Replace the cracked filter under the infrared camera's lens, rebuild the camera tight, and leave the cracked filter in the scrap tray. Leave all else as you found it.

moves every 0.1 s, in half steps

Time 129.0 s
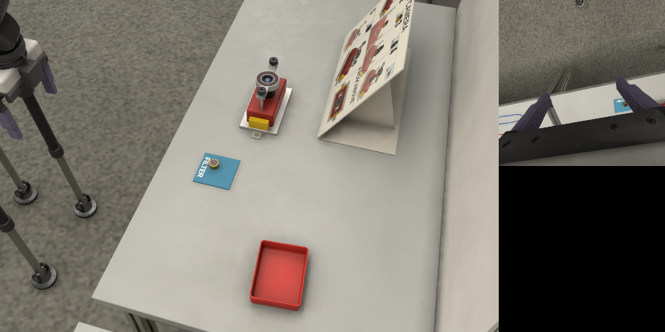C552 R400670416499600500529500596110e317646420

hold
Re505512493
Re513530483
Re519540479
Re515532484
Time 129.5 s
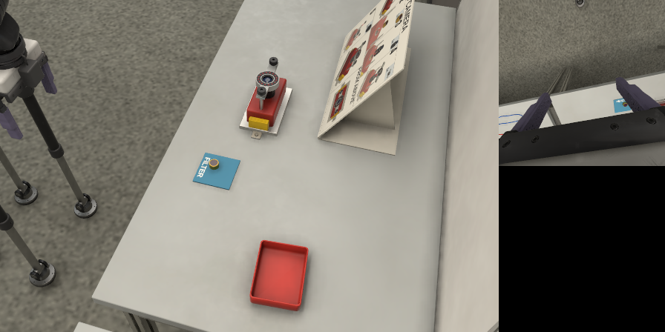C552 R400670416499600500528500596110e319651417

hold
hold
hold
B504499500
B515495500
B528490500
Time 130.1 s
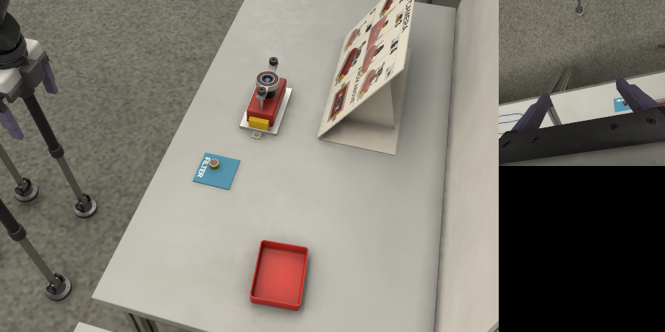C552 R401670415500600500528500596110e322653415

B541486500
B550484500
B556482500
B558481500
B558480500
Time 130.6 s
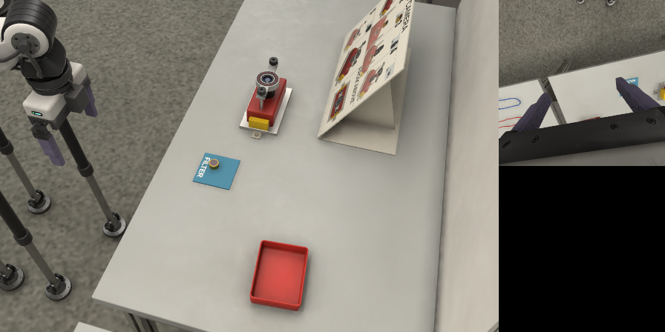C552 R425670398499600500528500596110e345653399

B553482499
B546485499
B535488500
B523492500
B510497500
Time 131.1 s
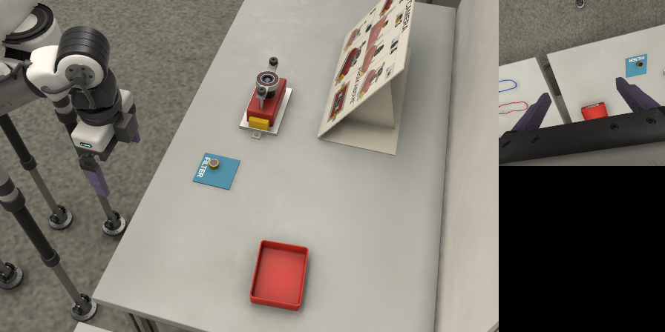C552 R445671384499600500529500596110e365653385

hold
hold
hold
hold
hold
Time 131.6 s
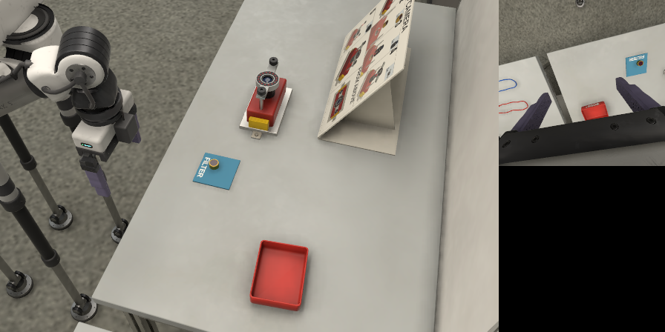C552 R445670384499600500529500596110e365653385

hold
R510504514500500500460e500482506
R523508530500500500460e501466513
R533512547500500500460e514472509
R541516561e530484501
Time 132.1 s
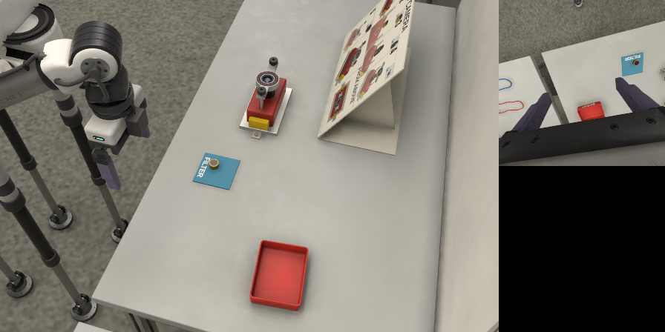C552 R449672390499600500529500596102e366648386

R550520572500500500460e544488497
R557520581500500500468e554486499
R560522585501500498500
R561524587e572498497
R561524587
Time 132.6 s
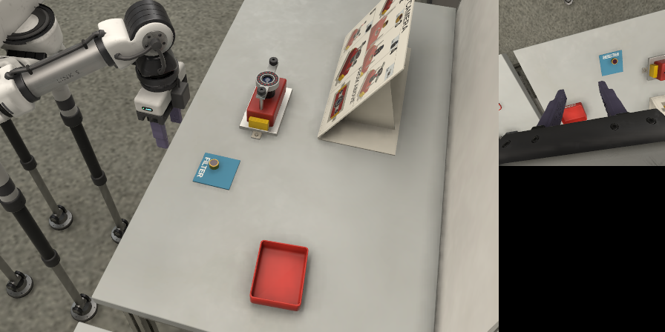C552 R464678411499600500529500596055e382645386

R561522587
R560522589e578484515
R558524589e586496516
R559524587
R561524587e597516522
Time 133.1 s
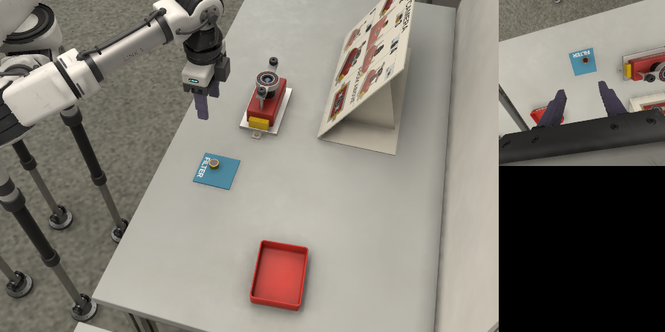C552 R480684435499600500529500596055e405643389

R561522587e600526525
R561524587e594518534
R559524587e584504543
R556522583e578498549
R551518575e568500547
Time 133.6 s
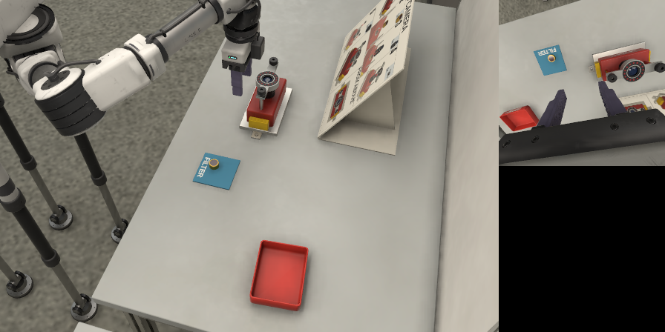C552 R497691458499600500529501596055e430646399

R546516565e556502543
R537514550
R526510538
R514506520
hold
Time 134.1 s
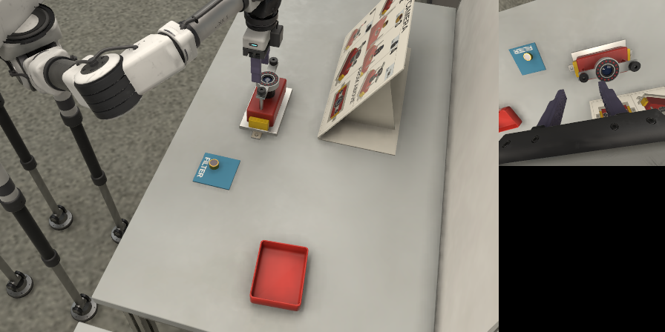C552 R505694470499600500529500596055e442647408

R500500500501500498500
hold
R500500500500500500480
R500508500
R500520500
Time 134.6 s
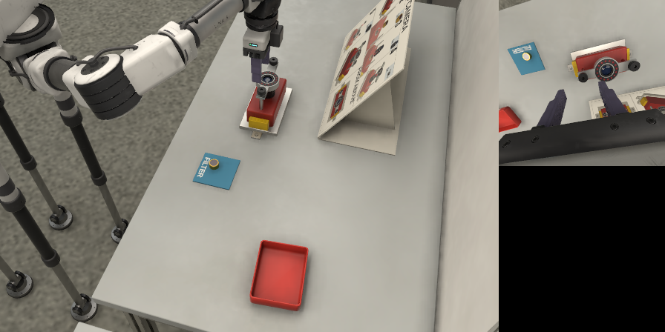C552 R505694470500600500529500596055e442647408

R502530501
R502536501
R502540501e502512494
R501542503
R500538500
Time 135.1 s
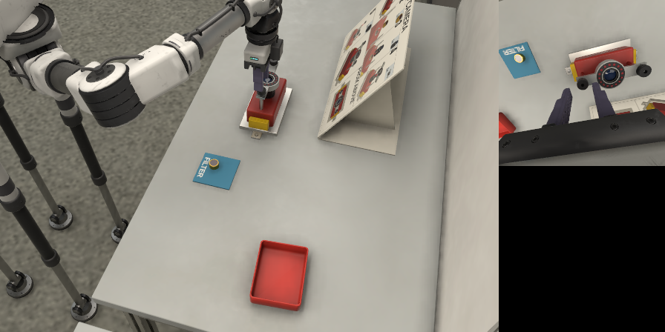C552 R506704471500600500529500596035e443651407

R500532500
R500526500
R500520500
hold
R500502500
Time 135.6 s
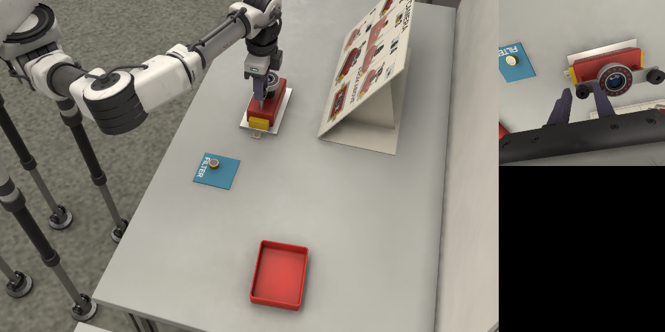C552 R506710471500600500529500596035e443654406

R500500500500500500475
hold
hold
hold
hold
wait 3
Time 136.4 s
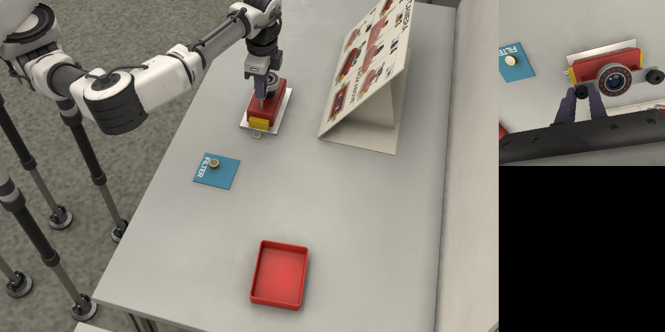C552 R506710471500600500529500596021e443655406

R499500497498454499500e501506498
R499500497498408499500
R499500497498390499500e506526496
R499500497498390499500
R499500497497390501500e507524498
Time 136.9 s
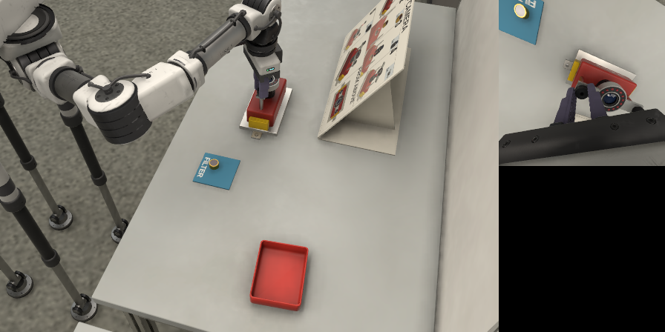C552 R506710471500600501457500590021e444660405

R499500497497390501500
R499500497498390499500e508520501
R499500497498388499500
R499500497498388499500e506520500
R499500497498390499500
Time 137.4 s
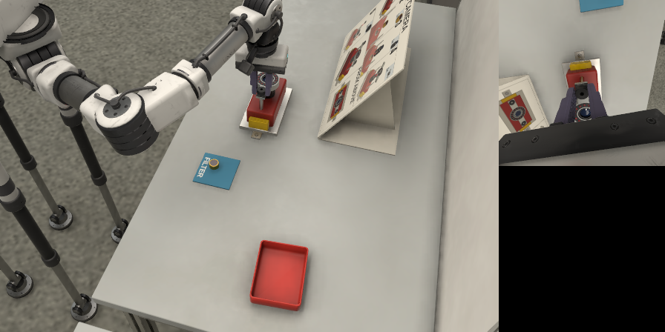C552 R506710471500600501400500509021e446666404

R499500497498390499500e506514502
R498500499498390499500
R498500499499390497500e498496499
R499500497499388497500e496480500
R499500497498388499500
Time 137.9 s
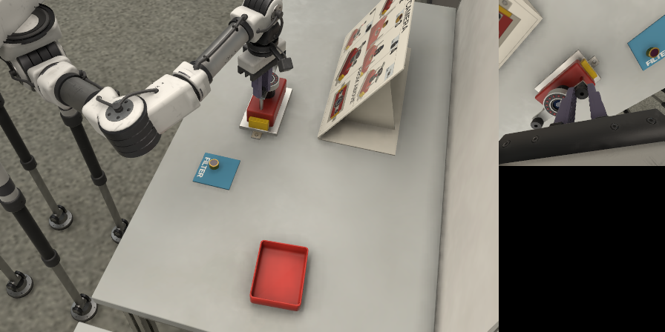C552 R506710471500600501440500420021e447667405

R498500499498390499500e504510501
R498500499498390499500
R498500499498390499500e506516502
R498502499498388499500
R498502499497396501510e504512501
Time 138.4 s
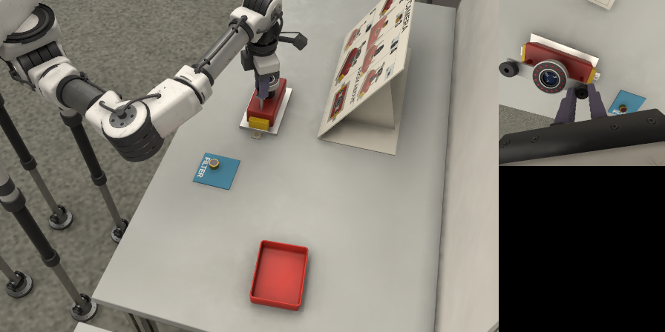C552 R506710471500600501538500408021e448672405

R498502499497436501500
R499502497498476499500
hold
R500500500500506500500
R499500502500542500500
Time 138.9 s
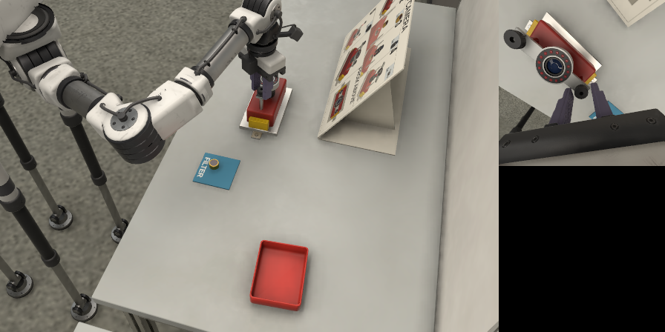C552 R506710471500600500562500421031e448673405

R500498500500582500500e492466499
R500498500502600501500e485442499
R500498500502602501500
R500500500500602500500e495474502
R500502500500602500500
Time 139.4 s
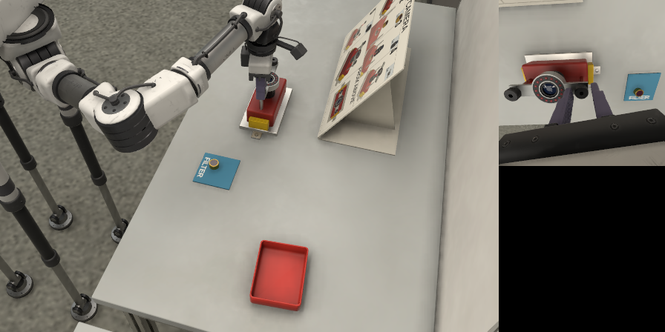C552 R506710471500600500480500402031e446664405

R500498500500602500500e493476502
R500498500503602499500
R500500500503602499500
R500500500500600500500
R500500500500600500500
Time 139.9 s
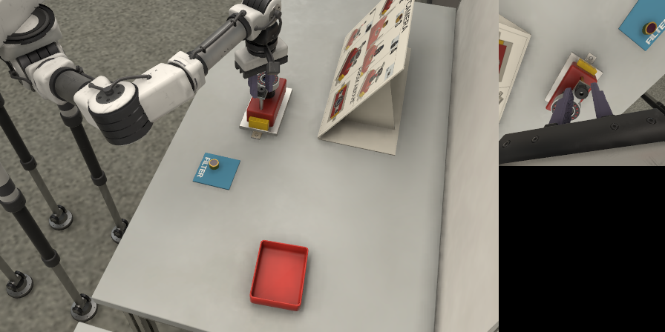C552 R506710471500600500409500459031e445659405

R500500500502602501500e495480502
R500500500502602501500
R500498500500602500500e493470506
R500500500500602500500
R500500500502602501500e497494501
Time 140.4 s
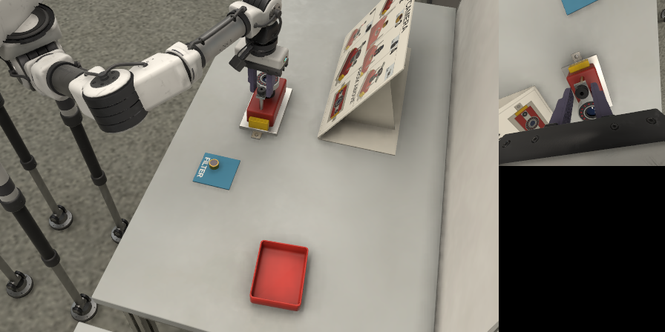C552 R506710471500600500414500551031e443653406

R500500500502602501500e503516497
R500500500500602500500
R500500500500602500500
R500500500501594498500e501508496
R500500500501560498500
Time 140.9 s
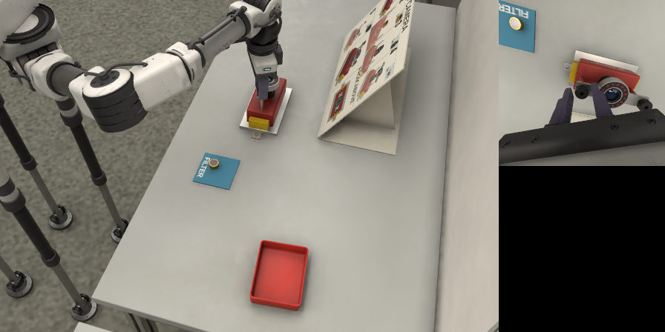C552 R506710471500600499489501599031e443654406

R500500500502522501500
hold
R500500500500500500479
hold
hold
hold
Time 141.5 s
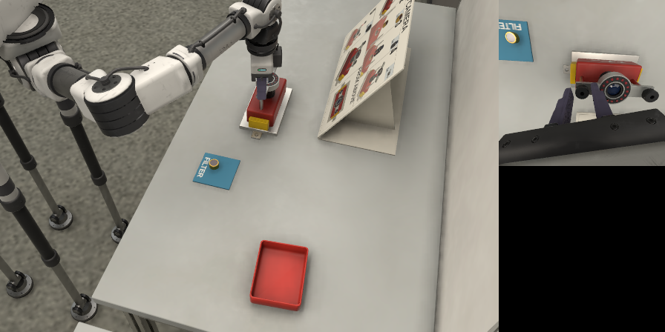C552 R506710471500600500499500600031e444655406

hold
hold
R500500500500492500500
R500500500500456500500
R500500500500420500500
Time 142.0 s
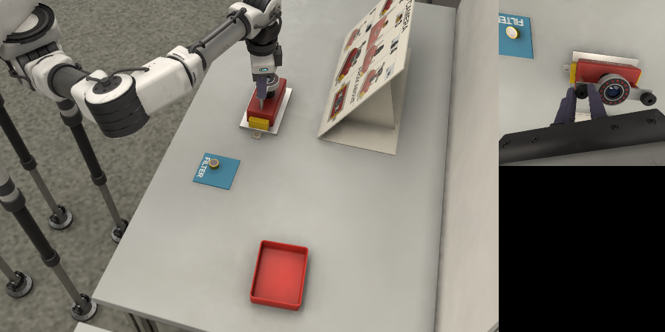C552 R506710471500600500486500599020e444657405

R500500500500402500500e506526496
R500500500498398499500
R500500500498398499500e506518500
R498500499498398499500
R498500499498398499500e506518500
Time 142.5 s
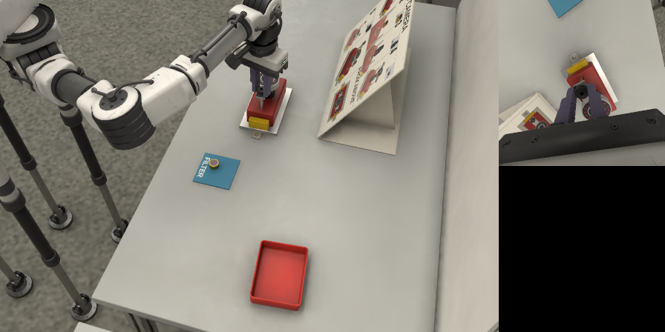C552 R506710471500600501412500547020e445663404

R498500499498398499500
R498500499498398499500e504518500
R498500499498398499500
R498502499498398499500e503516499
R497502501498398499500
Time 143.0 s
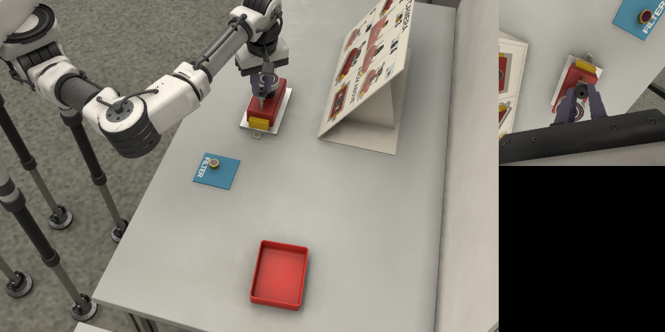C552 R506710471500600500410500456020e447668404

R497500501498398499500e498494499
R498500499499398502500e497484501
R498502499499398502500e498494499
R498502499498398499500
R498502499498398499500e506516502
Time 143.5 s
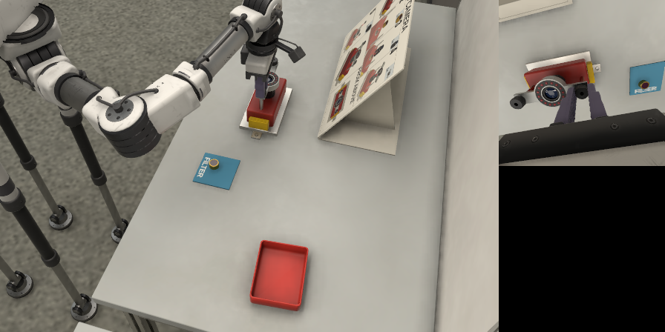C552 R506710471500600500484500401020e447669405

R498502499497398501500
R498502499497398501500e504512501
R498502499499404502500
R498502499499440502500
hold
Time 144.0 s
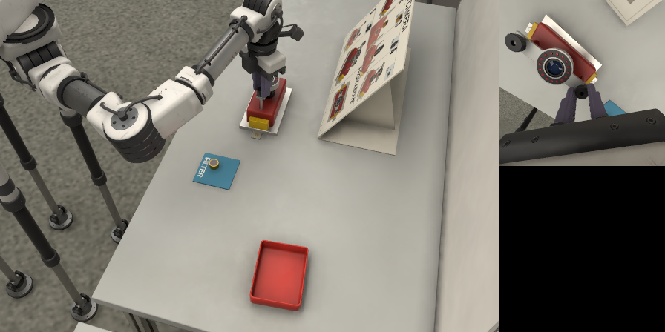C552 R506710471500600500562500421020e448672405

R498502499500498500500
R498502499500500500500
R498502499500500500510
hold
hold
hold
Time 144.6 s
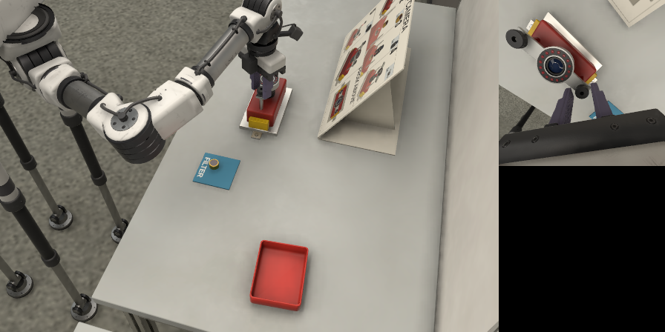C552 R506710471500600500563500422030e448673405

R500500500500508500500
R500500500500546500500e496488499
R500500500500588500500
R500500500500608500500e494482498
R500498500500612500500
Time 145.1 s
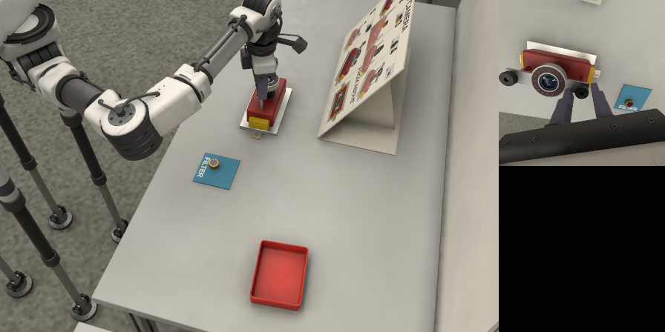C552 R506710471500600500504500400030e447670405

R500498500500612500500e493478497
R500500500502612501500
R500500500502612501500e494478500
R500500500500612500500
R500500500500612500500e495474502
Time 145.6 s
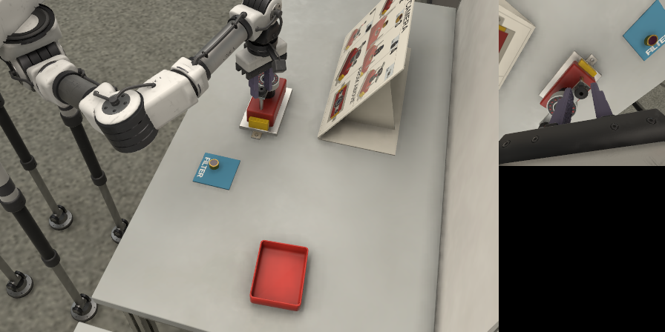C552 R506710471500600500415500447030e446665405

R500500500502612501500
R500498500500612500500e493476502
R502500501500612500500
R502500501500612500500e492472503
R500500500503612499500
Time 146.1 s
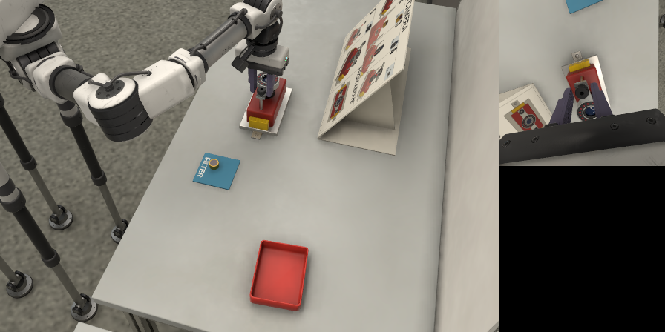C552 R506710471500600500412500547030e445658405

R498498499501610498500e489468502
R500500500500610500500
R500500500502612501500e500498500
R500500500502612501500
R501500498502612501500e499504497
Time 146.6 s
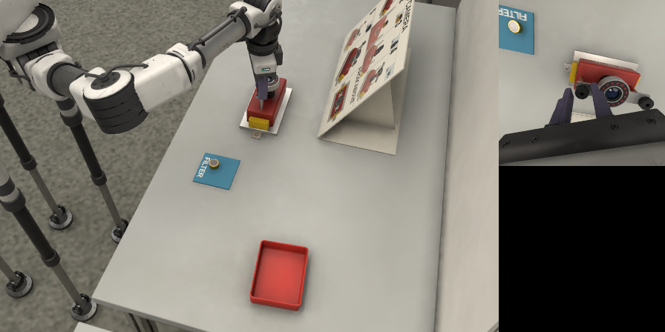C552 R506710471500600500496500600030e443654406

R502500501500612500500e502504501
R502500501500612500500
R500500500503612499500e501504498
R500500500503612499500
R500500500502612501500
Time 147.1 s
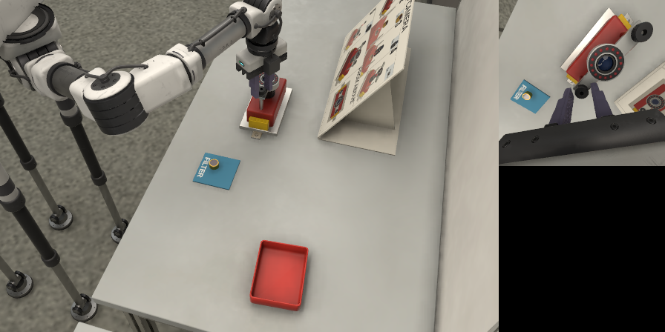C552 R506710471500600500584500554030e443654406

R500500500500612500500e502502501
R500500500500612500500
R500500500500610500500
R500498500500604500500
R500498500501566498500e492480503
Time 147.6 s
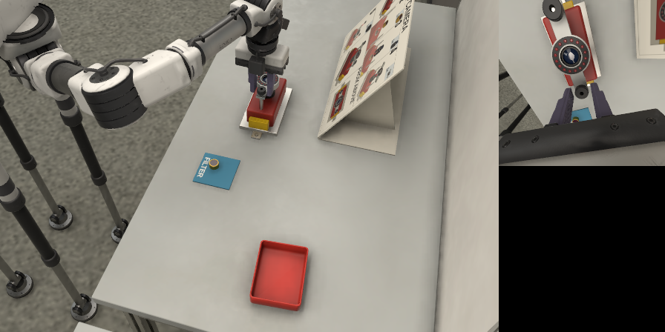C552 R506710471500600499592500460030e443652407

hold
hold
R500500500500500500480
hold
hold
hold
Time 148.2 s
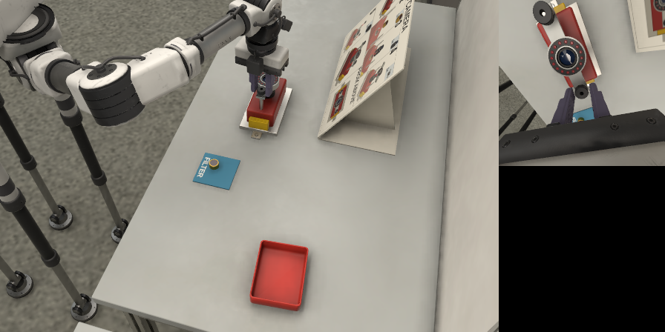C552 R506710471500600500590500456021e442650407

hold
hold
R500500500500492500500
R500500500500454500500
R500500500500412500500e507524494
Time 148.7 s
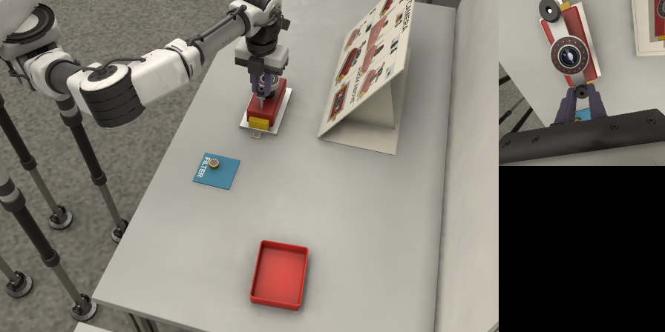C552 R506710471500600500595500469020e443652406

R500500500500392500500
R500500500498388499500
R500502500498388499500e509524499
R500502500497388501500
R500502500497388501500
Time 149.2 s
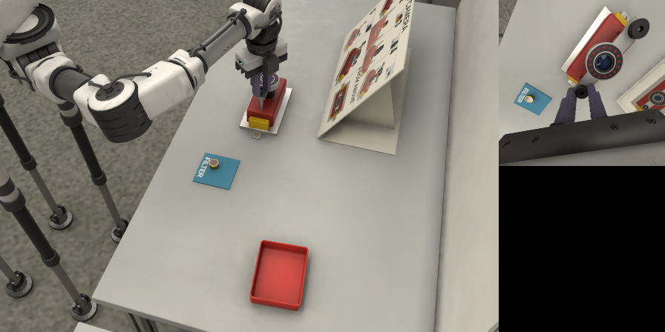C552 R506710471500600500575500566020e445659405

R500502500500388500500e507524498
R500502500500390500500
R500502500498390499500
R500502500498388499500e506520500
R500502500497388501500
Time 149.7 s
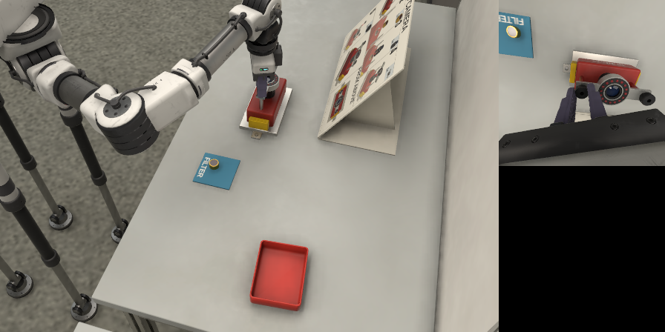C552 R506710471500600500482500598020e446666404

R500502500497388501500e506516502
R500502500498388499500
R500502500498388499500e496490499
R500502500498388499500e497482501
R500502500498388499500
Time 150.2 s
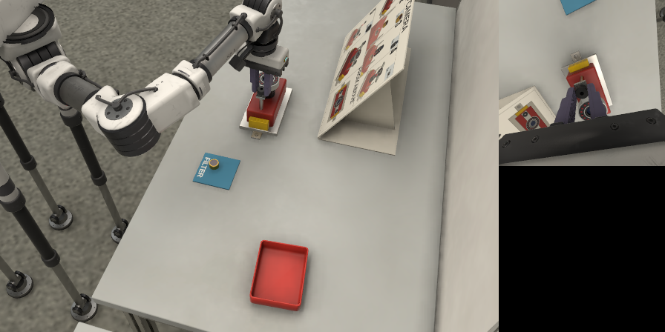C552 R506710471500600500406500534020e447667405

R500502500498388499500e506516502
R500502500498388499500e498496499
R500502500498388499500e496482500
R500502500498388499500
R500502500500388500500e503514499
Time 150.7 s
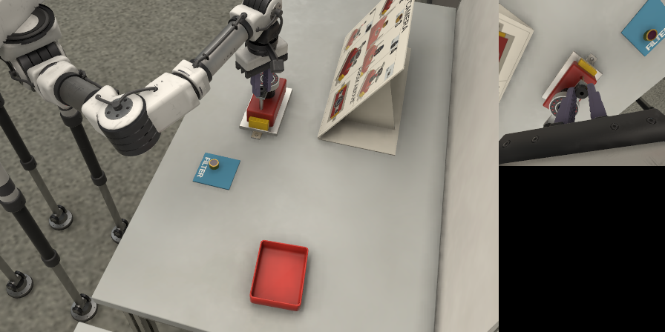C552 R506710471500600500424500435020e447668405

R500502500500388500500e504508501
R500502500498388499500e497484501
R500502500498388499500e499490502
R500502500500388500500e502506501
R500502500500388500500
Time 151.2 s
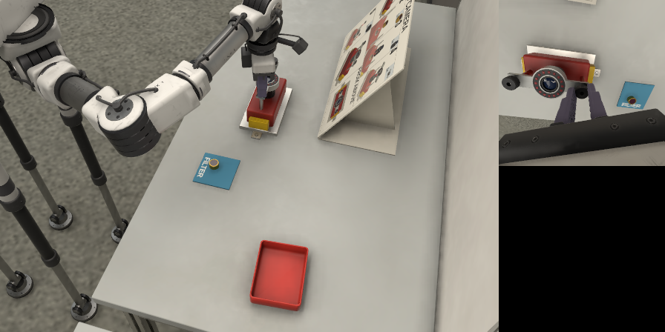C552 R506710471500600500518500402020e447668405

R500502500498396499500e506516502
R500502500498434499500
R500502500500476500500
hold
hold
R500502500500500500510
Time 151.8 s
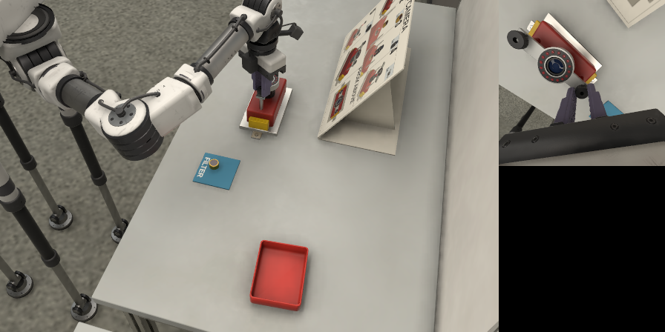C552 R506710471500600500563500422020e448670405

hold
hold
hold
hold
hold
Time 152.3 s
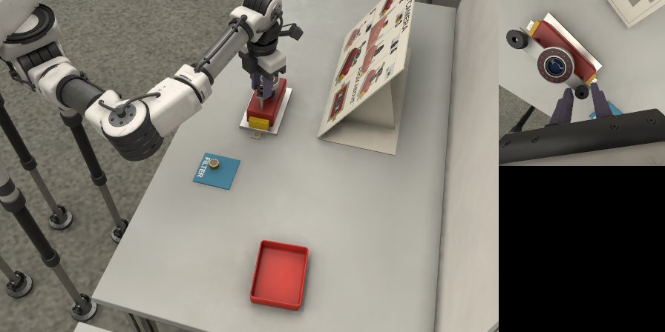C552 R506710471500600500563500423030e448670405

R500500500500510500500
R500500500500548500500
R500500500500588500500e497484501
R500498500500608500500
R500498500500612500500e496478500
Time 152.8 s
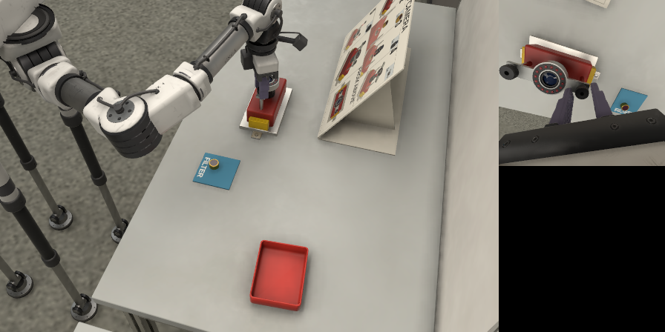C552 R506710471500600500513500401030e447668405

R500500500502612501500e494476500
R500500500502610501500
R500500500500610500500e494478500
R500500500500612500500
R500500500500612500500e493474502
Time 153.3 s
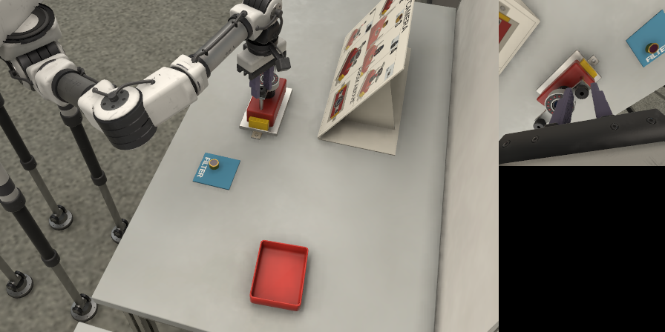C552 R506710471500600500421500438030e446662405

R500500500502612501500
R500500500500612500500e492472503
R500500500501612498500
R500498500501612498500e490468505
R500498500502612501500
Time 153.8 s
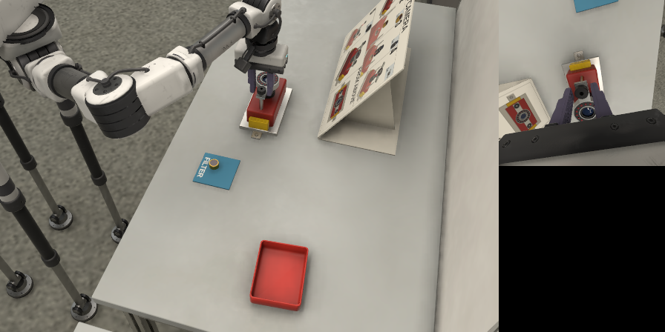C552 R506710471501600500407501537030e444655406

R500500500502612501500e500498500
R500500500502612501500
R500500500502610501500
R500500500500610500500e500502500
R501500498500612500500
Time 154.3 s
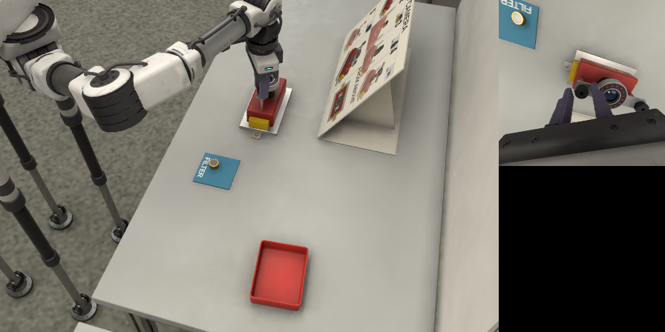C552 R506710471500600500485500599030e443654406

R502500501502612501500e500502500
R500500500501612498500e499502497
R500500500501612498500
R500500500502612501500e501504498
R500500500502612501500
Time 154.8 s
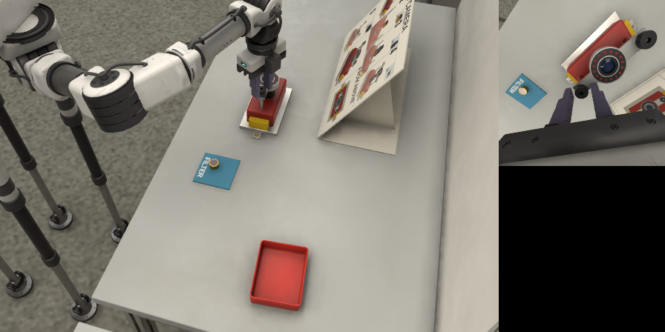C552 R506710471500600500578500562030e443654406

R500500500500612500500e499496502
R500500500500612500500e501506498
R500500500503612499500
R500500500503604499500
R500500500500564500500
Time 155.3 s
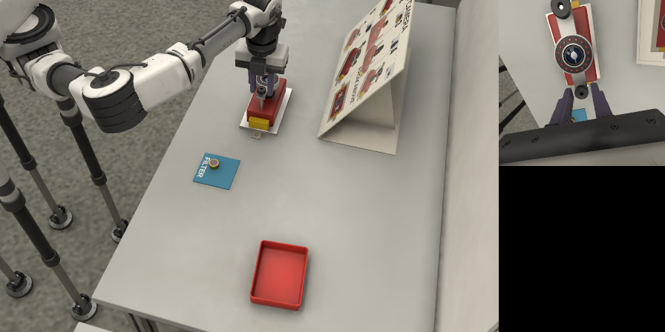C552 R506710471500600500594500465030e443653406

R500500500500524500500
R500500500500504500500
R500500500500500500480
hold
hold
hold
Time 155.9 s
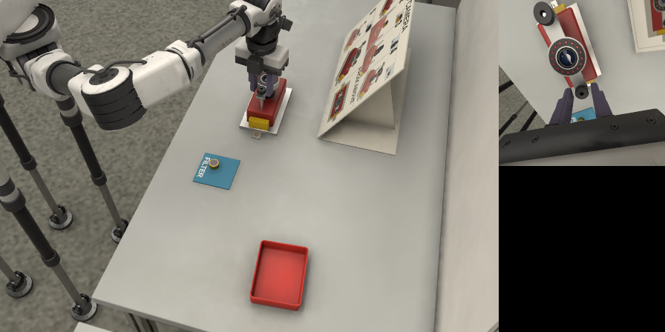C552 R506710471500600500590500456030e443652406

hold
hold
R501500498500492500500
R500500500500454500500e503508499
R500500500500412500500
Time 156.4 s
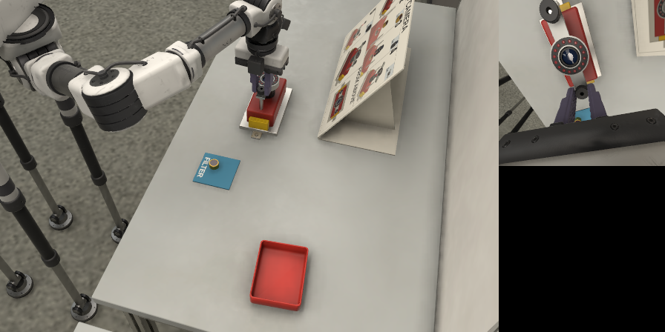C552 R506710471500600500595500469020e443653406

R500500500498392499500e510526497
R501500498498388499500
R501500498498388499500e508526497
R500500500500388500500
R500500500498388499500e505522498
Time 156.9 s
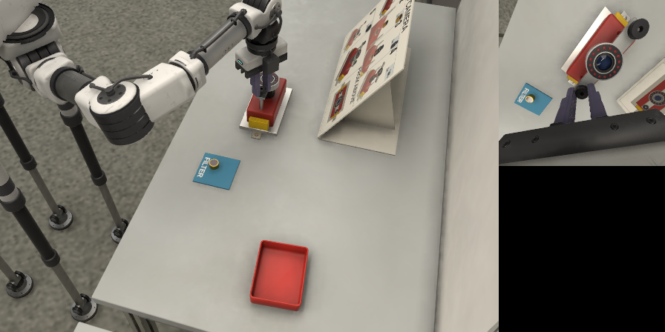C552 R506710471500600500575500566020e445661405

R500500500498388499500
R500502500497388501500e506520500
R500502500499388502500
R500502500500388500500e506520500
R502502501498388499500
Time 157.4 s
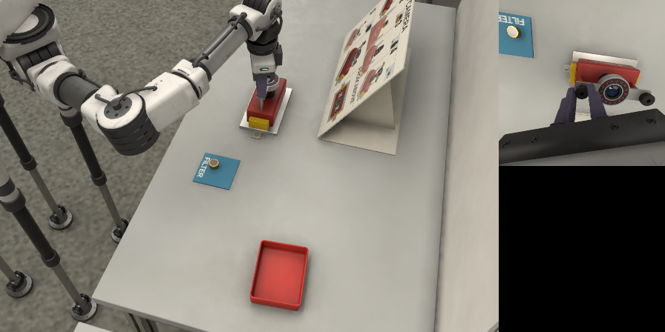C552 R506710471500600500481500598020e447667405

R502502501498388499500e506516502
R502502501498388499500e497488501
R500502500498388499500e497484501
R500502500498390499500
R500502500498388499500e506514502
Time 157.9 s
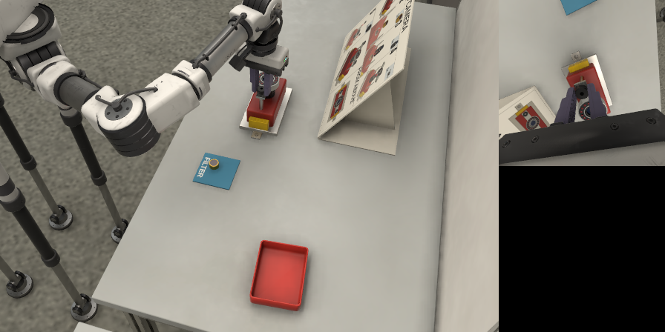C552 R506710471500600500406500533020e447668405

R499502502498388499500e501496503
R499502502498388499500e496482500
R499502502500388500500
R499502502500388500500e504510501
R499502502500388500500e502506501
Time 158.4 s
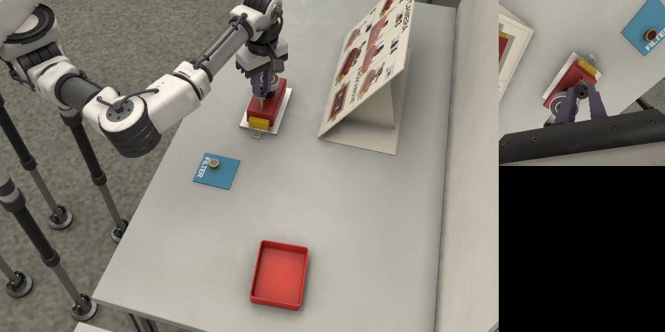C552 R506710471500600500424500435020e447668405

R499502502500388500500e496488499
R499502502500388500500e498494499
R499502502498388499500
R499502502498388499500e506516502
R497502501500388500500
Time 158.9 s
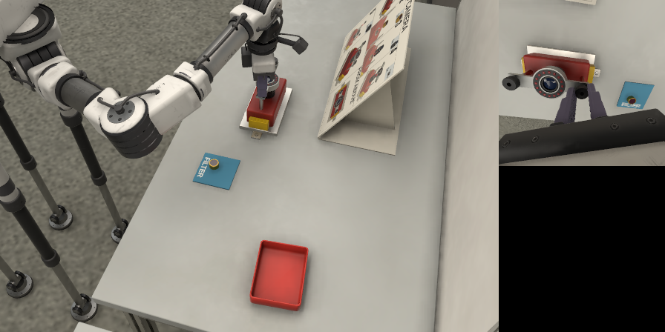C552 R506709471500600500518500402020e447669405

R498502499500396500500e506518502
R498502499499434502500
R498502499500476500500
hold
hold
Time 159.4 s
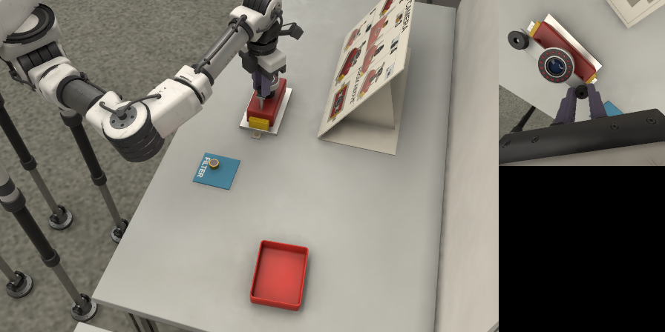C552 R506709471500600501563500422020e448672405

R498502499497500501510
hold
hold
hold
R500500500500502500500
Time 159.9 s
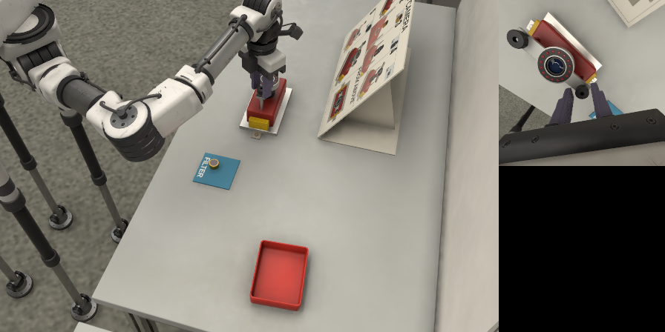C552 R506710471500600500563500423030e448671405

hold
R500500500500526500500
R500500500500570500500e496486499
R500500500500600500500
R500498500500610500500e493478497
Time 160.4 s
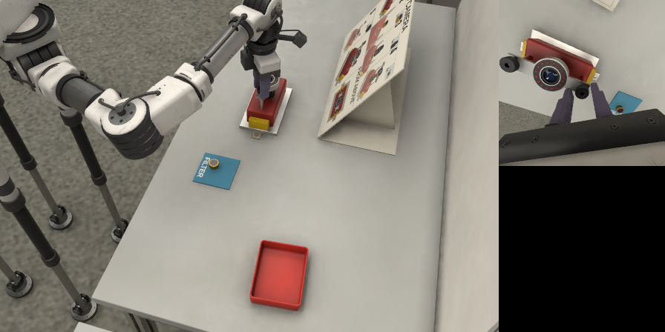C552 R506710471500600500524500403030e448669405

R502500501503612499500
R501500498501612498500e493482497
R500500500500612500500e494478500
R500498500502612501500e495474502
R500500500502612501500
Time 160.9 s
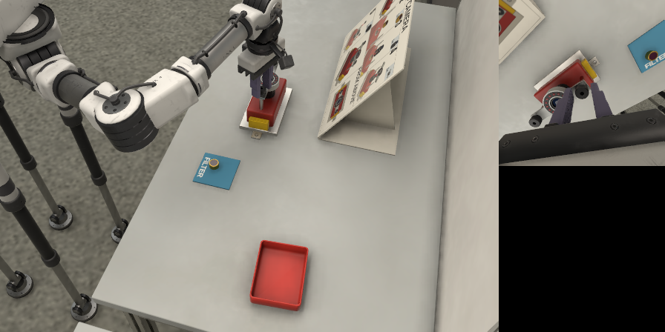C552 R506710471500600500428500431030e446664405

R500500500500610500500e493476502
R500500500500610500500
R500498500502612501500e492472503
R500500500503612499500
R500500500501612498500e490470503
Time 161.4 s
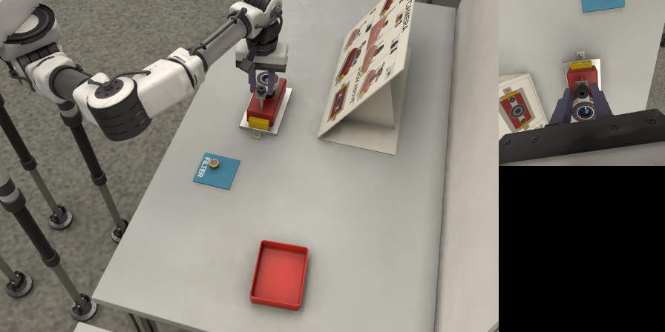C552 R506710471500600500404500527030e444657405

R500500500500612500500
R500498500502612501500e499488504
R500500500502612501500
R501500498502612501500
R500500500502612501500e504510500
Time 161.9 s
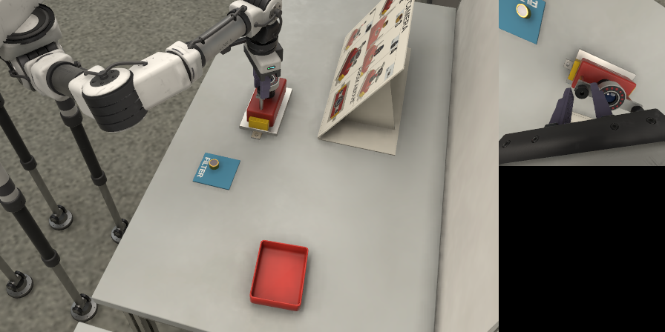C552 R506710471500600500475500597030e443653406

R500500500500612500500
R502500501500610500500
R500500500501610498500e500500500
R500500500503612499500
R500500500502612501500e500500500
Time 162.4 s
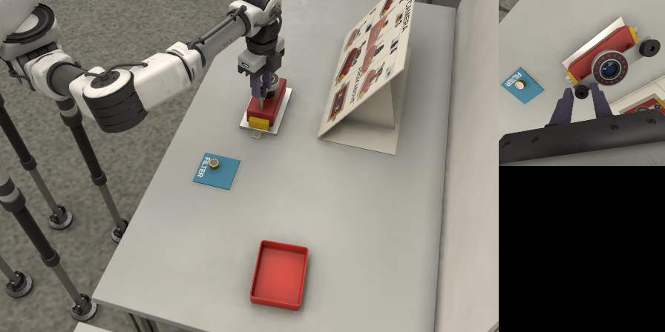C552 R506710471500600500571500570030e443654406

R500500500500612500500e502502501
R500500500500612500500
R500500500503612499500
R500498500503612499500e491470507
R498500499500586500500
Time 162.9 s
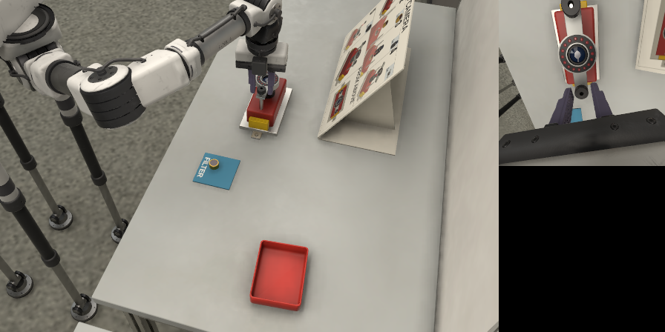C552 R506710471500600500596500474030e442650407

R500500500500542500500
hold
hold
R500500500500500500480
hold
hold
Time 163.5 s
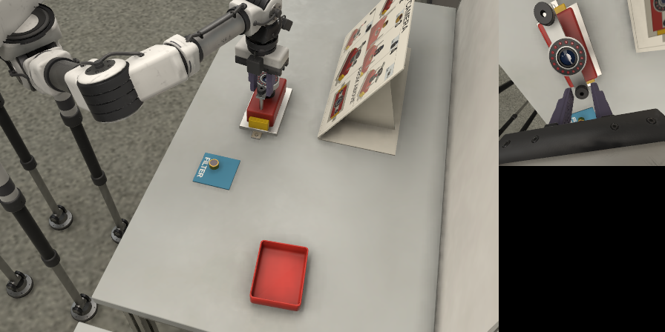C552 R506710471500600500590500456030e442649407

hold
hold
hold
R501500498500474500500
R501500498498430499500
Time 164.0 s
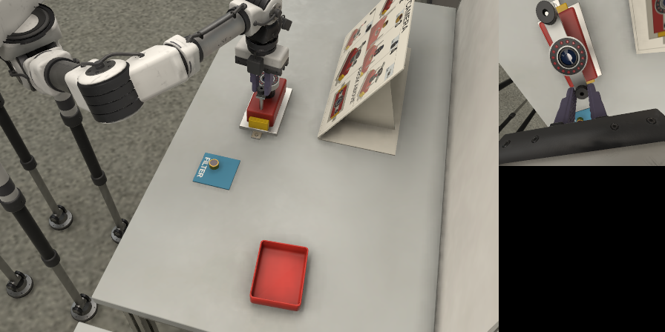C552 R506710471500600500593500463021e442650407

R501500498498400499500e505526491
R500500500498390499500
R500500500498388499500e507526494
R501500498498388499500
R501500498498388499500e508526497
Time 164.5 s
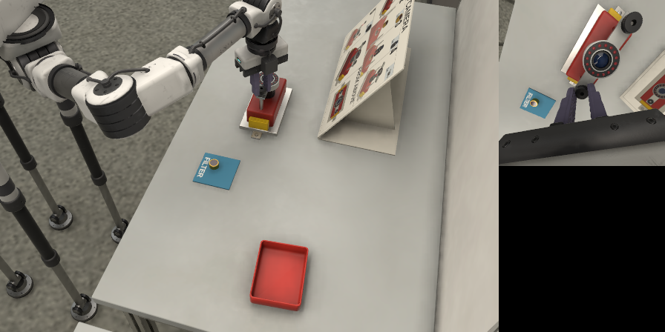C552 R506710471500600500582500558020e444657405

R501500498498388499500
R500500500500388500500e507524498
R500500500499390502500
R500500500498390499500e506520500
R500500500498388499500
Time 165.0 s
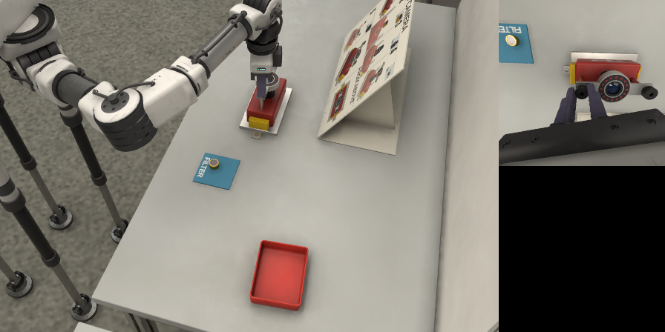C552 R506709471500600500492500600020e446664405

R500500500498388499500e506520500
R500500500498388499500
R500500500498388499500e506516502
R500500500497388501500e499490502
R500500500498388499500e496480500
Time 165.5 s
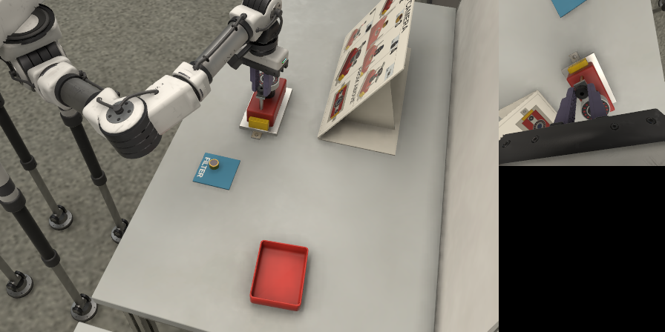C552 R506709471500600500410500543020e447668405

R500500500498388499500
R500500500498388499500e503516499
R499500502500388500500e500500500
R499498502500388500500e494486498
R499498502500388500500e498494499
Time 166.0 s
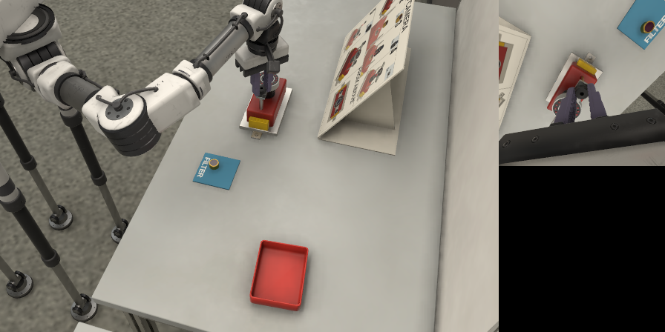C552 R506709471500600500417500444020e447667405

R499498502498388499500
R499496502498388499500e502504501
R499496502500388500500e496484500
R498496499500388500500e496492499
R498494499500388500500
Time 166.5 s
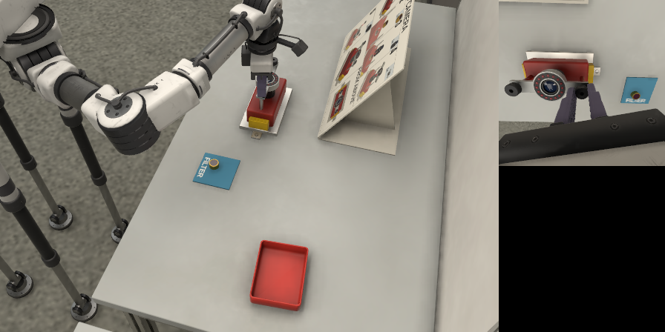C552 R506709471500600500507500400020e447667405

R498494499500388500500e507518503
R497494501500412500500
R500496500500458500500
hold
hold
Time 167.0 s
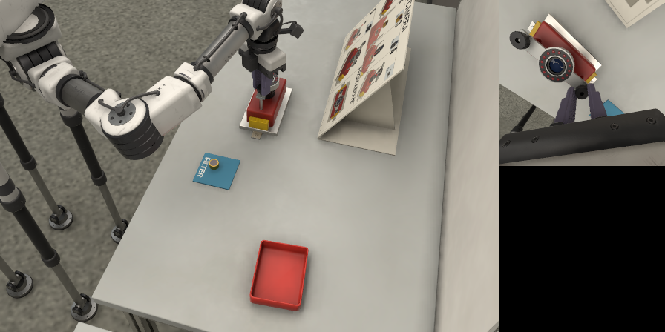C552 R506708471500600500563500422020e448670405

R500500500500500500500
hold
R500494500
R498480499500502500500
R494472498500508500500e496478500
R489474494500518500500
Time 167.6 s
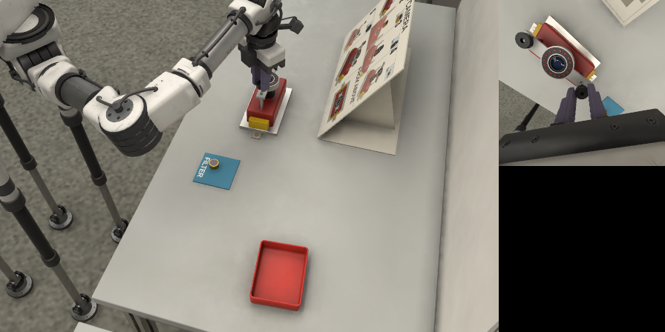C552 R505704470500600500559500420020e447668405

R479486488500526500500
R467506479500528500500
R458528471499528502500
R451546466499528502500e454516457
R445560464500528500500
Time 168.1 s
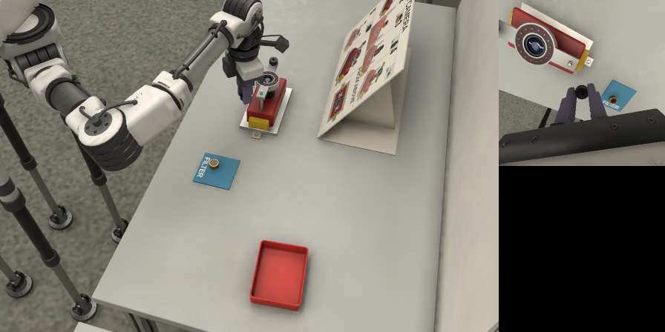C552 R495710464500600500536500407020e439669398

R440570462500528500500
R443578463502526501500
R456580470502526501500e451538466
R469576480499528502500
R482566487499528502500
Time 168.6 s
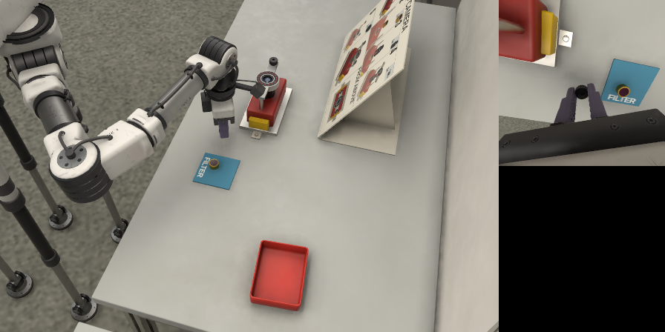C552 R483731456500600500511500401020e426679388

R492554493500520500500
R499538497
R500522500500502500515
hold
hold
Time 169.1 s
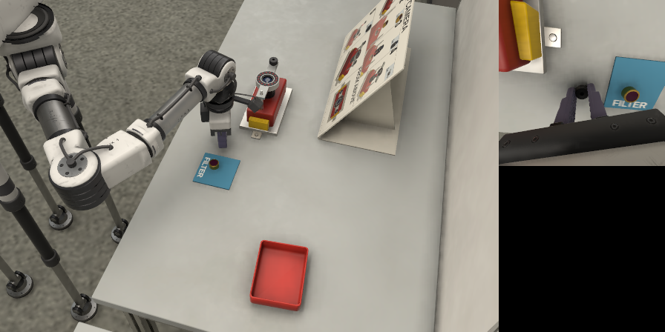C552 R482737456500600500505500400023e424684387

hold
hold
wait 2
R500500500
hold
hold
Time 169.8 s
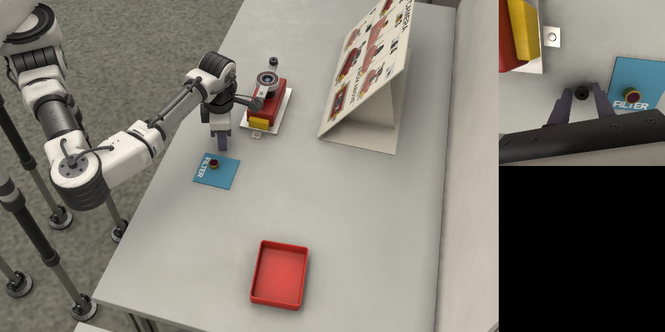C552 R482738456500600500505500400035e424684387

R500486500500502500500
R502472501500508500500
R501458503500520500500e505470504
R502446505500532500500e505460504
R508434512500536500500
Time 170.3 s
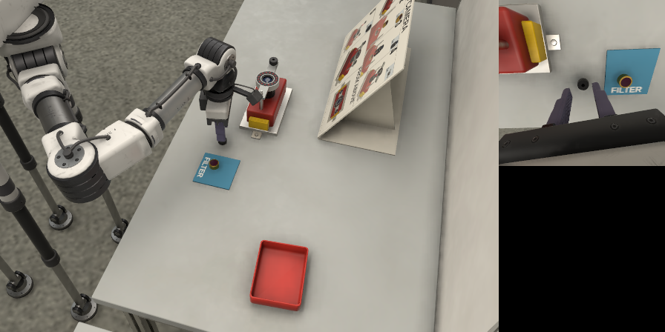C552 R482728456500600500487500401035e425678387

R516428521500538500500
R522430532500538500500
R530436544500538500500e543452533
R539446555500538500500e552452543
R546456565500538500500e559460552
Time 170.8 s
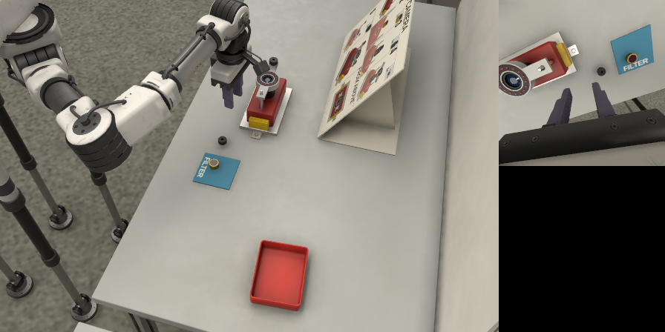C552 R491711467500600500453500412035e435666395

R551464569500538500500e561466560
R554468572503536499500e559468565
R554468572501536498500e555470568
R552470571500538500500e552472571
R549476568500538500500e545476568
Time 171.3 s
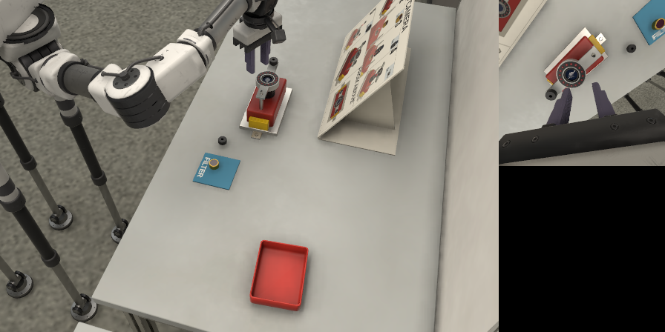C552 R505702486499600500425499434035e451658413

R545484562501538498500e537482561
R537494550501538498500e528490549
R530506539501536498500e523496541
R520518525501536498500e514500525
R511524515501534498500e507502511
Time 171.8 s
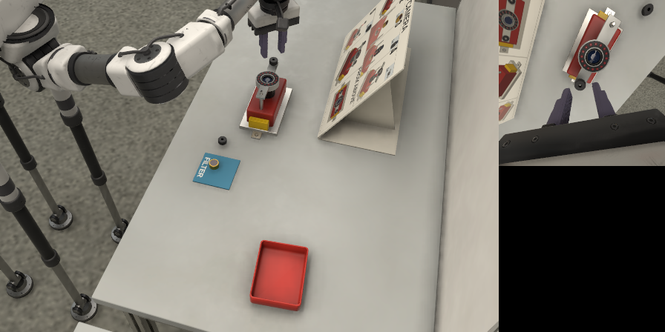C552 R513703497500600500407500463035e459655426

R504516506500522500500
R499506502500508500500
hold
hold
R501508498
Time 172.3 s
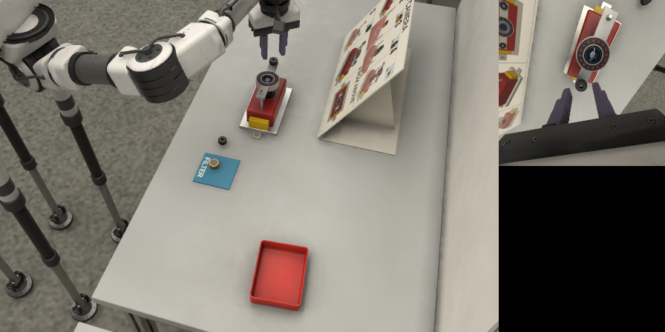C552 R514705498500600500405500470035e459655426

R501516498
R500520500
R500520500
R500518500
R500516500500502500500
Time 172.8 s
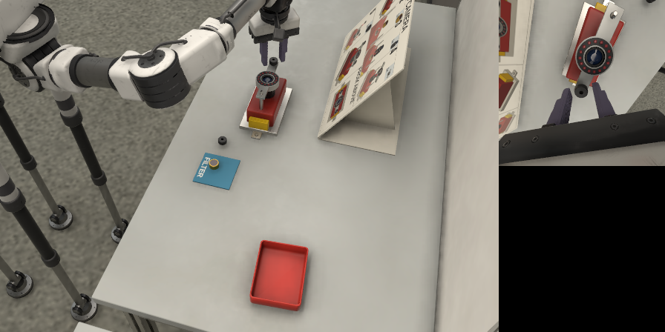C552 R514710497500600500405500470035e460658425

hold
hold
hold
R500500500500500500475
hold
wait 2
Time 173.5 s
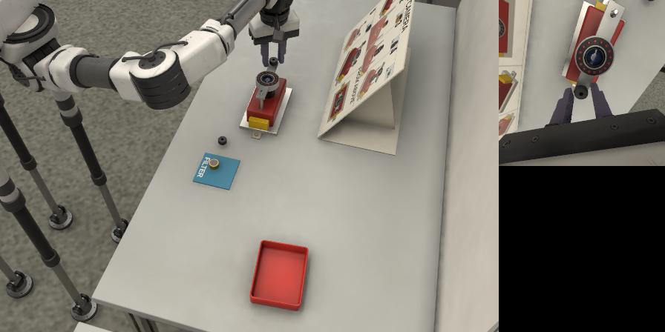C552 R514711497500600500404500470023e460659425

hold
hold
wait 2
R498500499500454500500e501506498
R498500499500408500500
R498500499499388502500e505520498
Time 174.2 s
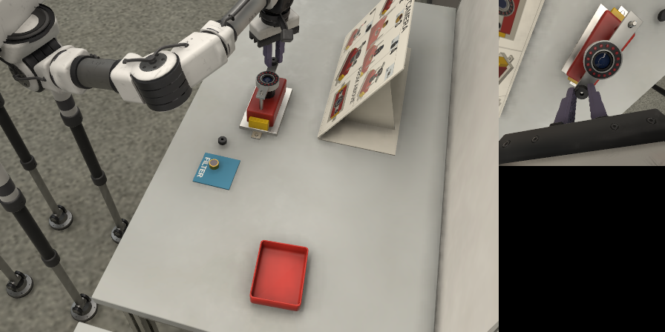C552 R514711498500600500419500441021e460661425

R498500499497388501500
R498500499498388499500e504516500
R498500499500388500500
R498500499500388500500e503516499
R498500499498386499500
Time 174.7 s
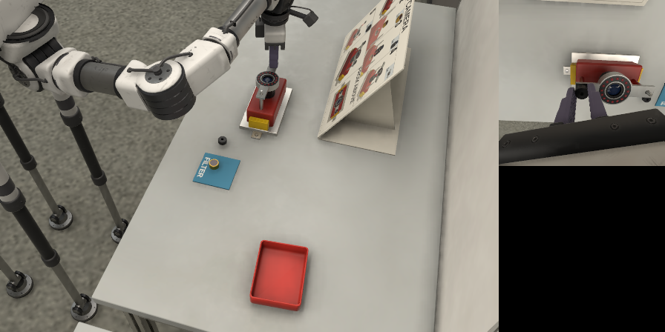C552 R514710498500600501509500400021e462665425

R498500499498386499500e504514501
R498500499497396501510
R498500499497434501500
hold
R498500499500496500500
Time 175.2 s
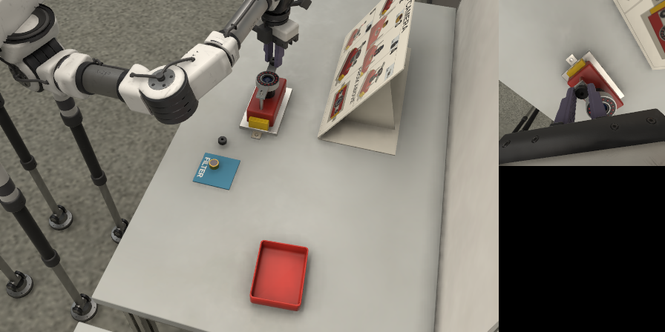C552 R514710498500600500572500431021e463668425

hold
hold
R500502500500506500500
R500500500500546500500e499488502
R500500500500588500500
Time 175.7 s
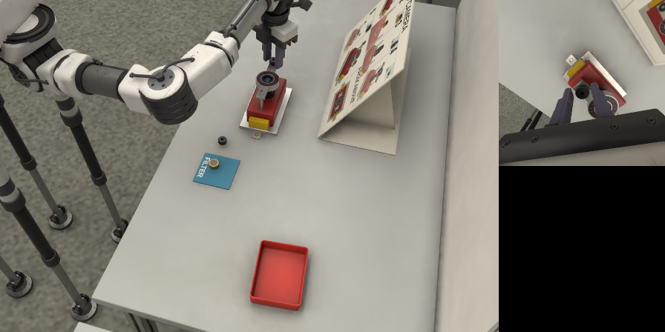C552 R514711498500600500562500421031e462668425

R500500500500608500500e494480498
R501500498500612500500
R501498498500612500500e494482498
R500500500502612501500
R500500500503612499500e494482498
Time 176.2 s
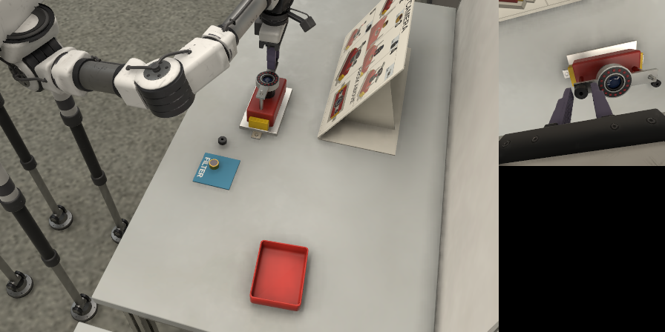C552 R514710497500600500464500407031e461664425

R500500500500612500500
R499498502500610500500e495478502
R501500503500610500500e493476502
R500500500502612501500
R500500500502612501500e493478502
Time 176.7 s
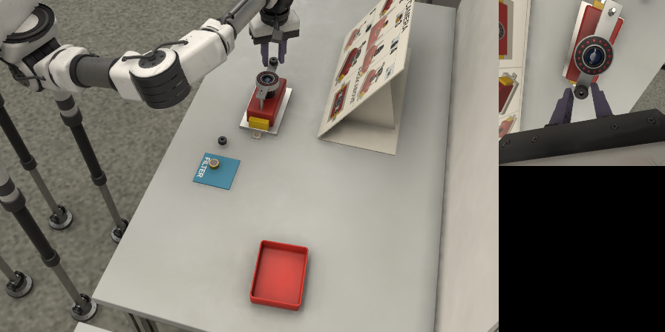C552 R514711498500600500401500483031e460658425

R501500498500612500500
R500498500500612500500e492474503
R500500500502612501500e498496499
R500500500502612501500
R500500500502612501500
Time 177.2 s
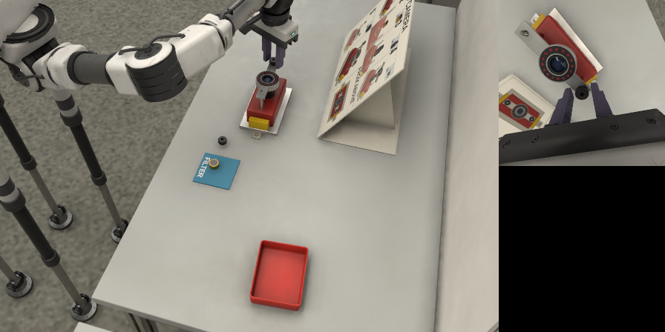C552 R514711497500600500436500577031e459654426

R500498500500612500500e502504501
R500500500500610500500
R502502501501610498500
R500500500503612499500e501502498
R498498499502612501500
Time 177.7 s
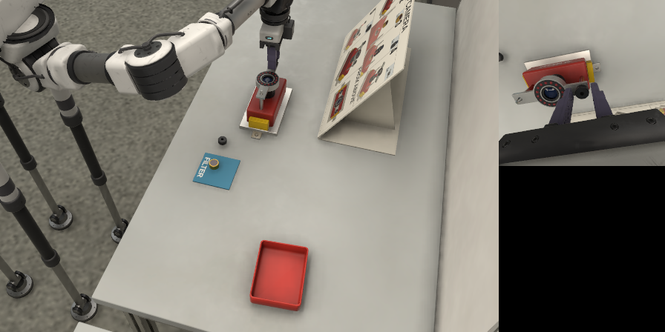C552 R514710497500600500534500594031e459654426

R500500500502612501500
R500500500500612500500e499496502
R500500500500612500500
R500500500502612501500
R500500500503612499500
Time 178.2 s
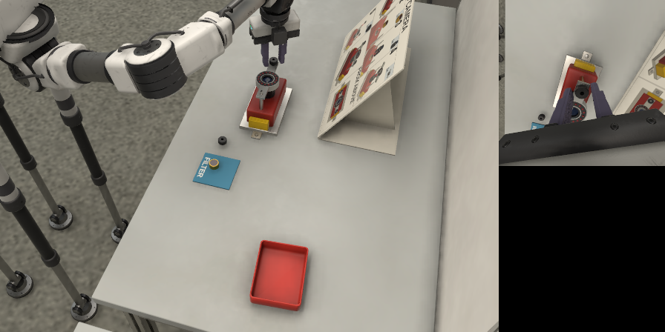C552 R514710497500600500598500517031e459653426

R500500500501604498500
R500500500500564500500
R500500500500524500500
R500500500
R500500500500500500479
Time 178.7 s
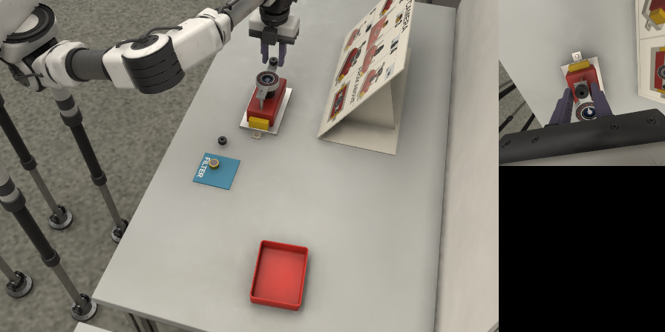C552 R514711497500600500595500467031e458651427

hold
hold
hold
hold
hold
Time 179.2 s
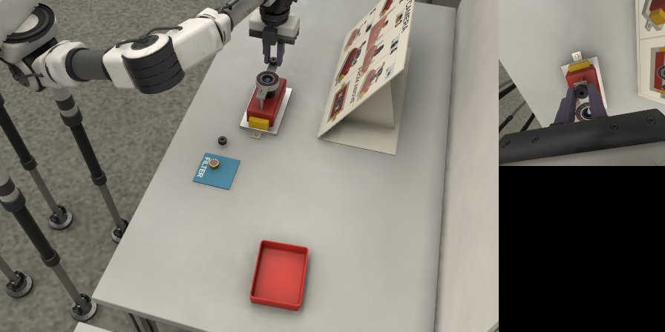C552 R514711497500600500595500468021e458651427

R500500500500492500500
R500500500500452500500e503506499
R500500500500412500500
R500500500500392500500e508524497
R500500500498388499500
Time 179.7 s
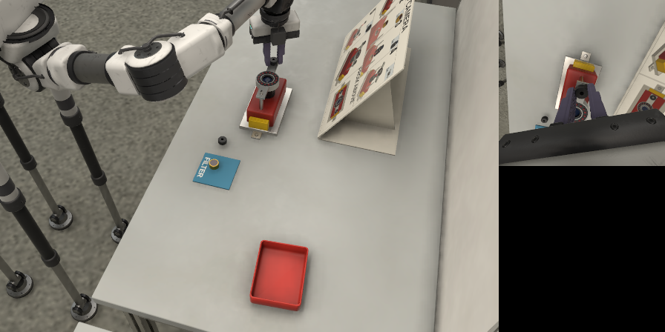C552 R514710497500600500595500532021e459654426

R500500500498388499500e507522498
R500500500498390499500
R498500499498388499500e507522498
R498500499497388501500
R498500499497388501500e504518500
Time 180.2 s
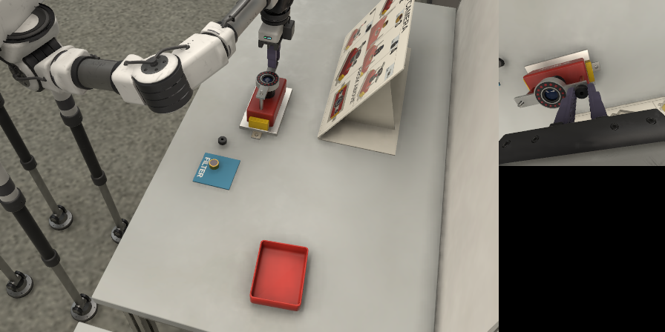C552 R514710498500600500521500598021e461661425

R498500499497388501500
R498500499497388501500e503514499
R498502499498388499500
R498502499498388499500e503514499
R498502499497388501500
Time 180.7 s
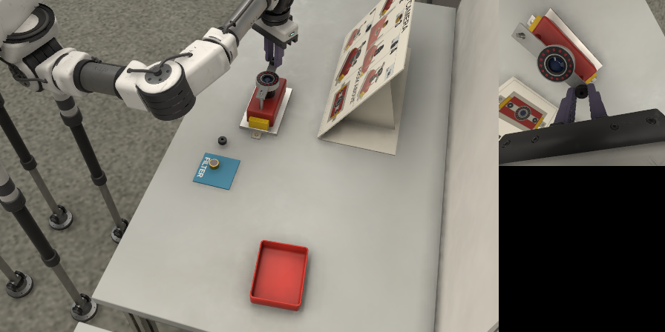C552 R514710498500600501426500567021e462665425

R498502499497388501500e504514501
R499502497498388499500
R499502497498390499500e501512498
R499502497498390499500
R499502497498388499500e502510501
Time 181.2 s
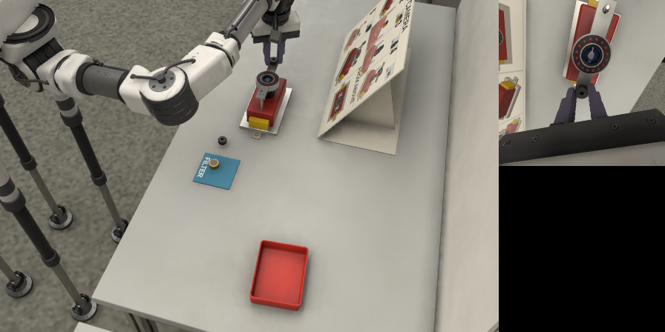C552 R514710498499600501405500470021e463669425

R499502497498388499500
R499502497499388497500e500494500
R499502497499388497500e496478499
R499502497498388499500
R501502498498388499500e500502500
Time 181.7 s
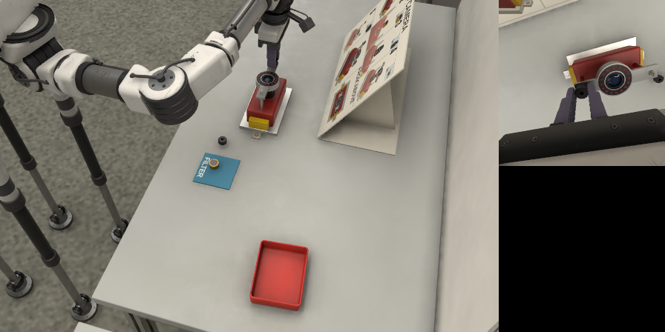C552 R514710498500600500479500402021e463669425

R500502500498388499500
R500502500498388499500
R500502500498388499500e502510501
R500502500498396499500
R500502500500434500500
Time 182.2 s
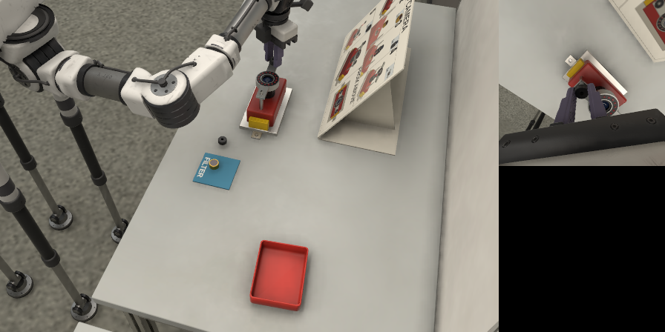C552 R514710497500600500569500428021e463671426

hold
hold
hold
R500502500500500500510
hold
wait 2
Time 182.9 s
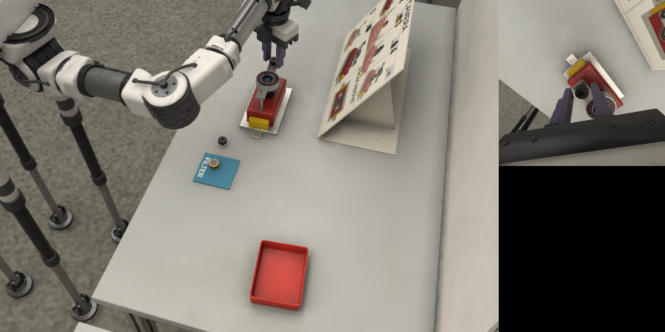C552 R514710497500600500573500431031e463672426

R500500500500526500500
R500500500500570500500e498488499
R500500500500600500500
R500498500500610500500e496482499
R500500500500612500500
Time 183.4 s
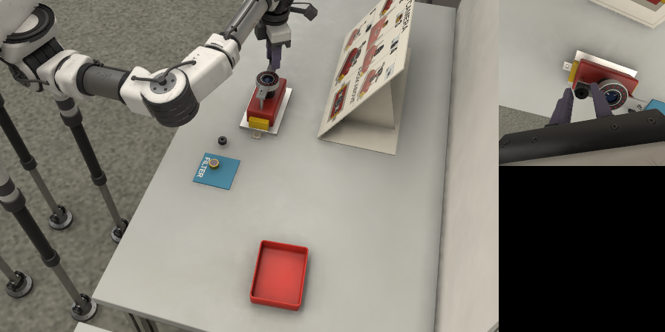C552 R514710497500600500516500401031e463670425

R500500500500612500500e495488496
R500500500502612501500
R500498500502612501500e496486499
R500500500500612500500
R500500500500612500500e497482501
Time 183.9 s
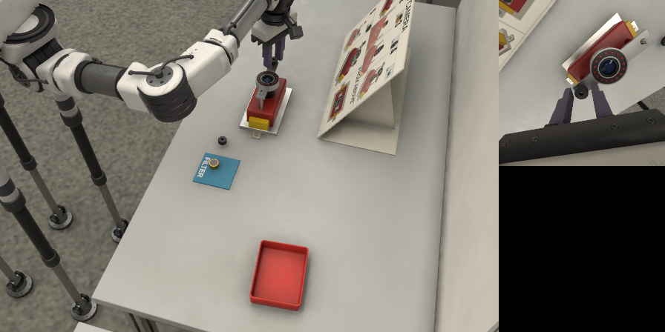C552 R514710497500600500423500437031e462667425

R502500501500612500500
R500500500500612500500e496482500
R500500500503612499500
R501498498503612499500e494480498
R500500500502612501500
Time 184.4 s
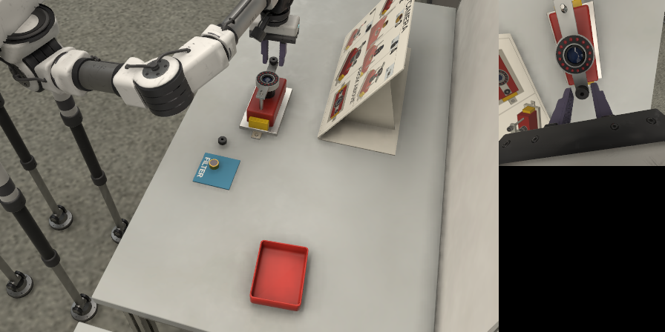C552 R514710497500600500406500535031e461662425

R499500502502612501500e496476505
R502500501500610500500
R500498500500610500500e494476504
R500498500502612501500
R500500500502612501500e492474503
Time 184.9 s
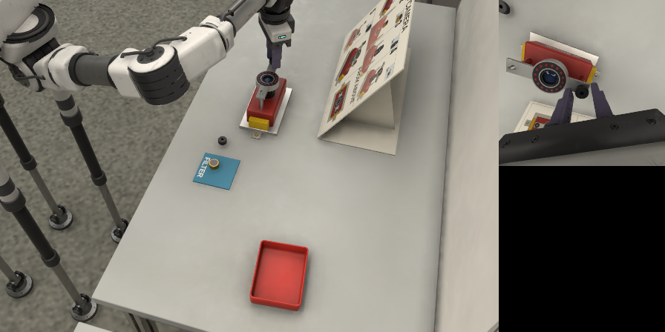C552 R514710498500600500483500599031e460656426

R500500500502612501500
R500500500502612501500e500500500
R500500500500612500500
R502500501500612500500
R500498500501612498500e501504498
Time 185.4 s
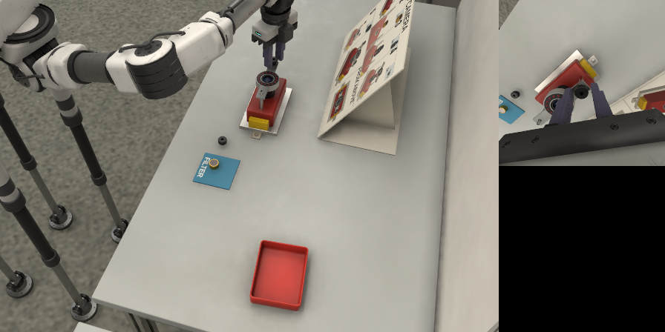C552 R514710498500600500577501564031e459653427

R500500500503612499500
R500502500502610501500
R500500500500610500500e493476506
R500498500500586500500
R500500500500544500500
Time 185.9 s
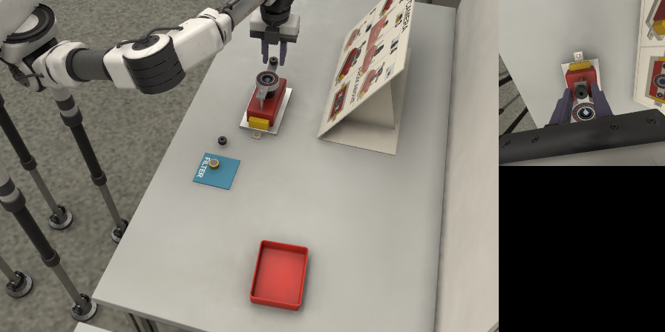C552 R514710498500600500596500473031e458651427

hold
hold
R500500500500498500479
hold
hold
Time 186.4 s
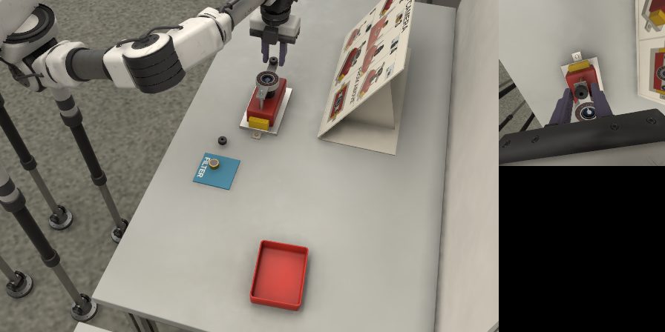C552 R514710498500600500595500468031e458651427

hold
hold
hold
hold
hold
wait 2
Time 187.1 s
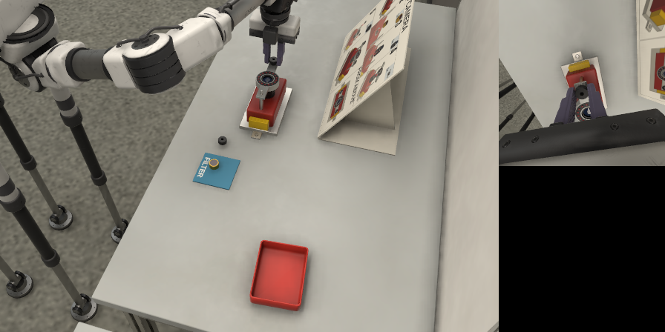C552 R514710498499600500595500468021e458651427

R503500499501476498500
R503500499501432498500e502512494
R503500499500400500500
R502500501500388500500e508524497
R503500499498386499500
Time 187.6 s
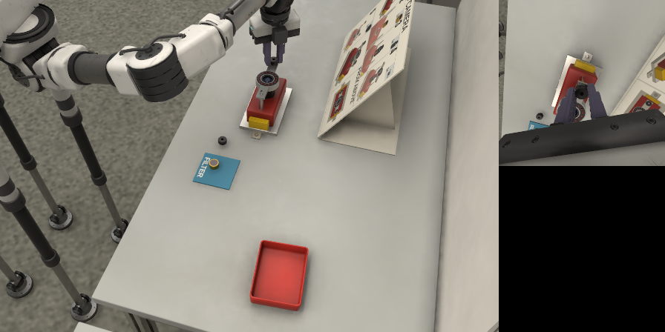C552 R514710498500600500591500541021e459655426

R503500499498388499500e506522496
R503500499498388499500
R503500499500386500500e505520498
R503500499498386499500
R502500501498388499500e504518500
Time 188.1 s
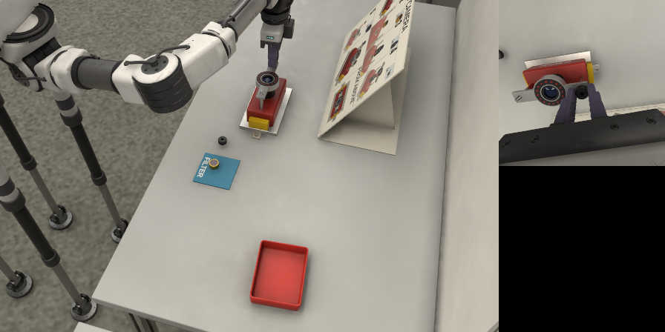C552 R514710498500600500511500599021e461661425

R502500501498388499500
R502500501498386499500e503516499
R502500501498386499500
R502500501498388499500e504514501
R502500501498388499500
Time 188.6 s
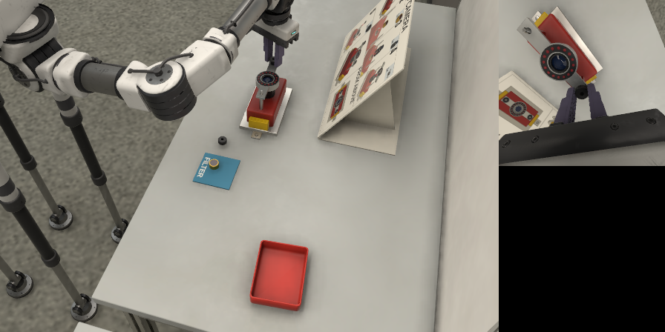C552 R514710497500600500420500559021e462666425

R502502501500386500500e504514501
R502502501500386500500
R502502501500388500500e501512498
R502502501500388500500
R502502501500388500500e502510501
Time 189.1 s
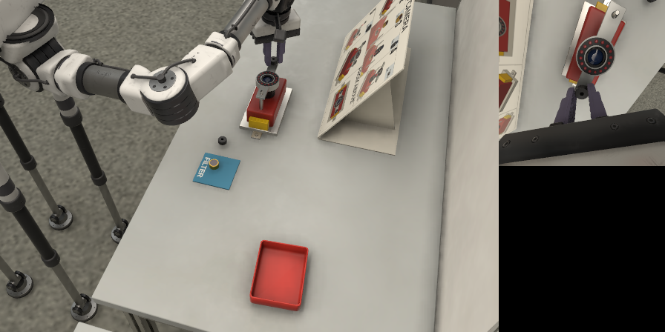C552 R514710497500600500409500459021e463670426

R502502501500388500500e497496497
R500502500501388498500e496480499
R500502500498388499500
R500502500498388499500e502508501
R500502500500388500500
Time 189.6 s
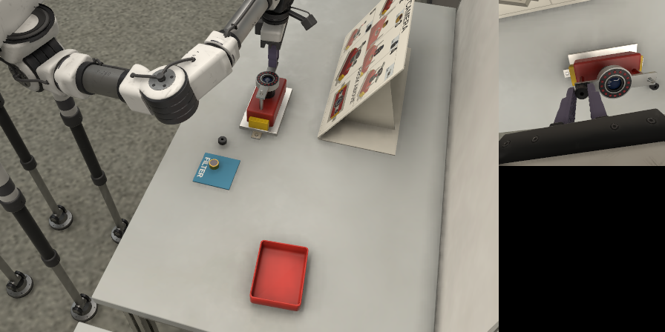C552 R514710498500600500489500401021e463669426

R500502500500388500500e502508501
R500502500500388500500
R500502500500388500500
R500502500498414499500e502508501
R500502500498458499500
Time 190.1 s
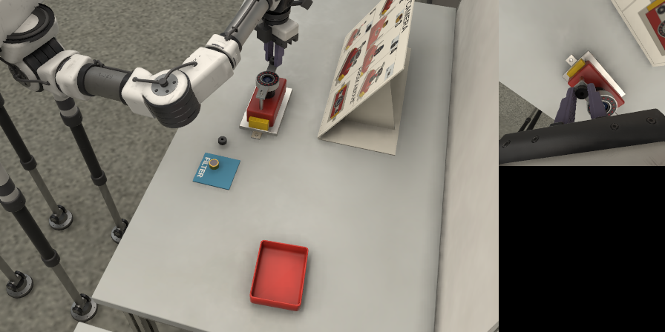C552 R514710498500600500571500430021e463672426

hold
hold
R500502500500500500510
hold
hold
hold
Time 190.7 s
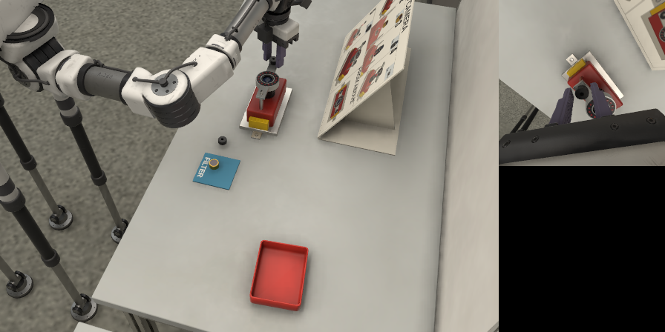C552 R514710498500600500573500431030e463672426

hold
hold
R500498500500508500500
R500500500500548500500
R500500500500588500500e498490499
R500500500500608500500
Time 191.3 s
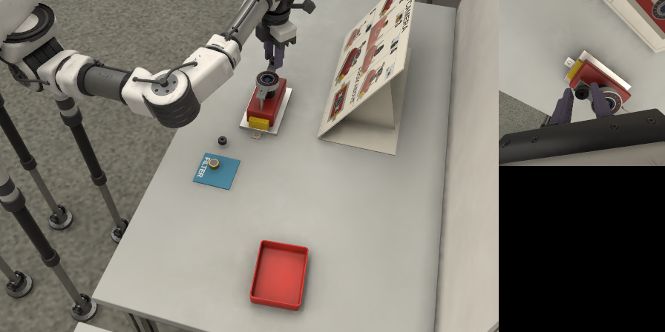C552 R514710498500600500546500411031e463671426

R500498500500612500500e496486499
R500500500500612500500
R500500500501612498500e495486496
R500500500503612499500
R501500498502612501500e496484499
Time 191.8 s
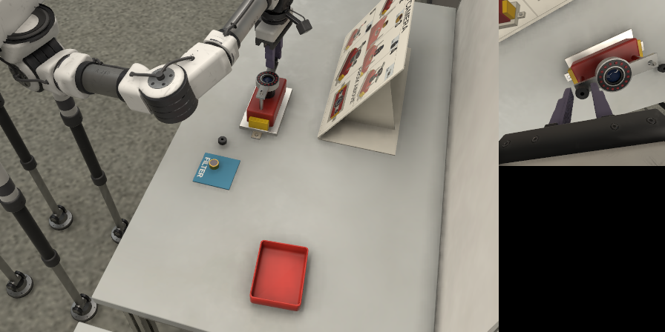C552 R514710498501600500446500416031e462668425

R500500500502612501500
R500498500500610500500e497484501
R500500500500610500500e496480500
R500500500502612501500
R500500500502612501500e496482500
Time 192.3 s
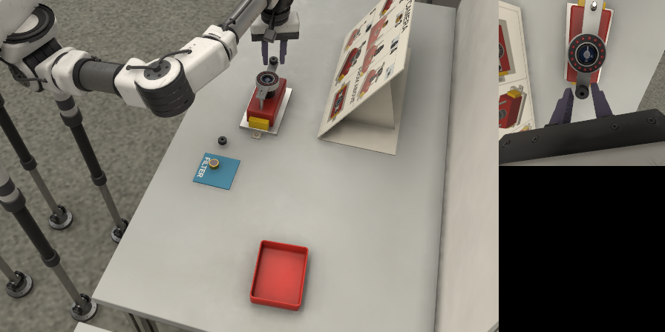C552 R514710498500600500400500504031e461664425

R500500500500612500500
R500500500500612500500e495478502
R500498500502612501500
R501498498502612501500e494478500
R500500500502612501500
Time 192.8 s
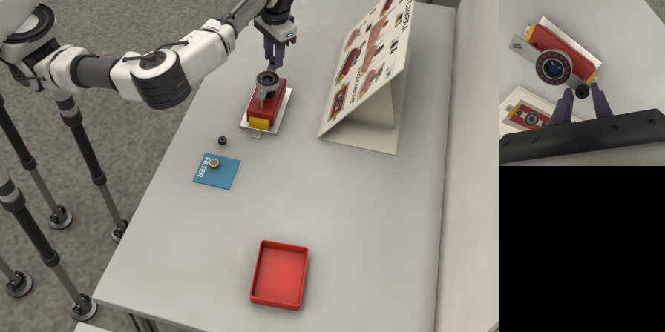C552 R514710497500600500454500589031e460658426

R500500500500612500500e492474503
R500502500500610500500
R502498501501610498500
R499500502503612499500e499500497
R500500500502612501500
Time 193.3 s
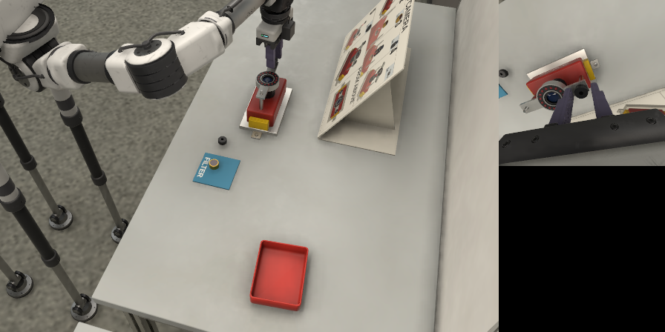C552 R514710498500600500553500585031e459654426

R500500500502612501500e501504498
R500498500500612500500e501506498
R500500500500612500500
R500500500503612499500e495482502
R500500500503604499500
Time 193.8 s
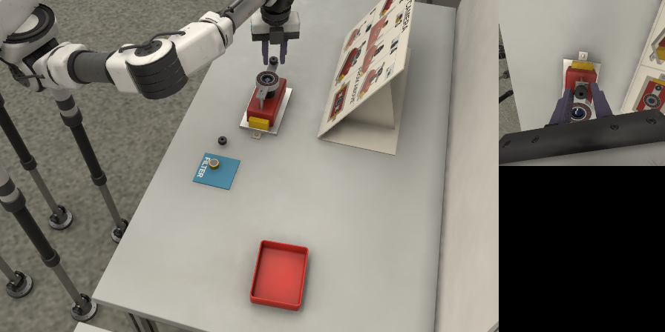C552 R514710498500600500600500496031e459653427

R500500500500564500500
R500500500500524500500
R500500500500504500500
R500500500500500500480
hold
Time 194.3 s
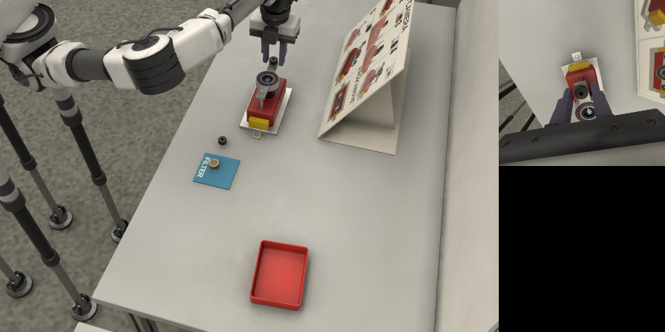C552 R514710497500600500595500467031e458651427

hold
hold
hold
hold
R503500499500492500500
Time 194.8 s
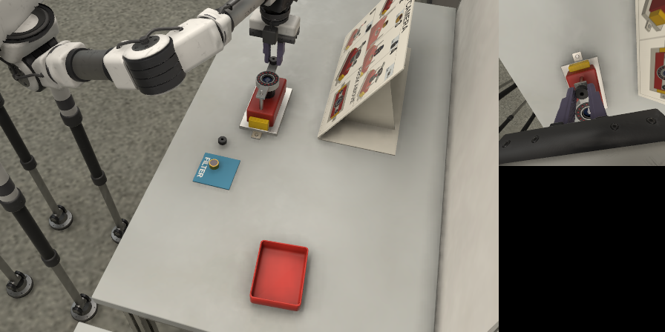C552 R514710498500600500595500468020e458651427

R503500499500452500500e501506498
R503500499500412500500
R503500499498392499500e506522496
R503500499498388499500
R503500499498386499500e506522496
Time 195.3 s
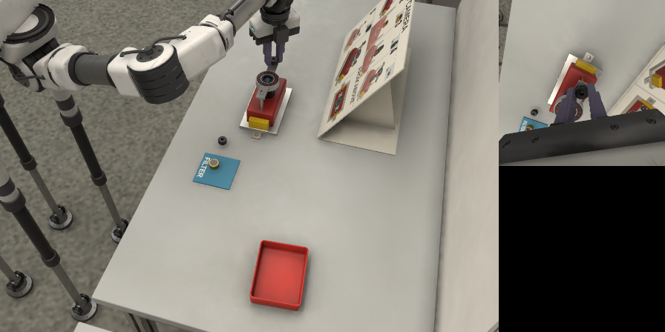C552 R514710498500600500587500550020e459656426

R503500499498386499500
R503500499498388499500e505520498
R503500499498388499500
R503500499498386499500e504518500
R503500499498386499500
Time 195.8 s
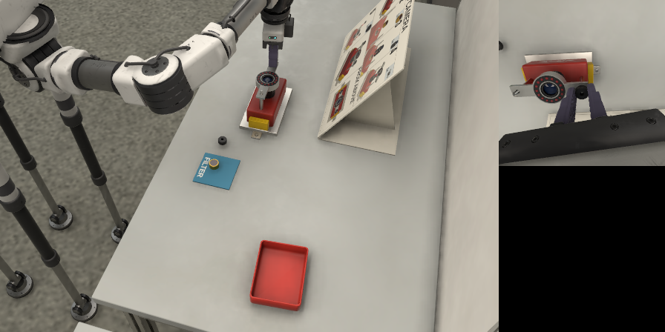C552 R514710498500600500500500600020e461662425

R503500499498388499500e504516500
R502500501498388499500
R502500501498386499500e504514501
R502500501498386499500
R502500501498386499500e504514501
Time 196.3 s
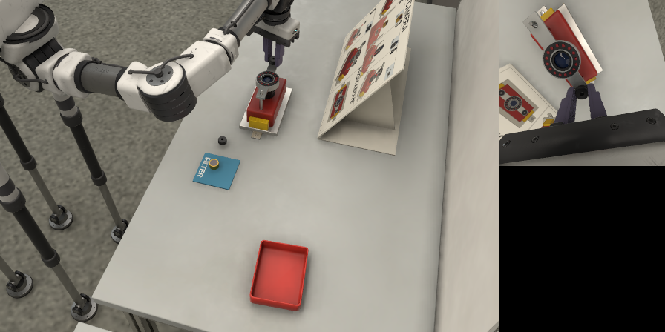C552 R514710497500600500414500551020e462666425

R502502501498386499500
R502502501500386500500e501512498
R502502501500388500500
R502502501501388498500e502508501
R500502500501386498500e502504501
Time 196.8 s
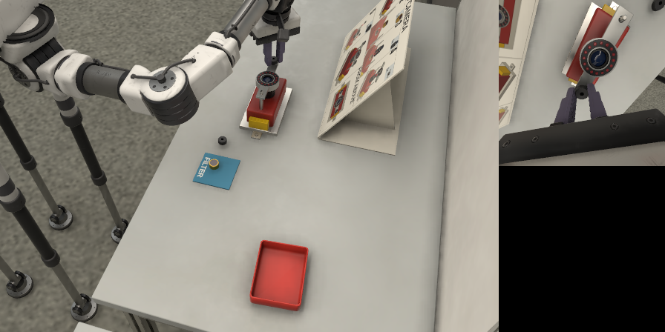C552 R514710497500600500413500451020e463669426

R500500500498386499500e496486499
R500502500500388500500e498490499
R500502500500390500500
R500502500498388499500e502510501
R500502500500388500500
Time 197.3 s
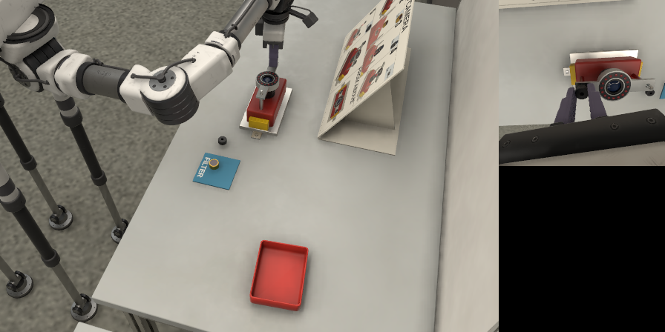C552 R514710498500600500499500400020e463669426

R500502500500388500500e502508501
R500502500498388499500
R500502500498396499500
R500502500500434500500e502508501
R500502500500476500500
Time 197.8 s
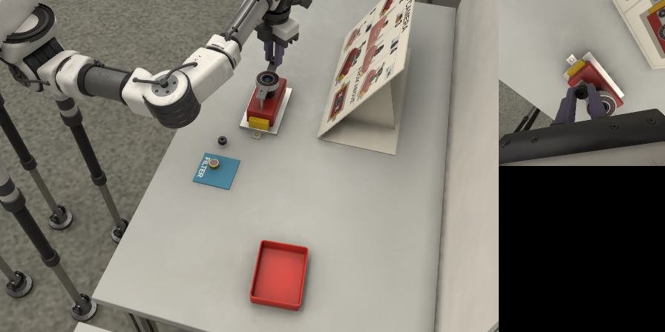C552 R514710498500600500572500431020e463672426

hold
hold
R500502500500500500510
hold
hold
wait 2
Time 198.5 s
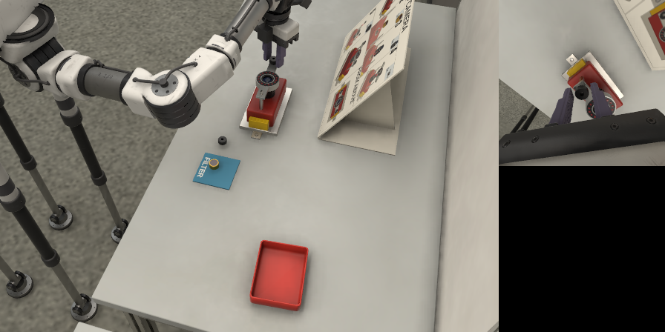C552 R514710498500600500573500431030e463672426

hold
R500498500500526500500
R500498500500570500500e498490499
R500500500500600500500
R500500500500610500500e498490499
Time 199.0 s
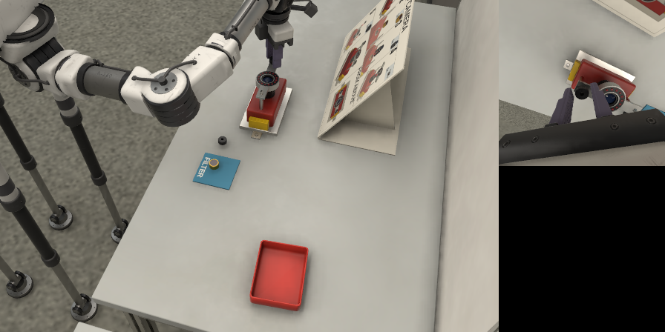C552 R514710498500600500527500404030e463671426

R500500500500612500500e496486499
R500500500500612500500
R500500500500612500500e495488496
R500500500502612501500
R501500498502612501500e495484496
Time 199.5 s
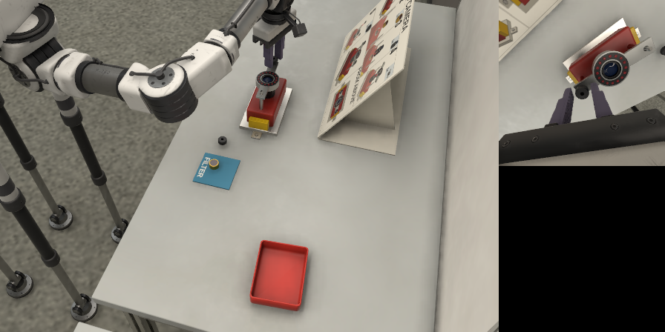C552 R514710498500600500430500429030e462668426

R500500500500612500500
R500498500500612500500e496480500
R500500500500612500500
R501500498500612500500e494482498
R500500500501612498500
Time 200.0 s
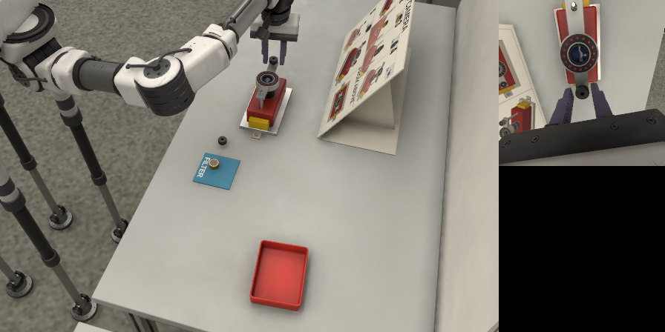C552 R514710497500600500403500525030e461663425

R500500500502612501500e494480500
R500500500502610501500
R500498500500610500500e495478502
R499500502502612501500
R502500501503612499500e493476502
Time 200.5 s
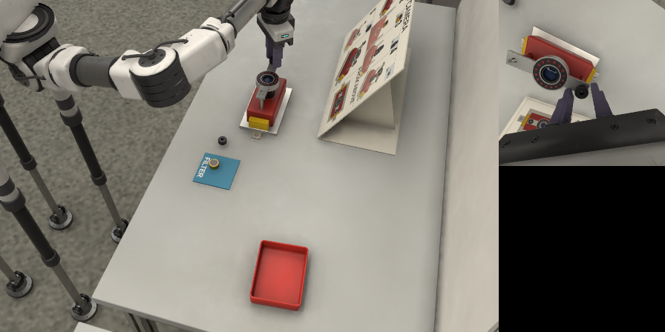C552 R514710498500600500473500596030e460658426

R501500498500612500500
R500498500500612500500e492472505
R499500502502612501500e497492501
R500500500503612499500e503506499
R501500498502612501500
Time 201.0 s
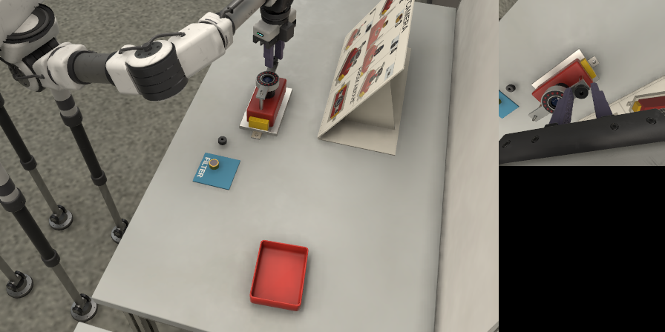C552 R514710497500600500570500572030e459654426

R500500500502612501500e500500500
R499500502500610500500
R500500500500610500500
R500498500501612498500
R500500500501588498500
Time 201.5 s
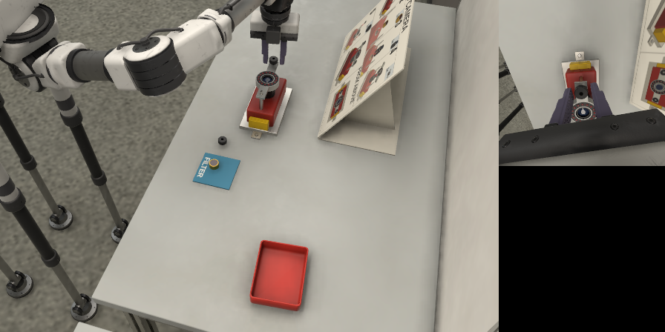C552 R514710498500600500598500478030e458652427

R500500500502542501500
hold
R500500500500500500500
R500500500500500500480
hold
hold
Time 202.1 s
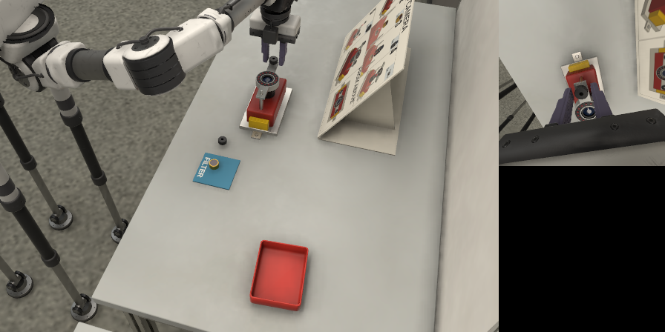C552 R514710498500600500595500468025e458651427

hold
hold
hold
R503500499498476499500
R503500499498430499500e503512497
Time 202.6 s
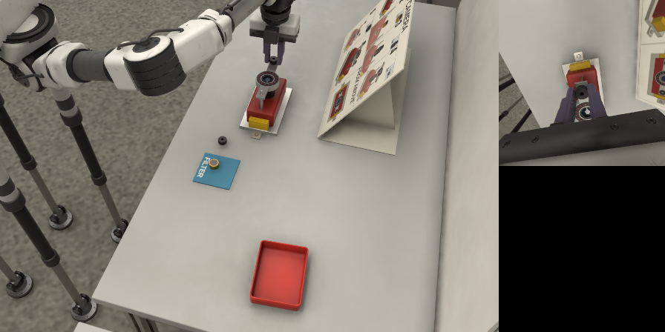C552 R514710498499600500598501481020e458652427

R503500499499398497500
R503500499499390497500e506522496
R503500499498388499500
R503500499498386499500e506524496
R503500499501386498500
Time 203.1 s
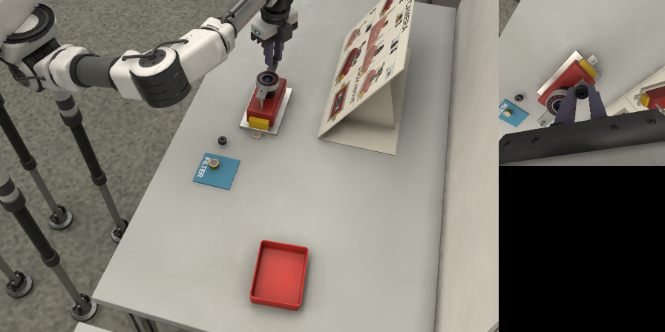C552 R514710498500600500567500574020e460658426

R503500499500388500500e503518497
R503500499498388499500
R503500499499388497500e504516500
R502500501498386499500
R502502501498386499500e504518500
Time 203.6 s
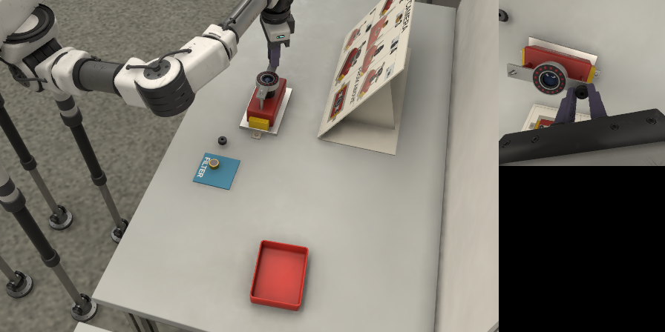C552 R514710497500600500469500595020e461663425

R502502501500388500500
R502502501500388500500e503514499
R502502501498386499500
R502502501498386499500e502510501
R502502501500388500500
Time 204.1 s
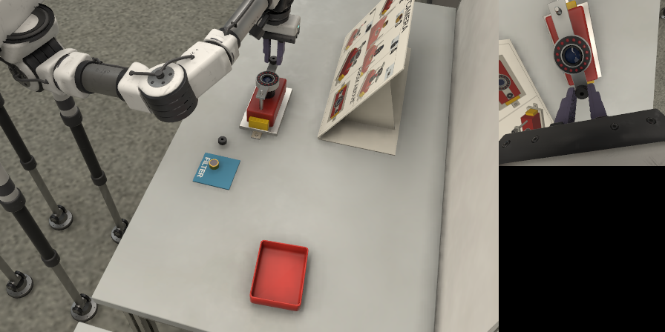C552 R514709497499600500402500521020e462667426

R502502501501388498500
R502502501501388498500e501510498
R502500501500386500500e498494499
R500500500498386499500e496482499
R500500500499388497500e498490499
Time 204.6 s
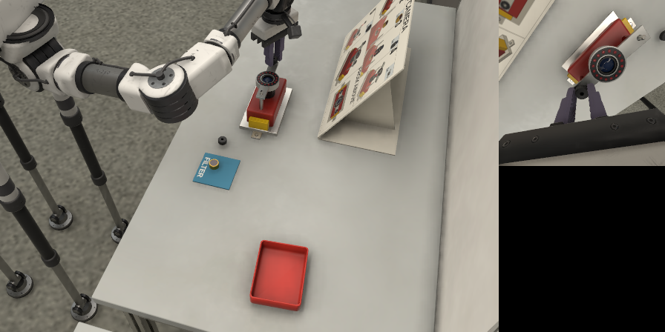C552 R514709497500600500433500426020e463668426

R500498500500388500500
R500498500500388500500e502508501
R500498500500388500500
R500496500500388500500e501496503
R500496500500388500500e494478498
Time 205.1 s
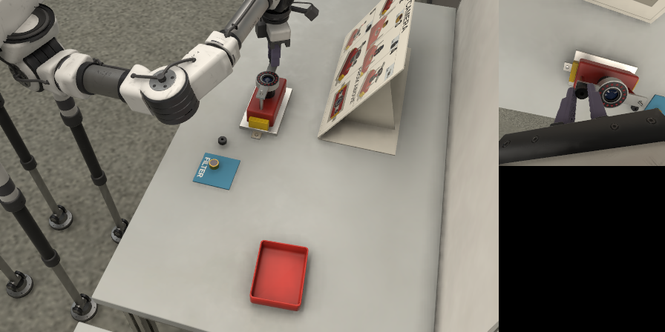C552 R514709498499600500530500405020e463669426

R500494500499390497500
R500494500498414499500
R500498500500456500500
hold
R500500500500500500500
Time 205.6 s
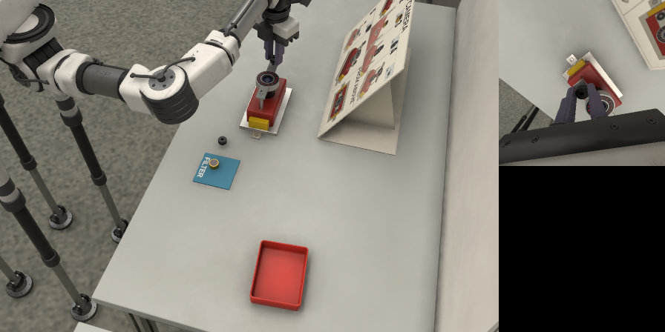C552 R514709497500600500573500431020e463669426

hold
R500494500
R500482500500504500500e497484501
R495476507500512500500e497478503
R488482515500526500500
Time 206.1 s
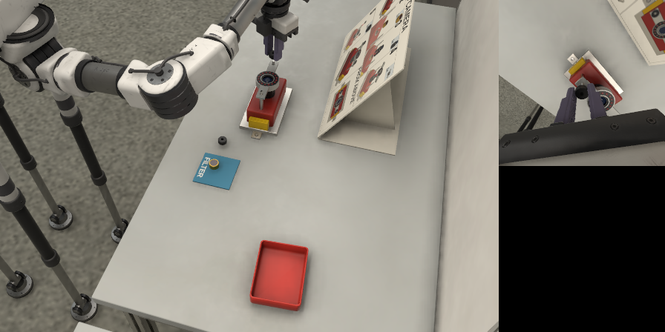C552 R513705498500600500568500426020e462666426

R481492527500534500500
R472500539500538500500
R464508550502538501500
R458516559502538501500e510492525
R458526561500538500500
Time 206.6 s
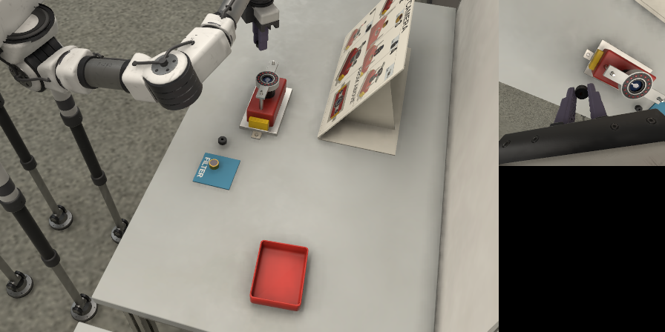C552 R505707511500600500538500407020e464664431

R460536555500538500500
R465552547502538501500
R473566537502538501500e511520517
R481576527500538500500
R487578517500538500500
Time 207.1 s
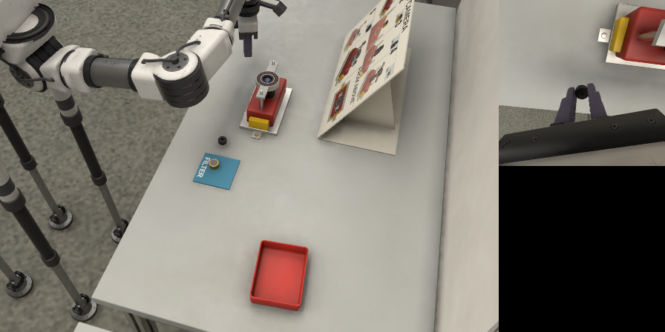C552 R497723521500600500503500400020e467668436

R493574508502538501500
R499562504500538500500e504524501
R499548502500528500500e502514501
R499534502500514500500
R500522500500504500515
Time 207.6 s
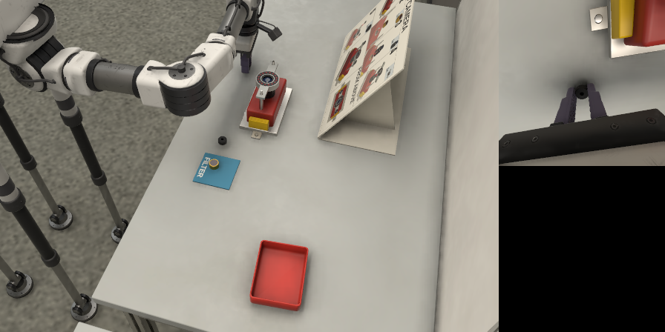C552 R496737522500600500478500402020e469675437

hold
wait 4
R500500500
hold
hold
hold
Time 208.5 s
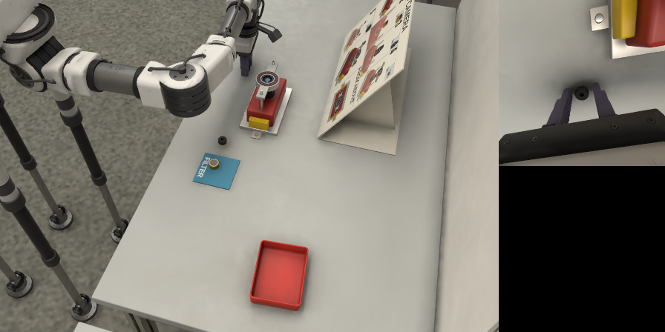C552 R497738522500600500479500402035e469676437

R500486500500504500500
R500474500500508500538
R500466500500520500500
R501462498500532500500
R501454496500538500500e495472496
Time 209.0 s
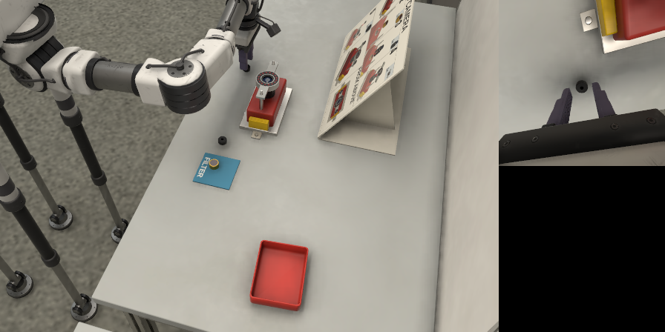C552 R497731522500600500465500406041e468673437

R503448493500540500500e493466495
R504444489502540501500e490462492
R506440483502538501500
R509442476500538500500
R511446472500538500500
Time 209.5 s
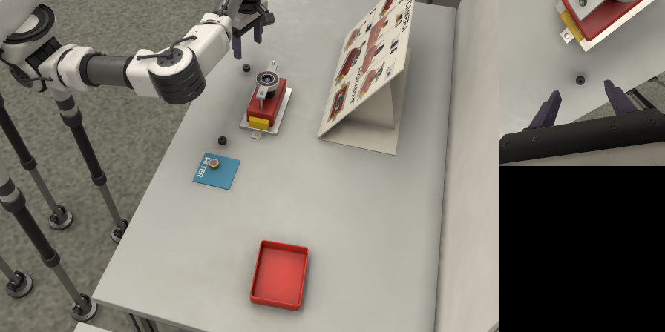C552 R498716518500600500433500425073e466664434

R512454464500538500500
R514462456500538500500e482476474
R518470451500538500500e479476471
R520476448500538500500e479480471
R522482442500538500500e479488466
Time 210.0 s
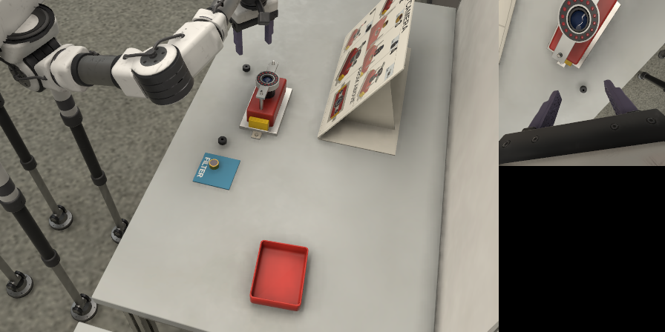C552 R502706506500600500411500454073e460657427

R522484438500538500500e477488465
R522488438499540502500e478490468
R522492442499540502500e479492471
R520498448500538500500e481494476
R515504454500538500500e483494478
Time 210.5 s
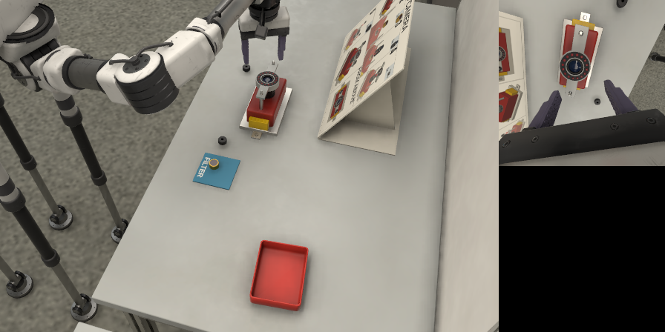C552 R508704491500600500401500489073e454655419

R514510464500538500500
R510514474500538500500
R506520483500538500500
R504522491500536500500
R501514496500522500500
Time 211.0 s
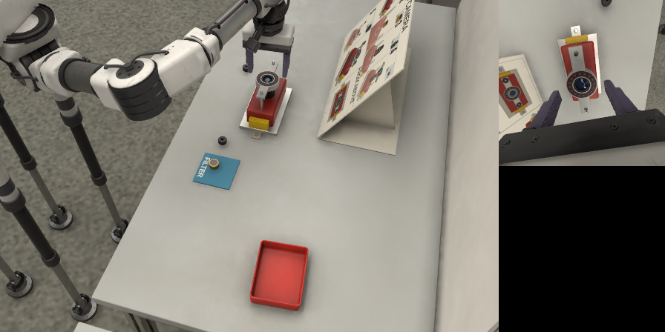C552 R510708484500600500403500524073e452656415

hold
hold
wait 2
R500508500
R500518500500502500500e499502497
R500524500e499502497
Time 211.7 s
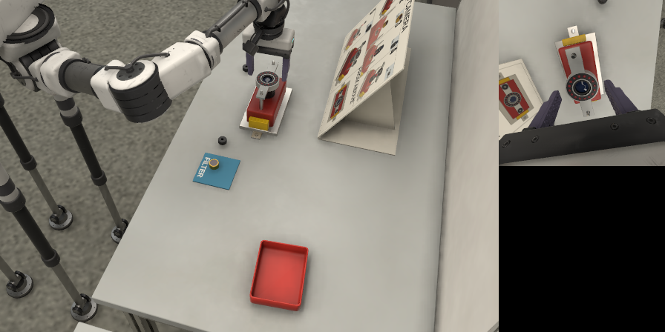C552 R510710484500600500404500528073e452656415

R500522500
R500520500
R500516500
R500510500
hold
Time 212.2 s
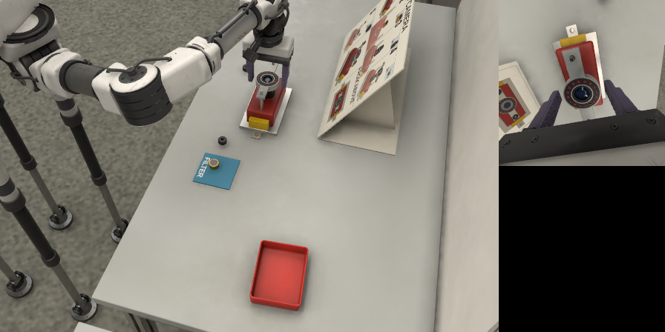C552 R510715484500600500404500528073e453658414

hold
R500500500500500500460
R500500500500500500460
R500500500500500500460
R500500500500500500460
R500500500500500500460
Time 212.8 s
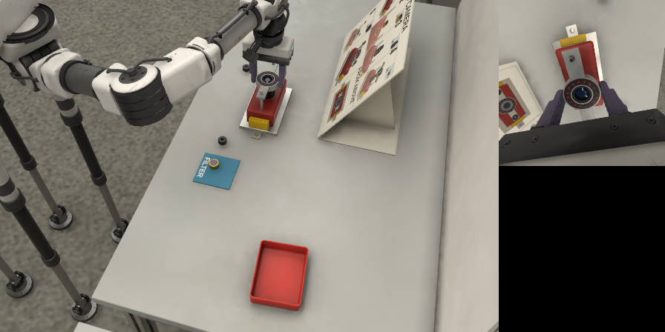C552 R510715484500600500404500528057e453658414

R500500500500500500490
R500500500500500500490
R500500500500500500490
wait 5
R500486500
R498470499
R497460501
R493458502
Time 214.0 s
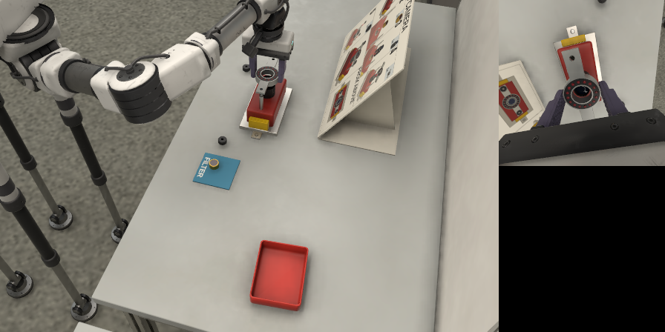C552 R510710484500600500404500528057e452656415

R480468507e488476498
R462482511
R442496517
R428508520
R424524520e483496483
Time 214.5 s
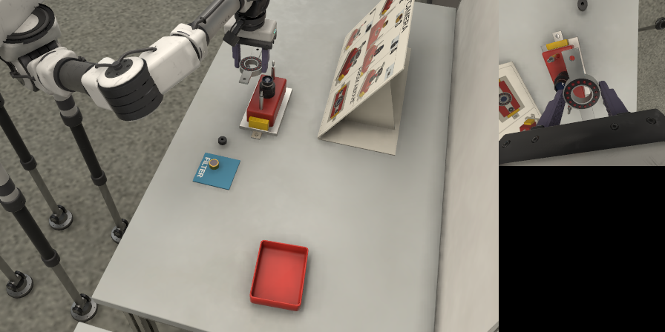C552 R498706488500600500404500528057e449653412

R426536521e487500484
R437554519e494512487
R449572515e502524490
R465584508e507532492
R478586507e511538493
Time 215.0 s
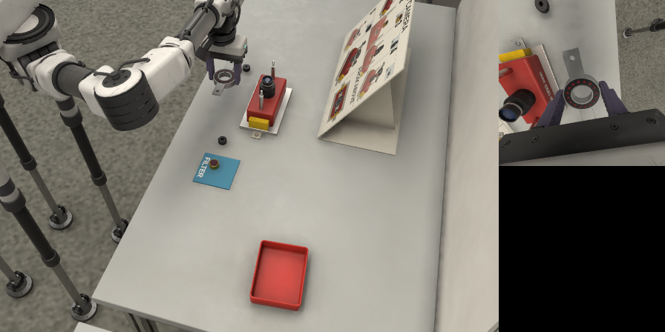C552 R482722492500600500404500528057e448657409

R488576504e511534498
R496564500e509528499
R498546499e506520500
R500530500500500500516
R500514500
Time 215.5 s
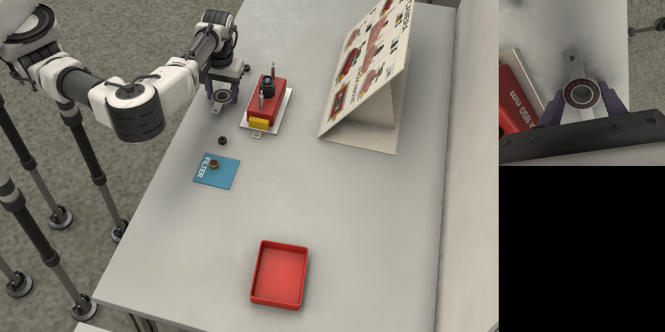C552 R481738492500600500404500528057e450664409

R500504500
hold
hold
hold
R500488500
R500474500500500500481
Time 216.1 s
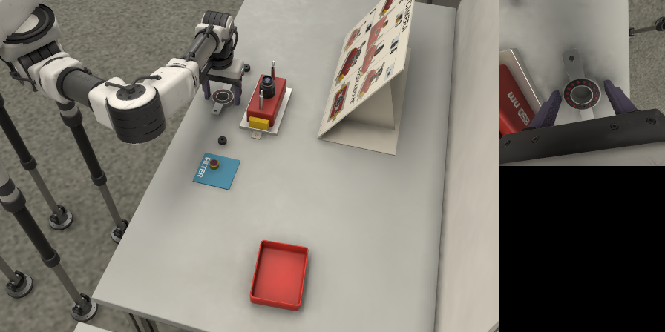C552 R481737492500600500404500528073e450664409

R500458500
R503444499e491470501
R507430498e489462502
R511420498e489464502
R519418494e490468505
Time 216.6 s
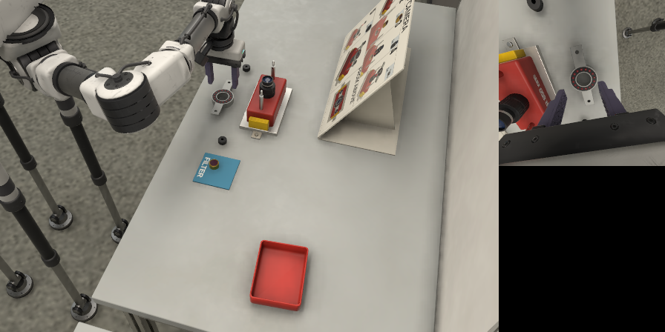C552 R482721492500600500404500528054e447656409

R529422492e493472506
R538440489e499482508
R548458486e503488510
R560478484e510498512
R567494481e516508515
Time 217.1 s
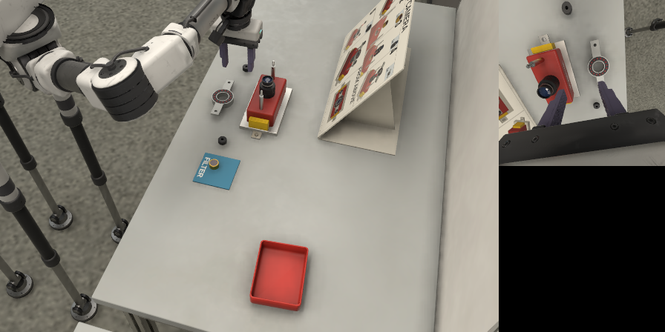C552 R494707489500600500404500528054e447652411

R569506481e518514513
R565510482e517514513
R553510486
R540508490
R522504493
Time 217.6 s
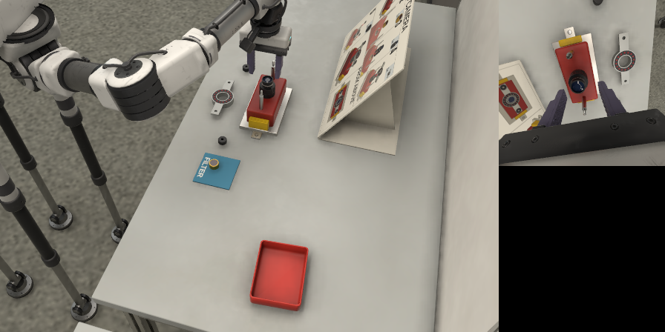C552 R509709484499600500404499528054e452655415

hold
hold
R500500500
hold
R500506500
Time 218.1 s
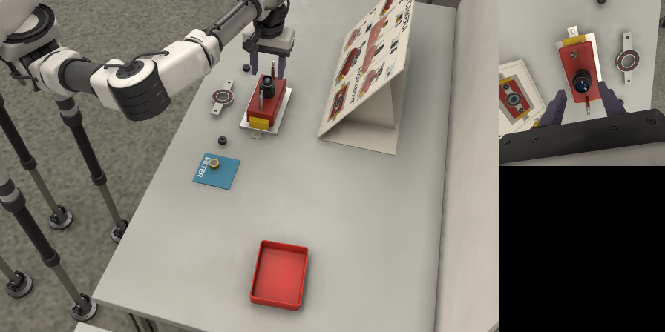C552 R510709484500600500404500528054e452656415

R500514500
R500524500
R500530500
R500534500e501512496
R500534500e501508498
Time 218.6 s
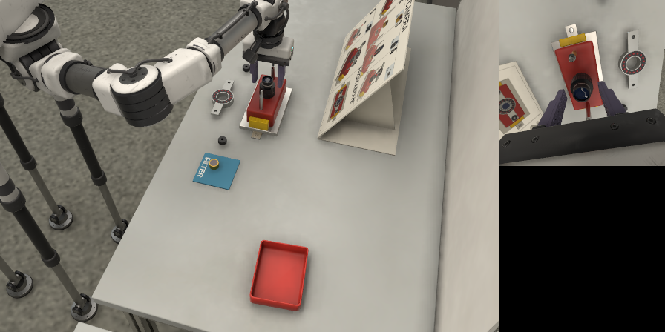C552 R510716484500600500404500528054e453659414

R500528500
R500522500
R500514500
hold
hold
R500500500500500500475
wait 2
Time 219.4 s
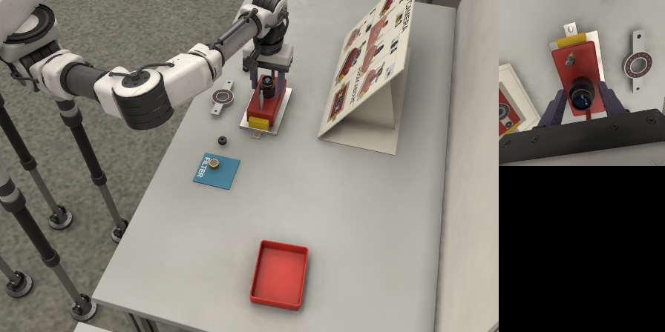C552 R510720484500600500404500528054e453661414

hold
hold
hold
hold
hold
R500500500500458500500
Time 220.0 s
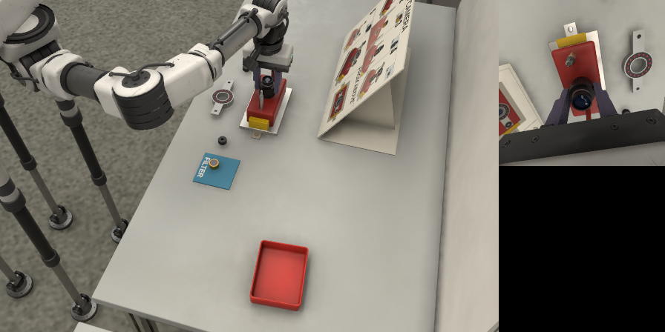C552 R510720484500600500404500528039e453661414

R500500500498416499500e503516497
R500500500498400499500
R500500500498400499500e503512499
R500500500498400499500
R500500500498400499500e503514499
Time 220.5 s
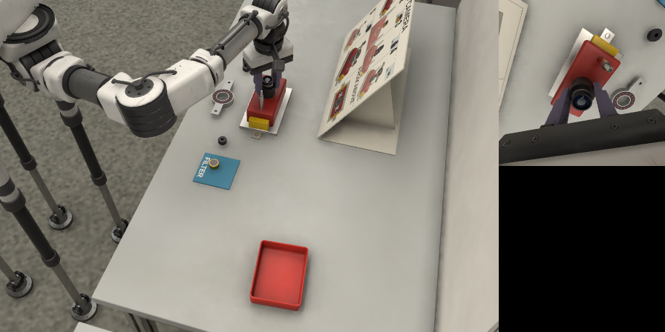C552 R510720484500600500416500446039e454665413

R500500500498400499500
R500500500498398499500e504512501
R502500501498398499500
R502500501498400499500e504512501
R499500502498400499500
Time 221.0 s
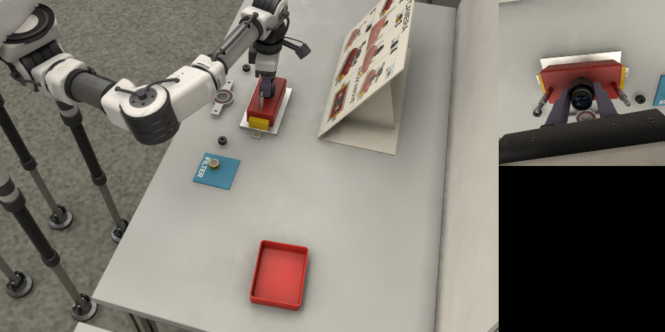C552 R510720484499600500494500400039e455670413

R499500502498400499500e502508501
R499500502498400499500
R499500502499406497510e502508501
R499500502499442497509
R499502502498478499500
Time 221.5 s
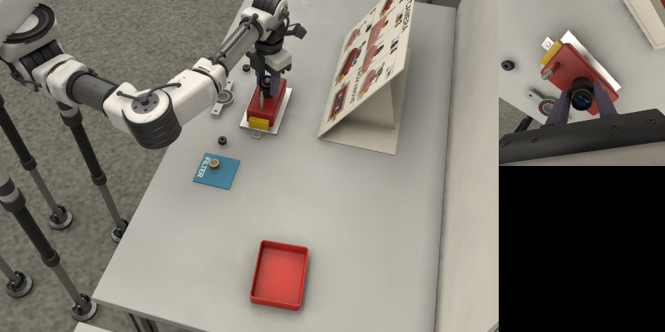C552 R510720484500600501568501427039e455672413

hold
hold
hold
R501498498500508500500
R500498500500546500500
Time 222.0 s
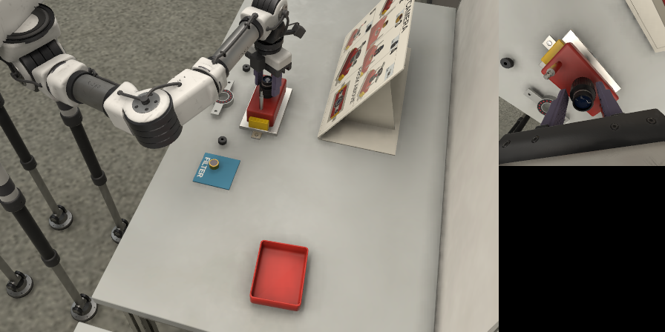C552 R510720485500600500568500427048e456672414

R500500500501586498500e498490499
R500500500501606498500e496482499
R501500498500610500500
R501500498502610501500e497484501
R502500501502608501500
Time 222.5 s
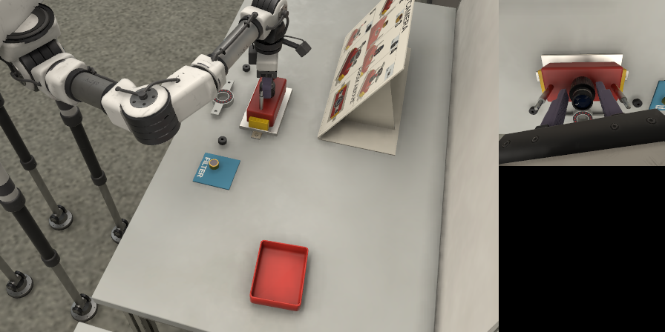C552 R510720484500600500483500402048e455669413

R500498500500608500500e497484501
R500500500500608500500e499480504
R500500500500608500500
R500500500503610499500e496482500
R500500500503610499500
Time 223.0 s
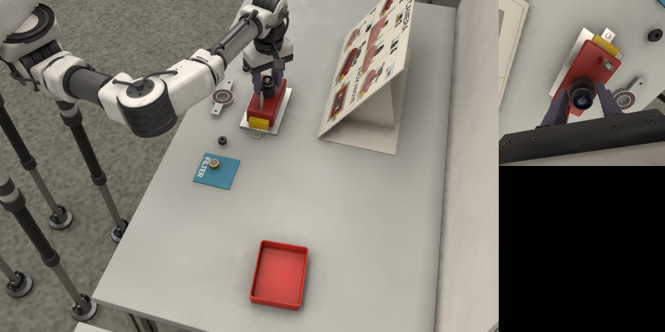C552 R510720485500600500407500463048e454664414

R500500500500608500500e495478502
R500500500500608500500
R500500500502608501500e496476505
R500500500502608501500
R500498500502610501500e496476505
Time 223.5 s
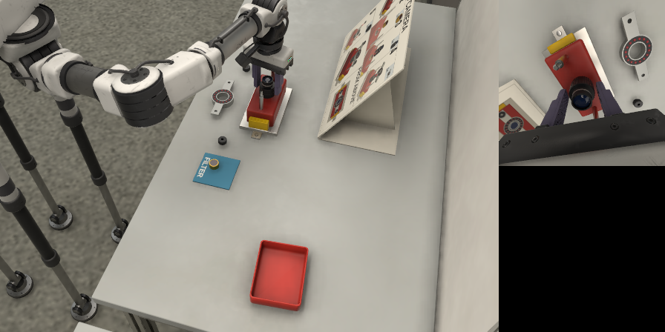C552 R510720484500600500419500559048e453659415

R500500500500610500500
R500500500500608500500
R500500500503608499500e499502497
R500500500503608499500
R500500500502608501500
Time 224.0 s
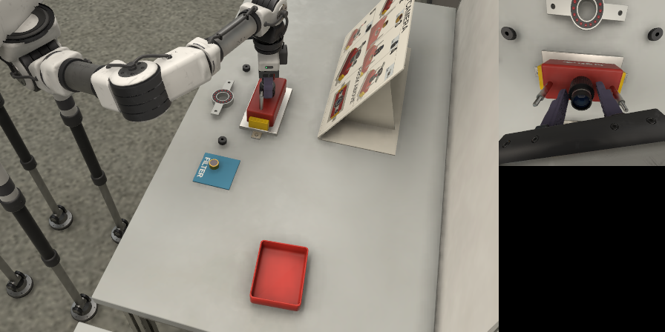C552 R510720484500600500508500600048e452656415

R500500500502608501500e500500500
R501500498500610500500
R499500497500602500500
R500500500500564500500
hold
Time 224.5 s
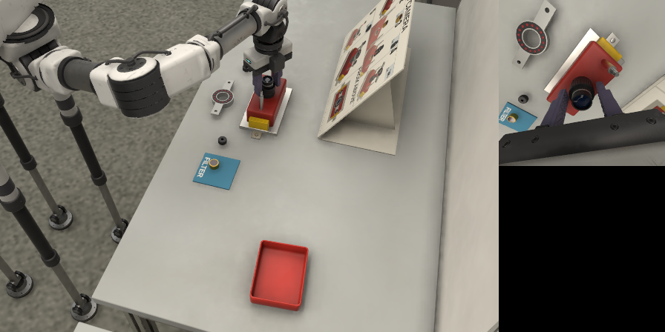C552 R510720484500600500582500557048e452654416

hold
R500498500500500500481
hold
hold
hold
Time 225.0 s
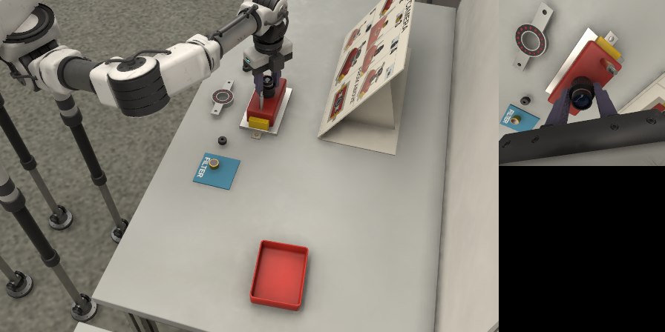C552 R510720484500600499583501556039e452654416

R500500500500492500500
R500500500500454500500
R500500500500414500500e504520495
R500500500500396500500
R500502500500392500500e504522495
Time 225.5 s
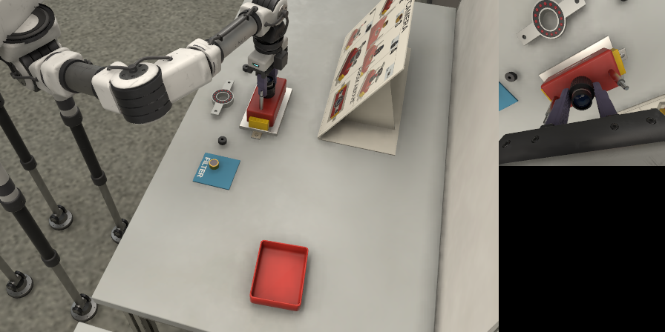C552 R510720484500600500543500590038e453658415

R500502500500390500500
R500502500498390499500e505520498
R500502500498392499500
R500502500498392499500e504518500
R500502500498392499500
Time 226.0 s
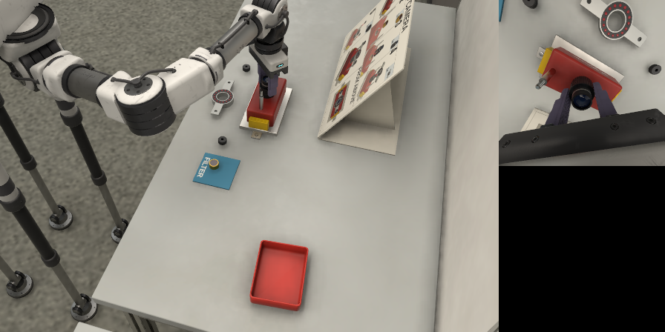C552 R510720484500600501446499584038e454664414

R500502500498390499500e503514499
R500502500498390499500
R500502500498392499500
R500502500499392497500e503514499
R500502500499390497500
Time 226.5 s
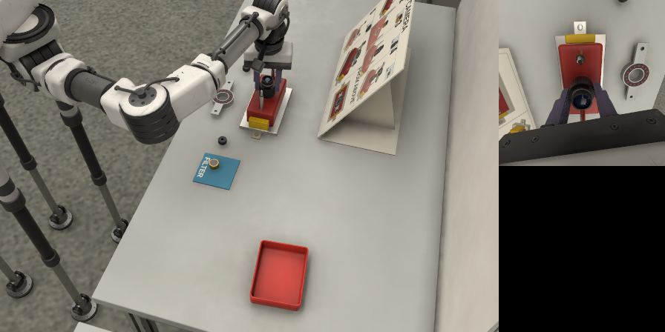C552 R510720484499600501400499499038e455669413

R500502500497390497500e502508501
R500502500499392497500
R500502500499392497500e501512498
R500502500499390497500
R500502500501390498500e501512498
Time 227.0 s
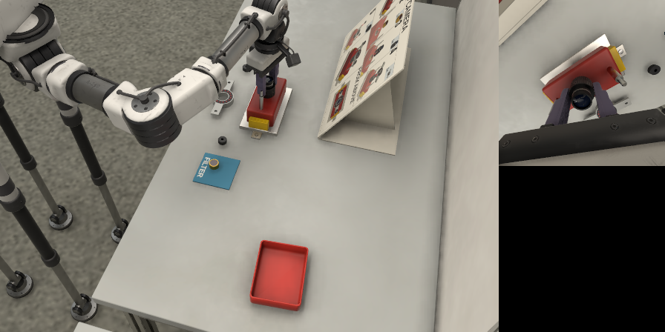C552 R510720484500600500449500414038e456672413

R500502500500392500500
R500502500500392500500e502512501
R500502500500390500500
R500502500500390500500e499508497
R500502500500398500500
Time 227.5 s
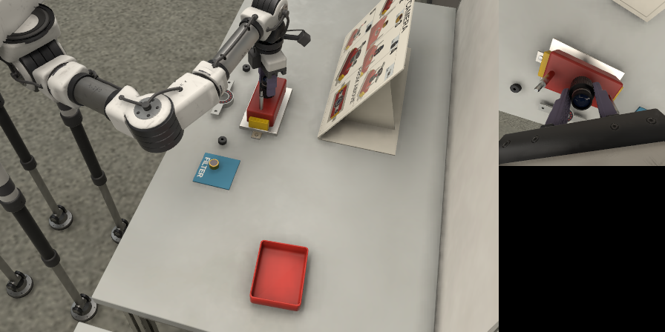C552 R510720484500600500546500411038e456675413

R500502500498436499500
hold
R499502502500496500500
hold
hold
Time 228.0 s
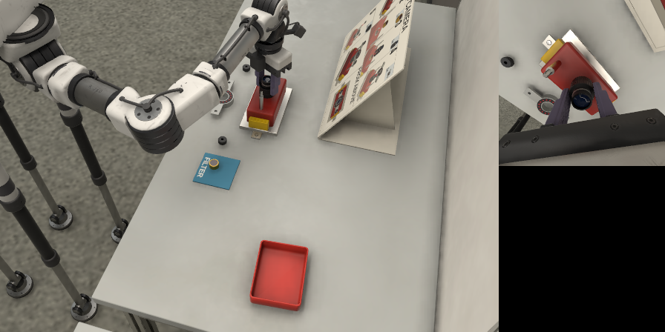C552 R510720484500600500570500428038e456676414

R500502500500500500510
hold
hold
hold
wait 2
R500500500500508500500
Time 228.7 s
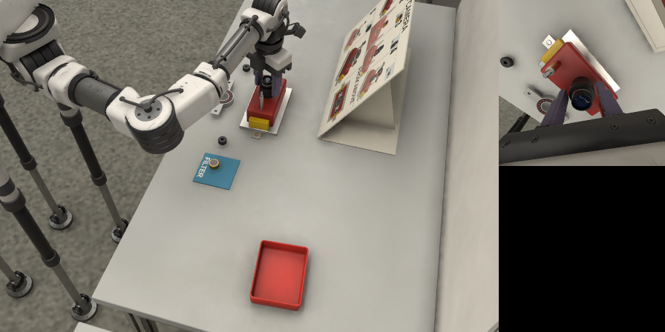C552 R510720484499600500570500428048e456676414

R500500500500548500500e498488499
R500500500500588500500
R500500500501608498500
R500500500501612498500e498490499
R500500500500612500500
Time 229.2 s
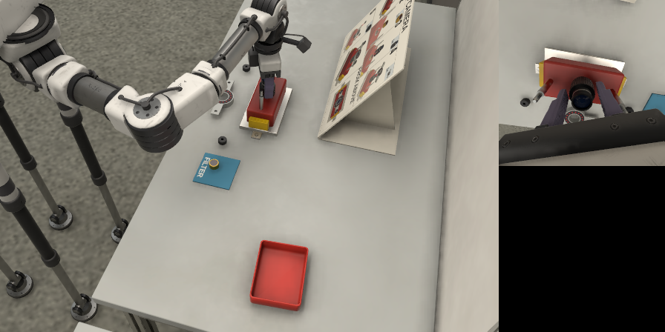C552 R510720484500600500501500400048e456674413

R500498500500612500500e499484502
R500500500502612501500
R500500500502612501500e495486496
R500500500500612500500
R502498501500612500500e497482501
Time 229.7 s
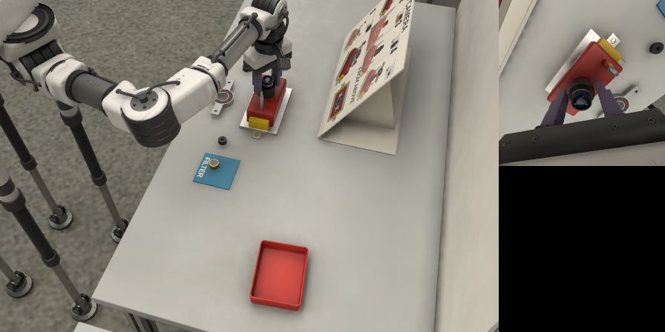C552 R510720484500600500414500449048e455671413

R502500501500610500500
R501500498500610500500e496486499
R500500500502612501500e497482501
R500500500503612499500
R500500500500612500500e496482500
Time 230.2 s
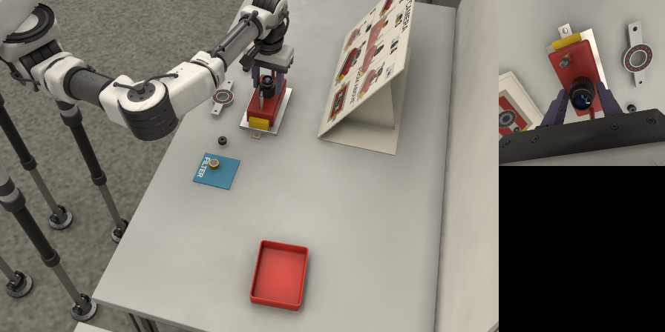C552 R510720484500600500412500548048e454667413

R500500500500612500500
R500500500502612501500e494478500
R500500500503612499500
R500498500501612498500e495478502
R500500500500610500500
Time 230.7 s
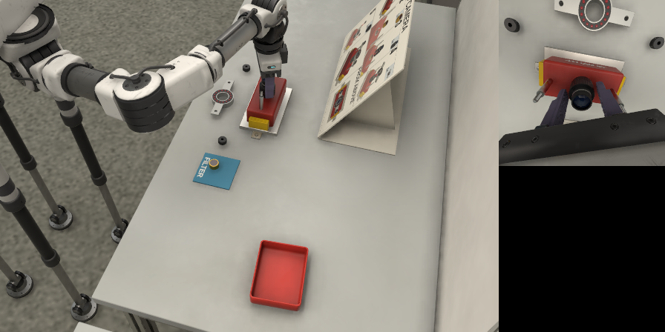C552 R510720484500600500498500600048e453661414

R500500500502610501500e496476505
R500500500502612501500
R500498500502612501500e493472506
R500500500503612499500
R500500500501612498500e499502497
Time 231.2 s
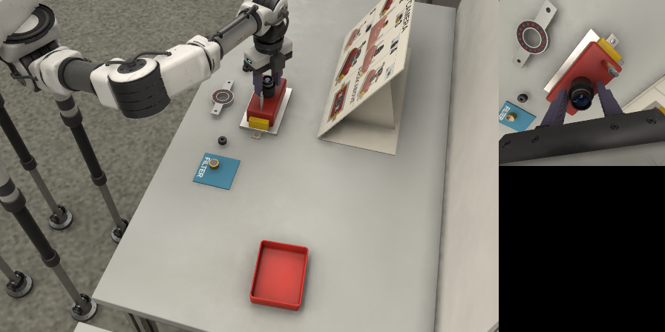C552 R510720484500600500585500552048e452655415

R500500500500612500500
R502500501502612501500
R500500500502604501500e495476507
R500498500500564500500
R500498500501524498500
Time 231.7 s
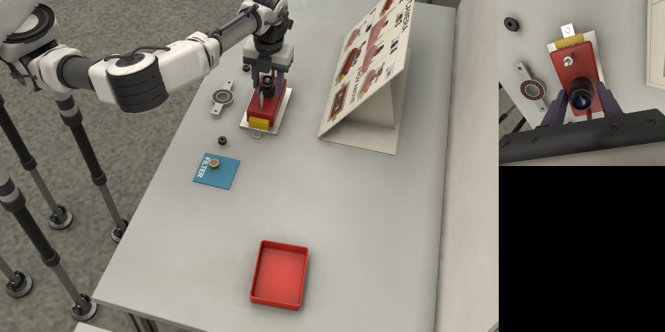C552 R510720484500600500594500465048e452652416

hold
R500500500500500500481
hold
hold
hold
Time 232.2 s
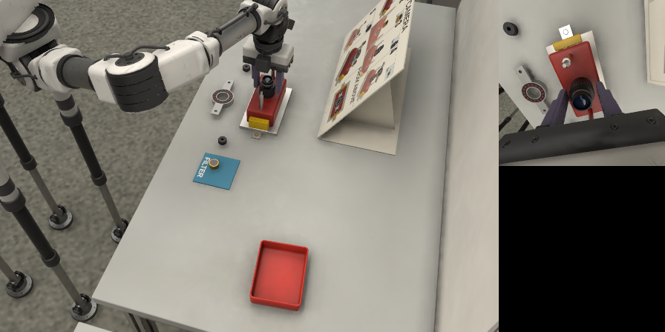C552 R510720484500600500593500463040e452652416

hold
R501500498
R501500498500492500500
R501500498500452500500
R501500498498412499500e505522493
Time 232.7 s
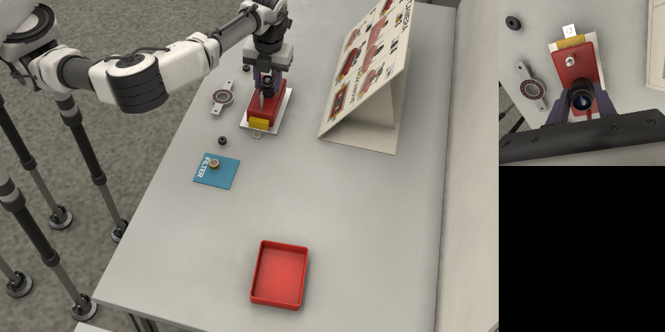C552 R510720485500600500597500478038e452654416

R501500498498392499500
R501500498498388499500e506524496
R503500499498388499500
R503500499498388499500e505520498
R503502499498388499500
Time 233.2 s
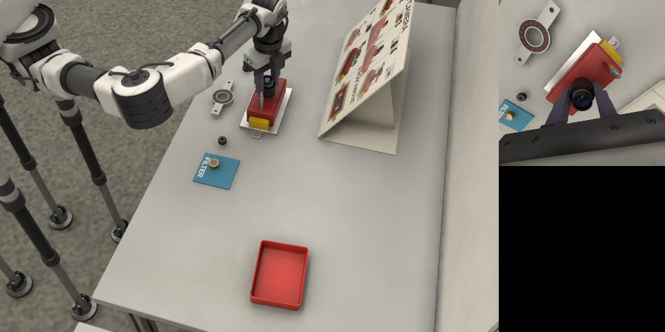C552 R510720484500600501570500571038e453660414

R503502499498388499500e504516500
R503502499498386499500
R503502499498386499500
R503502499496388499500e504518500
R504502501497388497500
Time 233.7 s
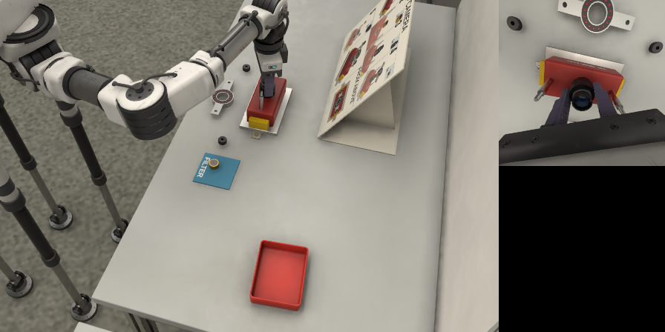C552 R510720484499600501474499596038e454666413

R504502501499388497500e504512501
R504502501498386499500
R502502501499386497500e504512501
R502502501499388497500
R501502503499388497500e501512498
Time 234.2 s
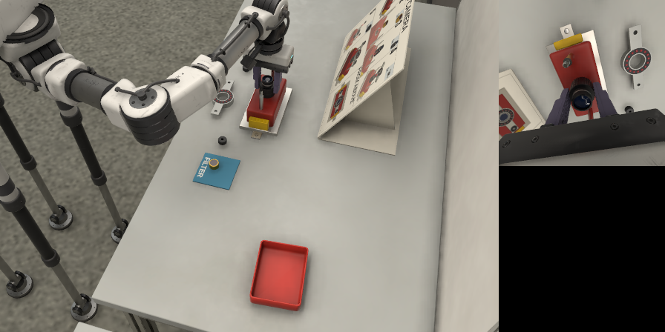C552 R510720484499600500403499526038e455670413

R501502503499388497500
R501502503499388497500e502510501
R501502503501386498500
R499502502501386498500e501514498
R499502502501388498500
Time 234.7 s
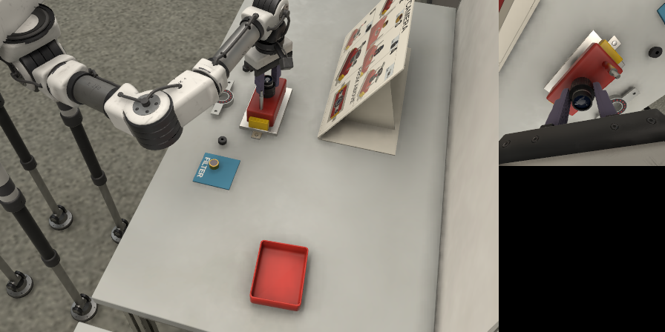C552 R510720484499600500430499429038e456673414

R499502502501388498500e502510501
R499502502501388498500
R497502501500388500500e499508497
R497502501500388500500
R497502501500388500500e499508497
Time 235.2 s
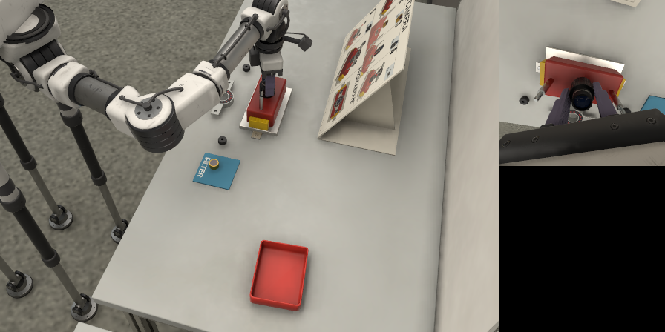C552 R510720484500600500526500403038e456676414

R497502501500394500500
R498502499500434500500
R498502499500476500500
hold
hold
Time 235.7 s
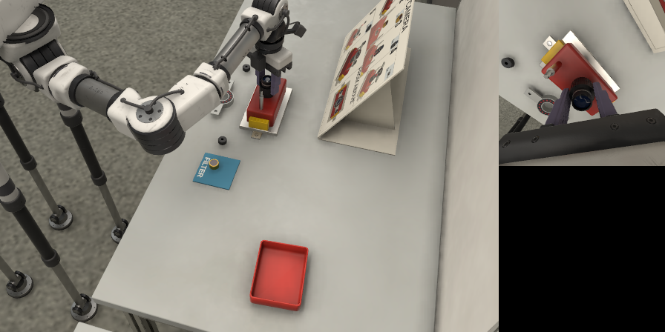C552 R510720484500600500569500428038e456677414

R498502499500500500510
hold
hold
hold
R500502500500510500500
R500500500500548500500e501492503
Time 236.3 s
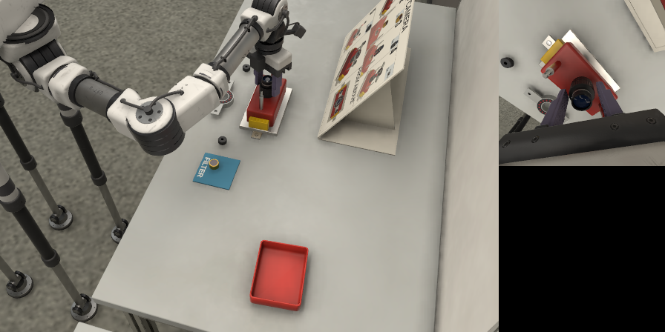C552 R510720484500600500568500426048e456678414

R500500500500588500500
R500500500500608500500e497490497
R500500500500612500500
R500500500500612500500e498488499
R499500502501612498500
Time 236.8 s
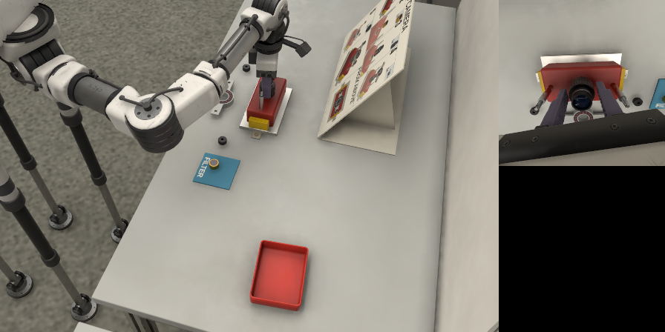C552 R510720484500600500480500402048e456675414

R500498500501612498500e498488499
R500498500502610501500
R500500500502610501500e498490499
R500502500500612500500e496484499
R501500498500612500500
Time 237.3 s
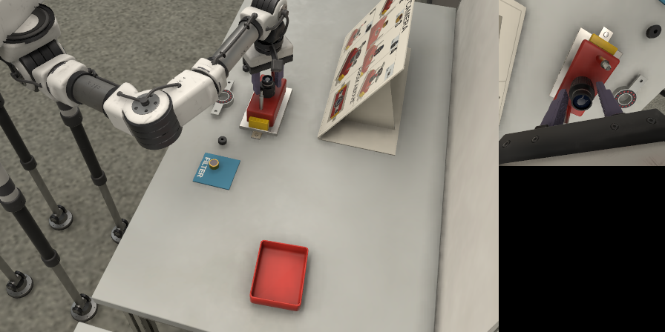C552 R510720484500600500405500467048e455672413

R500498500502612501500e499486502
R500500500502612501500
R500500500500612500500e497482501
R500500500500612500500
R500498500500612500500e497484501
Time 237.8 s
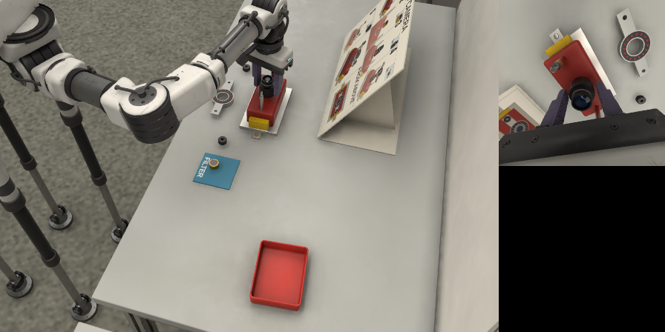C552 R510720484500600500424500566048e455668413

R500500500503612499500
R502500501503612499500e497484501
R500500500502610501500e497478503
R500500500500610500500
R501500498500612500500e497480503
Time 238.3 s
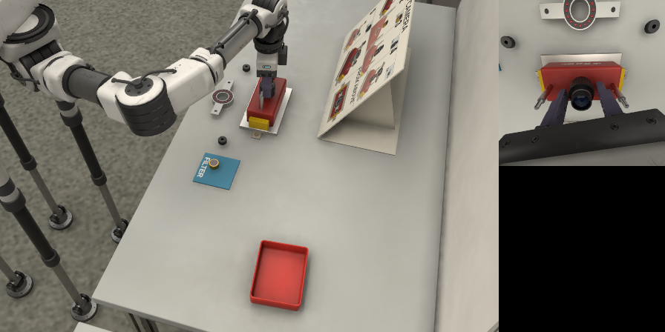C552 R510720484500600500518500598048e454664414

R500500500502612501500
R500500500503612499500e495476502
R500500500501612498500
R500498500500612500500e494474504
R500500500502612501500
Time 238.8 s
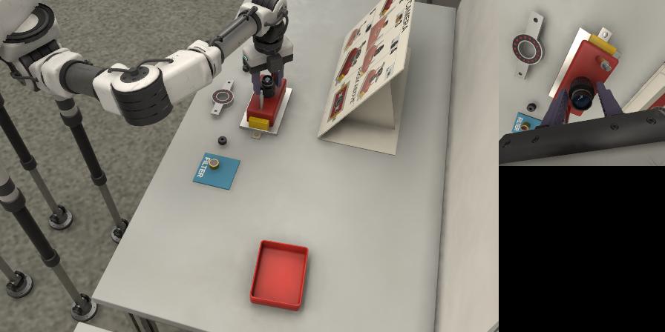C552 R510720484500600499594500533048e453658415

R502500501503612499500e493474506
R500498500503604499500
R500498500500564500500
R500500500500522500500
hold
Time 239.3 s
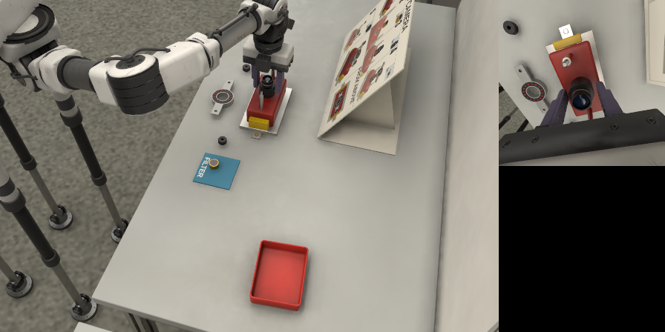C552 R510720484500600500593500464048e452653416

R500500500500500500481
hold
hold
hold
hold
hold
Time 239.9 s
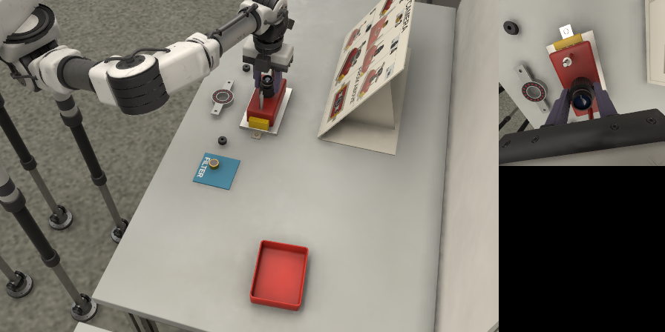C552 R510720484500600500593500464039e452653416

R501500498500492500500
R501500498500454500500e501508496
R501500498500412500500
R501500498498392499500e505524493
R501502498498388499500
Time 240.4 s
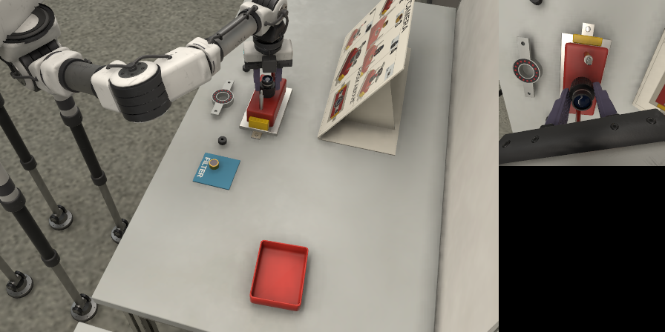C552 R510720484500600500599500517038e453657415

R503502499498388499500e504522495
R503502499498388499500
R503502499498388499500e505522498
R503502499498388499500
R503502499498388499500e504516500
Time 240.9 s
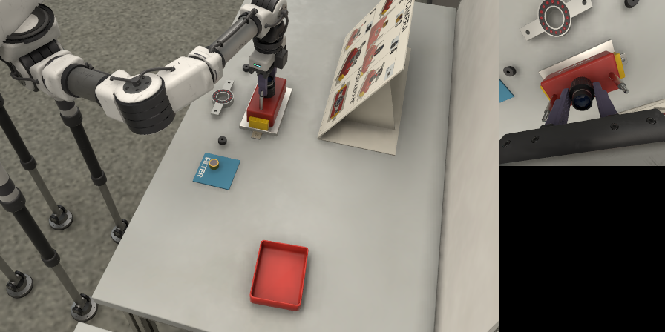C552 R510720484500600501535499594038e454664413

R503502499498388499500
R502502501498388499500e506516502
R502502501496388499500
R502502501498388499500e504514501
R502502501498388499500
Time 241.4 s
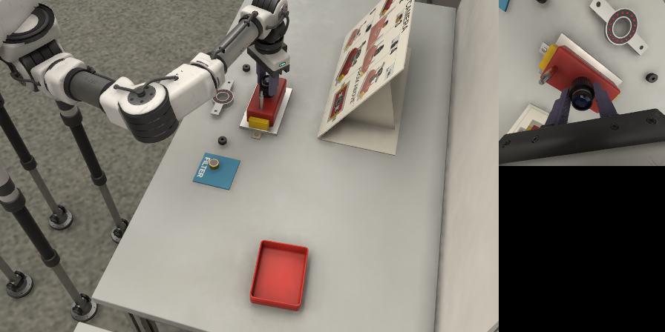C552 R510720484499600501436499577038e455668413

R502502501499388497500e504512501
R502502501499388497500
R501502503499388497500e501512498
R501502503499388497500
R501502503499388497500e502510501
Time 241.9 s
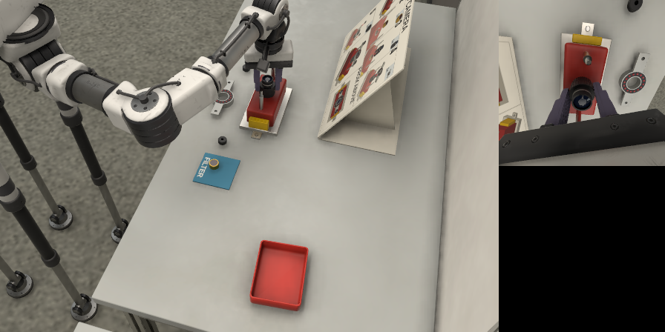C552 R510719484499600500401499484038e455672413

R499500502499388497500
R499500502501388498500e502508501
R499500502500388500500
R499500502500388500500e502510501
R499498502500388500500
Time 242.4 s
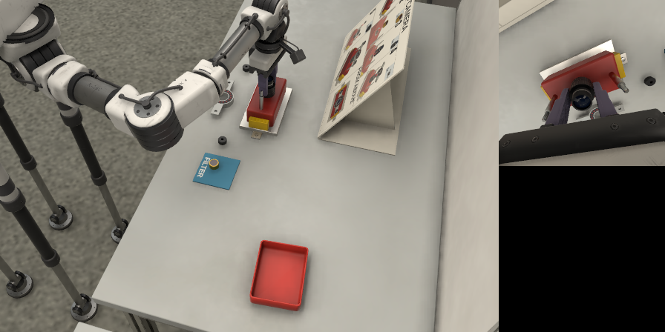C552 R510719484500600500464500407038e456675414

R499498502500388500500e499508497
R499498502500388500500
R497496501500388500500e503506503
R498496499500396500500
R500496500500434500500
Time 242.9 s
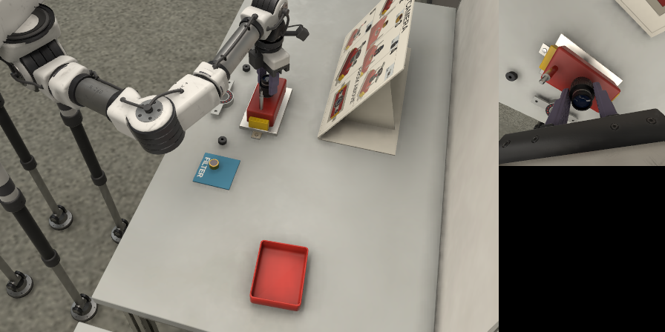C552 R510719484500600500561500421038e456677414

R500500500500476500500
hold
hold
R500484500
R500468500e499478502
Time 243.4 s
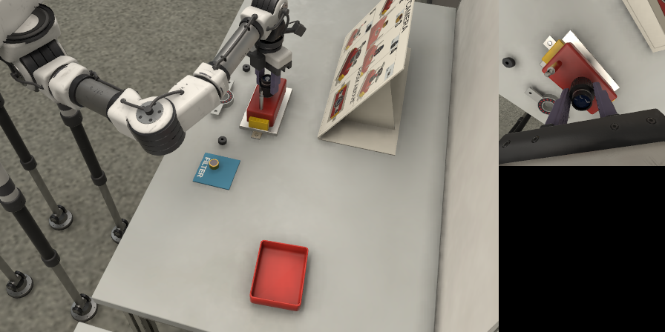C552 R510718484500600500569500428038e456677414

R498450499500508500500e499464504
R493438497500516500500e493446502
R484434492500520500500e483434494
R474440484500522500500e476446484
R462462477500522500500e470472472
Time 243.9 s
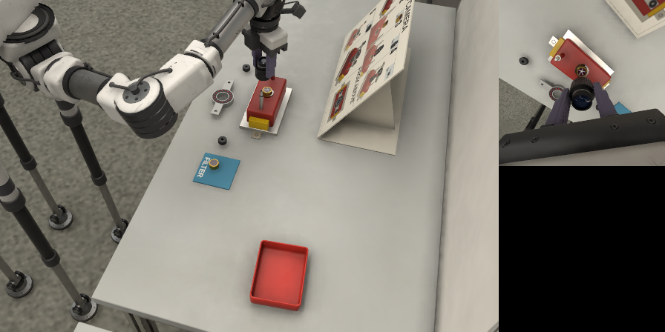C552 R507703482500600500558500419038e453664413

R452486469500520500500e466492461
R440510462499520502500e455504449
R427528455501520503500e445514441
R420540450502522501500e435522435
R417546449500522500500e429526434
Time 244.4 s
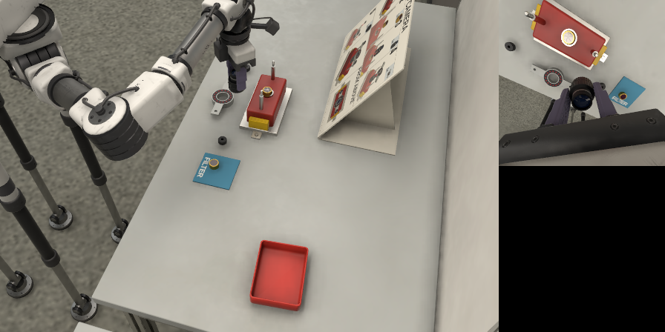C552 R489706472501600500541500409038e440666399

R419554450499520502500e430528443
R425562454499520502500e430534448
R440572462499520502500e439538458
R457578473500520500500e453536471
R474574484499522502500
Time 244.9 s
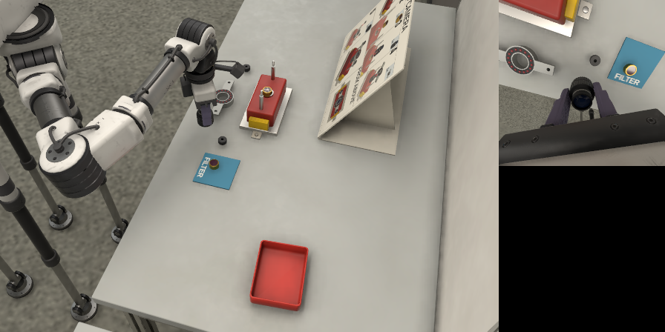C552 R471724461500600500523500403038e422675386

R488562491500520500500
R495546496500512500500
R498530499500504500516
R500514500
R500506500
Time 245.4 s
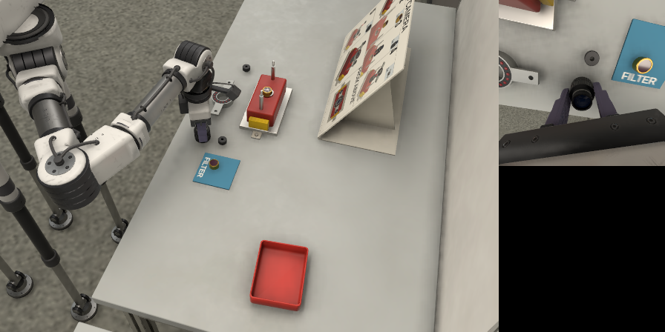C552 R469734460500600500513500401038e420680385

hold
hold
hold
hold
hold
hold
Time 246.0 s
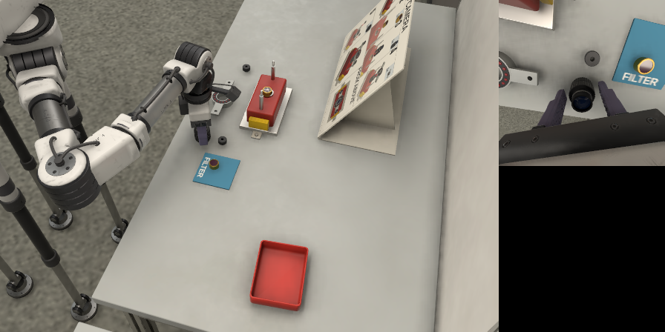C552 R469735460500600500513500401054e420681385

R500484500
R502468501500500500483
R505452504500504500500e507472505
R514440509500508500500e512462507
R531432520500508500500e535460522
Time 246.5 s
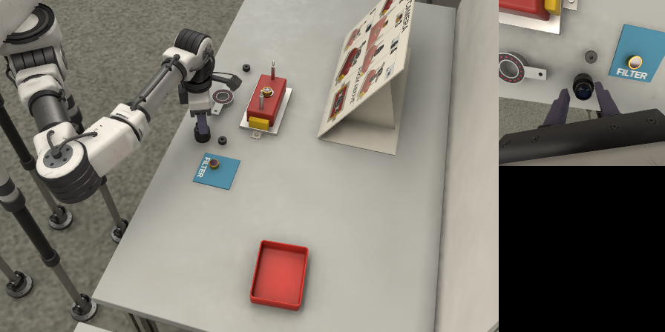C552 R471725461500600500511500401037e422675386

R550430532500508500500e552458533
R568436541500508500500e565460544
R578444547500508500500e571462555
R581450550500510500500e571466561
R581454550500510500500e566468564
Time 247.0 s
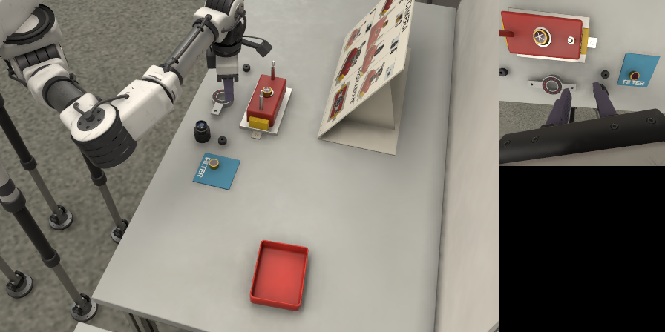C552 R489709472500600500503500400037e439665398

R577464546501508498500e558476561
R570476542501508498500e551482558
R559496535500510500500
R547518529500510500500
R533544519501508498500
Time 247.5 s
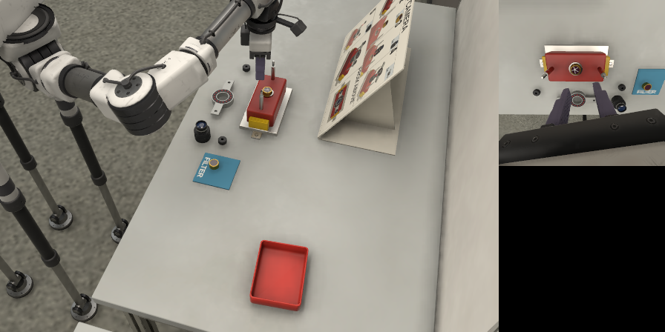C552 R507705482499600500494500400037e452662413

R523558513501508498500
R514558508501508498500e507520503
R506546502501508498500e503514499
R501524498
R500508500500502500500
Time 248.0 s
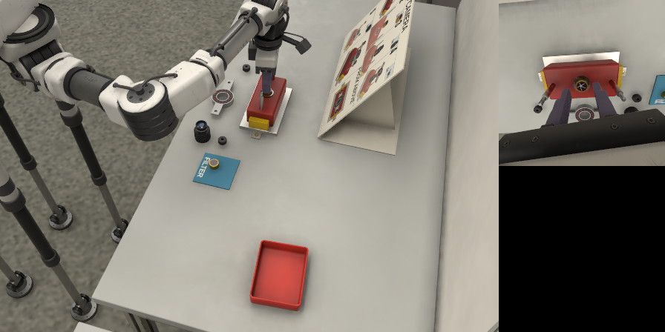C552 R510717484500600500487500401037e454667413

hold
R500500500
R500502500
R500512500
R499522502
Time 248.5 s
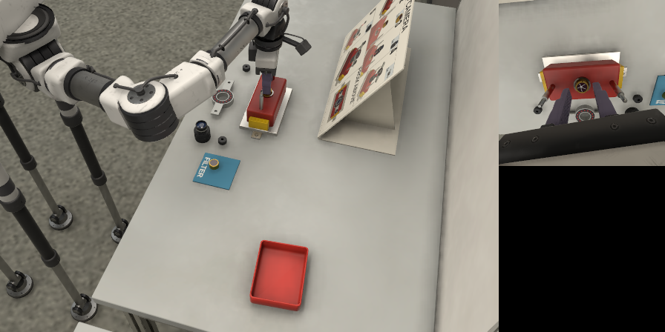C552 R510719484500600500487500401037e455668413

R499524502
R500522500
R500514500
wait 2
R500500500500500500463
hold
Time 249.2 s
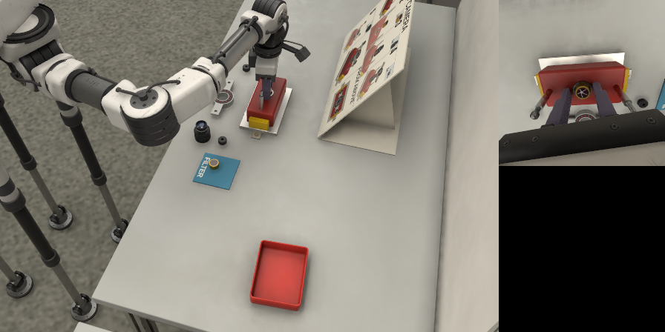C552 R510723485500600500487500401037e455670413

hold
hold
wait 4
R499498502500500500510
R499498502500500500506
hold
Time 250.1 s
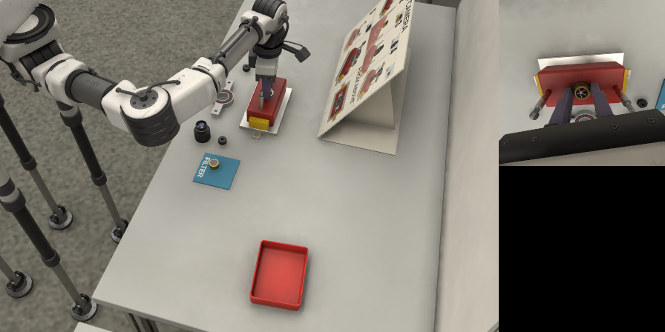C552 R510723484500600500487500401031e455670413

hold
R500500500
hold
hold
hold
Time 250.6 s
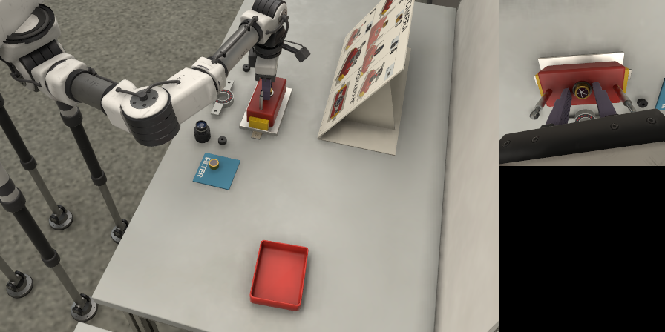C552 R510723484500600500487500401037e455670413

R500494500
R500486500
R500480500
R500476500
R499478502e499480504
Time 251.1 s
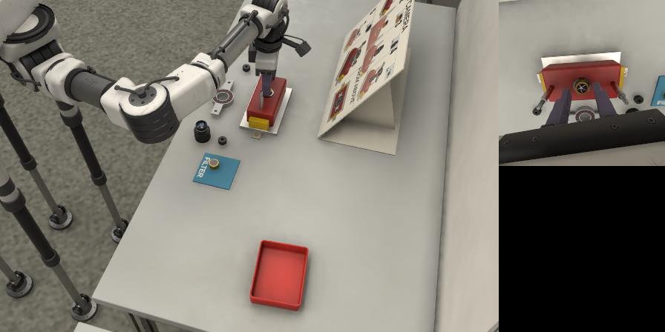C552 R510718484500600500487500401037e455669413

Re497484501
R500498500
hold
hold
R500512500
R501522498
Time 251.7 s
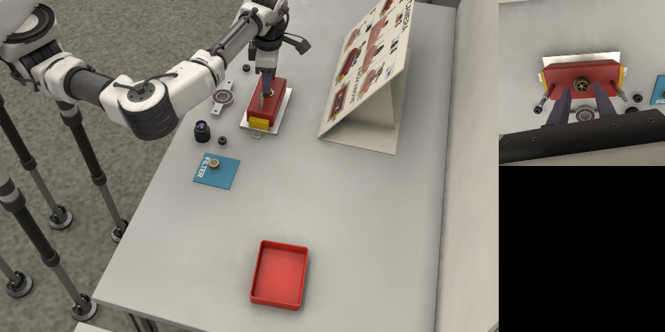C552 R510719484500600500487500401037e455667414

R501526498
R501522498
R498512499
hold
R500500500
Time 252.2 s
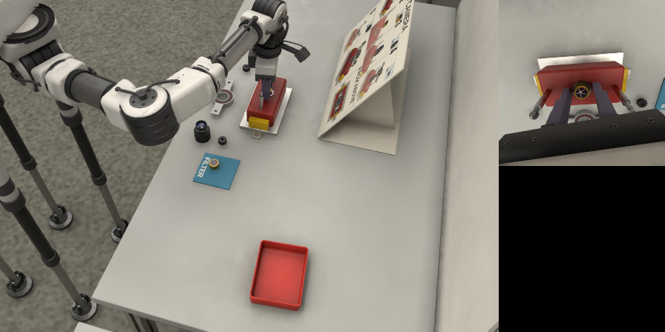C552 R510723484500600500487500401037e455670413

R502500501500500500463
hold
R500500500
hold
hold
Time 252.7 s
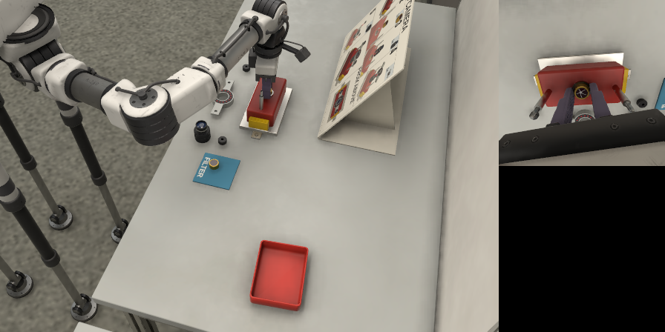C552 R510723484500600500487500401023e455670413

hold
hold
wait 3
R500488500500502500500
R500476500500506500500
R500474500500520500500
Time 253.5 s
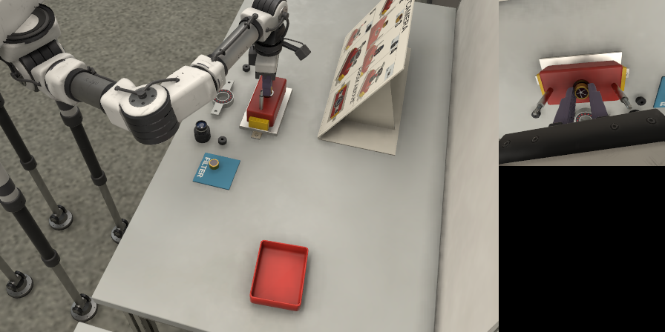C552 R510720484500600500485500401022e455669413

R500480500500532500500
R500480500500538500500e496480500
R499478497500540500500e497476503
R499474497500540500500e494478500
R500474496500538500500e496482500
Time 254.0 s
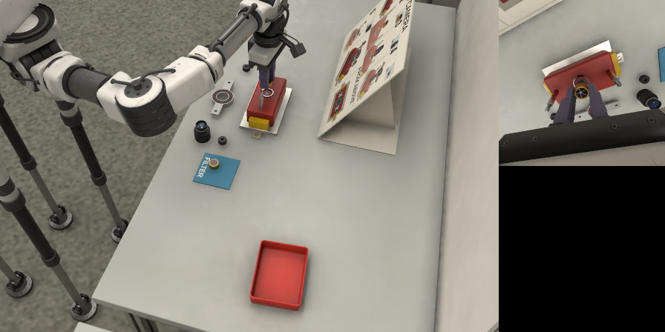C552 R510714484500600500453500412022e454664414

R500472494500538500500e493482497
R499472491500538500500e491480496
R498474489500538500500e491480496
R499476487500540500500e488480493
R499478485500540500500e488482493
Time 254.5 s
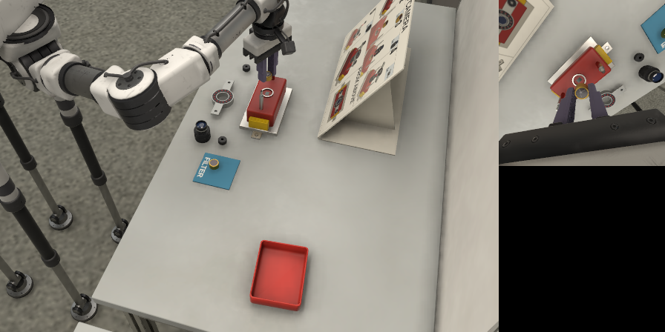C552 R509707481500600500424500435022e452658413

R498480482500538500500e488482493
R496482481502538501500e486484491
R497486480500538500500e486486491
R498488478500538500500e485486490
R498490476500538500500e483488487
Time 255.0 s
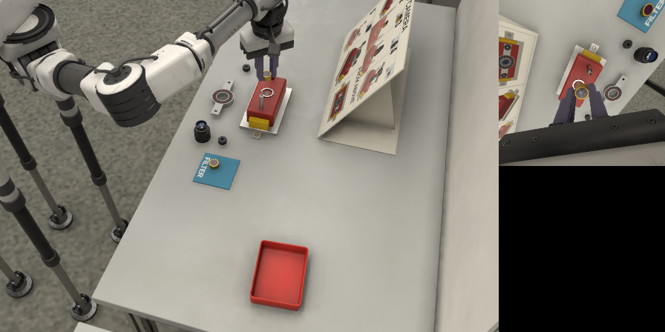C552 R509703476500600500406500466022e448654410

R497494473500540500500e483488487
R496496471500540500500e480490484
R497498469500538500500e480492484
R496500464500538500500e479492483
R496504464502538501500e477490483
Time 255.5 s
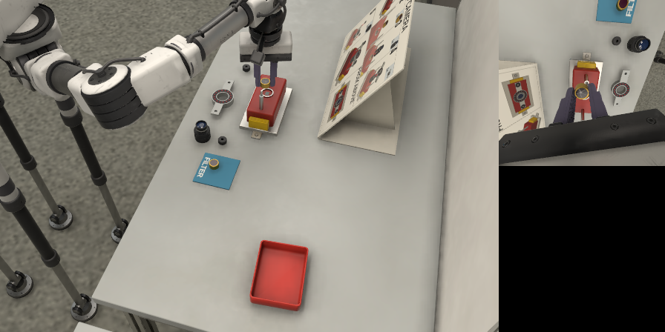C552 R508702468500600500400500502022e442652406

R497504463502538501500e477494481
R495504462500540500500e479494483
R495506462500540500500e481512478
R495504464500538500500e487524478
R497504463500538500500e486518480
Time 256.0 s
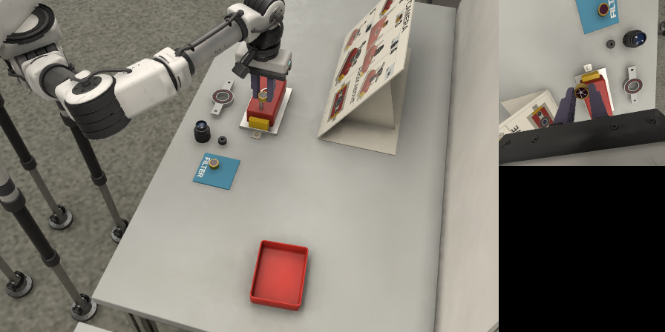C552 R507703458500600500408500538022e437653401

R497506463500538500500e480502484
R497504463500538500500
R495504462500540500500
R497504463500540500500
R497504463500538500500
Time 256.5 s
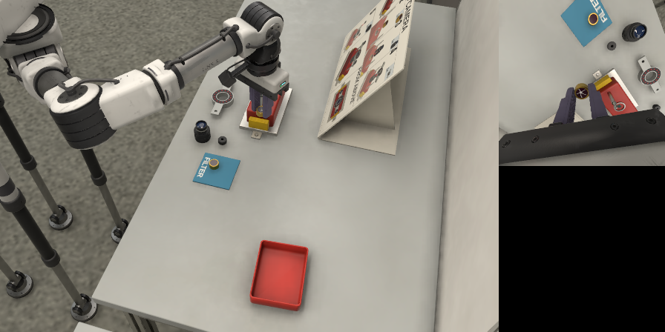C552 R506704448500600500428500569022e431653397

R497504463500538500500e480490490
R498506461500538500500e479488492
R499504463500538500500
R500504461500540500500
R500504461500540500500e488512487
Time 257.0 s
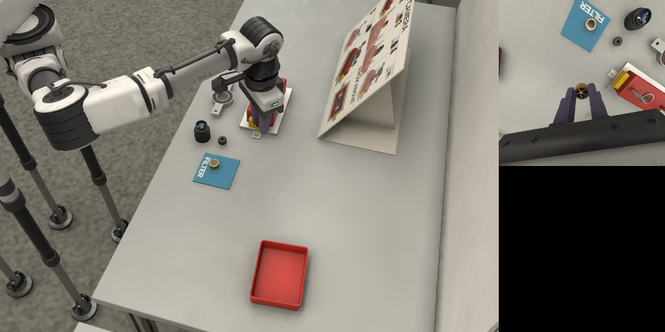C552 R505706438500600500457500590022e426652394

R500506461500538500500e491524484
R501506464500538500500
R501504464500538500500
R502504462500540500500
R502504462500540500500
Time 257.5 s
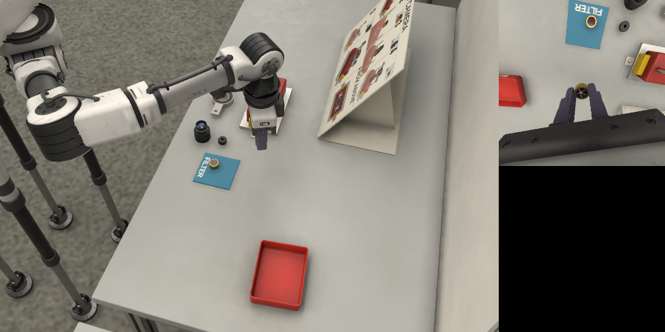C552 R505707427500600500493500600022e423655391

R502504462500538500500
R502504462500538500500e488492498
R503504463500538500500
R503504463500538500500
R503504463500538500500
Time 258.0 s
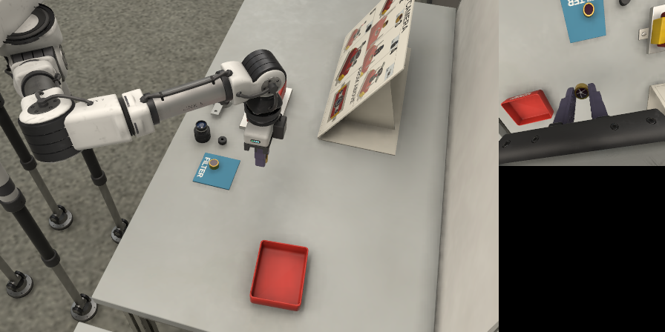C552 R506708417500600500529500596022e420654390

R504504461501540498500
R503504463501540498500e490492498
R503504463500538500500
R506504462498538499500
R506504462500538500500
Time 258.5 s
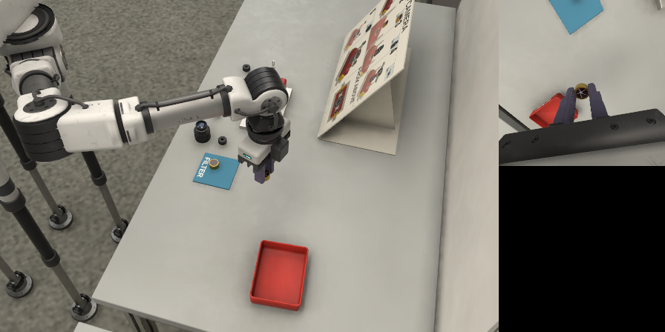C552 R507709407500600500562500579022e418653390

R505504464500540500500
R505504464500540500500
R508504462500538500500e501496503
R508504462500538500500e503494503
R507504464498538499500e504500501
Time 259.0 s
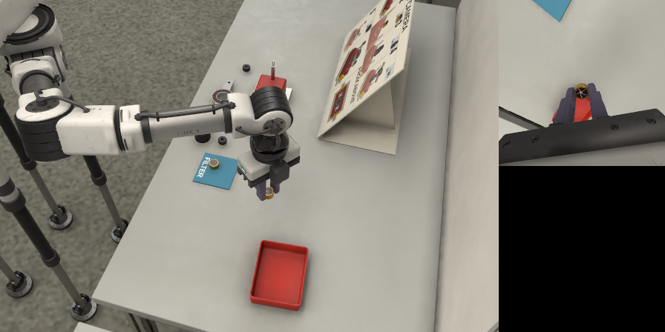C552 R509710397500600500586500551022e419653390

R507504464498538499500e502502501
R505504464500538500500e504502501
R508504462501540498500e506500502
R508504462501540498500e506502502
R507504464500538500500e507504503
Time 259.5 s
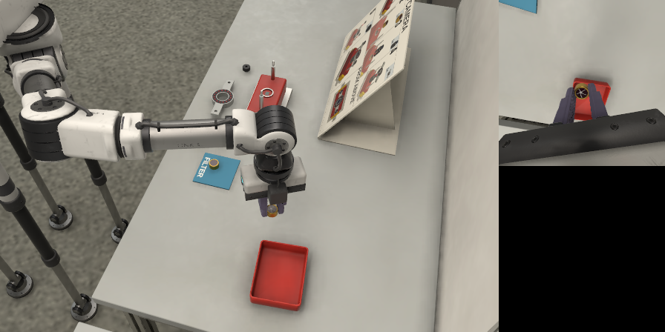C552 R511712387500600500599500516022e420654390

R507504464500538500500e509504504
R507504464500538500500e509504504
R508504462498538499500e509504504
R507506464498538499500e511506504
R507508464500540500500e511510504
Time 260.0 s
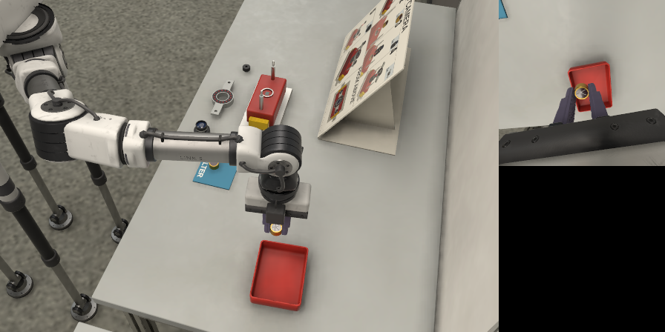C552 R512713377500600500598500481022e423655391

R506510466501540498500e512508502
R506510468501538498500e514506503
R504512472500538500500
R505514476498536499500
R503510486498522499500
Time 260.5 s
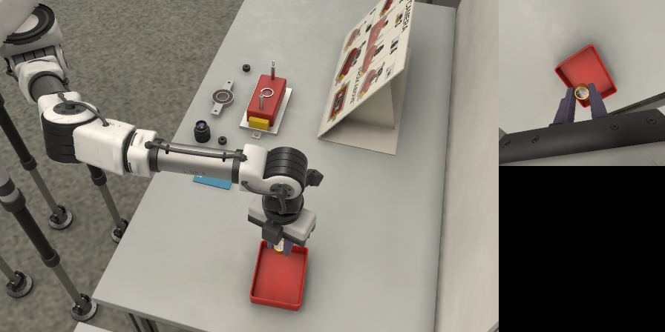C552 R514716369500600500585500447022e427658392

hold
hold
R500500500500500500500
R501500498500504500500
R501508492500516500500
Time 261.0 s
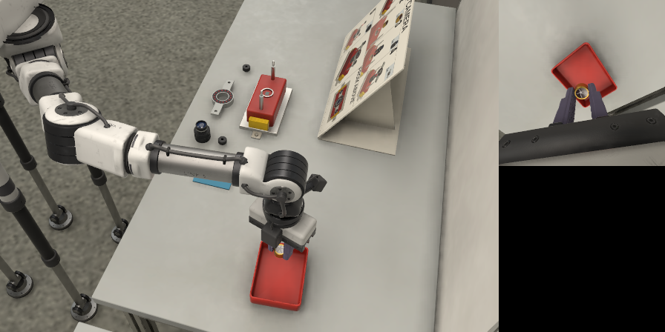C552 R514717368500600500581500442022e427658392

R503514486500530500500
R504518484500538500500
R503518486500540500500
R502520490501538498500e506504500
R500520494501538498500e503502499
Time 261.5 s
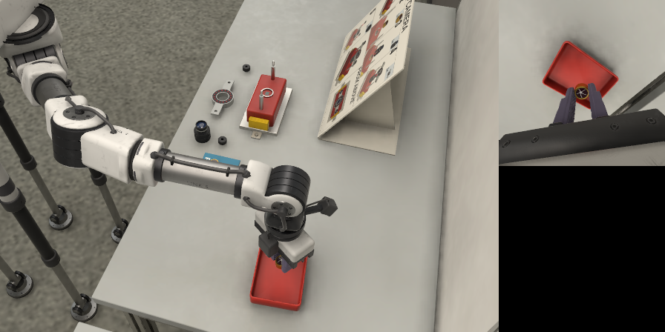C552 R515722365500600500556500417022e429661392

R500516496500538500500e502502501
R501516498500538500500
R501512498500540500500
R501510498500536500500
R500506500501522498500
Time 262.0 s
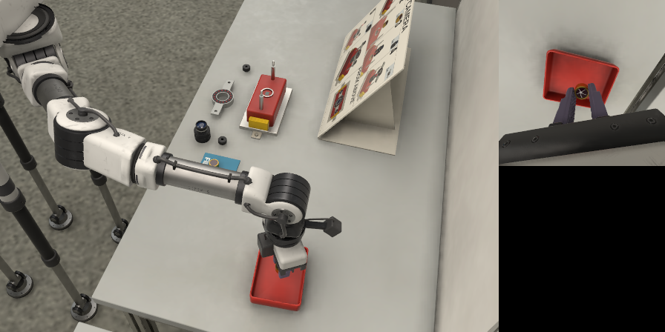C552 R515725364500600500525500403022e430662393

hold
hold
hold
R500516504
R498532510
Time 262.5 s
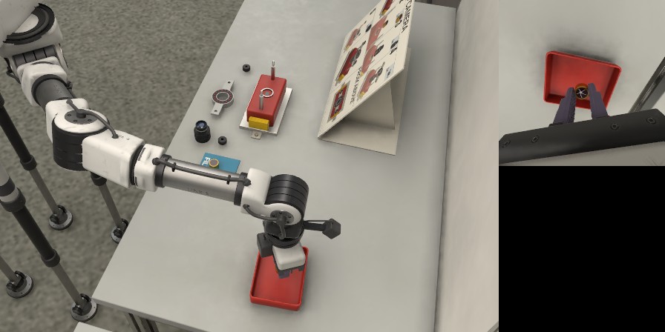C552 R515728365500600500524500403022e429662392

R497544507
R499544504e503512497
R500538500e504510500
R502524501500500500510e504510500
R500514500
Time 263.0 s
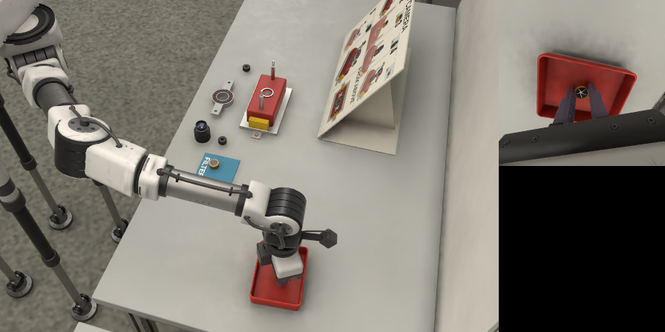C552 R515737366500600500524500403022e429666391

hold
hold
hold
hold
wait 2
R500486500
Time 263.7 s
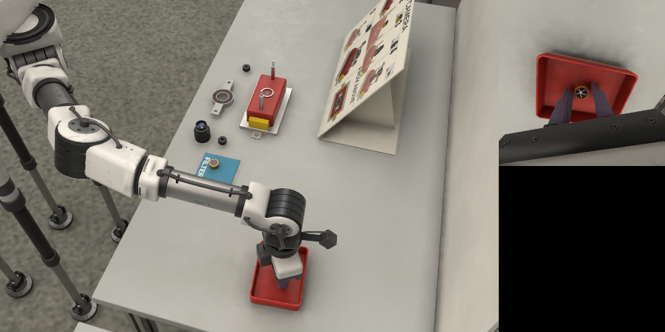C552 R515737366500600500524500403032e429666391

R500472500500498500500
R500472500500486500500
R499480502500472500500
R499488502499464502500
R499490504499462502500
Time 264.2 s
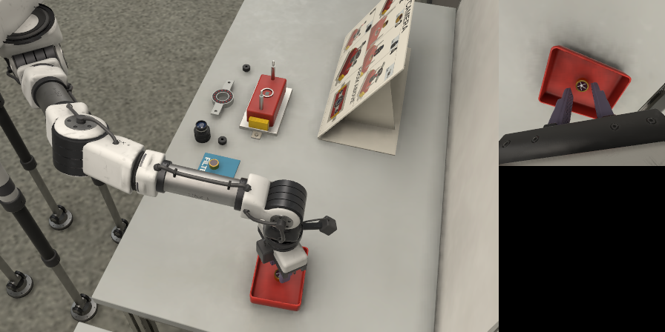C552 R514731366500600500544500410032e428665391

R498490506500460500500
R496490505500460500505e496490499
R496490505500462500500
R497490507500462500500
R495494509500462500500
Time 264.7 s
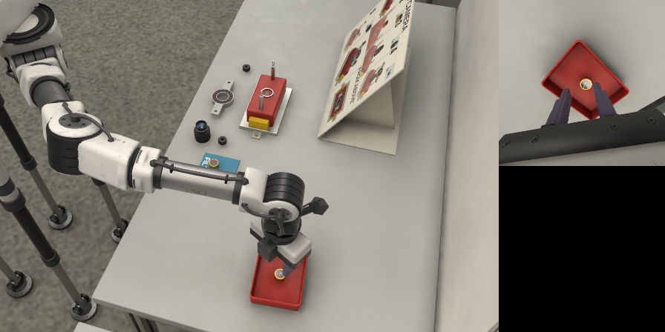C552 R514729368500600500573500432037e427663391

R494494511500462500500
R494494511500462500500
R495494513499462502500
R492494514499462502500e494492498
R492494514500462500500e491490496
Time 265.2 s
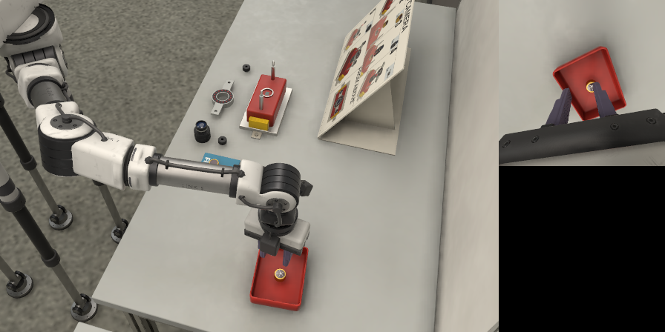C552 R512727371500600500593500463037e424662389

R492496514500462500500e489494496
R492496516500462500500e489494496
R491496518500462500500
R491496518500460500500
R491498518499460502500
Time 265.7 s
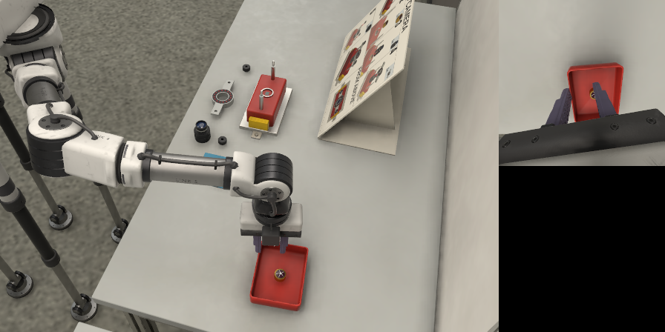C552 R510726376500600500600500499037e420661388

R490500520499462502500
R488500521500462500500
R488498521500462500500
R490498522502462501500e491496496
R490502522502462501500e493494497
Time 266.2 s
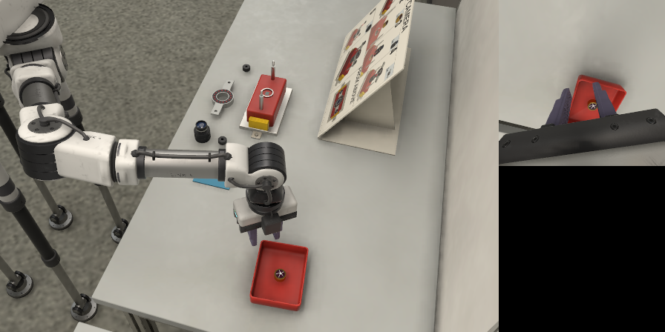C552 R507726381500600500594500534037e417661386

R488502521500462500500
R488500521500462500500
R490500522499462502500
R490500522499462502500
R488500521500462500500
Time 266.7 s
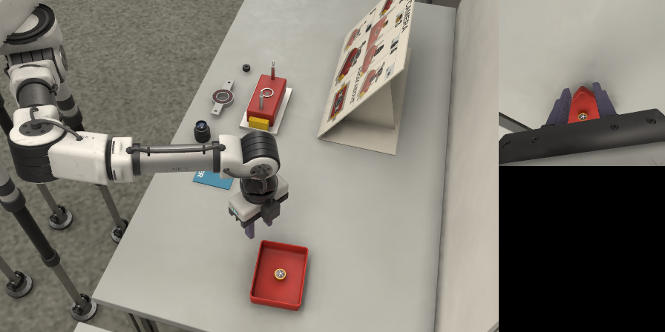C552 R504726387500600500576500565037e414661385

R488500521500462500500e489500496
R490500522500462500500e490494498
R490500522500462500500
R490500522500462500500
R488502521499462502500
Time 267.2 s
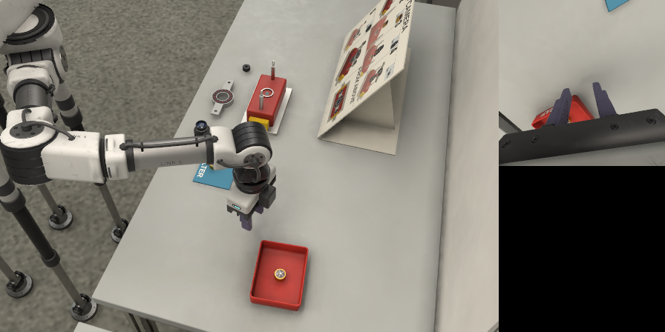C552 R501726393501600500548500588037e411661384

R490502522499460502500
R490500522502460501500
R488500521502462501500e493500497
R488500521500462500500e490494498
R490500522500462500500
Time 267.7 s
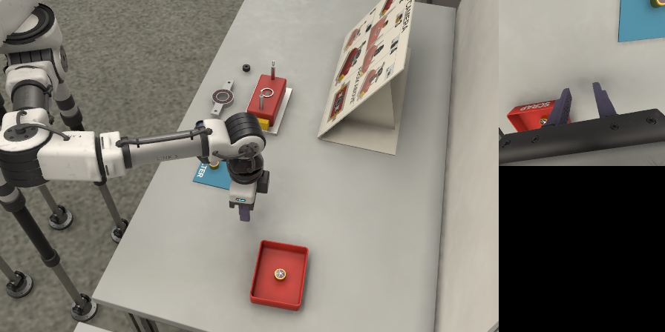C552 R497726399500600500513500599037e409662383

R490500522500462500500
R490500522499462502500
R488500521499462502500
R489502524500462500500
R490500522500462500500e494502498
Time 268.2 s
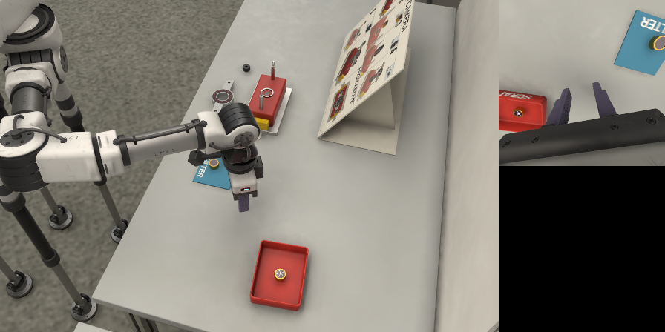C552 R494726405500600500477500597037e407663383

R488500521500462500500e494494500
R488500521500462500500
R488500521500462500500
R490500522500462500500
R490502522499462502500
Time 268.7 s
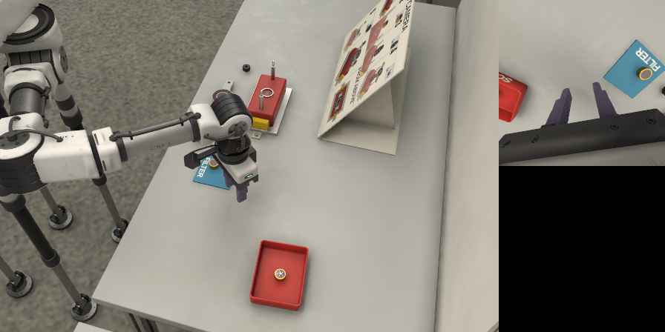C552 R491726411500600500444500583037e406664382

R490500522499460502500
R490500522500460500500e498502499
R488500521500462500500e496500499
R488500521500462500500e498502499
R490500522500462500500e498504499
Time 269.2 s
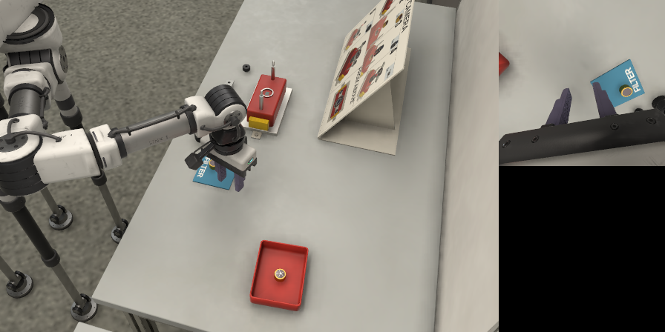C552 R488726416500600500418501557037e405665382

R490502522500462500500e500504500
R487500523500462500500
R488500521500462500500
R490500522499462502500
R490500522499462502500
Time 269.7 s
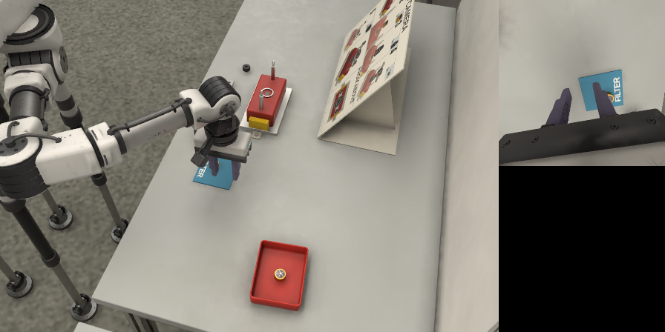C552 R485726422500600499403500524037e405667381

R490502522502462501500e502502501
R490502520502462501500
R491502518500462500500
R490502520500462500500
R491502518500462500500
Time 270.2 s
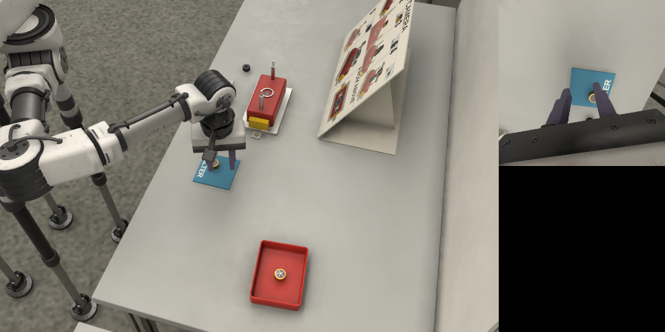C552 R483726428500600500401500488037e405668381

R492502516500460500500
R492502516500460500500e504500501
R492502516500462500500
R491504514500462500500
R492504514500462500500
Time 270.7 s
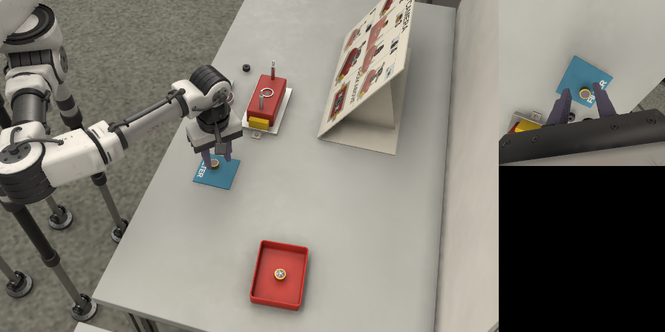C552 R480727432500600500412500453037e406670381

R493504512500464500500
R497502507500478500500
R499502502
hold
hold
R496502505500484500500
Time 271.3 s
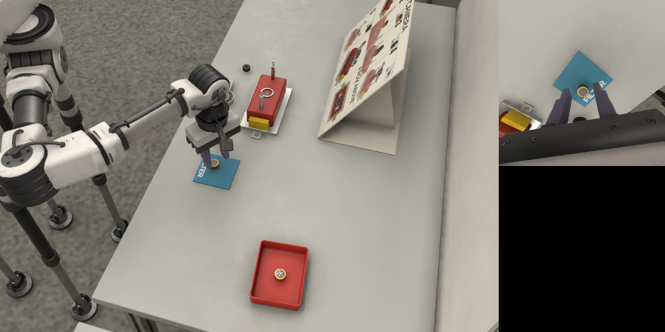C552 R480728433500600500419500441037e406671381

R495504509500468500500e502500501
R496506509500462500500
R496506509500460500500
R495506507500460500500
R496506505498462499500
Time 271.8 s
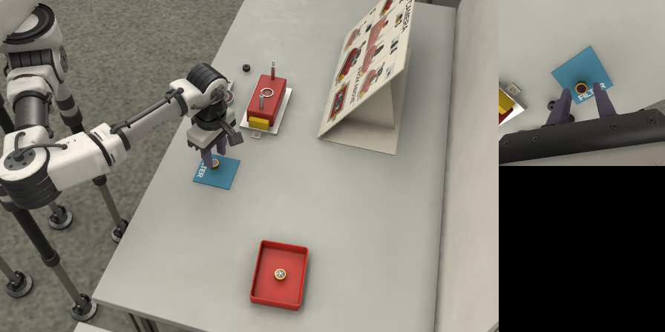C552 R479729435500600501443501418037e407673381

R496508505497462501500
R499508504499462502500e506502502
R499508502500462500500
R500506500500464500500
R500502500500478500500
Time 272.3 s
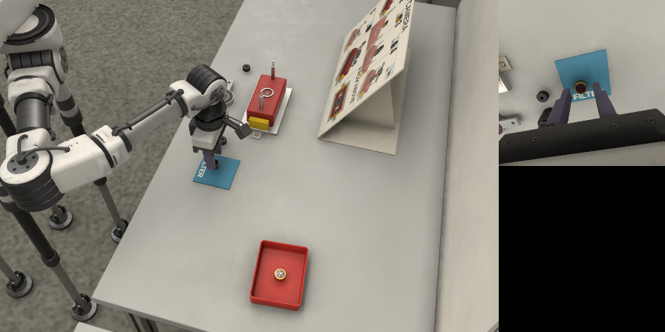C552 R478731436500600500476500403037e407675381

hold
R500500500
hold
R499502502
R497512503
R496520505
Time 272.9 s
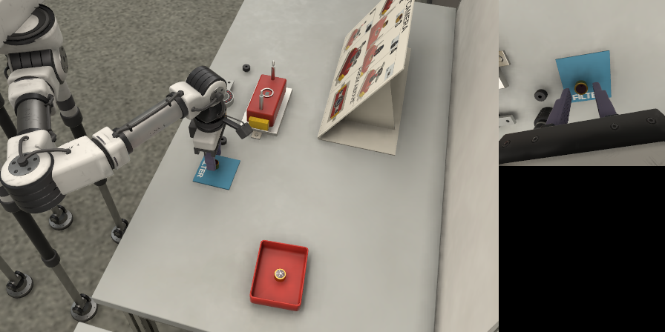C552 R478733437500600500478500402037e407676381

R497524503
R499522502
hold
R499504502
R500500500500498500463
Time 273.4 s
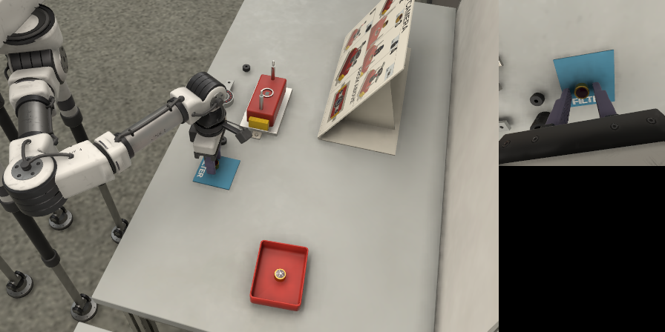C552 R478736437500600500478500402037e407679380

hold
R500500500500500500500
hold
hold
hold
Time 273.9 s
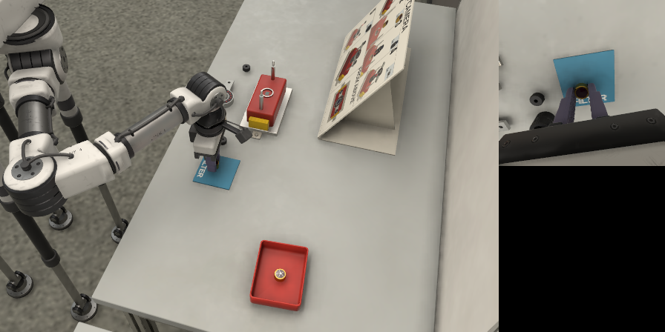C552 R478736437500600500479500402022e407679380

hold
hold
R500486500
R501472503e500480500
R505456508500498500500e511470506
R513446518e522468510
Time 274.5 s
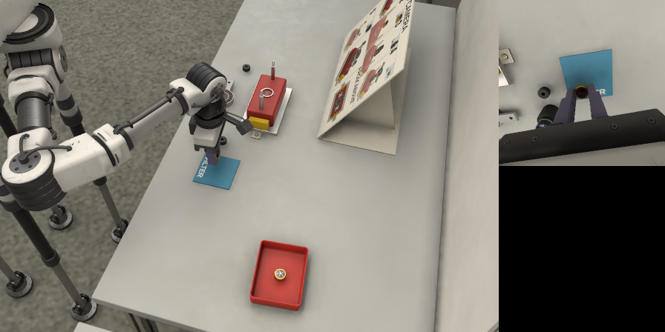C552 R478729438500600500480500402022e408675381

R521438534500498500500e539468517
R533434549502498501500e557464526
R542440565e572462536
R549446574500498500500
R552450577500496500500
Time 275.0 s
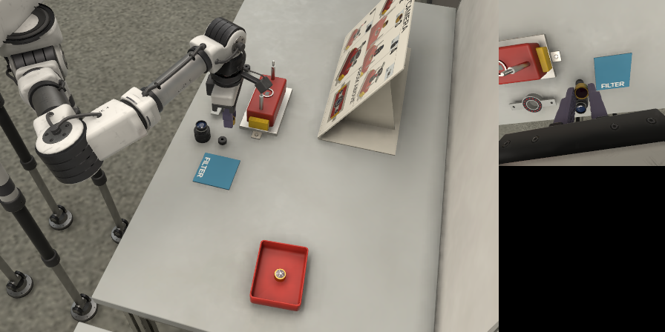C552 R489713454499600500482500402022e424666389

R552452577e576468554
R551454579501498498500e572468559
R550456577501498498500e566472562
R546462571e559480559
R542474563501498498500e551484556
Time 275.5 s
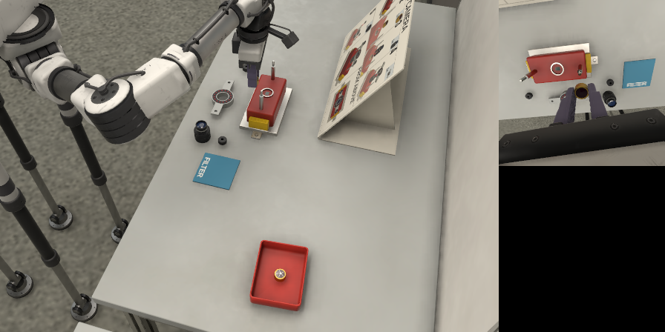C552 R502702473499600500483500401022e443658404

R537494555e542492548
R530514546500498500500
R523538535500496500500
R519558524
R511566515501498498500e513528505
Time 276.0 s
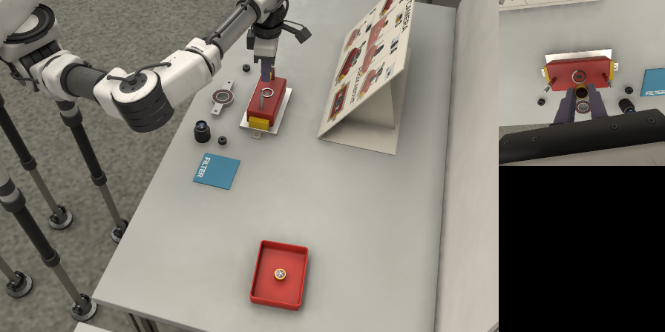C552 R509710483499600500486500401022e453661414

R505564508e508524501
R503552503500498500500
R499538502500498500500
R500520500
hold
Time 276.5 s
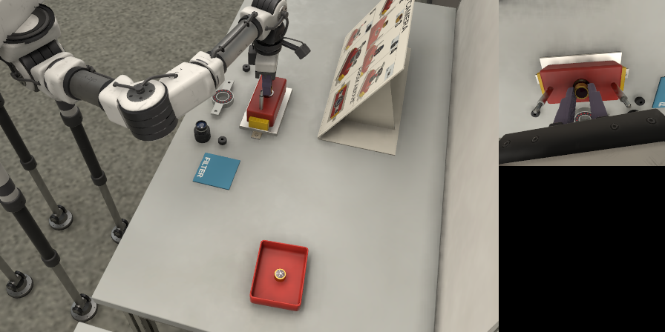C552 R510721484500600500487500401022e454667413

hold
R500502500
R500506500
R500508500
R501508498
R501508498
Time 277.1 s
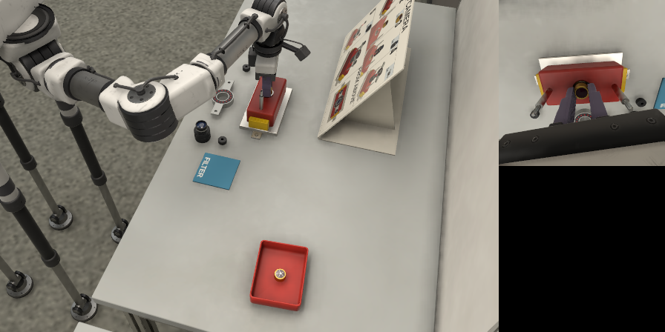C552 R510722484500600500487500401022e454667413

R500508500
hold
hold
R500502500500500500515
hold
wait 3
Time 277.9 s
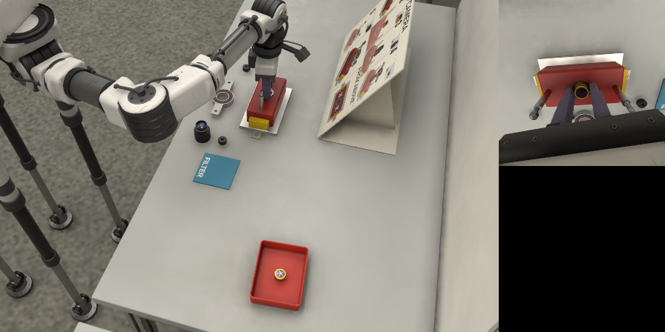C552 R510723484500600500487500401034e454668413

hold
R500498500
R500486500500498500500
R500472500500496500517
R498454499500494500500e495472502
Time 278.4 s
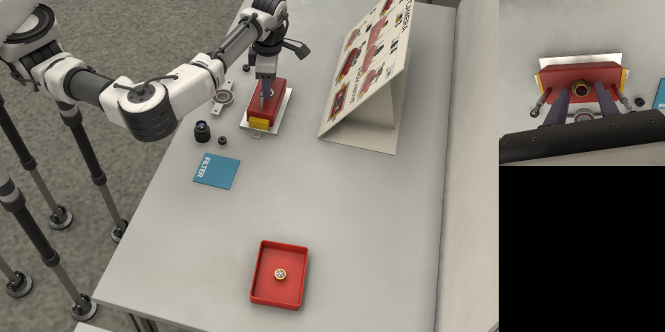C552 R510720484500600500488500401051e454667413

R494440498500490500500
R488432493500488500500
R481434488500488500500
R470450482500490500500e477478481
R460472476499490502500e472484472
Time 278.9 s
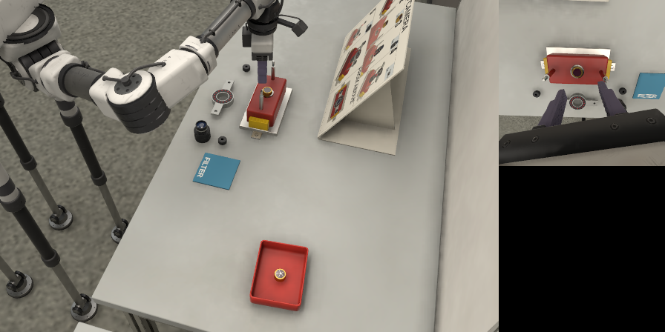C552 R506704482501600500498500400054e450659411

R451498471499488502500e466498461
R443518465500488500500e458512452
R434536460500490500500e450522445
R425546454499490502500e445528443
R423550454501488503500e438532442
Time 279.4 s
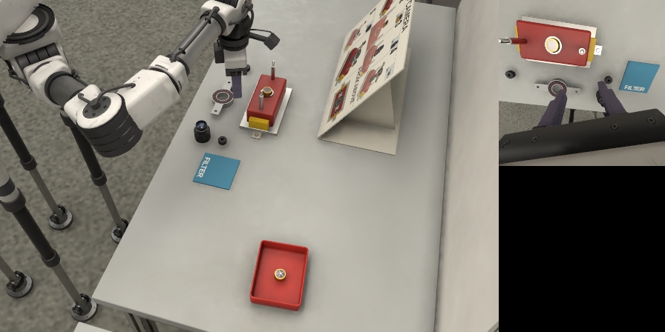C552 R489710472500600500509500400054e438663398

R425552454502488501500e433532445
R433546457500490500500
R441538465499490502500
R453532471499488502500
R465524478499490502500
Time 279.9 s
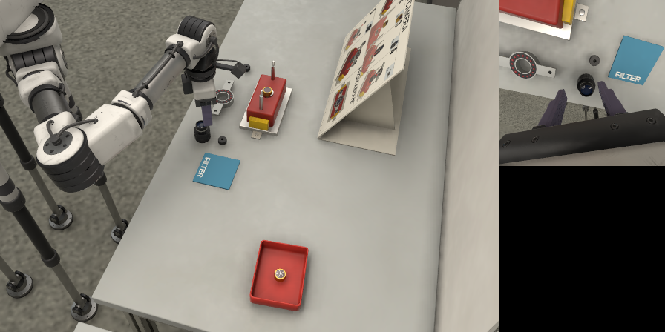C552 R472721462500600500519500402054e422671387

R481512488500494500500
hold
hold
hold
R500510500
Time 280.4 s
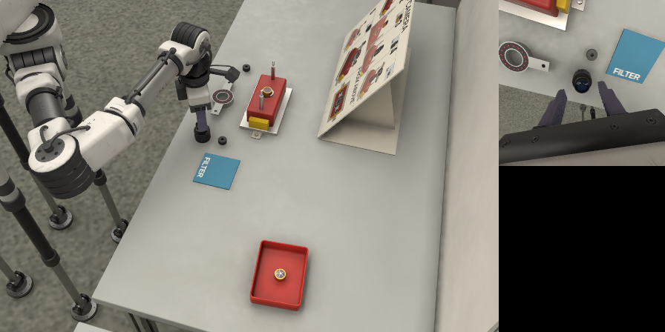C552 R469723460500600500522500402054e420672385

R500520500
R501530498
R501534498e500512500
R498534499e498508499
R498530499
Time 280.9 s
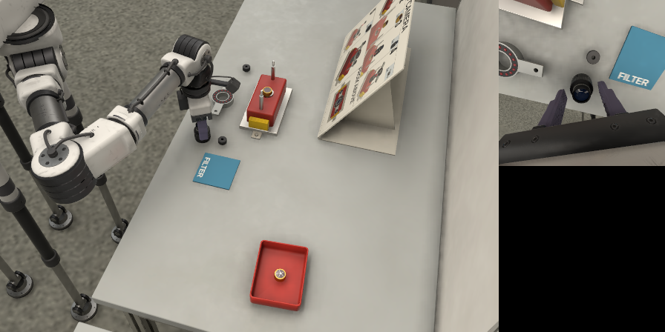C552 R469731460500600500522500402054e419675385

R500526500
R500520500
hold
R500502500
hold
R500500500500500500475
hold
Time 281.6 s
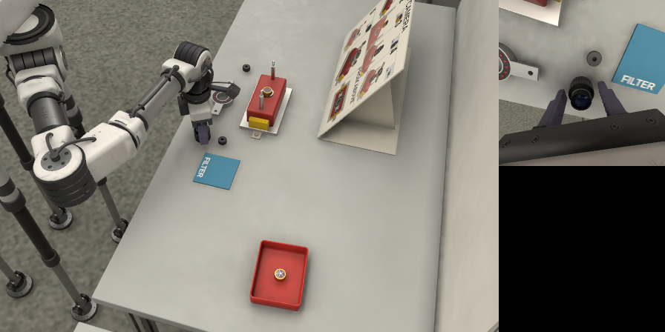C552 R469735460500600500522500402054e419678385

R500500500
hold
hold
hold
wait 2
R502488501500498500500
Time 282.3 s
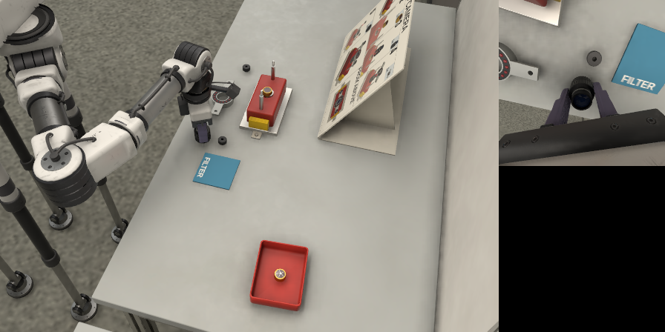C552 R469735460500600500522500402039e419678385

R502472501500494500500
R507456505500490500500
R514446509500486500500
R529438520499484502500e536466522
R545434528499486502500e550460532
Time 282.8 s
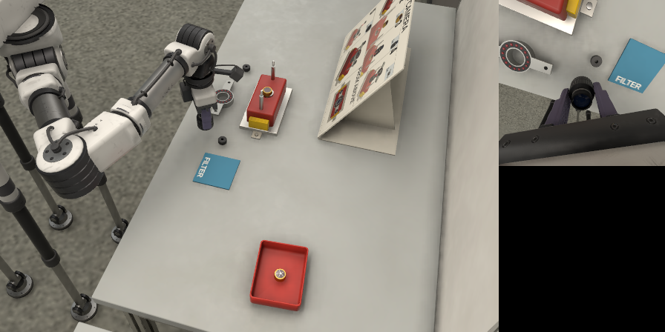C552 R473723462500600500532500405039e423672387

R559436537500486500500e560464540
R568442541501484498500e562470545
R575446546501484498500e566472553
R575448546500486500500e565474559
R573452545498486499500e559476559
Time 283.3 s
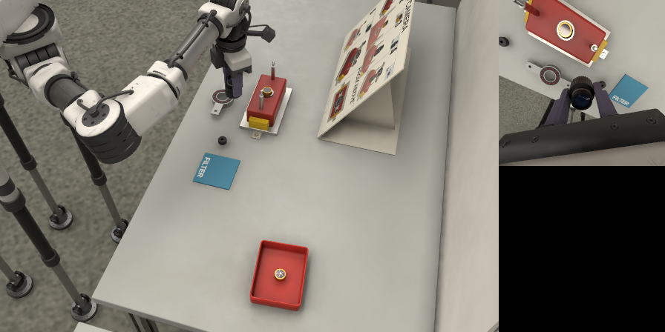C552 R491707473499600500544501410039e441664400

R568458541499486497500e551480556
R559474537501486498500e544490549
R550492532500484500500e536498541
R542516525500484500500e528508532
R533534519501486498500e522518521
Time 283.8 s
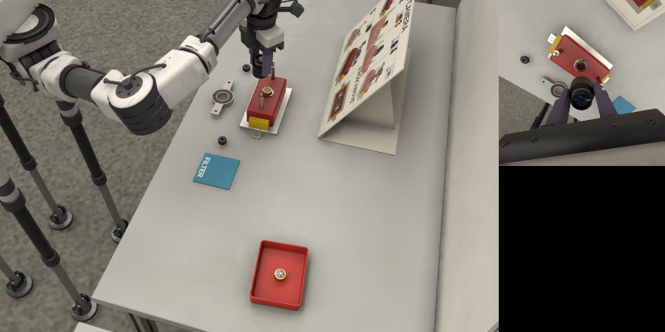C552 R507702482499600500557500418039e453662413

R522548510501486498500e514528508
R512554507500486500500e508528501
R505548504500488500500
R502536501498490499500
R500518500
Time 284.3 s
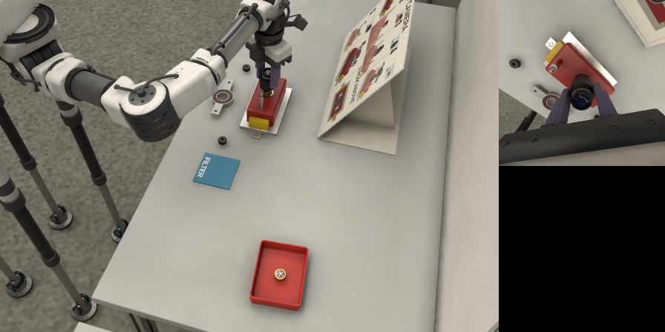C552 R510715484500600500566500425039e455668414

hold
hold
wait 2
R500504500
R500508500
R500510500
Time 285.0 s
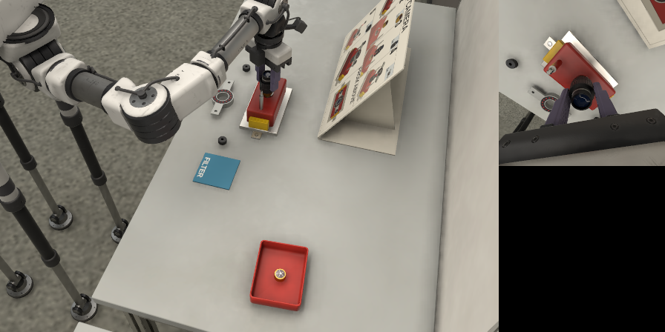C552 R510716484500600500566500425039e455669414

R500510500
R498510499
R499510497
R501510498
R500510500
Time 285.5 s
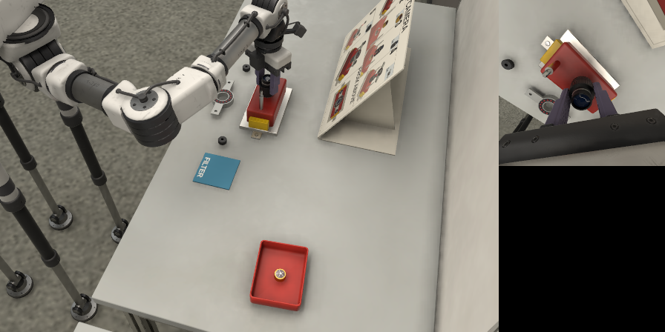C552 R510719484500600500567500425039e455671413

R500506500
hold
hold
R500496500
R500490500
hold
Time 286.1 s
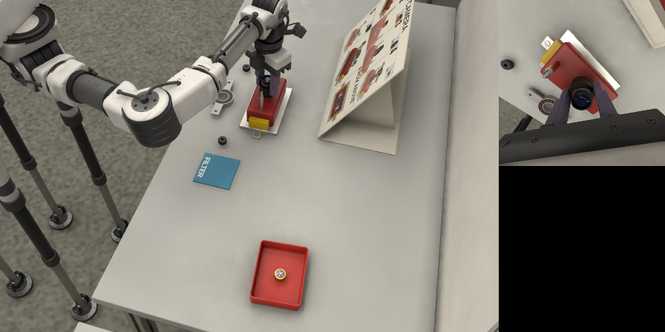C552 R510720484499600499567500425039e455671413

hold
R500492500
R500500500
R500508500
R500508500
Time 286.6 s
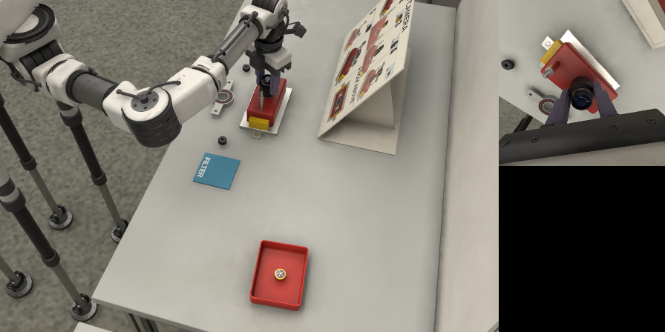C552 R510719484500600500566500425039e455671413

R500504500
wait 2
R500494500
R500488500e496486499
hold
R500486500501500498500
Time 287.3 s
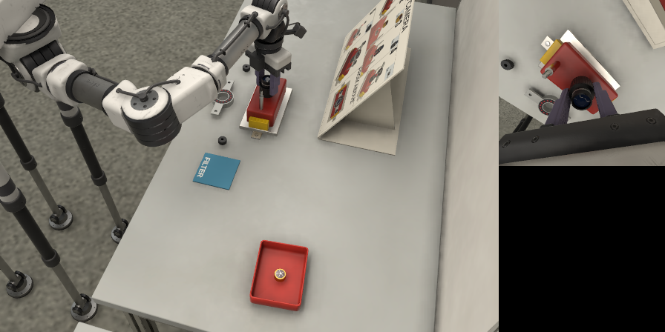C552 R510720484499600500566500425039e455670413

hold
R500498500
hold
hold
R500504500
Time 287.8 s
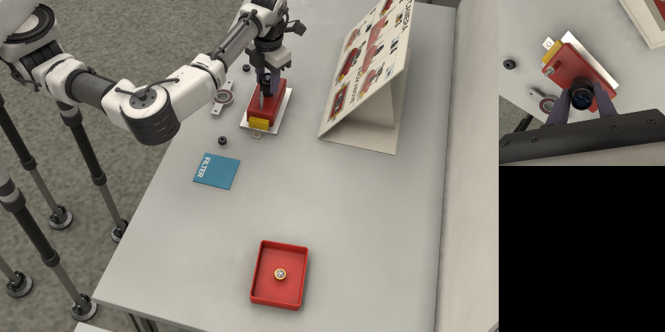C552 R510718484500600500566500425039e455670413

R502508501
R502508501
R500506500
R501504498
hold
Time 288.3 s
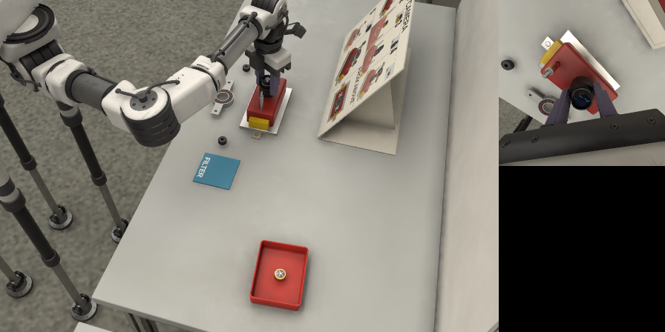C552 R510719484500600500567500425039e455671413

hold
R502494501
R502488501
hold
hold
R500490500
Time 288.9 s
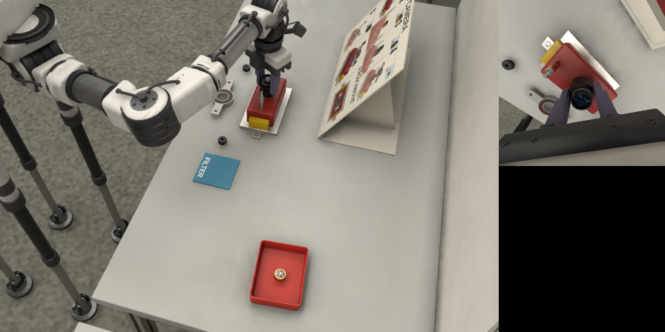C552 R510718484500600500566500425039e455670413

R497502501
R498508499
R500506500
hold
hold
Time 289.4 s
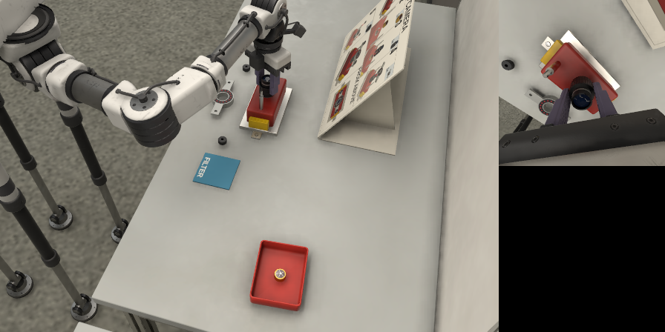C552 R510719484500600500566500425039e455671413

hold
R500492500
R499486502
hold
hold
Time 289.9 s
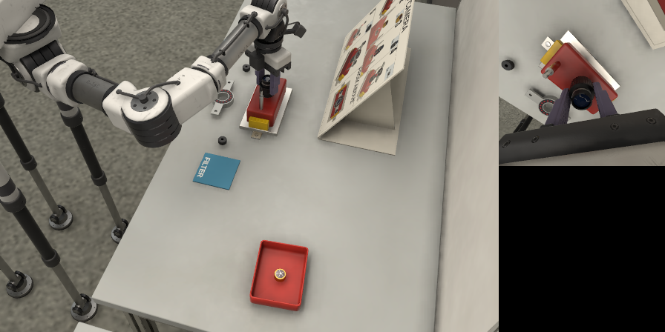C552 R510718484500600500566500425039e455671413

R500490500
R502504501
R502508501
R500506500
hold
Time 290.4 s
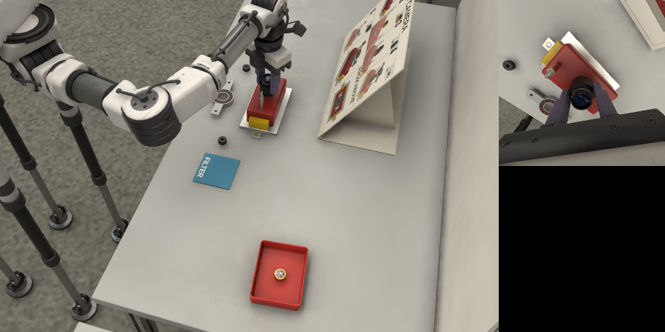C552 R510719484500600500567500425039e455671414

hold
hold
R500496500
R500492500
R500488500
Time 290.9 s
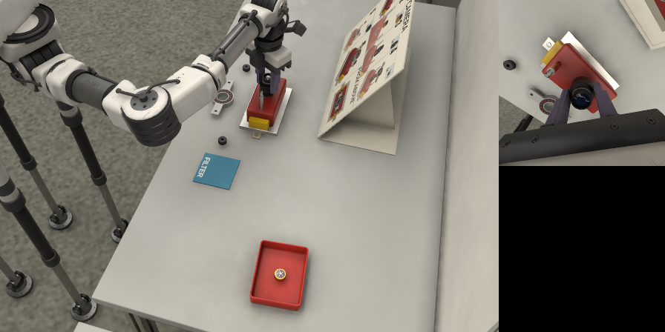C552 R510718484500600500567500425039e455671413

R500488500
hold
hold
hold
R499502497
R498504495
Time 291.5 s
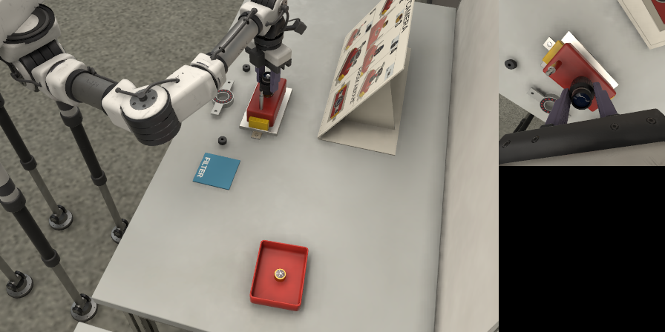C552 R510717484500600500567500425039e455670414

R497506497
R498506499
R500508500
R500506500
R500504500
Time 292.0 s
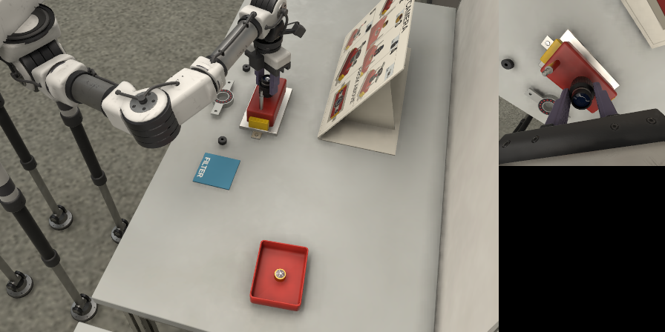C552 R510719484500600500567500425039e455671413

hold
hold
R500496500e498492499
R500490500e499488502
R500488500
R500488500
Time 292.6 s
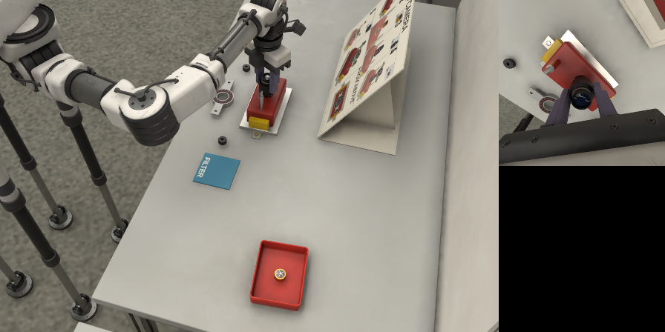C552 R510717484500600500566500425039e455670413

R500492500
hold
hold
R501498503503500497500
R503498503507500494500
R502500501506500496500
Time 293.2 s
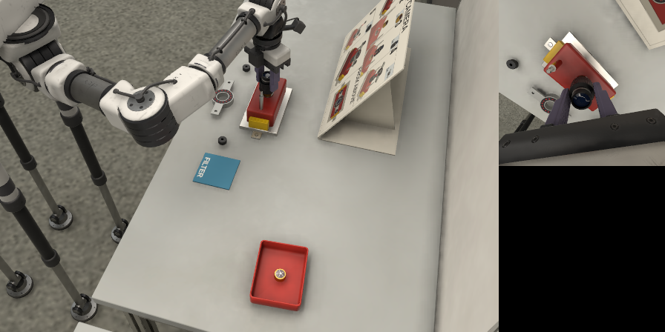C552 R510716484502600502567500425039e454670412

hold
hold
hold
R500504500
R499508502
R499510502
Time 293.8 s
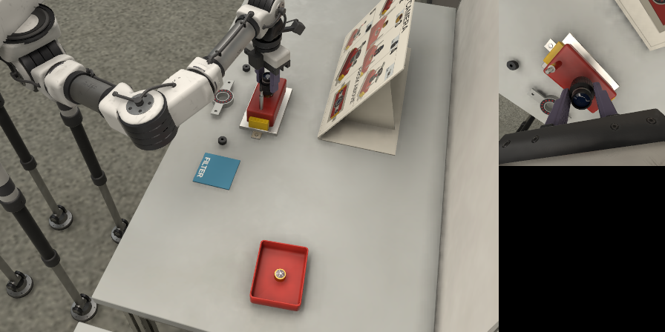C552 R510717484503600503566500425039e454671411

R500510500
R500510500
R500508500
R500504500
hold
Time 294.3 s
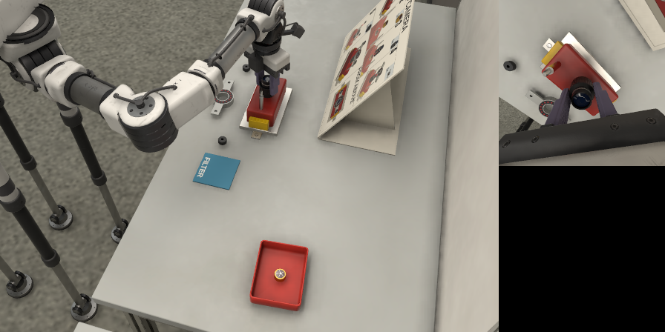C552 R510719484503600503567500425039e454672411

hold
R500502500500500500510
hold
hold
hold
R500500500499500502500
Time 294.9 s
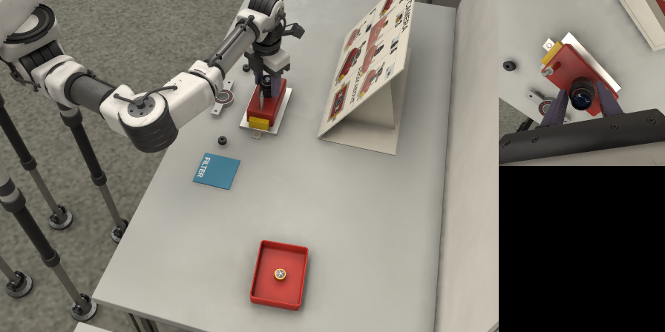C552 R510720484503600503567501425049e454672411

R500498500494500504500
R502498501493500506480
hold
R500500500
hold
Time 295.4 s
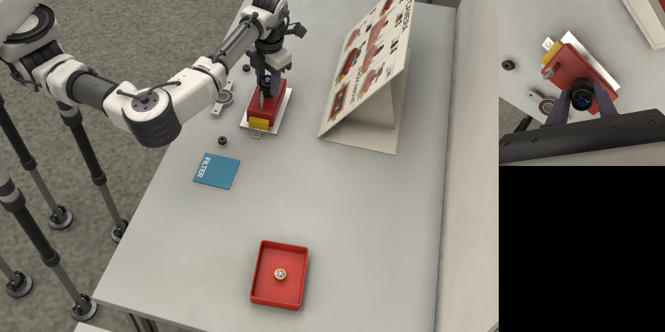C552 R510720484500600500567500425039e455672414

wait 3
R500502500
hold
hold
R500502500500546500500e495488496
R500502500500592500500
R501502498500608500500e496484499
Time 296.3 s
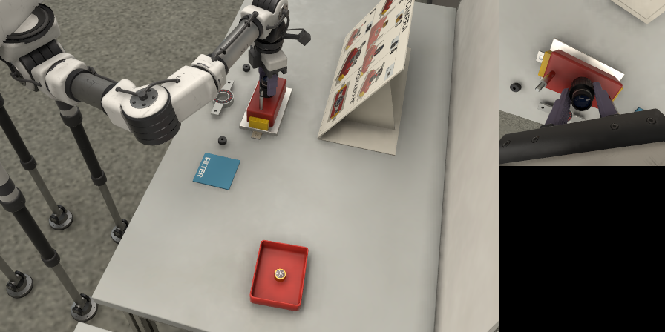C552 R510720484500600500529500404039e455670414

R501502498501610498500
R498502499501610498500e494484498
R500502500500610500500
R498502499502610501500e496480500
R498502499503612499500
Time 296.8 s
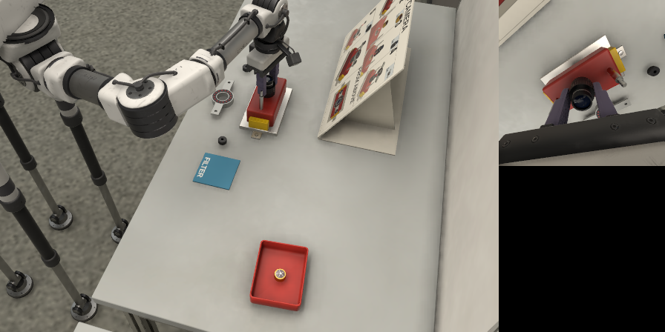C552 R510720484500600500433500426039e454665414

R498502499503612499500e494482498
R500502500503610499500
R500502500503610499500e494480500
R500502500503610499500
R500502500501610498500e493476502
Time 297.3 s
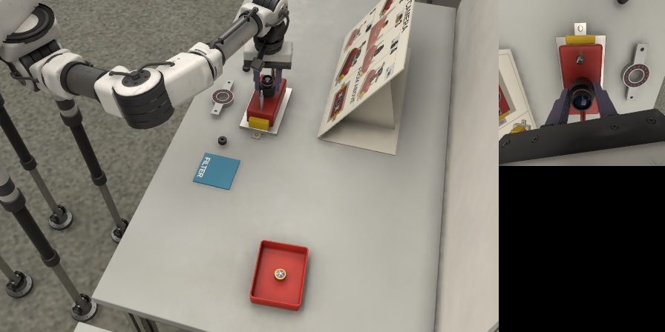C552 R510720484499600500402499519039e453660414

R500502500501612498500
R500500500501612498500e492474503
R500500500501610498500
R500502500501610498500e497498497
R500500500501610496500
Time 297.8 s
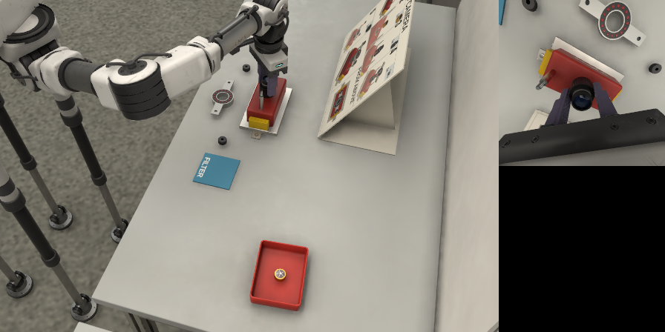C552 R510720484499600500467500594039e452656415

R500500500501610498500
R500500500501612498500e501504498
R500500500501612498500
R502500501503610499500
R502502501503610499500e500502500
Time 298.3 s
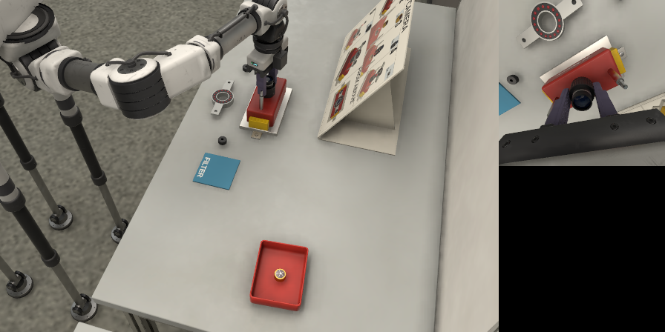C552 R510720484500600499564501577039e452655415

R502500501503612499500
R502500501503612499500
R502500501503610499500
R502500501503610499500e492478503
R502500501501602496510
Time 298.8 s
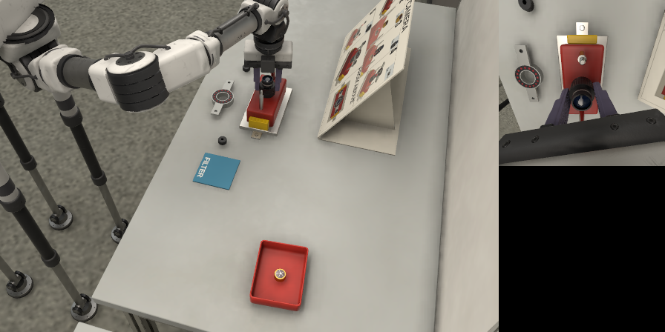C552 R510720484499600500599501485039e452652417

R503500499501564496500
R503500499501524498500
hold
R500500500501492498500
R500500500501454498500e500508494
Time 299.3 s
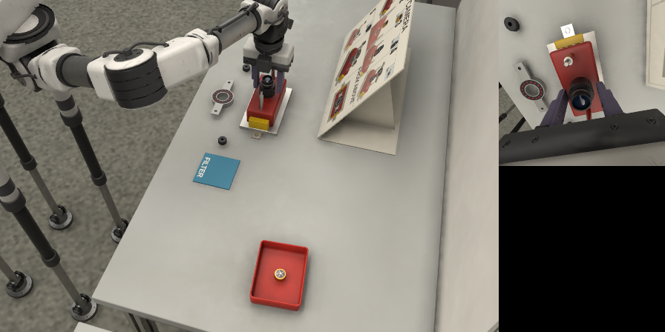C552 R510720484500600500596500472049e451651417

R500500500500412500500
R497502501498392499500e507526494
R500502500498388499500
R500500500497388501500e506524496
R500500500497388501500
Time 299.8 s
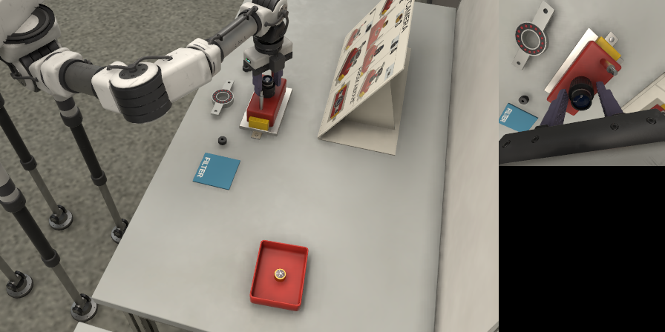C552 R510720484500600500575500566049e453657415

R499500502500388500500e503522493
R500500500500388500500
R498500499497388501500e505520498
R500502500497388501500
R500500500500390500500e503520497
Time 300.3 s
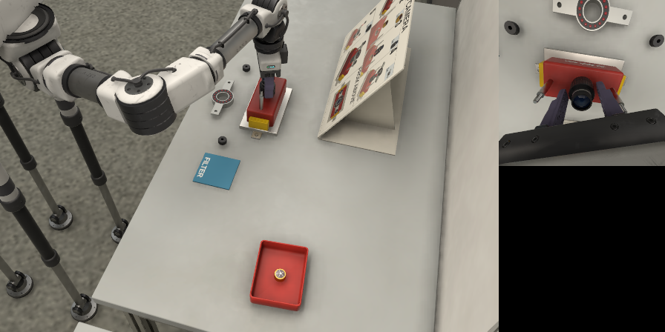C552 R510720484500600500480500598049e454663414

R500500500500390500500
R500500500498388499500e503514499
R499502502498388499500
R500500500498388499500e504512501
R501500498497388501500
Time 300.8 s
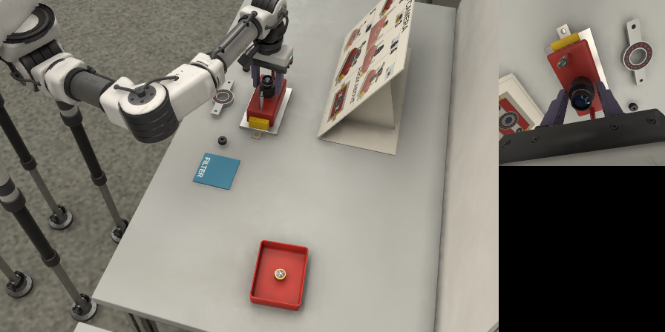C552 R510720484500600500405500533049e455668413

R500500500499388502500e504514501
R499502502500388500500
R500500500500388500500e501512498
R501500498498390499500
R500500500498390499500e502510501
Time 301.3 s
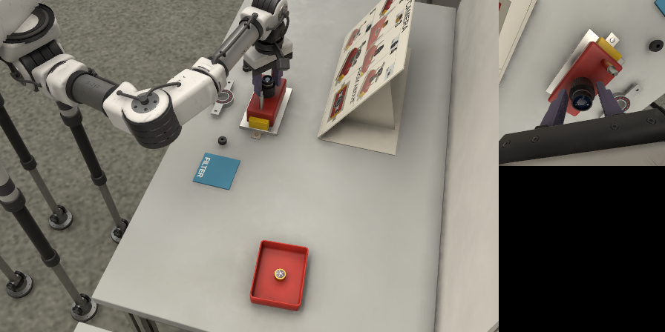C552 R510720484500600500424500435049e455672413

R499500502500388500500
R500500500500388500500e502510501
R500502500500388500500
R500500500498388499500e502510501
R500500500498388499500e503506503
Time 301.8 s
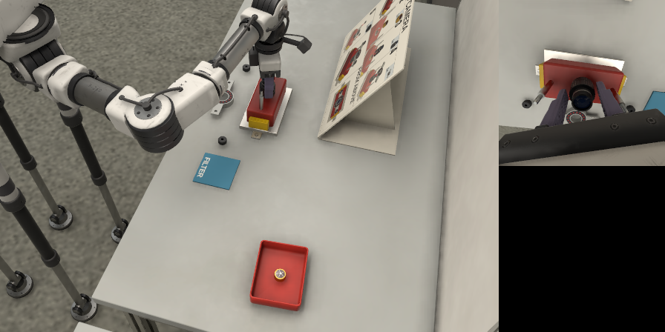C552 R510720484500600500518500402049e456675414

R500500500500388500500
R500500500500396500500e499508497
R500500500500434500500
hold
hold
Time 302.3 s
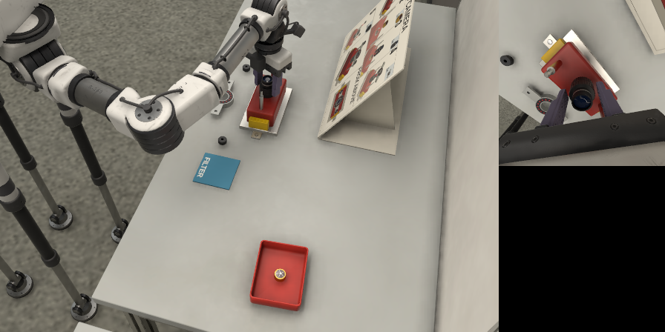C552 R510720484500600500571500430049e456677414

R500500500500500500480
hold
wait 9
R499500502
hold
hold
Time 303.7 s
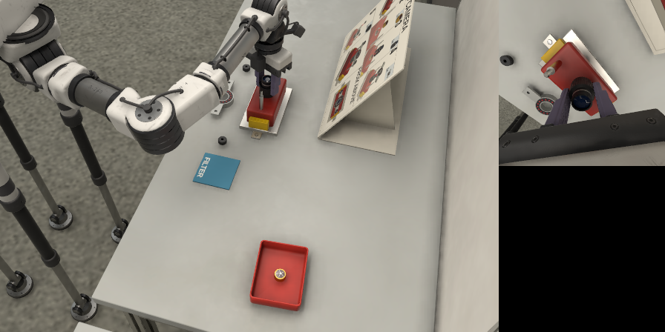C552 R510720484500600500571500430038e456677414

R497500501500548500500
R497500501500594500500e497492497
R499500502500610500500
R499500502500612500500e498488499
R499500502502614501500
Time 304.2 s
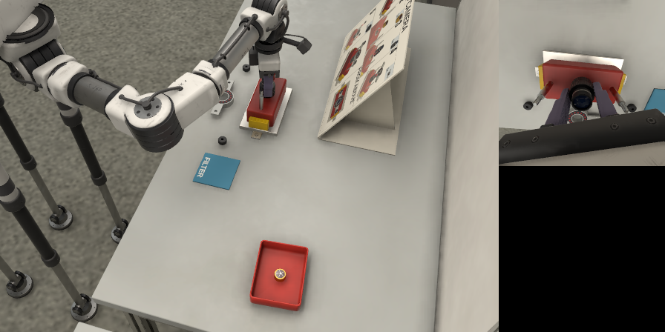C552 R510720484500600500494500400038e456675414

R499500502502614501500e498490499
R499500502501612498500
R499500502503612499500e495486496
R499500502503612499500
R499500502503612499500e495488496
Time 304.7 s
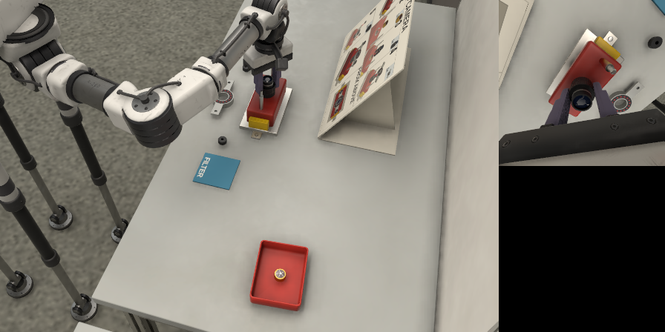C552 R510720484500600499410499456038e456672414

R499500502503612499500
R499500502503612499500e496486499
R499500502503612499500
R499500502503612497500e493484495
R499500502501612496500
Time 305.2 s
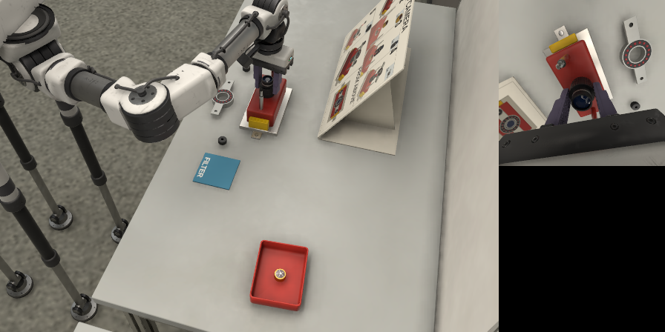C552 R510720484499600500417499555038e455668414

R499500502501612498500e494482498
R499500502501612498500
R499500502501610498500e496480500
R499500502501610498500
R499500502501612498500e495476502
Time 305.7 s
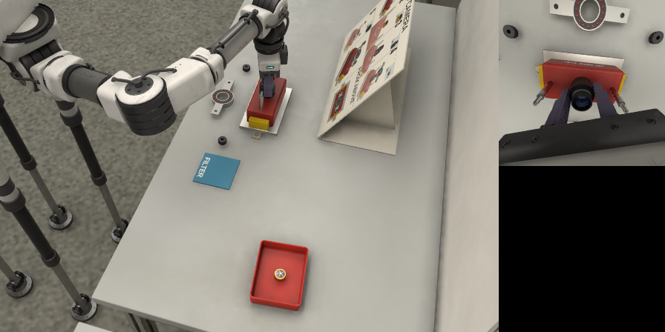C552 R510720484500600500505500600038e454664414

R499500502501612498500
R499498502501612498500e496476505
R499498502501612498500
R499498502503612499500e494474504
R499498502503612499500
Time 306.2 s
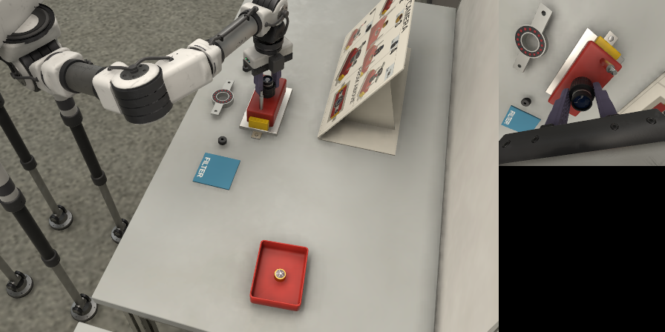C552 R510720484499600499589501545038e453657415

R499498502503612499500e493472506
R499498502503612499500
R501498503501604498510e492472505
R501498503501566498500
hold
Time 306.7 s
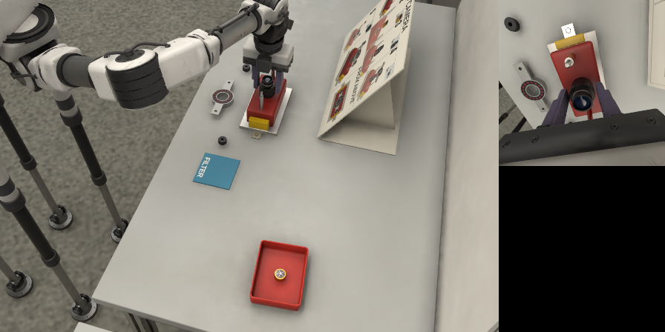C552 R510720485499600500594501466049e452651417

hold
R501500498501492498500
R499500497501454498500
R498500499500412500500e503520493
R500500500498392499500
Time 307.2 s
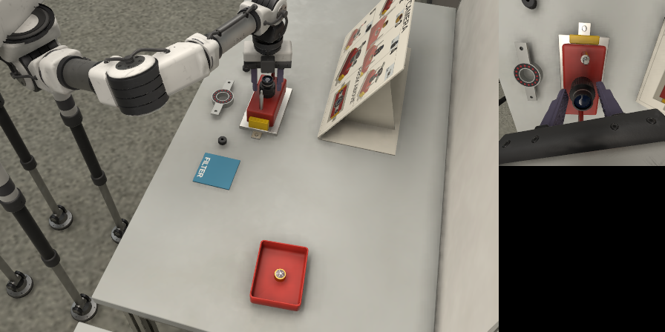C552 R510720484500600500600500509048e452653416

R502502501498388499500e507526494
R500502500497388501500
R500500500499388502500e506524496
R500500500500388500500
R501500498498390499500e503518497
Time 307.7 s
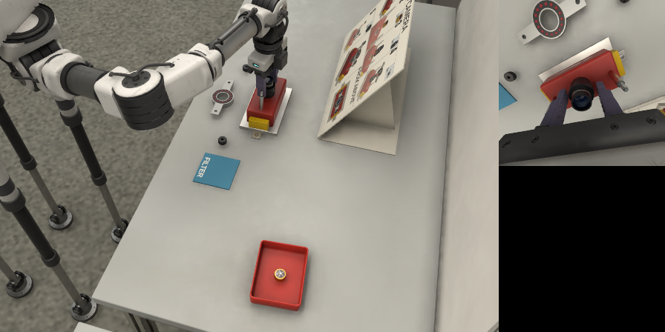C552 R510720484500600500542500591048e453661414

R500500500498390499500
R500500500498388499500e503520497
R498502499499388502500
R500500500499388502500e504518500
R500500500498388499500
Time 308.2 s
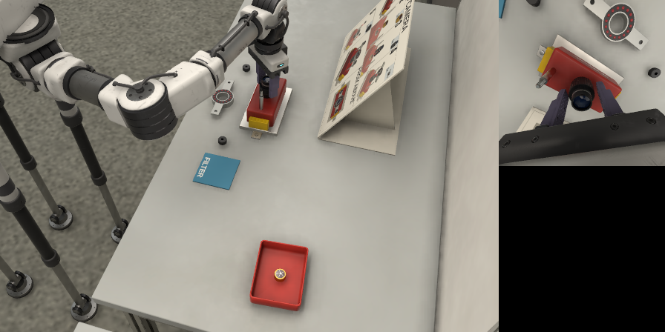C552 R510720484500600500443500582048e454666413

R499500502498388499500e503514499
R500500500498388499500
R500500500498388499500e504514501
R500502500499388502500
R500500500499390502500e502510501
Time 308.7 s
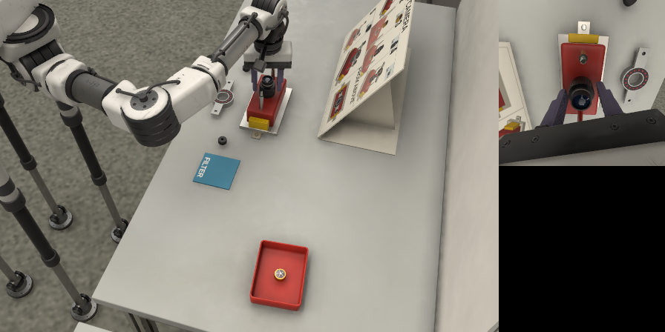C552 R510720484500600500400500491048e455671413

R500500500500390500500
R500500500498388499500e501512498
R500502500498388499500
R500500500500388500500e502508501
R500500500500388500500
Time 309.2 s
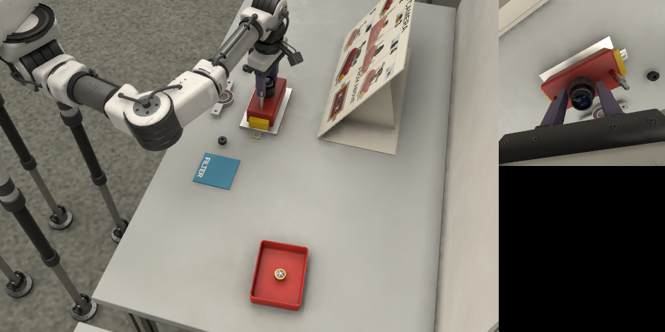C552 R510720484500600500457500410048e456674413

R500500500500388500500e499508497
R499502502500388500500
R500500500498388499500e503506503
R500500500498388499500
R500500500500396500500e499506497
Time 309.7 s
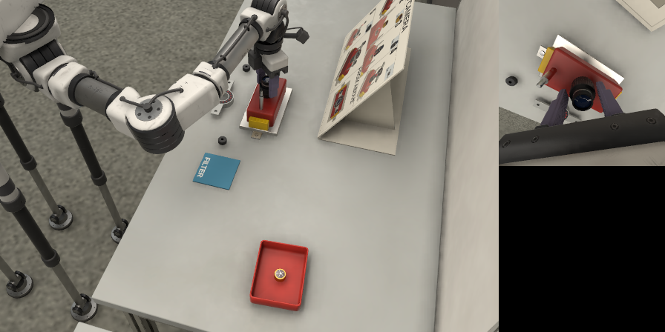C552 R510720484500600500556500417048e456676414

R500500500500436500500
R500500500500476500500
hold
R500500500500500500481
R500500500500502500500
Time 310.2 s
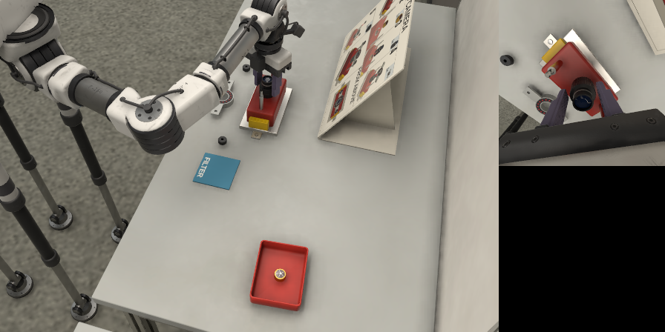C552 R510720484500600500571500430048e456677414

hold
hold
hold
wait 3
R497500501500546500500
R497500501500592500500e497494497
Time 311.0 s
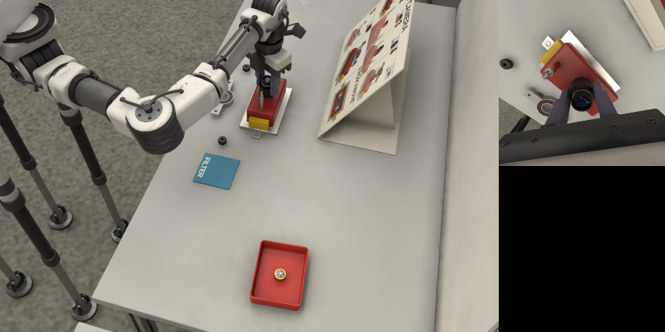C552 R510720484500600500561500421038e456677414

R499500502502610501500
R499500502502612501500e498490499
R499500502502614501500
R499500502503612499500e498488499
R499500502503612499500
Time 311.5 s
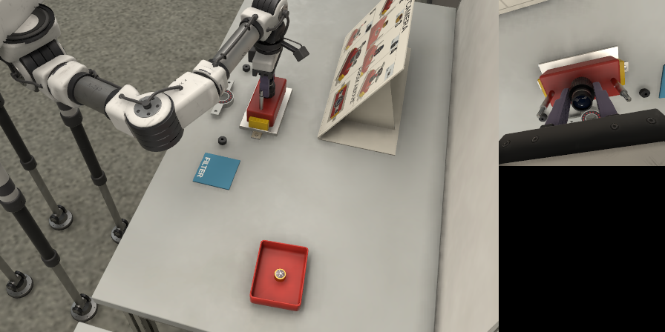C552 R510720484500600499463499407039e456674414

R499500502503612499500e495486496
R499500502503612499500
R499500502503612499500
R499500502503612499500e495488496
R499500502503612499500
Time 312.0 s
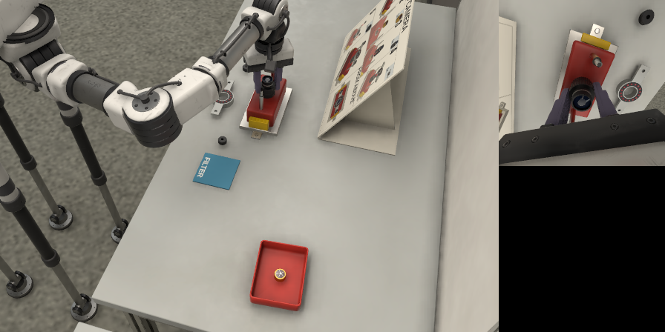C552 R510720484499600499401499485038e455671414

R499500502501612496500e496486499
R499498502501612496500
R499498502501612498500e494482498
R499498502501610498500
R499498502501610498500e494480498
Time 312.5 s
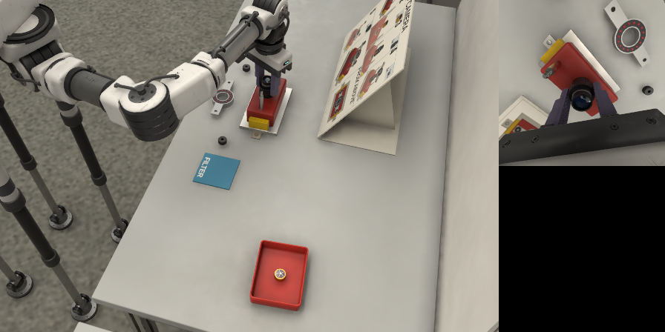C552 R510720484499600500437500578038e455667414

R499498502501612498500
R499498502501612498500e494478500
R499498502501612498500
R499498502501612498500e495476502
R499498502501612498500
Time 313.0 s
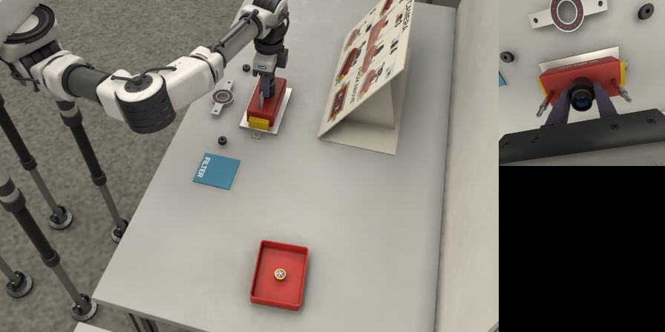C552 R510721484499600500536500593038e454662414

R499498502501612498500e493474502
R499498502501612498500
R499498502501612498500e494476504
R499498502501612498500e493472506
R499498502501612498500
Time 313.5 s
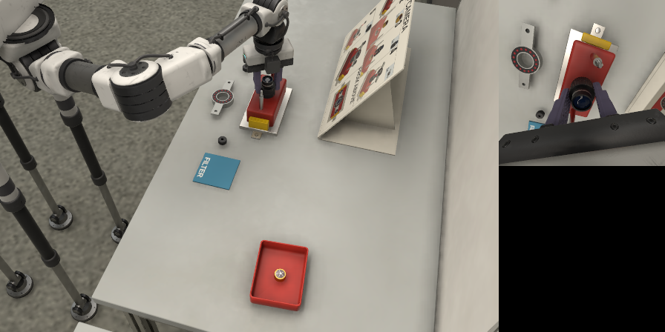C552 R510721484499600500599501515038e453655416

R499498502501604498510e492472505
R499496502501564498500
R499496502501524498500
R500498500
R501500498501492498500
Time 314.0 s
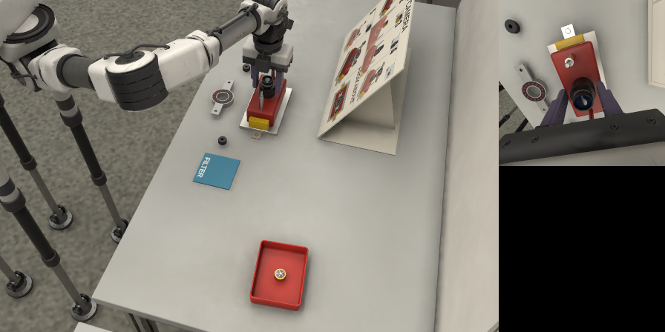C552 R510720485499600500594501466048e452652417

R501500498501454498500
R500500500498414499500e506520496
R500502500498394499500
R502502501500390500500e506522496
R501502498497390501500
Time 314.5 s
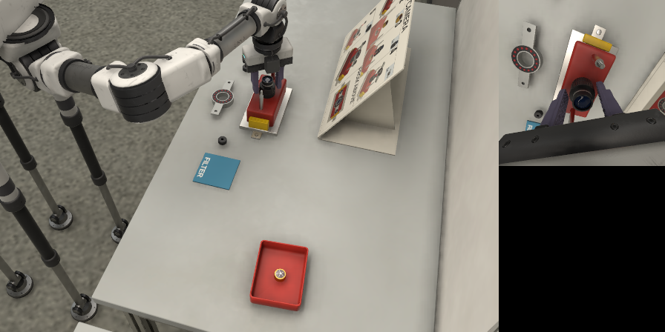C552 R510720484500600500592500538048e452657415

R500500500498390499500
R500500500500390500500e504522495
R500500500499390502500
R500500500498390499500e504516500
R500502500498392499500
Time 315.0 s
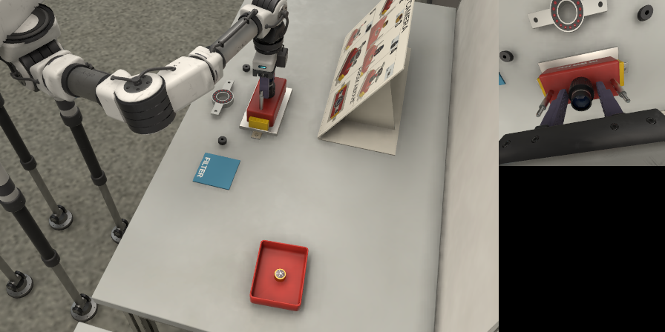C552 R510720484500600500515500599048e454663414

R500500500498392499500
R500500500500390500500e504518500
R500500500497390501500
R500500500498390499500e504512501
R499500502500390500500
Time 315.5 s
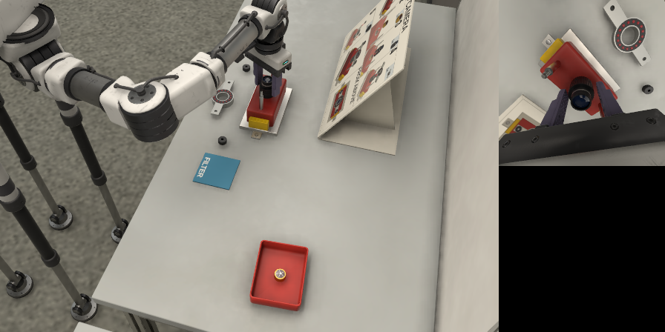C552 R510720485500600500423500564048e455668413

R498500499500392500500e503516499
R500502500498392499500
R500500500498390499500e502508501
R500500500497390501500
R500500500498398499500
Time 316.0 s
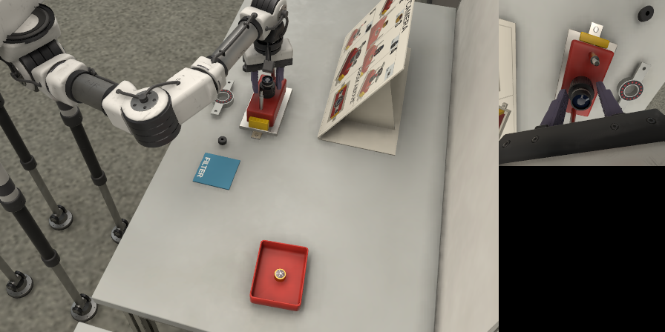C552 R510720484500600500405500468048e455672413

R500502500500436500500
hold
R500500500500496500500
R500500500500500500481
hold
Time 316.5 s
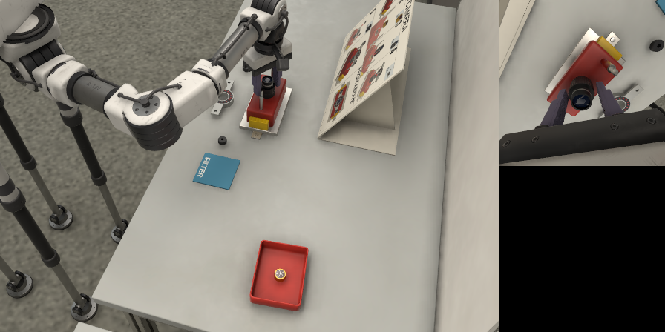C552 R510720484500600500418500442048e456674413

hold
hold
R500500500500508500500e498492499
R500500500500542500500e498490499
R500500500500578500500
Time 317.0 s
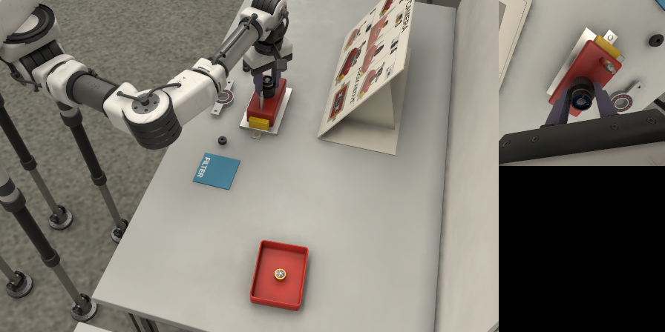C552 R510720484500600500411500454039e455672413

R500500500500594500500e499486502
R500500500500598500500
R500500500502600501500e496486499
R498500499503600499500
R498500499501600498500e496486499
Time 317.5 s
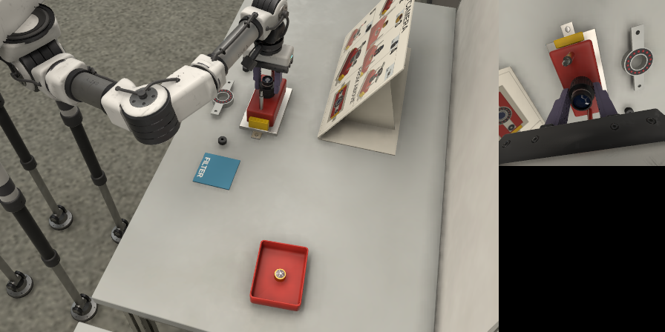C552 R510720484500600500409500542039e455669413

R498500499500600500500
R498500499500600500500e497484501
R498498499500594500500
R499498502500560500500
R499500502502524501500
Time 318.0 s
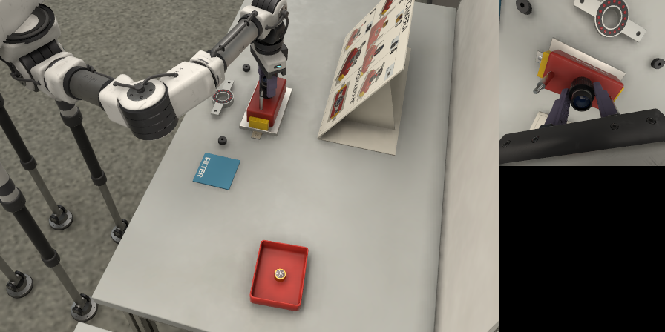C552 R510721484500600499466500594039e454666414

hold
hold
R499500502500536500500e497488501
R499498502500566500500
R499498502500550500500
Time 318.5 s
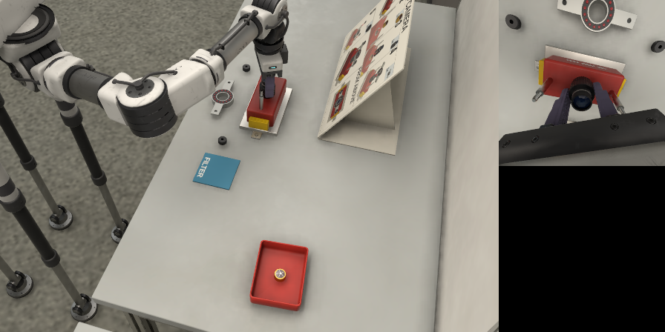C552 R510721484500600500490500599040e454665414

R499498502500522500500
hold
hold
R499500502500502500515
hold
hold
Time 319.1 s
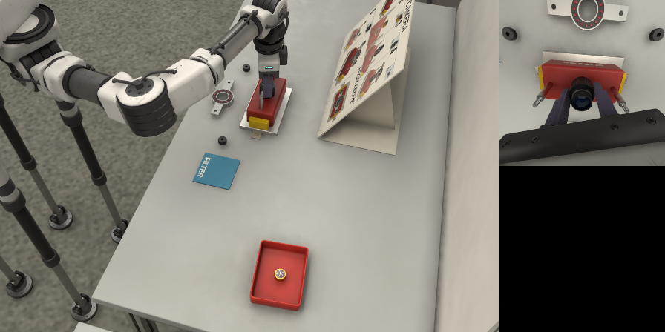C552 R510721484500600500498500600042e454664414

hold
hold
hold
R500492500
R500478500
R500464500500492500519e496482500
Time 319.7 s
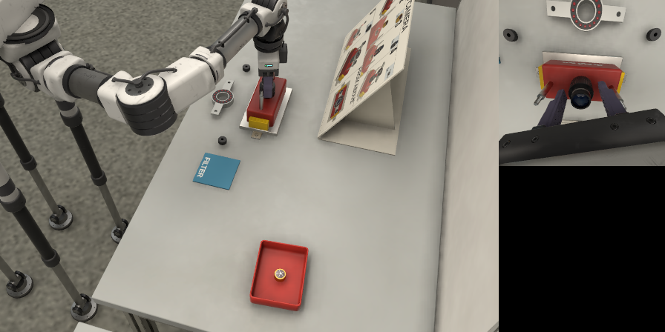C552 R510718485500600499499501600054e454664414

R497456501500478500500e494478500
R493450502500468500500e495478502
R489446502500464500500e494482500
R481452506500464500500e496486500
R474466507500462500500e493490495
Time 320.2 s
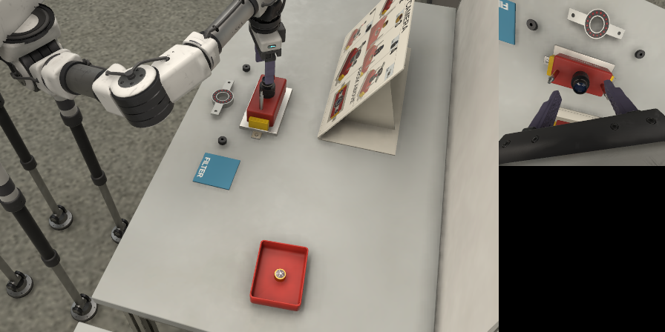C552 R507705485500600500471500596073e453658414

R466484511500462500500e492494493
R457498512500462500500
R450514513499462502500
R445528515499462502500
R442542518500464500500
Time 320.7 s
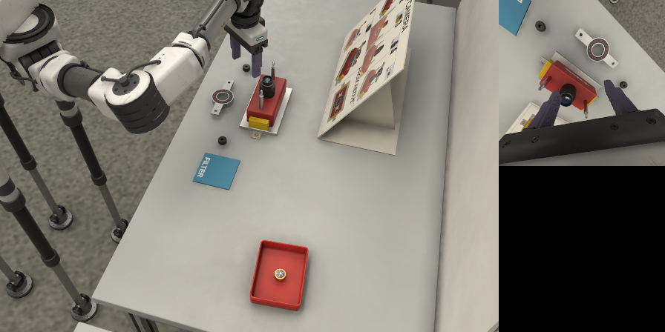C552 R495706488500600500439500579073e451660411

R440554518500464500500e496528483
R445562515499462502500e499532487
R455564513499462502500e502538490
R467564509500462500500e501536492
R479558505500462500500
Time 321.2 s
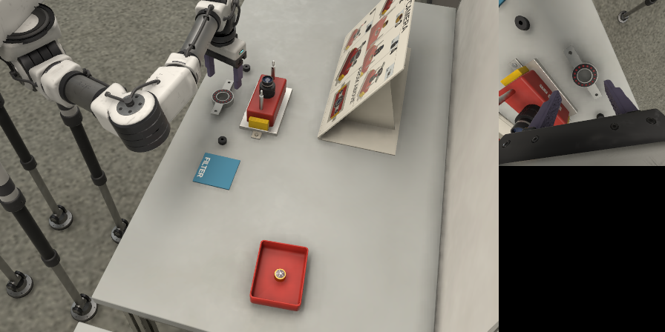C552 R482722492501600500415501553073e451669408

R489548502500462500500
R495540502500464500500
R497526501500472500500
R500512500500486500500
hold
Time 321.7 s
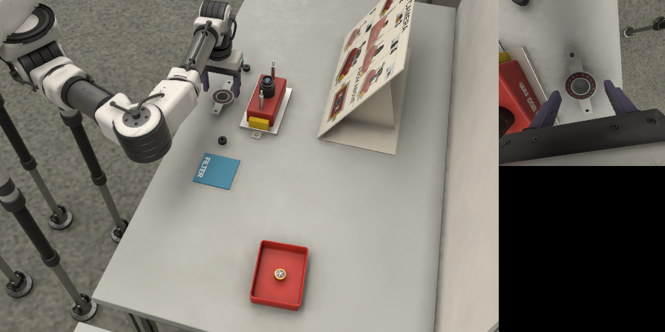C552 R480731493500600500404500528073e451676407

hold
hold
hold
R500508500
R501516498
R501522498
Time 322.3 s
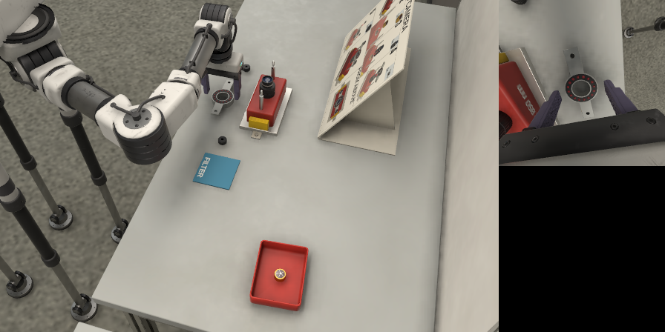C552 R481733493500600500404500529073e451676407

R500522500
R500520500
R500516500e500502500
R500510500
hold
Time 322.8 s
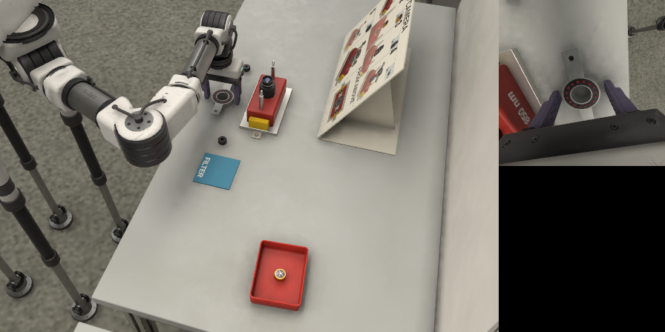C552 R481738493500600500404500529073e451678407

R500500500
R500498500500500500460
R500500500499500502460
R500500500500500500460
R500500500500500500460
R500500500500500500490
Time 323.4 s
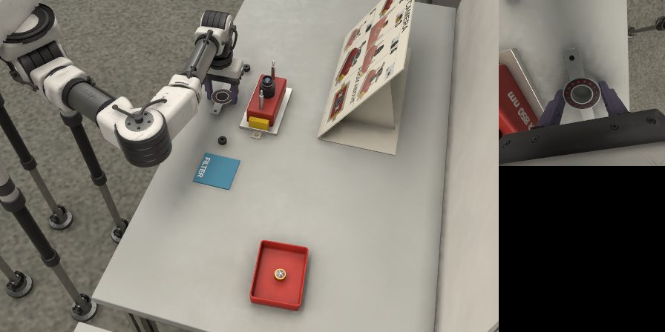C552 R481738493500600500404500529057e451678407

R500500500500500500490
R500500500500500500490
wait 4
R500486500
R500472500
R503454499
R504440500
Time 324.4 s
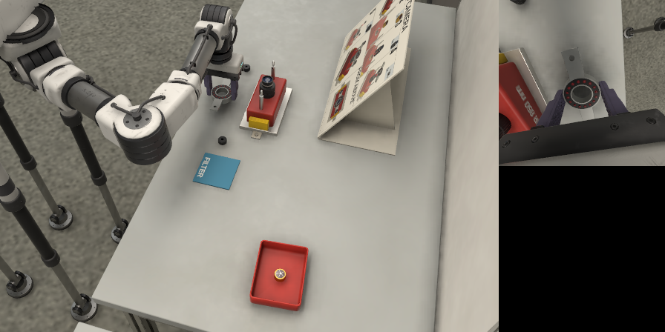C552 R481732492500600500404500529057e451676407

R511426498e499462504
R521416495e498454506
R533416491e499458508
R545424487e502466511
R560438484e505472515
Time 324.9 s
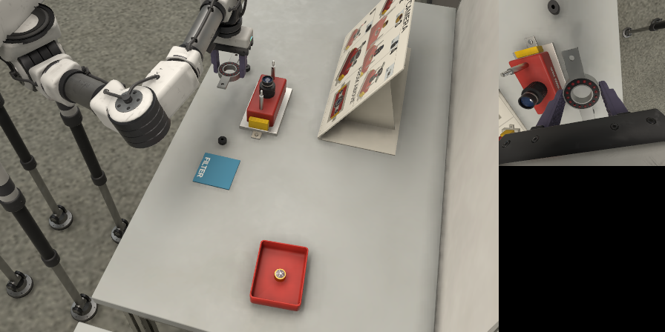C552 R488711490500600500404500529057e451666409

R570452479e507478515
R574468479
R572484480
R558500483
R543514488
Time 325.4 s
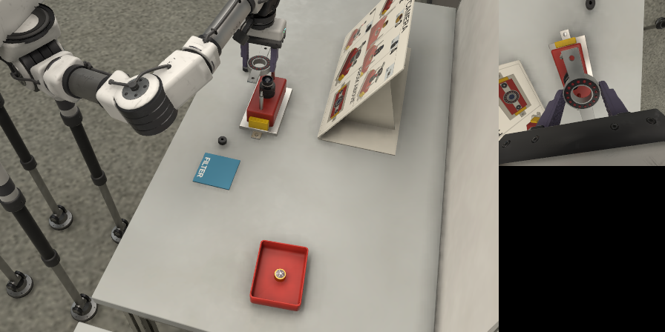C552 R506704485499600500404499529057e454664414

R526524493
R512528496
R503518499
hold
hold
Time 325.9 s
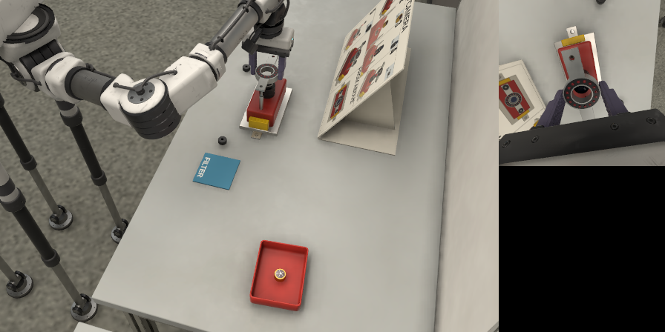C552 R510709484500600500404500529057e455667414

hold
R500504500
R500510500e500500500
R500512500e500500500
R500512500e499502497
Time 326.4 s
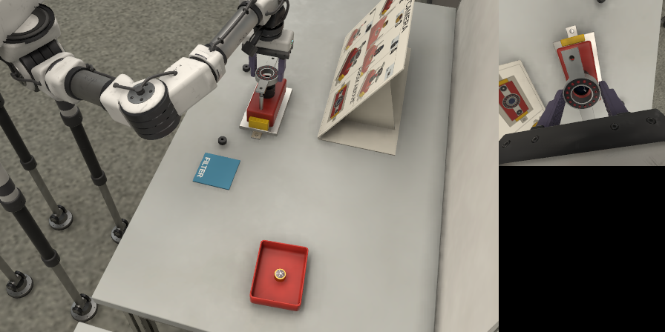C552 R510711484500600500404500529057e455667414

R500514500
R500514500
R500520500
R500526500
R500518500
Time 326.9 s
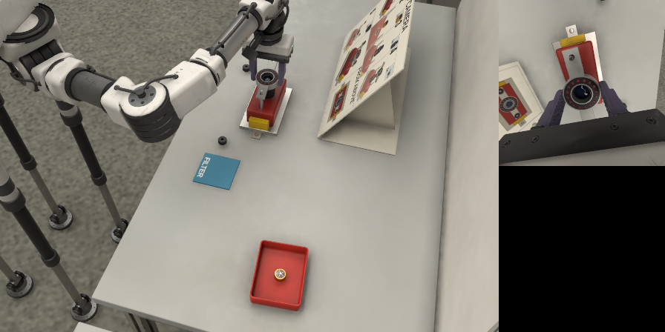C552 R510714484500600500404500529057e455668414

R500514500
R500508500
hold
hold
R500502500500500500516
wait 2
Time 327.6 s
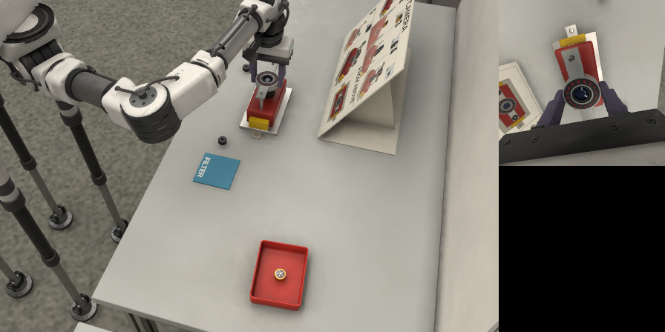C552 R510715484500600500404500529057e455669414

hold
hold
R500500500
R500494500
R500480500500498500500
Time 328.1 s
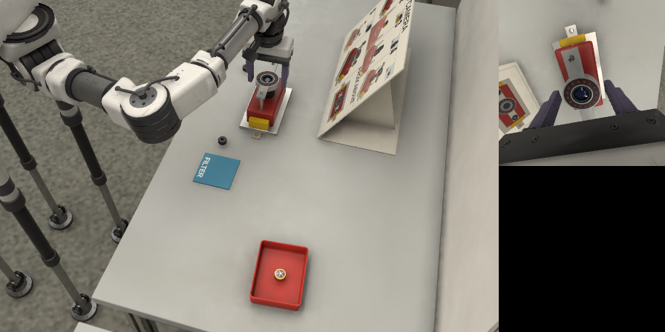C552 R510714484500600500404500528073e455669414

R499468502500490500462
R499464504500476500500
R498466506500464500500e502486507
R496466511500462500500e503484510
R494468517500462500500e500474511
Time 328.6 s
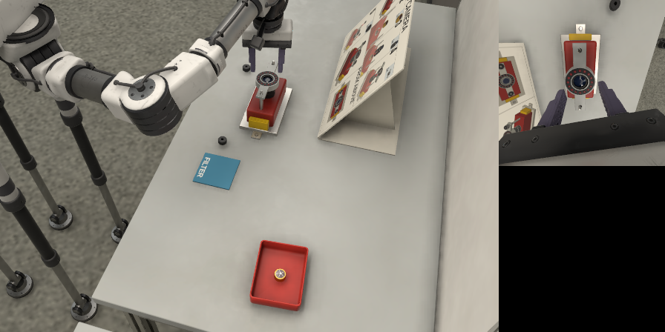C552 R509705486500600500400500502047e456665416

R492476521500462500500e498462512
R490486526500462500500e501472513
R487494534500462500500e509492516
R486502542500462500500e514504520
R485510546500462500500
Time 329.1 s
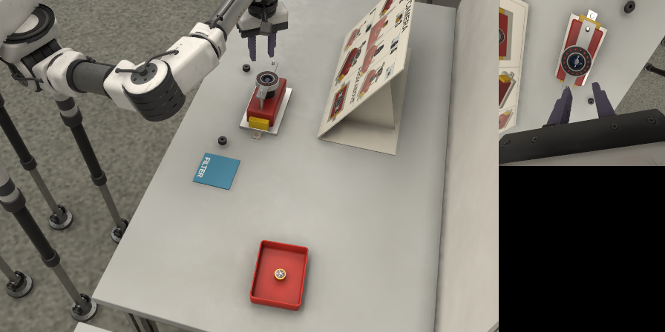C552 R506703495500600500406500467035e457661420

R482518549500462500500
R480526552500462500500
R481530555500462500500
R481530557500462500500e520514531
R479532556500462500500e520514533
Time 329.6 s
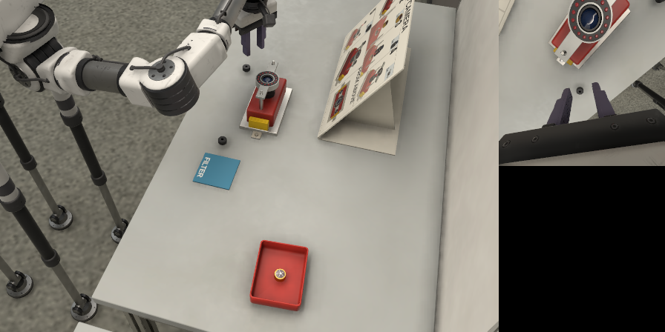C552 R501710509500600500424500435035e463665428

R480536552500464500500e518520531
R484542547500464500500e516520530
R486546542500462500500
R488548532500462500500
R491546522500462500500
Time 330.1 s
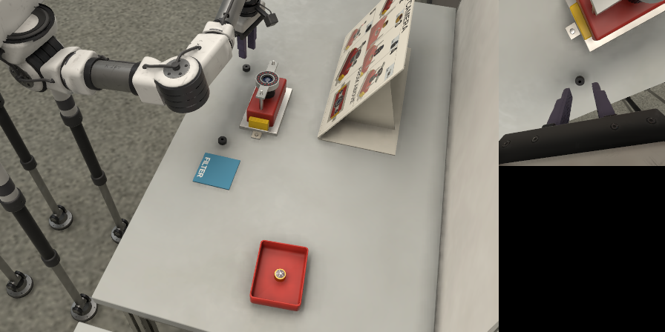C552 R497722520500600500451500413035e468671435

R494542515500462500500
R496538509500462500500
R498534506500462500500e502516501
R499528502500462500500
R499518502500472500500
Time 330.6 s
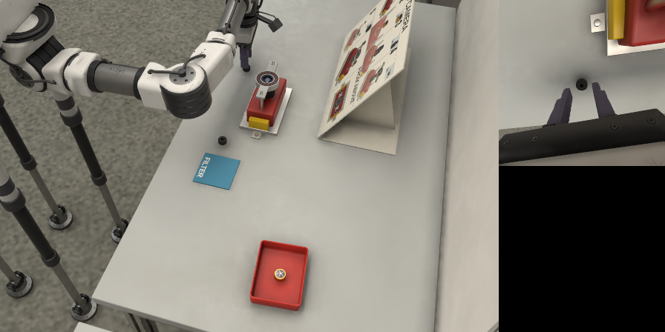C552 R496731522500600500484500401035e469677437

R500508500500486500500
hold
hold
hold
R500508500
R500516500
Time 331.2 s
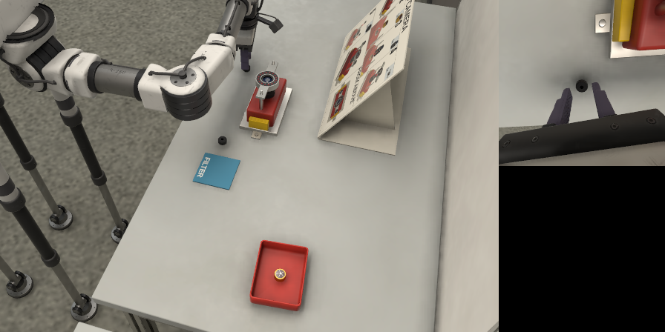C552 R496732522500600500487500401035e469678437

R501520498
R501520498
R500518500
R499514502
hold
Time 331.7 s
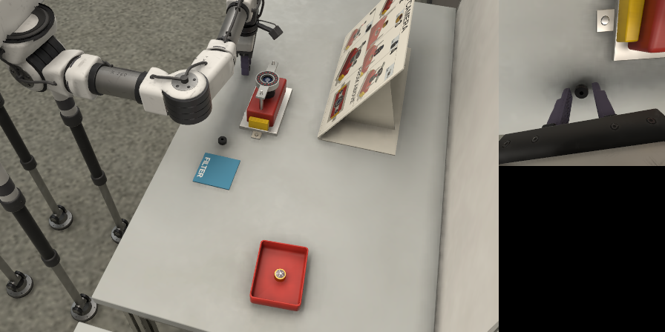C552 R496737522500600500487500401035e469681437

R500502500
R500500500501500498475
hold
R500500500500500500500
hold
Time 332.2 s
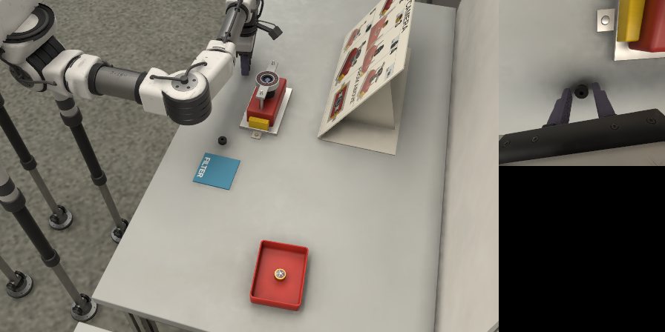C552 R496737522500600500487500401032e469681436

hold
hold
hold
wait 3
R500488500500494500500
R501474498500486500500
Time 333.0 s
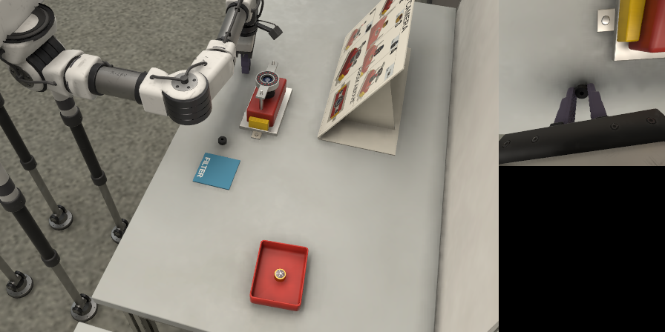C552 R496736522500600500489500401020e469681436

R503456497500478500500e499474502
R504444495500470500500e497468497
R509432488500468500500e495464496
R514422480499468502500e493464491
R524418466499466502500e490466486
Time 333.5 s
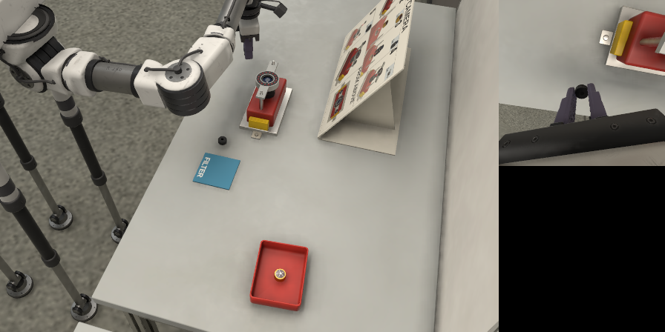C552 R498720520500600500515500401020e468673435

R532422455500466500500e488470481
R541436443500468500500e484470475
R545448438500466500500e480458473
R542460439498466499500e481462476
R537474448498466499500e486482480
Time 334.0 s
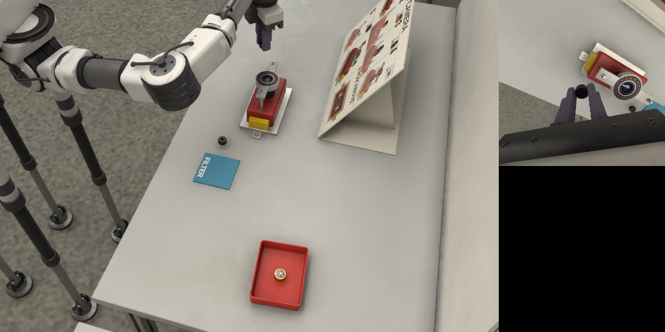C552 R509704505500600500546500411020e463663429

R528492459500466500500e494500487
R523506468500468500500
R514518480500474500500
R507524492500480500500
R503518499498488499500
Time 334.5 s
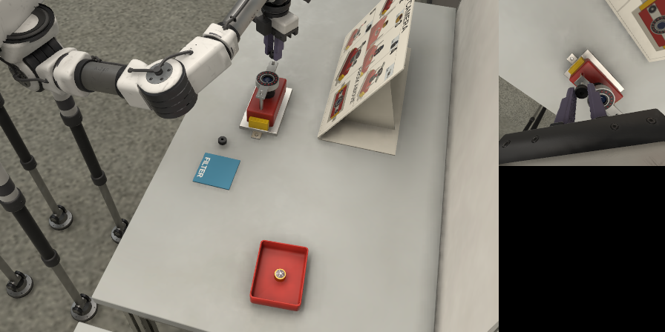C552 R514706497499600500568501426020e462666426

R500506500
hold
hold
R500504500
R500508500
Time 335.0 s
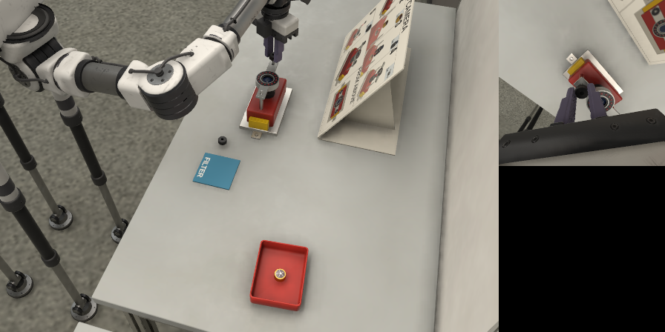C552 R514707497500600499569500428020e462666426

R500512500
R500512500
R500510500
R500508500
R500506500
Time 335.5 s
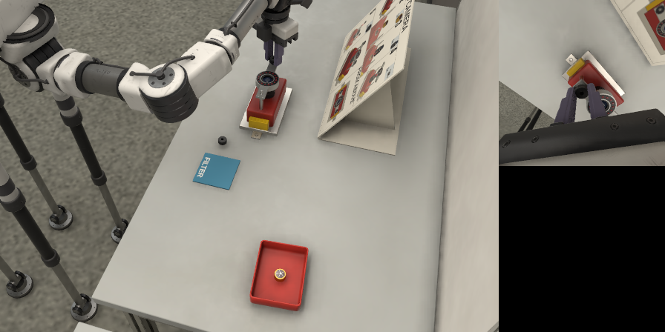C552 R514709497500600500569500427020e463668426

hold
hold
R500504500502544501500e497492497
R500504500502590501500
R500504500500610500500e496486499
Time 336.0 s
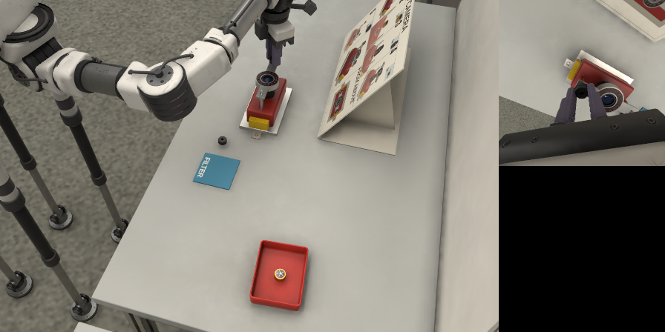C552 R514709497500600500533500406020e462667425

R500504500500612500500
R500504500500612500500e496482500
R500504500502612501500
R500504500503612499500e494482498
R500504500500612500500
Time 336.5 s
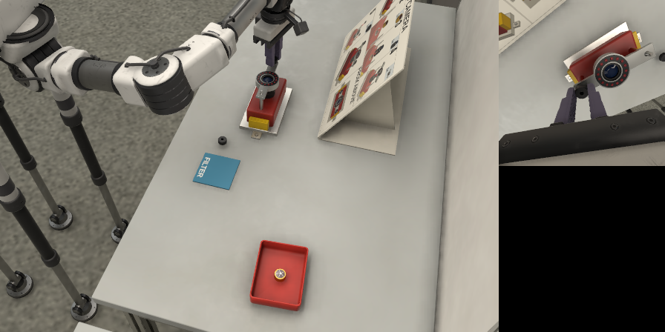C552 R514709498500600500435500424020e461662425

R502504501502610501500e495478502
R502502501502610501500
R502502501500612500500e495480502
R502502501500612500500e493478502
R502502501501610498500
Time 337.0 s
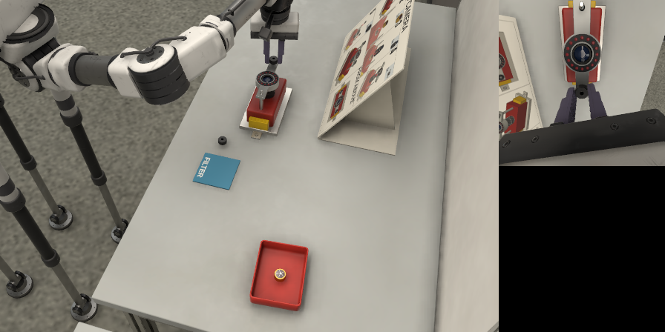C552 R514710498500600500401500516020e460656426

R502502501501610498500e492476503
R502502501503610499500e497490501
R502502501503610499500
R502502501503612499500
R502502501502612501500e501504498
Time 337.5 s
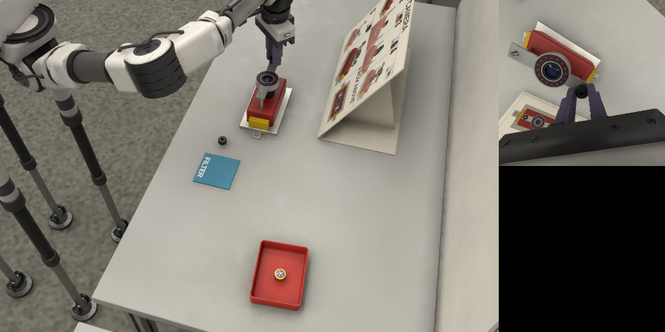C552 R514710498500600500464500593020e459653426

R502502501502610501500
R502502501503610499500
R502502501501610498500e501504498
R502502501502610501500
R500502500503610499500
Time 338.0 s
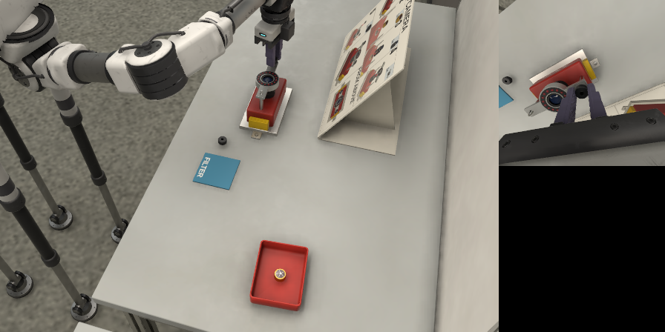C552 R514710497499600500561500579020e459654426

R500502500501610498500e499504497
R500502500503610499500
R500502500503612499500
R500502500502612501500
R502502501502602501510
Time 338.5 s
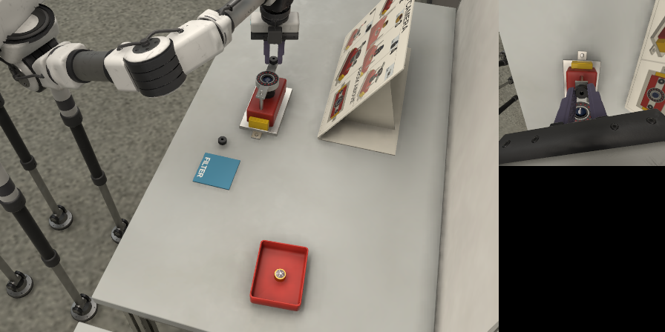C552 R514710497499600500599501489020e458652427

R502502501501564498500
R502502501501524498500
hold
hold
hold
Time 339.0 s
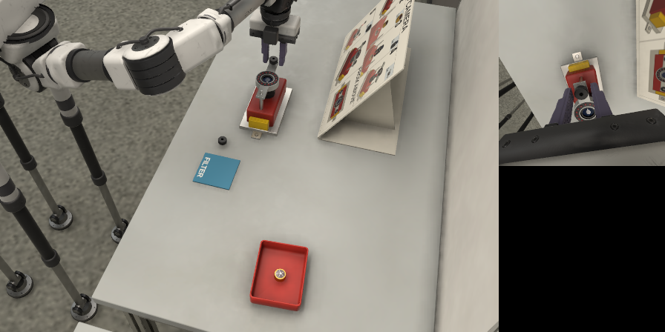C552 R514710497500600500595500470030e458651427

R498498499500492500500
R500500500500454500500e503504499
R500500500498412499500
R500500500498392499500
R500502500498388499500e508526497
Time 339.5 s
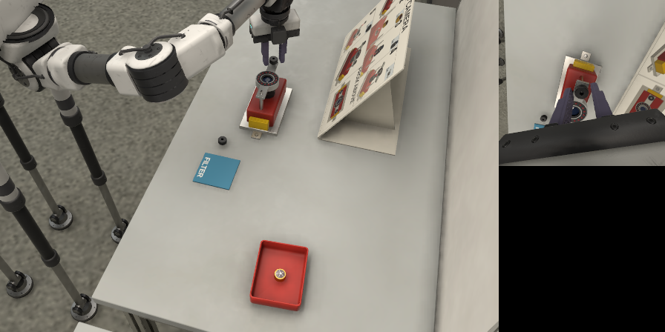C552 R514710497500600500594500533030e459655426

R500502500499388502500
R500500500497388501500e506520500
R500500500498388499500
R500500500500388500500e503516497
R500500500500388500500
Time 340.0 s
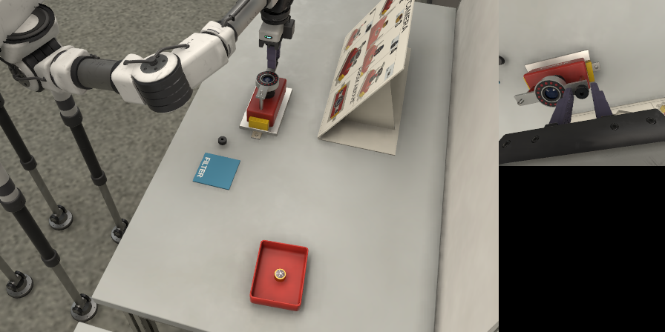C552 R514710497500600500518500598030e461660425

R500500500498388499500
R499502502498388499500e506518502
R499502502497390501500
R500500500497390501500e504514501
R500500500500388500500
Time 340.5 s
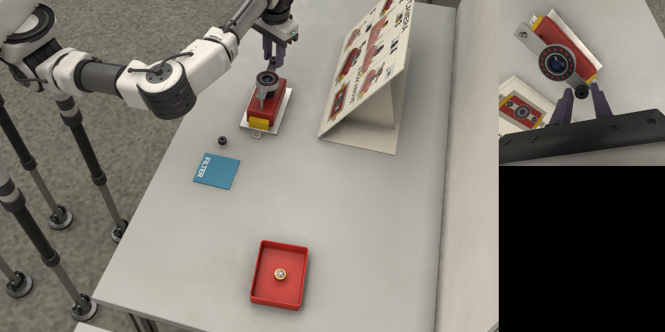C552 R514710498500600500424500565030e462665426

R500500500500388500500e503514499
R501500498498388499500
R500500500498388499500e502510501
R500502500500388500500
R500500500500388500500e502508501
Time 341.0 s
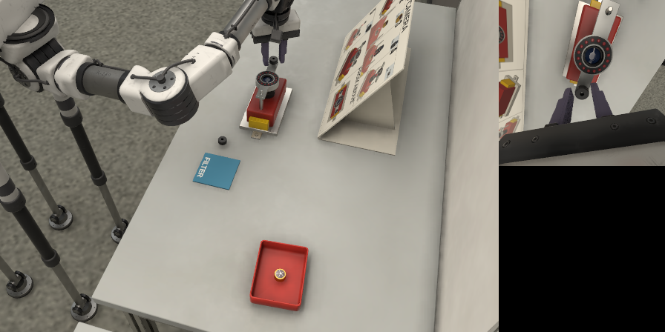C552 R514710497500600501406500467030e463670425

R500500500498388499500e500500500
R500500500498388499500e497482501
R500500500498388499500e496484499
R500498500500390500500
R500500500500390500500e504514501
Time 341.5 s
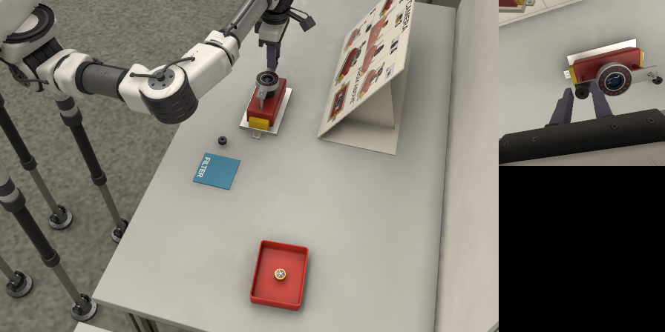C552 R514710498500600500481500402030e463668426

R500502500500388500500
R500500500498388499500e502510501
R499500502498388499500
R500500500500396500500e502508501
R500502500500434500500
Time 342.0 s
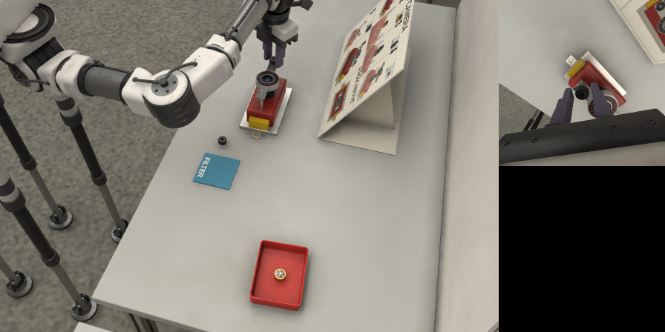C552 R514710498500600500571500429030e463672426

R500500500500476500500
hold
R500500500500502500480
hold
R500500500500500500500
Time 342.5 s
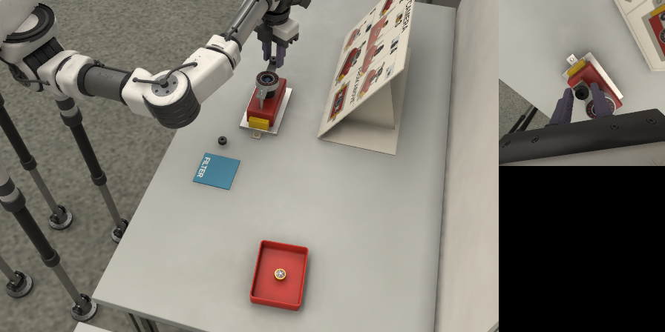C552 R514710498500600500574500432030e463672426

hold
hold
hold
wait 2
R500500500500546500500
R500500500500592500500e498490499
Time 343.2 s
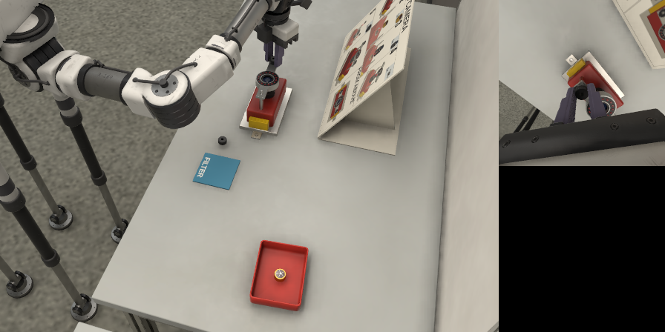C552 R514710498500600500564500423020e463672426

R500500500500610500500
R500500500500612500500e496484499
R500500500502612501500
R500500500502612501500e495486496
R500500500502612501500
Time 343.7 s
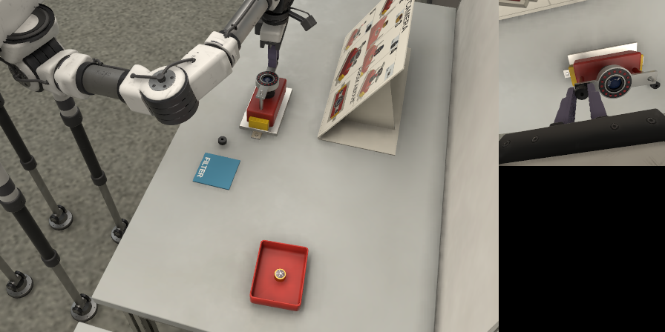C552 R514710498500600500467500406020e463668426

R500500500500612500500e496486499
R500500500500612500500
R500498500503612499500e496484499
R500498500503612499500
R500498500501612498500e494482498
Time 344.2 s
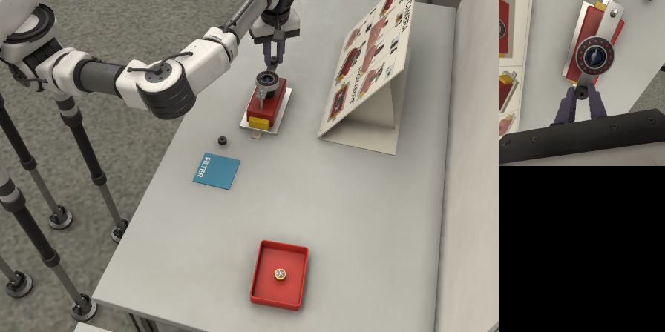C552 R514710497500600500402500481020e462665425

R500498500500612500500e494478500
R502498501502612501500
R502498501503612499500e496480500
R502498501501612498500
R502498501500612500500e493476502
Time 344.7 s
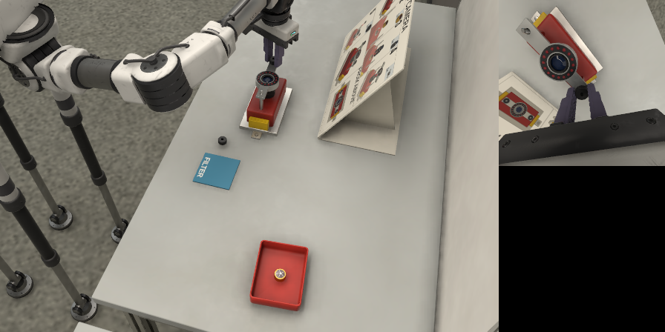C552 R514710498500600500435500576020e460660425

R502498501500612500500
R502498501501612498500e492474503
R502498501501612498500
R502498501501610498500e492474503
R502498501503610499500e498496499
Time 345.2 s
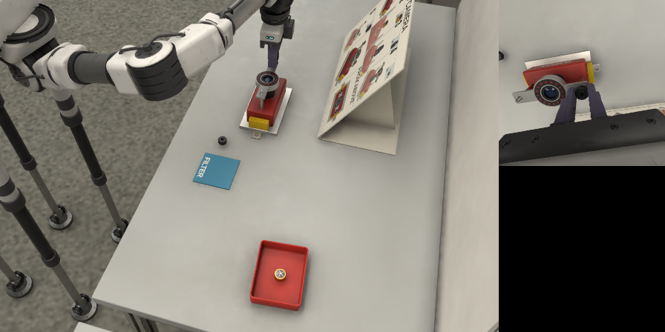C552 R514710498500600500532500595020e459654426

R502498501503612499500
R502498501502612501500
R502498501503612499500e503506499
R502498501501612498500
R502498501501612498500
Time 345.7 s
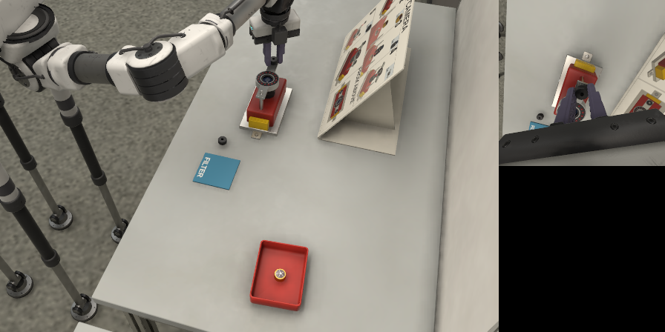C552 R514710498499600500598501520020e459654426

R502498501501604498510e492478503
R502498501501566498500
R502498501501524498500
hold
R500500500500492500500
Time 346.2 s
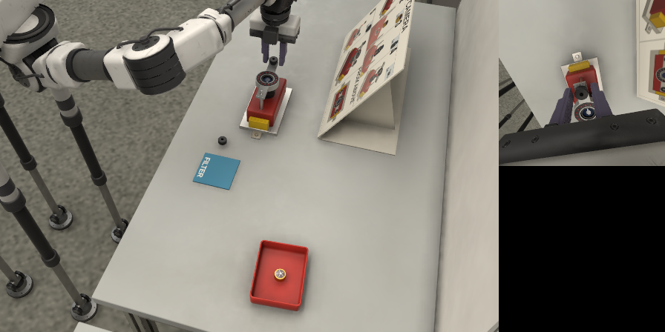C552 R514710498500600500595500470030e458651427

R498500499500454500500
R500500500500412500500e506518496
R500502500498392499500
R500500500498388499500e506522496
R500500500499388502500
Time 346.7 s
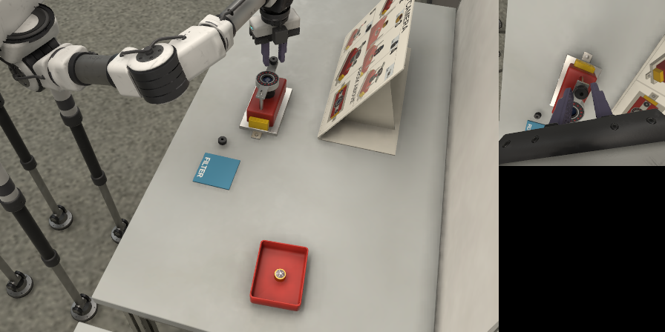C552 R514710498500600500590500543030e459656426

R500500500497388501500e507524498
R500502500498388499500e505520498
R500500500500388500500
R498500499500388500500e506520500
R500502500498388499500
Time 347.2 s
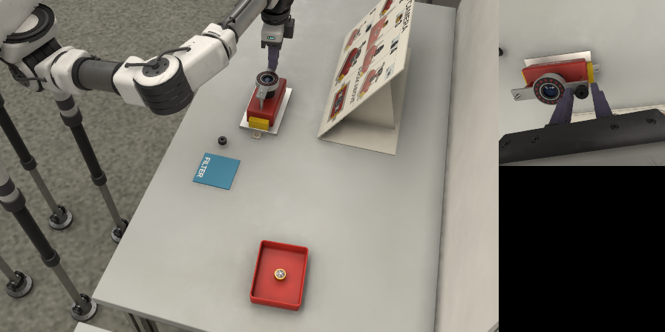C552 R514710498500600500508500600030e461662425

R500502500498390499500e506516502
R500500500497390501500e504512501
R500500500499388502500
R499500502500388500500e504514501
R500502500498388499500
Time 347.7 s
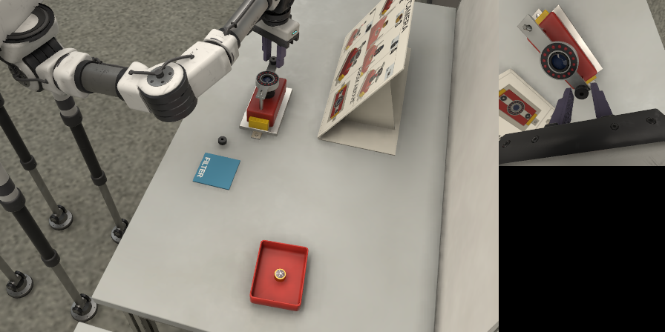C552 R514710498500600500418500557030e462667425

R500500500498388499500e502510501
R500500500500388500500
R500500500500388500500e501510498
R500500500498388499500
R500500500498388499500e500502500
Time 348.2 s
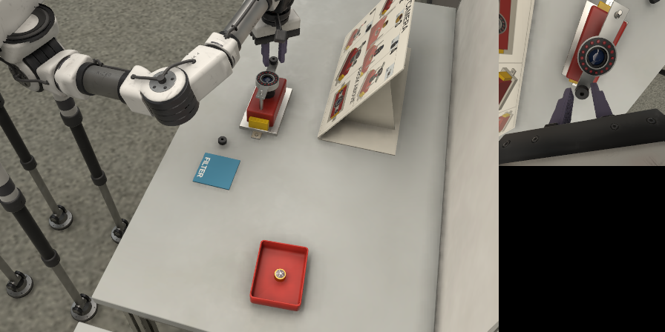C552 R514710498500600500410500457030e463670426

R500500500500388500500e496482499
R500500500500390500500
R500498500498390499500e500502500
R500502500498388499500
R501500498500388500500e502508501
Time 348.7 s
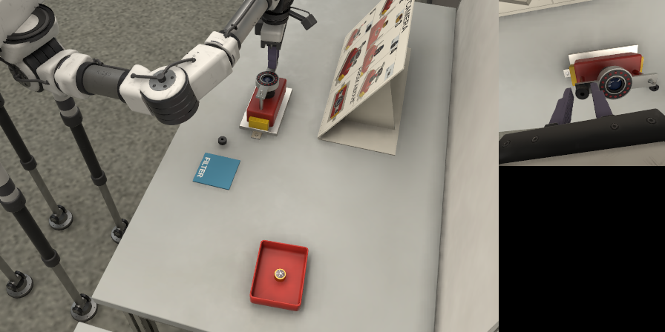C552 R514710498500600500491500400030e463670426

R500500500500388500500
R500500500500388500500e502508501
R499502502500396500500
R500500500498434499500
hold
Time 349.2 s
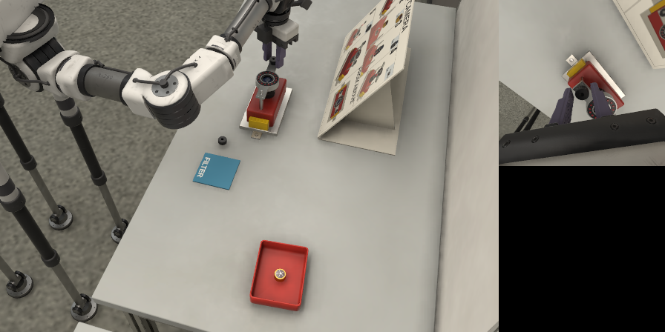C552 R514710498500600500573500431030e463672426

R500500500500496500500
R500500500500500500480
hold
hold
hold
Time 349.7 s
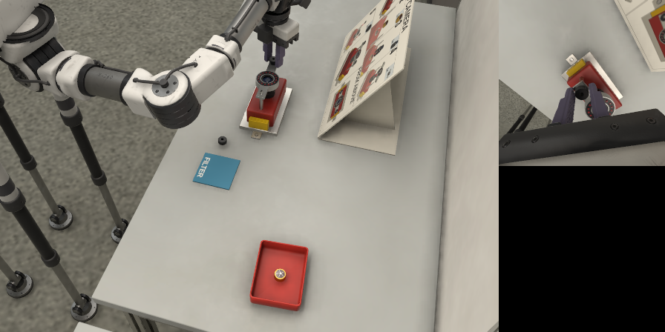C552 R514710498500600500574500433021e463672426

hold
hold
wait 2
R500500500502546501500e497492497
R500500500502594501500
R500500500500610500500e498490499
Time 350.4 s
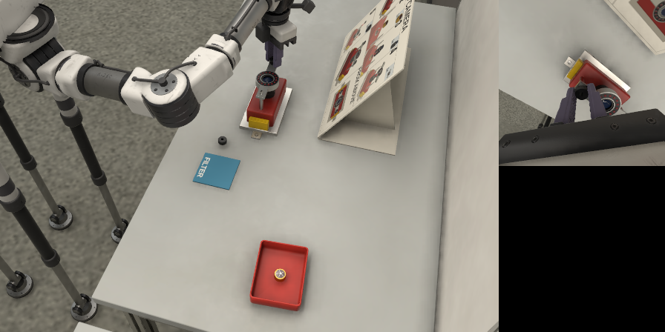C552 R514710498500600500547500412020e463671426

R500500500500610500500
R500500500500612500500e496484499
R500500500502612501500
R500500500502612501500e495486496
R500500500502612501500
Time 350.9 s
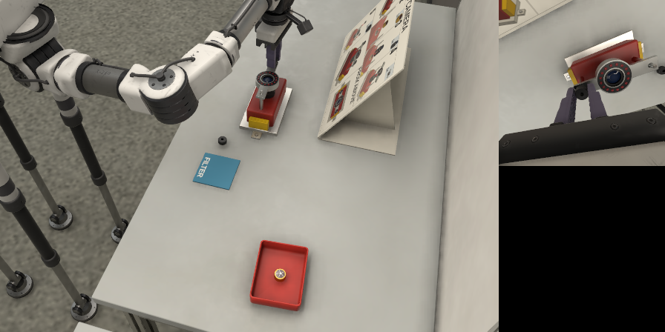C552 R514710497500600500448500414020e462668425

R500500500500612500500e496486499
R500500500501612498500
R500500500501612498500e496486499
R500498500503612499500e494480498
R500498500503612499500
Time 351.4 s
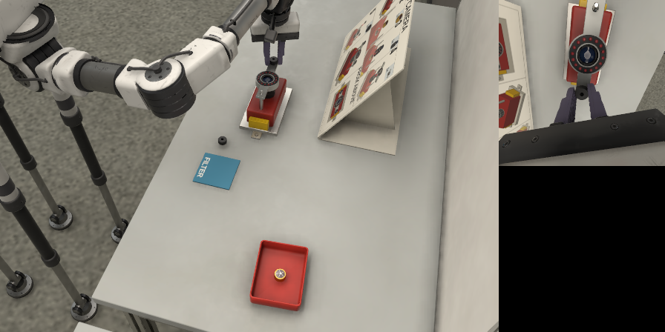C552 R514710497500600500400500502020e461664425

R502498501501612498500e496482500
R502498501500612500500e495478502
R502498501503612499500
R502498501501612498500e495478502
R502498501500612500500
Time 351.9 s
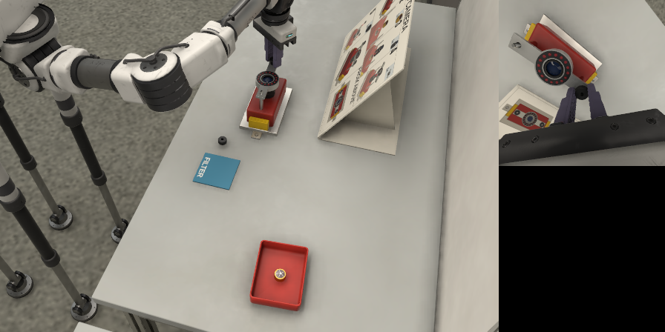C552 R514711497500600500452500588020e460659426

R502498501500612500500e492474503
R502498501503612499500
R502498501501612498500e492474503
R502498501501612498500e499494502
R502498501503612499500
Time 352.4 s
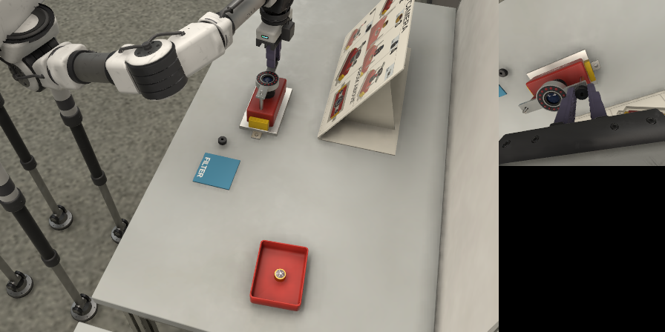C552 R514711498500600500551501586020e459654426

R502498501503612499500
R502498501503612499500e502502501
R502498501501612498500
R502498501503612499500
R502498501503604499510
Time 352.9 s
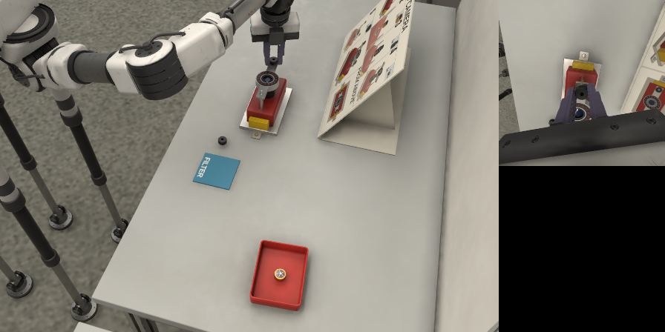C552 R514711498499600500600501498020e459654426

R502498501501564498500
R502498501501524498500
hold
hold
hold
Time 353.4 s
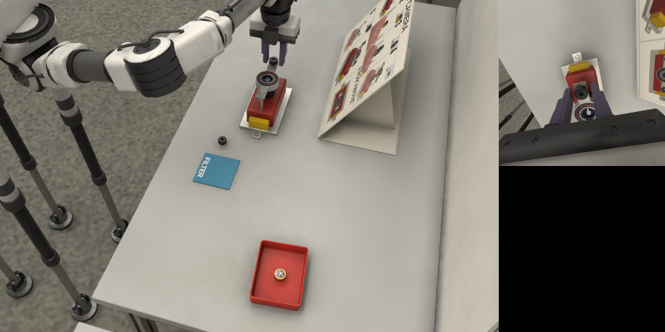C552 R514710498500600500595500469030e458653426

R498500499500490500500
R498500499498452499500e502504501
R500502500498412499500
R500502500497392501500e507522498
R500500500499390502500
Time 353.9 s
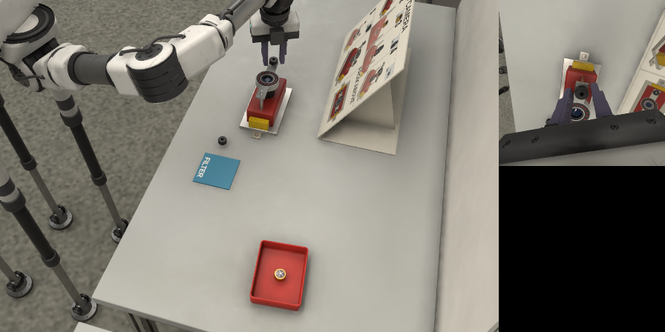C552 R514711498500600500597500524030e459656426

R500500500500388500500e507520498
R500500500498388499500
R500500500498388499500
R500500500500388500500e506520500
R500502500500388500500
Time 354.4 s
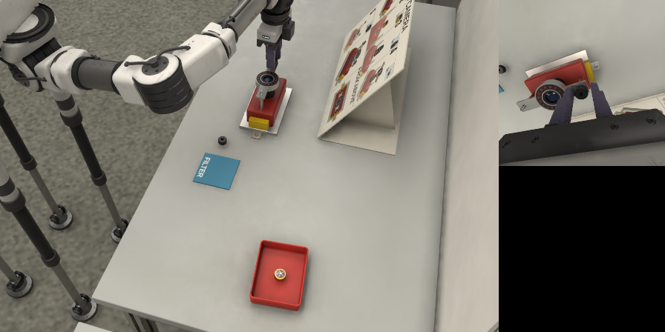C552 R514710498500600500528500596030e461662425

R500500500498388499500e506516502
R500500500498388499500
R500500500498390499500e504512501
R498500499497390501500
R500500500497388501500e502510501
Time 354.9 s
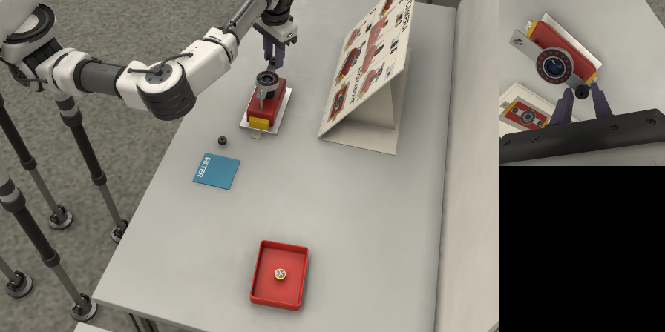C552 R514710498500600500432500573030e462666425

R500502500500388500500
R500500500500388500500
R500500500498388499500e505512504
R500500500498388499500
R500500500500388500500e502508501
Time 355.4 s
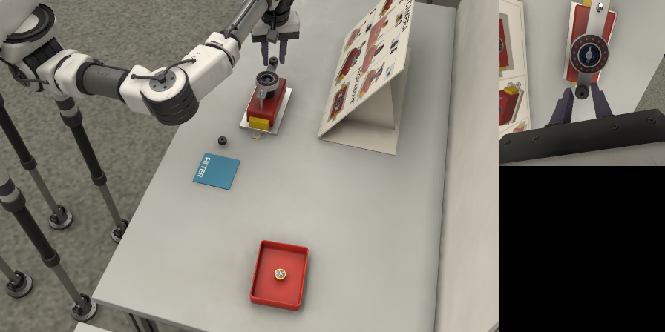C552 R514710498500600500403500477030e463670426

R500500500500388500500e500500500
R500500500498390499500e497480501
R500500500498390499500e496484499
R500500500500388500500
R500502500500388500500e501510498
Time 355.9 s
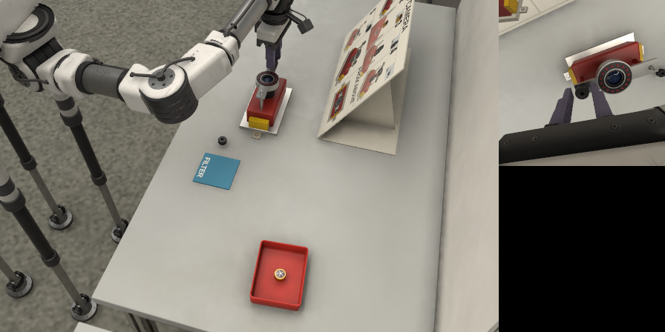C552 R514710498500600500471500404030e463669426

R500500500500388500500
R500498500498388499500
R500500500500388500500e502510501
R500502500500396500500
R500500500500434500500
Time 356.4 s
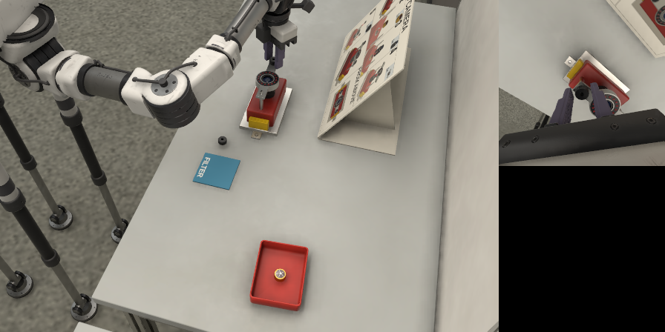C552 R514710498500600500566500425030e463672426

hold
R500500500
R500500500500500500480
hold
hold
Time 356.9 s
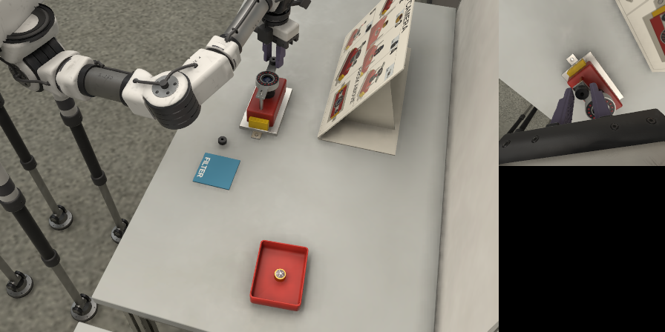C552 R514710498500600500574500433022e463673426

hold
hold
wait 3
R500500500500546500500e498490499
R500500500500594500500
R500500500500612500500e498490499
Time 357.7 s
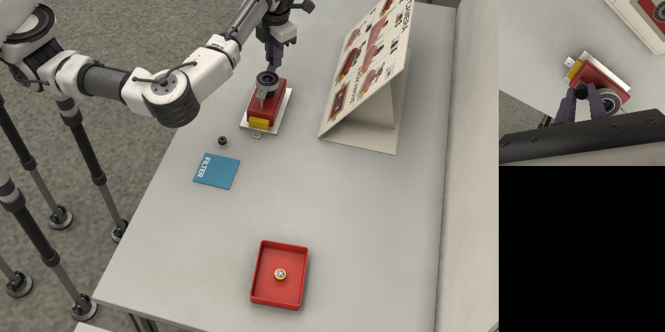C552 R514710498500600500547500412021e463671426

R500500500500612500500
R500500500500612500500e495486496
R500500500502612501500
R500500500503610499500e495484496
R500500500501610498500
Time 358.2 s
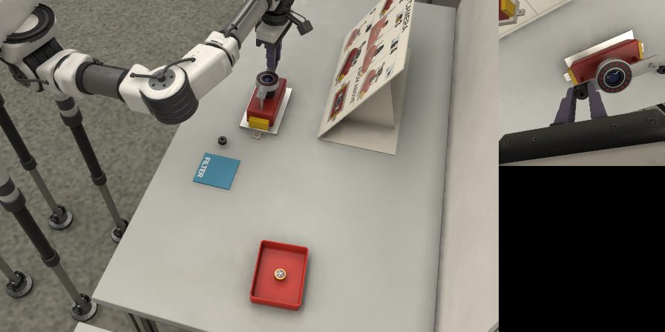C552 R514711497500600500448500415021e462668425

R500500500500612500500e496486499
R500500500502612501500
R500500500503612499500e496484499
R500500500503612499500
R500500500503612499500e497484501
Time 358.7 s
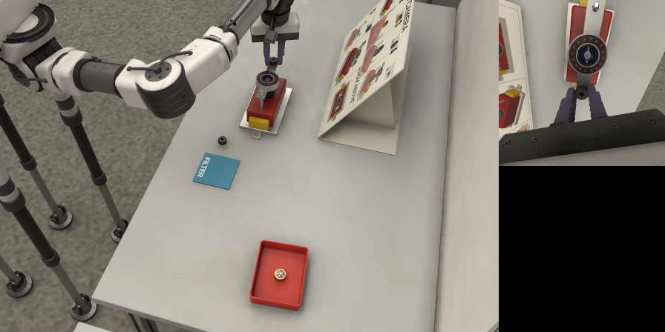C552 R514711497500600500400500502021e462664425

R502500501500612500500
R502500501500612500500e495478502
R502498501501612498500
R502498501503612499500e494478500
R502498501503612499500
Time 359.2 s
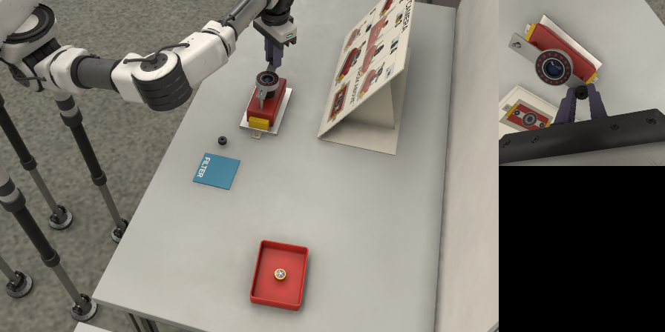C552 R514711497500600500451500587021e460659426

R502498501501612498500e493476502
R502498501501612498500e492472503
R502498501501612498500
R502498501503612499500
R502498501503612499500e500500500
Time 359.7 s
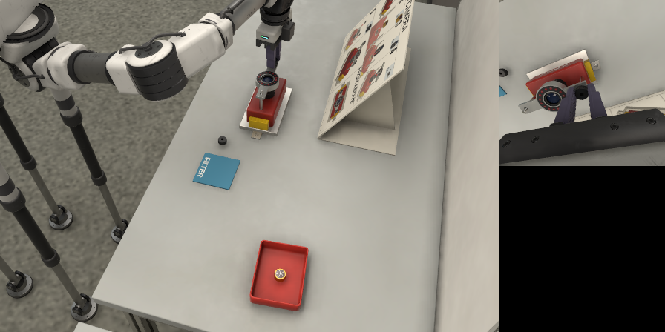C552 R514711498500600500551500586021e459654426

R502498501503612499500
R502498501503612499500e500500500
R502498501503612499500e501504498
R502498501503612499500
R502498501503604499510
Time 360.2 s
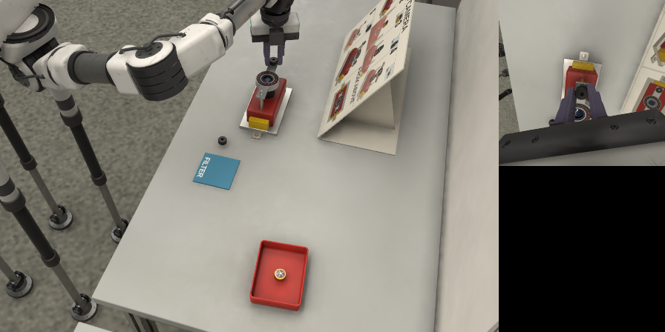C552 R514711498499600500600501499021e459654426

R502498501501564498500e495484502
R502498501501524498500
hold
R500500500500492500500
R498500499500452500500
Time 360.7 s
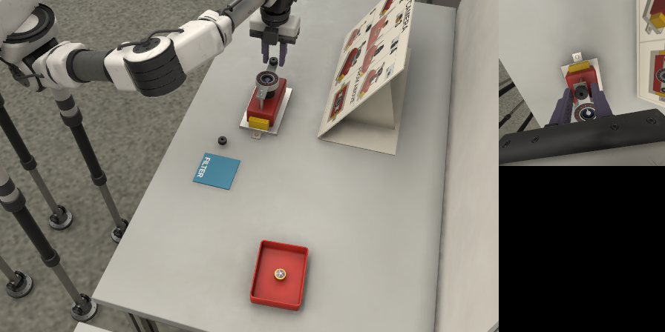C552 R514711498500600500596500472031e458652427

R498500499498412499500e506520496
R501502498498394499500e507520498
R500502500497390501500
R500502500499390502500e507522498
R499500502500390500500
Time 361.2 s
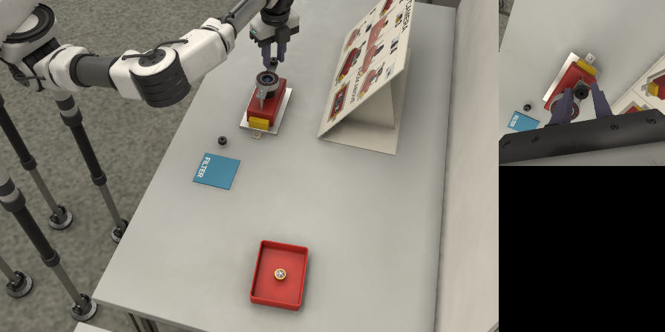C552 R514711498500600500580500560031e460658426

R500500500498390499500e503518497
R500500500498390499500
R500500500500390500500e504518500
R500500500499390502500
R500500500498390499500e506516502
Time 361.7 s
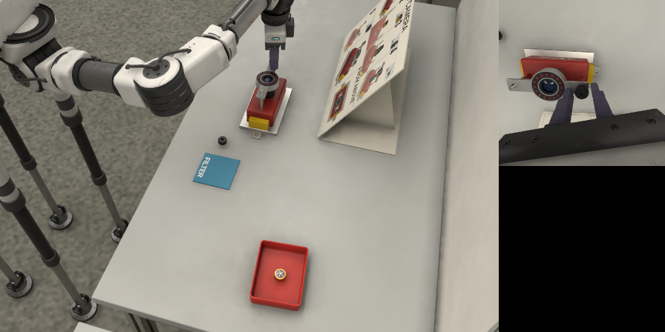C552 R514711498500600500490500599031e461664425

R500502500498390499500
R498500499498390499500e503512499
R500500500500390500500
R500500500500390500500e504514501
R500502500498390499500
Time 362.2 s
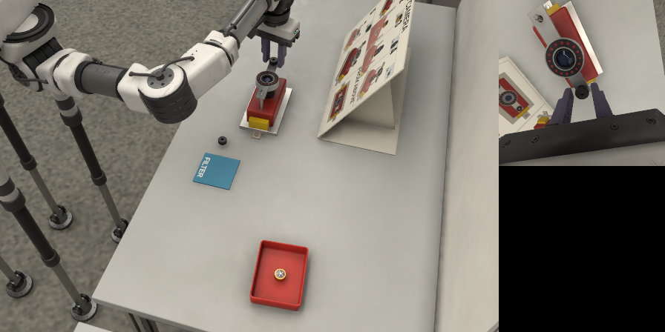C552 R514711498500600501410500543031e462668425

R500500500498390499500e503508503
R500500500498390499500
R500500500498390499500e502508501
R500500500500390500500
R500500500500390500500e499486502
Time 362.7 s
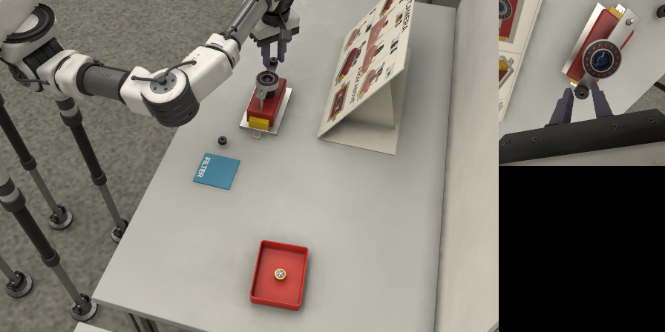C552 R514711498500600500417500444031e463671425

R500500500498390499500e494476498
R500498500498392499500
R500500500500390500500e501510498
R500502500500390500500
R500500500498398499500
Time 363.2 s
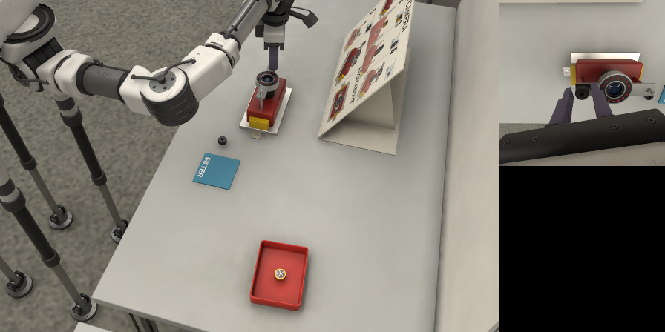C552 R514711498500600500504500400031e463670425

R500500500500436500500e503506503
R500500500500476500500
hold
R500500500500500500479
hold
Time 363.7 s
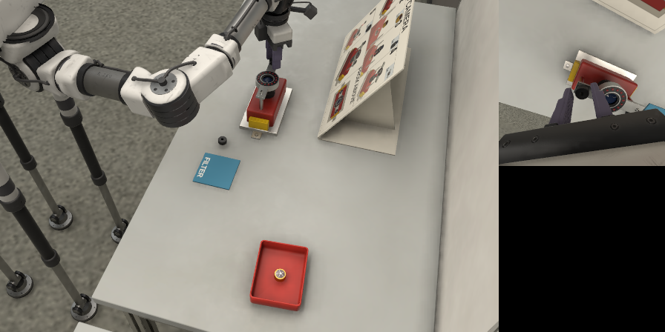C552 R514711498500600500533500406031e463671426

hold
hold
hold
hold
R500500500500508500500
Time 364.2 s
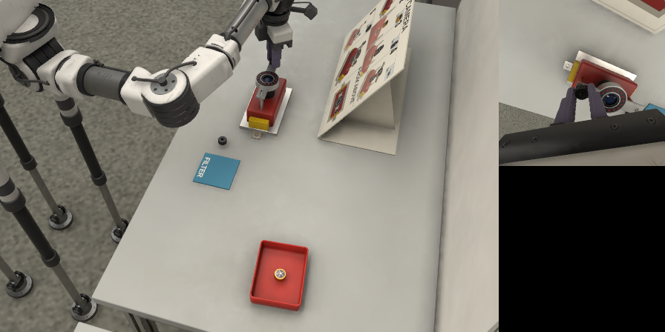C552 R514711498500600500532500405021e463671426

R500500500500544500500
R500500500500584500500e498490499
R500500500500602500500
R500500500502604501500e495486496
R500500500502604501500
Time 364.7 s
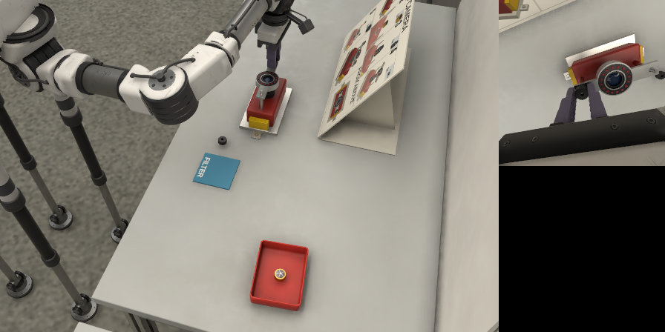C552 R514711497500600500454500411021e463669425

R500500500500606500500e496486499
R500500500500606500500
R500500500502606501500e496486499
R500500500503606499500
R500500500501606498500e496484499
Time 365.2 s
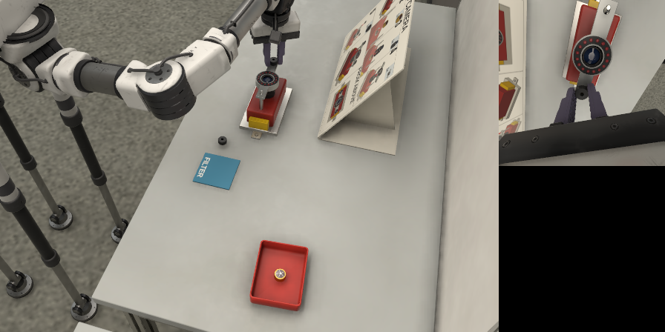C552 R514711497500600500401500489021e462665425

R500500500500604500500
R502500501500604500500e496482500
R502500501501606498500
R502500501501600498500e494480500
R500500500502562501500
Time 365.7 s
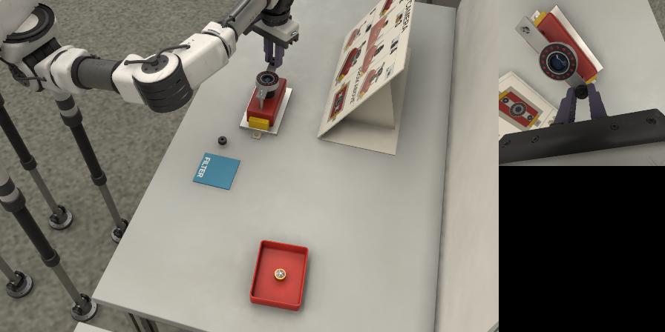C552 R514711498500600500431500572020e461661425

R500500500500524500500
hold
hold
R500500500500502500515
hold
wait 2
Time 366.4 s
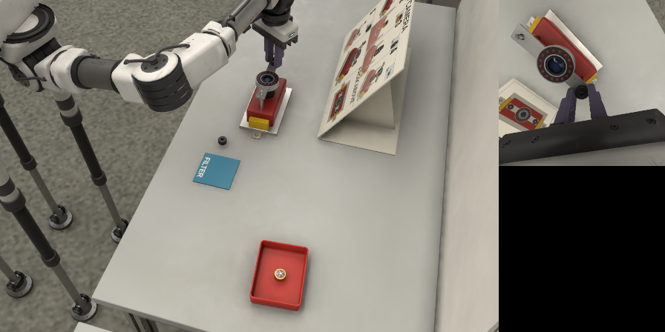C552 R514711498500600500434500575027e461660425

hold
hold
R500498500
R500486500500498500500
R500476500500492500500
R497472497500480500500
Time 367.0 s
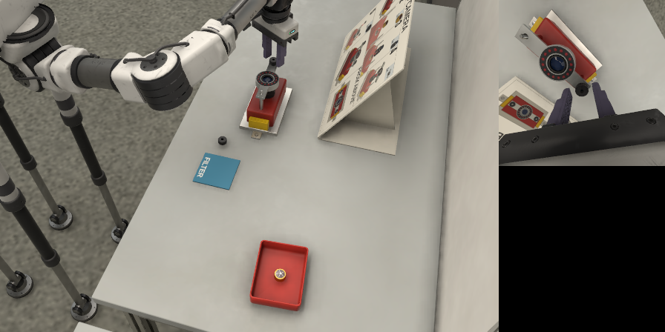C552 R514708498500600500432500574035e461659426

R495474492500468500500
R490478486500462500500e492492488
R486484482500460500500
R481486476500462500500
R478492468500462500500
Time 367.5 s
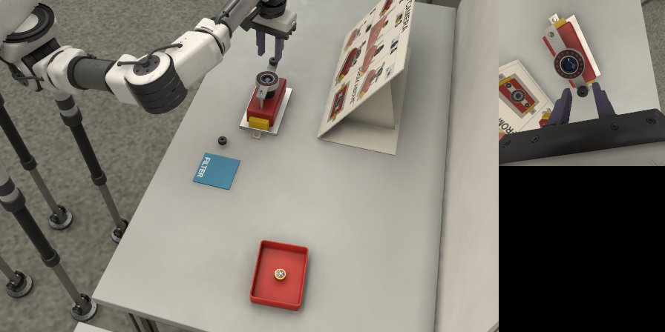C552 R511703494500600500412500547035e458659422

R474496462500462500500
R469498458498462499500e474506460
R467502457498462499500e471504459
R466504455499462502500e468510456
R465506452499462502500e468516456
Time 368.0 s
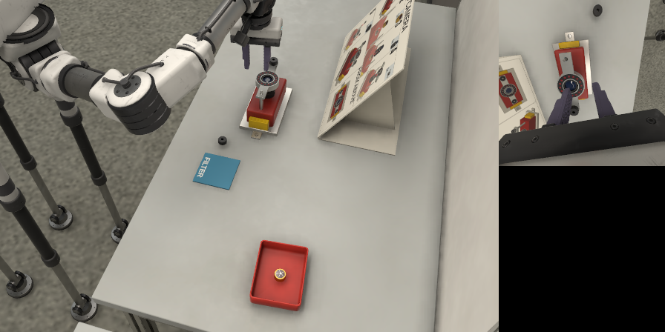C552 R502703482500600500401500513035e450661411

R463506450500462500500e462514453
R463506450500460500500e453492454
R465506452499460502500e452486458
R466508455499462502500e457500462
R467512457499462502500
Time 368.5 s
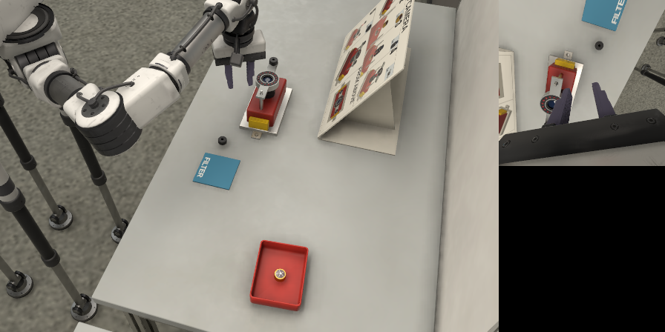C552 R492704470500600500403500476035e439661399

R473514460500462500500
R475518465500462500500
R475526469500462500500
R479532471498462499500e472526477
R482538474497462501500e476524480
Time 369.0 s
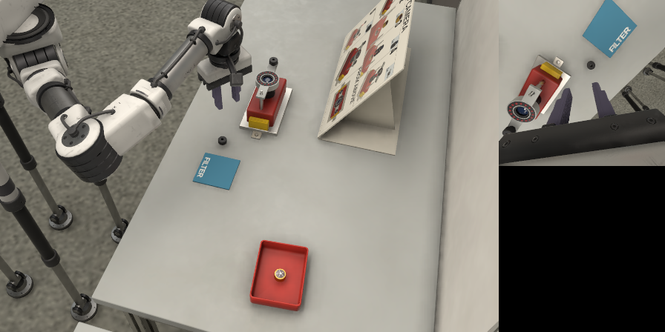C552 R485710460501600500418501443035e430669391

R484542479499462502500
R489546485500462500500
R492548486500462500500
R493548491500462500500
R496544494500462500500
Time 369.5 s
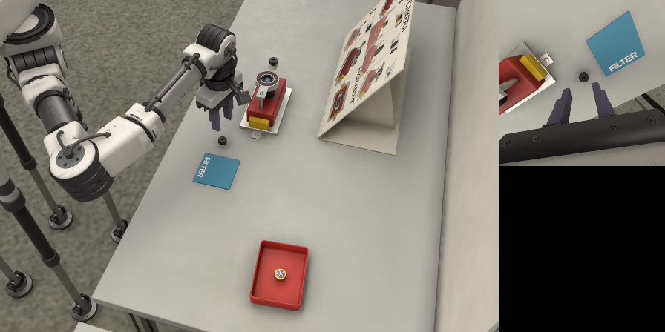C552 R482722456500600500443500418035e426679388

R497538497500462500500e498518495
R499530497498462499500
R499526497498462499500
R500520500500464500500
R500512500500478500500
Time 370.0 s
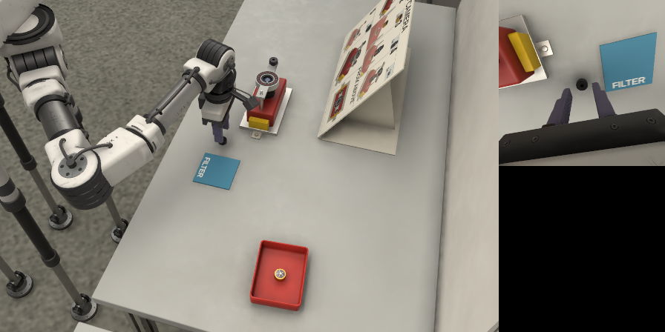C552 R482731456500600500476500403035e425684387

hold
hold
hold
R500508500
R501516498
R501520498
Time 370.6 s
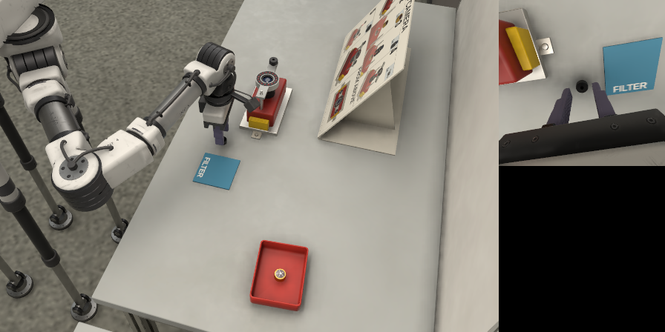C552 R482733456500600500478500402035e425685387

R500522500
R500520500
R500514500
R500508500
hold
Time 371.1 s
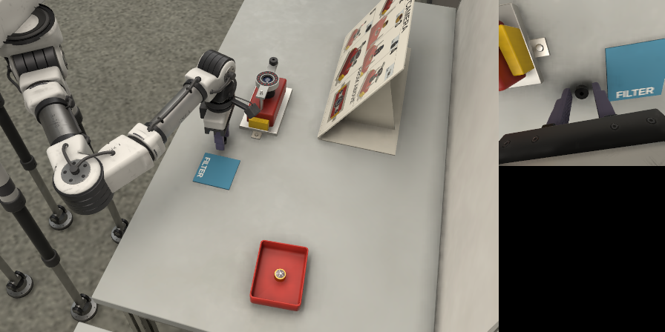C552 R482737456500600500478500402035e424688387

hold
R500500500500500500475
hold
hold
hold
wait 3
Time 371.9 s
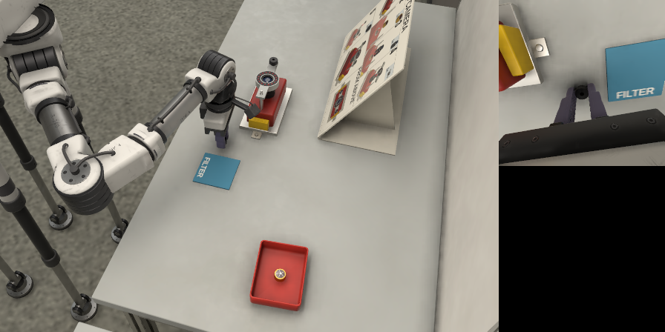C552 R482737455500600500478500402021e424688387

hold
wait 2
R500486500500492500500
R500468500500484500500
R503450503500474500500e507470503
R507436505500466500500
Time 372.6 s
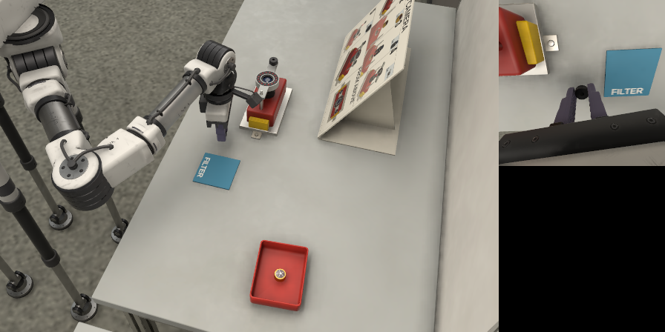C552 R483729456500600500493500400021e425684387

R517422513500462500500e520436514
R531414520500462500500e528420521
R546416530500462500500e546432537
R558428539500464500500e559460546
R565444544500464500500e564474552
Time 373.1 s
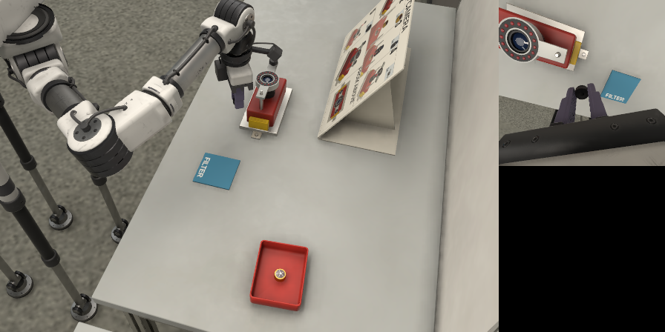C552 R494708463500600500528500404021e435669394

R565460542500462500500e559480552
R557476537500462500500
R544490530500464500500
R528508517501470498500
R514520508501476498500
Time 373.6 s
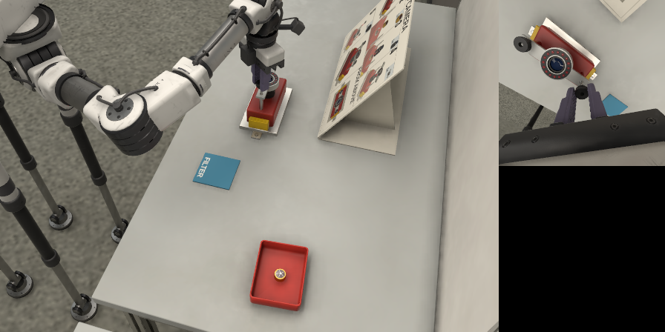C552 R506705471500600500557500418021e447667405

R506516502501486498500
hold
hold
hold
R500504500
R498508499
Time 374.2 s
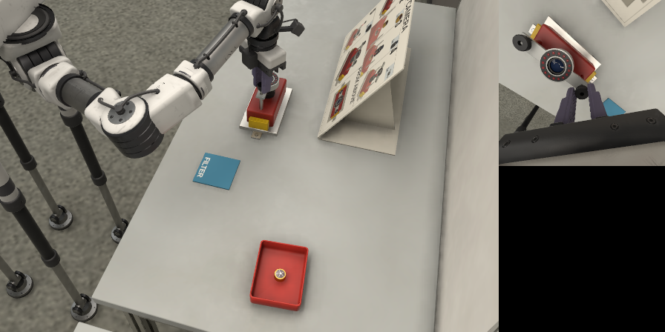C552 R506707471500600501560500420021e448669405

R498512499
R500512500
R500510500
R500510500e498494499
Re498494499
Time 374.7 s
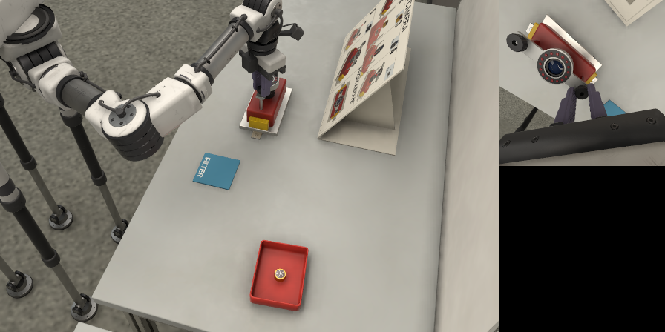C552 R506709471500600501560500420021e448670405

hold
hold
R500504500499544502500
R500504500499590502500e499488502
R500504500500610500500
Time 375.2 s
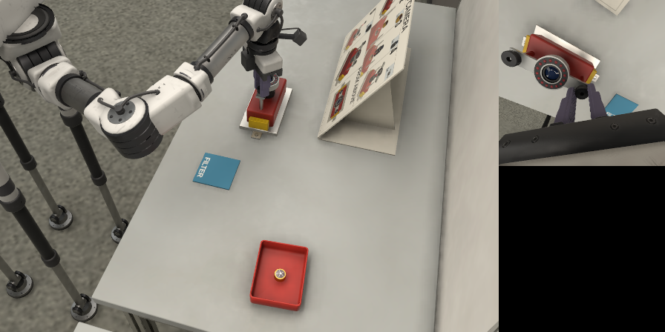C552 R506709471500600500532500405021e447669405

R500504500500612500500e496480500
R500504500500612500500
R500504500500612500500e494478500
R500504500502612501500
R500504500502612501500e492476499
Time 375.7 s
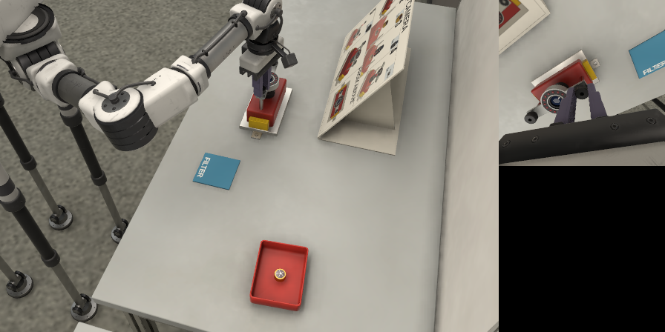C552 R506710471500600500435500424021e446663405

R500504500502612501500
R500504500500612500500e494474504
R502504501501612498500
R502504501503612499500e490472503
R502504501503610499500
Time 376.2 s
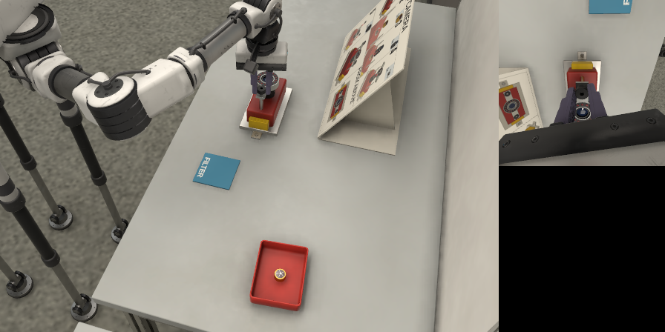C552 R506710471500600500401500517021e444656406

R502504501501610498500
R502504501500612500500e500498500
R502504501503612499500
R502504501503612499500e499504497
R502504501502612501500e502504501
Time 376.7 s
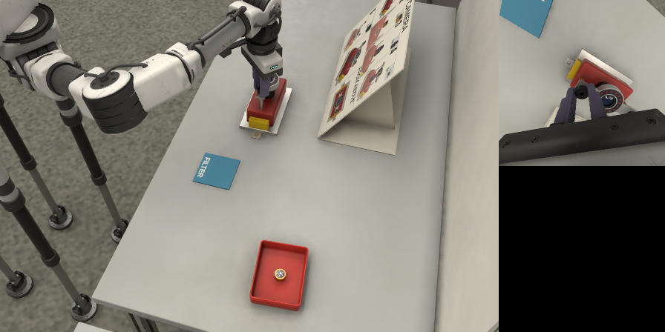C552 R506710471500600500463500593021e443654406

R502504501500612500500
R502504501500612500500e500500500
R503504499503612499500
R503504499503612499500
R503504499501612498500e501510496
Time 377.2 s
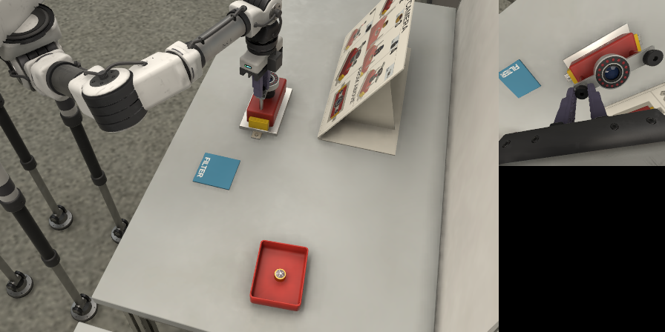C552 R506710471500600500561500579021e443653406

R503504499500612500500
R503502499503612499500
R503504499503612499500e499502497
R503504499501610498500
R503502499501604498510
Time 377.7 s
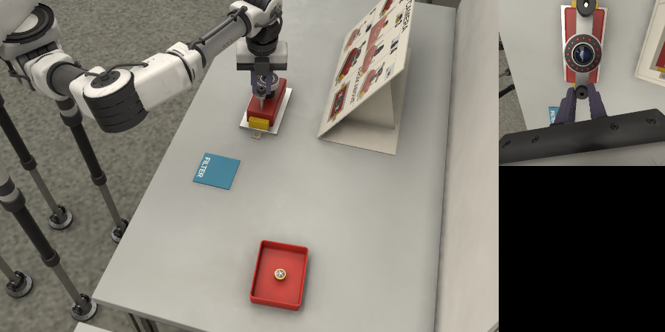C552 R506710471500600500599500488020e443653406

R503502499500566500500
R501502498500524500500
R501502498501504498500
hold
hold
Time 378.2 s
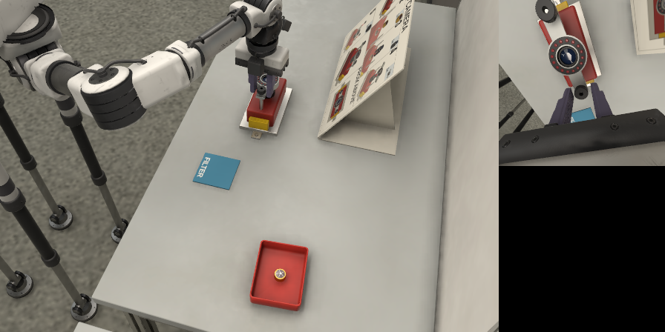C552 R506710471500600500592500460030e443652406

R501500503500492500500
R502500501500454500500
R500500500500412500500
R498502499498392499500e508526497
R500502500498388499500
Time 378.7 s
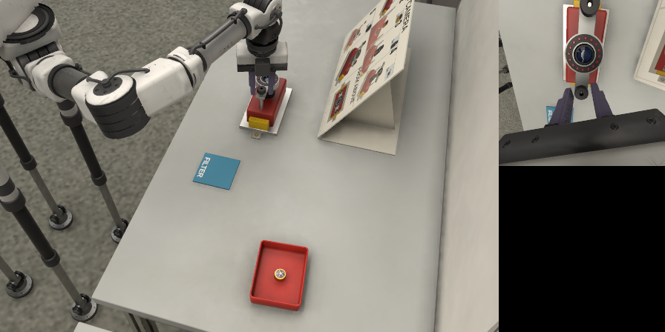C552 R506710471500600500599500513030e444657405

R500500500497388501500e509524499
R500500500499388502500
R500500500500388500500e507524498
R500500500500388500500
R500500500498390499500e506520500
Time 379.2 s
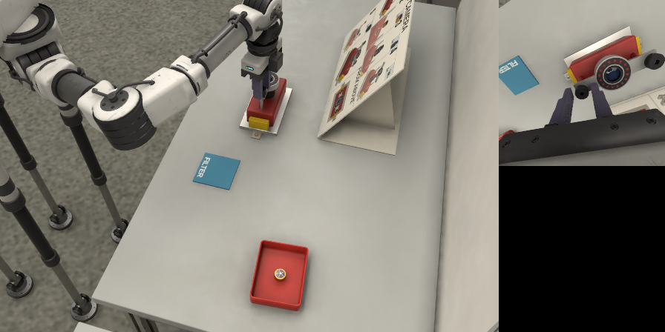C552 R506710471500600500538500592030e446664405

R499502502498390499500
R499502502498388499500e504518500
R500500500498388499500
R500500500499388502500e506516502
R500500500499388502500e498496499
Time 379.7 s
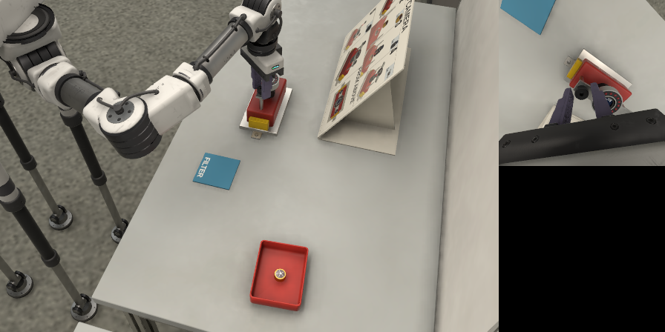C552 R506710471500600500440500580030e447669405

R500500500498388499500e497484501
R500500500498388499500e498494499
R500500500500388500500
R500500500500388500500e501510498
R500500500498388499500e494486498
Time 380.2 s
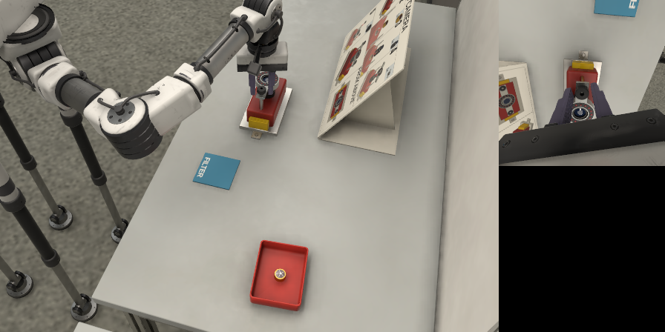C552 R506710471500600501401500488030e447669405

R500500500498390499500e499490502
R500500500500390500500e504510501
R500500500500388500500e503516499
R500500500498388499500e496490499
R500500500498388499500e497484501
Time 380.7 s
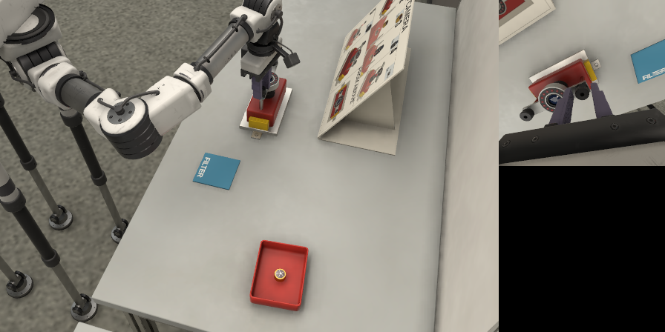C552 R506710471500600500460500408030e447668405

R500500500500388500500
R500502500500388500500e503516499
R500502500500388500500
R500498500498396499500e504512501
R500500500500436500500
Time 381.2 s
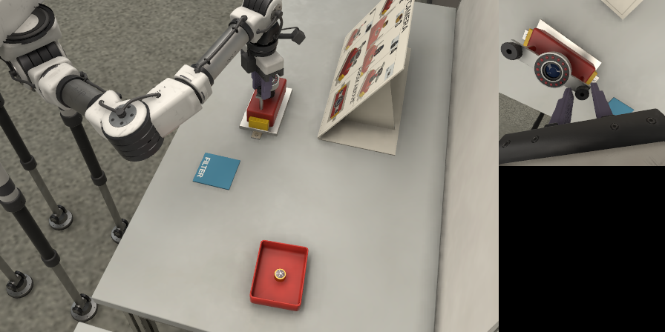C552 R506710471500600500558500419030e448671405

R500500500500476500500
hold
R500500500500500500480
hold
hold
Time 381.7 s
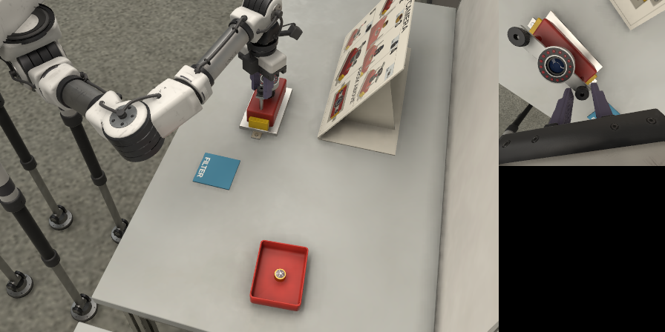C552 R506710471500600500566500425028e448671405

hold
hold
hold
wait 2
R500500500500546500500
R500500500500594500500e494482498
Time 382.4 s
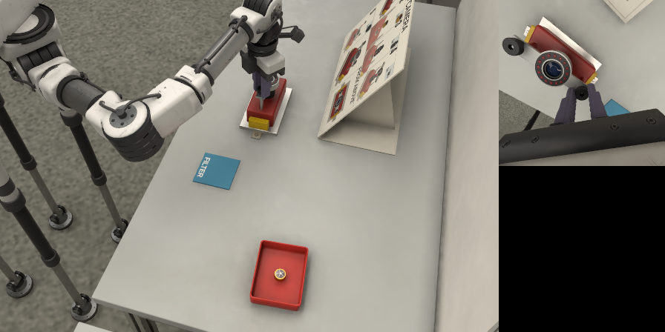C552 R506710471500600500547500412021e448671405

R500500500500612500500
R500500500500612500500e496480500
R500500500502610501500
R500500500502610501500e496480500
R500500500500612500500
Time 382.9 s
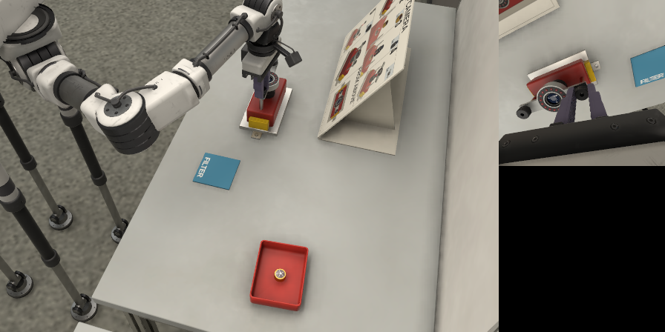C552 R506710471500600500448500415021e447666405

R500498500500612500500e494478500
R500498500503612499500e493474502
R500498500501612498500
R500498500501612498500e491474501
R502498501503612499500e492470503
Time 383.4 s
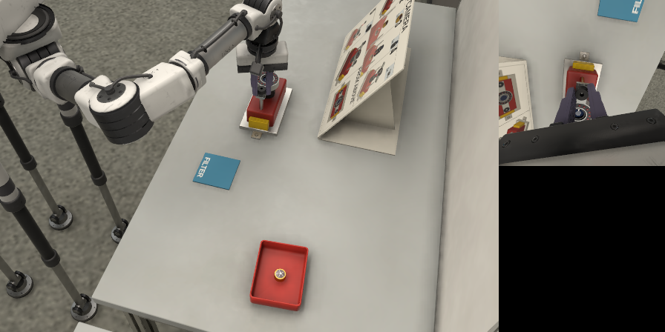C552 R506711471500600500400500502021e445659405

R502498501503612499500
R502498501501612498500e493472506
R502498501501612498500
R502498501501612498500e498498499
R502498501501612498500
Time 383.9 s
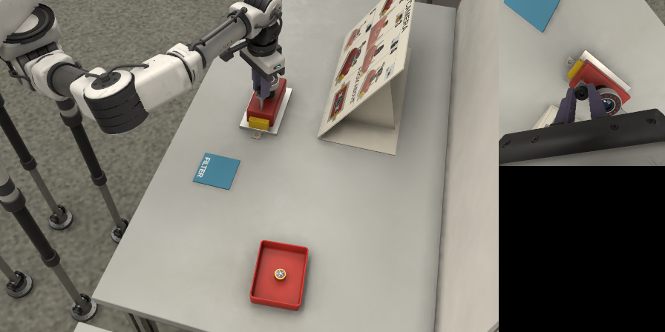C552 R506711471500600500452500588021e444654406

R502498501503612499500e500500500
R502498501503612499500e500500500
R502498501501612498500
R502498501501612498500e501506498
R502498501501612498500
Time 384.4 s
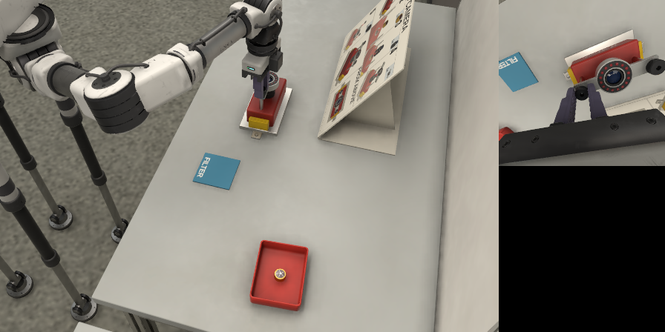C552 R506711471499600499552501586021e444654406

R502498501503612499500
R502498501501612498500e499502497
R503498499501612498500
R503498499501612498500
R503498499501612498500
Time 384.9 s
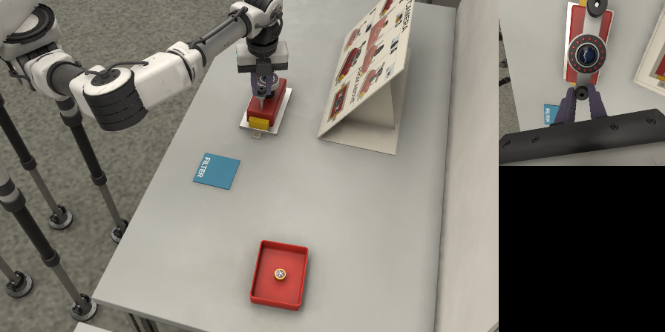C552 R506711471499600500600501498021e443653407

R503498499501604498510e490472505
R503498499501566498500
hold
hold
R500500500501492498500
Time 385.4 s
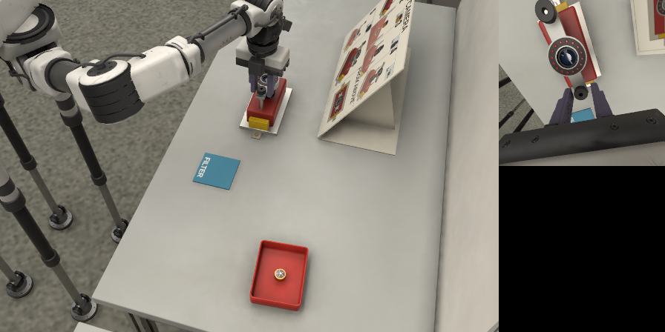C552 R506710471500600500592500460031e442649407

R497500501500454500500e501510496
R498500499498412499500
R500502500498392499500e507528492
R500502500500388500500
R500500500499388502500e507528494
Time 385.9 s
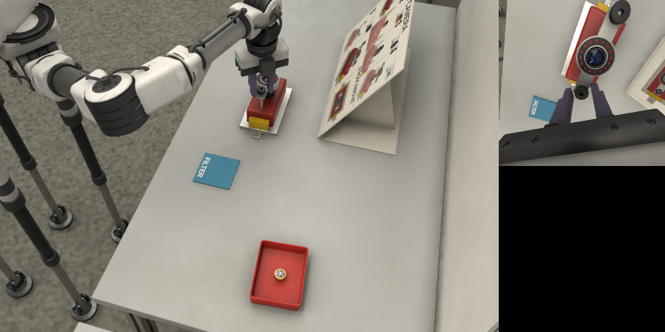C552 R506711471500600500590500543031e444655406

R500500500497388501500
R500500500498388499500e507522498
R499500502500388500500
R500500500500388500500
R500502500498388499500e507524498
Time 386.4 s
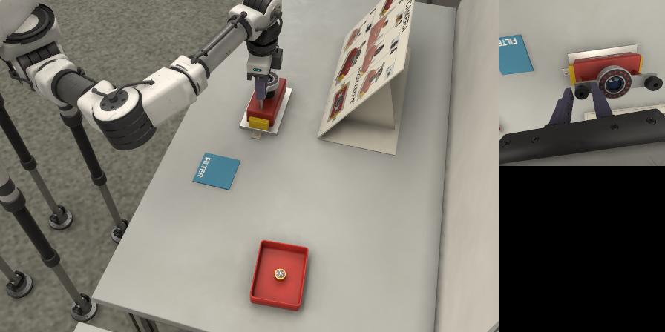C552 R506710471500600501508499600031e446663405

R500502500498390499500
R499500502497388501500e507518503
R500500500497388501500
R500500500500388500500e503516499
R500500500500388500500
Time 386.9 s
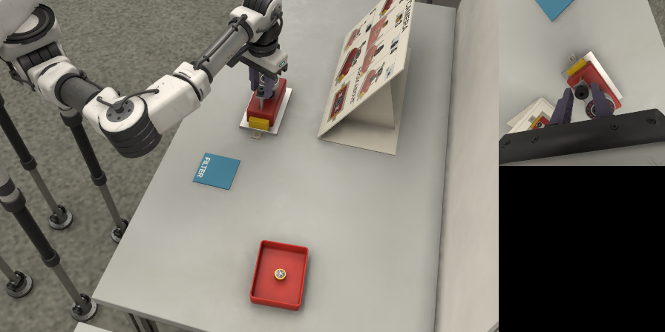C552 R506710471500600500418500557031e447668405

R500500500498388499500e498494499
R500500500498390499500e497484501
R500500500500390500500e498496499
R500500500499388502500
R500500500498388499500e506516502
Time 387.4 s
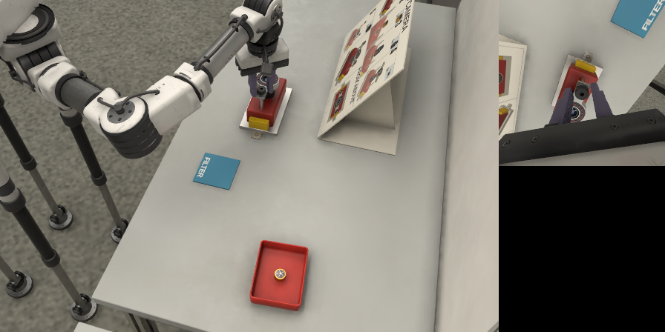C552 R506710471500600500409500458031e447669405

R500500500498388499500e496488499
R501500498500388500500e494484498
R501500498500388500500
R500502500500388500500e503516499
R499500502498388499500e498494499
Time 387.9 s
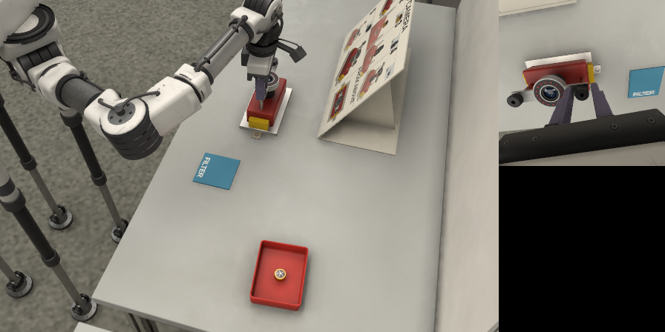C552 R506711471500600500491500400031e447669405

R500498500498388499500e497484501
R500498500500388500500e498496499
R500500500500396500500
R500502500500436500500
R500502500500476500500
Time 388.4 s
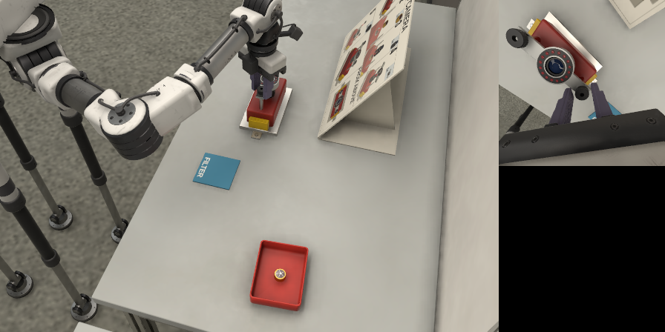C552 R506711471500600500566500425031e447670405

R500500500
R500500500500502500479
hold
hold
hold
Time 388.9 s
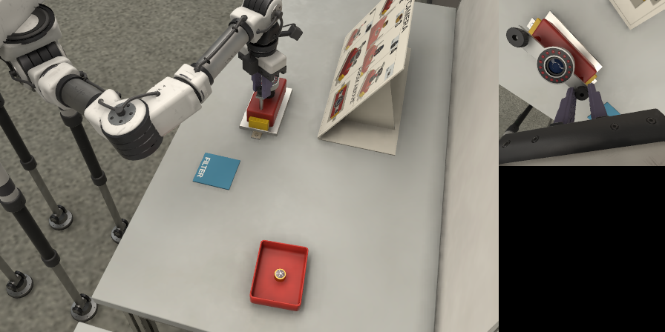C552 R506711471500600500566500425021e447670405

hold
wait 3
R500500500500546500500e496488499
R500500500500592500500
R500500500500610500500e496480500
R500500500502612501500e494476500
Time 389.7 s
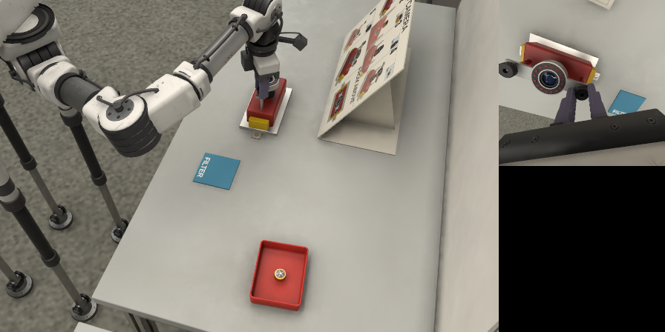C552 R506711471500600500518500402021e447667405

R500498500502612501500
R500498500500612500500e492476499
R500498500502612501500
R500498500503610499500e493474502
R500498500501610498500
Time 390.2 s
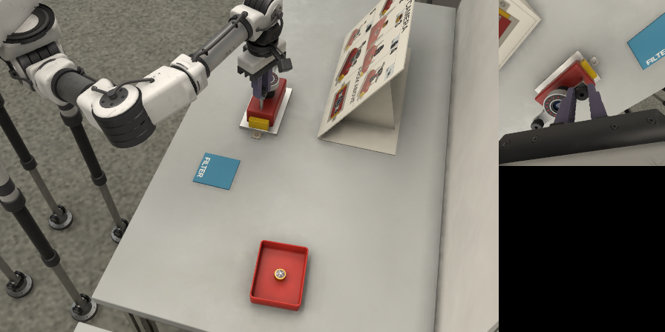C552 R506711471500600500424500435021e445661405

R500498500501612498500e492472503
R502498501501612498500e492468505
R502498501501612498500
R502498501501612498500
R502498501501612498500e498498499
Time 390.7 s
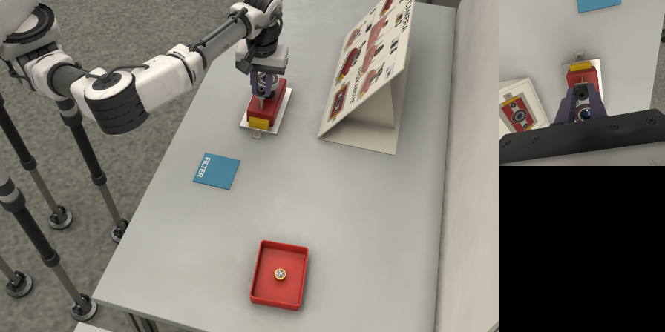C552 R506711471499600500406499533021e444654406

R502498501501612498500
R502498501501612498500e498498499
R502498501501612498500e499502497
R502498501501612496500
R502498501501612496500e499504497
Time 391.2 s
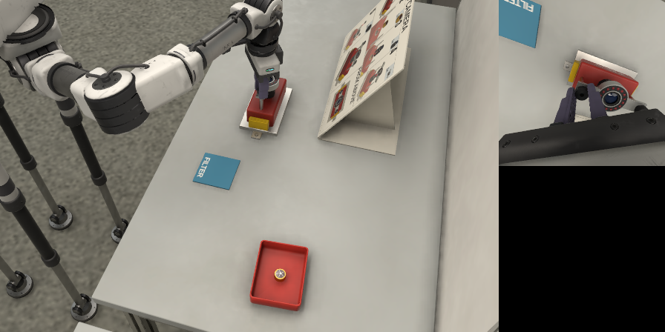C552 R506711471499600500481500598021e444654406

R502498501501612498500
R502498501503612499500
R502498501503612499500e501504498
R503498499501612498500
R503498499503612499500
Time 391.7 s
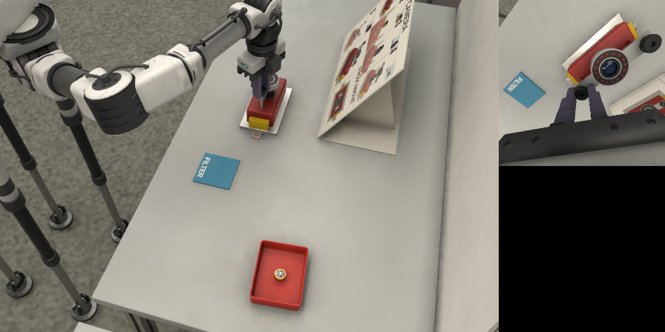C552 R506711471500600500576501566021e444654406

R502498501503612499500e501506498
R503498499501612498500
R503498499501612498500
R503498499501604498510e491470507
R503498499501566498500
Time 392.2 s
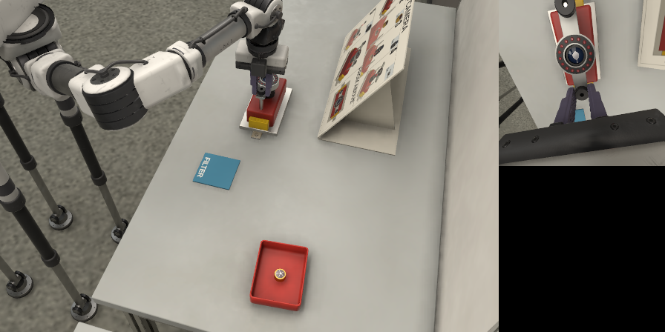C552 R506711471499600500595501470021e443651407

hold
hold
hold
hold
R498500499500492500500
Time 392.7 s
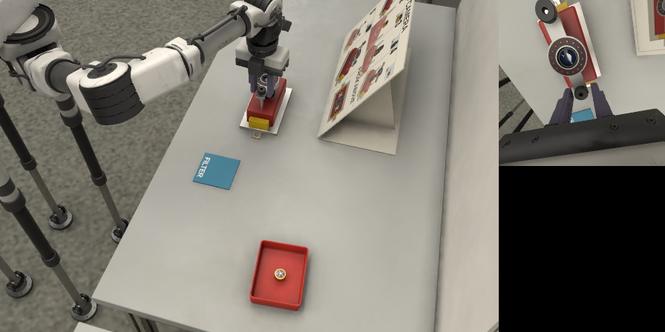C552 R506711471500600500592500461031e442650407

R498500499500454500500
R500500500500412500500e507524494
R500500500498392499500
R499502502498390499500e508528495
R499502502499388502500
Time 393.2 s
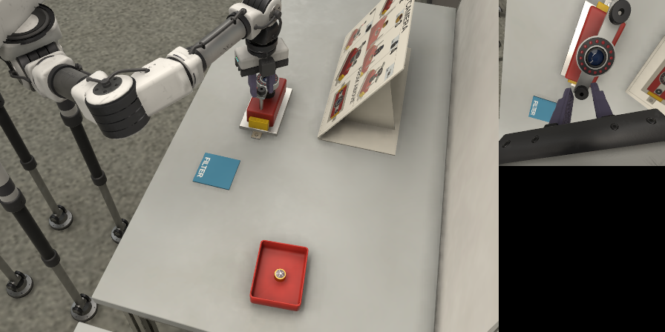C552 R506711471500600500590500543031e444656405

R500500500497388501500e508526497
R500500500498388499500
R500500500500388500500e505522498
R500502500499388502500
R500500500497388501500e506520500
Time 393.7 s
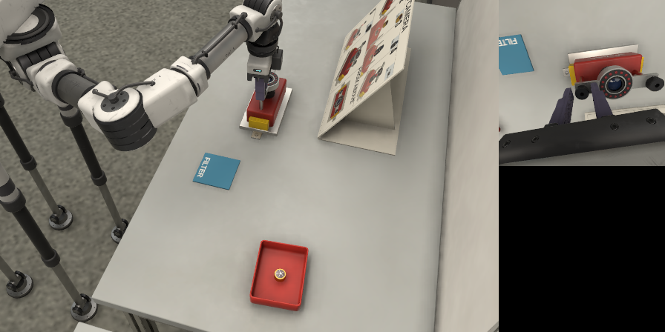C552 R506711471500600500508500600031e446663405

R500500500498388499500
R500500500500390500500e504516500
R500502500500390500500
R500500500498388499500
R499500502498388499500e506516502
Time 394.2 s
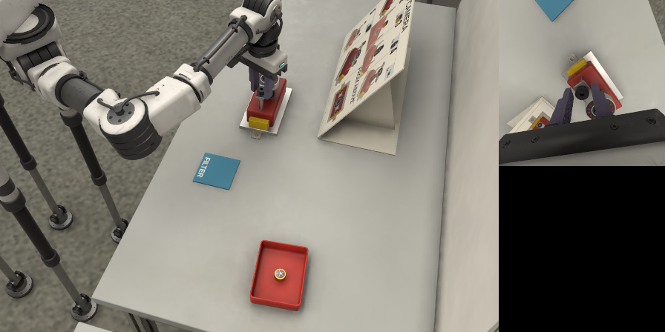C552 R506711471500600500418500557031e447669405

R500500500498388499500e497486501
R500500500497388501500e497484501
R500500500500388500500e500500500
R500500500500388500500
R501500498500388500500e500500500
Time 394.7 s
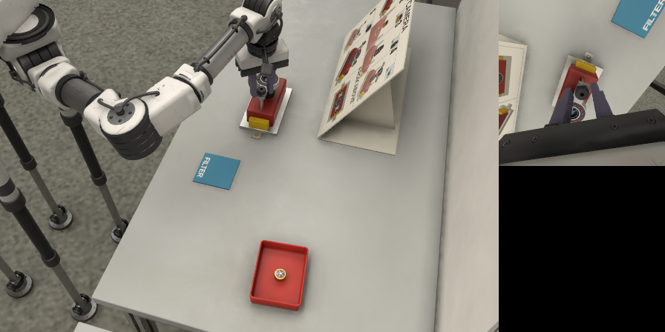C552 R506711471500600500409500458031e447669405

R500500500498388499500e497482501
R500500500498390499500
R499500502500388500500e504510501
R500500500500388500500
R501500498498388499500e496490499
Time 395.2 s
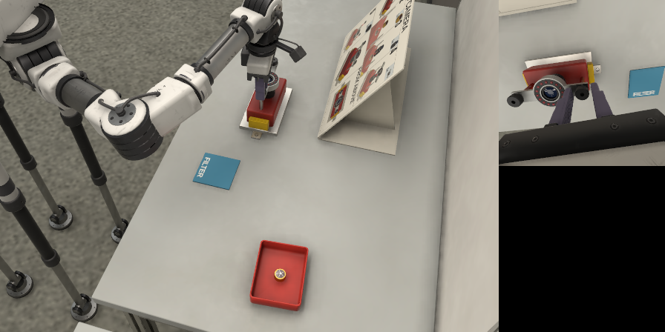C552 R506711471500600500491500400031e448670405

R500500500498388499500e497484501
R500500500500390500500e500500500
R500500500500396500500
R500500500500434500500
hold
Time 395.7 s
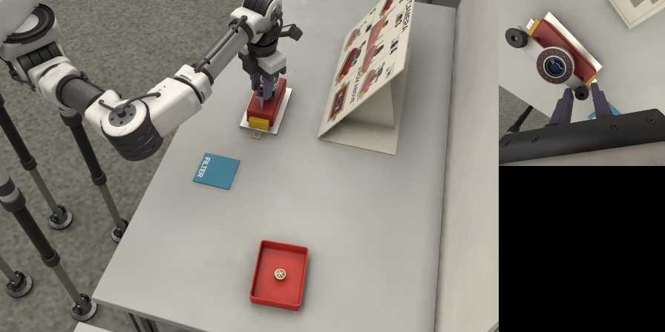C552 R506711471500600500566500425031e448670405

hold
R500500500500500500479
hold
hold
hold
hold
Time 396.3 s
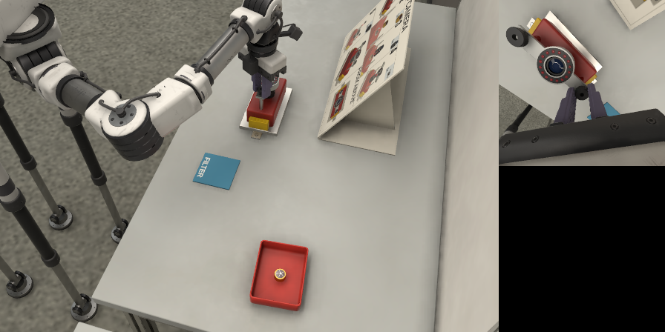C552 R506711471500600500566500425021e448670405

hold
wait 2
R500500500500546500500e494484498
R500500500500592500500
R500500500500610500500e496480500
R500500500502612501500
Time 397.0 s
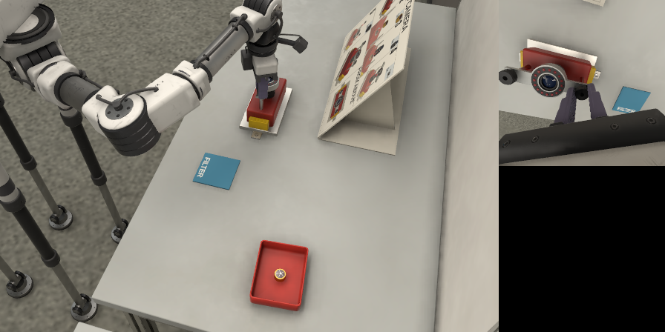C552 R506711471500600500508500400021e447667405

R500500500502612501500e494478500
R500500500502612501500
R500500500501612498500e495476502
R500500500501612498500
R500500500503612499500e493474502
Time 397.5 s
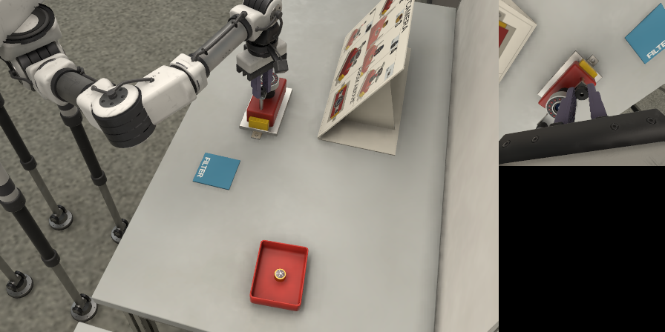C552 R506711471500600500418500443021e445662405

R500500500503612499500
R502500501503612499500e492472503
R502498501501612498500
R502498501501612498500e492470505
R502498501503612499500e497494501
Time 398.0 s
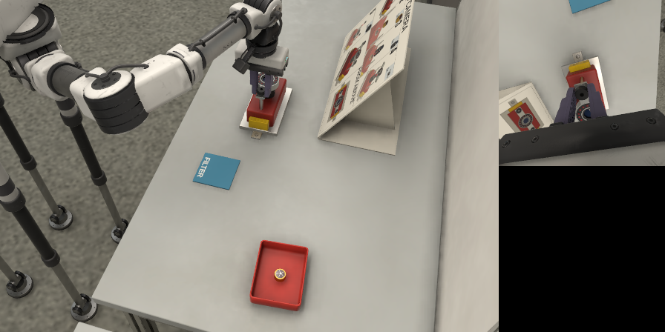C552 R506711471500600500410500543021e444654406

R502498501503612499500
R502498501501612498500
R502498501501612498500e503506499
R502498501501612498500
R502498501503612499500
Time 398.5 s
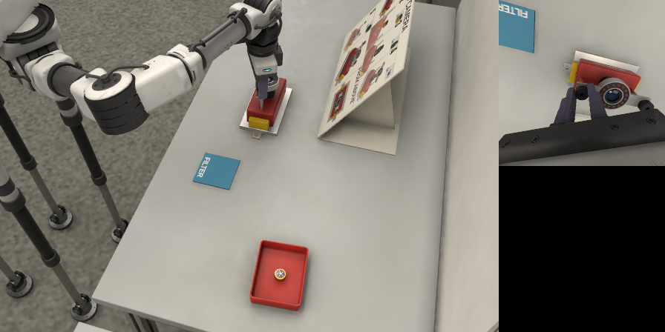C552 R506711471500600500492500600021e444655406

R502498501503612499500e500502500
R502498501501610498500
R502498501501610498500e502502501
R502498501503612499500
R502498501503612499500
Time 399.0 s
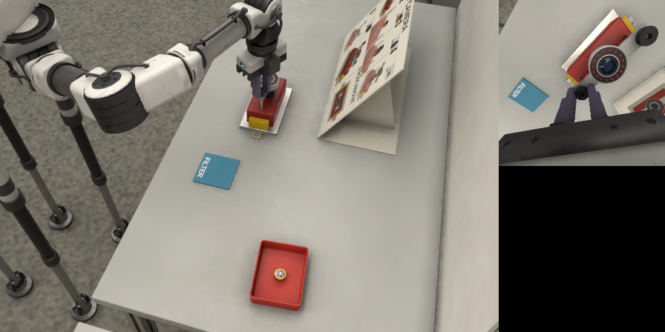C552 R506711471499600500582501558021e444654406

R503500499501612498500e503508499
R503498499501612498500
R503498499501612498500
R502498501501606498510
R502498501501566498500
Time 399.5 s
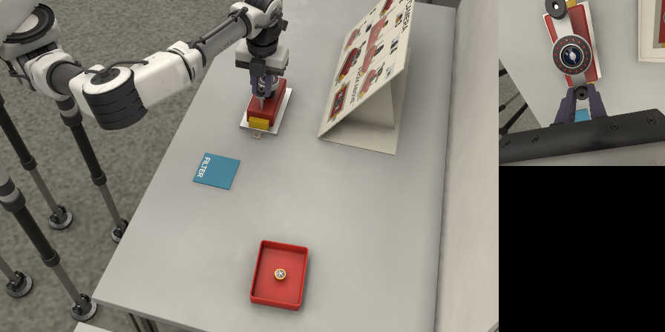C552 R506711471499600500593501464021e443653407

R503498499501524498500
Re496492500
R500500500
hold
R498500499500492500500
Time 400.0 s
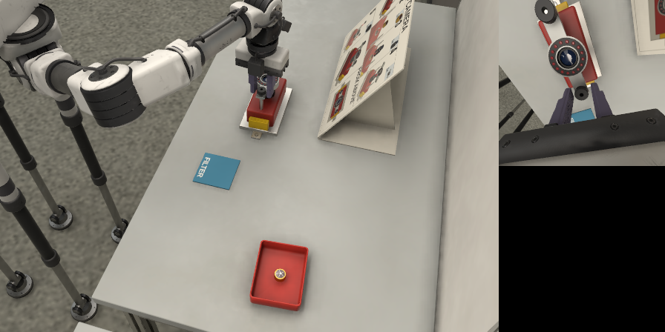C552 R506711471500600500592500460031e443651407

R500500500500456500500
R500500500500418500500e507524494
R500500500500400500500
R500500500498396499500e508524497
R500502500498396499500
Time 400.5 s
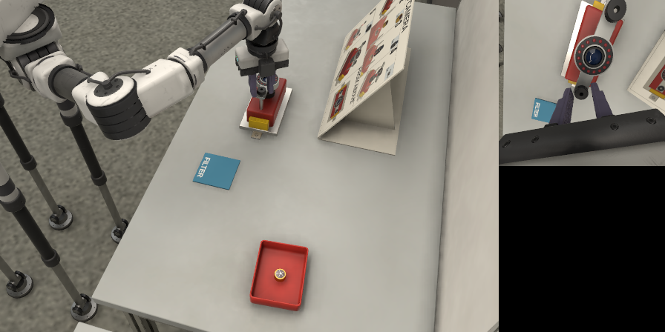C552 R506711471500600500593500538031e444657405

R500502500497396501500e507522498
R500500500499396502500
R500500500500396500500e505522498
R499500502500396500500
R500500500498396499500e506518500
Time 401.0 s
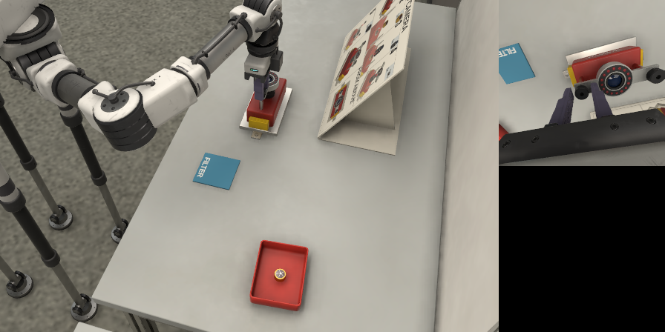C552 R506711471500600500521500598031e446663405

R500502500498396499500
R500500500500396500500
R500500500499398502500e506516502
R500500500497398501500
R499500502498396499500e506514502
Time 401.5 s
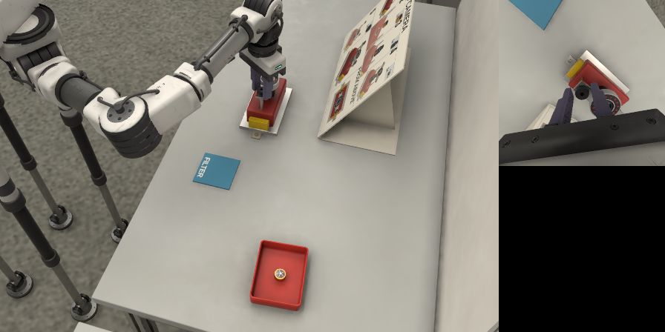C552 R506711471500600500432500573031e447669405

R500500500500402500500
R501500498500440500500
R500502500500478500500
hold
R500500500500500500479
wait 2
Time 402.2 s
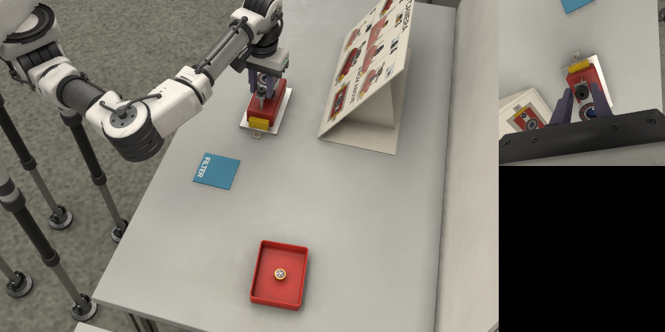C552 R506711471500600500410500543031e448671405

hold
hold
R500500500
R500500500500508500500
R500500500500544500500e496488499
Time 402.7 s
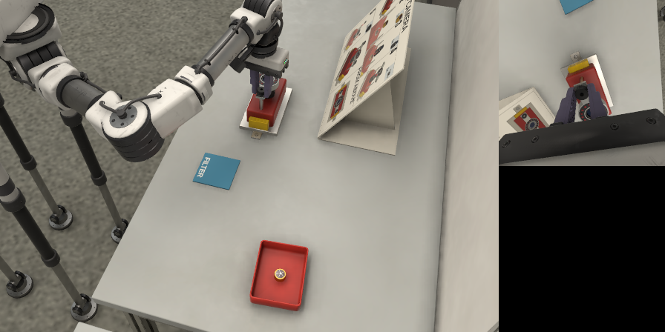C552 R506711471500600500411500545021e448671405

R500500500500584500500
R500500500500602500500e493480497
R500500500500604500500
R500500500500604500500e496480500
R500500500501606498500
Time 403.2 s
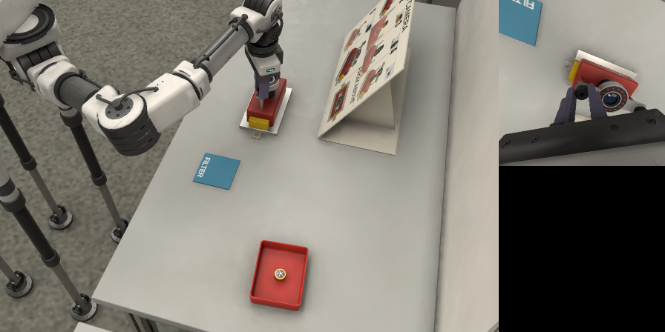C552 R506711471500600500478500598021e447666405

R500498500501606498500e494478500
R500498500502606501500
R500498500502606501500e495478502
R500498500501604498500
R500498500501604498500e491474501
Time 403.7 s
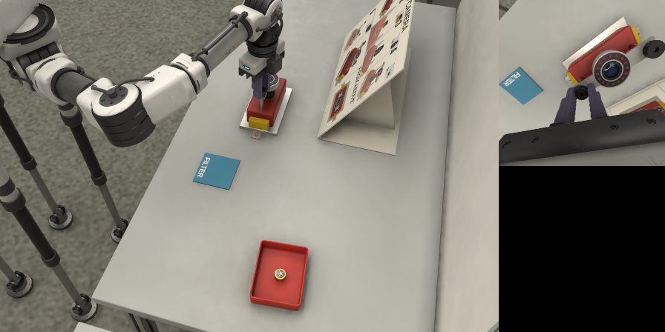C552 R506711471500600500569501572021e445661405

R500498500501606498500
R502498501503606499500e492472503
R502498501503600499500
R502498501501564498500
R502498501500524500500
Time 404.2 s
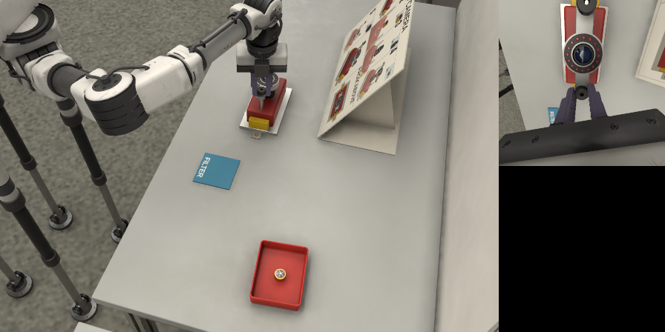C552 R506711471500600500600500496020e444655406

R502498501500506500500
hold
R502498501501502498515
hold
hold
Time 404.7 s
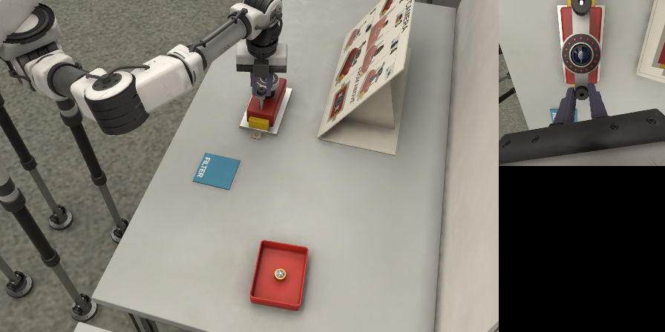C552 R506711471500600500600500494029e444655406

R500500500
R498498499
R498488499
R500474500500498500535
R498458499500490500500
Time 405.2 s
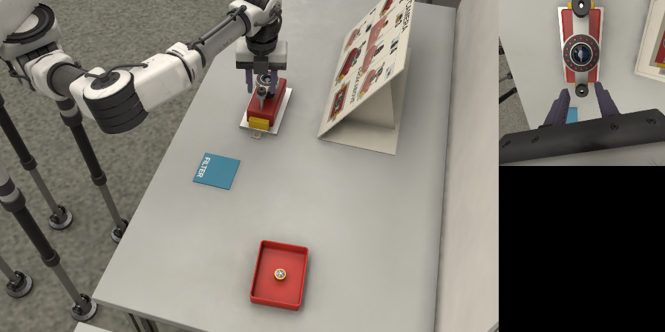C552 R506708471500600500600500494049e443654406

R493446502500482500500e493476506
R481442506500476500500e488472504
R466444511500472500500
R447454514500472500500
R435464518499470502500
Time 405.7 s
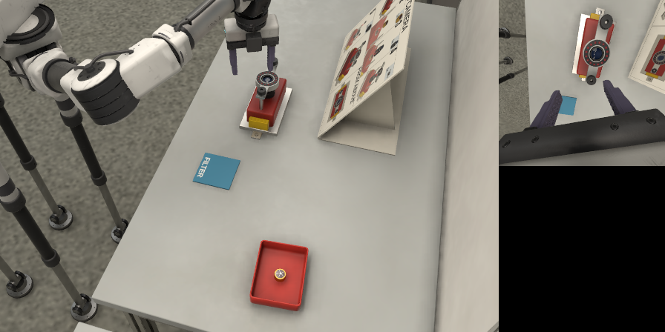C552 R499694473501600500599499516070e440648406

R435474518499470502500
R442480517500470500500
R455486513500472500500
R469490509499474502500e495498496
R485494505499482502500
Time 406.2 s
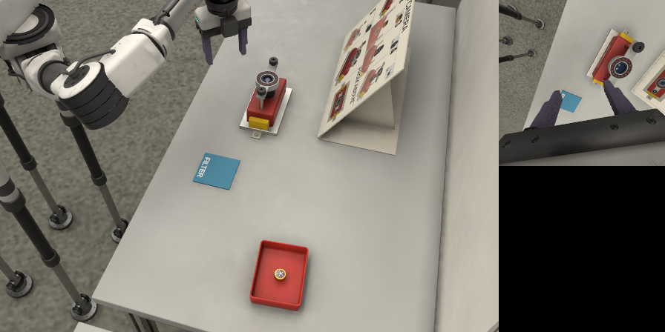C552 R485689477501600500591500542070e436647403

R495498502
hold
hold
hold
hold
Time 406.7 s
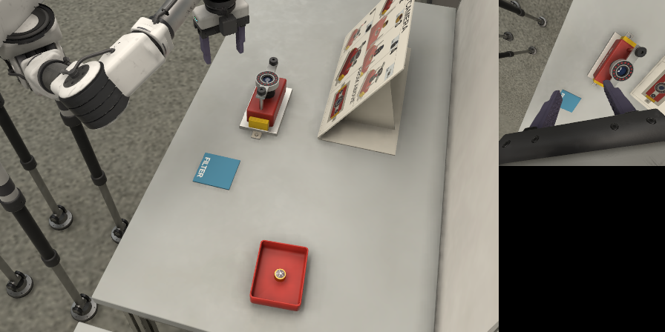C552 R484688477500600500590500545070e436647403

hold
hold
hold
hold
hold
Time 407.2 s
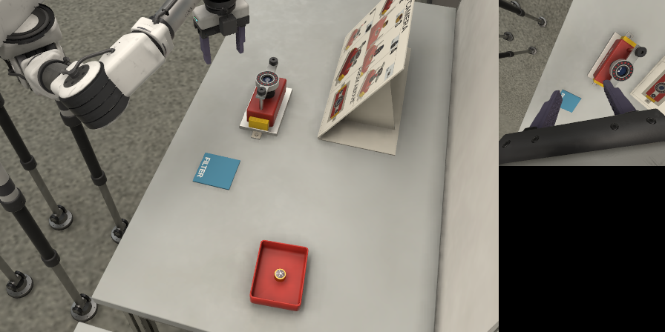C552 R485688477500600500590500545070e436647403

done
